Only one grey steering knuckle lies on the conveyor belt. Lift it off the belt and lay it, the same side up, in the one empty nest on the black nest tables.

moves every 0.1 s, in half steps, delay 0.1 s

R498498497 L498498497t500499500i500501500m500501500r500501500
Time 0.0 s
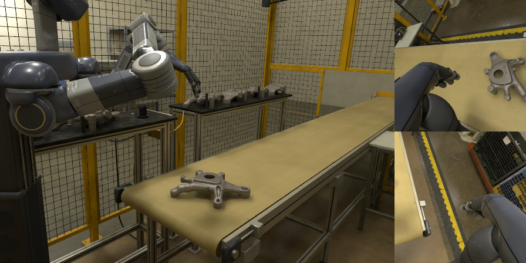C515 R484538511500600500600500507096t515488623i521606624m504606625r487607622l472604602e475517439 L454546614500600500400500493096t515512623i521394624m504394625r487393622l472396602e391561611

R498500494 L504500495t500496501i500505501m500505500r500505500l500503502
R497500490e497492490 L512502493500496497500t500495501i500506501r500505500e496498501
R497502482500500497500e495484476 L527506490501492494500t500495501i500505501m500505500r500505500l500503502e487494499
R498504474e496486468 L542508486501488492500t500495501m500501500r500503500l500503502e484488502
R501506464500500497500 L560510484502484489500t500491502i500504501m500501501e501490502
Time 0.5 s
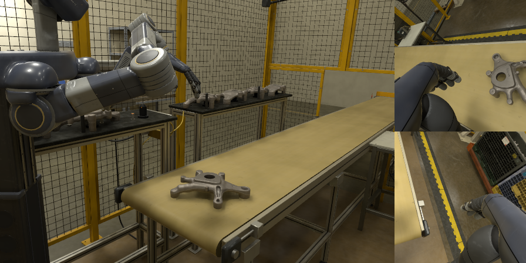C515 R484538508501600500600499507096t515488623i521606624m504606625r487607622l472604602e474514434 L461548612503600500401503487090t515506624i521401626m504400625r488400622l472400605e389560611

R503508456500500497500 L577514481501478487500t500497500i500501500m500501500r500501500e526502501
R504510448501500494500 L589518479502476486500t500495501i500502500m500502500e540510500
R502514439501500494500e490498433 L595520480501476484500t500493501i500503501m500503500
R500514433501500494500e483492423 L593520479503476483500t500504499i500498500m500501500
R498514430501500494500e484506425 L591522478503474483500i500497499
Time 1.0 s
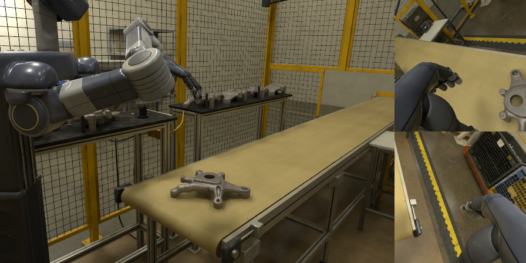C515 R486542491507600501600493507096t515488623i521606624m504606625r487607622l472604602e472515417 L488553607517599504408517464082t515500625i521403626m504402626r488401622l472402606e399561611

R500516428501500494500e485520429 L588528475504476485500
R501518427500500493500 L587538473502478486500e567532480
R502516429500500493500 L581550475503478488500
R504516430501500494500 L576560474505478489500
R502516432501500494500 L567566473505480489500
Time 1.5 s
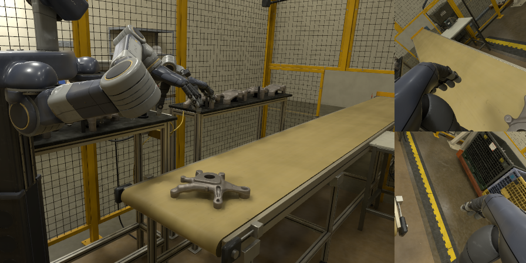C515 R487546474512599502599488507096t515488623i521606624m504606625r487607622l472604602e467522397 L510565601525596510419527448088t515505624i521401625m504402626r488401622l472402606e415568606

R501516430500500493500 L562570470505482489500
R501516430500500493500e451526427 L559572469505482489500e540534470
R499516431500500493500e441524427 L560574471504482492500e541530468
R498516430501500494500e434528430 L562574472504482492500e544528463
R500516428501500494500e429536433 L560576474504482492500e545526460
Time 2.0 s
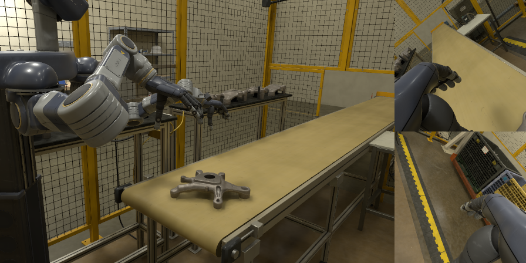C515 R488551455519598502598481507096t515488623i521606624m504606625r487607622l472604602e453531378 L527585594531593518431535436088t515505624i521401625m504402626r488401622l472402606e426577597

R500516428500500493500e429548440 L561576475506484491500e546524459
R500516433500500493500e430556452 L562576477505484489500e549520455
R499514441501500494500 L561574478503482490500e552514452
R499512448499500496500 L559572476504482492500e555508447
R499508458499500496500 L555564480504484492500e554502448
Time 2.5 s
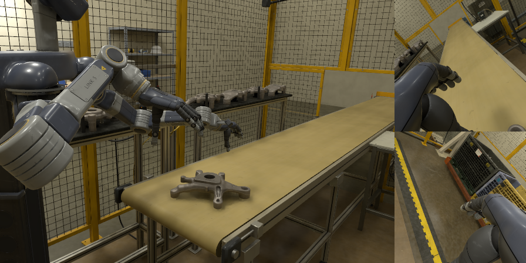C515 R489555438524597502597476507096t515488623i521606624m504606625r487607622l472604602e434545365 L545606588534590527445542428088t515505624i521401625m504402626r488401622l472402606e440582584

R500506466 L545554484502488493500
R499504476 L532538489501492494500
R498502484500502497500 L517522493500494497500
R497500492 L506510498500496497500
R496498498500500500500
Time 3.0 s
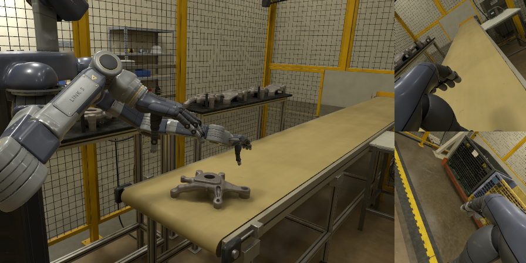C515 R489556431526596502596473506096t515488623i521606624m504606625r487607622l472604602e426551363 L554616584536588531453546425088t515505624i521401625m504402626r488401622l472402606e448582576

R497498502
L498498501
hold
hold
hold
R496498501 L496496501
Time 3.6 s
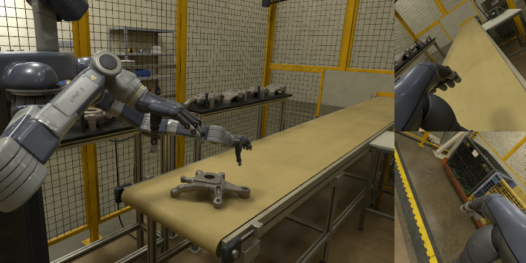C515 R489556432526597502596474507096t515488623i521606624m504606625r487607622l472604602e427550363 L554616585536588531453546425088t515505624i521401625m504402626r488401622l472402606e448582576

hold
R496498501
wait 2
R497500500 L497500500
R497508500e500508500 L497508500e503506498
R497524500e500522500 L497524500e503520498
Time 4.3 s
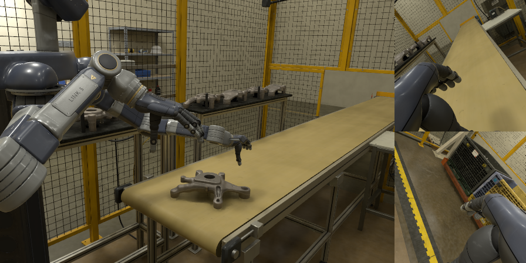C515 R489557431526597502596474507096t515488623i521606624m504606625r487607622l472604602e426551363 L553616585536588531453546425088t515505624i521401625m504402626r488401622l472402606e447582576

R497538502e501538502 L498538501e503534498
R498548501e501548502 L498548501e502542496
R498548501e500548500 L498546501e502542496
R497540500e500540500 L497540500e503540498
R497536500e503538500 L497538500e503540498
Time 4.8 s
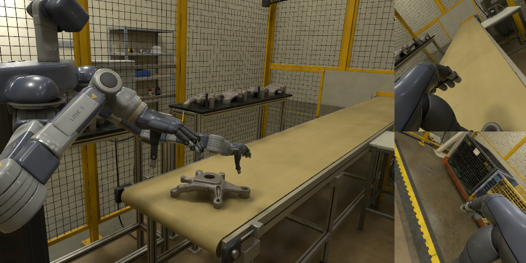C515 R489570432526597502596474507096t515488623i521606624m504606625r487607622l472604602e426563363 L554629585536588531453546425088t515505624i521401625m504402626r488401622l472402606e447593576

R497538500e503540500 L497538500e503540498
R498540501e503542500 L498538501e503540498
R498540501e503542500 L498540501e503540498
R497534500e506536501 L498534501e503538500
R496520501e506524501 L497520500e504530502
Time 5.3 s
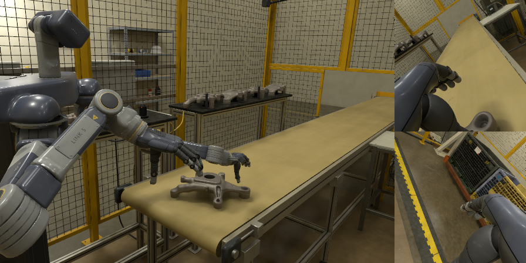C515 R489580432526597502596474507096t515488623i521606624m504606625r487607622l472604602e426574363 L554639585536588531453546425088t515505624i521401625m504402626r488401622l472402606e447605576

hold
hold
hold
hold
hold
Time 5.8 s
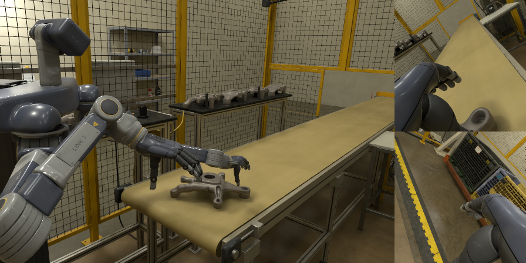C515 R489581432526597502596474507096t515488623i521606624m504606625r487607622l472604602e426575363 L553640585536588531453546425088t515505624i521401625m504402626r488401622l472402606e448606576

L501508504500498503500t500498500i500501500r500503500l500501500
L501518509496498505500t500493501i500504501m500501500
L508528514495496506500t500498500i500502500m500502500
L513538521493494510500t500496501i500503501m500501500
L512544523494494512500t500502500i500500499m500501500
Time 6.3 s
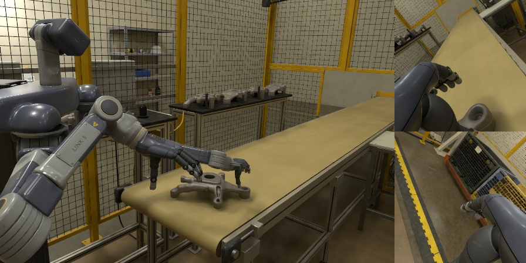C515 R489581432526597502596474507096t515488623i521606624m504606625r487607622l472604602e426575363 L555647588530591529453540421082t515500625i521404626m504403626r488403622l473407608e451605573

L509546523495494511500m500501500
L506540518495496506500i500499500
R497500500 L504534512497498502500i500499500
L503532510
L503530508500500500500
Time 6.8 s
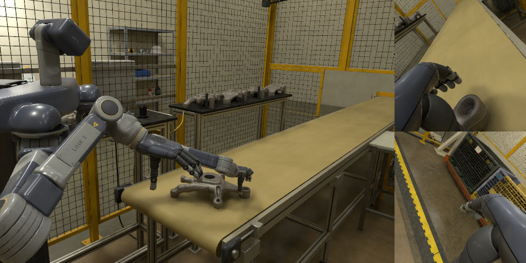C515 R489581432526597502596474507096t515488623i521606624m504606625r487607622l472604602e426575363 L558658592523594526453535419083t515502625i521404625m504404626r488403622l473407608e456603566

L502528506
L502524506
L499518506
L498510504
L498504501
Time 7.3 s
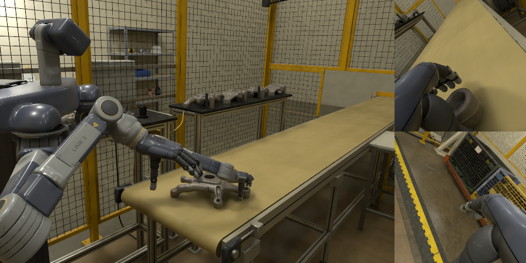C515 R489581431526597502596474507096t515488623i521606624m504606625r487607622l472604602e426575363 L559664593523594526453534419083t515502625i521404625m504404626r488403622l473407608e458603562

hold
hold
Lt501500499
Lt501498499i500505500m500504499r500504500l500505502
Lt501496500i500506500m500505500r500505500l500506502
Lt500493500i500506500m500505500r500505500l500506501
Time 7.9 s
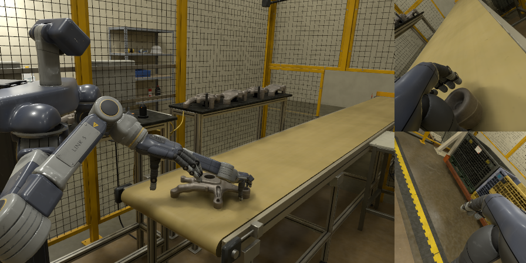C515 R489581431526597502596474507096t515488623i521606624m504606625r487607622l472604602e426575363 L559664593523594526453534419078t515501624i521408625m504407625r488407622l473411609e458602561

L496500501t500493500i500506500m500505500r500505500
Lt500494500i500506500m500505500r500505500l499503500
Lt500494500i500506500m500505500r500505500l499504500
Lt500494500i500506500m500505500r500505500l500504500
Lt500494500i500505500m500505500r500505500l500504500
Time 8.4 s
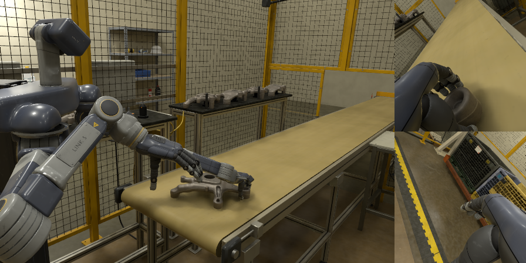C515 R489581432526597502596474507096t515488623i521606624m504606625r487607622l472604602e426575363 L559665593523594526453534419060t515491624i521417625m504415625r488415621l472418609e458602561

Lt500495500i500505500m500505500r500505500l500504500
Lt500495500i500505500m500505500r500505500l500504500
Lt500500501i500505500m500505500r500505500l500504500
Lt500501500i500499500m500505500r500505500l500504500
Lt500499500i501500500m499500500r500506500l500502500
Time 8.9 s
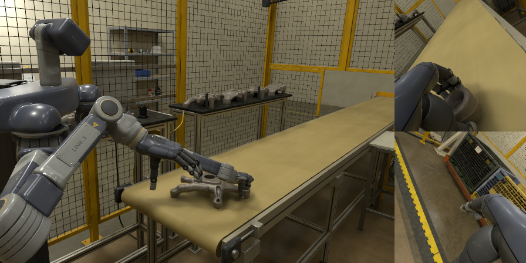C515 R489581432526597502596474507096t515488623i521606624m504606625r487607622l472604602e426575363 L559665594523594526453534419052t515489625i521422625m504422625r488422622l472424609e458602561

Lt501486498i500506499m500501499
Lt502474496i500513498m500505499
Lt503467493i499517497m500509498
hold
Lt503468493i499519497m500511498r500502500l500501500
L498496494502502499500
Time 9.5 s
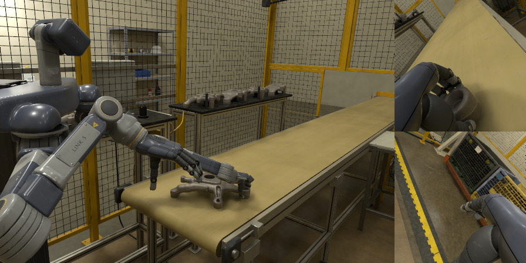C515 R489581431526597502596474507096t515488623i521606624m504606625r487607622l472604602e426575363 L559665593523594526453534419048t515485624i521422625m503422625r488427622l472425609e458603561

L500496483502506499500t503468492
L503496463502512499500t503469492i499520496
L507494442503518498500m501513496r500504499
L512494422502524496500t504473493m502516496r501506499
L515492405502528496500
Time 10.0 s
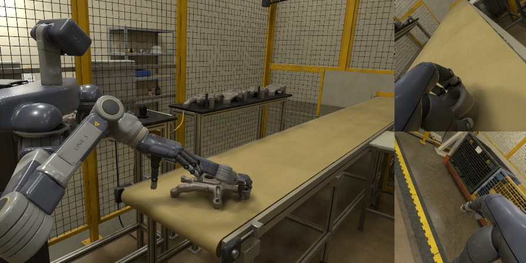C515 R489581433526597502596474507096t515488623i521606624m504606625r487607622l472604602e426575363 L559665587526593525445535424045t512481624i522422626m502418626r486425622l472426609e455606564

L516492397502530496500e496508495
L516492397502530496500t508474494i499518496r502509498e498506494
L511492400502528496500e497510492
L505492402502528496500e494510495
L500492406503528498500t506471493i499513497m501512497r502507498e493510498
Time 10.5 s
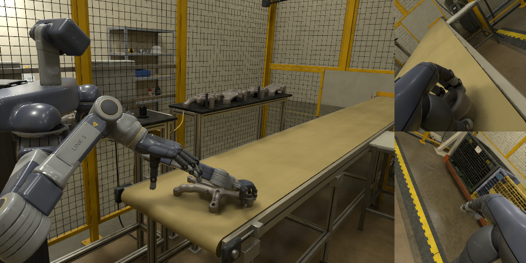C515 R489581432526597502596474507096t515488623i521606624m504606625r487607622l472604602e426575363 L562665566531593519429537440032t519474623i521433624m504422626r485422623l472426610e453608564

L489494411503526498500t495476492i499511498m501517496r503511497l501502500e490512500
L479498414503524500500t499487495i500509498m500512498r502507498l503501500
L473502416502522503500t501493498i500509498m500509499r501506498
L466502436502518503500t502494499i500508498m500506500r500504499l501501500
L461502447501516504500t502493498i499509498m500505500r500503500l501501500
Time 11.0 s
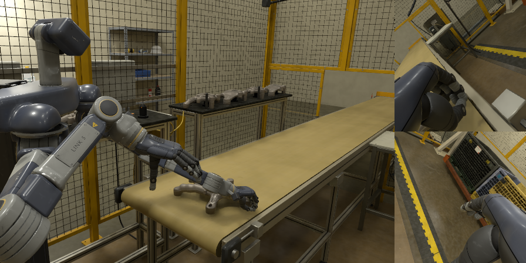C515 R488581431526597502596474507096t515488623i521606624m504606625r487607622l472604602e426575363 L557664545534593515417537458000t516452617i521444623m504441623r488426621l472424610e450612565

L456500453502512506500t502492497i499510497m500504499r500503500
L450500455503512508500t499514507i500496503m499498503r500501501l500503500e483512510
L445498459503510508500t499513507i501499502m500500503r500504501l500504500e482512513
L441498464505508506500t499509505i501501501m500501502l500504500e483514510
L439498478507506510500t500500501i500505500m500505500r500505500l500504500
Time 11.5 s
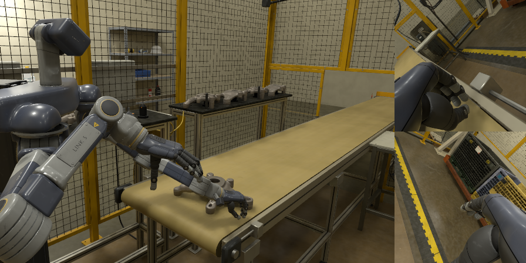C515 R489581432526597502596474507096t515488623i521606624m504606625r487607622l472604602e426575363 L543664533530594515412534467005t515463624i521443625m504443625r488432622l472428610e444617568

L440498492508504511500t500496500i500505500m500505500r500506500l500505500
L438498503509500513500i500505500m500505500r500506500l500505500
L433498510509498513500t500497500i500504500r500506500l500506500
L431500514511498512500i500502499m500501499r500507500l500507500e475508516
L432500515512498513500t502486495i499509497m500504498r500510500l500512500
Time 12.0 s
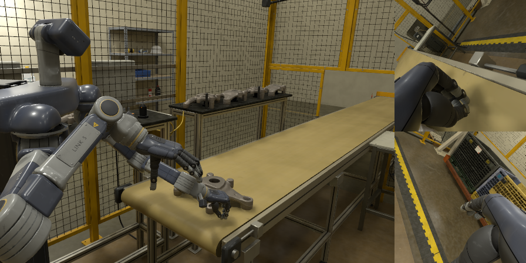C515 R489581431526597502596474507096t515488623i521606624m504606625r487607622l472604602e426575363 L523664534519595525408526471000t515459624i521449625m504449625r488443622l472439610e436620572

L433502520511498515500t503475489i498514494m500507497
L434504526511498515500t504471485i498517492m501508496
L438502530512496516500i499518492
L439500535512496516500e479500518
L440500536512496516500m500507496
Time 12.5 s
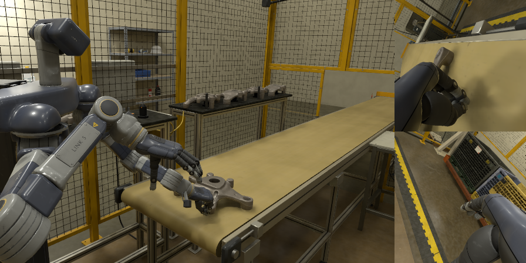C515 R489581431526597502596474507096t515488623i521606624m504606625r487607622l472604602e426575363 L507664541506594534406517471000t515454623i521448626m505451625r488449622l472447610e428623577

L443500537512496516500t504475487
L444500536510496517500
L446500537510496517500
L445502540509496516500e475494523
L446502545506496515500
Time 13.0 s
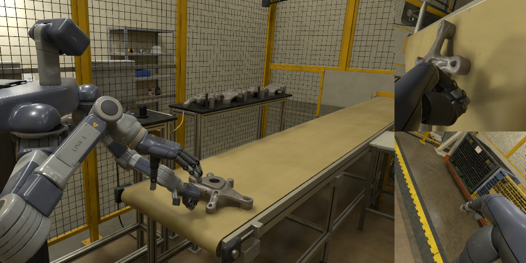C515 R489581431526597502596474507096t515488623i521606624m504606625r487607622l472604602e426575363 L490664553490590543405505469000t514454622i521448626m504451624r488449622l472447610e420623582

L447500549506498515500
L447502546506498515500
L454502541505496514500
L461502538505496511500
L471500528504498509500
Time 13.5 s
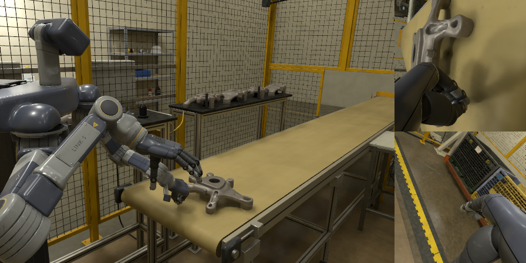C515 R489581432526597502596474507096t515488623i521606624m504606625r487607622l472604602e426575363 L478665564479586547406496466000t514454622i521448626m504451624r488449622l472447610e410620589

L481500519
L490500507
hold
hold
L498498501
L498498501500498500500t504476488i498517493
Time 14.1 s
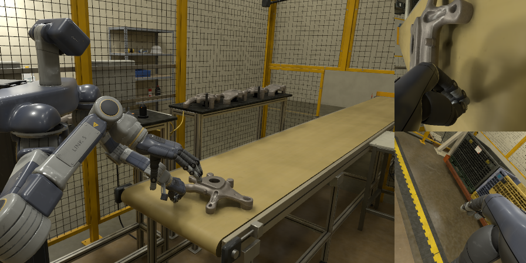C515 R489581432526597502596474507096t515488623i521606624m504606625r487607622l472604602e426575363 L476665566477585548406494466000t514454622i521448626m504451624r488449622l472447610e408620590

L500492500499496498500t503491495i499505497m500495500r499490502l498491502
L501484494498492497500t501520503i500479502m499479503r499475502l498478503
L503468488495486494500t500538503i499463501m500462501r500465500l500467499
L505456484490480490500t501537503i501469500r501475498l502473496
L506446481489474488500t500527499i499483498r501487498e527510480
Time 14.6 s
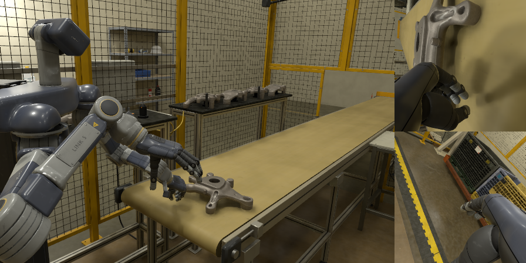C515 R489581432526597502596474507096t515488623i521606624m504606625r487607622l472604602e426575363 L477660565476587543409496458042t515479626i522422628m504422627r487419624l471419612e410622587

L505442479489472488500i498492498m500493499r500493499l501491497
L504450482492476489500
L513458481492480486500e517530453
L513466483493482488500i500499500m500499500e489570394
L506478491496476491500e482572370
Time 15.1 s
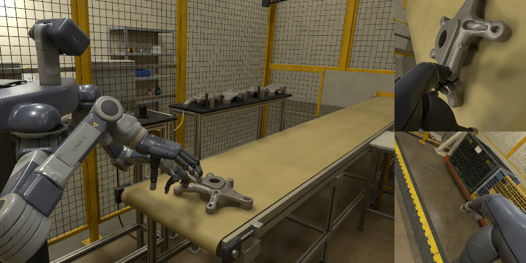C515 R489581432526597502596474507096t515488623i521606624m504606625r487607622l472604602e426575363 L480646558480594528422501438072t515497624i521410625m504410625r487409622l473410609e415630573

R497498500 L506488495497470490500e495546388
L515494497501468487500e508524420
L519500499501468484500e514510445
L523502501501468484500e518504457
L524502499499468486500e520502460
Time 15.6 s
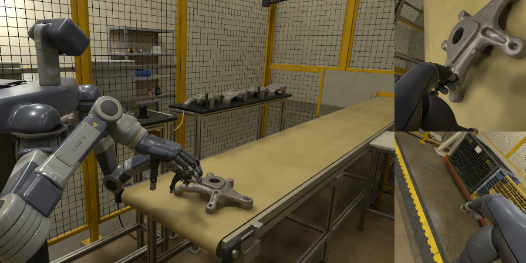C515 R489581431526597502596474507096t515488623i521606624m504606625r487607622l472604602e426575363 L484644557483596521442508419073t515497624i521410625m504409625r487409622l473410609e417637551

L523502498499470486500e522500462
L520502497501470484500e519498461
L522500496500468483500e522496462
L522500496500468483500e524494462
L523500498499468486500e526492464
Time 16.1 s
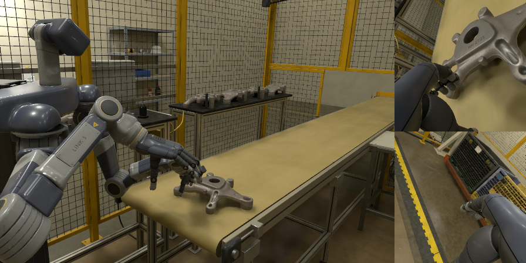C515 R489581431526597502596474507096t515488623i521606624m504606625r487607622l472604602e426575363 L491645555491598517471513405073t515497624i521410625m504409625r487409622l473410609e423636541

L523500498499468486500e527488466
L523500498499468486500e525488467
L522500496501468484500e525486467
L522500496501468484500e526484468
L522500496498470484500e528484470
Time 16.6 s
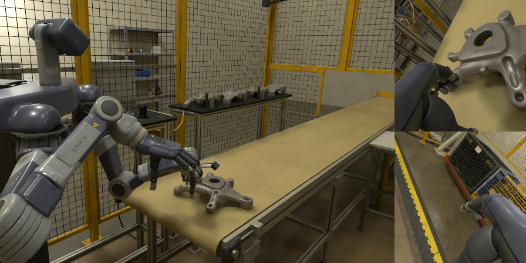C515 R489581431526597502596474507096t515488623i521606624m504606625r487607622l472604602e426575363 L498645554500599516503515401073t515497624i521410625m504409625r487409622l473410609e430633531

L522500496498470484500e529482472
L524500495499468486500e530478473
L524500495499468486500e531476475
L522502496501468484500e531476478
L523502498501468484500e530474480
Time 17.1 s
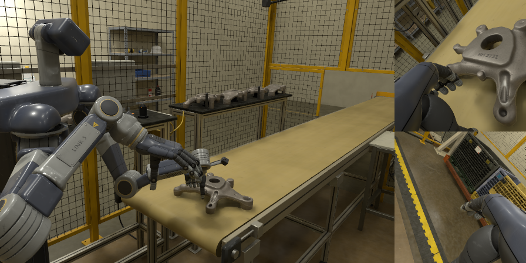C515 R489581431526597502596474507096t515488623i521606624m504606625r487607622l472604602e426575363 L505646553510598516535512407073t515497624i521410625m504409625r487409622l473410609e438627524

L523502498498468484500e531472482
L523500498498470484500e530470480
L523500498499470486500e529468476
L521500495499470486500e528466474
L516502495501474487500e524470482
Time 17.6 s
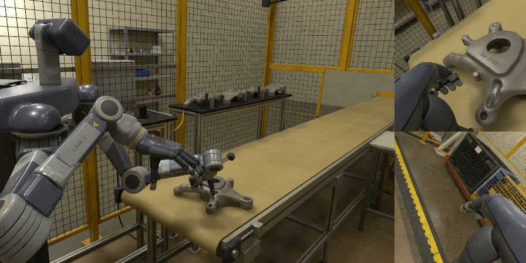C515 R489581431526597502596474507096t515488623i521606624m504606625r487607622l472604602e426575363 L513646552518596520562505422073t515497624i521410625m504409625r487409622l473410609e446619518

L512500496500482490500
L507500500498488494500
hold
hold
hold
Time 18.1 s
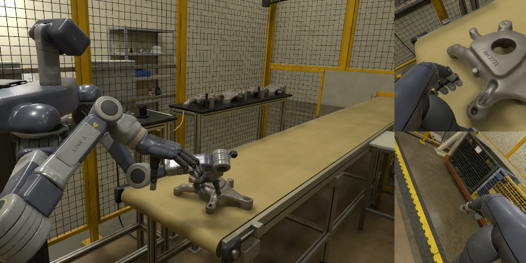C515 R489581431526597502596474507096t515488623i521606624m504606625r487607622l472604602e426575363 L516647551521595522572500430073t515497624i521410625m504409625r487409622l473410609e449615517

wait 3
L498500504
hold
hold
L499506506502498499500
L501514509
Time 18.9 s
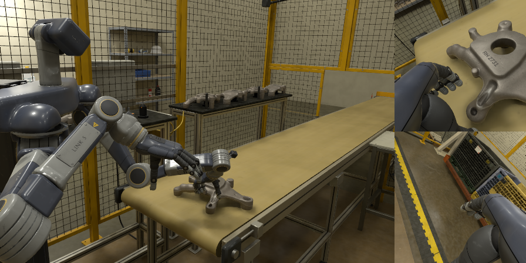C515 R489581431526597502596474507096t515488623i521606624m504606625r487607622l472604602e426575363 L516647551521595523572500431073t515497624i521410625m504409625r487409622l473410609e449615517

L504526512
L505534516499498498500
L505542521
L507544520500498500500
L507540517
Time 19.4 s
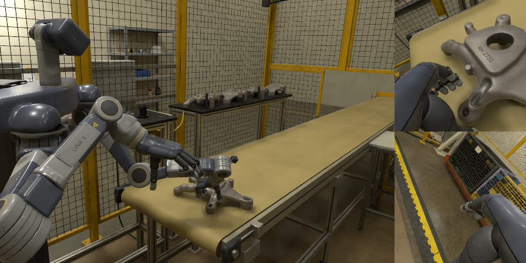C515 R489581431526597502596474507096t515488623i521606624m504606625r487607622l472604602e426575363 L518656555521595523573500432073t515497624i521410625m504409625r487409622l473410609e450615520

L508534514
L504530512
L503526508
L502518506
L502508506
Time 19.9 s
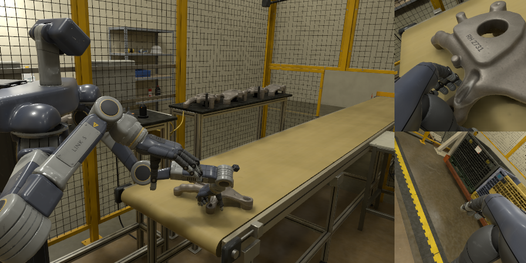C515 R489581431526597502596474507096t515488623i521606624m504606625r487607622l472604602e426575363 L520665558521595524573501432073t515497624i521410625m504409625r487409622l473410609e452614523

L501502504
hold
hold
Lt500494500i500504500m500504500r500503500l499503500
Lt500493500m500505500r500504500l499504500
Lt500494500i500504500m500505500r500504500l499502500
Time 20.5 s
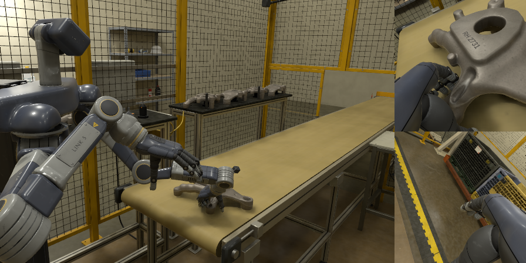C515 R489581431526597502596474507096t515488623i521606624m504606625r487607622l472604602e426575363 L520666558521595523573501432068t515494624i521412625m504411625r487411622l473414610e452614523

Lt500495500i500505500m500505500r500504500l499499499
Lt500495500m500505500r500504500l499497498
Lt500495500i500505500m500505500r500505500l499497498
Lt500496500i500505500m500505500r500505500l499492498
Lt500496500i500505500m500505500r500505500
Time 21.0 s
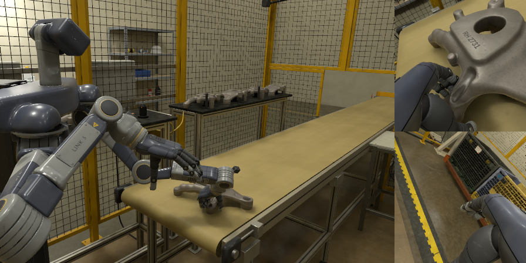C515 R489581431526597502596474507096t515488623i521606624m504606625r487607622l472604602e426575363 L520666558521595523573501432052t515486624i521419625m504419625r487418622l473417611e452614523

Lt500496500i500501500m500505500r500505500
Lt500496500i500499500m500505500r500505500
Lt500496500m500505500r500506500
Lm500505500r500506500
Lt499497500m500501500r500506500
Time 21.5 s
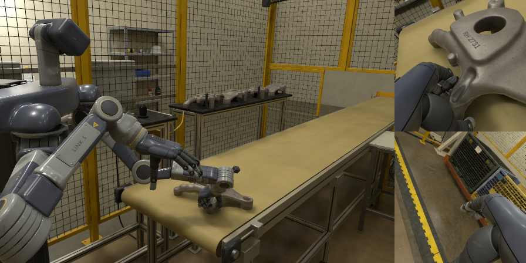C515 R489581431526597502596474507096t515488623i521606624m504606625r487607622l472604602e426575363 L520666558521595523573501432042t516480624i521419626m504427626r487427622l472410609e452614523

Lt499497500r500506500
Lt500497500r500506500
Lt500497500r500501499
Lt500497500r500500499
Lt500497500
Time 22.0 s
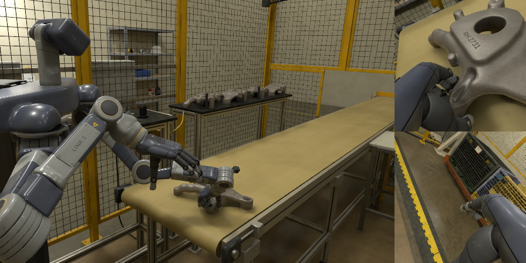C515 R489581431526597502596474507096t515488623i521606624m504606625r487607622l472604602e426575363 L520666558521595523573501432037t515475624i521419626m504427626r487430622l472410609e452614523

Lt500497500
Lt500497500
hold
Lt500497499i500503500m500503499r500500499
Lt501485496i500509499m500506498r500501500
Lt502475491i500515498m500509497r500503499l501501500
Lt503473489i500516497m500509497r501505499
Lt502473490m500509498r501505499l500501500
Li500515497l500502501
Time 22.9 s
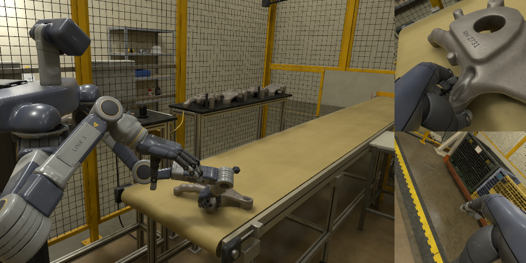C515 R489581431526597502596474507096t515488623i521606624m504606625r487607622l472604602e426575363 L520666558521595523573500432028t516470623i521422625m504430625r488430621l473411609e452614523

L496494501i500515498r500505499
L496492501
L496490501l500499500
hold
hold
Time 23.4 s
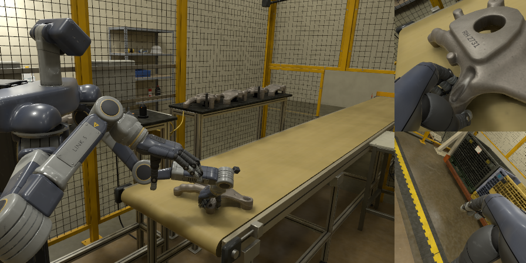C515 R489581432526597502596474507096t515488623i521606624m504606625r487607622l472604602e426575363 L520666558521595523573500432028t516470623i521423625m504431625r487430621l473412610e452614523

L488492501500502500500
L480492503500506500500
L464490504500512503500
L448490506500516503500
L435490510500520503500
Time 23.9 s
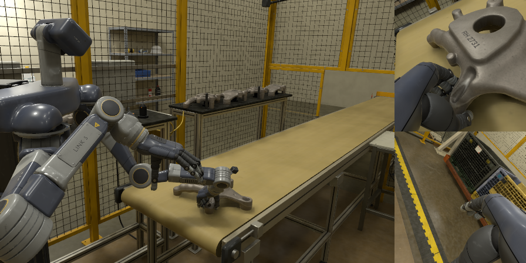C515 R489582431526597502596474507096t515488623i521606624m504606625r487607622l472604602e426575363 L516666558522595521569500427028t517471624i521424625m504432625r487431621l473412610e444622522

L428488513501524504500t500472489i500512498m501504498
L427488516501524504500
L431488521501524504500
L434490526502526503500
L436492532502526503500
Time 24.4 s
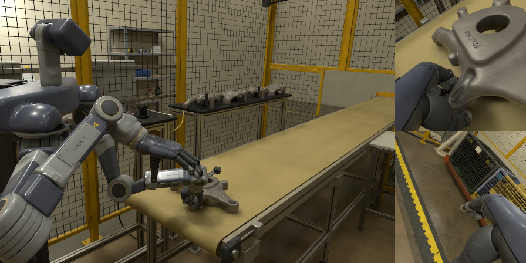C515 R489581432526597502596474507096t515488623i521606624m504606625r487607622l472604602e426575363 L498666563524596515548502412028t514471624i521425625m505431625r487430621l473412610e422635526

L437490536502524503500
L438490540502522503500
L443488544502524503500
L445488547502524503500
L451486545502522503500
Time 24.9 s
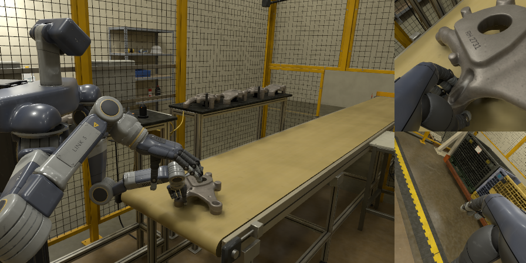C515 R489581431526597502596474507096t515488623i521606624m504606625r487607622l472604602e426575363 L484666571523597510529503404027t513470623i521426625m505431625r487429622l473412610e402641534

L461486541501518502500t505473490m500506498r501506499
L474486532503512500500
L484486522503508500500
L492486513
Lt507474490m500507497r500508498
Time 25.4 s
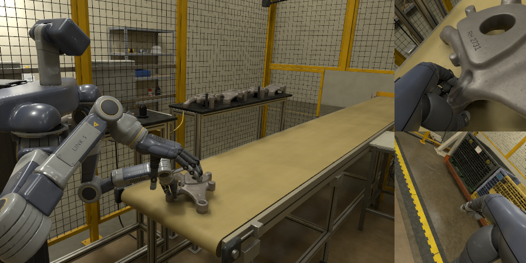C515 R489581432526597502596474507096t515488623i521606624m504606625r487607622l472604602e426575363 L476667578522597507515504401027t512470623i521426625m505431626r488428622l473412610e394641537

hold
hold
L494486509502502499500
L489486518503506500500t508473490i499509498
L478486534502512503500
L468486548502518503500
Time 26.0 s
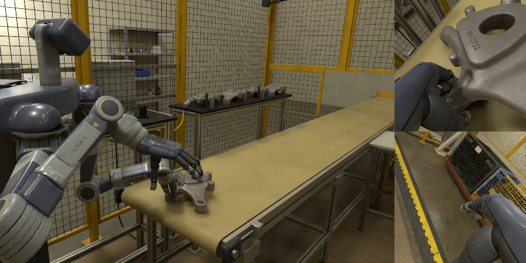C515 R489581431526597502596474507096t515488623i521606624m504606625r487607622l472604602e426575363 L475667580522597507511505401026t514470623i520427625m504431625r487429622l473412610e391641538

L462486560504522505500
L462486567502526506500
L468484568502526506500
L472484567505524506500
L479484570506524505500
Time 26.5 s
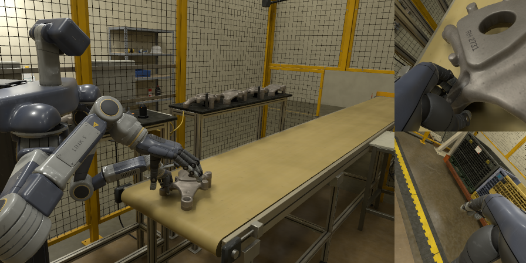C515 R489581432526597502596474507096t515488623i521606624m504606625r487607622l472604602e426575363 L466667597516599503484506401025t514470623i520429624m504431625r487429622l473412610e383640538

L485484571505526504500t504474490i500509499r501505499
L489482570505526504500
L495482568506524505500
L499482563506522505500
L500482554507520502500
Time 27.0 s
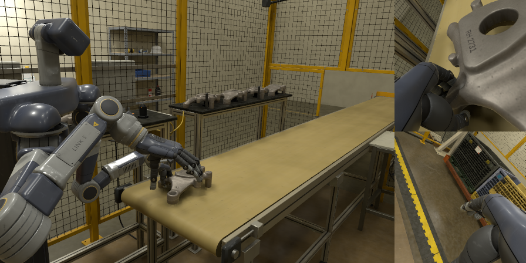C515 R489581432526597502596474507096t515488623i521606624m504606625r487607622l472604602e426575363 L463667613512599503462507408024t512469623i520430625m505431625r488427623l473412610e395641535

L501482539506514501500
L501482524506508501500
L501484512503504500500
L500484503
hold
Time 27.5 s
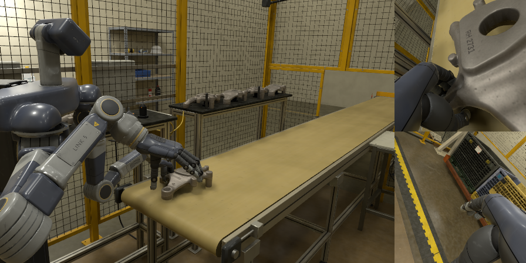C515 R489581432526597502596474507096t515488623i521606624m504606625r487607622l472604602e426575363 L464666621511599504452508413022t516467623i520430625m505431625r488426623l473412610e403641535

hold
L492482499
Lt501488496i500504499m500504499r500503499
Lt499500500i500501500m500501500r500501500l500499500
Lt500501500i500499500m500499500r500499500
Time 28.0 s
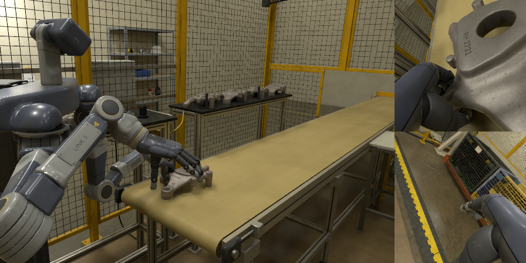C515 R489581432526597502596474507096t515488623i521606624m504606625r487607622l472604602e426575363 L464666621510599504452509413023t517468623i521429625m505430626r488426623l473412610e403641535

Lt500502500i500498500m500498499r500497500l500497499
Lt500500499i500497500m500499498r500496500l500496499
Lt499506500i500494500m500496499r500493499l500493497
L496498498t499518500i500484500m500490498r500488499l500492496
Lt499526500i500479499m499484498r500487499l499488494
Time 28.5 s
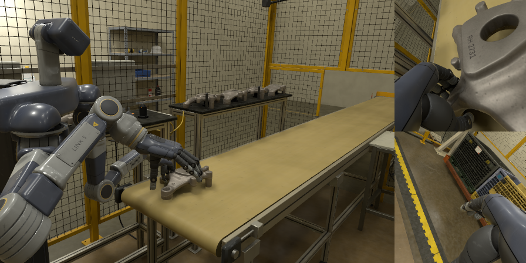C515 R489581432526597502596474507096t515488623i521606624m504606625r487607622l472604602e426575363 L463664621511599505453509412048t516481624i521418625m505419626r488417622l473407608e403640535

Lt499518500i500489500m499487499r500492499
Lt500507500i500499500m499495500l499494497
Lt500499500i500504500
Li500503500m500502500l500499500
Ll500501500
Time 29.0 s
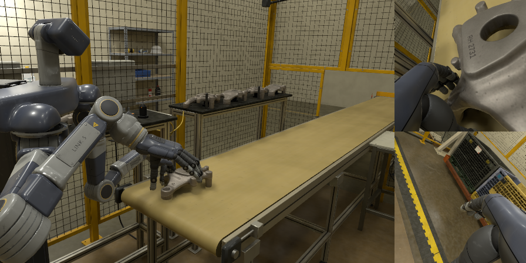C515 R489581432526597502596474507096t515488623i521606624m504606625r487607622l472604602e426575363 L463664621511599505453509412074t515498624i521409625m504408625r488409621l473401605e403641535

Ll500502501
Ll500504502
Ll500504502
L498496501l500505502e508500497
L497492500e509500496
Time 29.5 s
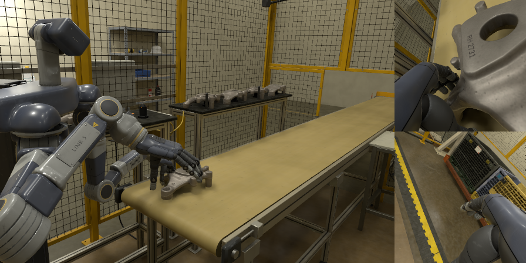C515 R489581432526597502596474507096t515488623i521606624m504606625r487607622l472604602e426575363 L463664621510599504453509412073t515497624i521409625m504409625r488409621l473405607e404641535

L496482498
L496472498
L499464498
L499458496501498502500
L502452493502496503500
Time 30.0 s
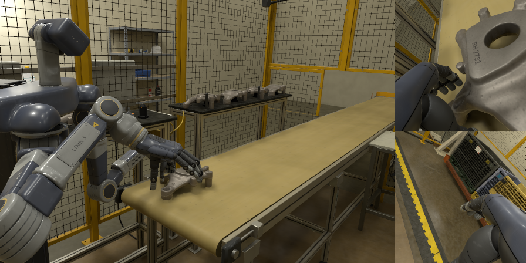C515 R489581432526597502596474507096t515488623i521606624m504606625r487607622l472604602e426575363 L463658621510599505453509412073t515497624i521409625m504409625r488409621l473407608e408640535

L510444490504494505500
L515440489506492508500
L515440489507492510500
L514450492504492509500
L509464496502494506500
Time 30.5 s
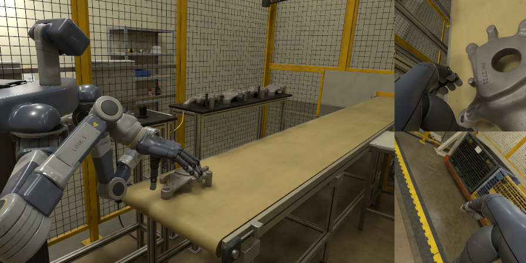C515 R489581432526597502596474507096t515488623i521606624m504606625r487607622l472604602e426575363 L466642618503599510458511410073t515497624i521409625m504409625r488409621l472407608e420637536

L504478499
hold
hold
hold
hold
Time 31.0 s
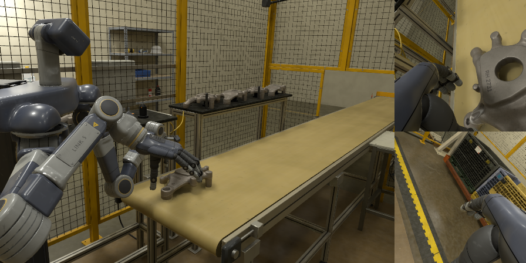C515 R489581432526597502596474507096t515488623i521606624m504606625r487607622l472604602e426575363 L467639618501599511460510409073t515497624i521409625m504409625r488409621l472407608e423636536

L499500498
Ll500501501
Lt500502500i500498500m500506500r500501500
Lt500506500i498493500m500525491r500516497l501508502
Lt500511500i496488500m501539473r501543479l504534498
Lt500512499i495491499m502537460r502545460l507550477
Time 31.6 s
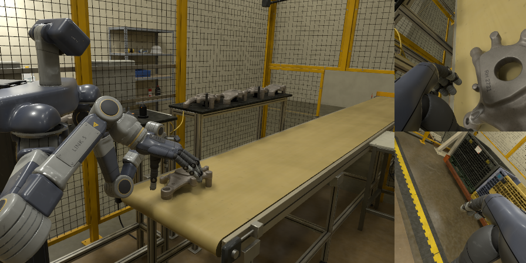C515 R489581432526597502596474507096t515488623i521606624m504606625r487607622l472604602e426575363 L467639618501599511460510409070t515504624i519401625m503436613r488431615l474422612e423636536

Lt500509498i496493498m503520462r501529453l504540455
Lt500504499m502507479r501509468l502516457
Lm500502493l499500476
Li500499500m500500497r501500496l500499494
Lt500493502i500506502r500500498l501499496
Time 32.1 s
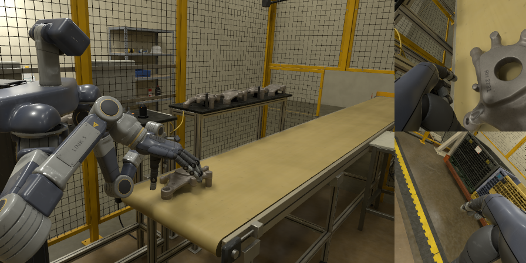C515 R489581432526597502596474507096t515488623i521606624m504606625r487607622l472604602e426575363 L467639618501599511460510409072t515512623i515394623m506457576r490460567l478462562e423636536

L506498501501498502500t500489501i500517500m500500498r500500499
L517494500504496505500t500489501i500516499
L536488496508492507500t500490499i500512493
L552482494509486509500t500491494i500506493
L562480494508484511500t500490492i500503496
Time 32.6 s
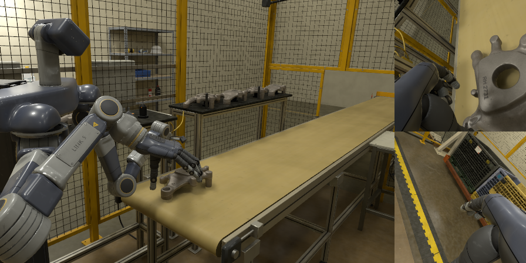C515 R489581432526597502596474507096t515488623i521606624m504606625r487607622l472604602e426575363 L474636617496599515465513407044t515495623i515415619m506456574r490460566l479461559e429634535

L564484496509486513500t501489499i501508498m500500499r500500499l500500499
L550488498508488511500t500502501i500501497m500500501r500501500l500500501
L532492499506492505500t500501495m500500501r500501500l500500501
L514494499504496502500t500496496i500502500m500500499r500500499l500500499
Lt499501497i500498500m500500499r500499500l500500499
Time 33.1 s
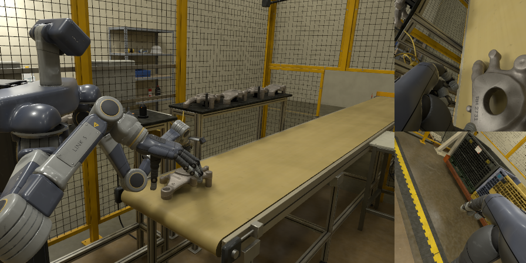C515 R489581432526597502596474507096t515488623i521606624m504606625r487607622l472604602e426575363 L486633616486597520473516405036t516489616i515419615m506456574r490460566l479461560e438628535

Lt499502499
Lt500502497m500500501r500500501l500500501
Lt500500498
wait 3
L497500500
L499504498
L500504500
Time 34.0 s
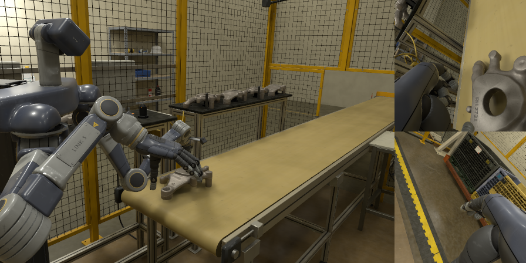C515 R489581432526597502596474507096t515488623i521606624m504606625r487607622l472604602e426575363 L486633616486597520473516405038t515490614i515416615m506456575r490460566l478461560e438629535

hold
hold
Lm500502499r500502500l502502500
Lm500502503r500501505l501500504
Lm499498507r499499507l501499506
Lm499498507r499499507l499499506
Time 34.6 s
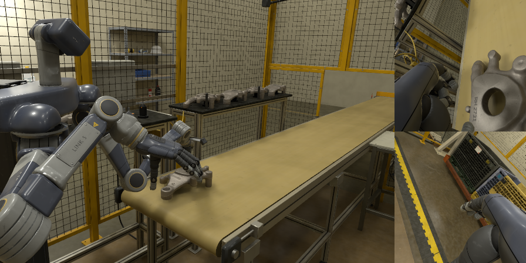C515 R489581432526597502596474507096t515488623i521606624m504606625r487607622l472604602e426575363 L486634616486597520473516405037t515489614i515416615m506458578r490461571l479462563e438629535

Lm499497507r499498507l499499506
Lm500496507r499497507l499498506
Lm500496507r499497507l499498506
Lm500495507r500496507l499497506
Lm500495507r500496507l499497506
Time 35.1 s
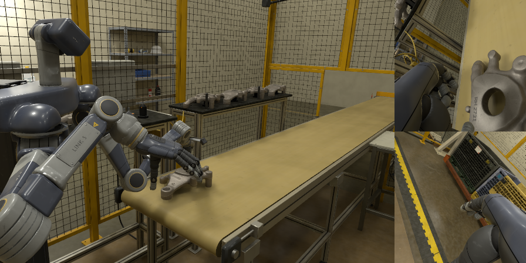C515 R489581432526597502596474507096t515488623i521606624m504606625r487607622l472604602e426575363 L486634616486597520473516405040t515489614i515416615m505452589r488457582l477459573e438629535

Lm500495507r500495507l499496506
Lm500494507r500495507l500496506
Lm500494507r500494507l500495506
Lm500493507r500494506l500495505
Lm500493506r500493506l499495505
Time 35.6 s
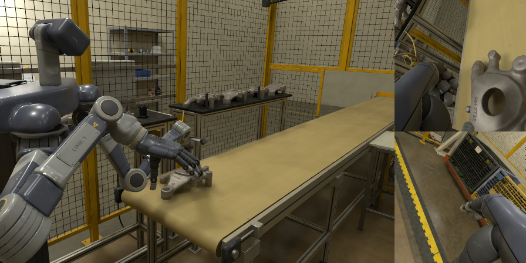C515 R489581432526597502596474507096t515488623i521606624m504606625r487607622l472604602e426575363 L486634616486597520473516405045t515489614i516415615m505444600r489448594l476452583e438629535

L508502501501498502500m500492506r500493506l500494505
L521504502504494505500m500492506r500492506l500494505
L541508502504488509500m500491505r499492505l500493504
L558512502507484512500m500491505r499491505l499493504
L567512503509482516500m500490504r499491504l499493504
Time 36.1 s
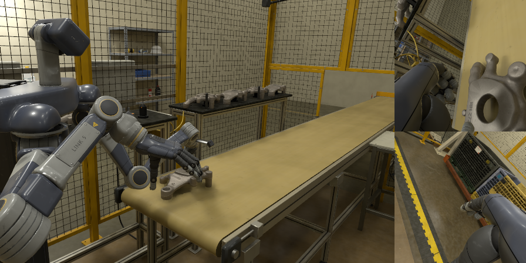C515 R489581432526597502596474507096t515488623i521606624m504606625r487607622l472604602e426575363 L495636617478595522480518404051t515490614i516415615m504432609r488436603l476442591e444624536

L568512508511482515500m500490504r500491504l499492503
L564514510508486511500m501490504r500490503l499492503
L557518510506490508500m501489503r500490503l499492502
L548522512504494505500m501489503r499490502l499492502
L538522512m501489502r499489502l498491502
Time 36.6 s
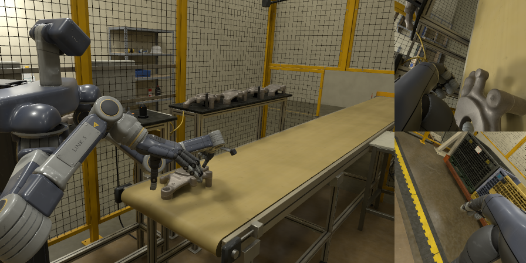C515 R489581432526597502596474507096t515488623i521606624m504606625r487607622l472604602e426575363 L512640619465590525490523403059t515490614i516416615m504416615r487420609l474429595e457610544

L526518508m501489501r499489501l498491501
L514510505m501488501r499489500l498491501
L504504502m500488500r499489500l498491500
Lm500488499r499489499l498491499
Lm500488499r500491500l498491499
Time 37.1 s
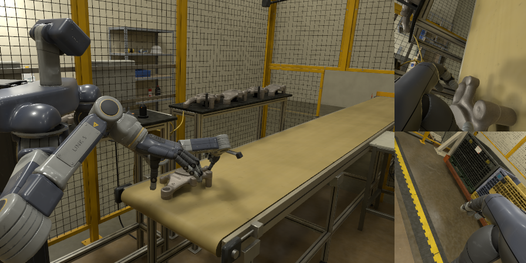C515 R489581432526597502596474507096t515488623i521606624m504606625r487607622l472604602e426575363 L516643621465590525490523403068t515489614i515416615m504397616r486401610l471414597e460606547

Lm500489499r500494500l499492499
Lm500492499r500495501
Lm500494500r500496501l499496500
Lm500495500r500496501l499497500
Lm500496500r500496501l499497500
Lm500496500r500496500l500497500
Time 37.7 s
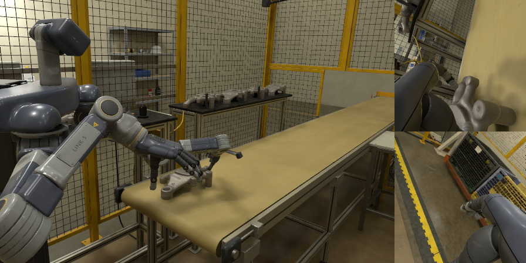C515 R489581432526597502596474507096t515488623i521606624m504606625r487607622l472604602e426575363 L516643620465590525490523403076t515489614i515416615m504380616r485388611l469402596e459606547

Lm500496500r500496500l500497500
Lm500496500r500496500l500497500
Lm500496500r499496500l499497500
Lm500496500r499496500l499497500
Lm500496500r500496500l499497500
Lm500496500r500496500l500497500
Lm500496500r500496500l500497500
Lm500496499r500496499l499497500
Lm500495499r500496499l499497499
Lm500495499r500496499l499496499
Lm500496499r499496499
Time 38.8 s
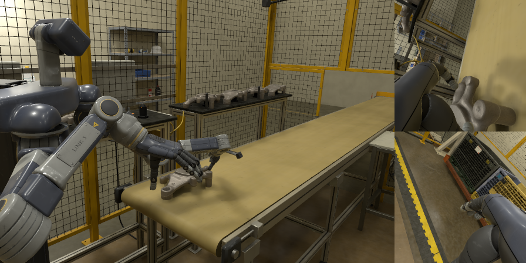C515 R489581432526597502596474507096t515488623i521606624m504606625r487607622l472604602e426575363 L516643620465590525490523403084t515490614i515416615m504365614r484374610l466391595e459606547

Lm500496498r499496499l499497499
Lm500495498r499496499l499497499
Lr500496499l499497498
Lm500496498r500496498l499497498
L497500500m500496498r500496498l500497498
L498504501m500496498r500496498l500498499
L497512502m500496498r500496498l500498499
L495522504m500496497r500496498
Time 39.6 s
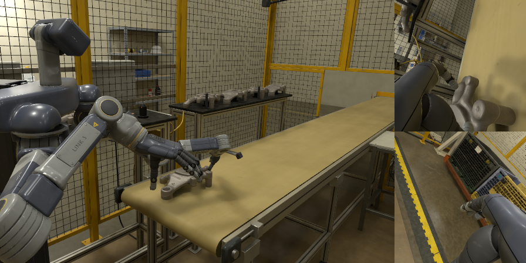C515 R489581432526597502596474507096t515488623i521606624m504606625r487607622l472604602e426575363 L516644621465590525490523403089t515490614i515416615m504356610r484365606l465385592e459606547

L494530505m500496497r500496497l499498499
L492532503m500497497r499496497
L492532503r499496497l499498499
L491532501l500498499
L488530501r500499499l500498498
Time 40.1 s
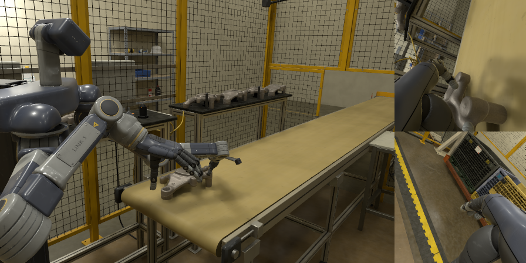C515 R489581432526597502596474507096t515488623i521606624m504606625r487607622l472604602e426575363 L515652621465590525490523403091t515490614i515416615m504351606r483358601l464382590e458608549

L488528501l499497498
L490528500
L487528499l499498498
L487528499e496506495
L487526499
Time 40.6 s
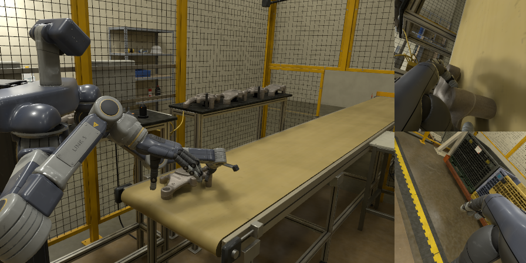C515 R489581432526597502596474507096t515488623i521606624m504606625r487607622l472604602e426575363 L512661622465590525490523403091t515490614i515416615m504351606r483358601l463378587e456611549

L488524497
L483518497m500501502
L482516499m500504505
L483512500m500505506
L487510499m500508509
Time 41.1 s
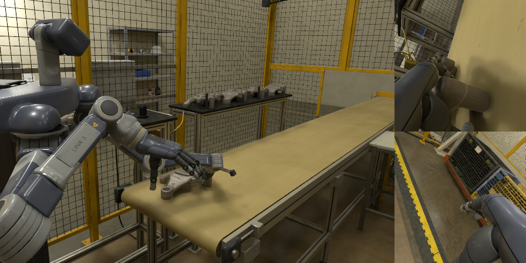C515 R489581431526597502596474507096t515488623i521606624m504606625r487607622l472604602e426575363 L509665621465590527489525404094t515490614i515416615m504344599r483358601l462378587e453615547

Lm500510511
L493508500m500510511
hold
Lm501510511
Lt495499501i505505503m503510510r500497497l499499498
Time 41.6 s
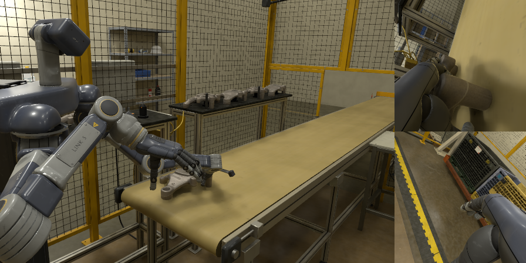C515 R489581432526597502596474507096t515488623i521606624m504606625r487607622l472604602e426575363 L509665621465590527489525404094t515490614i515416615m502346601r483358601l462378587e453615547

Lt493495502i504505503m505510510
Lt497482502i504507501m506509509
Lt501476502i503512498m508510510
Lt503476500i503511497m508510510
Lt503476498i502511497m509510510
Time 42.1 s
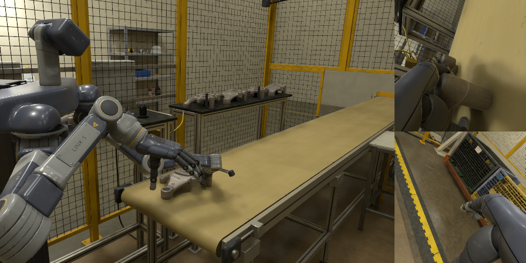C515 R489581431526597502596474507096t515488623i521606624m504606625r487607622l472604602e426575363 L509665621465590527490525404070t512472618i521428617m504346601r483355598l462377585e453615547

Lt503476496i502511496
Lt502476495i501511496m509511511
Lt500476492i500510495
Lt497475491i499509495
hold
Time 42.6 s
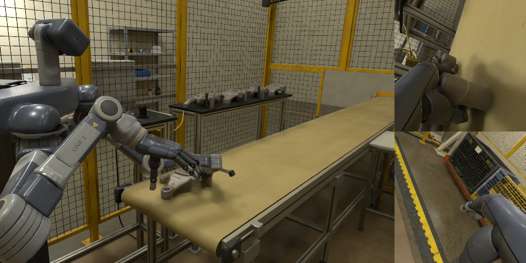C515 R489581431526597502596474507096t515488623i521606624m504606625r487607622l472604602e426575363 L508665621465590527492525404048t515454618i524439612m506345600r483355598l462377585e453615547

hold
Lt500491497i497505501m498503503
Lt502490497i497508496m496504505
Lt505488497m495506506
Lt506487496i499508496m498507508
Lt507485496m502507507
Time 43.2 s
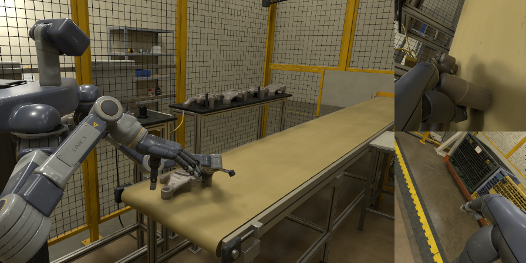C515 R489581431526597502596474507096t515488623i521606624m504606625r487607622l472604602e426575363 L508665621465590526491524403046t516455620i522441611m500346601r483355598l462377585e453615547

Lt506485495i499507498m507508508
Lm510508508
hold
hold
L496504498
L496502498
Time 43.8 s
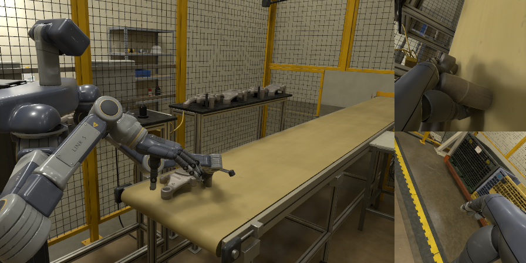C515 R489581432526597502596474507096t515488623i521606624m504606625r487607622l472604602e426575363 L508665621465590526491524403045t521454621i521442611m502346601r483355598l462377585e453615547

L496496498497504500500
L496490498499504498500
L495480496500504497500
L494470495503504498500
L491458494505506496500
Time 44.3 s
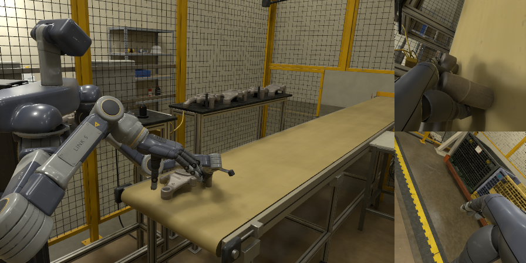C515 R489581432526597502596474507096t515488623i521606624m504606625r487607622l472604602e426575363 L508664620464589527490525404045t523455621i521443610m504347602r483355598l462377585e452617545

L490446497508508494500
L494438499510508493500
L502426499512508493500
L510422500514510492500
L518424501514512492500t496490497m500495495
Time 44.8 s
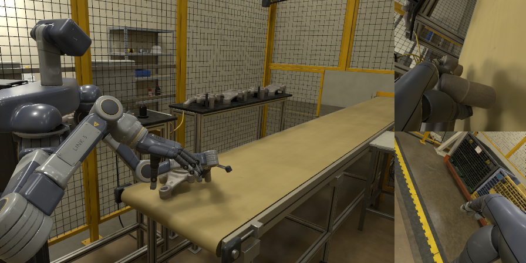C515 R489581432526597502596474507096t515488623i521606624m504606625r487607622l472604602e426575363 L506654620470588536486534407043t523455621i521443611m507351607r483355598l462377585e447622540

L521428502509510496500t497488496m497493492
L524430499504512495500t498487496i500506497m495493491
L522428499502510493500t498485495m498499498
L519430496502510493500t498484494i500507497m500501502
L516432498t497483494m501502503
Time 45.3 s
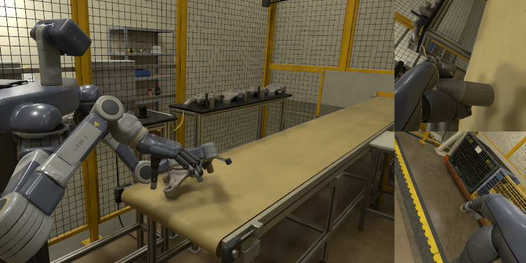C515 R489581432526597502596474507096t515488623i521606624m504606625r487607622l472604602e426575363 L509642622474587542479537410046t523455622i520442614m503345600r483355598l462377585e447622540

L513438498500504493500
L510444497
L512452496
hold
hold
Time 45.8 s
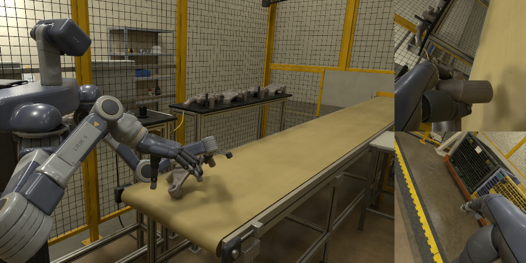C515 R489581432526597502596474507096t515488623i521606624m504606625r487607622l472604602e426575363 L510638622475588541480537409046t524454623i520441615m504346601r483355598l462377585e449620540

hold
hold
L509464496501504494500
L515460497503504490500
L524452499504504485500
L531446502503502480500e519478499
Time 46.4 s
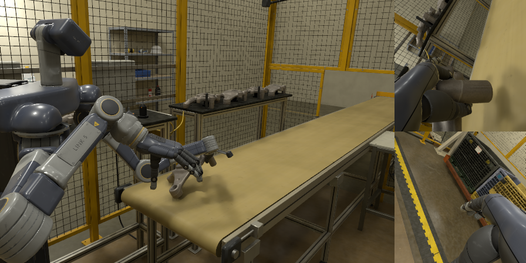C515 R489581432526597502596474507096t515488623i521606624m504606625r487607622l472604602e426575363 L512637622479588543481539410046t523454623i520440615m504346601r483355598l462377585e449620540

L538438502505504476500e522476499
L541434502506504474500e518480501
L541434502507504472500e518480504
L538436502507504472500e517482503
L538436502506504471500e515482504
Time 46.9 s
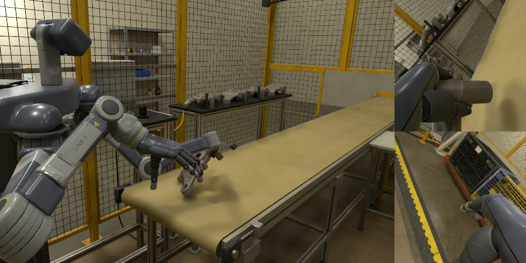C515 R489581432526597502596474507096t515488623i521606624m504606625r487607622l472604602e426575363 L521629624496588546489546412046t523455623i520440615m504346601r483355598l462377585e452617541

L537438503506504471500e514484505
L534440502509504471500e511486505
L527442500509504471500e507490502
L508444494507504475500e496502495
L490446490506504478500e489512488
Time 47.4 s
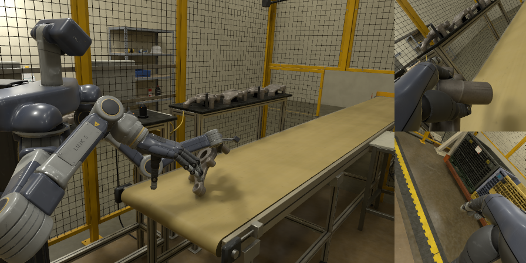C515 R489581432526597502596474507096t515488623i521606624m504606625r487607622l472604602e426575363 L527623626515585551501551414046t522455623i519440615m504346601r483355598l462377585e452617541

L485454489504504482500e489514488
L490458490505504486500e492508493
Le499500496
L504464495
hold
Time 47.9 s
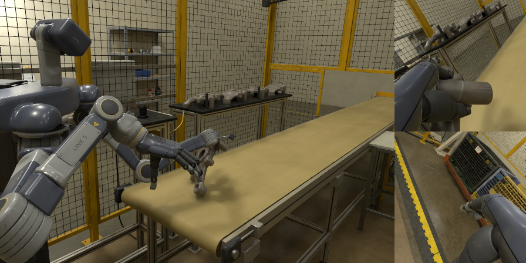C515 R489581432526597502596474507096t515488623i521606624m504606625r487607622l472604602e426575363 L524622625519583552503553415046t522454623i520441615m504346601r483355598l462377585e449620539

hold
L498464494502504493500
L492464493
L483464490503504490500
L473464487503504488500
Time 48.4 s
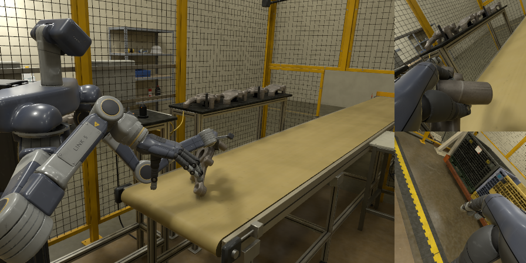C515 R489581432526597502596474507096t515488623i521606624m504606625r487607622l472604602e426575363 L522621624522582552504553415046t522454623i520441615m504346601r483355598l462377585e447622539

L464464484504504485500
L460466482505502484500
L457468482506502481500
L459470481506504478500
L457474479508504477500
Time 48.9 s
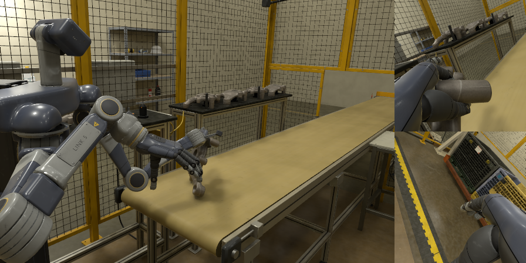C515 R489581432526597502596474507096t515488623i521606624m504606625r487607622l472604602e426575363 L511617622533576555513555417044t522452622i519440615m504346601r483355598l462377585e436630536

L459480478507504475500
L459482478507504475500
L457482479507502475500
L459484478507502475500
L461486477508504477500
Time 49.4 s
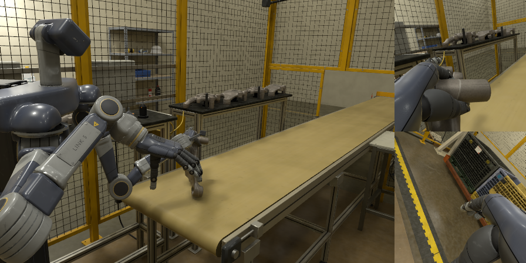C515 R489581432526597502596474507096t515488623i521606624m504606625r487607622l472604602e426575363 L499616619549564559525555420043t520451622i519439615m504346601r483355598l461377585e420637534

L463486477508504477500
L466486478506504478500
L467486479506502478500
L469484478506502478500
L469482478507502480500
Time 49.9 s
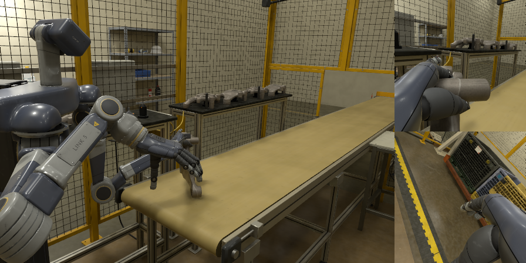C515 R489581432526597502596474507096t515488623i521606624m504606625r487607622l472604602e426575363 L490617617560551562535553422043t519450621i520439615m504346601r483355598l461377585e403641535

L469482478509502481500
L473478477505502484500
L480472480505502486500
L487464482506502491500
L489456485505502494500
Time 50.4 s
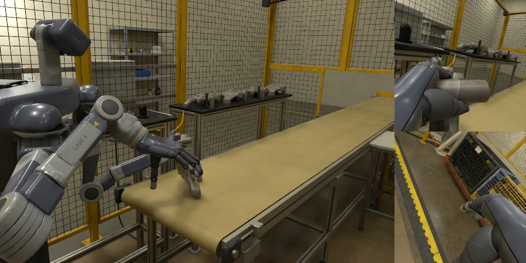C515 R489581432526597502596474507096t515488623i521606624m504606625r487607622l472604602e426575363 L484617615566542563541550424044t518452622i519440615m504346601r483355598l461377585e393641537

L492446486
L491440487t507498500
L489444488t506503502
L490450490503500498500t512504502i501509495
L491460494t521494500i500508497
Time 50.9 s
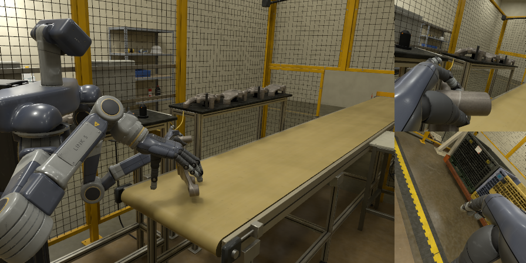C515 R489581432526597502596474507096t515488623i521606624m504606625r487607622l472604602e426575363 L483609614567539563541551425071t508480626i520442614m504346601r483355598l461377585e396641536

L491468494t527482499
Lt521479499
L501518504t508494498i500502499
Lt503500500
Lt502501500
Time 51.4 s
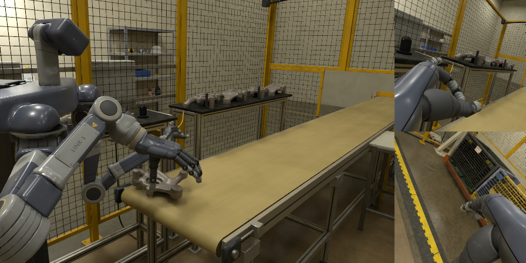C515 R489581432526597502596474507096t515488623i521606624m504606625r487607622l472604602e426575363 L483606613567538563542551425053t535465626i520449612m504346601r483355598l462377585e397641536

hold
hold
hold
L497502500
hold
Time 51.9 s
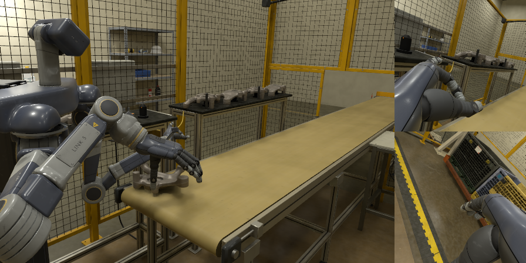C515 R489581431526597502596474507096t515488623i521606624m504606625r487607622l472604602e426575363 L483606613567539563542551425053t536465626i520449612m504346601r483355598l462377585e397641536

hold
hold
hold
Lt499502500i499498502m500501501
Lt495513502i498485511m500508508r500503502l500500501
Lt488529501i499465515m500520516r502510509l502502503
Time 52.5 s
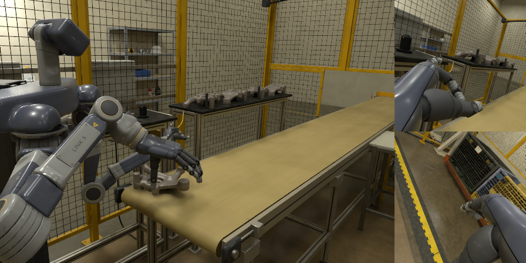C515 R489581431526597502596474507096t515488623i521606624m504606625r487607622l472604602e426575363 L483606613567539563541551425054t535467626i519447614m504347602r483355598l461377585e396641536

Lt484534499i502455509m500537520r503519515l506509510
Lt485533495i503464500r504530519l509515515
Lm500521507r503524513
Li501492498m500512502r502517507
Ll502503502
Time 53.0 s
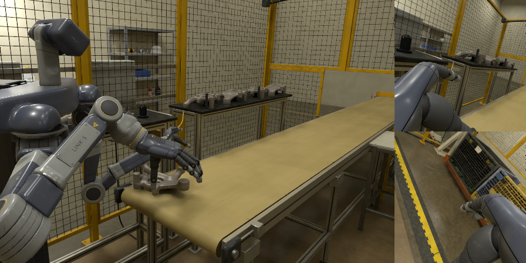C515 R489581431526597502596474507096t515488623i521606624m504606625r487607622l472604602e426575363 L483606613567539563541551425096t516510624i521396624m504388625r487388620l470391599e397641536

Ll501503502
L498500501497498500500t499490501i500512501m500509500r500509501l501508505
L497502502494496502500m500513500r500513500l501511506
L497504502491494504500t500491501i500512500m500513500r500512500
L495506506485488506500t500494500m500506500r500505500l501507503
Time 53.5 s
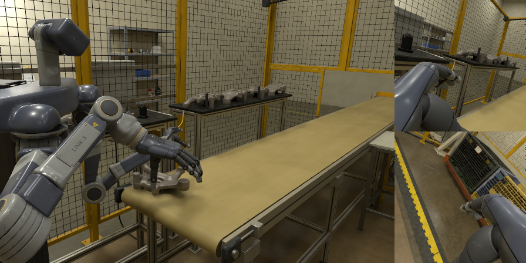C515 R489581432526597502596474507096t515488623i521606624m504606625r487607622l472604602e426575363 L482607613565542563543548424081t515502624i521407625m504405625r488405621l472403606e399641536

L495512511480484510500i500502500m500501500r500504500
L494516512475482513500t500490501i500505501m500502501
L494516512472480513500t500499500i500501500m500502500
L495516514472480513500m500502500
L495516514474480512500i500498500
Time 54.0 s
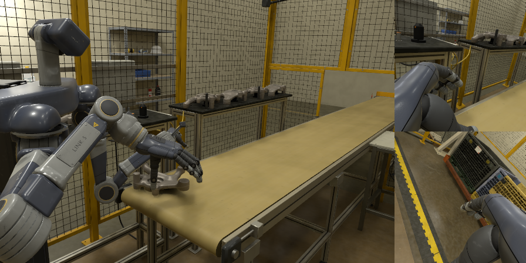C515 R489581432526597502596474507096t515488623i521606624m504606625r487607622l472604602e426575363 L481611616550561562551537422070t515495625i521411625m504409625r488409621l473407608e416638534

L494518512474480512500e572474490
L494516512472480513500
L495516511472480513500
L495516514472478513500
L495518514472480513500
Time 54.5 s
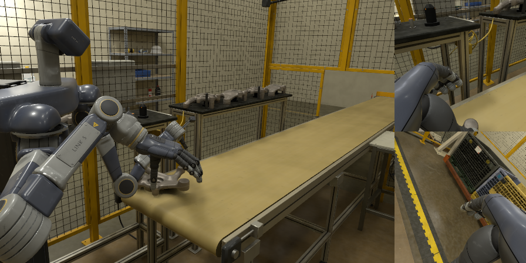C515 R489581431526597502596474507096t515488623i521606624m504606625r487607622l472604602e426575363 L480617619530581551562524425073t515497624i521409626m504409625r488409621l473407608e435630533

L495518514474480512500
L495520516474480512500
L493522515472480513500
L492526513471482511500
L489530513470484510500
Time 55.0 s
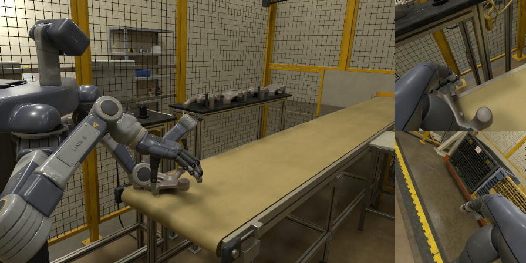C515 R489581432526597502596474507096t515488623i521606624m504606625r487607622l472604602e426575363 L478624622511594532574514434073t515497624i521409626m504409625r488409621l473407608e449620538

L489534513469484508500
L492536513470484507500
L492532513474486504500
L493526510478490504500
L495518506485494503500
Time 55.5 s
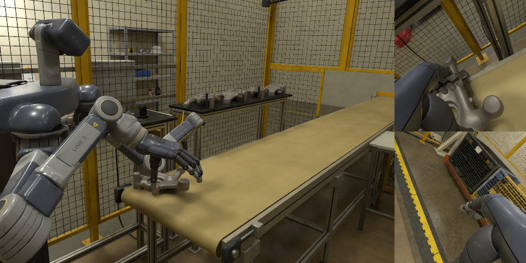C515 R489581432526597502596474507096t515488623i521606624m504606625r487607622l472604602e426575363 L476634624501600504582501443073t515497624i521409626m504409625r488409621l473407608e455612547

L497510502491496501500
hold
L497500500
hold
hold
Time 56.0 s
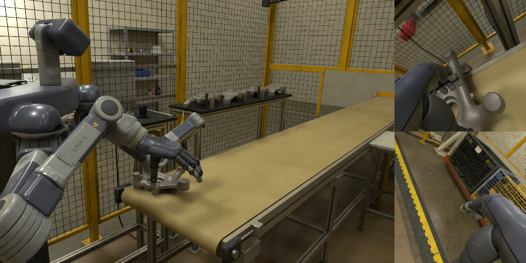C515 R489581432526597502596474507096t515488623i521606624m504606625r487607622l472604602e426575363 L475635624500600500583500445073t515497624i521409626m504409625r488409621l473407608e456611548

hold
hold
L498498501
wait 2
L498500501
hold
Lt500496500i500503500m500503500r500504500l500505502
L498504501498502504500t500495500i500504500m500505500r500505500
L501514502496506505500i500504500
L506526505493512510500t500495500i500502500m500501500
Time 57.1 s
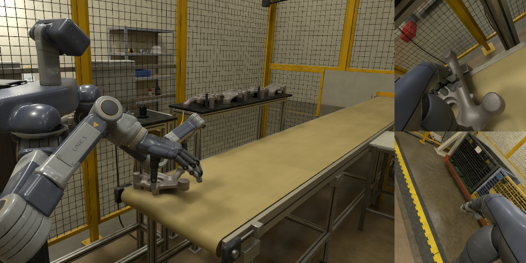C515 R489581432526597502596474507096t515488623i521606624m504606625r487607622l472604602e426575363 L476638625497600498581501442064t515493624i521414626m504414625r488413621l473412609e456611549

L510538507491516514500t500499500i500501500m500501500
L509542506491516514500l499498499
L507540502493514510500
L503536500495510506500
L499534498
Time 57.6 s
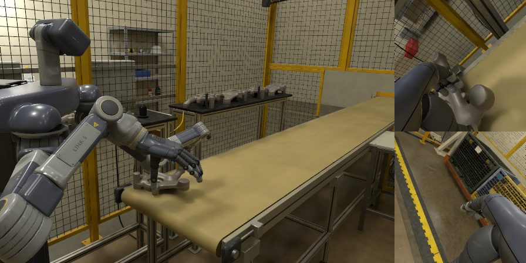C515 R489581432526597502596474507096t515488623i521606624m504606625r487607622l472604602e426575363 L478648626486599492574505432063t515492624i521414626m504414625r488414621l473413610e455612551

L497530500500502500500l500498499
L497528500
L496528498500500500500
L496528498
L499526498
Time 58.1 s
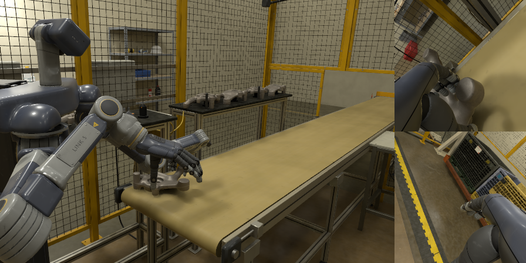C515 R489581432526597502596474507096t515488623i521606624m504606625r487607622l472604602e426575363 L477656625485599492573505432063t515492624i521414626m504414625r488414621l473415610e453614551

L499524498
L497518500
L496512501
hold
hold
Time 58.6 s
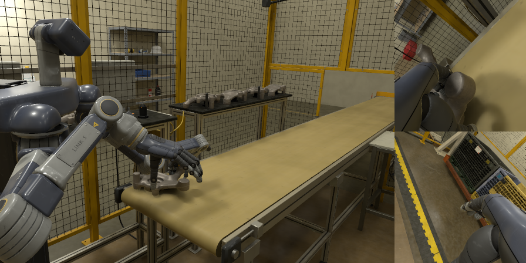C515 R489581432526597502596474507096t515488623i521606624m504606625r487607622l472604602e426575363 L477660625486599492573505432063t515492624i521414626m504414625r488414621l473415610e452615551

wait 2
Lt500496500i500503500m500503500r500503500l499498499
Lt500495500i500504500m500505500r500505500l499499499
Lt500495500i500504500m500505500r500505500l499499499
Lt500495500i500505500m499500500r500505500l499498499
L499500498t500496500i500505500m500499500r500505500l499497498
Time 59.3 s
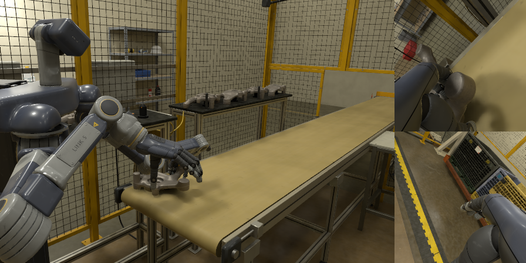C515 R489581432526597502596474507096t515488623i521606624m504606625r487607622l472604602e426575363 L477660625486599492573505432053t515486624i521419626m504417625r488419621l473418611e452615551

Lt500496500i500505500r499500500l499497498
Lt500496500i500505500r500499500l499492498
Lt500496500i500505500
Li501500500
Lt500497500
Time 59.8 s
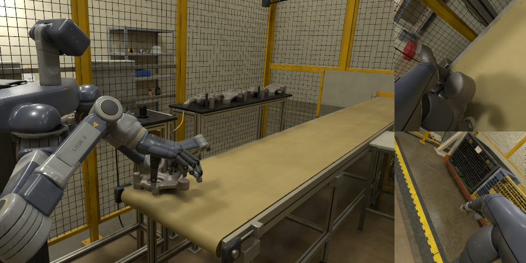C515 R489581432526597502596474507096t515488623i521606624m504606625r487607622l472604602e426575363 L477661625486599492573505432046t516480624i521422626m504416625r488418621l472410609e452615551

Lt499497500
hold
Lt500497500i499501500
hold
Lt500498500
Lt500498500i500501500
Lt500498500
Lt500498500
Lt500498500
Lt500498500
Lt500498500
hold
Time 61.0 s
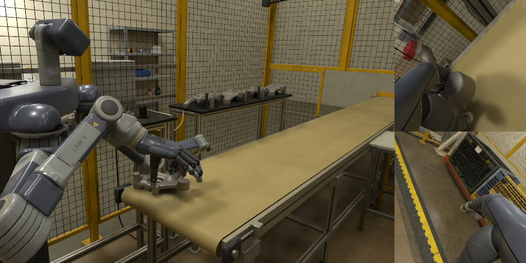C515 R489581432526597502596474507096t515488623i521606624m504606625r487607622l472604602e426575363 L477661625486599492573505432038t515472624i521422626m504416625r488418621l472410609e452615551

Lt500498500
hold
Lt500498500
hold
Lt499498500
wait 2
Lt500499500
Lt500501500i500502500m500501500
Lt501492497i500507499m500504499r500502500
Lt502481493i500513498m500507499r500503500l500501500
Lt503475489i500517497m500509499r500504500
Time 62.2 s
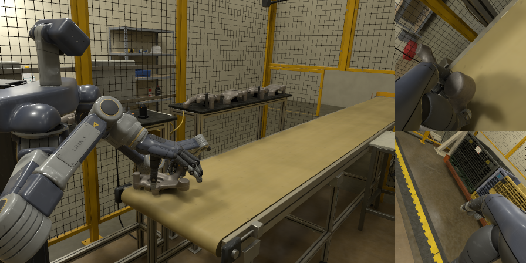C515 R489581432526597502596474507096t515488623i521606624m504606625r487607622l472604602e426575363 L477661625486599492573505432028t515464623i521424625m504417625r488418622l472410609e452615551

Lr500505500l500501500
Lt502479491i499514497m500508499l500502501
hold
Li499514497r500505499
Lt502478490l500499500
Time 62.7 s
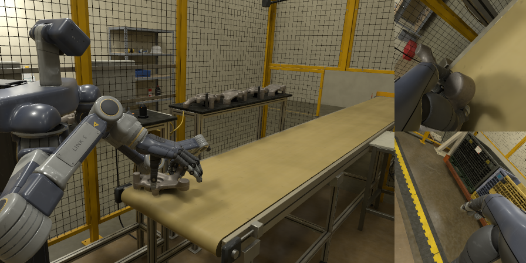C515 R489581432526597502596474507096t515488623i521606624m504606625r487607622l472604602e426575363 L477661626486599492573505432023t516462622i521428625m504420625r487420622l472413610e452615552

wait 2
L507496492500504500500
L516494488500510500500
L532494479502518499500
L549492472502526499500e507496472
L562492467502534499500t502481491i500515497m500508498r501506500
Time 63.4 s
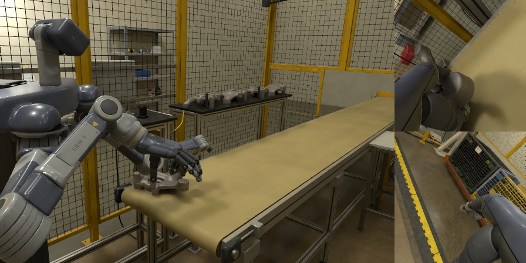C515 R488581432526597502596474507096t515488623i521606624m504606625r487607622l472604602e426575363 L480661623485599493567505425021t516460622i520427624m504420625r486419621l472412610e452616548

L567490463503538500500
L569488459503536500500
L569486459502534499500
L572486460502534496500t504481492i500512498m500506499r502504499
L578486458502534496500
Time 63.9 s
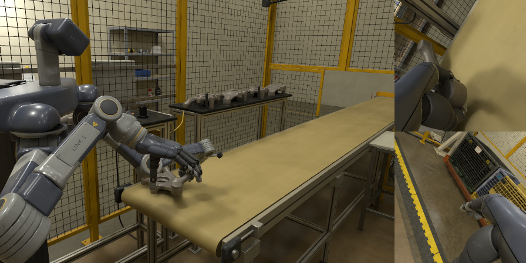C515 R488581432526597502596474507096t515488623i521606624m504606625r487607622l472604602e427575363 L495661613483599498539505408015t511457621i520430624m504424624r486414622l472412610e452617541

L580486457502532499500
L580488454502530499500t508482491m500504499r501505500
L576486452502530496500
L569484449500530497500t507482492i501516497m500504499
L551492448500526500500t502493497i500508498m500504499r500504500
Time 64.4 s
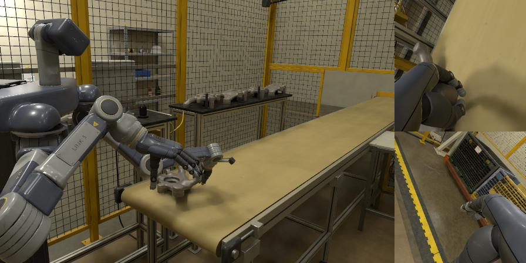C515 R489581432526597502596474507096t515488623i521606624m504606625r487607622l472604602e426575363 L513661602483599503513505401000t516444615i521437623m504428624r487414622l468409609e454614537

L553494444502526499500t502494498m500504500r500504500
L555496443500526500500t502493497i500509497m500503500r500504500l506502501
L550500446501522502500t502492497r500504500
L541498455503520500500t502492496i500510497m500502499r500504500
L532496466500518500500t502492496i499511497r500504499l501501500
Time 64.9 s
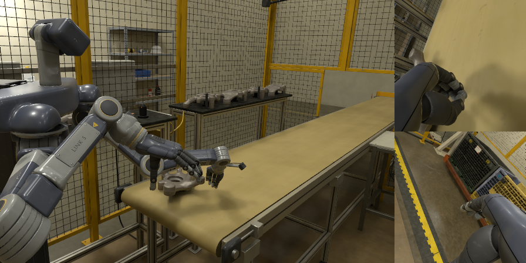C515 R489582431526597502596474507096t515488623i521606624m504606625r487607622l472604602e426575363 L526660588485599507491506401000t516443617i521438624m504432623r488421622l472411609e456612533

L521496477499514498500t499518508i500498502m500500502r500503500l501502500
L513498483499508498500t499516508i500501502m500501503r500505500l500504500
L506500491t499513506i500503501l500504500
L503500498500502500500t499502502i500506500m500505500r500505500l500504500
Li500507499m500506499r500505500l500504500
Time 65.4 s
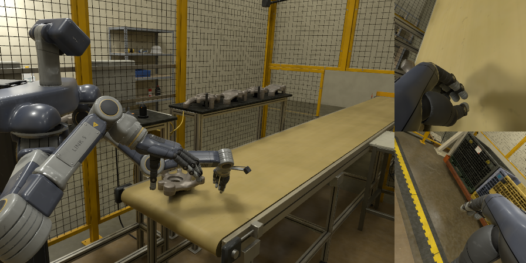C515 R489581432526597502596474507096t515488623i521606624m504606625r487607622l472604602e426575363 L530660584485599508484505401007t515458624i521439626m504434626r488427621l473416609e457611532

Li500506500m500506500r500505500l500504500
Lt500499500i500506500m500505500r500505500l500504500
L496498501i500505500m500505500r500505500l500504500
L496492501m500505500r500505500l500504500
L494480502m500505500r500505500l500504500
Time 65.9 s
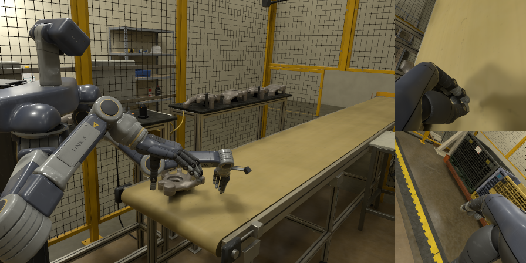C515 R489581431526597502596474507096t515488623i521606624m504606625r487607622l472604602e426575363 L530659584485599508484506401000t515458625i522447626m504443625r488435621l472423609e456611532

L489458505m500505500r500505500l500504500e502496486
L486432508t501494497i499505498m500501499r500508500l500507500
L477416509t502481492i498511495m500503497r500510500l500515500
L468414514499502498500t504471486i498516493m500506497l500519500
L454428521498506497500t505470485i498518492m500507497
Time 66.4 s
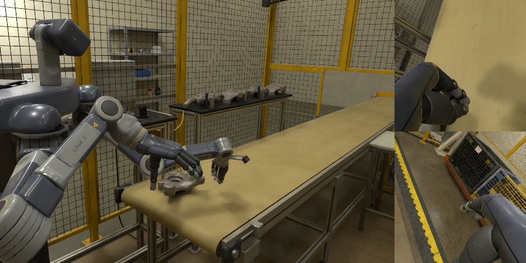C515 R489581431526597502596474507096t515488623i521606624m504606625r487607622l472604602e426575363 L526643586486599508484505402000t513455624i520448626m504447624r488447622l472436610e456611528

L435450533498512497500i499518492
L419470542496516495500t506474486
L410482546494518495500
L403488551494520495500
L401490555495520494500
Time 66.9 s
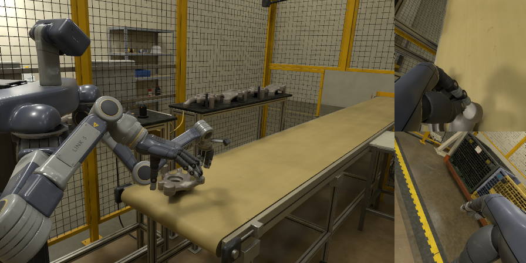C515 R489581431526597502596474507096t515488623i521606624m504606625r487607622l472604602e426575363 L507633596492599505470503404000t513451622i523450625m504447625r488449621l472447609e446622529

L401490555495522494500
L405492552495522494500
L413498547495518494500e480516520
L422506539495516496500
L438520530496512498500
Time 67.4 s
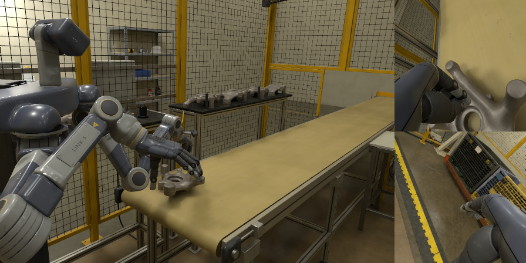C515 R489581432526597502596474507096t515488623i521606624m504606625r487607622l472604602e426575363 L482632610499600502453501412000t513451622i523450625m504447625r488449621l472447609e439628534

L457534522498506497500
L475544513
L486546508500502500500
L492538506
L494524502
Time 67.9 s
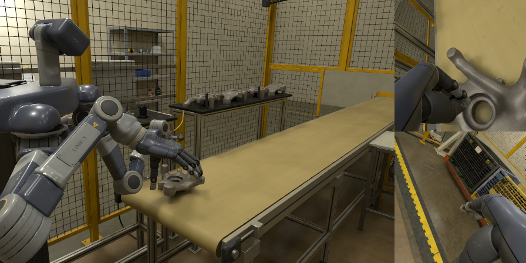C515 R489581432526597502596474507096t515488623i521606624m504606625r487607622l472604602e426575363 L473642614500600500448500414000t513451622i523450625m504447625r488449621l472447609e430633535

L496514501
hold
hold
hold
L500512500
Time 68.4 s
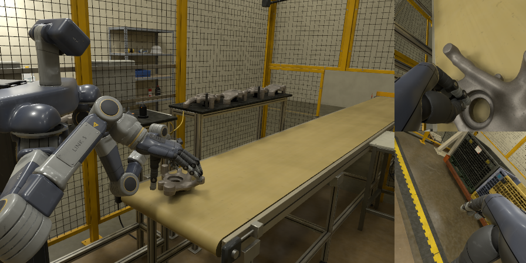C515 R489581432526597502596474507096t515488623i521606624m504606625r487607622l472604602e426575363 L473645614500600500448500414000t513451622i523450625m504447625r488449621l472447609e428634535

L503526500
L503540500
L504548502
L506548501
L506542501
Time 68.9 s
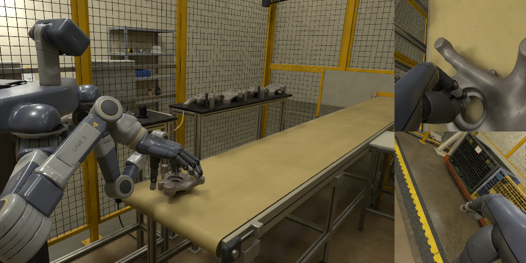C515 R489581432526597502596474507096t515488623i521606624m504606625r487607622l472604602e426575363 L475657615500600500448500414000t513451622i523450625m504447625r488449621l472447609e422636534

L501536502
L498528501
L498520501
L497514500
L499508498
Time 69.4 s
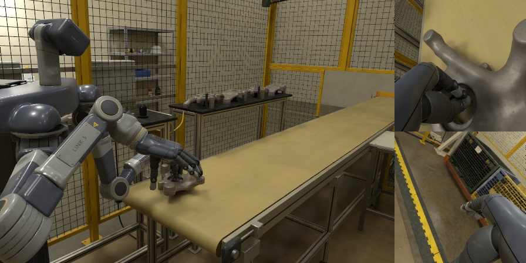C515 R489581432526597502596474507096t515488623i521606624m504606625r487607622l472604602e426575363 L475663615500600500448500414000t513451622i523450625m504447625r488449621l472447609e418638533

L500502500
hold
hold
L506500498500498500500
L514500492
L529500486499498498500t506476487
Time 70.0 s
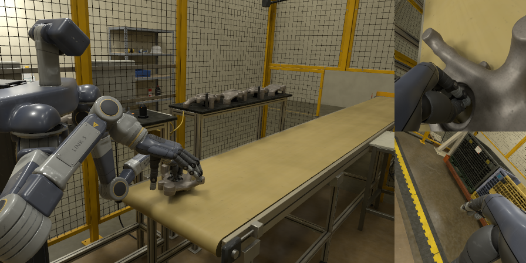C515 R489581432526597502596474507096t515488623i521606624m504606625r487607622l472604602e427575363 L475663615499600501450500414000t513451622i522451625m504447625r488449621l472447609e419638533

L546500479499498498500
L562500470498498497500e528488487
L570506461r500504500l500504500e528488484
L583510454498502497500
L585516453m501508496
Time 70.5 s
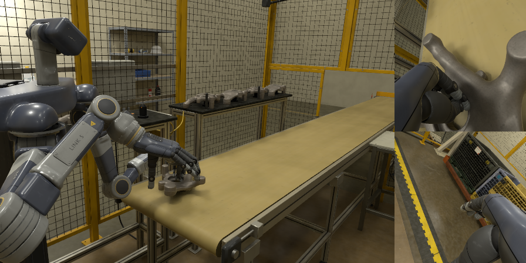C515 R487581432527596502596473507096t515488623i521606624m504606625r487607622l472604602e426576363 L482661612499600502453501412000t511451622i520459621m503446625r488451622l472449610e425635531

L582516453498506497500i499507497
L576516454496508498500
L569518455496510498500
L567518456498510497500
L556518461
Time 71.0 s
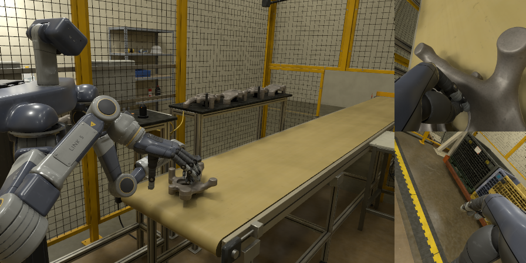C515 R487581432526596502596473507096t515488623i521606624m504606625r487607622l472604602e427575363 L495661605499600501450501414000t511451622i520460621m503446625r488453621l472451609e430633530

L550518466
L539518472497504500500
L534518475
hold
hold
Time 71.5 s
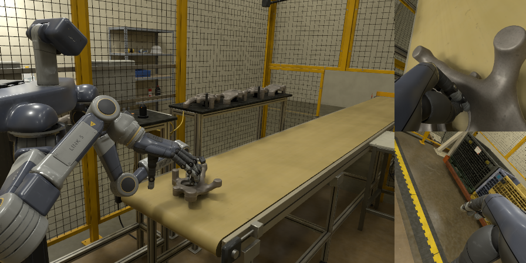C515 R487581432526596502596473507096t515488623i521606624m504606625r487607622l472604602e427575363 L499661603499600501448501414000t511451622i520460621m503446625r488453621l472451609e431632529

L525516479
L521510482
L515504487
L508494494498502497500
L502480499i499508496
L492468503i499508496r500496500l500496500
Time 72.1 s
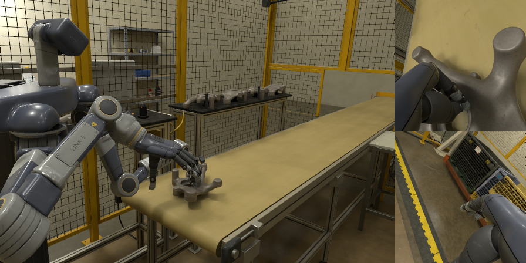C515 R489581431526597502596474506096t515488623i521606624m504606625r487607622l472604602e426575363 L499659602500600500447500415000t511450622i520457623m503445625r488453621l472451609e432632529

L483454510t507478488i499509495
L477446509t505485493i498505497m501507497
L473450507500494500500t507478488i498510495m501509496
L469460505500486500500
L464472502500476500500
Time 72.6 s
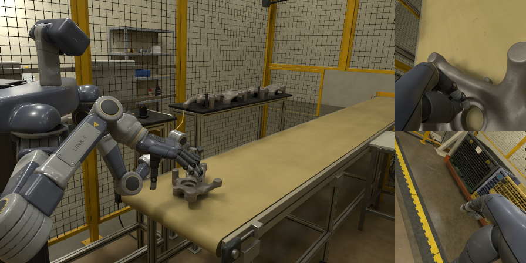C515 R489581432526597502596474507096t515488623i521606624m504606625r487607622l472604602e427575363 L494647604500600500450500413000t512449621i521456623m503445626r488449621l472447609e434630530

L457482499500470500500e497498485
L453488497500468500500e494500485
L452490498500468500500
L448492501498466501500
L447490502498466501500
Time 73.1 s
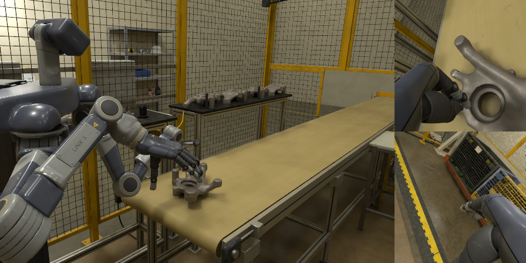C515 R489581431526597502596474507096t515488623i521606624m504606625r487607622l472604602e426575363 L482643604501600501477501403000t512448621i522456623m503445626r488449621l472447609e432631527

L448488501500466500500
L451490501500466500500
L457500502500472500500
L464512502498478501500
L478526501498486501500
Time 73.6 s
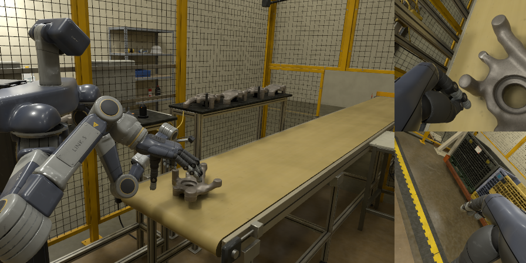C515 R489581431526597502596474507096t515488623i521606624m504606625r487607622l472604602e426575363 L470642604501600501507501400000t512448621i522456623m503445626r488449621l472447609e429632526

L490534500
L496530501501498502500
L498522501
hold
L497502500
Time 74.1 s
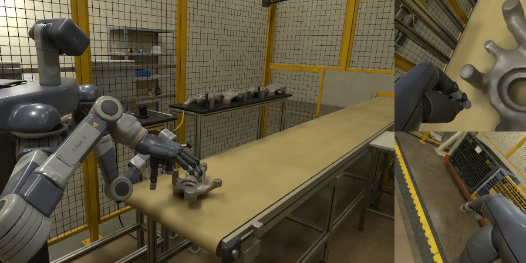C515 R489581432526597502596474507096t515488623i521606624m504606625r487607622l472604602e426575363 L468649604500600501512501401000t512448621i522456623m503445626r488449621l472447609e425634526

hold
hold
L498510501
L498524501
L497538502
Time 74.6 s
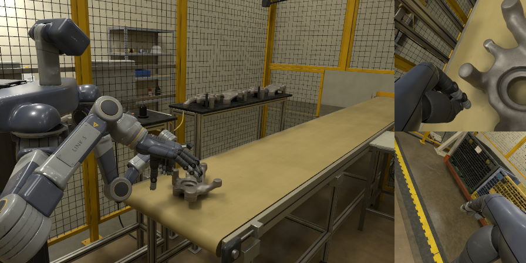C515 R489581431526597502596474507096t515488623i521606624m504606625r487607622l472604602e426575363 L468650604500600501512501401000t512448621i522456623m503445626r488449621l472447609e423635526

L497544502
L497544500
L499542498
L499536498
L498530501
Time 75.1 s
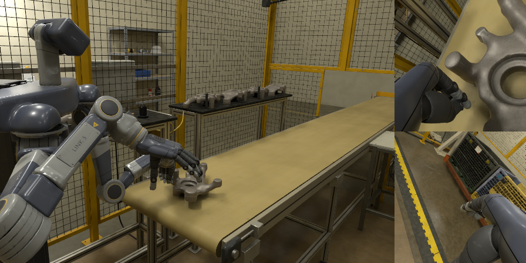C515 R489581432526597502596474507096t515488623i521606624m504606625r487607622l472604602e426575363 L468662604500600501512501401000t512448621i522456623m503445626r488449621l472447609e415638527

L498520501
L497514500
hold
L498502501
hold
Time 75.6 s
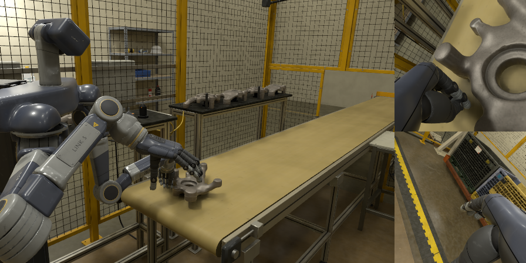C515 R489581432526597502596474507096t515488623i521606624m504606625r487607622l472604602e426575363 L468666604500600501512501401000t512448621i522456623m503445626r488449621l472447609e414638528

hold
L504498502
L512498503
L523498508499504498500e531490492
L533500511499508498500e540488493
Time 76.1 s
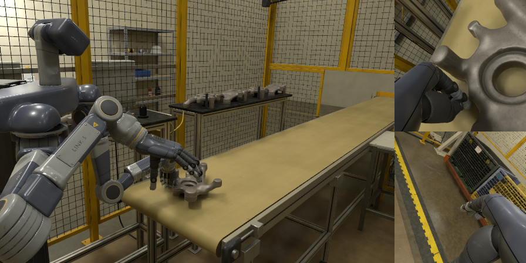C515 R489581432526597502596474507096t515488623i521606624m504606625r487607622l472604602e426575363 L471666605500600500511500401000t512448621i522456623m503445626r488449621l472447609e418637527

L538500514500512500500
L550498518502518499500i498508495
L567498518500524497500t505487494i499502498m501507497
L581500513500526497500t507478488i498508495m501510495
L591498503500528497500i499508496
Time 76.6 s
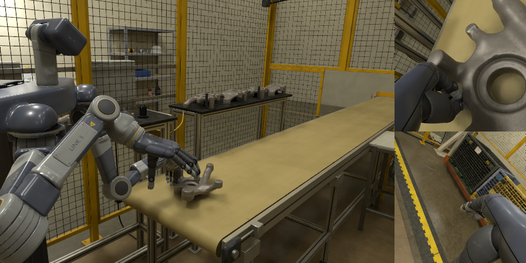C515 R487581432526596502596473507096t515488623i521606624m504606625r487607622l472604602e427575363 L480666612500600500495500400000t512447621i521456622m503444626r488449621l472447609e426634528

L592498494500530497500
L578498495500530500500i499510495
L566496496500528500500t509480489
L565496494500528497500
R500500500 L558498495502526499500
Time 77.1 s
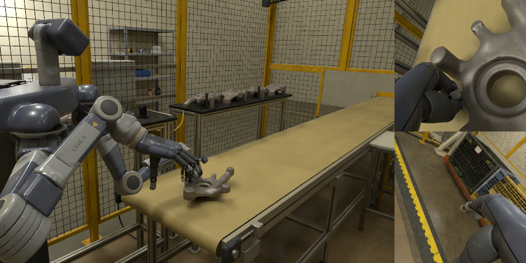C515 R489581432526597502596474507096t515488623i521606624m504606625r487607622l472604602e427576363 L495666613500600500474500403000t511447620i520455623m502443626r488449621l472447609e435630532

L549496489502520499500
L543496484500514497500
L536498481
hold
R502502496 L525496479500506500500
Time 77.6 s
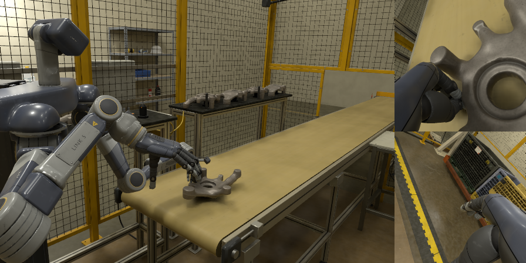C515 R488581432526596502596474507096t515488623i521606624m504606625r487607622l472604602e427575363 L499666614500600500466500406000t511447620i520456623m502443626r488449621l472447609e437629533

hold
hold
hold
R499500496 L521496482502510499500
L527496483502516499500
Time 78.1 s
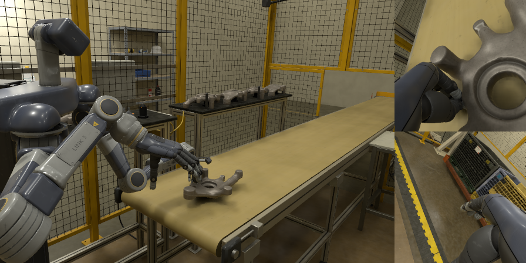C515 R489581432526597502596474507096t515488623i521606624m504606625r487607622l472604602e427575363 L501666614500600500464500407000t511447620i520456623m502443626r488449621l472447609e437629533

L534496482500524500500
L543496481500530500500
L549496476500536497500
L556498471500538497500
R504502495 L558498465500536500500
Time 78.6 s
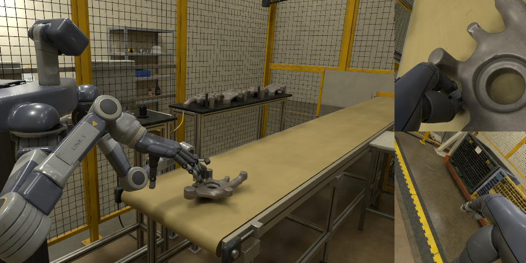C515 R488581432526597502596474507096t515488623i521606624m504606625r487607622l472604602e427576363 L508667613500600500442500418000t511447621i520456623m502443626r488449621l472447609e439628536

L555498460500532500500
L553498451500528500500
L549498445500524500500
L545498440500520500500e508492484
L541498438500518500500
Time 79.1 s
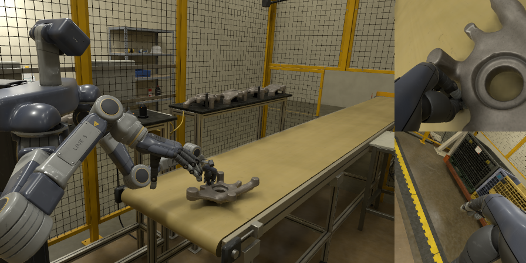C515 R489581433526597502596474507096t515488623i521606624m504606625r487607622l472604602e427575363 L518666607500600500427500432000t511447620i520456623m502443626r488449621l472447609e442626537

L538500440500514500500
L532500449500510500500
L520498466
L513498473500506500500
hold
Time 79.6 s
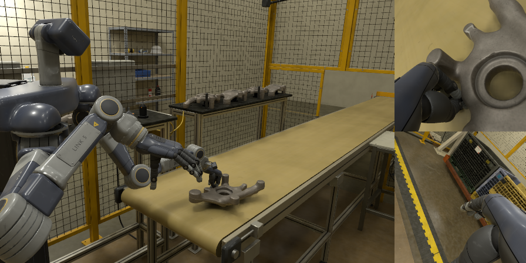C515 R489581432526597502596474507096t515488623i521606624m504606625r487607622l472604602e427576363 L522667601500600500424500435000t511447620i520456623m502443626r488449621l472447609e442625535

hold
L516496468500506500500
L526496458500510500500
L540498443500512500500
R500502493 L551498431500514500500
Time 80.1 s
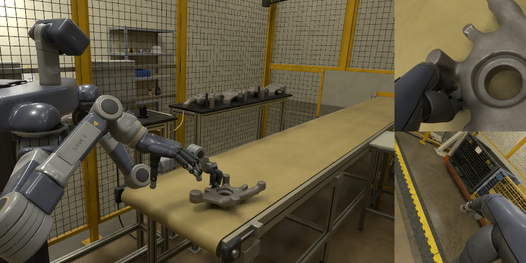C515 R488581433526596502596474507096t515488623i521606624m504606625r487607622l472604602e427575363 L524666599500600500422500438000t511447620i520456623m502443626r488449621l472447609e443625535

L551500418500514500500
L543500419503512500500
L531498428
L524496431500508500500
R496498498 L521496437
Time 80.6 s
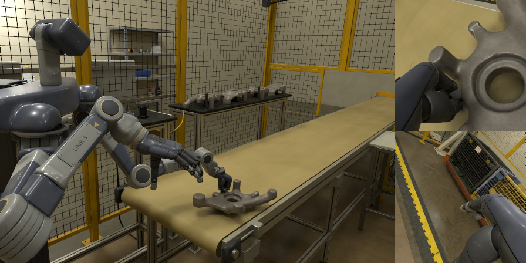C515 R489581433526597502596474507096t515488623i521606624m504606625r487607622l472604602e427575363 L533666585500600500418501443000t511447620i520456623m502443626r488449621l472447609e444624531

L521496437
R500502490 L518496450
L512496462500504500500
hold
L509496471
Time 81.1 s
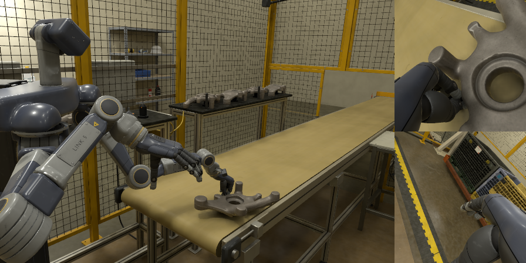C515 R489581432526597502596474507096t515488623i521606624m504606625r487607622l472604602e426576363 L535666581500600500418500443000t511447620i520456623m502443626r488449621l472447609e444623530

hold
L505494479
R498500494 L501492487
L495488496
L489482505
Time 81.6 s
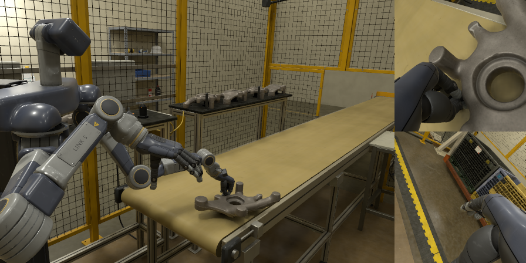C515 R489581432526597502596474507096t515488623i521606624m504606625r487607622l472604602e426576363 L535666581500600500417500444000t511447620i520456623m502443626r488449621l472447609e444624530

L488468511
R497498502 L489456513
L494442509e518484494
L496434505
L498430501
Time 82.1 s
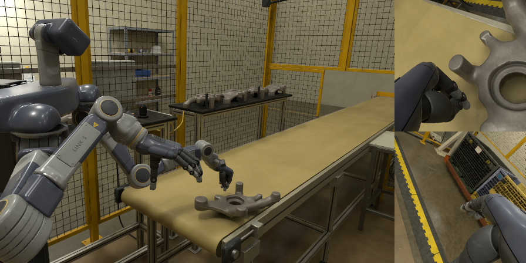C515 R489581432526597502596474507096t515488623i521606624m504606625r487607622l472604602e427575363 L533653583501600500417501444000t511447620i520457622m503443626r488449621l472447609e447621529

L497430500
L499438498
L499454498
L498476501
L497490502
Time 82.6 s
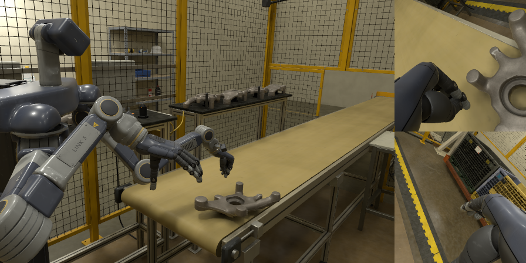C515 R489581431526597502596474507096t515488623i521606624m504606625r487607622l472604602e427576363 L533639583501600500417501444000t511447620i520457622m503443626r488449621l472447609e451617529

L497498502
hold
Lt506483491m502511496
Lt506487494i500501500m502513493
Lt503509503i501480506m503518482r501507493l502503498
Lt499538507i499457506m503519465r503517474l508513487
Lt502558504i498448502m504513454r503513456l510518467
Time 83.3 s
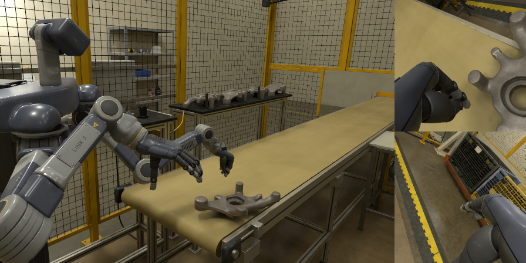C515 R489581431526597502596474507096t515488623i521606624m504606625r487607622l472604602e427576363 L533639583500600500417500444000t512448621i521451625m503446622r489454616l474449608e451617529

Lt497560501i496456499m503510459r501501456l504511460
Lt503533496i495479496m500496482r499494475l499499469
Lt503514497i497487496r499496491l498495484
Lm500499497r500499497l499498494
Lt501496501i499503501l500500497
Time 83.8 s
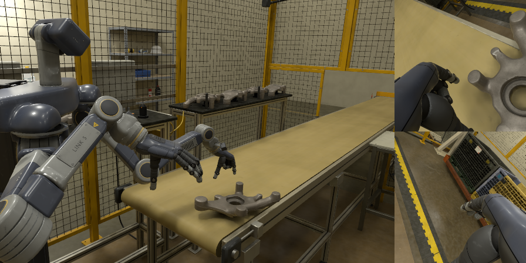C515 R489581431526597502596474507096t515488623i521606624m504606625r487607622l472604602e427576363 L533639583500600500417500444069t515510624i516396624m506457575r490460567l479461562e451617529

L500498490t500488501i499511501
L501496477t500486500i499511501
L503490453t500489496i500511496
L508486432t500491491i500511490
L511484423t500495494i500506493
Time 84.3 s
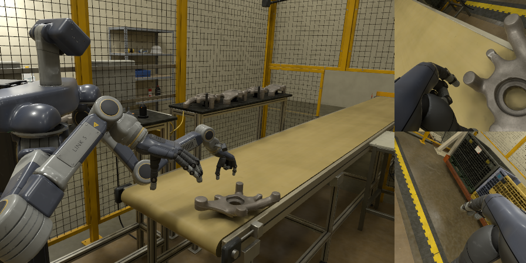C515 R489581432526597502596474507096t515488623i521606624m504606625r487607622l472604602e427576363 L534637575501600500417500444046t515495622i515411623m506456575r490460566l479461560e450617525

L510486426t500497495i500503494
L510488443t500497498i500501500m500500499
L506492464t500499497i500501498e503490480
L503496483t499500498i500500499
L499500496t500501499
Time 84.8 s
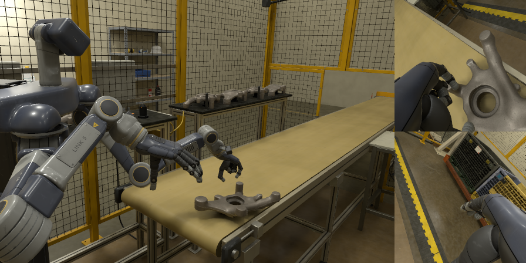C515 R489581431526597502596474507096t515488623i521606624m504606625r487607622l472604602e427576363 L537635559501600500417501444037t515489615i515417616m506456574r490460566l479461560e449616519

hold
hold
Lm499505499r500504501l502502501
Lm500501504r499500506l501499506
Lm499498507r499499507l500499506
Lm500498508r498499507l499499506
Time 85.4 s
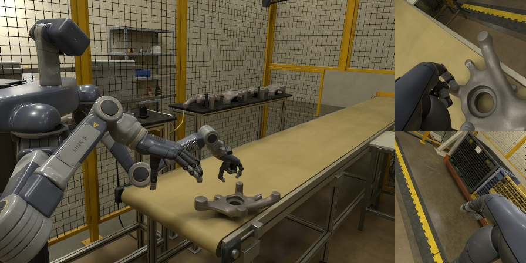C515 R489581431526597502596474507096t515488623i521606624m504606625r487607622l472604602e427576363 L537635559500600500417500444037t515490614i515417615m506459576r490462570l480462563e449616519

Lm499497507r499498507l499499506
Lm500496507r499497507l499498506
Lm500496507r500497507l499498506
Lm500496507r500496507l499497506
Lm500495507r500496507l499497506
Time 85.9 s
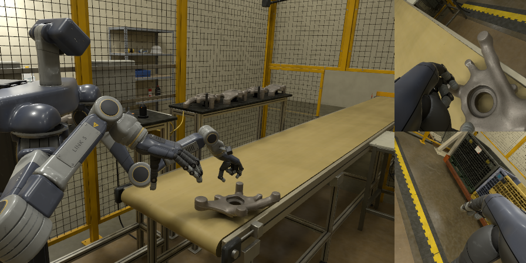C515 R489581431526597502596474507096t515488623i521606624m504606625r487607622l472604602e427576363 L537635559500600500417500444040t515490614i515417615m505453588r489458581l477459573e449616519

Lm500495507r500495507l500496506
Lm499494507r500495507l500496506
Lm499493507r500494507l500495506
L497498500m500493506r500494506l500495505
L498500494502502499500m500492506r500493506l500494505
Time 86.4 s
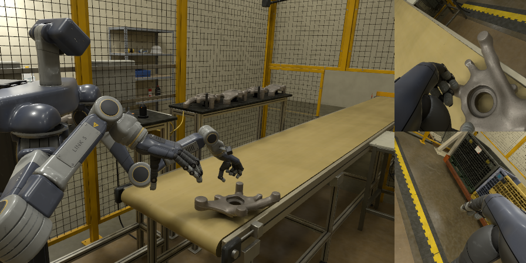C515 R489581431526597502596474507096t515488623i521606624m504606625r487607622l472604602e427576363 L537635559500600500417500444045t515490614i515416615m505444600r489450593l477453583e449616519

L499502486504504495500m500492506r499493506l499494505
L501506474506508491500m500492505r499492506l499494505
L503508463508510487500m500491505r499492505l499493504
L503510453509512486500m500491505r500491505l499493504
L502510452509514486500m501490504r500491504l499492504
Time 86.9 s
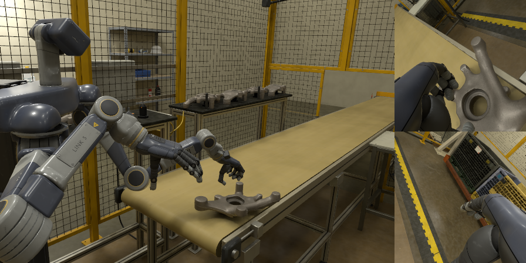C515 R489581431526597502596474507096t515488623i521606624m504606625r487607622l472604602e427576363 L538636552508600505414510450051t515490614i516416615m504432608r488438602l476443591e442622517

L502510452511514485500m501490504r500491504l499492503
L502512452510512483500m501490503r499490503l499492503
L504512455508512484500m501489503r499490503l499492502
L504510458508512487500m501489502r499490502l499491502
L502508469506508491500m501489502r500489502l499491501
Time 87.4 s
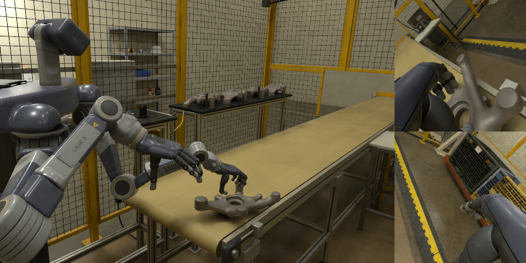C515 R489581431526597502596474507096t515488623i521606624m504606625r487607622l472604602e427576363 L540640538525596513411528464059t515490614i516416615m504415615r487420609l474428596e432628516

L500506483502504493500m501489501r500489501l498491501
L500504493502502496500m501488500r500489501l498491500
Lm500488500r499489500l498491500
Lm500488499r499489499l498491499
L497498502m500488498r499489499l498491499
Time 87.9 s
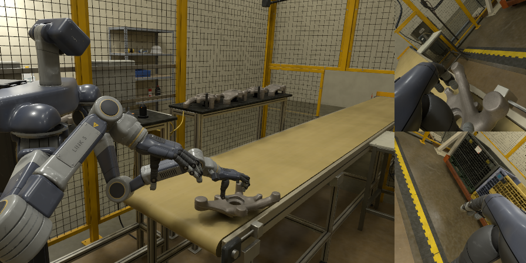C515 R489581431526597502596474507096t515488623i521606624m504606625r487607622l472604602e427576363 L541641535528595515411531466069t515490614i515417615m505396616r486402610l471413597e430629516

Lm500489498r499491499l498491498
Lm500492499r499493500l498492498
Lm500495500r500495500l499494499
Lm500496501r500495500l499496500
Lm500496501r500496500l499497500
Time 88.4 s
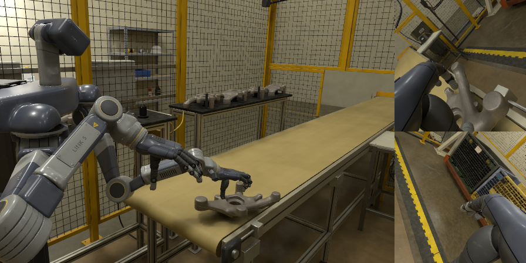C515 R489581431526597502596474507096t515488623i521606624m504606625r487607622l472604602e427576363 L540641535528595515411531466076t515490614i515417615m505382614r485389609l468401595e430629516

Lm500496500r500496500l499496500
Lm500495500r500496500
Lm500495500r500496500l500496500
Lm500496500r500496500l500496499
Lm500496500r499496500l499496499
Lm500496500r499496500l499496499
Lm500496499r500496500
Lm500495499r500496500l499497499
Lr500496499l499497499
Lm500496499r500496499l499497499
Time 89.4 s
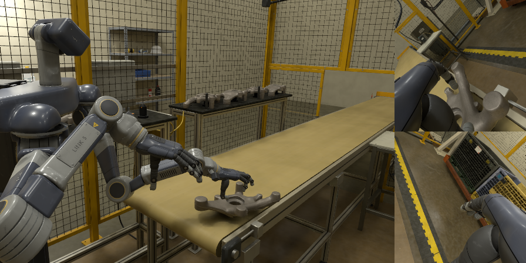C515 R489581431526597502596474507096t515488623i521606624m504606625r487607622l472604602e427576363 L540641535528595515411531466083t515490614i515417615m505367613r484376609l465389593e430629516

Lm500496499r500496499l499497499
Lm500496499r500496499l499497499
Lm500496499r499496499l499497499
Lm500496498r499496499l499497498
Lm500496498r499496498l499497498
Lm500496498r500496498l499497498
Lm500496498r500496498l500497498
Lm500497498r500496498l500497498
Lm500497498r500496498l499497498
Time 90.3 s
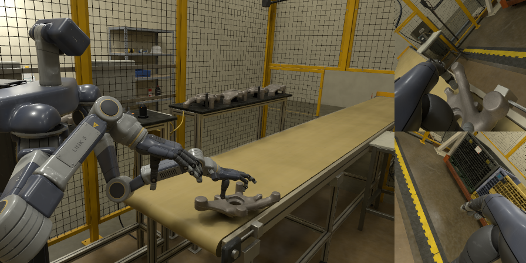C515 R489581431526597502596474507096t515488623i521606624m504606625r487607622l472604602e427576363 L540641535528595515411531466089t515490614i515417615m504356609r483363604l463380588e430629516

Lm500497498r500496497l499497498
L498500501r500496497l499498497
L497510502m500497498r499496497
L497522502r499497497l500499499
L498532504m500497498r500497497
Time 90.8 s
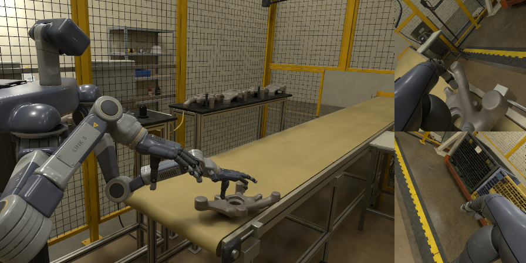C515 R489581431526597502596474507096t515488623i521606624m504606625r487607622l472604602e427576363 L540643535528595515411531466091t515490614i515417615m504351606r482358600l462377585e429630517

L498540504m500497498
L497544502m500497498
L498542501m500497498
L498536501
L500532503
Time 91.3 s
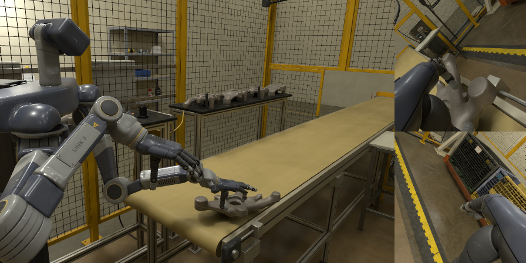C515 R489581431526597502596474507096t515488623i521606624m504606625r487607622l472604602e427576363 L540654535528595515411531466094t515490614i515417615m504346602r483355597l462376585e426632519

L500530503m500499498
L498528501m500498497
L498530501m500497496
L501530502m500496495
L501528502
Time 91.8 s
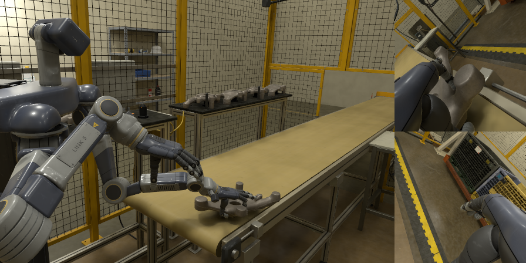C515 R489581431526597502596474507096t515488623i521606624m504606625r487607622l472604602e427576363 L541663535528595515411531466095t515490614i515415615m504345601r483355597l462376585e425633520

L500522503
L500518503m500501500
L502510503m500501501
L501504502m500502503
Lm500502503
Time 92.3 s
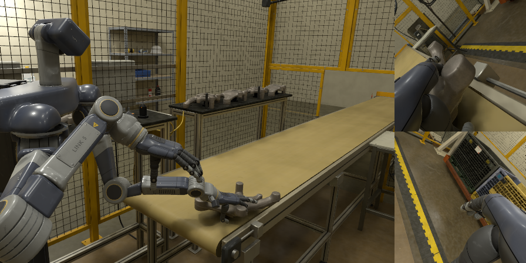C515 R489581431526597502596474507096t515488623i521606624m504606625r487607622l472604602e427576363 L542667536528595514411531466095t515490614i515417615m504344600r483355597l462376585e426633520

hold
Lm500500499
Lt493504502i504505503m500500499
Lt492496503
Lt493498502i505507502m500500501
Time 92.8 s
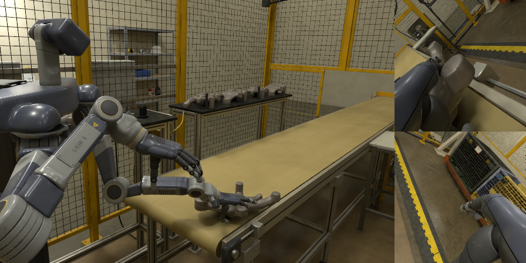C515 R489581431526597502596474507096t515488623i521606624m504606625r487607622l472604602e427576363 L542667536528595515411531466093t510492616i518420618m504346601r483355597l462376585e425633520

Lt498489503i504511498
Lt503476502i503511497
Lt504476502i502511497m500499499
Lt504476499i500506501m500498497
Lt505476497i500506502
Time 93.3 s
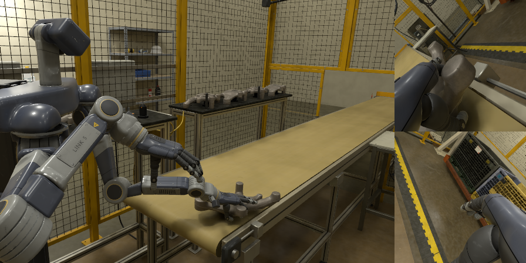C515 R489581431526597502596474507096t515488623i521606624m504606625r487607622l472604602e427576363 L542667536528595514411531466058t512462620i523431617m504346601r483355597l462376585e426633520

Lt504476495i499511496m500498497
Lt502476493i500511495m500497496
Lt497478491
Lt491484492
Lt486492495
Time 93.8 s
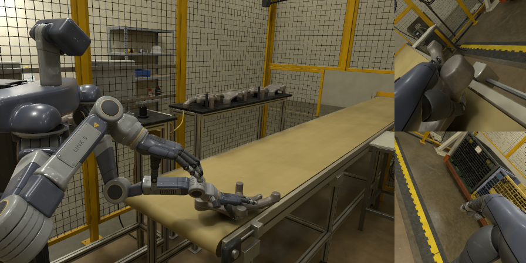C515 R489581431526597502596474507096t515488623i521606624m504606625r487607622l472604602e426576363 L542668535527595514411530465042t515446619i523434615m504345600r483355597l462376585e426633520

Lt484500498l499500499
L495492504502502499500
L494490505500502497500
L492486506499502496500
L493478508496502495500t503500501l501500501
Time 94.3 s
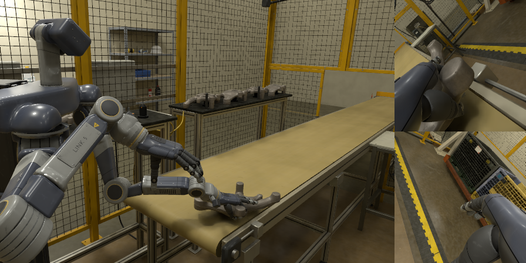C515 R489581431526597502596474507096t515488623i521606624m504606625r487607622l472604602e426576363 L542667535528595511411530465046t506453621i523439614m504344600r483355597l461376584e425633520

L494470509491502491500t502504502
L495462511489500488500t503507503e493502498
L494456512486500488500t503511502
L495452514483500487500t505510502l500500499
L496448518479500485500t506507501
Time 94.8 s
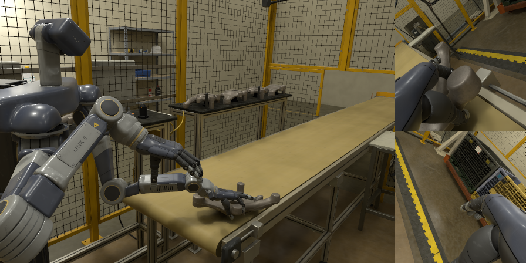C515 R489581431526597502596474507096t515488623i521606624m504606625r487607622l472604602e427575363 L541661536536593499414533462070t513475627i524437616m504344600r483355597l462377585e422634521

L493438520477500485500
L489440523478500487500
L489444525478498484500
L492460526477498485500l500500501
L492474523477500489500t500492500
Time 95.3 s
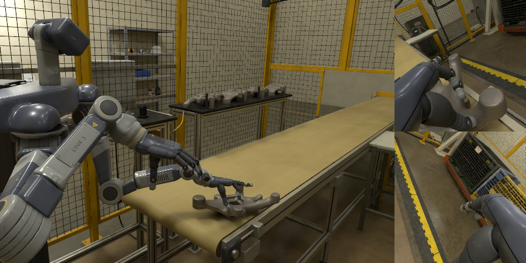C515 R488581431526596502596474507096t515488623i521606624m504606625r487607622l472604602e427576363 L539650540547587482418535455068t516476627i523442613m504344600r483355597l462376584e419636525

L491474521479500488500
L488472521479500488500
L485472523479500488500
L482472526479500488500l500500499
L483474527479500488500
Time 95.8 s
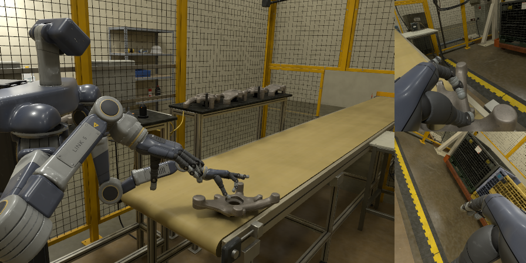C515 R489581431526597502596474507096t515488623i521606624m504606625r487607622l472604602e427576363 L536641546556574464422534447065t516473627i523442613m504344600r483355597l462377585e416638528

L483476527479500488500l499500500
L483478527479500488500
L483480527479500488500l500500501
L483482525482500489500
L485484521485500489500l500500499
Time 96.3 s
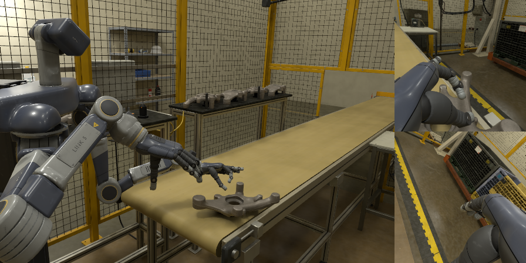C515 R489581431526597502596474507096t515488623i521606624m504606625r487607622l472604602e427576363 L533636552563562452425532442065t516473627i523442613m504344600r483355597l461376585e413639531

L490490517490500493500l500499498
L494494512492500496500l499498497
Ll499497496
hold
hold
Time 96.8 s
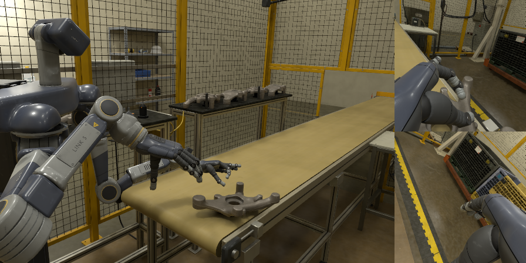C515 R489581431526597502596474507096t515488623i521606624m504606625r487607622l472604602e427576363 L531634554565556449426531440065t516473627i523442613m504344600r483355597l461375583e412639532

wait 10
Lt487507499i498505500
Lt488509499i498493503
Lt491509499i499492504
Lt497509499i500491504
Lt498510499i500495503
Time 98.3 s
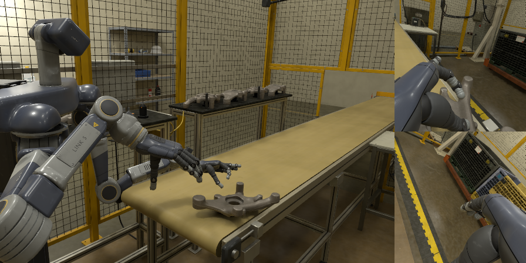C515 R489581431526597502596474507096t515488623i521606624m504606625r487607622l472604602e427576363 L531634554565556449426531440077t505483626i521436616m504344600r483355597l461375583e412639532

Lt498510499i500496503
Lt498510498i500496502
Lt498508498i500496502
Lt499505499i500497502
Li500497502
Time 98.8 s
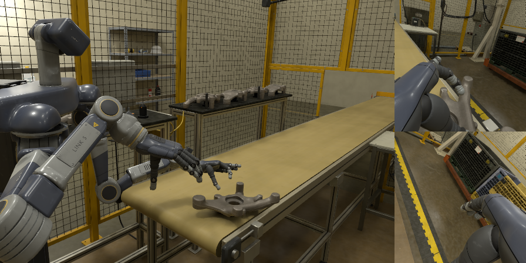C515 R489581431526597502596474507096t515488623i521606624m504606625r487607622l472604602e427576363 L531634554565556449426531440095t502497624i521429621m504344600r483355597l461375583e412639532

Li500497502
Lt500499500i500497502
Li500497501
L499498498504502502500t501499500i500496501
L500496493508504507500t502500500i500496501
L502494489512508513500
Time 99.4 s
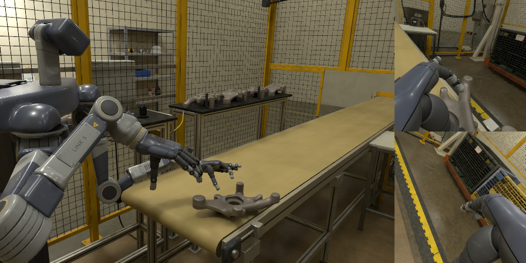C515 R489581431526597502596474507096t515488623i521606624m504606625r487607622l472604602e427576363 L532634554563559450425531442096t503498624i521422624m504344600r483355597l461375583e414639532

L504494485517512517500t503501500i500498501
L507494482521514519500t503501501
L507492482523514521500
L506492481524512522500
L506494481525512521500t497498499
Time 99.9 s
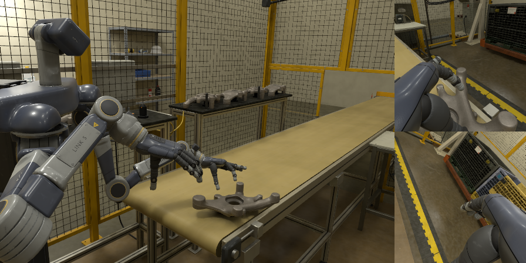C515 R489581431526597502596474507096t515488623i521606624m504606625r487607622l472604602e427576363 L533633549544579457413525457096t506499625i521420625m504344600r483355597l461375583e424635531

L507496480524514519500t496498499
L507500480524514519500t498499500
L507504480527512517500t503501500
L506510478528512514500t502501500
L506512478528512512500
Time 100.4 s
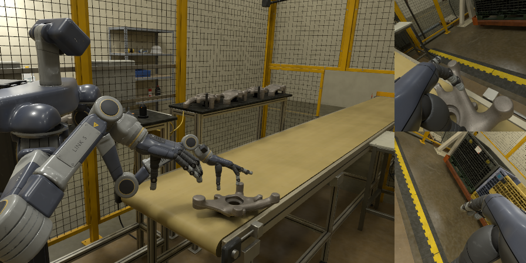C515 R489581431526597502596474507096t515488623i521606624m504606625r487607622l472604602e427576363 L535635544525593474405518474096t506498624i521420625m504344599r483355597l461375583e433631530

L506516478528512512500t501501500
L506516478529512513500
L505518476529512513500
L506516478528512512500
L506514481526512508500
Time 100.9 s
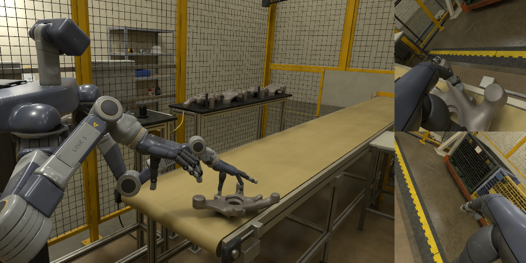C515 R489581431526597502596474507096t515488623i521606624m504606625r487607622l472604602e427576363 L537641538511599502401511491096t506499624i521420625m504344599r483355597l461375583e436629529

L502510486519508506500
L501506492511504505500
L500504497505502504500
hold
hold
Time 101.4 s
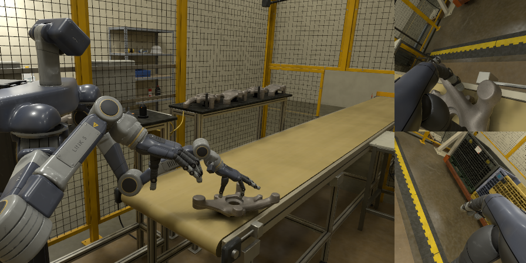C515 R489581431526597502596474507096t515488623i521606624m504606625r487607622l472604602e427576363 L537642536508599509400508495096t506499624i521420625m504344599r483355597l461375583e438628528

L497498502
L497500502
L498510501
L501524502
L502538503
L501546504
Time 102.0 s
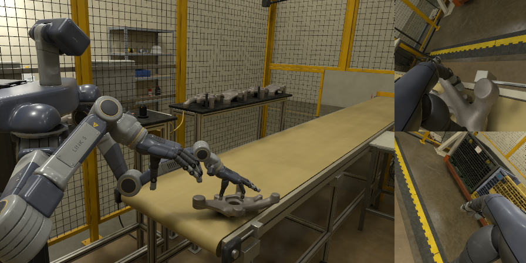C515 R489581431526597502596474507096t515488623i521606624m504606625r487607622l472604602e427576363 L538647536508599509400508495096t506499624i521420625m504344599r483355597l461375583e436629529

L501546504
L501544504
L501538502
L500532500
L498530501
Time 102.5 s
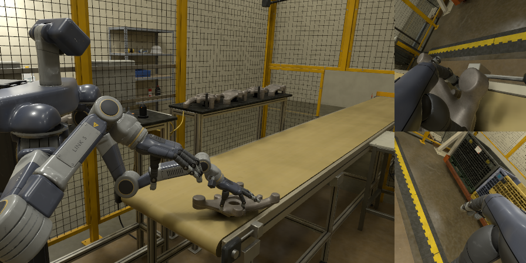C515 R489581431526597502596474507096t515488623i521606624m504606625r487607622l472604602e427576363 L539658536508599509401509494096t508499624i521418625m504344599r483355597l461375583e434631529

L497530502t498503499i500503501
L496528505
L498526504i500501500
L498520504t497501499i500499499
L497514502t498501500
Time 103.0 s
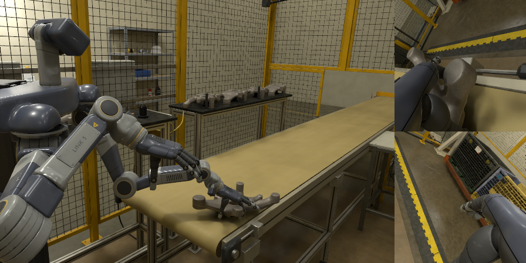C515 R489581431526597502596474507096t515488623i521606624m504606625r487607622l472604602e427576363 L539665536508599509401508494096t509503623i521421625m504344599r483355597l461375583e432631530

L497510502i500499500
hold
Lt497501500
Lt497501499
Lt494503498i500507500
Lt495498500i501507501
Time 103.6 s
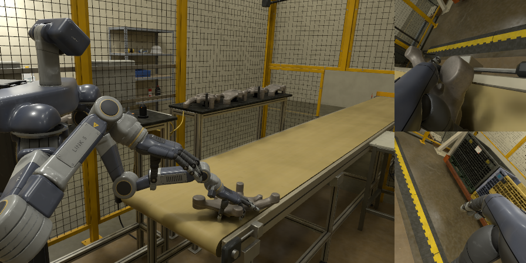C515 R489581431526597502596474507096t515488623i521606624m504606625r487607622l472604602e427576363 L539667536508599509401508494096t509506623i521421625m504344599r483355597l461375583e432632530

Lt497494501i501505501
Lt497493502i501502501
Lt496494501
Lt495497500
hold
Lt495499500
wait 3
L494502502
L491502501
hold
L488502501
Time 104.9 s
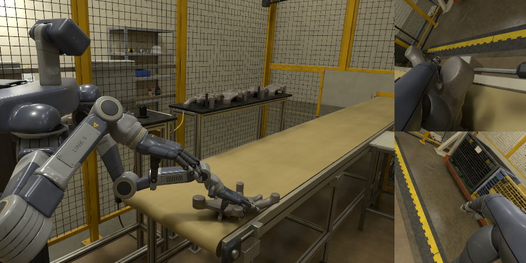C515 R489581431526597502596474507096t515488623i521606624m504606625r487607622l472604602e427576363 L539667536508599509401508493096t508504624i522422627m504344599r483355597l461375583e432632530

L486502501
hold
L490502500t496499500
Lt494498500
Lt493497499
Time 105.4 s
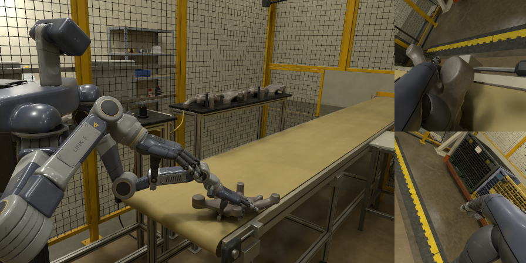C515 R489581431526597502596474507096t515488623i521606624m504606625r487607622l472604602e427576363 L538667536508599509401508494096t505502624i522421627m504344599r483355597l461375583e431632530

Lt493497499
L491502501i500505500
Lt494499499
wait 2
Li499511499
hold
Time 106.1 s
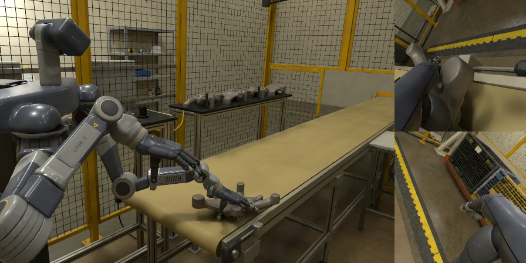C515 R489581431526597502596474507096t515488623i521606624m504606625r487607622l472604602e427576363 L537667536508599509401508493096t504502624i521425626m504344599r483355597l461375583e431632530

Li500509499
Lt494497499i501505500
hold
Lt493498499i500504500
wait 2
L494502502502504499500
Le498500494
hold
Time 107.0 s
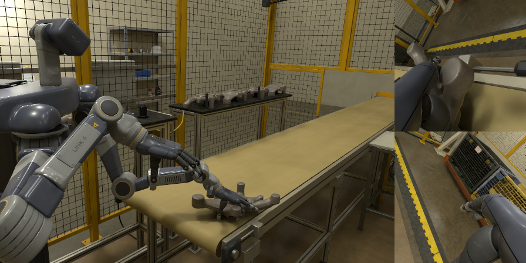C515 R489581431526597502596474507096t515488623i521606624m504606625r487607622l472604602e427576363 L537667536508599509401509493096t503502623i521426626m504344599r483355597l461375583e430632529

hold
Li500507499
Li500506500
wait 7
Li500508500
Li500507500
hold
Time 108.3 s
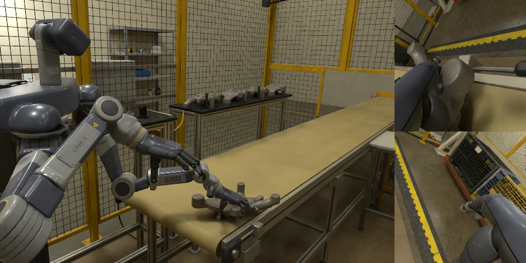C515 R489581431526597502596474507096t515488623i521606624m504606625r487607622l472604602e427576363 L537667536508599509401509493096t502503623i521427627m504344599r483355597l461375583e430632529

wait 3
Lt495496500
hold
hold
L497498502
L501492502
L508484501
L511470502
L509454499
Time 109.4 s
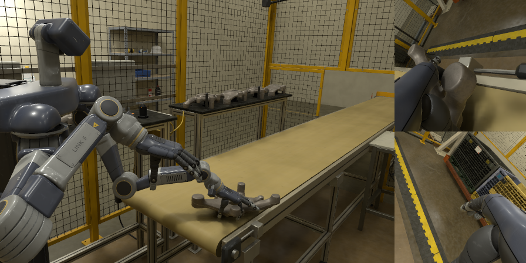C515 R489581431526597502596474507096t515488623i521606624m504606625r487607622l472604602e427576363 L539663536508599509401508494096t503503623i521433627m504344600r483355597l461375583e433631529

L508440494i500504500
L504432492i500505500
L500434490t497498500i500506499
L498434487i500507499
L498436487t499499500
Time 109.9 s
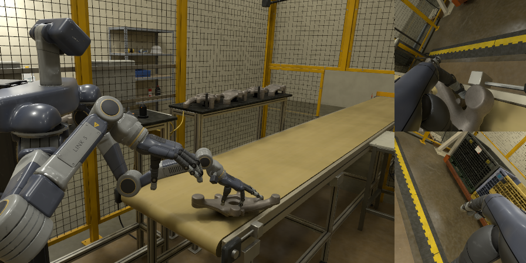C515 R489581431526597502596474507096t515488623i521606624m504606625r487607622l472604602e427576363 L540648533508599509401509495093t497499623i521438626m504344599r483355597l461375583e438628527

L499448491
L499462496
L499480498
hold
hold
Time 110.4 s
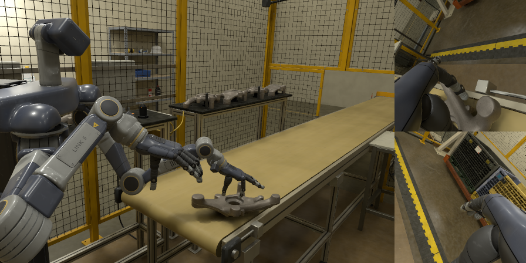C515 R489581431526597502596474507096t515488623i521606624m504606625r487607622l472604602e427576363 L540639532508599509401509495092t496498623i521439627m504344599r483355597l461375583e441625526

hold
Lt502502500i500493501m500501501r500501502
Lt507506500i501479502m501510510r500519514l501507507
Lt510510500i502467500m501530521r503571520l508541522
Lt513511500i502466497m502537520r507597485l516576505
Lt508508500i501476496m501535512r507575451l515574468
Lt508504500l508540455
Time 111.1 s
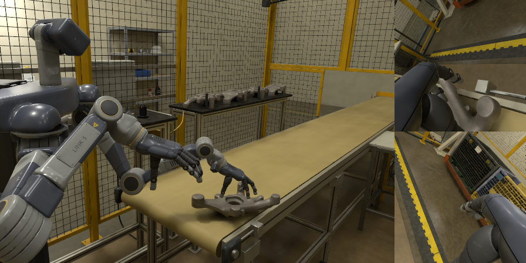C515 R489581431526597502596474507096t515488623i521606624m504606625r487607622l472604602e427576363 L540639532508599509401509495096t510510623i524398625m506385625r489456589l477453589e441625526

Lt505502500m500509501l501509472
Ll500500492
L497500502500498500500t501496501i500504501m500505499r500500498l501500497
L494510502503492500500t500488501i500512501m500512499
L491522501505486504500i500511500m500511500
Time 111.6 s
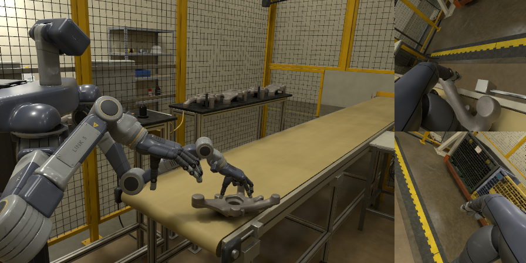C515 R489581431526597502596474507096t515488623i521606624m504606625r487607622l472604602e427576363 L540640532508599511401509492092t515507624i523401626m506399625r490460566l479461560e440626526

L488534504506480505500t500494500i500508499m500505500
L488540504508476504500t500495500i500501499m500505500
L490538503505482504500t500495500m500502500
L494534502502492503500t500489501i500503501m500505500r500500498l500499498
L497532502t500499500i500501500m500502500r499500500l500499500
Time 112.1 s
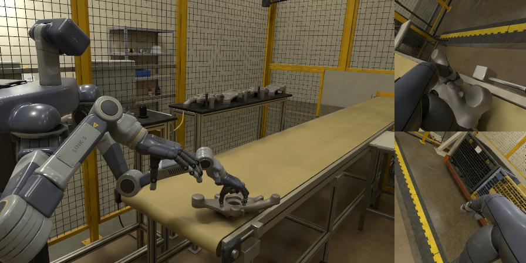C515 R489581431526597502596474507096t515488623i521606624m504606625r487607622l472604602e427576363 L537651532501599516403505477069t515493625i523410626m506409625r490460565l479461559e438627524

L497530502t500502500l500500501
L497528502r500500501
L498528501
L498528501
L497526502
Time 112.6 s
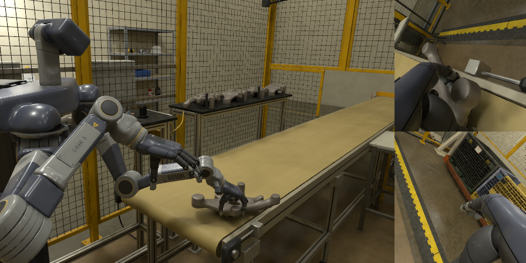C515 R489581431526597502596474507096t515488623i521606624m504606625r487607622l472604602e427576363 L537659532501599516403505477072t515497624i523409625m506409625r490460566l479461560e435629525

L497522502
L498516501
L498508501
hold
hold
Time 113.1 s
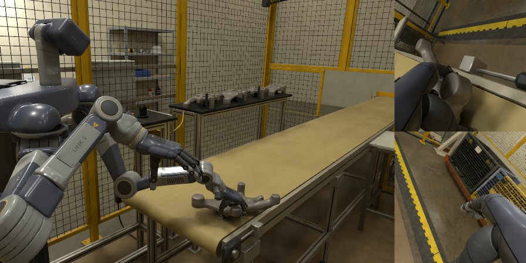C515 R489581431526597502596474507096t515488623i521606624m504606625r487607622l472604602e427576363 L537663533501599516403505477072t515497624i523409625m506409625r490460566l479461560e435629526

hold
Lt500495500i500505500m500505500
hold
Li500505500m500505500
Lt500496500i500505500m500505500
Lt500496500i500505500m500505500
Lt500496500i500505500m500505500
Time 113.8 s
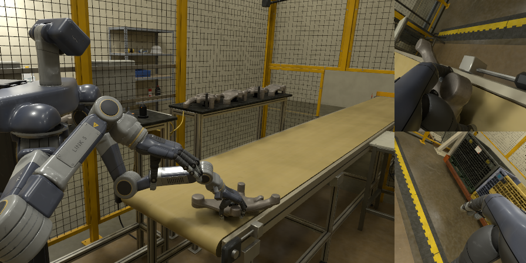C515 R489581431526597502596474507096t515488623i521606624m504606625r487607622l472604602e427576363 L537663532501599516403505477058t515490624i523417625m506417625r490460566l479461560e435629526

Lt500496500i500505500m500505500
Lt500496500i500505500m500505500
Lt500496500i500505500m500505500
Lt500496500i500505500m500505500
Lt500496500i500505500m500505500
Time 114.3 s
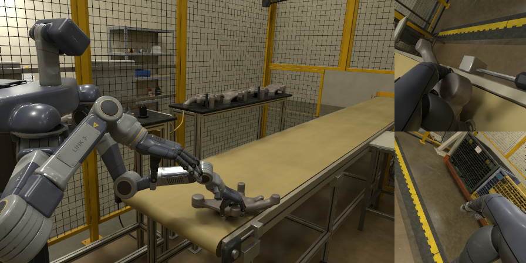C515 R489581431526597502596474507096t515488623i521606624m504606625r487607622l472604602e427576363 L537663532501599516403505477043t515484624i523426625m506425625r490460566l479461560e435629526

Lt500496500i500505500m501500500
Lt500496500i500505500m500499500
Lt500495500i500505500
Lt500495500i500499500
Lt500495500
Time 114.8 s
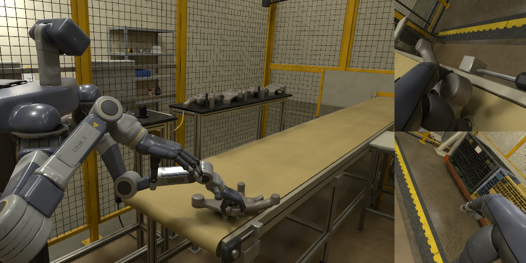C515 R489581431526597502596474507096t515488623i521606624m504606625r487607622l472604602e427576363 L538663533501599516403505477035t515478625i523431625m506425626r490460566l479461560e435629526

Lt500495500
Lt500495500
Lt500495500
Lt500496500
Lt500496500
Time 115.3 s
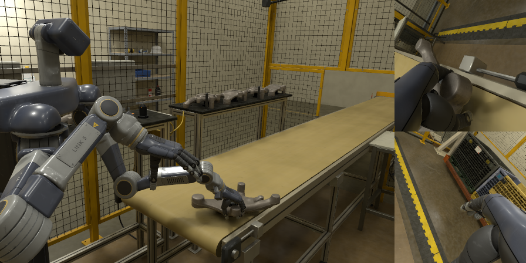C515 R489581431526597502596474507096t515488623i521606624m504606625r487607622l472604602e427576363 L537663533501599516403505477029t515470625i523429625m506424626r490460566l479461560e435629526

Lt500496500
Lt500496500
Lt500496500
Lt500496500
Lt500496500
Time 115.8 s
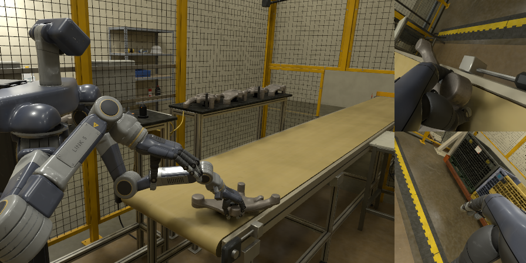C515 R489581431526597502596474507096t515488623i521606624m504606625r487607622l472604602e427576363 L537663533501599516403505477022t516464625i523429625m506424626r490460566l479461560e435629526

Lt499496500
Lt499496500
Lt500495498i500503500m500504499l500500499
Lt502484493i499509498m500509497r500500497l500500498
Lt504474487i499515496m500515495l501500497
Lt503475487i499514496m500515495r500500497
Lt502480490i499508498m499512496r500500497l501499497
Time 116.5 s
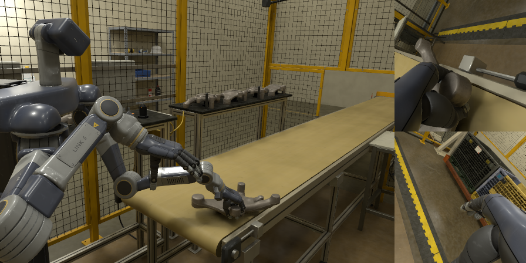C515 R489581431526597502596474507096t515488623i521606624m504606625r487607622l472604602e427576363 L537663532501599516403505477009t516457622i523436623m507429624r490460563l479461557e434629526

Lt501484493i499504500m499509497r500500497
Lt502482492i499505500m499510497r500500497l500500498
L498492504t501486494i500503499m499508497r500500497l500500498
Li500505499l500500498
Lt501484493m499509497r500499497l500499498
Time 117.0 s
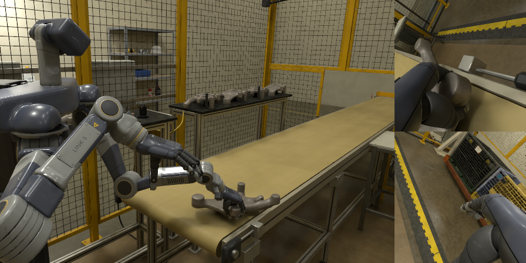C515 R489581431526597502596474507096t515488623i521606624m504606625r487607622l472604602e427576363 L537663532501599516403505477011t516457622i523435624m506428625r490460559l479460553e435629526

Lt502481492i499506499m499511497l500499498
Lt502478490i499508498m499512496
L498490504t502477489r499499499l500499499
L498486504499500498500i499508498m499513495
L499482506496500495500r499498499
L499478508495500494500
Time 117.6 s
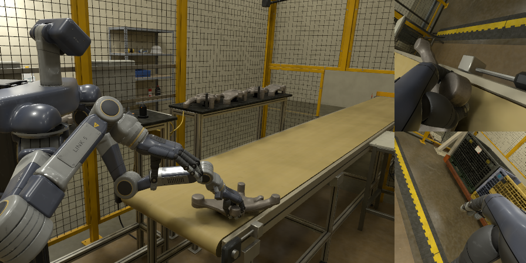C515 R489581431526597502596474507096t515488623i521606624m504606625r487607622l472604602e427576363 L537663532501599514403505477010t516457622i523436624m506429625r490458556l478458551e434630526

L499474508494500495500
L499476508
hold
L501476504
L501476504500498497500
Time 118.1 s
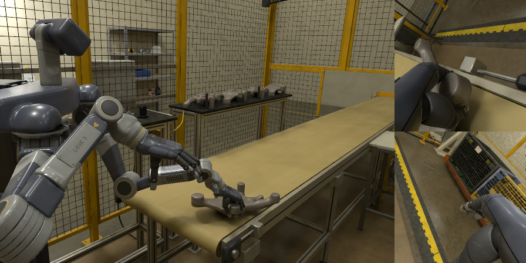C515 R489581431526597502596474507096t515488623i521606624m504606625r487607622l472604602e427576363 L537661533502599512403505477010t516457622i523436623m506429625r490457556l478458551e434630526

hold
hold
L500480503499500496500
L499476506496500495500
L499474506495500496500
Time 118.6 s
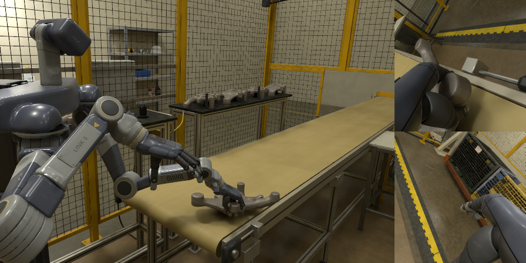C515 R489581431526597502596474507096t515488623i521606624m504606625r487607622l472604602e426576363 L537660533504600509403506477010t516457622i523436623m506429625r490457556l478458551e434630526

L498474504496500495500
L498476504
Lt503476488i499508498m500512496
R494498502 L500482503500500497500
hold
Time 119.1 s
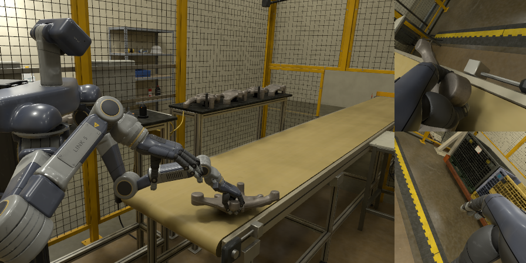C515 R489581431526597502596474507096t515488623i521606624m504606625r487607622l472604602e426576363 L537658534505600507403506477010t517457622i523436623m507429625r490457556l478458551e433630527

L498484501
hold
L497478502498500497500
L495472506494500495500
L496470508492500493500
L496470508494500495500
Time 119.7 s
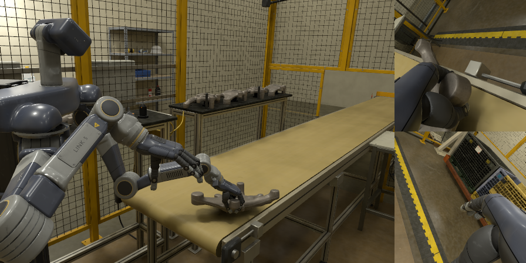C515 R489581432526597502596474507096t515488623i521606624m504606625r487607622l472604602e426576363 L537656534506600503403507476010t517457622i523436623m507429625r490457556l478458551e433630527

L496470508494500495500
L496472508494500495500
L495476506495500496500
hold
hold
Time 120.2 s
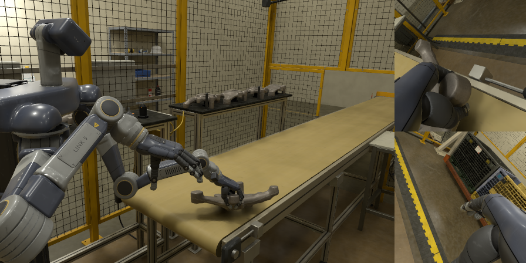C515 R489581431526597502596474507096t515488623i521606624m504606625r487607622l472604602e426576363 L537653535509600497403508476010t517457622i523437623m507429625r490457556l478458551e433631528

hold
L496482505499500498500
L496476508495500496500
L492466513490500493500
L489460518486500491500
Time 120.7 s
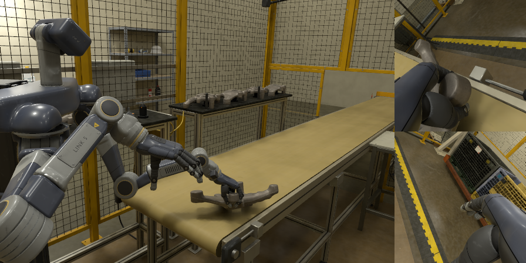C515 R489581431526597502596474507096t515488623i521606624m504606625r487607622l472604602e426576363 L536651536511599492403509475009t517457622i523437623m507429625r490457556l478458551e432631528

L488454524481500491500
L487450527477500489500
L485448531477500489500
L484452532477500489500
L485454533476500488500
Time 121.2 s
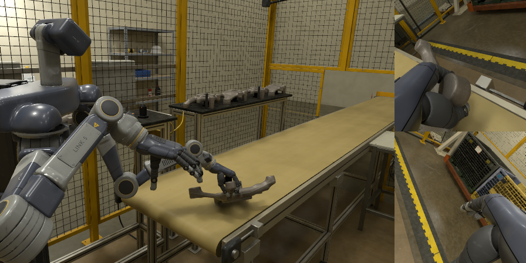C515 R489581432526597502596474507096t515488623i521606624m504606625r487607622l472604602e426576363 L534641542520594472404512473009t517457622i523437623m507429625r490457556l478458551e432632531

L483456535476500491500
L482456536476500491500
L483460537477500489500
L483464537477500489500
L482466540477500489500
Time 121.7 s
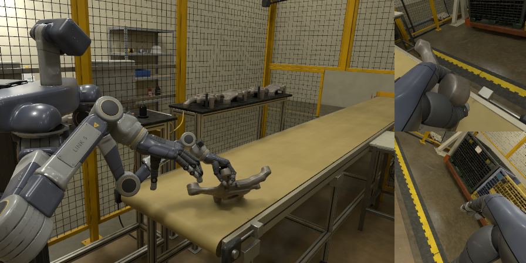C515 R489581432526597502596474507096t515488623i521606624m504606625r487607622l472604602e427576363 L530632551529581449406515469009t516457622i523438623m507429625r490457556l478458551e432632534

L481468541477500489500
L479472543477502489500e513494511
L482476540479502491500t502476488i500505499e514494509
L486478535481502491500e513494511
L490484527488500494500
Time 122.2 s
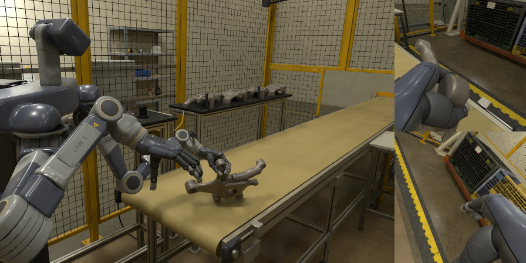C515 R489581432526597502596474507096t515488623i521606624m504606625r487607622l472604602e427576363 L526627559535567435407516466008t516457622i523438623m507430625r490457556l478458551e434631537

L493486518493500498500
L496490508
L498492504
L497492502502502499500
hold
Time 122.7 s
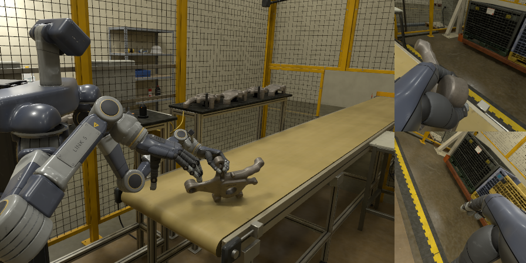C515 R489581432526597502596474507096t515488623i521606624m504606625r487607622l472604602e427576363 L526626561536564433407516466005t516456622i523439623m507433624r490457556l478458551e434631538

L498496504
hold
L498496504497500500500
L496494508494502499500
L493492515492502499500
L491490521489502495500
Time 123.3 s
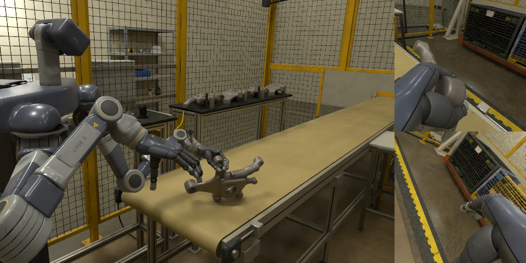C515 R489581431526597502596474507096t515488623i521606624m504606625r487607622l472604602e427576363 L525625562537563432408517465004t516456622i523440623m507433624r490457556l478458551e435631538

L487490527486502495500
L485490531484502495500
L485490533481502494500
L486492532482502493500
L487494529482502493500
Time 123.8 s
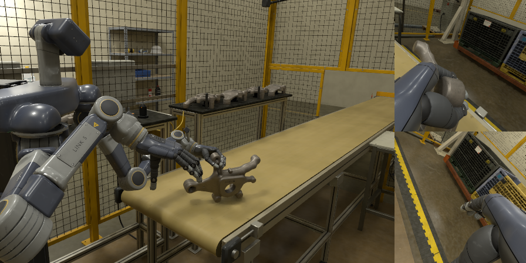C515 R489581432526597502596474507096t515488623i521606624m504606625r487607622l472604602e427576363 L522623570541550424409517463004t516455621i523440623m507433624r490457556l478458551e436630542

L486494528481502494500
L484496526482502493500
L486496528482502493500t504479490i499504499m499507497
L488496524484502495500
L489496518486502495500
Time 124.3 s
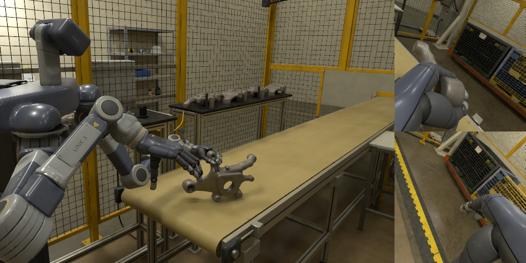C515 R489581432526597502596474507096t515488623i521606624m504606625r487607622l472604602e427576363 L519623579544534417410517459004t516455621i523440623m507433624r490457556l478458551e437629546

L491496511
L495494504496504498500
L498494497
hold
L498494494
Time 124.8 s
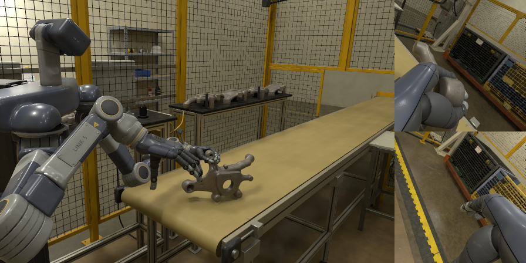C515 R489581432526597502596474507096t515488623i521606624m504606625r487607622l472604602e427576363 L518623582544528415410517459004t516455621i522440623m506432624r490457556l478458551e438628547

hold
L500498493t503484493i500503499m499505498
Lt501494498i500501500m500502499
Lt500501500i500499500m500499500
Lt500502500i500497500m500498500
Lt500502499i500496500m500496500
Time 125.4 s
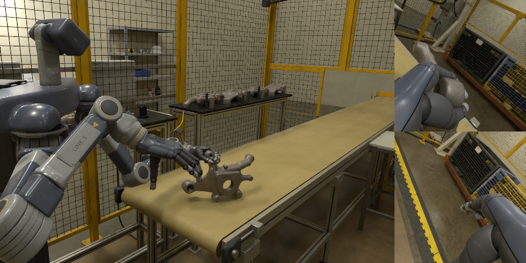C515 R489581432526597502596474507096t515488623i521606624m504606625r487607622l472604602e427576363 L518623581545528415411517459009t515459622i523439623m506431624r490457556l478458551e438628547

Lt501502499i500495500m500495500
Lt501520501i501486502m500488501r500502505l500500503
Lt501536502i501477503m500481501l500501503
Lt500537502i501472502m500475501r501502509l501502506
Li500479500r500500507l501501503
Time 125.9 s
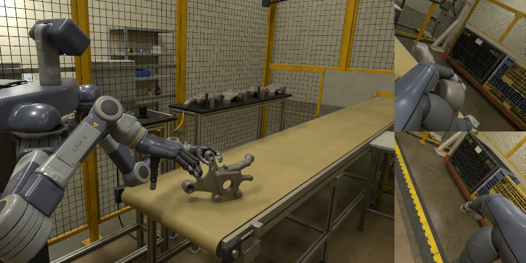C515 R489581432526597502596474507096t515488623i521606624m504606625r487607622l472604602e427576363 L518623581544529415410517459066t516492625i524413626m506409626r490459561l478460555e438628547

Li500491500m500492500r500500508l500500503
Li500499500m500501500r500500507l500500502
Li500501500m500503500
hold
Lr500500503l500501501
Lr500500502
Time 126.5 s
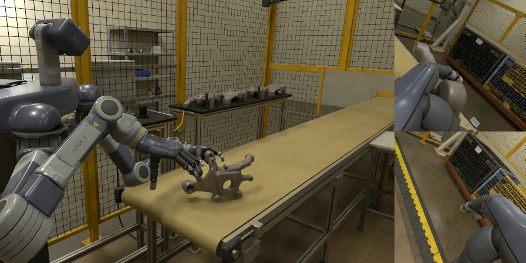C515 R489581432526597502596474507096t515488623i521606624m504606625r487607622l472604602e427576363 L518623582544529415410517459083t515502624i524404626m506404626r490460570l478461559e438628548

L500502493
Lr500500501l501500500
hold
L498502497498506501500r499500500
L497500502501508502500r500500499
L493500508r500500499
L491498514501500502500r500500498
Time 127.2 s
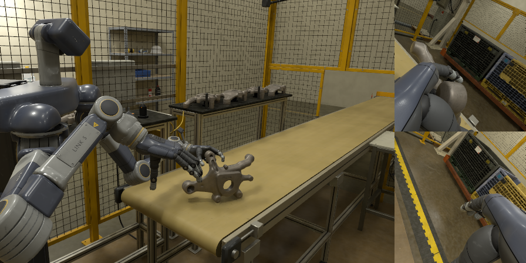C515 R489581432526597502596474507096t515488623i521606624m504606625r487607622l472604602e427576363 L517623583541530414409517462083t515502624i524404626m506404626r490460569l479461559e439627550

L488494521502500503500r500500498
L486490525502500503500r500500498
L487486529504500505500
L485482533509498506500
L484476532516496508500
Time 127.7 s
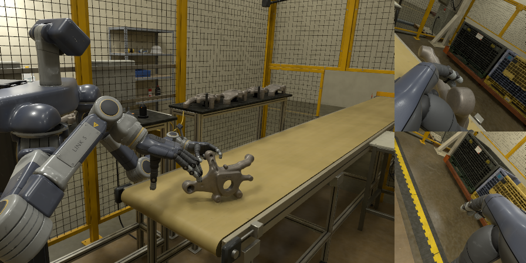C515 R489581432526597502596474507096t515488623i521606624m504606625r487607622l472604602e427576363 L514620590541535415409515462083t515502624i524404626m506404626r490460567l479461559e441624555

L486474525521496512500
L487470519527496513500
L489468515531496515500
L490470510532496516500
L492472503533496515500
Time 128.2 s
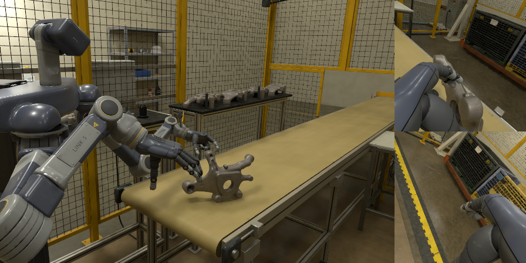C515 R489581432526597502596474507096t515488623i521606624m504606625r487607622l472604602e427576363 L511614596537560429408512462083t515502624i524404626m506404626r490460567l479461559e443621560

L496478498533496515500
L500482493533496515500
L502486489533496515500
L502488486533496515500
L502490486533496515500
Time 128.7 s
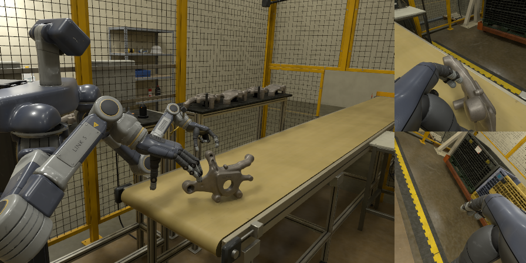C515 R489581432526597502596474507096t515488623i521606624m504606625r487607622l472604602e427576363 L511610595529584454408511462083t515502624i524404626m506404626r490460567l479461559e444621559

L502490486533496515500
L504490485533496515500
L504492485533498515500
L505494484533498515500
L505496484533496515500
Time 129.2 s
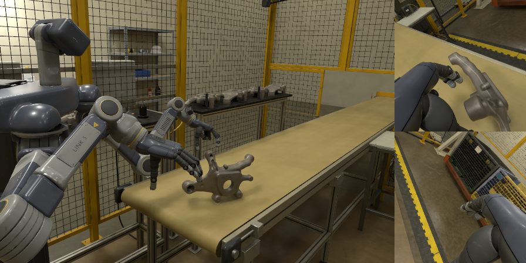C515 R489581432526597502596474507096t515488623i521606624m504606625r487607622l472604602e427576363 L512609591515598488408510462083t515502624i524404626m506404626r490460567l479461559e444621558

L505496484533496515500
L505496484533496515500
L504496485532496514500
L505498484532498514500
L504500482533498515500
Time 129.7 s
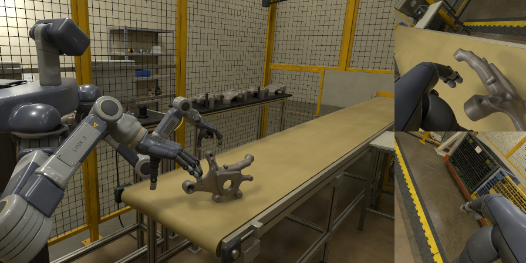C515 R489581432526597502596474507096t515488623i521606624m504606625r487607622l472604602e427576363 L514608588501598520408509462083t515502624i524404626m506404626r490460567l479461559e445621555

L504502482533496515500
L506502481535496514500
L506502481535498514500
L506504481532498514500
L505508484532496514500
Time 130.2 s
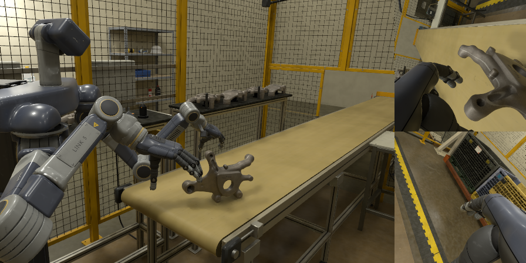C515 R489581431526597502596474507096t515488623i521606624m504606625r487607622l472604602e427576363 L515609585489587548408509462083t515502624i524404626m506404626r490460567l479461559e445622553

L505510484535496514500
L506512481535498514500
L506512481533498515500
L507514482533496515500
L507516482534496512500
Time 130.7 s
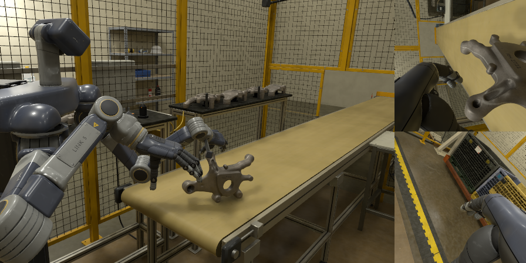C515 R489581431526597502596474507096t515488623i521606624m504606625r487607622l472604602e427576363 L517611580475562574408509462083t515502624i524404626m506404626r490460567l479461559e444623550

L509520481534498512500
L509524481533498515500
L507526482533496515500
L507528482532496514500
L508530484531498512500
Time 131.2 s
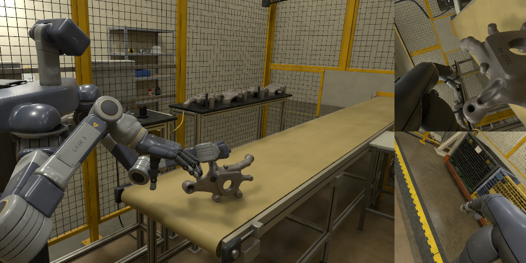C515 R489581431526597502596474507096t515488623i521606624m504606625r487607622l472604602e427576363 L519617576467534588408509462083t515502624i524404626m506404626r490460567l479461559e444623548

L505530486528498512500
L503524490524498509500
L502516496516498505500
L502508499508500504500
L498502501
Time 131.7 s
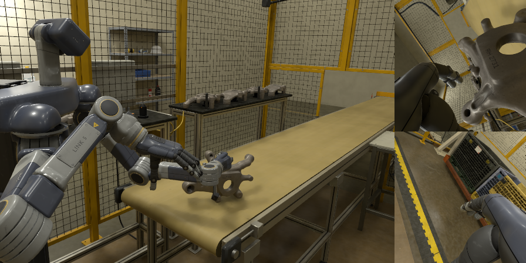C515 R489581431526597502596474507096t515488623i521606624m504606625r487607622l472604602e427576363 L521622573464514592408509462083t515502624i524404626m506404626r490460567l479461559e445623546

hold
L497500502
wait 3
L497502500
L497504500
hold
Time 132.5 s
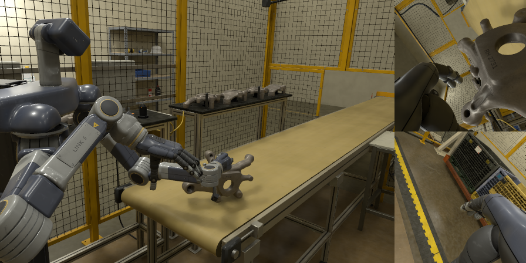C515 R489581431526597502596474507096t515488623i521606624m504606625r487607622l472604602e427576363 L521622573464514592408509463083t515502624i524404626m506404626r490460567l479461559e444623546

hold
L497498502t500498500
L496498505502500496500t500494500i500504500m500505500
L495498511501500492500
L494496519502500486500t500495500i500504500m500505500
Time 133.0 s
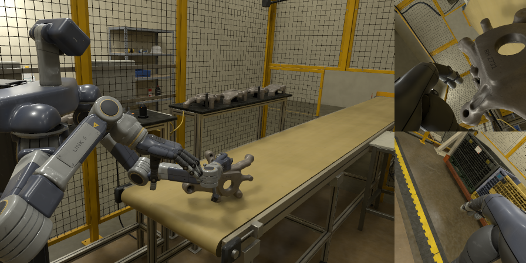C515 R489581431526597502596474507096t515488623i521606624m504606625r487607622l472604602e427576363 L521622574464514592408512463075t515497624i524407626m506408626r490460567l479461559e444624547

L492494523505500479500i500504500m500504500
L492496526505498476500t500494500i500502500r500499499
L491498529505498476500t500499500i500502500
L491498529504500482500
L490498527503500488500
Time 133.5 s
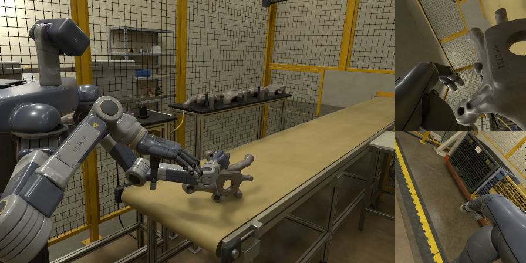C515 R489581431526597502596474507096t515488623i521606624m504606625r487607622l472604602e427576363 L519622581467517593412531463067t515494624i524411626m506411626r490460566l479461559e440626550

L489502525502500493500i500501500
L489502523
L489502523
L490502520
L493502515
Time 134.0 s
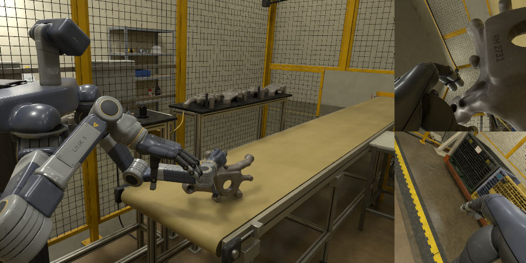C515 R489581431526597502596474507096t515488623i521606624m504606625r487607622l472604602e427576363 L517622587467517593413534463068t515494624i523412625m506411626r490460566l479461559e436628552

L495500511
hold
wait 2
Lt500495500i500504500m500505500
hold
Lt500495500i500505500m500505500
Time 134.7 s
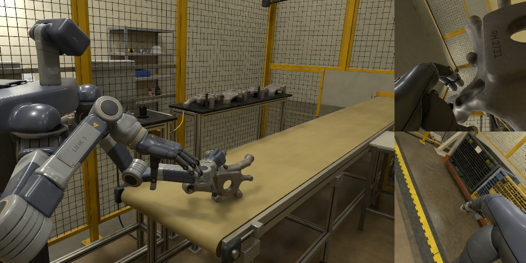C515 R489581431526597502596474507096t515488623i521606624m504606625r487607622l472604602e427576363 L517622588467517593413534463063t515492624i523414625m506414626r490460566l479461559e436628553

Lt499495500i500505500m500505500
Li500505500m500505500
Lt500496500i500505500m500505500
Lt500496500i500505500m500506500
Lt500496500i500505500m500506500
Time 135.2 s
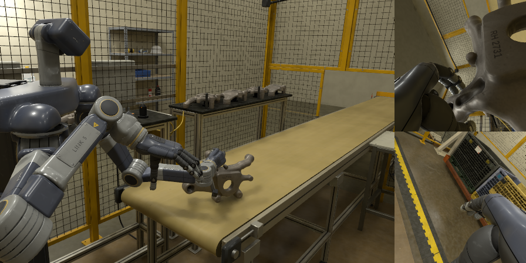C515 R489581431526597502596474507096t515488623i521606624m504606625r487607622l472604602e427576363 L517622588467517593413534463049t515485624i523422626m506422626r490460566l479461559e436628553

Lt500496500i500505500m500506500
Lt500496500i500505500m500506500
Lt500496500i500505500m500506500
Lt500501500i500505500m500506500
Li500505500m500501499
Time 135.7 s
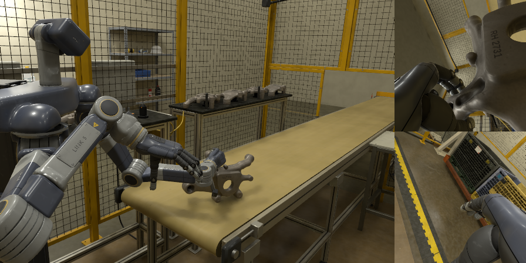C515 R489581431526597502596474507096t515488623i521606624m504606625r487607622l472604602e427576363 L517622588467517593413534463037t515482625i523430626m506430626r490460566l479461559e436628553

Li500506500m500500499
Lt500494499i500503499m500505498
Lt501481497i499508498m500511497r500500498l500500498
Lt503471493i498513496m499515495r500500497
Lt503469491i498515495m499517494r500500497l501500497
Lt503469491i498516495m499518494r500500497
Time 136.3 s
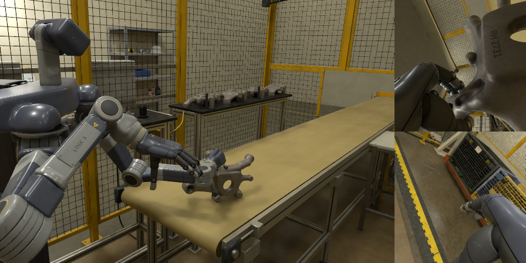C515 R489581432526597502596474507096t515488623i521606624m504606625r487607622l472604602e427576363 L517623588467517593413534463031t514479624i523434625m507432625r490460563l479461557e436628553

Lr500500497l501499498
Lr500500497l500500498
L499496498m499517493r500500497l500500498
hold
Lr500499497l500499498
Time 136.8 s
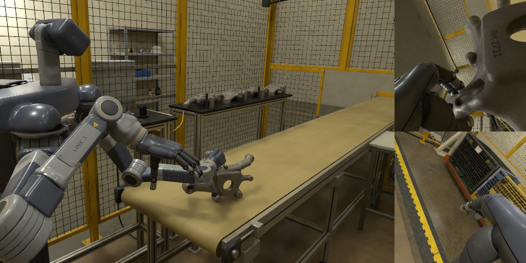C515 R489581432526597502596474507096t515488623i521606624m504606625r487607622l472604602e427576363 L517622588468517593413534464031t515479624i524434625m507433625r490460559l479460553e436628553

hold
hold
L502496499500498500500t504469490r499499499l500499499
L506492498501498504500
L515486497501500509500
L524480495501500512500t503467490i498513496m498515494r500499499l500499499
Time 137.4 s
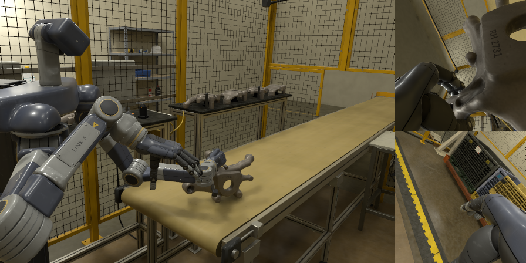C515 R489581432526597502596474507096t515488623i521606624m504606625r487607622l472604602e427576363 L517622588466515593412530463031t516482624i523436625m507435625r490458557l478459552e437627553

L532474494502500513500
L537472493503500515500
L539470492503502518500
L540472493503502518500
L541474495505500516500
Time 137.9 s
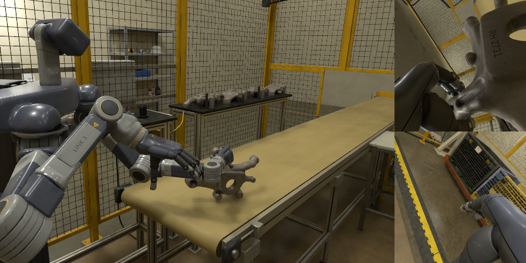C515 R489581432526597502596474507096t515488623i521606624m504606625r487607622l472604602e427576363 L526617587465507593408516464031t516482624i523436625m506435625r490458556l478458551e446621551

L541476495503500515500
L540478493502500516500
L540480493503500518500
L540480493503502518500
L541480495502502516500
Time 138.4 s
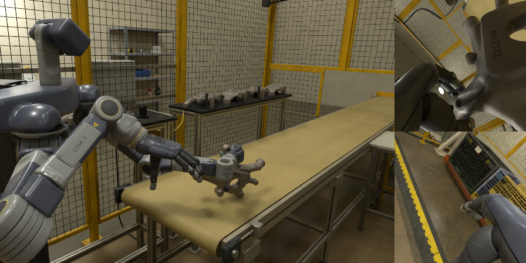C515 R489581432526597502596474507096t515488623i521606624m504606625r487607622l472604602e427576363 L537613585464499593407500464031t516482624i523436625m507435625r490458556l478458551e456611547

L539480496503500515500t501466490
L534480495504500512500
L528480497503502510500
L522480499501500509500
L513480501502500506500t500477493m499515494
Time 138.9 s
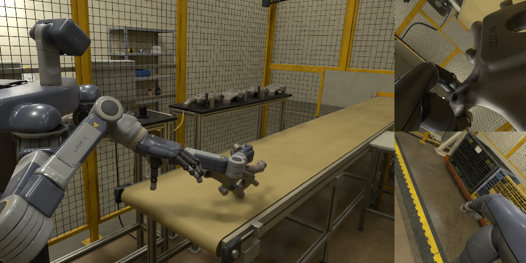C515 R489581431526597502596474507096t515488623i521606624m504606625r487607622l472604602e427576363 L546610583465492593407488464020t517472623i523440624m507435624r490458556l478458551e464598540

L507476502
L501474504502500499500
L497470502
Lt499477492m499514494
L494474499
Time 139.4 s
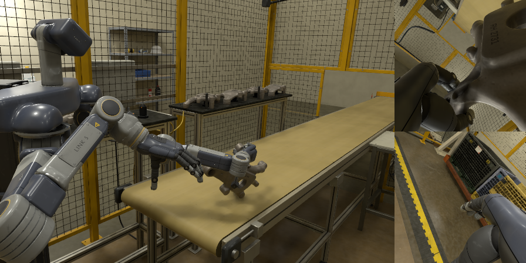C515 R489581432526597502596474507096t515488623i521606624m504606625r487607622l472604602e427576363 L548609584465492593408486464019t522471622i523439624m508434625r490458556l478458551e465596539

hold
L493478500
hold
hold
L494476499
L494472499
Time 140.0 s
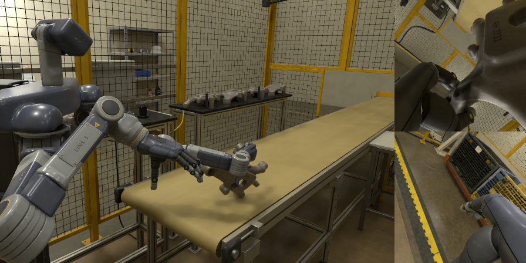C515 R489581432526597502596474507096t515488623i521606624m504606625r487607622l472604602e426576363 L548609584465492593408486464019t524470622i523439624m508433625r490458556l478458551e465596539

L494468499
L492466499
L492462499
L492460499
Lt492481493i498511496
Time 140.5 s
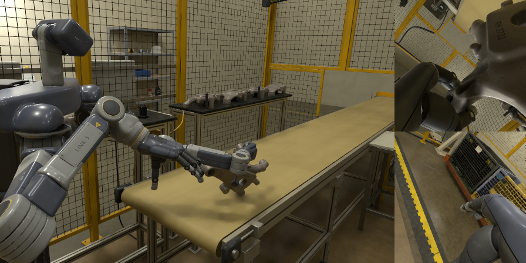C515 R490581432526597502596474507096t515488623i521606624m504606625r487607622l472604602e426576363 L548607584465492593408485464019t527468622i524437625m508432625r490458556l478458551e465597540

L494458495
hold
hold
hold
hold
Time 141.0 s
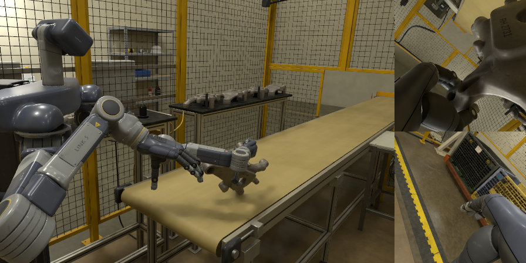C515 R489581432526597502596474507096t515488623i521606624m504606625r487607622l472604602e426576363 L548602584465490593408487464005t526461619i524438624m507443621r490458556l478458551e465596541

L491522501t496491497i499510497m499507499r500499500
Lt498492498i499510498
Lt496512507i501496503m500495506r500502510l501503509
L497502502t496510507i501498502m501495506r500503510
L494500502t497507505i501501501m501497504
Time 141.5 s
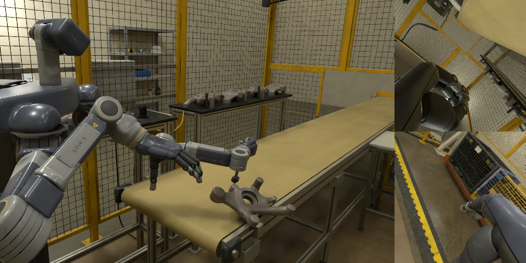C515 R489582431526597502596474507096t515488623i521606624m504606625r487607622l472604602e427576363 L548603584465491593408488464000t517458621i523444624m506448623r490459562l479460556e466596540

Lt499499502m500503501
Lt500495500i500504500m500503500
Lt500495500i500504500
Lt500496500i500504500
L496496501t500495499i499501500m500502499
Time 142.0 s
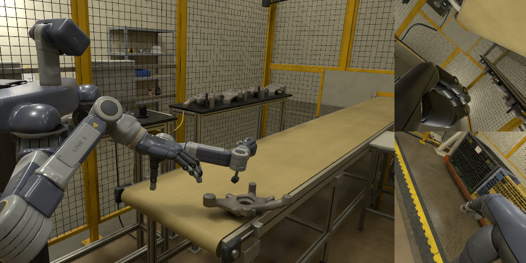C515 R489581431526597502596474507096t515488623i521606624m504606625r487607622l472604602e427576363 L547603584465491593408488464000t515459625i524447625m506449625r490460566l479461560e465596540

L496490501496500498500t500507500i500490501m500491501
L496480501491502494500t499528502i502473503m501471503
L496464501482502489500t500537501i501465501m500460500
L495454504474502484500t500535499i499468498
L495446504473502483500m499482497
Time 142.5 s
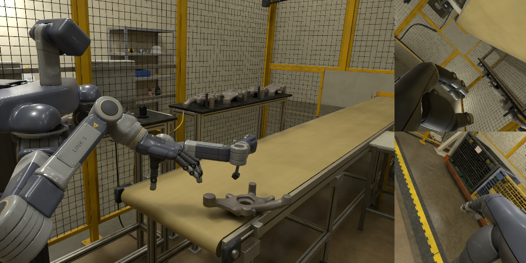C515 R489581431526597502596474507096t515488623i521606624m504606625r487607622l472604602e427576363 L547597584466506594406490467065t515493626i525413627m507412626r490460566l479461560e465597543

L495444504473502483500
L494450499468504484500
L492460493467504485500m500499500
L491472491469504488500
L490480493467506489500
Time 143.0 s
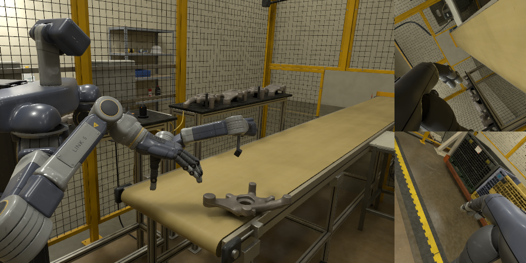C515 R489581431526597502596474507096t515488623i521606624m504606625r487607622l472604602e427576363 L547587582471535589404495471083t515502625i524404625m506404625r490460566l479461560e466594544

L490484493466506490500
L490484493467504489500
L490484493467506489500
L487484492467506492500
L487484492467506492500
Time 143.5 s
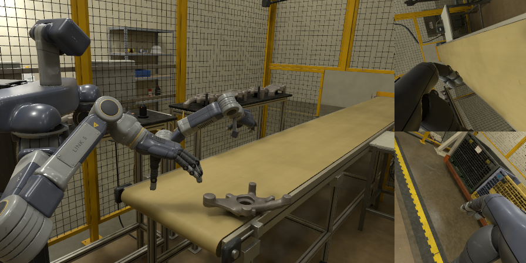C515 R489581431526597502596474507096t515488623i521606624m504606625r487607622l472604602e427576363 L545584579481563575402496479083t515502625i524404625m506404625r490460566l479461560e467592545

L489486491467506489500
L490486493467506489500
L490484493466506490500
L490486493466506490500
L488486494466506490500
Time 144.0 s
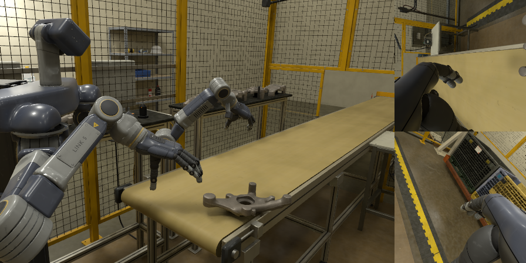C515 R489581431526597502596474507096t515488623i521606624m504606625r487607622l472604602e427576363 L543581575493587549401500486083t515502625i524404625m506404625r490460566l479461560e468590545

L488486494466504490500
L489486495467504489500
L489488495467506489500
L489488495466506490500
L489488495469506491500
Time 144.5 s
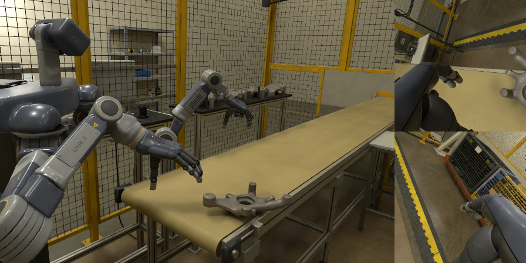C515 R489581431526597502596474507096t515488623i521606624m504606625r487607622l472604602e427576363 L541578573503597522401505490083t515502625i524404625m506404625r490460566l479461560e468588545

L491490494471506491500
L493492498478504494500
L494494499485502496500
hold
L497500500497500500500
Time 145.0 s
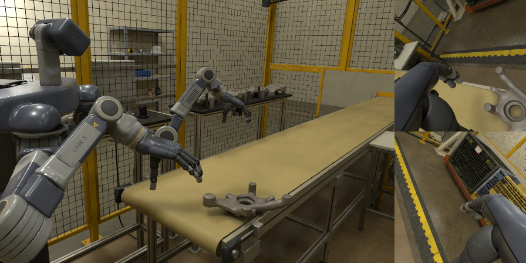C515 R489581432526597502596474507096t515488623i521606624m504606625r487607622l472604602e427576363 L540576571509600501401509493083t515502625i524404625m506404625r490460566l479461560e468587546

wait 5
L497500502
hold
hold
hold
L500512500500502500500t500496500i500506500m500505500
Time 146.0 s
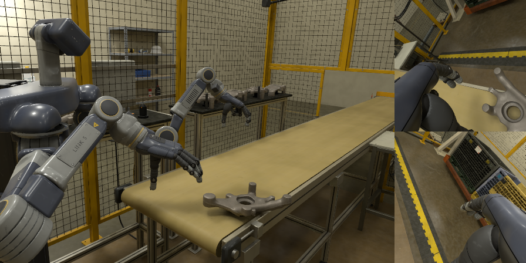C515 R489581432526597502596474507096t515488623i521606624m504606625r487607622l472604602e427576363 L540577571509600501401509493083t515502625i524404625m506404625r490460566l479461560e468587546

L505528496
L511550495500504503500t500496500i500506500m500505500
L514570492501506504500t500496500i500506500m500505500
L517586490501506504500t500496500i500506500m500505500
L517590490500506503500t500496500i500506500m500505500
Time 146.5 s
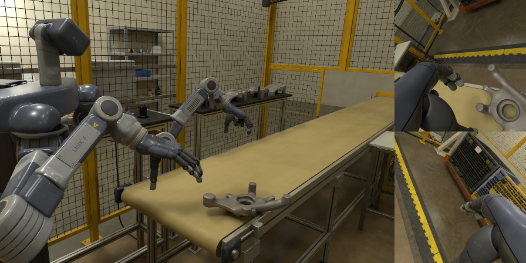C515 R489581432526597502596474507096t515488623i521606624m504606625r487607622l472604602e427576363 L543592569506600501400506497068t515496625i523415625m506412625r490460566l479461560e465595544

L519590491500508503500t500496500i500506500m500505500
L520590490500508503500t500496500i500505500m500505500e485532489
L520590490500506503500t500496500i500505500m500505500
L520586490501506504500t500496500i500505500m500505500
L520584490501506504500t500496500i500505500m500505500
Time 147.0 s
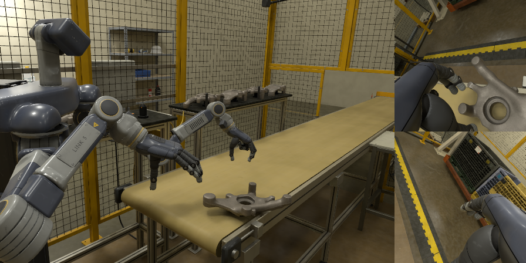C515 R489581431526597502596474507096t515488623i521606624m504606625r487607622l472604602e427576363 L549617566502600500400502504054t515490625i523423625m506420625r490460566l479461560e461604543

L519582491500506503500t500496500i500504500m500505500
L512576493t500496500i500504500m500505500
L510568497t500495500i500504500m500505500
L507564500t500495500i500504500m500505500
L505562504t500495500i500504500m500505500
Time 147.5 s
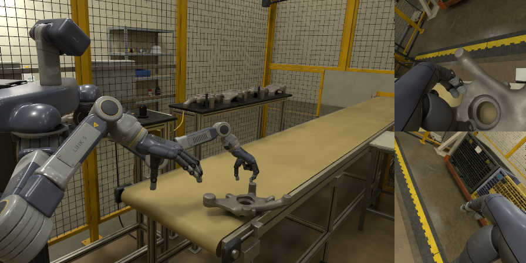C515 R489581432526597502596474507096t515488623i521606624m504606625r487607622l472604602e427576363 L554638564500600500400500507039t515483625i523430625m506428625r490460566l479461560e458608543

L504560505t500495500i500504500m500505500
L502552503t500495500i500504500m500505500
L501538502t500495500i500504500m500505500
L500524500t500494500i500504500m500505500
L498510501t500494500i500504500m500505500
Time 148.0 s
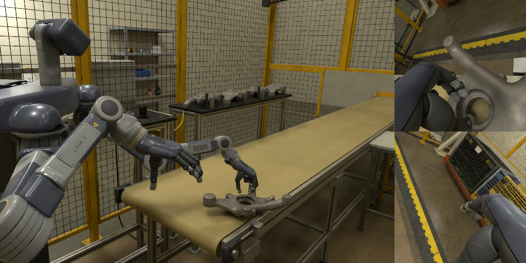C515 R489581432526597502596474507096t515488623i521606624m504606625r487607622l472604602e427576363 L555651565500600500400500507025t515476625i523436625m506436625r490460566l479461560e457611544

Lt500494500i500504500m500505500
Lt500494500i500504500m500505500
Lt500495500i500505500m500505500
Lt499494500i500505500m500505500
Lt499494500i500505500m500505500
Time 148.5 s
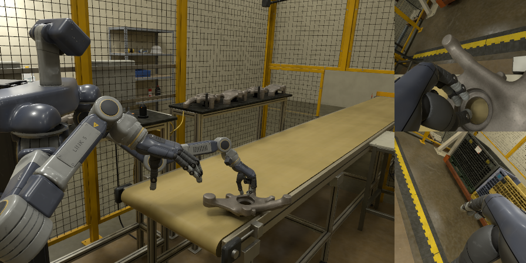C515 R489581432526597502596474507096t515488623i521606624m504606625r487607622l472604602e427576363 L555652565500600500400500507008t515467625i524443625m506444625r490460566l479461560e457611544

Lt500494500i500505500m500505500
L500496500t500494500i500505500m500504500
Lt500494500i500504500
Lt500495498i500503499m500503499
Lt501486494i498507497m500507496r500500498l500500498
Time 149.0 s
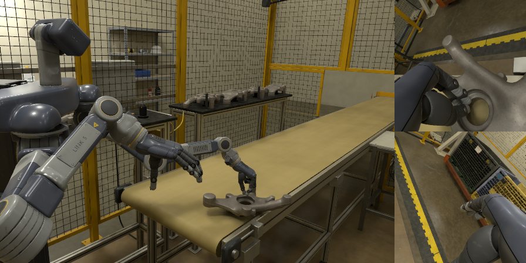C515 R489581432526597502596474507096t515488623i521606624m504606625r487607622l472604602e427576363 L555651565500600500400500507000t515458624i524450625m506450625r490460566l479461559e457610544

Lt503477490i497511495m499511494r500500497l500500497
L497504500t504470485i496515493m498514491r500500497l501500497
L497514500m499513492r500500497l501499497
L496524501r500500497
L496534501r500500497l500500498
L498538501r500500497l500500498
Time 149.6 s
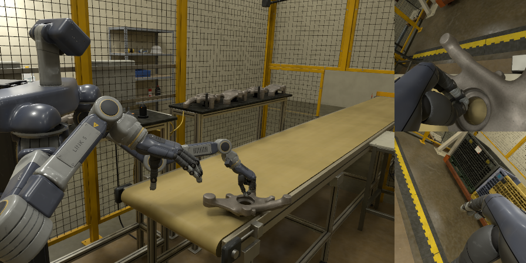C515 R489581431526597502596474507096t515488623i521606624m504606625r487607622l472604602e427576363 L555655565500600500400500507000t514455623i519448625m505452624r490460561l479460555e456611544

L497540500m500512493l500500498
L494534502r500499497l500499498
L488522504l500499498
L482510503
L477502502r500499499l500499499
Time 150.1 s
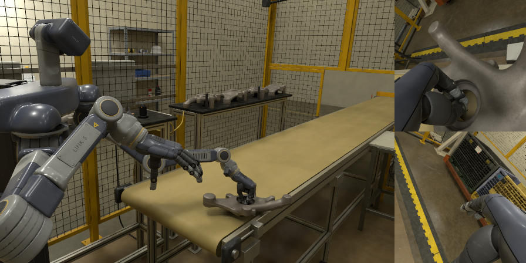C515 R489581432526597502596474507096t515488623i521606624m504606625r487607622l472604602e427576363 L553664565500600500400500507000t514455623i519448625m506452624r490459557l478459552e454614544

L468500504500498500500
L462498506500494500500r499498499
L453504507500492503500t504475487
L444510509501492504500t504479489
L435516513499492506500t503486493i501517494m498515493
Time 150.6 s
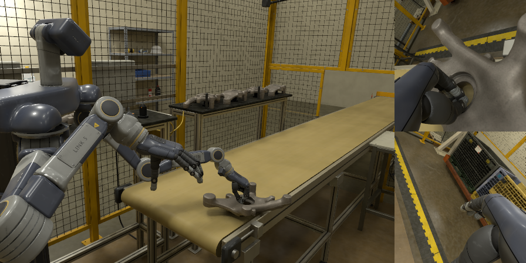C515 R489582431526597502596474506096t515488623i521606624m504606625r487607622l472604602e426576363 L548662565503600500400503502000t515450621i519444627m507446626r490457556l478458551e447622541

L427522519499492508500t502492497i502515495m499514494r500500501l501500501e462532486
L423526519500492510500t500499500i502514496m497513495r500501502l501501502
L423528517500492510500t498504502i499512497m496511496r500501503l501501503
L426530517499490508500r500501503l500501503
L429534515500492510500t498507502r500501503
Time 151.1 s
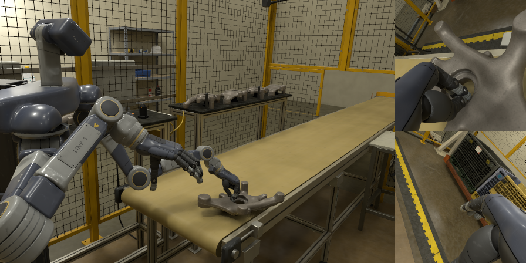C515 R489582431526597502596474507096t515488623i521606624m504606625r487607622l472604602e427576363 L536660567505600500400505495000t517444620i526441628m509438630r490458559l479459554e438629538

L431534514499492513500l500501502
L429536515499492513500r500500502
L429536515499492513500
L433538514499492513500
L446538515
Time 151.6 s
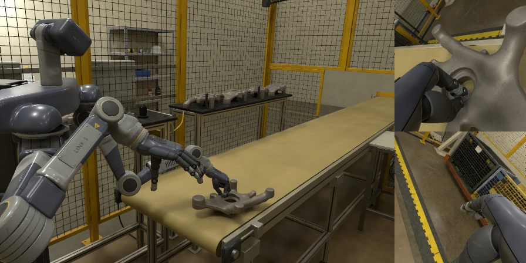C515 R489582431526597502596474507096t515488623i521606624m504606625r487607622l472604602e427576363 L526660569506600501401506488000t516443618i526440628m510436631r490459562l478460556e429634536

L459538512
hold
hold
L473538510
L476534508
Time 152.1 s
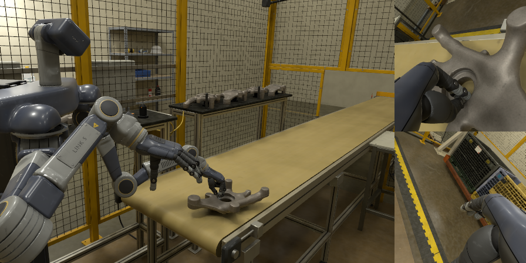C515 R489582431526597502596474507096t515488623i521606624m504606625r487607622l472604602e427576363 L523660569506600500401506487000t516444618i526441628m510437630r490459562l478460556e428634536

L482524506
L488514504
L496504501
L500488500
L502462496
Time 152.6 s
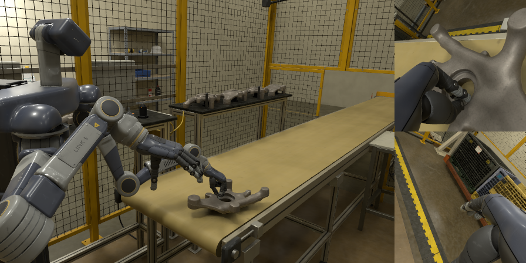C515 R489581432526597502596474507096t515488623i521606624m504606625r487607622l472604602e427576363 L524657569501600500401501486000t514451621i524449626m508445628r490459562l478460556e431633537

R496498501 L505440494
L514426492t502502501i499503498m498507495r500500501l501500501
L514426492t502500501
L511432492t502498500i499504498m498508495
L505448494t503496499i499505498m499509495r500500499l500500499
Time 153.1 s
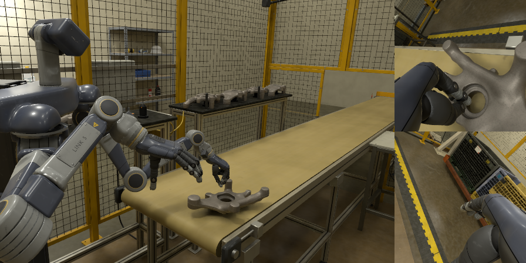C515 R489581431526597502596474507096t515488623i521606624m504606625r487607622l472604602e427576363 L527640567500600501401500486000t513451622i524450625m506446627r490459563l479461557e440627537

L499472498t503498499i499504498m500508495
Lt503498500m500508496
Lt503497499
Lt503496499i498503498m499509495r500500499
Lt503498500i499502499m499508496
Lt503495499i498504498m499510495
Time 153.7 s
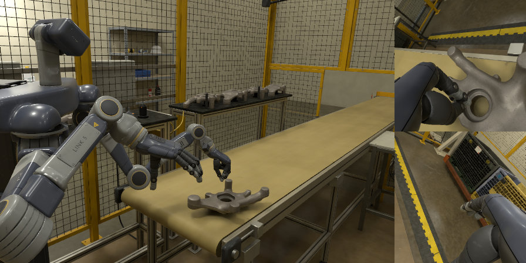C515 R489581432526597502596474507096t515488623i521606624m504606625r487607622l472604602e427576363 L527637566500600500401500486000t513451622i523451625m507446628r490459561l479461556e442626537

Lt503494498l500499499
L497502502t503496498i499504498
Li499504498m498509494
L498500501t503495498m498510494
Lt504489496i498506497m498512493r500500499
Lt505484493i497509496m499514492r500499498l501500499
Li498506497
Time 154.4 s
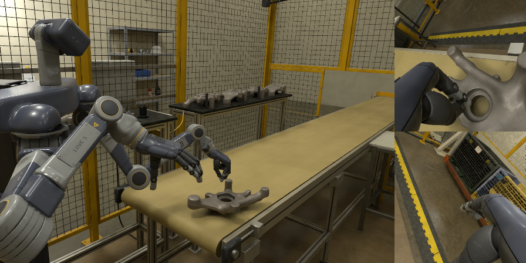C515 R489581432526597502596474507096t515488623i521606624m504606625r487607622l472604602e427576363 L527637566500600500401500486000t513451621i523453625m506446627r490459560l478460555e442626537

L500498493502496499500t503499499i500496500m500502497r500500501l501500500
L504498482503492500500t502525504i503476503m501480500r500501504l500500502
L512500469506488501500t501542504i503458502m499466498r500501505
L520500456509482499500t502539503i502464499m500473499r500501505
L523498446512480499500t500526499i498481497m498482498r500500502l500500502
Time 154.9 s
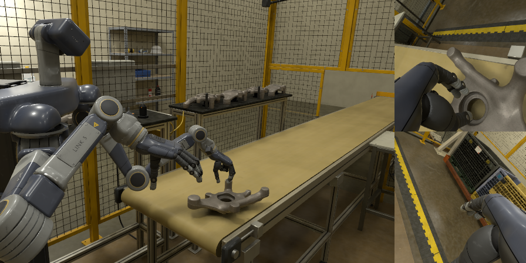C515 R489581432526597502596474507096t515488623i521606624m504606625r487607622l472604602e427576363 L530637560500600505403501477054t515486626i526416627m508417626r490460565l478460556e441626533

L523498443512478499500i498493498r500500502
L523498443512478499500r500500501l500500502
L523500443510478500500
L520504446508482501500m500499500l500501501
L515512449507486500500
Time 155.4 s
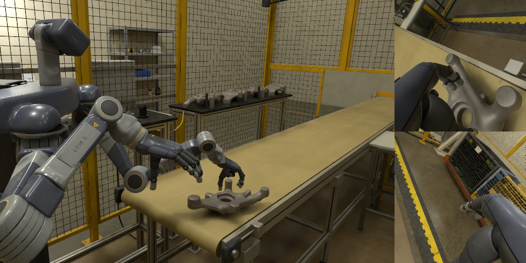C515 R489581431526597502596474507096t515488623i521606624m504606625r487607622l472604602e427576363 L537637544498599515409504458073t514497624i524410625m506410625r490460566l478460559e444623526

L508520457504492499500
L501524464l501500501
L498520477
L498514487
hold
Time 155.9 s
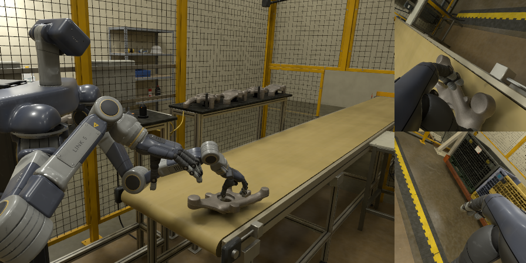C515 R489581431526597502596474507096t515488623i521606624m504606625r487607622l472604602e427576363 L538643536498599517411505455073t514498624i524410625m506409625r490460566l479461560e443623523

hold
hold
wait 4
L498506504
L496514505
L495530506e490506497
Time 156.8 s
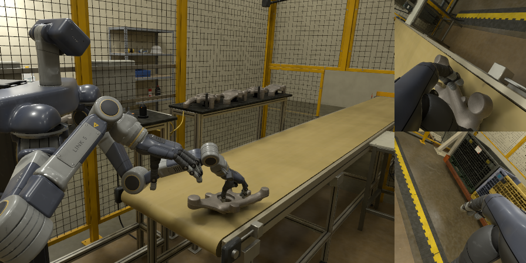C515 R489581431526597502596474507096t515488623i521606624m504606625r487607622l472604602e427576363 L538645536498599516411505455073t514498624i524410625m506409625r490460566l479461560e443623523

L496540508
L496546508
L497544510
L497540510
L499534508
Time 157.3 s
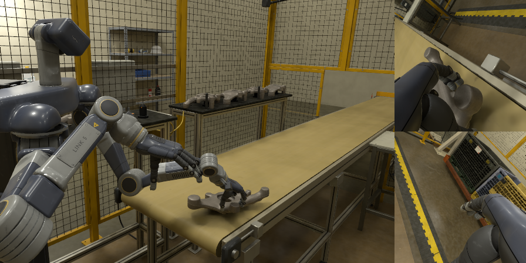C515 R489581432526597502596474507096t515488623i521606624m504606625r487607622l472604602e427576363 L538657538497599516411505455073t514498624i524410625m506409625r490460566l479461560e439626524

L498528507
L498524507
L496518505
L497510502
hold
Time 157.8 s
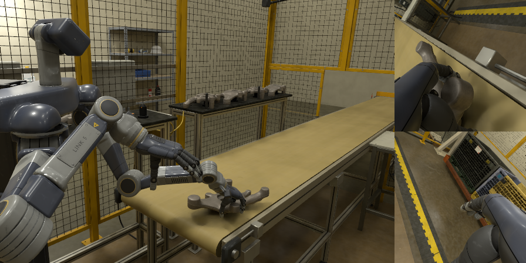C515 R489581432526597502596474507096t515488623i521606624m504606625r487607622l472604602e427576363 L538663539497599516411505455073t514498624i524410625m506409625r490460566l479461560e438627525

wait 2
Lt501494500i500505500m500505500
hold
Lt500494500i500505500m500505500
Lt500495500i500505500m500505500
Lt500495500i500505500m500505500
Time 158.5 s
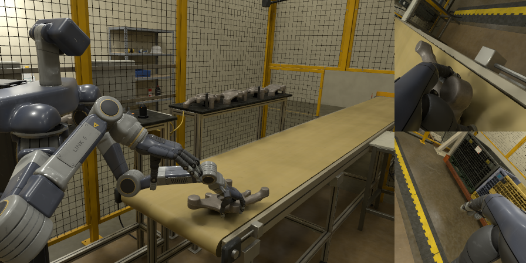C515 R489581431526597502596474507096t515488623i521606624m504606625r487607622l472604602e427576363 L538662539498599516411505455060t515491624i524416625m506415625r490460566l479461560e438627525

Lt500495500i500505500m500505500
Lt500496500i500505500m500505500
Lt500496500i500505500m500505500
Lt500496500i500505500m500505500
Lt500496500i500505500m500505500
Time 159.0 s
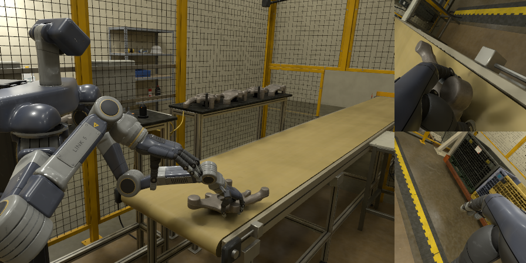C515 R489581431526597502596474507096t515488623i521606624m504606625r487607622l472604602e427576363 L538662539498599516411505455046t515485624i524423625m506423625r490460566l479461560e438627525

Lt500496500i500505500m500505500
Lt500496500i500505500m500505500
Lt500496500i500505500m500505500
Lt500496500i500505500m500505500
Lt500496500i500505500m500505500
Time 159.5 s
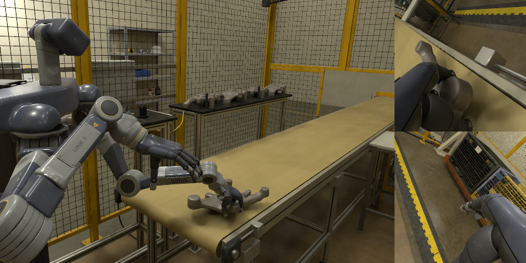C515 R489581431526597502596474507096t515488623i521606624m504606625r487607622l472604602e427576363 L538662539498599516411505455033t515479624i524431625m506431625r490460566l479461560e438627525

Lt500496500i500505500m500501500
Lt500496500i500505500m500499500
L497500502t500496500i500505500
Lt500496500i500505500
Lt500496500i500501500
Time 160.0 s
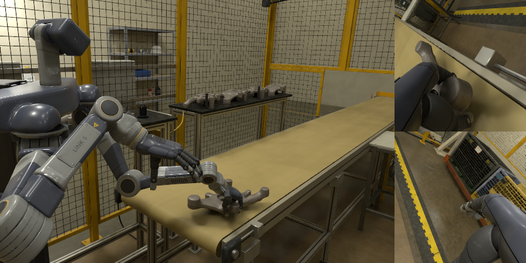C515 R489581431526597502596474507096t515488623i521606624m504606625r487607622l472604602e427576363 L538663539498599516411505455022t515472624i524439626m506431626r490460566l479461560e438627525

Lt500496500
Lt500496500
Lt500496500
Lt499496500
L498498501t500495499i499505499m500504499r500500499
Lt501484494i498511496m500510496r500500497l500500498
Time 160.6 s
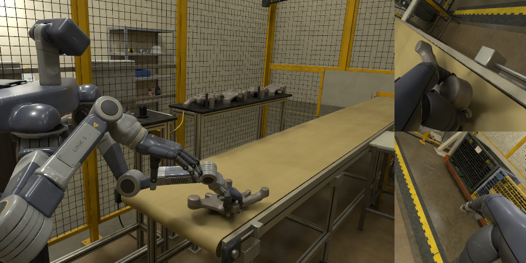C515 R489581431526597502596474507096t515488623i521606624m504606625r487607622l472604602e427576363 L538663539497599516411505455017t515467625i524438626m506432626r490460566l479461560e438627525

Lt503474488i497516494m499514494
Lt503474488i497515494m499514494r500500497l500500497
Lt502477490r500500497
Lt502479491i499511496r500500497l501500498
R496498501 Lr500500497l501499498
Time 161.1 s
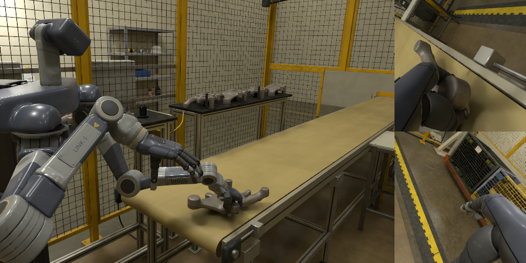C515 R489581431526597502596474507096t515488623i521606624m504606625r487607622l472604602e427576363 L538663539498599516411505455006t516461622i522444623m506436624r490460562l479460556e437627525

L498488504499498498500r500500497l501499498
L497484502498498497500t501479491l500500498
L496476505494500495500i498510497r500499497l500500498
L493466508489502491500
L493460510487500489500l500499498
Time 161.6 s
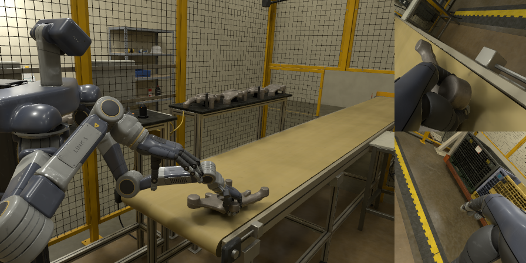C515 R489581431526597502596474507096t515488623i521606624m504606625r487607622l472604602e427576363 L537660539502599510411507455007t516461622i523443624m506435624r491459557l479460553e436629526

L491450511485500489500
L491450511483500487500t501479491r499499499
L489450513485500486500
L489450515483500487500
L489448515483500487500r500498499l500499499
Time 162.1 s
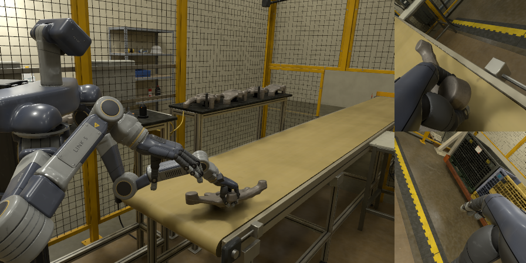C515 R489581431526597502596474507096t515488623i521606624m504606625r487607622l472604602e427576363 L535652541512599497412509453007t516461622i523443624m506435624r490458556l478459551e432631527

L487446519482500486500
L484448522481500484500
L483448525481500484500
L482450526481500487500
L480452527481500487500
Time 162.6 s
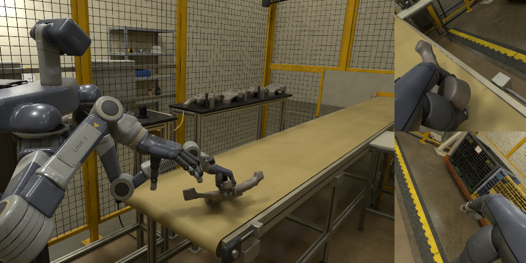C515 R489581431526597502596474507096t515488623i521606624m504606625r487607622l472604602e426576363 L532642546525595479414512451007t516462622i522444624m506436624r490457556l478458551e428633530

L478456528479500485500
L478458528481502484500
L478458528482502486500t500478491
L480462527483500487500
L482468526486500491500
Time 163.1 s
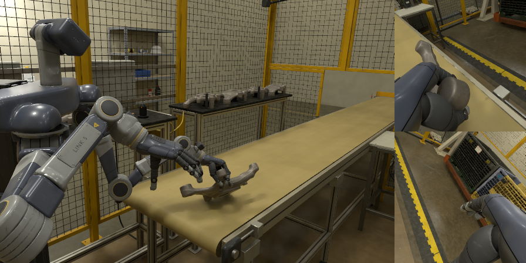C515 R489581432526597502596474507096t515488623i521606624m504606625r487607622l472604602e427576363 L527634552537585463415515449007t515462622i522444624m506436624r490457556l478458551e424635532

L487474519490502493500
L491480514494502495500
hold
hold
hold
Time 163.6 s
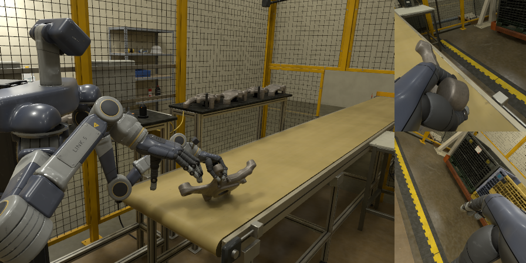C515 R489581431526597502596474507096t515488623i521606624m504606625r487607622l472604602e427576363 L526632554540581458416515448006t514462622i522445624m506437624r490457556l478458551e423636533

L496486508499500498500
L492482513495500496500i499508497
L485480521491502494500
L480478527487502489500
L476476535483500487500
L474476539481500487500
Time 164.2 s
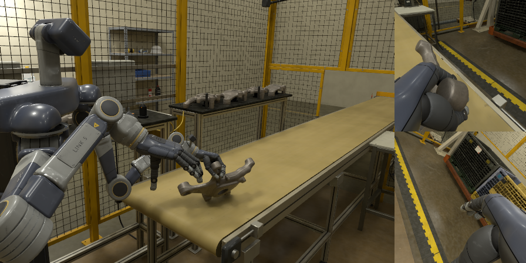C515 R489581431526597502596474507096t515488623i521606624m504606625r487607622l472604602e427576363 L522628559546573450417516446006t514462622i522445623m506437624r490457556l478458551e421637534

L474478542479502485500
L474482542479502485500
L474484542479500485500
L472488540479500485500
L472490540479502485500t504479491i500505499
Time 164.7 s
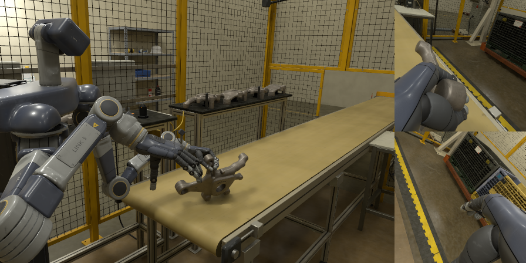C515 R489581431526597502596474507096t515488623i521606624m504606625r487607622l472604602e427576363 L516624568556555438420517443003t513461622i522446623m506439623r490457556l478458551e418638536

L473492537482502486500
L473496534483502487500
L475498531483502487500i499507497
L477500527485502489500
L478502524486502491500
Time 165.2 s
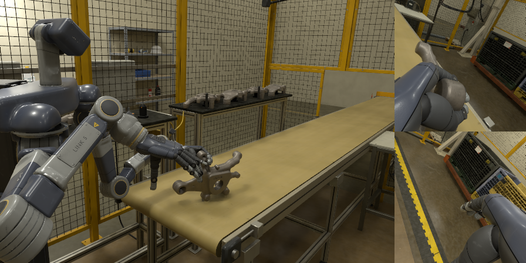C515 R489581432526597502596474507096t515488623i521606624m504606625r487607622l472604602e427576363 L510623577561538431422517441003t514460622i523446623m506438623r490456555l478458551e417638538

R497498500 L483502520487502492500
L485502516491500494500
L490500510494500495500
L494500505496502498500
hold
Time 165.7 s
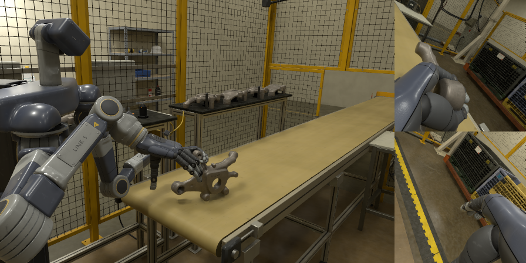C515 R489581432526597502596474507096t515488623i521606624m504606625r487607622l472604602e427576363 L506623582563526427423517439003t514460621i523446623m506438623r490456555l478458550e418638539

hold
L501502494t502485494i500504499m500507497
Lt501495499i500501500m500503499
Lt500501500i500499500m500499500
Lt500502500i500498500m500498500
Lt500502500i500497500m500497500
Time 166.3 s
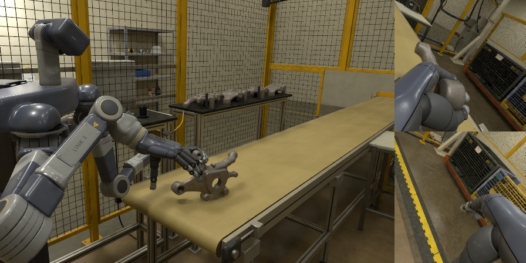C515 R489581432526597502596474507096t515488623i521606624m504606625r487607622l472604602e427576363 L506623582563526427423517439007t515462622i523444623m506437624r490456555l478458550e418638539

L499502496t500503500i500496500m500496500
Lt500517501i500485501m500487501r500502505l500502504
Lt500526502i501476502m500479501l501503504
Lt500530502i501471502m500476502r500502509l500501504
Lt500523501i500476501m500479501r500501508l500500502
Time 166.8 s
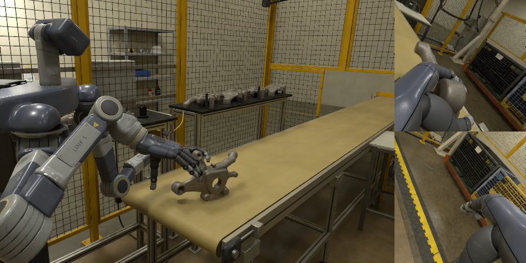C515 R489581432526597502596474507096t515488623i521606624m504606625r487607622l472604602e427576363 L506624582563527427422516439056t515488624i524418626m506415625r490459561l478460555e418638539

Lt500514500i500486500m500490500r499500508l500500502
Lr499500507
Lr500500506l500500502
hold
Ll500500502
Lr500500503
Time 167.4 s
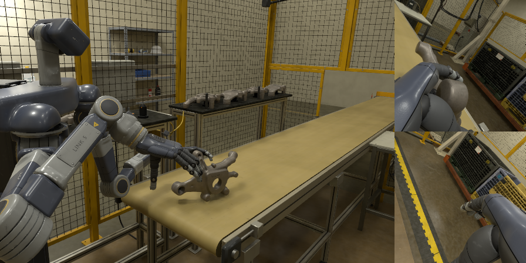C515 R489581432526597502596474507096t515488623i521606624m504606625r487607622l472604602e427576363 L506624582563527427422516439082t514502624i524405626m506405625r490460570l478461559e418638539

Lr500500502l501501502
L501500494r500500501
Lr500499500
Lr500499499
L498500497
L496498501
L492496506r500500499
L488494511
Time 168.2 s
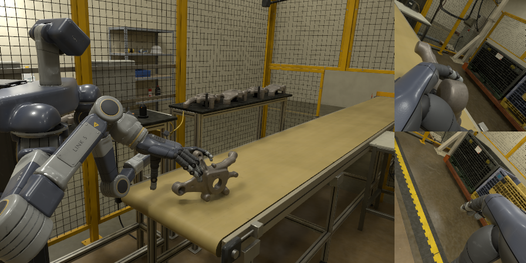C515 R489581432526597502596474507096t515488623i521606624m504606625r487607622l472604602e427576363 L506624582562527427422516440082t514502624i524405626m506405625r490459569l479461560e418638540

L483490517r500500498
L478486524
L472482530
L469478535
L467476536
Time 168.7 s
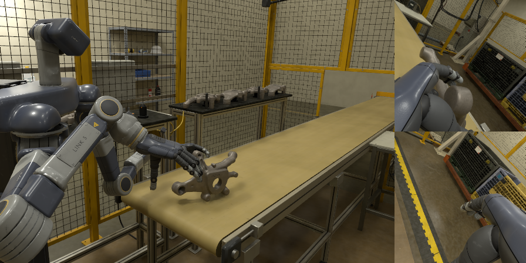C515 R489581432526597502596474507096t515488623i521606624m504606625r487607622l472604602e427576363 L501620588563527427422516439082t514502624i524405626m506405625r490459567l479461560e422636543

L469476535
L476480528
L485486516
L492492506
hold
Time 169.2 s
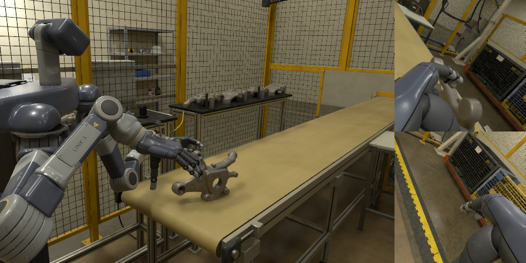C515 R489581432526597502596474507096t515488623i521606624m504606625r487607622l472604602e427576363 L495615595562527427422516439082t514502624i524405626m506405625r490459567l479461560e425635548

hold
hold
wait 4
R497496500e496490498 L499496498
R497486500e496482498 L499486498e505486496
R497472500e500472500 L497472500e505470496
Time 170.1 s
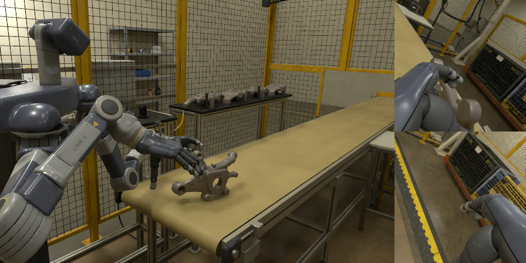C515 R489580432526597502596474507096t515488623i521606624m504606625r487607622l472604602e426574363 L495614595563527427422516439082t514502624i524405626m506405625r490459567l479461560e426633548

R497460500e503462500 L497460500e502460499
R497450500e506452501 L497450500e504456502
R498446501e506450501 L498448501e504456502
R498450501e504454502 L498452501e503456500
R497458500e500458500 L497458500e500458500
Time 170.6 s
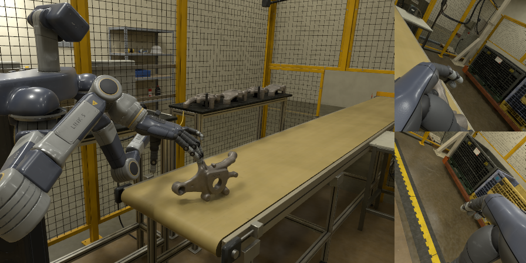C515 R489567432526597502596474507096t515488623i521606624m504606625r487607622l472604602e427561363 L495601595563527427422516439082t514502624i524405626m506405625r490459567l479461560e427622548

R497460500e500460500 L497458500e500460500
R497458500e501460502 L497458500e500460500
R497460500e501460502 L497460500e499460498
R497462500e500462500 L497462500e499460498
R497464500e500464500 L500464500e499460498
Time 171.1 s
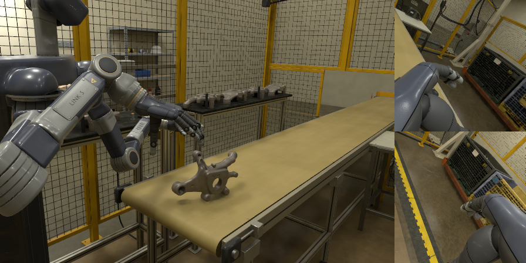C515 R489556432526597502596474507096t515488623i521606624m504606625r487607622l472604602e427550363 L494590595563527427422516439082t514502624i524405626m506405625r490459567l479461560e427610548

R497472500e497470500 L500472500e498464497
R497486500 L497486500e498480497
hold
hold
R498498501
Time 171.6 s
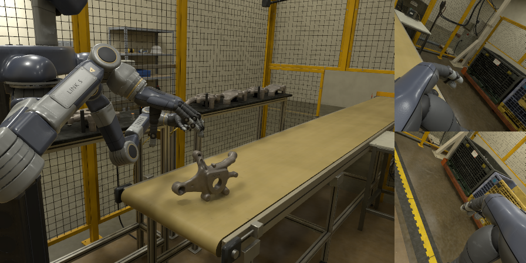C515 R489553431526597502596474507096t515488623i521606624m504606625r487607622l472604602e426547363 L495586595562527427422516439082t514502624i524405626m506405625r490459567l479461560e426606548

hold
hold
L497500500498496501500
L494500499496492505500
L492502496497484512500
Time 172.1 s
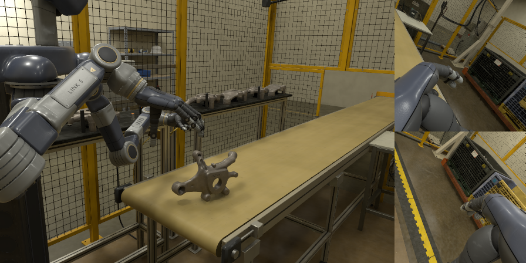C515 R489553432526597502596474507096t515488623i521606624m504606625r487607622l472604602e426546363 L494586595564527428424514437082t514502624i524405626m506405625r490459567l479461560e425606547

L490506493496478518500
L490506493494476519500
L490506493494474519500
L489506491494472522500
L490506493494472522500
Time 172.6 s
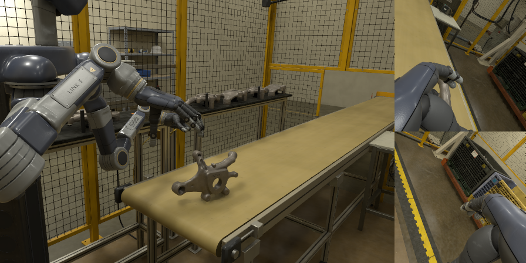C515 R489553432526597502596474507096t515488623i521606624m504606625r487607622l472604602e426546363 L492589594573537443440497420082t514502624i524405626m506405625r490459567l479461560e415610540

L490506493494474519500
L491506491494474519500
L491506491494474522500
L490508493494474522500
L490508493494472522500
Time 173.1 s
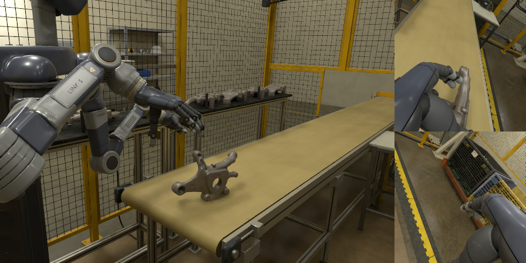C515 R489553432526597502596474507096t515488623i521606624m504606625r487607622l472604602e426546363 L490591592577550460464482408082t514502624i524405626m506405625r490459567l479461560e409611536

L492506493493472520500
L492506493493474520500
L491506494494474522500
L491506494494474522500
L492506493494474522500
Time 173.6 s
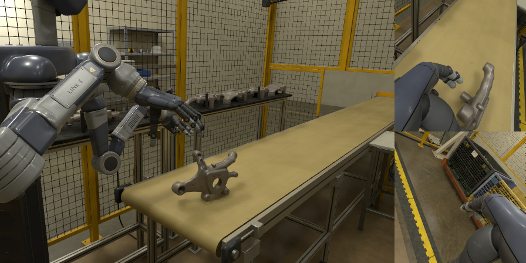C515 R489553431526597502596474507096t515488623i521606624m504606625r487607622l472604602e426546363 L488594591573564478496471404082t514502624i524405626m506405625r490459567l479461560e413610535

L492508493494474522500
L492508493495472521500
L492506496494472522500
L492506496494474522500
L494508495494474522500
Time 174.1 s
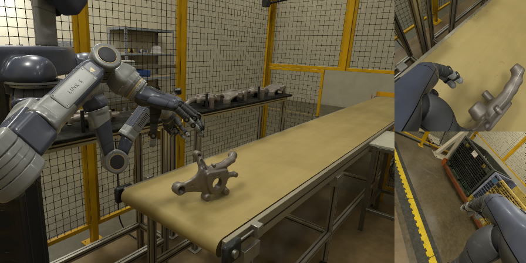C515 R489553431526597502596474507096t515488623i521606624m504606625r487607622l472604602e426546363 L486596590564576491524469408082t514502624i524405626m506405625r490459567l479461560e422608533

L495510494494476519500
L502518496496482515500
L510526497497486510500
L516534498496492505500
L522536499
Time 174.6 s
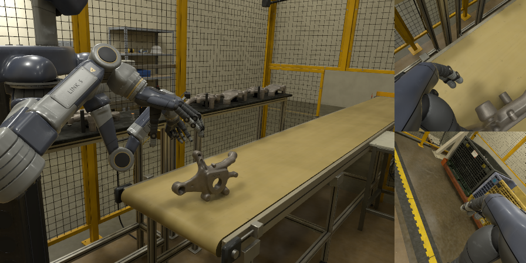C515 R489553431526597502596474507096t515488623i521606624m504606625r487607622l472604602e426546363 L488603589555584498543469415082t514502624i524405626m506405625r490459567l479461560e426606532

L517530500500500500500
L510518500
L503508500
hold
L498500501
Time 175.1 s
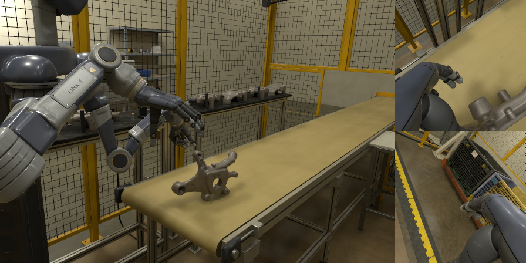C515 R489553431526597502596474507096t515488623i521606624m504606625r487607622l472604602e426546363 L491608588555584498543470415082t514502624i524405626m506405625r490459567l479461560e425606531

hold
Lt501496500i500502500m500503500
L501504502t501495500i500504500m500505500
L506508501t500495500m500505500
L510516500t500497500i500504500
L516524498t500496500i500501500m500502500r500500499
L518530497500500497500t500499500i500501500
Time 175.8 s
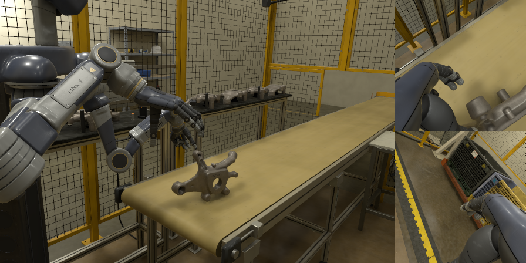C515 R489553431526597502596474507096t515488623i521606624m504606625r487607622l472604602e426546363 L494611588555584498543470415070t515495624i524410626m506410625r490459567l479461560e424607531

L520534497i500501500
L520532497
L518526497
L516522498500500497500
L514522499
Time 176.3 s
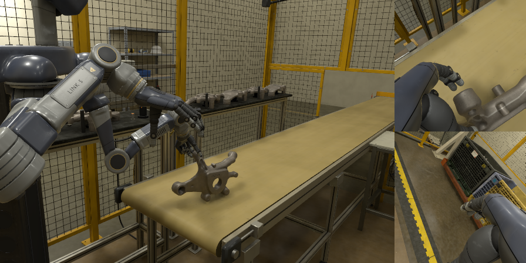C515 R489553431526597502596474507096t515488623i521606624m504606625r487607622l472604602e426546363 L500619587556583498542469415069t515495624i524410626m506411625r490459566l479461560e423607531

L510520500
L508518501
L506514501
L504508502
hold
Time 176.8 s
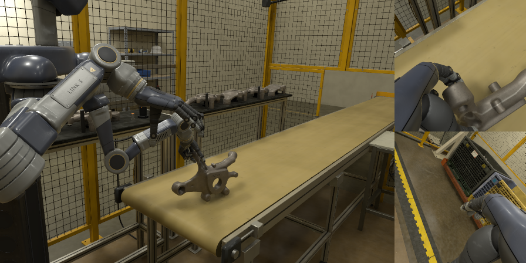C515 R489553431526597502596474507096t515488623i521606624m504606625r487607622l472604602e426546363 L503624587557582498542469415069t515495624i524410626m506411625r490459566l479461560e422607531

hold
hold
Lt500495500i500504500m500505500
hold
Lt500495500i500504500m500505500
Lt500496500i500504500m500505500
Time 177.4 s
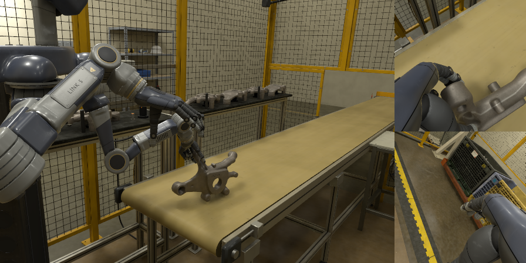C515 R489553431526597502596474507096t515488623i521606624m504606625r487607622l472604602e426546363 L503624587557582498542469415060t515491624i524414626m506416625r490459566l479461560e423607531

Lt500496500i500504500m500505500
Lt500496500i500504500m500505500
Lt500496500i500505500m500505500
Lt500496500i500505500m500505500
Lt500496500i500505500m500505500
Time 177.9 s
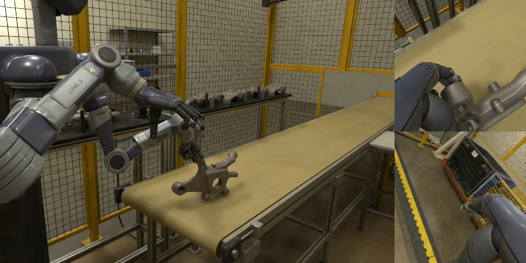C515 R489553431526597502596474507096t515488623i521606624m504606625r487607622l472604602e426546363 L503624587557582498542469415047t515485624i524422626m506424625r490459566l479461560e423607531

Lt500496500i500506500m500505500
Lt500496500i500506500m500505500
Lt500496500i500506500m500505500
Lt500496500i500506500m500505500
Lt500496500i500501500m500505500
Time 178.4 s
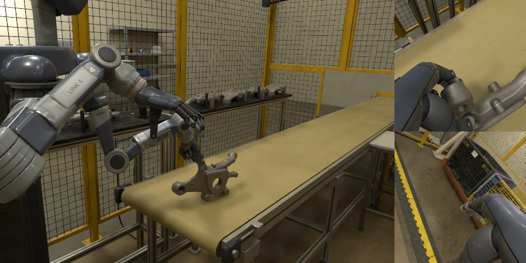C515 R489553432526597502596474507096t515488623i521606624m504606625r487607622l472604602e426546363 L503624587557582498542469415033t515479625i524430626m506433625r490459566l479461560e423607531

Lt499500500m500505500
Lm500505500
Lt501489498i499508498m500505498r500500499l500500499
Lt502478495i499512497m500508496r500500497l500500497
Ll501500497
Lt502477494i499510498m499510496r500500497l501499497
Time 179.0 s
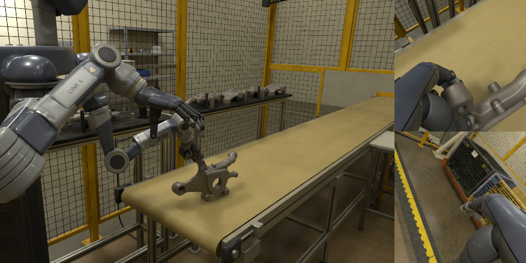C515 R489553432526597502596474507096t515488623i521606624m504606625r487607622l472604602e426546363 L503624587557582498542469415029t515477624i524432625m506435625r490459564l479461558e423607531

Lt502476493m499511496r500500497l501499497
L500498503501500502500t502474492i498511498m499511495r500500497
L501496504500502503500t502473492m500512495r500500497l500500498
L506492505501504504500i499512497r500500497l500500498
L510488507501506509500t503470490i499514496m500513494l500500498
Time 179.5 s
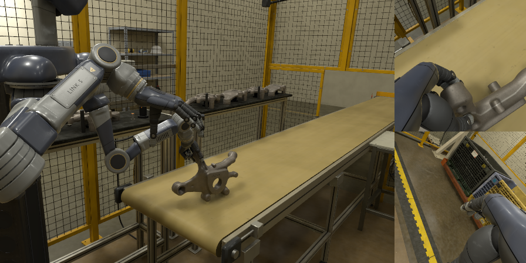C515 R489553431526597502596474507096t515488623i521606624m504606625r487607622l472604602e426546363 L503624588555584496542469414028t514477624i523433625m506435625r490460559l479460553e424607531

L518480511503508510500t504469489m500514493r500499497l500499498
L525474514503510510500
L529472513504512512500i498512497m500516493
L532470514505514514500t508471490r499499499l500499499
L535470511505514514500
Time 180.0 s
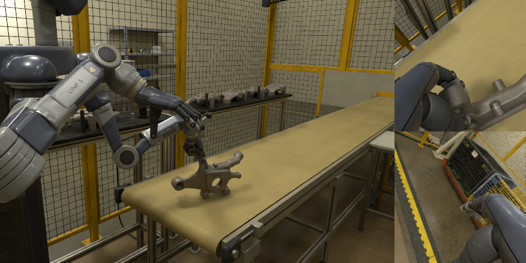C515 R489553432526597502596474507096t515488623i521606624m504606625r487607622l472604602e426546363 L508621590544589492537474411026t510475624i524435624m506433625r490459557l479459551e435601533

L537470513508514514500t510471490r500498499
L537470510508516514500
L538472507506516515500
L538472504509514516500
L538472502509514516500
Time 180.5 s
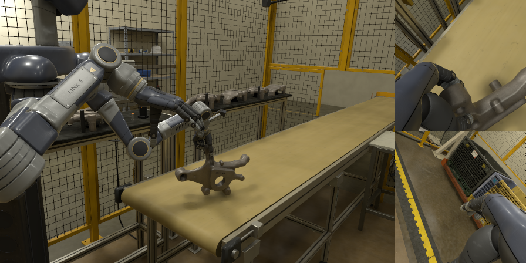C515 R489553432526597502596474507096t515488623i521606624m504606625r487607622l472604602e426546363 L516616591528596490527482405027t516476624i523434625m506435625r490457556l478458551e447593536

L538474502511516515500
L536476501512516516500t503469489m500514494
L535478497512514516500
L535478497512516513500
L534480495511516512500
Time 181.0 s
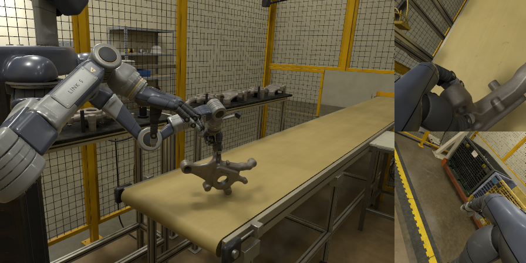C515 R489553432526597502596474507096t515488623i521606624m504606625r487607622l472604602e426546363 L525614590510599493516492402027t516476624i523434625m506436625r490457556l478458551e455584539

L531480495511514512500
L525482494511510509500
L518484497508506504500
L509484499506504501500
hold
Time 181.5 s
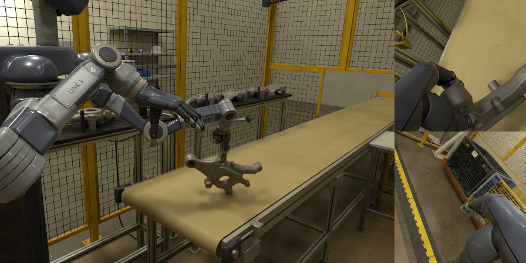C515 R489553431526597502596474507096t515488623i521606624m504606625r487607622l472604602e426546363 L531612588499600498506498400027t517477624i523434625m506436625r490457556l478458551e459579540

Lt501469489
L501486504
hold
L501484504
L502482503
L502478503
L501474504
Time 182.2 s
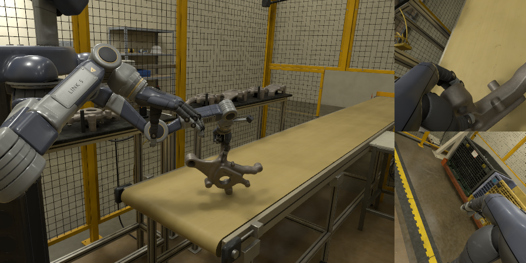C515 R489553432526597502596474507096t515488623i521606624m504606625r487607622l472604602e426546363 L531612588499600498506498400027t517477624i523434625m506436625r490457556l478458551e459579540

L501472504t500469489i499511497
hold
Lt501469489i498514496m499513494
hold
hold
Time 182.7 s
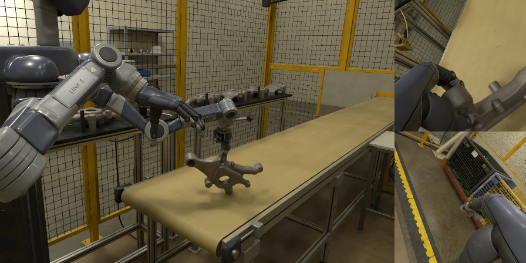C515 R489553432526597502596474507096t515488623i521606624m504606625r487607622l472604602e426546363 L531611589499600498506499400027t516476624i523434625m506436625r490457556l478458551e459579540

L501476502
L500474503
L500470503
L500470503
L498470501
hold
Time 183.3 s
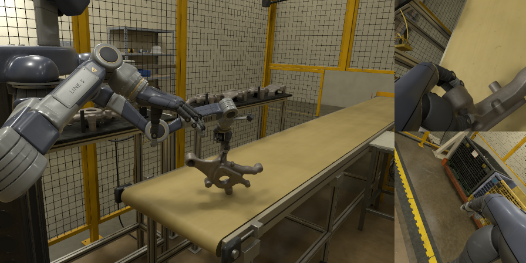C515 R489553432526597502596474507096t515488623i521606624m504606625r487607622l472604602e426546363 L532611589499600498506498400027t516476624i524433625m506436625r490457556l478458551e459578540

hold
hold
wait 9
L496470498
L498466497
L498464497
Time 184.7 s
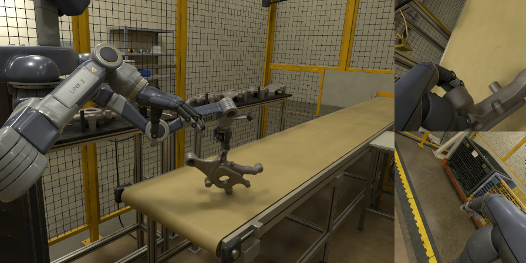C515 R489553432526597502596474507096t515488623i521606624m504606625r487607622l472604602e426546363 L532611589499600498506498400027t516476624i524432625m506436625r490457556l478458551e459578540

L496462498
L494462499
hold
hold
hold
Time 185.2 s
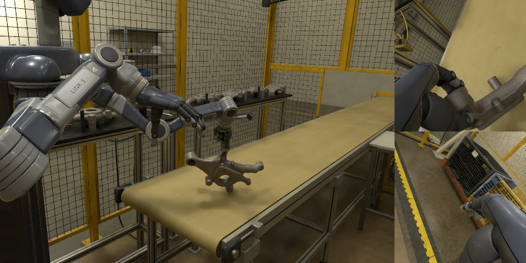C515 R489553432526597502596474507096t515488623i521606624m504606625r487607622l472604602e426546363 L532610589499600498506498400026t516475624i524432626m506436625r490457556l478458551e459578540

hold
hold
hold
hold
hold
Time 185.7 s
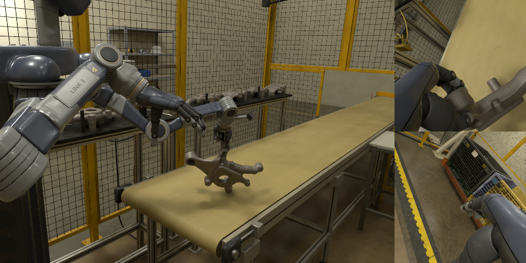C515 R490553432526597502596474507096t515488623i521606624m504606625r487607622l472604602e426546363 L532610589499600498506498400026t515475624i524432626m505436625r490457556l478458551e459578540

hold
hold
hold
hold
hold
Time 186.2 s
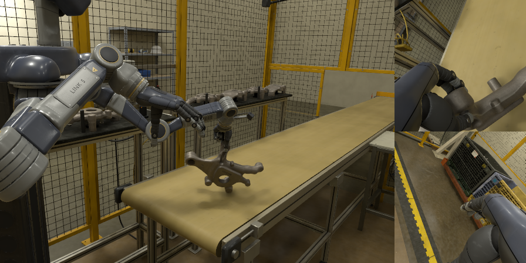C515 R489553432526597502596474507096t515488623i521606624m504606625r487607622l472604602e426546363 L532610589499600498506498400026t515475624i524432626m505436625r490457556l478458551e459578540

hold
hold
hold
hold
L496466498
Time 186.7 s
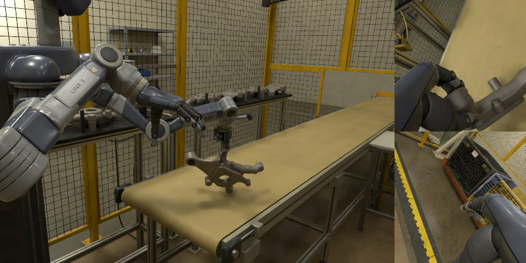C515 R490553432526597502596474507096t515488623i521606624m504606625r487607622l472604602e426546363 L532610589499600498506498400026t515475624i524432626m505436625r490457556l478458551e459578540

hold
R491490494e506494501 L496460498e508480494
R492478496e506480501 L496448498e508468494
R494466495e506466501 L498432497e509454499
R492454493e507458502 L496400498e514440502
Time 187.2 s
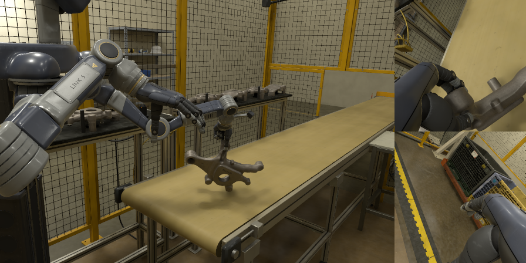C515 R490548432526597502596474507096t515488623i521606624m504606625r487607622l472604602e426542363 L532606589499600497506497400026t515475624i524432626m505436625r490457556l478458551e460574539

R491450494e508456501 L496396498e514438502
R491454494e507460502 L496410498e511444502
R492460493e507462502 L493432498e506450501
R494460495e504462502 L496432498e506450501
R494460495e504462502 L496430498508500497500e507448500
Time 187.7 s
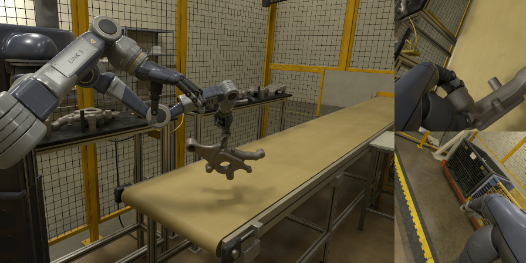C515 R490536432526597502596474507096t515488623i521606624m504606625r487607622l472604602e427530363 L532591589499600498506498400026t515475624i524432626m505436626r490457556l478458551e461562540

R491458494e504460502 L495426496e507446500
R490454493e504456502 L495422496508500497500e508444501
R490454493e506458501 L495422496508500497500e508444501
R491456494e506458501 L495426496508500497500e508444501
R494462495e504462502 L495434496e507446502
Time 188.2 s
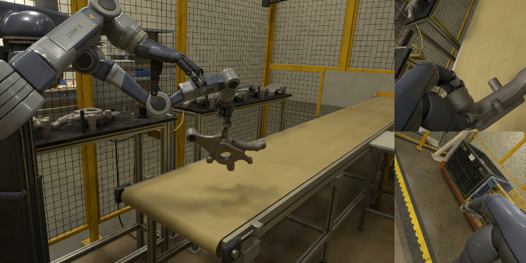C515 R489525432526597502596474507096t515488623i521606624m504606625r487607622l472604602e426519363 L532579589499600499505499400026t515475624i524431626m505436626r490457556l478458551e460550539

R494476495e501474502 L493446498e507456502
R491490494 Le505478504
hold
hold
L496464495508500497500
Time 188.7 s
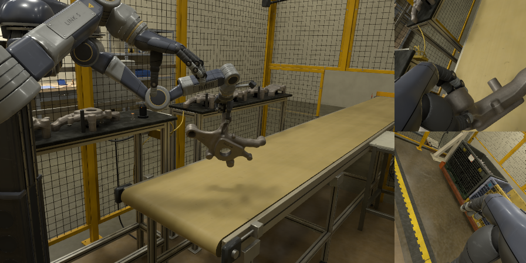C515 R489522432526597502596474507096t515488623i521606624m504606625r487607622l472604602e426516363 L532577590499600499505499400026t515475624i524431626m505436626r490457556l478458551e460547540

R492496493
L495464496
L493464498
L491460501
L488454507506498498500
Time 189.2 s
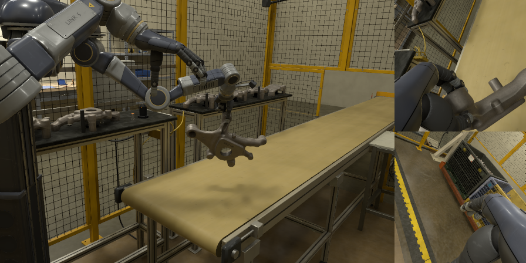C515 R490522432526597502596474507096t515488623i521606624m504606625r487607622l472604602e426516363 L531575590499600500505500400026t515475624i524431626m505436626r490457556l478458551e460547540

L485450511
L483444515508498497500
L480440517508496497500
L477432519
L475424523506496498500
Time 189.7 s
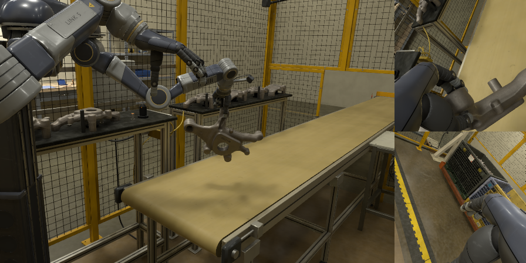C515 R489522433526597502596474507096t515488623i521606624m504606625r487607622l472604602e426516363 L528569595499600500508500400026t515475624i524431626m505436626r490457556l478458551e460546542

L474418526506496498500
L471416528508496497500
L467414529508494497500
L466414528
L468416528508496497500
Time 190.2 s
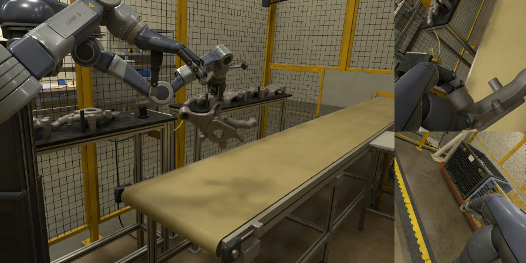C515 R489522433526597502596474507096t515488623i521606624m504606625r487607622l472604602e426516363 L521554605499600500512500401026t515475624i524431626m505436626r490457556l478458551e462542546

L470420530506494498500
L468424531506494498500
L466428535508494497500
L463432537508494497500
L461436538506494498500
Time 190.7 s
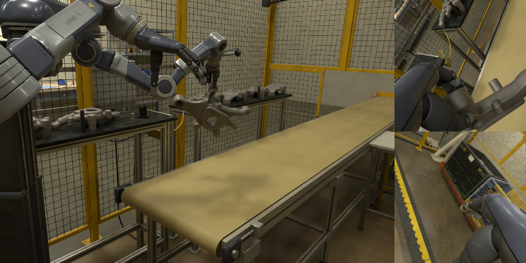C515 R490522433526597502596474507096t515488623i521606624m504606625r487607622l472604602e426516363 L514544615500600500517500401026t515475624i524431626m505436626r490457556l478458551e463538553

L460442540506492498500
L457446539506492498500
L457450539506492498500
L459452542506492498500
L461454541507492500500e506468528
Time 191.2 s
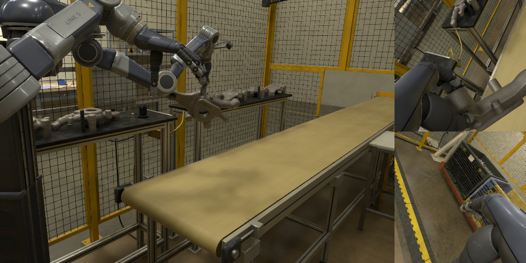C515 R489522433526597502596474507096t515488623i521606624m504606625r487607622l472604602e426516363 L504538628500600499524499403026t515475624i524431626m505436626r490457556l478458551e463534561

L459456542509492499500
L457456544508492497500
L456456545506492498500
L455454543507492500500
L455456543507492500500
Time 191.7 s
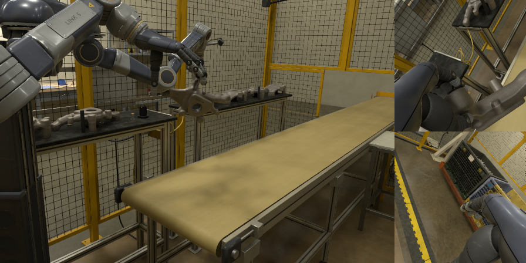C515 R489522433526597502596474507096t515488623i521606624m504606625r487607622l472604602e426516363 L494535642500600499531499405026t515475624i524431626m505436626r490457556l478458551e461531569

L456454545507492500500
L456452545507492500500
L456452545509492499500
L460452544509492499500
L465454540507494500500
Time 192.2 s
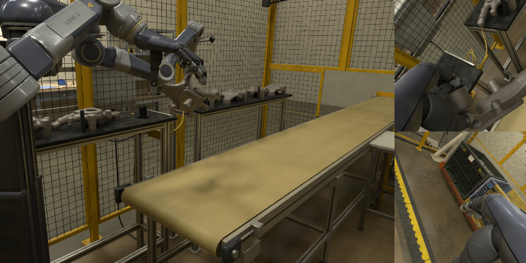C515 R489522433526597502596474507096t515488623i521606624m504606625r487607622l472604602e425516363 L483531657500600499539500408026t515475624i524431626m505436626r490457556l478458551e458525578

L468454534507494500500
L472456526507494500500
L473456520
L475460513507496500500
L479460508
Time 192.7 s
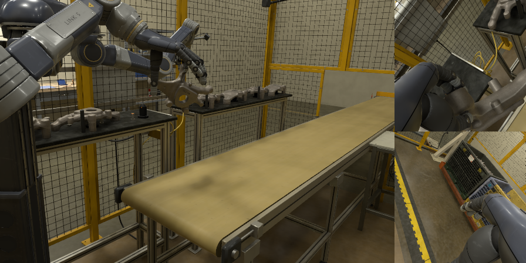C515 R489522433526597502596474507096t515488623i521606624m504606625r487607622l472604602e425516363 L477528666499600499543500410026t515475624i524431626m505436626r490457556l478458551e454520585

L484462502
L490464497
L494466495
hold
hold
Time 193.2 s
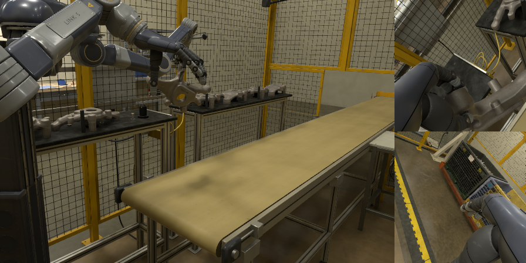C515 R489522433526597502596474507096t515488623i521606624m504606625r487607622l472604602e425516363 L476528668499600499543500410026t515475624i525431626m505436626r490457556l478458551e454519586

hold
L491466494507498500500
L488466497
L484466499507496500500
L480468503507496500500
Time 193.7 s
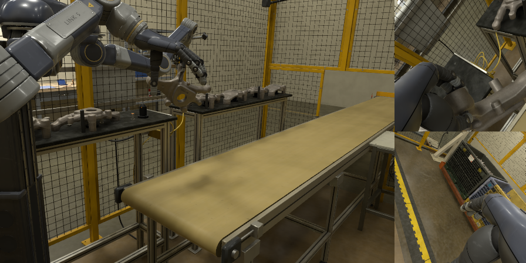C515 R489522433526597502596474507096t515488623i521606624m504606625r487607622l472604602e425516363 L475528669499600499545500411026t515475624i525431626m505436625r490457556l478458551e453519586

L475470506507494500500
L471472508507492500500
L468474514507490500500
L464476519507490500500
L461476521507490500500
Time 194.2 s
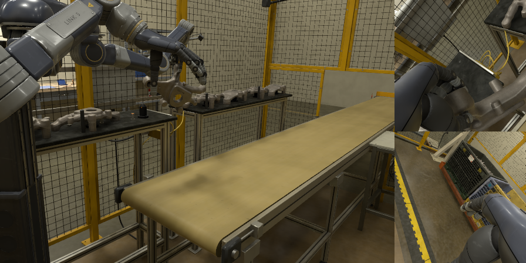C515 R489522433526597502596474507096t515488623i521606624m504606625r487607622l472604602e425516363 L468530674500600499552499414026t515475624i525431626m505436626r490457556l478458551e450518590

L458476521508488501500
L461476521508488501500
L463476520507490502500
L464476519506492501500
L466476515507492500500
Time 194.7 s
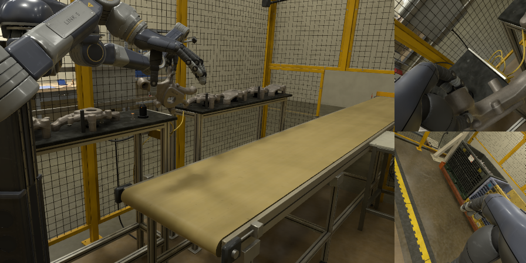C515 R489521433526597502596474507096t515488623i521606624m504606625r487607622l472604602e425516363 L459533683500600499560499420026t515475624i525431626m505436625r490457556l478458551e445515595

L470478510
L473478507507496502500
L476476505
L481474501508498501500
L484472499
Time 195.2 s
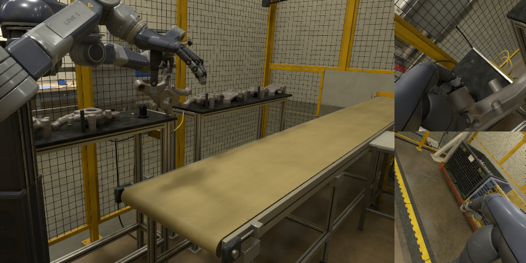C515 R489521433526597502596474507096t515488623i521606624m504606625r487607622l472604602e425516363 L454536687500600499563500422026t515475624i525431626m505436625r490457556l478458551e442515598

L488472497
L490468493
L491466491506500501500
hold
hold
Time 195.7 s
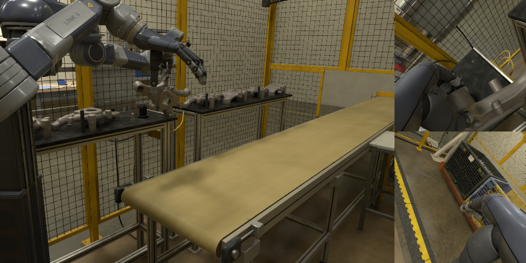C515 R489521433526597502596474507096t515488623i521606624m504606625r487607622l472604602e425516363 L452537688500600499563499422026t515475624i525431626m505436626r490457556l478458551e441516599

hold
L493466490
L494470492
L494474492
L493476490
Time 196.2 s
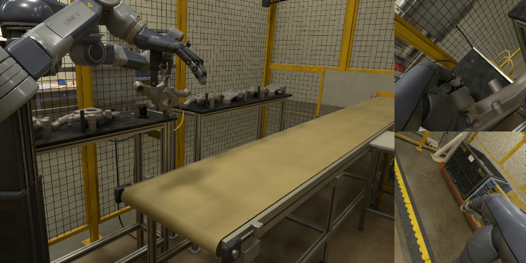C515 R489521433526597502596474507096t515488623i521606624m504606625r487607622l472604602e425516363 L452539688500600499563499422026t515475624i525431626m505436626r490457556l478458551e441516598

L493478490
L496480491
L497482492
L495486494
hold
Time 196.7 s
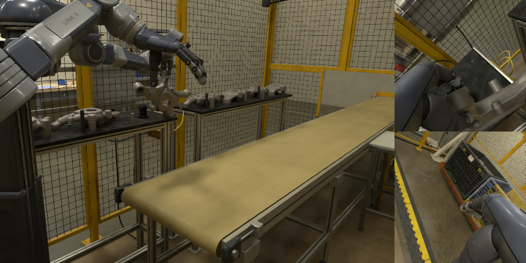C515 R489522432526597502596474507096t515488623i521606624m504606625r487607622l472604602e426516363 L452539688500600500563500422026t514475624i525431626m505436625r490457556l478458551e441518598

hold
L498484497
hold
hold
L492484493504500499500
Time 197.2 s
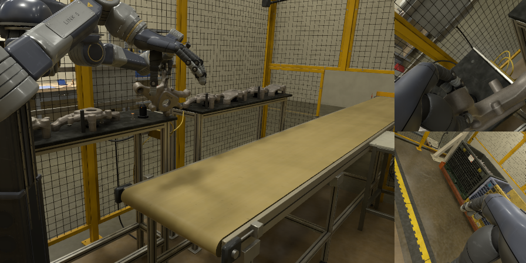C515 R489522432526597502596474507096t515488623i521606624m504606625r487607622l472604602e426516363 L452539688500600500563500422026t514475624i525431626m505436625r490457556l478458551e441517598

L487484492505498496500
L479486491504494492500
L470486490505492489500
L461496487507490485500
L458496486506488481500
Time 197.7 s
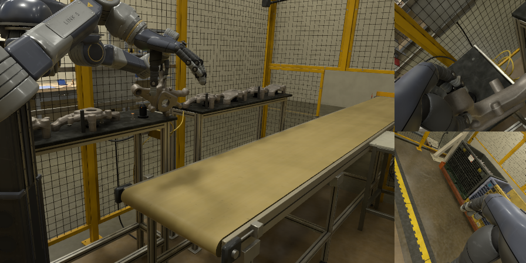C515 R489522432526597502596474507096t515488623i521606624m504606625r487607622l472604602e426516363 L446540687511599503568494427026t512474624i525431626m505435625r490457556l478458551e440523597

L459496485505488479500e501520494
L461496487506488481500e501518494
L462498486506488481500e498522494
L460498482506486481500e498522494
L460500480505486479500e498520494
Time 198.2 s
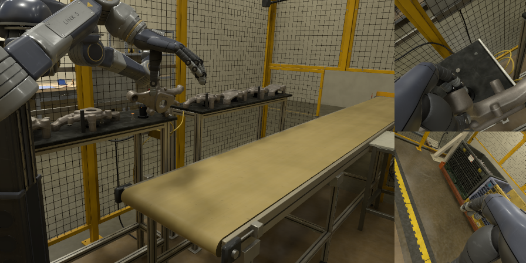C515 R489522432526597502596474507096t515488623i521606624m504606625r487607622l472604602e426516363 L437542685528596508573484434026t511474624i525431626m505435625r490457556l478458551e440530595

L463502480505488479500e498518494
L465504479506488481500e500518493
L467504479504488482500
L471502481504490482500
L475502483504492485500
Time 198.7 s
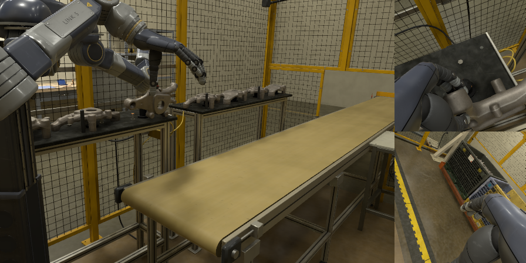C515 R489521432526597502596474507096t515488623i521606624m504606625r487607622l472604602e426516363 L429546681544589514576472441026t510474623i525432626m505434625r490457556l478458551e439536593

L478502484503492488500
L481500484503492488500
L484500485502492489500
L486498488503494490500
L489498488501496494500
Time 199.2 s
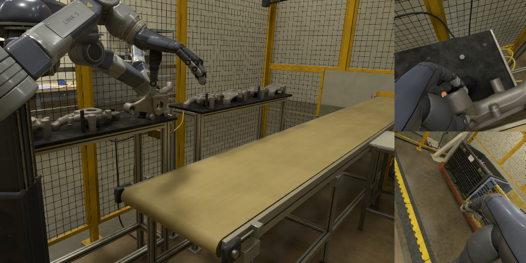C515 R489521432526597502596474507096t515488623i521606624m504606625r487607622l472604602e426516363 L425548679552583519576465446026t511474624i525432626m505434625r490457556l478458551e439539592

L492498489500498497500
L493498490500498497500
hold
Lt504472490
hold
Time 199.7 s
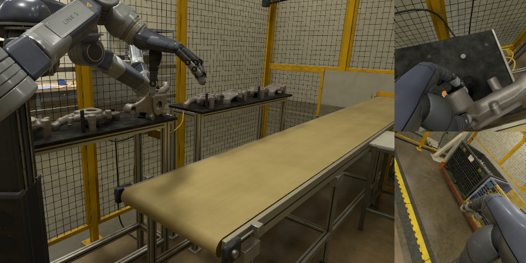C515 R489522432526597502596474507096t515488623i521606624m504606625r487607622l472604602e426516363 L424549678553582520576464447026t512474624i524432625m505434625r490457556l478458551e439539591

hold
L498496497499500498500
L496496498498500497500
L493496500496500495500
L490496503496500495500
L488496504495500494500t503472490i498514496
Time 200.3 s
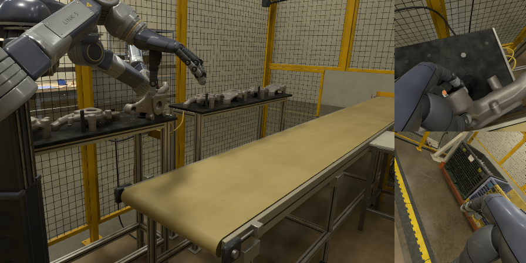C515 R489522432526597502596474507096t515488623i521606624m504606625r487607622l472604602e426516363 L423549679555582517575460448026t512474624i524432625m505434625r490457556l478458551e437537593

L489496505495500494500
L492496503496500495500
L496494501499500496500
L498494501
hold
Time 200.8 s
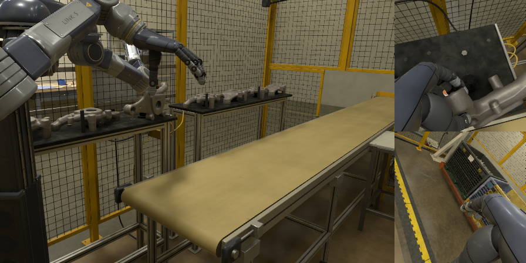C515 R489521432526597502596474507096t515488623i521606624m504606625r487607622l472604602e426516363 L421549680558580514574455450026t512474624i525433625m505434625r490457556l478458551e436535596

hold
L504502499498502497500t502479493i498510497m500511496
Lt500493498i499504499m500504499
L503500498t500501500i500499500m500499500
L505500496500500500500t500502500i500498500m500498500
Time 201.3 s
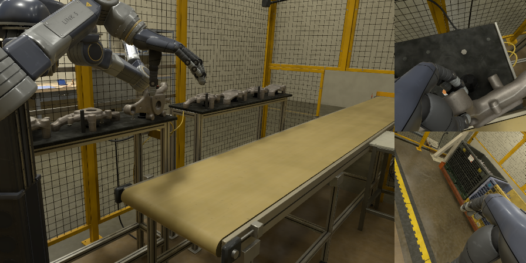C515 R489521432526597502596474507096t515488623i521606624m504606625r487607622l472604602e426515363 L421549681559579513573454450027t511474623i525432625m505433625r490457556l478458551e435534597

Lt500503500i500497500m500497500
Lt500505500i500497500m500497500
Lt502511500i499489500m501490500r500502504l500501504
Lt503518501i500479500m501481500l500501503
Lt503517501i499483500m502477499r500502507l501502505
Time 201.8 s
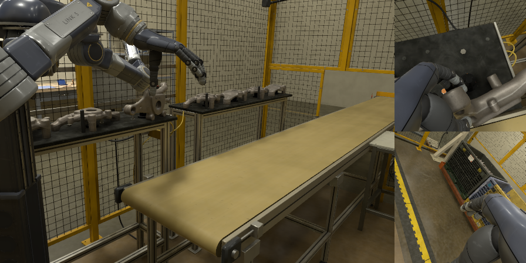C515 R489522432526597502596474507096t515488623i521606624m504606625r487607622l472604602e426516363 L422549680559579513573454450046t512483624i525422625m505423625r490458558l478459553e436535596

Li499492500m501488500r500501504l500500503
Lm500498500r500500504l500500503
Lm500503500r500500502l500500502
Lr500500502
Lr500500502l500500501
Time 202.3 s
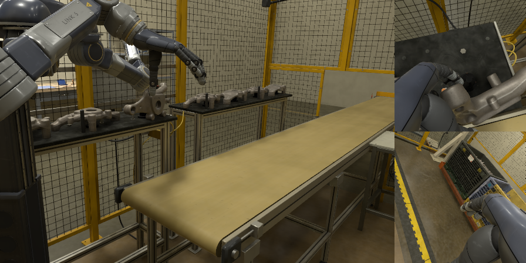C515 R489522432526597502596474507096t515488623i521606624m504606625r487607622l472604602e426516363 L422550680559579513573454450074t515498625i524409626m506409625r490459565l478460558e435535596

Lm500501500l500500501
hold
Ll501501501
Ll501501501
hold
L496498498
L495498496
hold
L498498497
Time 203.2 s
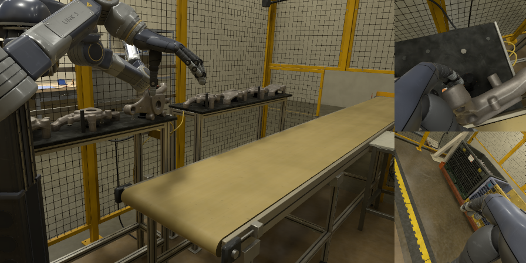C515 R489522432526597502596474507096t515488623i521606624m504606625r487607622l472604602e426515363 L421550680559579513573454450073t515498625i524409626m506409625r490459566l479461559e435535596

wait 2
L493492498t500502500i500498500m500497500
L488484497
L479474495m500498500
L474466492
L471462491
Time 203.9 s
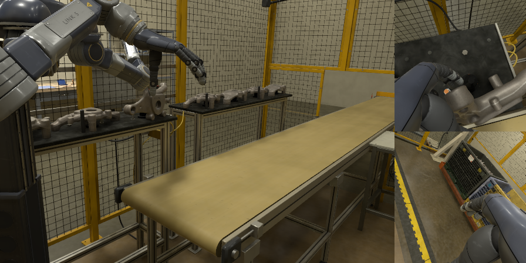C515 R489522432526597502596474507096t515488623i521606624m504606625r487607622l472604602e426515363 L418545679559579513573454450077t515499625i524407626m506407625r490459566l479461559e434532598

L474462492500502503500
L482466496498506511500
L493472498500508520500
L504476499500510527500
L513478501500514530500
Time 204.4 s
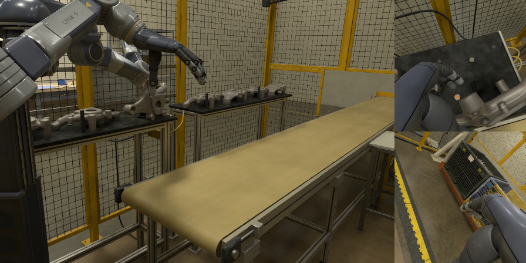C515 R489521432526597502596474507096t515488623i521606624m504606625r487607622l472604602e426515363 L414537679551586510576462447077t515499625i524407626m506407625r490459566l479461559e433529601

L516478501499514533500
L514480499499514533500
L512480499499514533500
L512482499499514533500
L513482501499514533500
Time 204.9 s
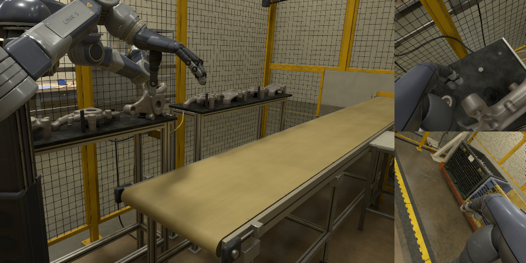C515 R489522432526597502596474507096t515488623i521606624m504606625r487607622l472604602e426515363 L418532679523597504576485437078t515500625i524407626m506407625r490459566l479461559e434528600

L516482501500514534500
L516486501500514534500
L515492497499516533500
L516500495499516533500
L521506495501514532500
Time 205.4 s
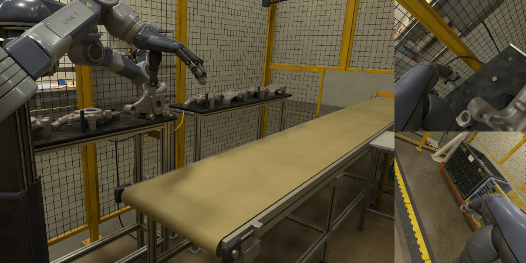C515 R489522432526597502596474507096t515488623i521606624m504606625r487607622l472604602e426515363 L421529679491600503567509426078t515500625i524407626m506407625r490459566l479461559e435531598

L521508495501514532500
L521510495499514533500
L521510495499514533500
L520508493499514533500
L518508494499514533500
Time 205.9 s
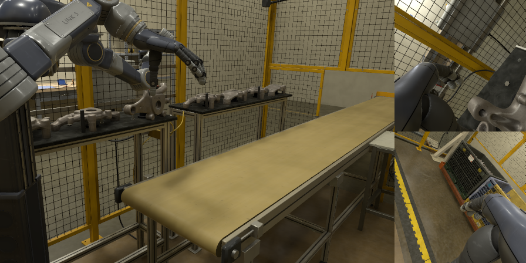C515 R489522432526597502596474507096t515488623i521606624m504606625r487607622l472604602e426515363 L426532678461592506551527418078t515500625i524407626m506407625r490459566l479461559e436538594

L519510496499514533500
L521512495499514533500
L520512493499514533500
L517512493499514533500
L517514493499514533500
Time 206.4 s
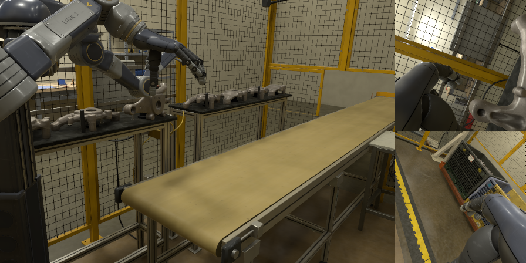C515 R489522432526597502596474507096t515488623i521606624m504606625r487607622l472604602e426515363 L431534677435575513528540413078t515500625i524407626m506407625r490459566l479461559e435545590

L514520492499514533500
L509526491499514533500
L506530491501514532500
L503530490499514533500
L503530490500514534500
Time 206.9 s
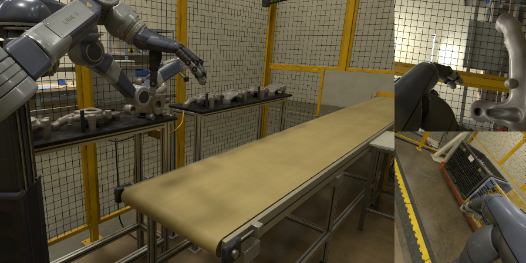C515 R489522432526597502596474507096t515488623i521606624m504606625r487607622l472604602e426515363 L435540676417551523503544410078t515500625i524407626m506407625r490459566l479461559e430555584

L503530490500514534500
L503532490499514533500
L501532492499514533500
L502532493499514533500
L502532493499514533500
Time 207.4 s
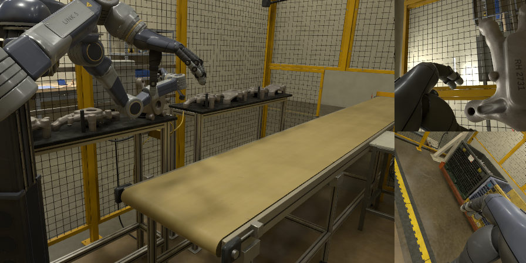C515 R489522432526597502596474507096t515488623i521606624m504606625r487607622l472604602e426515363 L436549674409519536474540412078t515500625i524407626m506407625r490459566l479461559e423565578

L501530492499514533500
L500526493500512530500
L498520494499510523500
L498514497499506513500
L499506498499502506500
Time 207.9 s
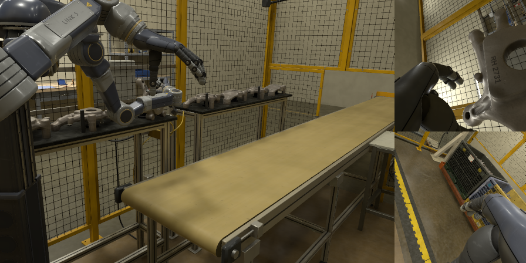C515 R489522432526597502596474507096t515488623i521606624m504606625r487607622l472604602e426515363 L437554673411498545457531415078t515500625i524407626m506407625r490459566l479461559e416570573

hold
hold
hold
L491500501t500497500i500503500m500504500
L482500506t500496500i500504500m500505500
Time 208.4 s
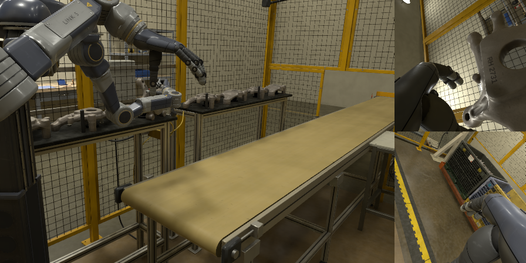C515 R489522432526597502596474507096t515488623i521606624m504606625r487607622l472604602e426515363 L437555673411497545456530415076t515499625i524408626m506408625r490459566l479461559e416570573

L472498513503502500500t500496500i500504500
L466498518t500496500i500501500
L461498518t501490500i500504500m500505500r500500498l500500498
L460498520t500498500i500501500m500502500r500501500l500499500
L463500520t500502500m500499500l500500501
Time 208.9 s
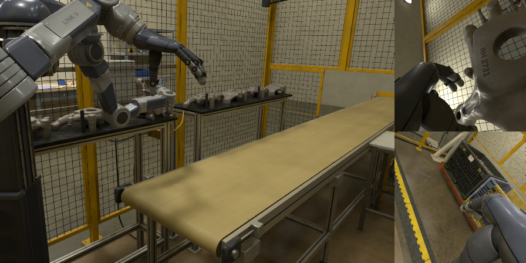C515 R489522432526597502596474507096t515488623i521606624m504606625r487607622l472604602e426515363 L428555678411496546455531416061t515490625i524413626m506414625r490460565l479461558e412571573

L467500516503500500500
L471500511
L475498511
L475498511
L479498508
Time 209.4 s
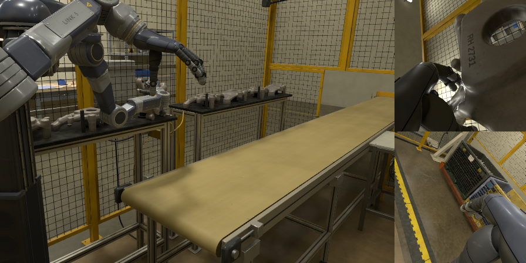C515 R489522432526597502596474507096t515488623i521606624m504606625r487607622l472604602e426515363 L421555682411495546455532416067t515494625i524412626m506412625r490460566l479461560e409571573

L485500506
L488500504
hold
hold
hold
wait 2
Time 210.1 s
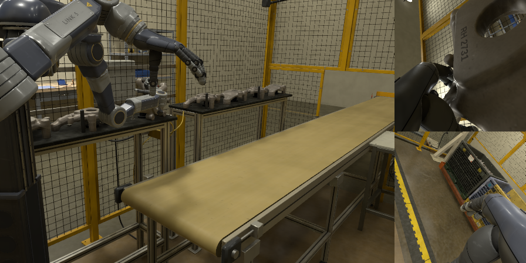C515 R489522432526597502596474507096t515488623i521606624m504606625r487607622l472604602e426515363 L419555683411495546455532416067t515494625i524412626m506412625r490460566l479461560e408572573

hold
L500500500
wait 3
Lt500496500i500504500m500505500
L496498498
Lt500496500i500504500m500505500
Lt500496500i500504500m500505500
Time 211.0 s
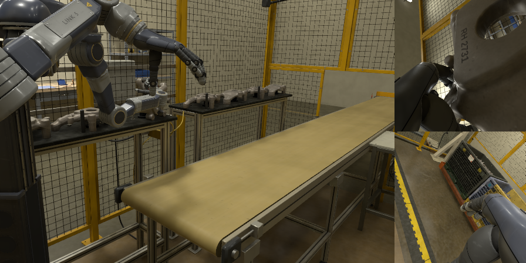C515 R489522432526597502596474507096t515488623i521606624m504606625r487607622l472604602e426515363 L419555684411495546455532416060t515491625i524416626m506416625r490460566l479461560e408571574

Lt500496500i500505500m500505500
Lt500496500i500505500m500505500
Lt500496500i500505500m500505500
Lt500496500i500505500m500505500
Lt500496500i500505500m500505500
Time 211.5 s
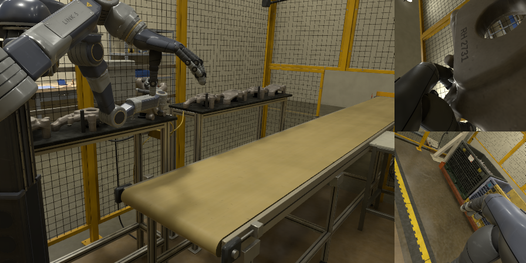C515 R489522432526597502596474507096t515488623i521606624m504606625r487607622l472604602e426515363 L419555684411495546455532416047t515485625i524423626m506424625r490460566l479461560e408571574

Lt500496500i500506500m500505500
Lt500496500i500506500m500505500
Lt500495500i500506500m500505500
Lt500500499i500506500m500505500
Lt500501500i500506500m500505500
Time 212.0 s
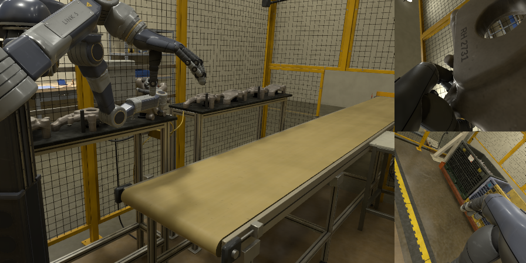C515 R489522432526597502596474507096t515488623i521606624m504606625r487607622l472604602e426515363 L419555683411495546455532416033t515480625i524432626m506432625r490460566l479461560e408571574

Lt500501500i500506500m500505500
Li500506500m500505500
Li500506500m500505500
Li500506500m500505500
Li500507500m500505500
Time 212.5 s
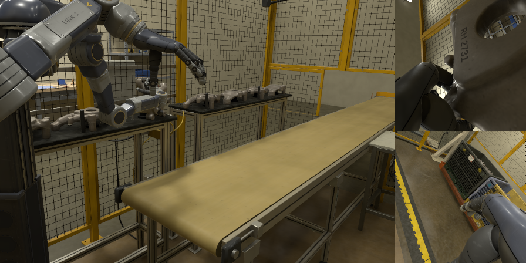C515 R489522432526597502596474507096t515488623i521606624m504606625r487607622l472604602e426515363 L419555683411495546455532416026t515482625i524442626m506440625r490460566l479461560e408571574

Li500504500m500505500
Lt500491499i499505498m500502499
Lt502478496i497511495m499505497r500499498l500500498
Lt503467491i496515493m499510494r500500497
Lt503475494i497512495m499509495l501500497
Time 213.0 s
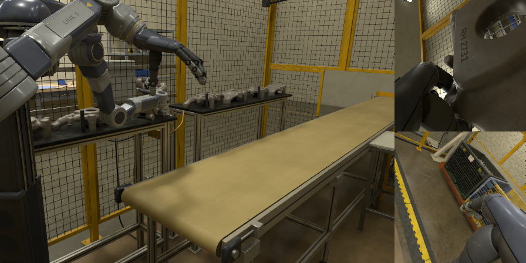C515 R489522432526597502596474507096t515488623i521606624m504606625r487607622l472604602e426515363 L419555684411496546455532416018t514478624i523445625m506444625r490460565l479461559e408572573

Lt503479495i498512495r500500497
L500494500499500498500t504476493i498515494m499511494r500500497l501499497
L500494503t504472491i497516493m499512493r500500497
L495494504498498497500i497515494r499500497l500500498
L488496504497498492500m500512494r499500497l500500498
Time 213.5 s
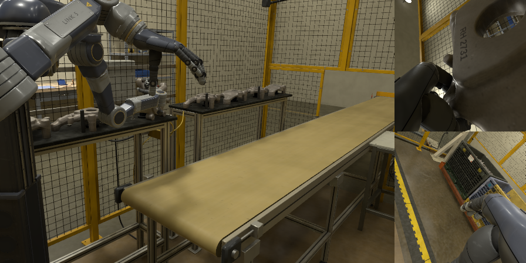C515 R489521432526597502596474507096t515488623i521606624m504606625r487607622l472604602e426515363 L418556684412497547455531416015t514476623i522446624m505445624r491460560l479460555e408572573

L479496505499498488500m500511495l500500498
L472496506499498486500i497515493m500507496r500499498l500499498
L464498509497498482500
R493498500 L461500508497498482500
L461502508497498482500t505473492i497514495m500506498r500499499l500499499
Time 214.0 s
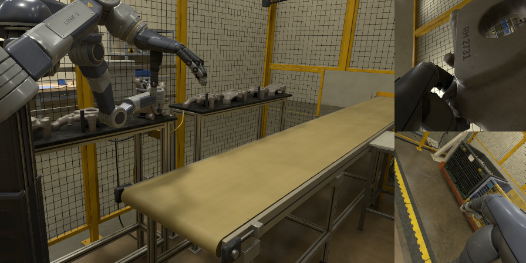C515 R489522432526597502596474507096t515488623i521606624m504606625r487607622l472604602e426515363 L414556685412509547458533415012t514475623i523447624m505448622r490459557l479459552e408572572

L466502508497498482500
L469502508499498481500
L469504508499498481500i495516493m500505498r500498499
L467506509496498481500
L467508509496498481500
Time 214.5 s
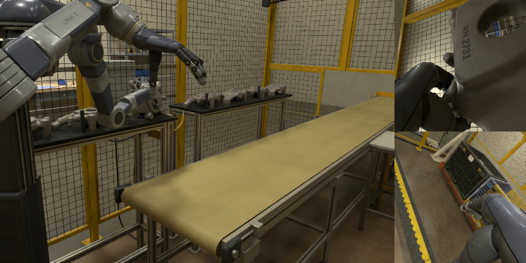C515 R489522432526597502596474507096t515488623i521606624m504606625r487607622l472604602e426516363 L406559686415525546465538414012t515475623i527447624m506449622r490457556l478459551e407573572

R497498502 L469510508496498481500
L469512508496500481500
L470512507496500481500
L473510507496500481500
R499500498 L476508508496500481500
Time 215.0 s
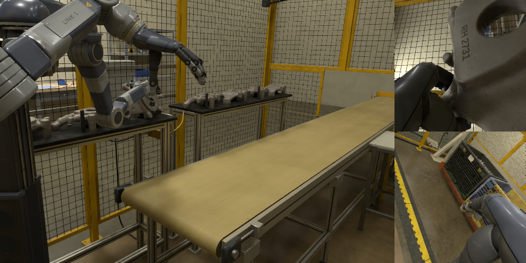C515 R489521432526597502596474507096t515488623i521606624m504606625r487607622l472604602e427515363 L397564688422544544474540412012t515476623i528448624m506449622r490457556l478459551e405573572

L477506509493500480500
L478504511491500481500t505471492i492515493m499503499
L479504513490500483500
L478504511489500485500t505474493i492514494m499502500
L481504509492500486500t504478495i492512495m500500501
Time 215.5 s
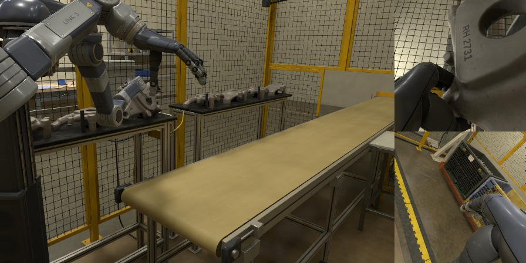C515 R489522432526597502596474507096t515488623i521606624m504606625r487607622l472604602e426516363 L393568690430558541479538410012t515476623i528448624m506449622r490457556l478459551e405571575

L486502505495498489500t505475493i493514493m500502499
L491498501497498492500t506473492i496516493m500504498
L494496499498500494500t506472491m500505497
Li502515494m500504498
hold
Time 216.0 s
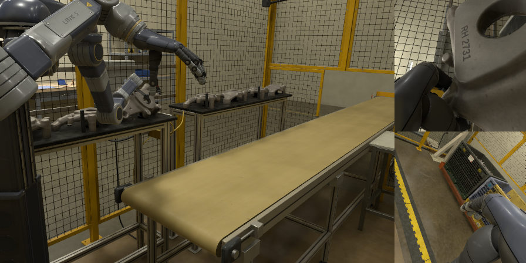C515 R489522432526597502596474507096t515488623i521606624m504606625r487607622l472604602e427516363 L391569692434564538481535408013t515475622i519446625m506449623r490456555l478459551e405571576

Lt505473492i500517493
hold
hold
L497498500498498497500t503473492i501516493
L496500501498498494500
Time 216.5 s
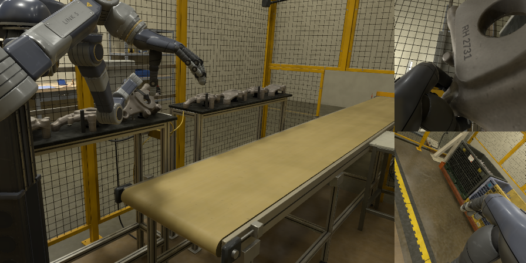C515 R489522432526597502596474507096t515488623i521606624m504606625r487607622l472604602e426516363 L391569692434564538481535408013t515475622i519445625m506449623r490456555l478458551e405570576

L494502502496498491500i499518493m499503499
L492506503493498488500
L492510503492500486500t502480495i495512495m499500500
L491512501492500486500t502481496m500499500
L493510500491500487500t503478495i495514494m500501500
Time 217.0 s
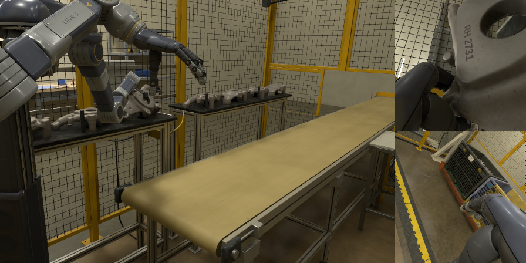C515 R489521432526597502596474507096t515488623i521606624m504606625r487607622l472604602e427516363 L389572693440572535484532407013t515475623i524446625m506448623r490456556l478458551e405569579

L493508500491500487500t504475493i497516493m500503498
L494506502493500488500t504473491i497517492m499505497
L494506502493500488500t504473492
L494506499493500488500m499504498
L494504499495500486500i500516494m500504498
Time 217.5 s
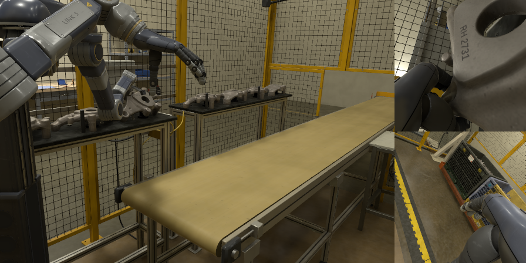C515 R489521432526597502596474507096t515488623i521606624m504606625r487607622l472604602e427516363 L387577694449582528487525404012t514474623i519446624m505448623r490456556l478458551e404567582

L494502502495500486500
L496502501495500486500i499518492
L497502500496500488500
L498502497495500489500
L499500496496502491500i496516493
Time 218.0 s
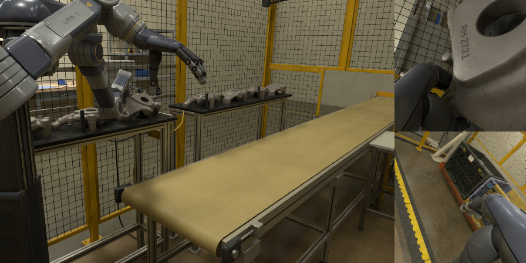C515 R489521433526597502596474507096t515488623i521606624m504606625r487607622l472604602e427516363 L386581694459588523490521403012t515474623i524447624m506448623r490456556l478458551e404565584

L500498497497502492500
L500496497
L500492497499502498500
L502490496
hold
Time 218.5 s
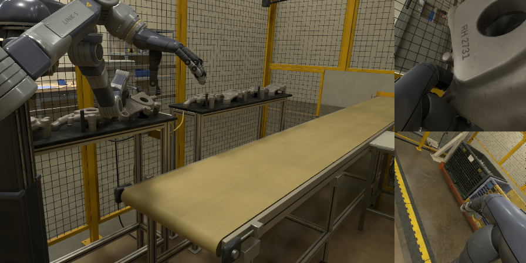C515 R489521432526597502596474507096t515488623i521606624m504606625r487607622l472604602e426516363 L386582694464591519491517402011t515474623i529448624m506448623r490457556l478459551e403564585

hold
L502490496
L502490496502502499500t505473492i491516493m499504499
L500494497499502496500
L500496497496502495500
L500498497495502494500
L500500497497502492500t506473491i491517492m500504498
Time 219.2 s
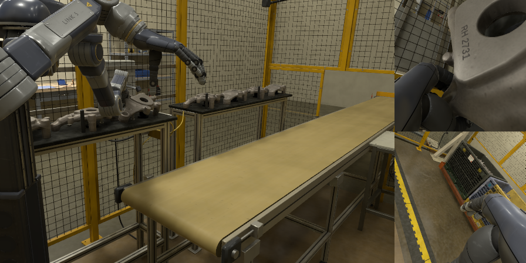C515 R489521432526597502596474507096t515488623i521606624m504606625r487607622l472604602e426516363 L386584694467593517491515402012t515474623i528447624m506448623r490457556l478459551e403564586

L500502497496502491500
L500500497496502491500
L500496497497500492500
L500496497497500492500
L500498497496500491500
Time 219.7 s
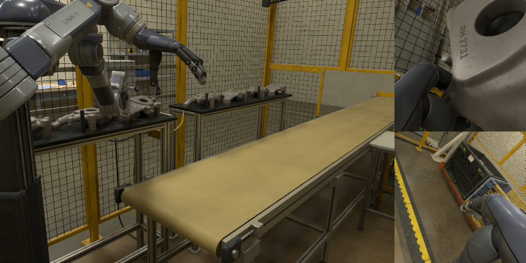C515 R489521432526597502596474507096t515488623i521606624m504606625r487607622l472604602e426516363 L387588694475596513491511401011t515474622i525447624m506448623r490457556l478459551e402562588

L502498496496500491500
L502498496496500491500
L504496495497500492500
L505494496498500494500
L505492496498500494500
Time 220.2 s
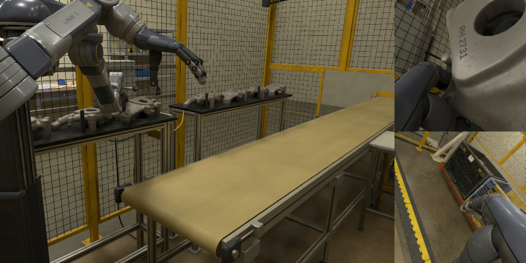C515 R489521433526597502596474507096t515488623i521606624m504606625r487607622l472604602e426516363 L387592693483598508491506401011t515474622i525447624m506448623r490457556l478459551e401561589

L502490496499500496500
L502486496500500497500
L502486496
hold
hold
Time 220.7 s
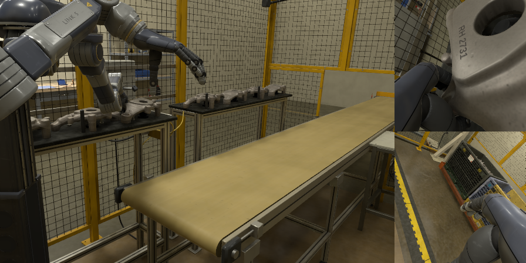C515 R489521432526597502596474507096t515488623i521606624m504606625r487607622l472604602e426516363 L388593693486599506491505401011t515474622i525447624m506448623r490457556l478459551e401561590

hold
L503486498502500499500
L503490498500500497500
L503492498498500497500
L500494497498500497500t507474492i494519491
L500494497499500496500
L499496498499500496500
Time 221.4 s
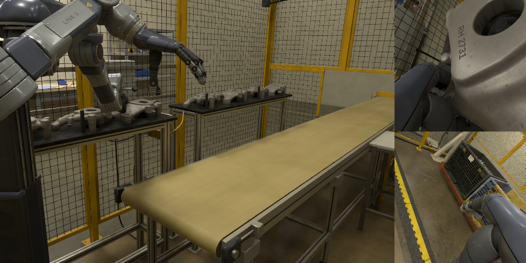C515 R489521432526597502596474507096t515488623i521606624m504606625r487607622l472604602e426516363 L389595693490599503490502400011t515474622i523446624m506448623r490457556l478459551e401560590

L499498498498500494500i496518492
L499496498498498494500
L500496500499498496500
L500492500
L500488500500500500500
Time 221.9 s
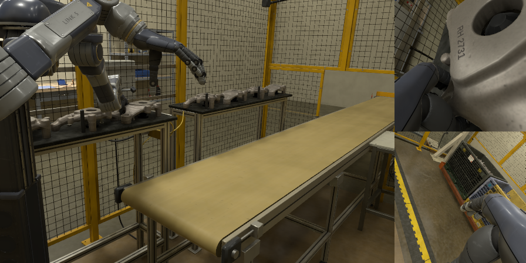C515 R489521432526597502596474507096t515488623i521606624m504606625r487607622l472604602e427516363 L389597692494600501490501400011t515474622i524447624m506448623r490457556l478459551e400560591

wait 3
L499492498
L499496498
L499500498500498500500
L499502498
hold
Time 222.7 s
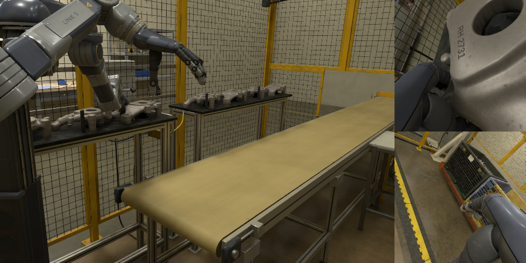C515 R489522432526597502596474507096t515488623i521606624m504606625r487607622l472604602e427516363 L389598693495600501490501400011t515474622i524447624m506448623r490457556l478459551e400559591

hold
Lt504486497i497509497m500502499
Lt500499500i500501500m500501500
L499502498t500501500i500498500m500498500
Lt501502500i501497500m500497500
Lt501502500i501496500m500496499
Lt501506501i501488501m500487500r500501502l500501501
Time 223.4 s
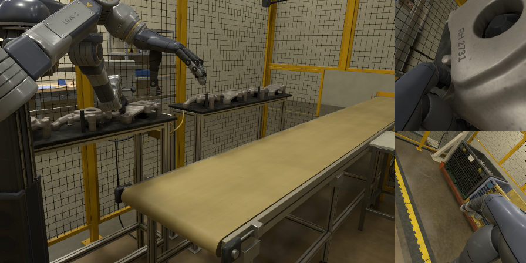C515 R489522432526597502596474507096t515488623i521606624m504606625r487607622l472604602e427516363 L389597693494600502491501400019t514479623i525444624m507444624r490457556l478459551e400559592

Lt502515501i500477501m500475500r500504504l501503503
L498504497t502516501i499480501m500478501r500501505l501502505
Lt502514501m500489501r500501503
Lt501509500i499494501r499499504l500500502
Lt500497501i499496501r500501505l500500504
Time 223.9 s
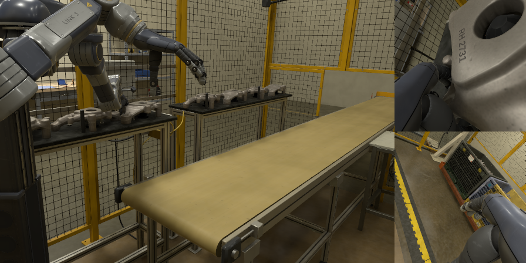C515 R489522432526597502596474507096t515488623i521606624m504606625r487607622l472604602e427516363 L389597693494600502491501400059t516496624i524423625m507420625r490459561l479461556e400559592

Lt499494500i499498500
Lt499490500i500499500
Lt499495500
Lt500494500
L498504497i500501500m500501500
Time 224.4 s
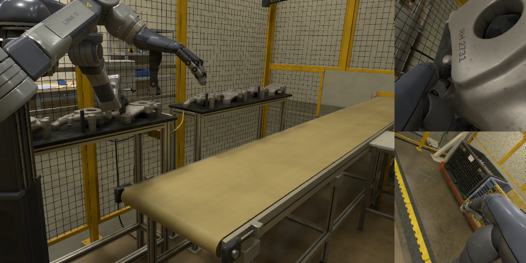C515 R489522432526597502596474507096t515488623i521606624m504606625r487607622l472604602e427516363 L389597693494600501491501400053t515489624i524421625m507421625r490460566l479461559e400559592

L498498497t500489500i500504500m500505500r500500498l500500499
L498490497t501484499i499507500m499507499r500500497l501500497
L499478498
L500468497t500505500i500496500m500495500r500500502l500500501
L499458498t499509500r500500502
L500448500t499508500r500500502l500500502
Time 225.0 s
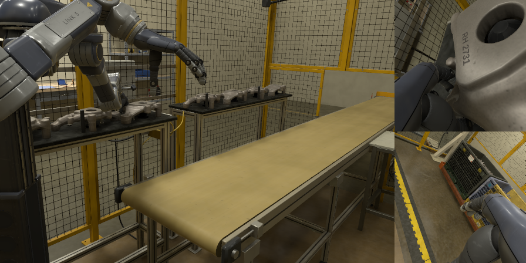C515 R489522432526597502596474507096t515488623i521606624m504606625r487607622l472604602e427516363 L389593692494600501491500400044t516483624i523424625m506424624r490460564l479461558e401558592

L502442499
L500440497t500500501
L500438497t500498500
L502436486
L502436469499498498500
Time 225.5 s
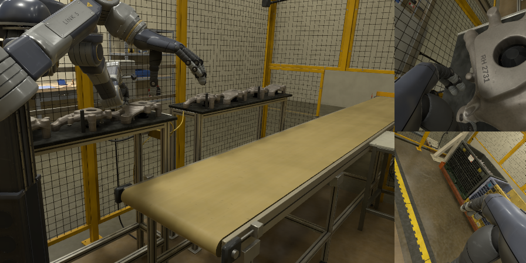C515 R489522432526597502596474507096t515488623i521606624m504606625r487607622l472604602e427516363 L390577692494600501491501400051t515487625i523421625m506420625r491460565l479461559e402555596

L502436452
L503436436500498497500
L506436426499496496500
L507438425498496497500
L507440425498496497500
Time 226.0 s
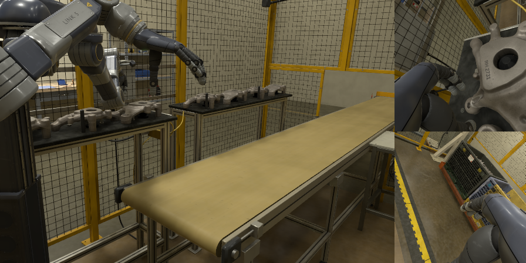C515 R489522432526597502596474507096t515488623i521606624m504606625r487607622l472604602e427516363 L392559677496600502494502400050t515486624i524421625m506420625r491460565l479461559e404557593

L507442425498496497500
L506440426498496497500
L507438428498496497500
L507446435498496497500
L505458449e527480513
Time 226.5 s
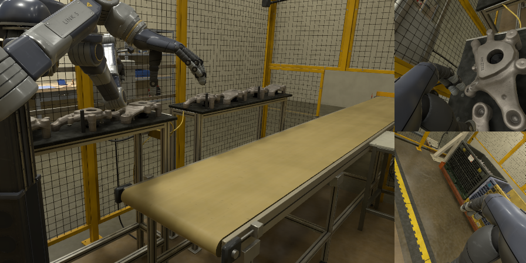C515 R489522432526597502596474507096t515488623i521606624m504606625r487607622l472604602e427516363 L394543657499600501498501400050t515486624i524421625m506420625r491460565l479461559e407556594

L502462462499498498500e584460513
L503468463499498498500e615442508
L507478465e594446500
L504482472497498500500e563456498
L498486484e534472500
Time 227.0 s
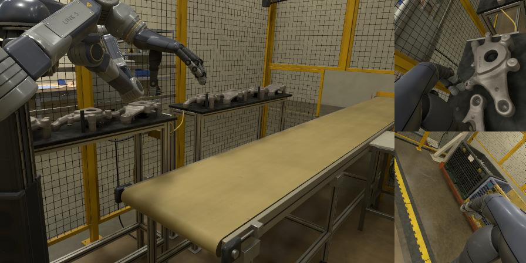C515 R489522432526597502596474507096t515488623i521606624m504606625r487607622l472604602e427516363 L396535647500600501500501400050t515486624i523421625m506420625r491460565l479461559e429544595

L495494494498500501500
hold
hold
hold
hold
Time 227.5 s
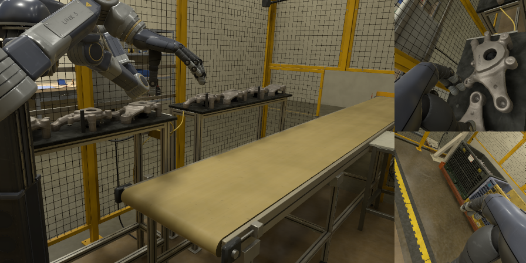C515 R489521432526597502596474507096t515488623i521606624m504606625r487607622l472604602e426516363 L396534646500600500500500400050t515486624i523421625m506420625r491460565l479461559e430543595

hold
hold
hold
hold
hold
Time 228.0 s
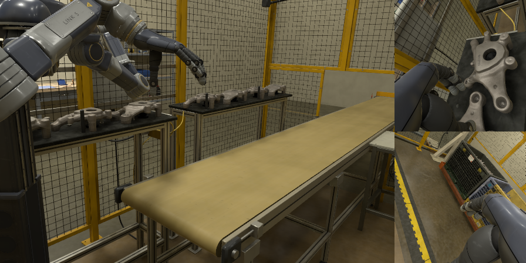C515 R489522432526597502596474507096t515488623i521606624m504606625r487607622l472604602e426516363 L396534646500600500500500400050t515486624i523421625m506420625r491460565l479461559e430543595

hold
hold
hold
hold
hold
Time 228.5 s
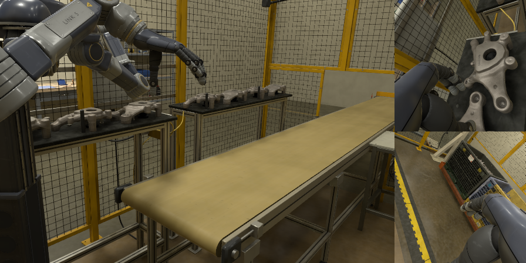C515 R489522432526597502596474507096t515488623i521606624m504606625r487607622l472604602e427516363 L396534646500600500500500400050t515486624i523421625m506420625r491460565l479461559e430543595

hold
hold
hold
hold
hold
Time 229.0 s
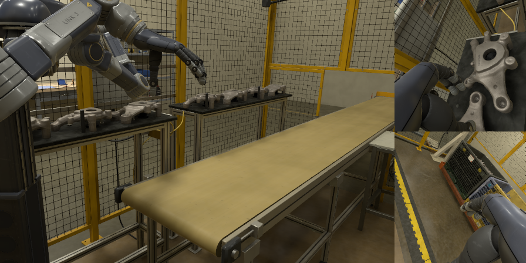C515 R489522432526597502596474507096t515488623i521606624m504606625r487607622l472604602e426516363 L396534646500600500500500400050t515486624i523421625m506420625r491460565l479461559e430543595

done
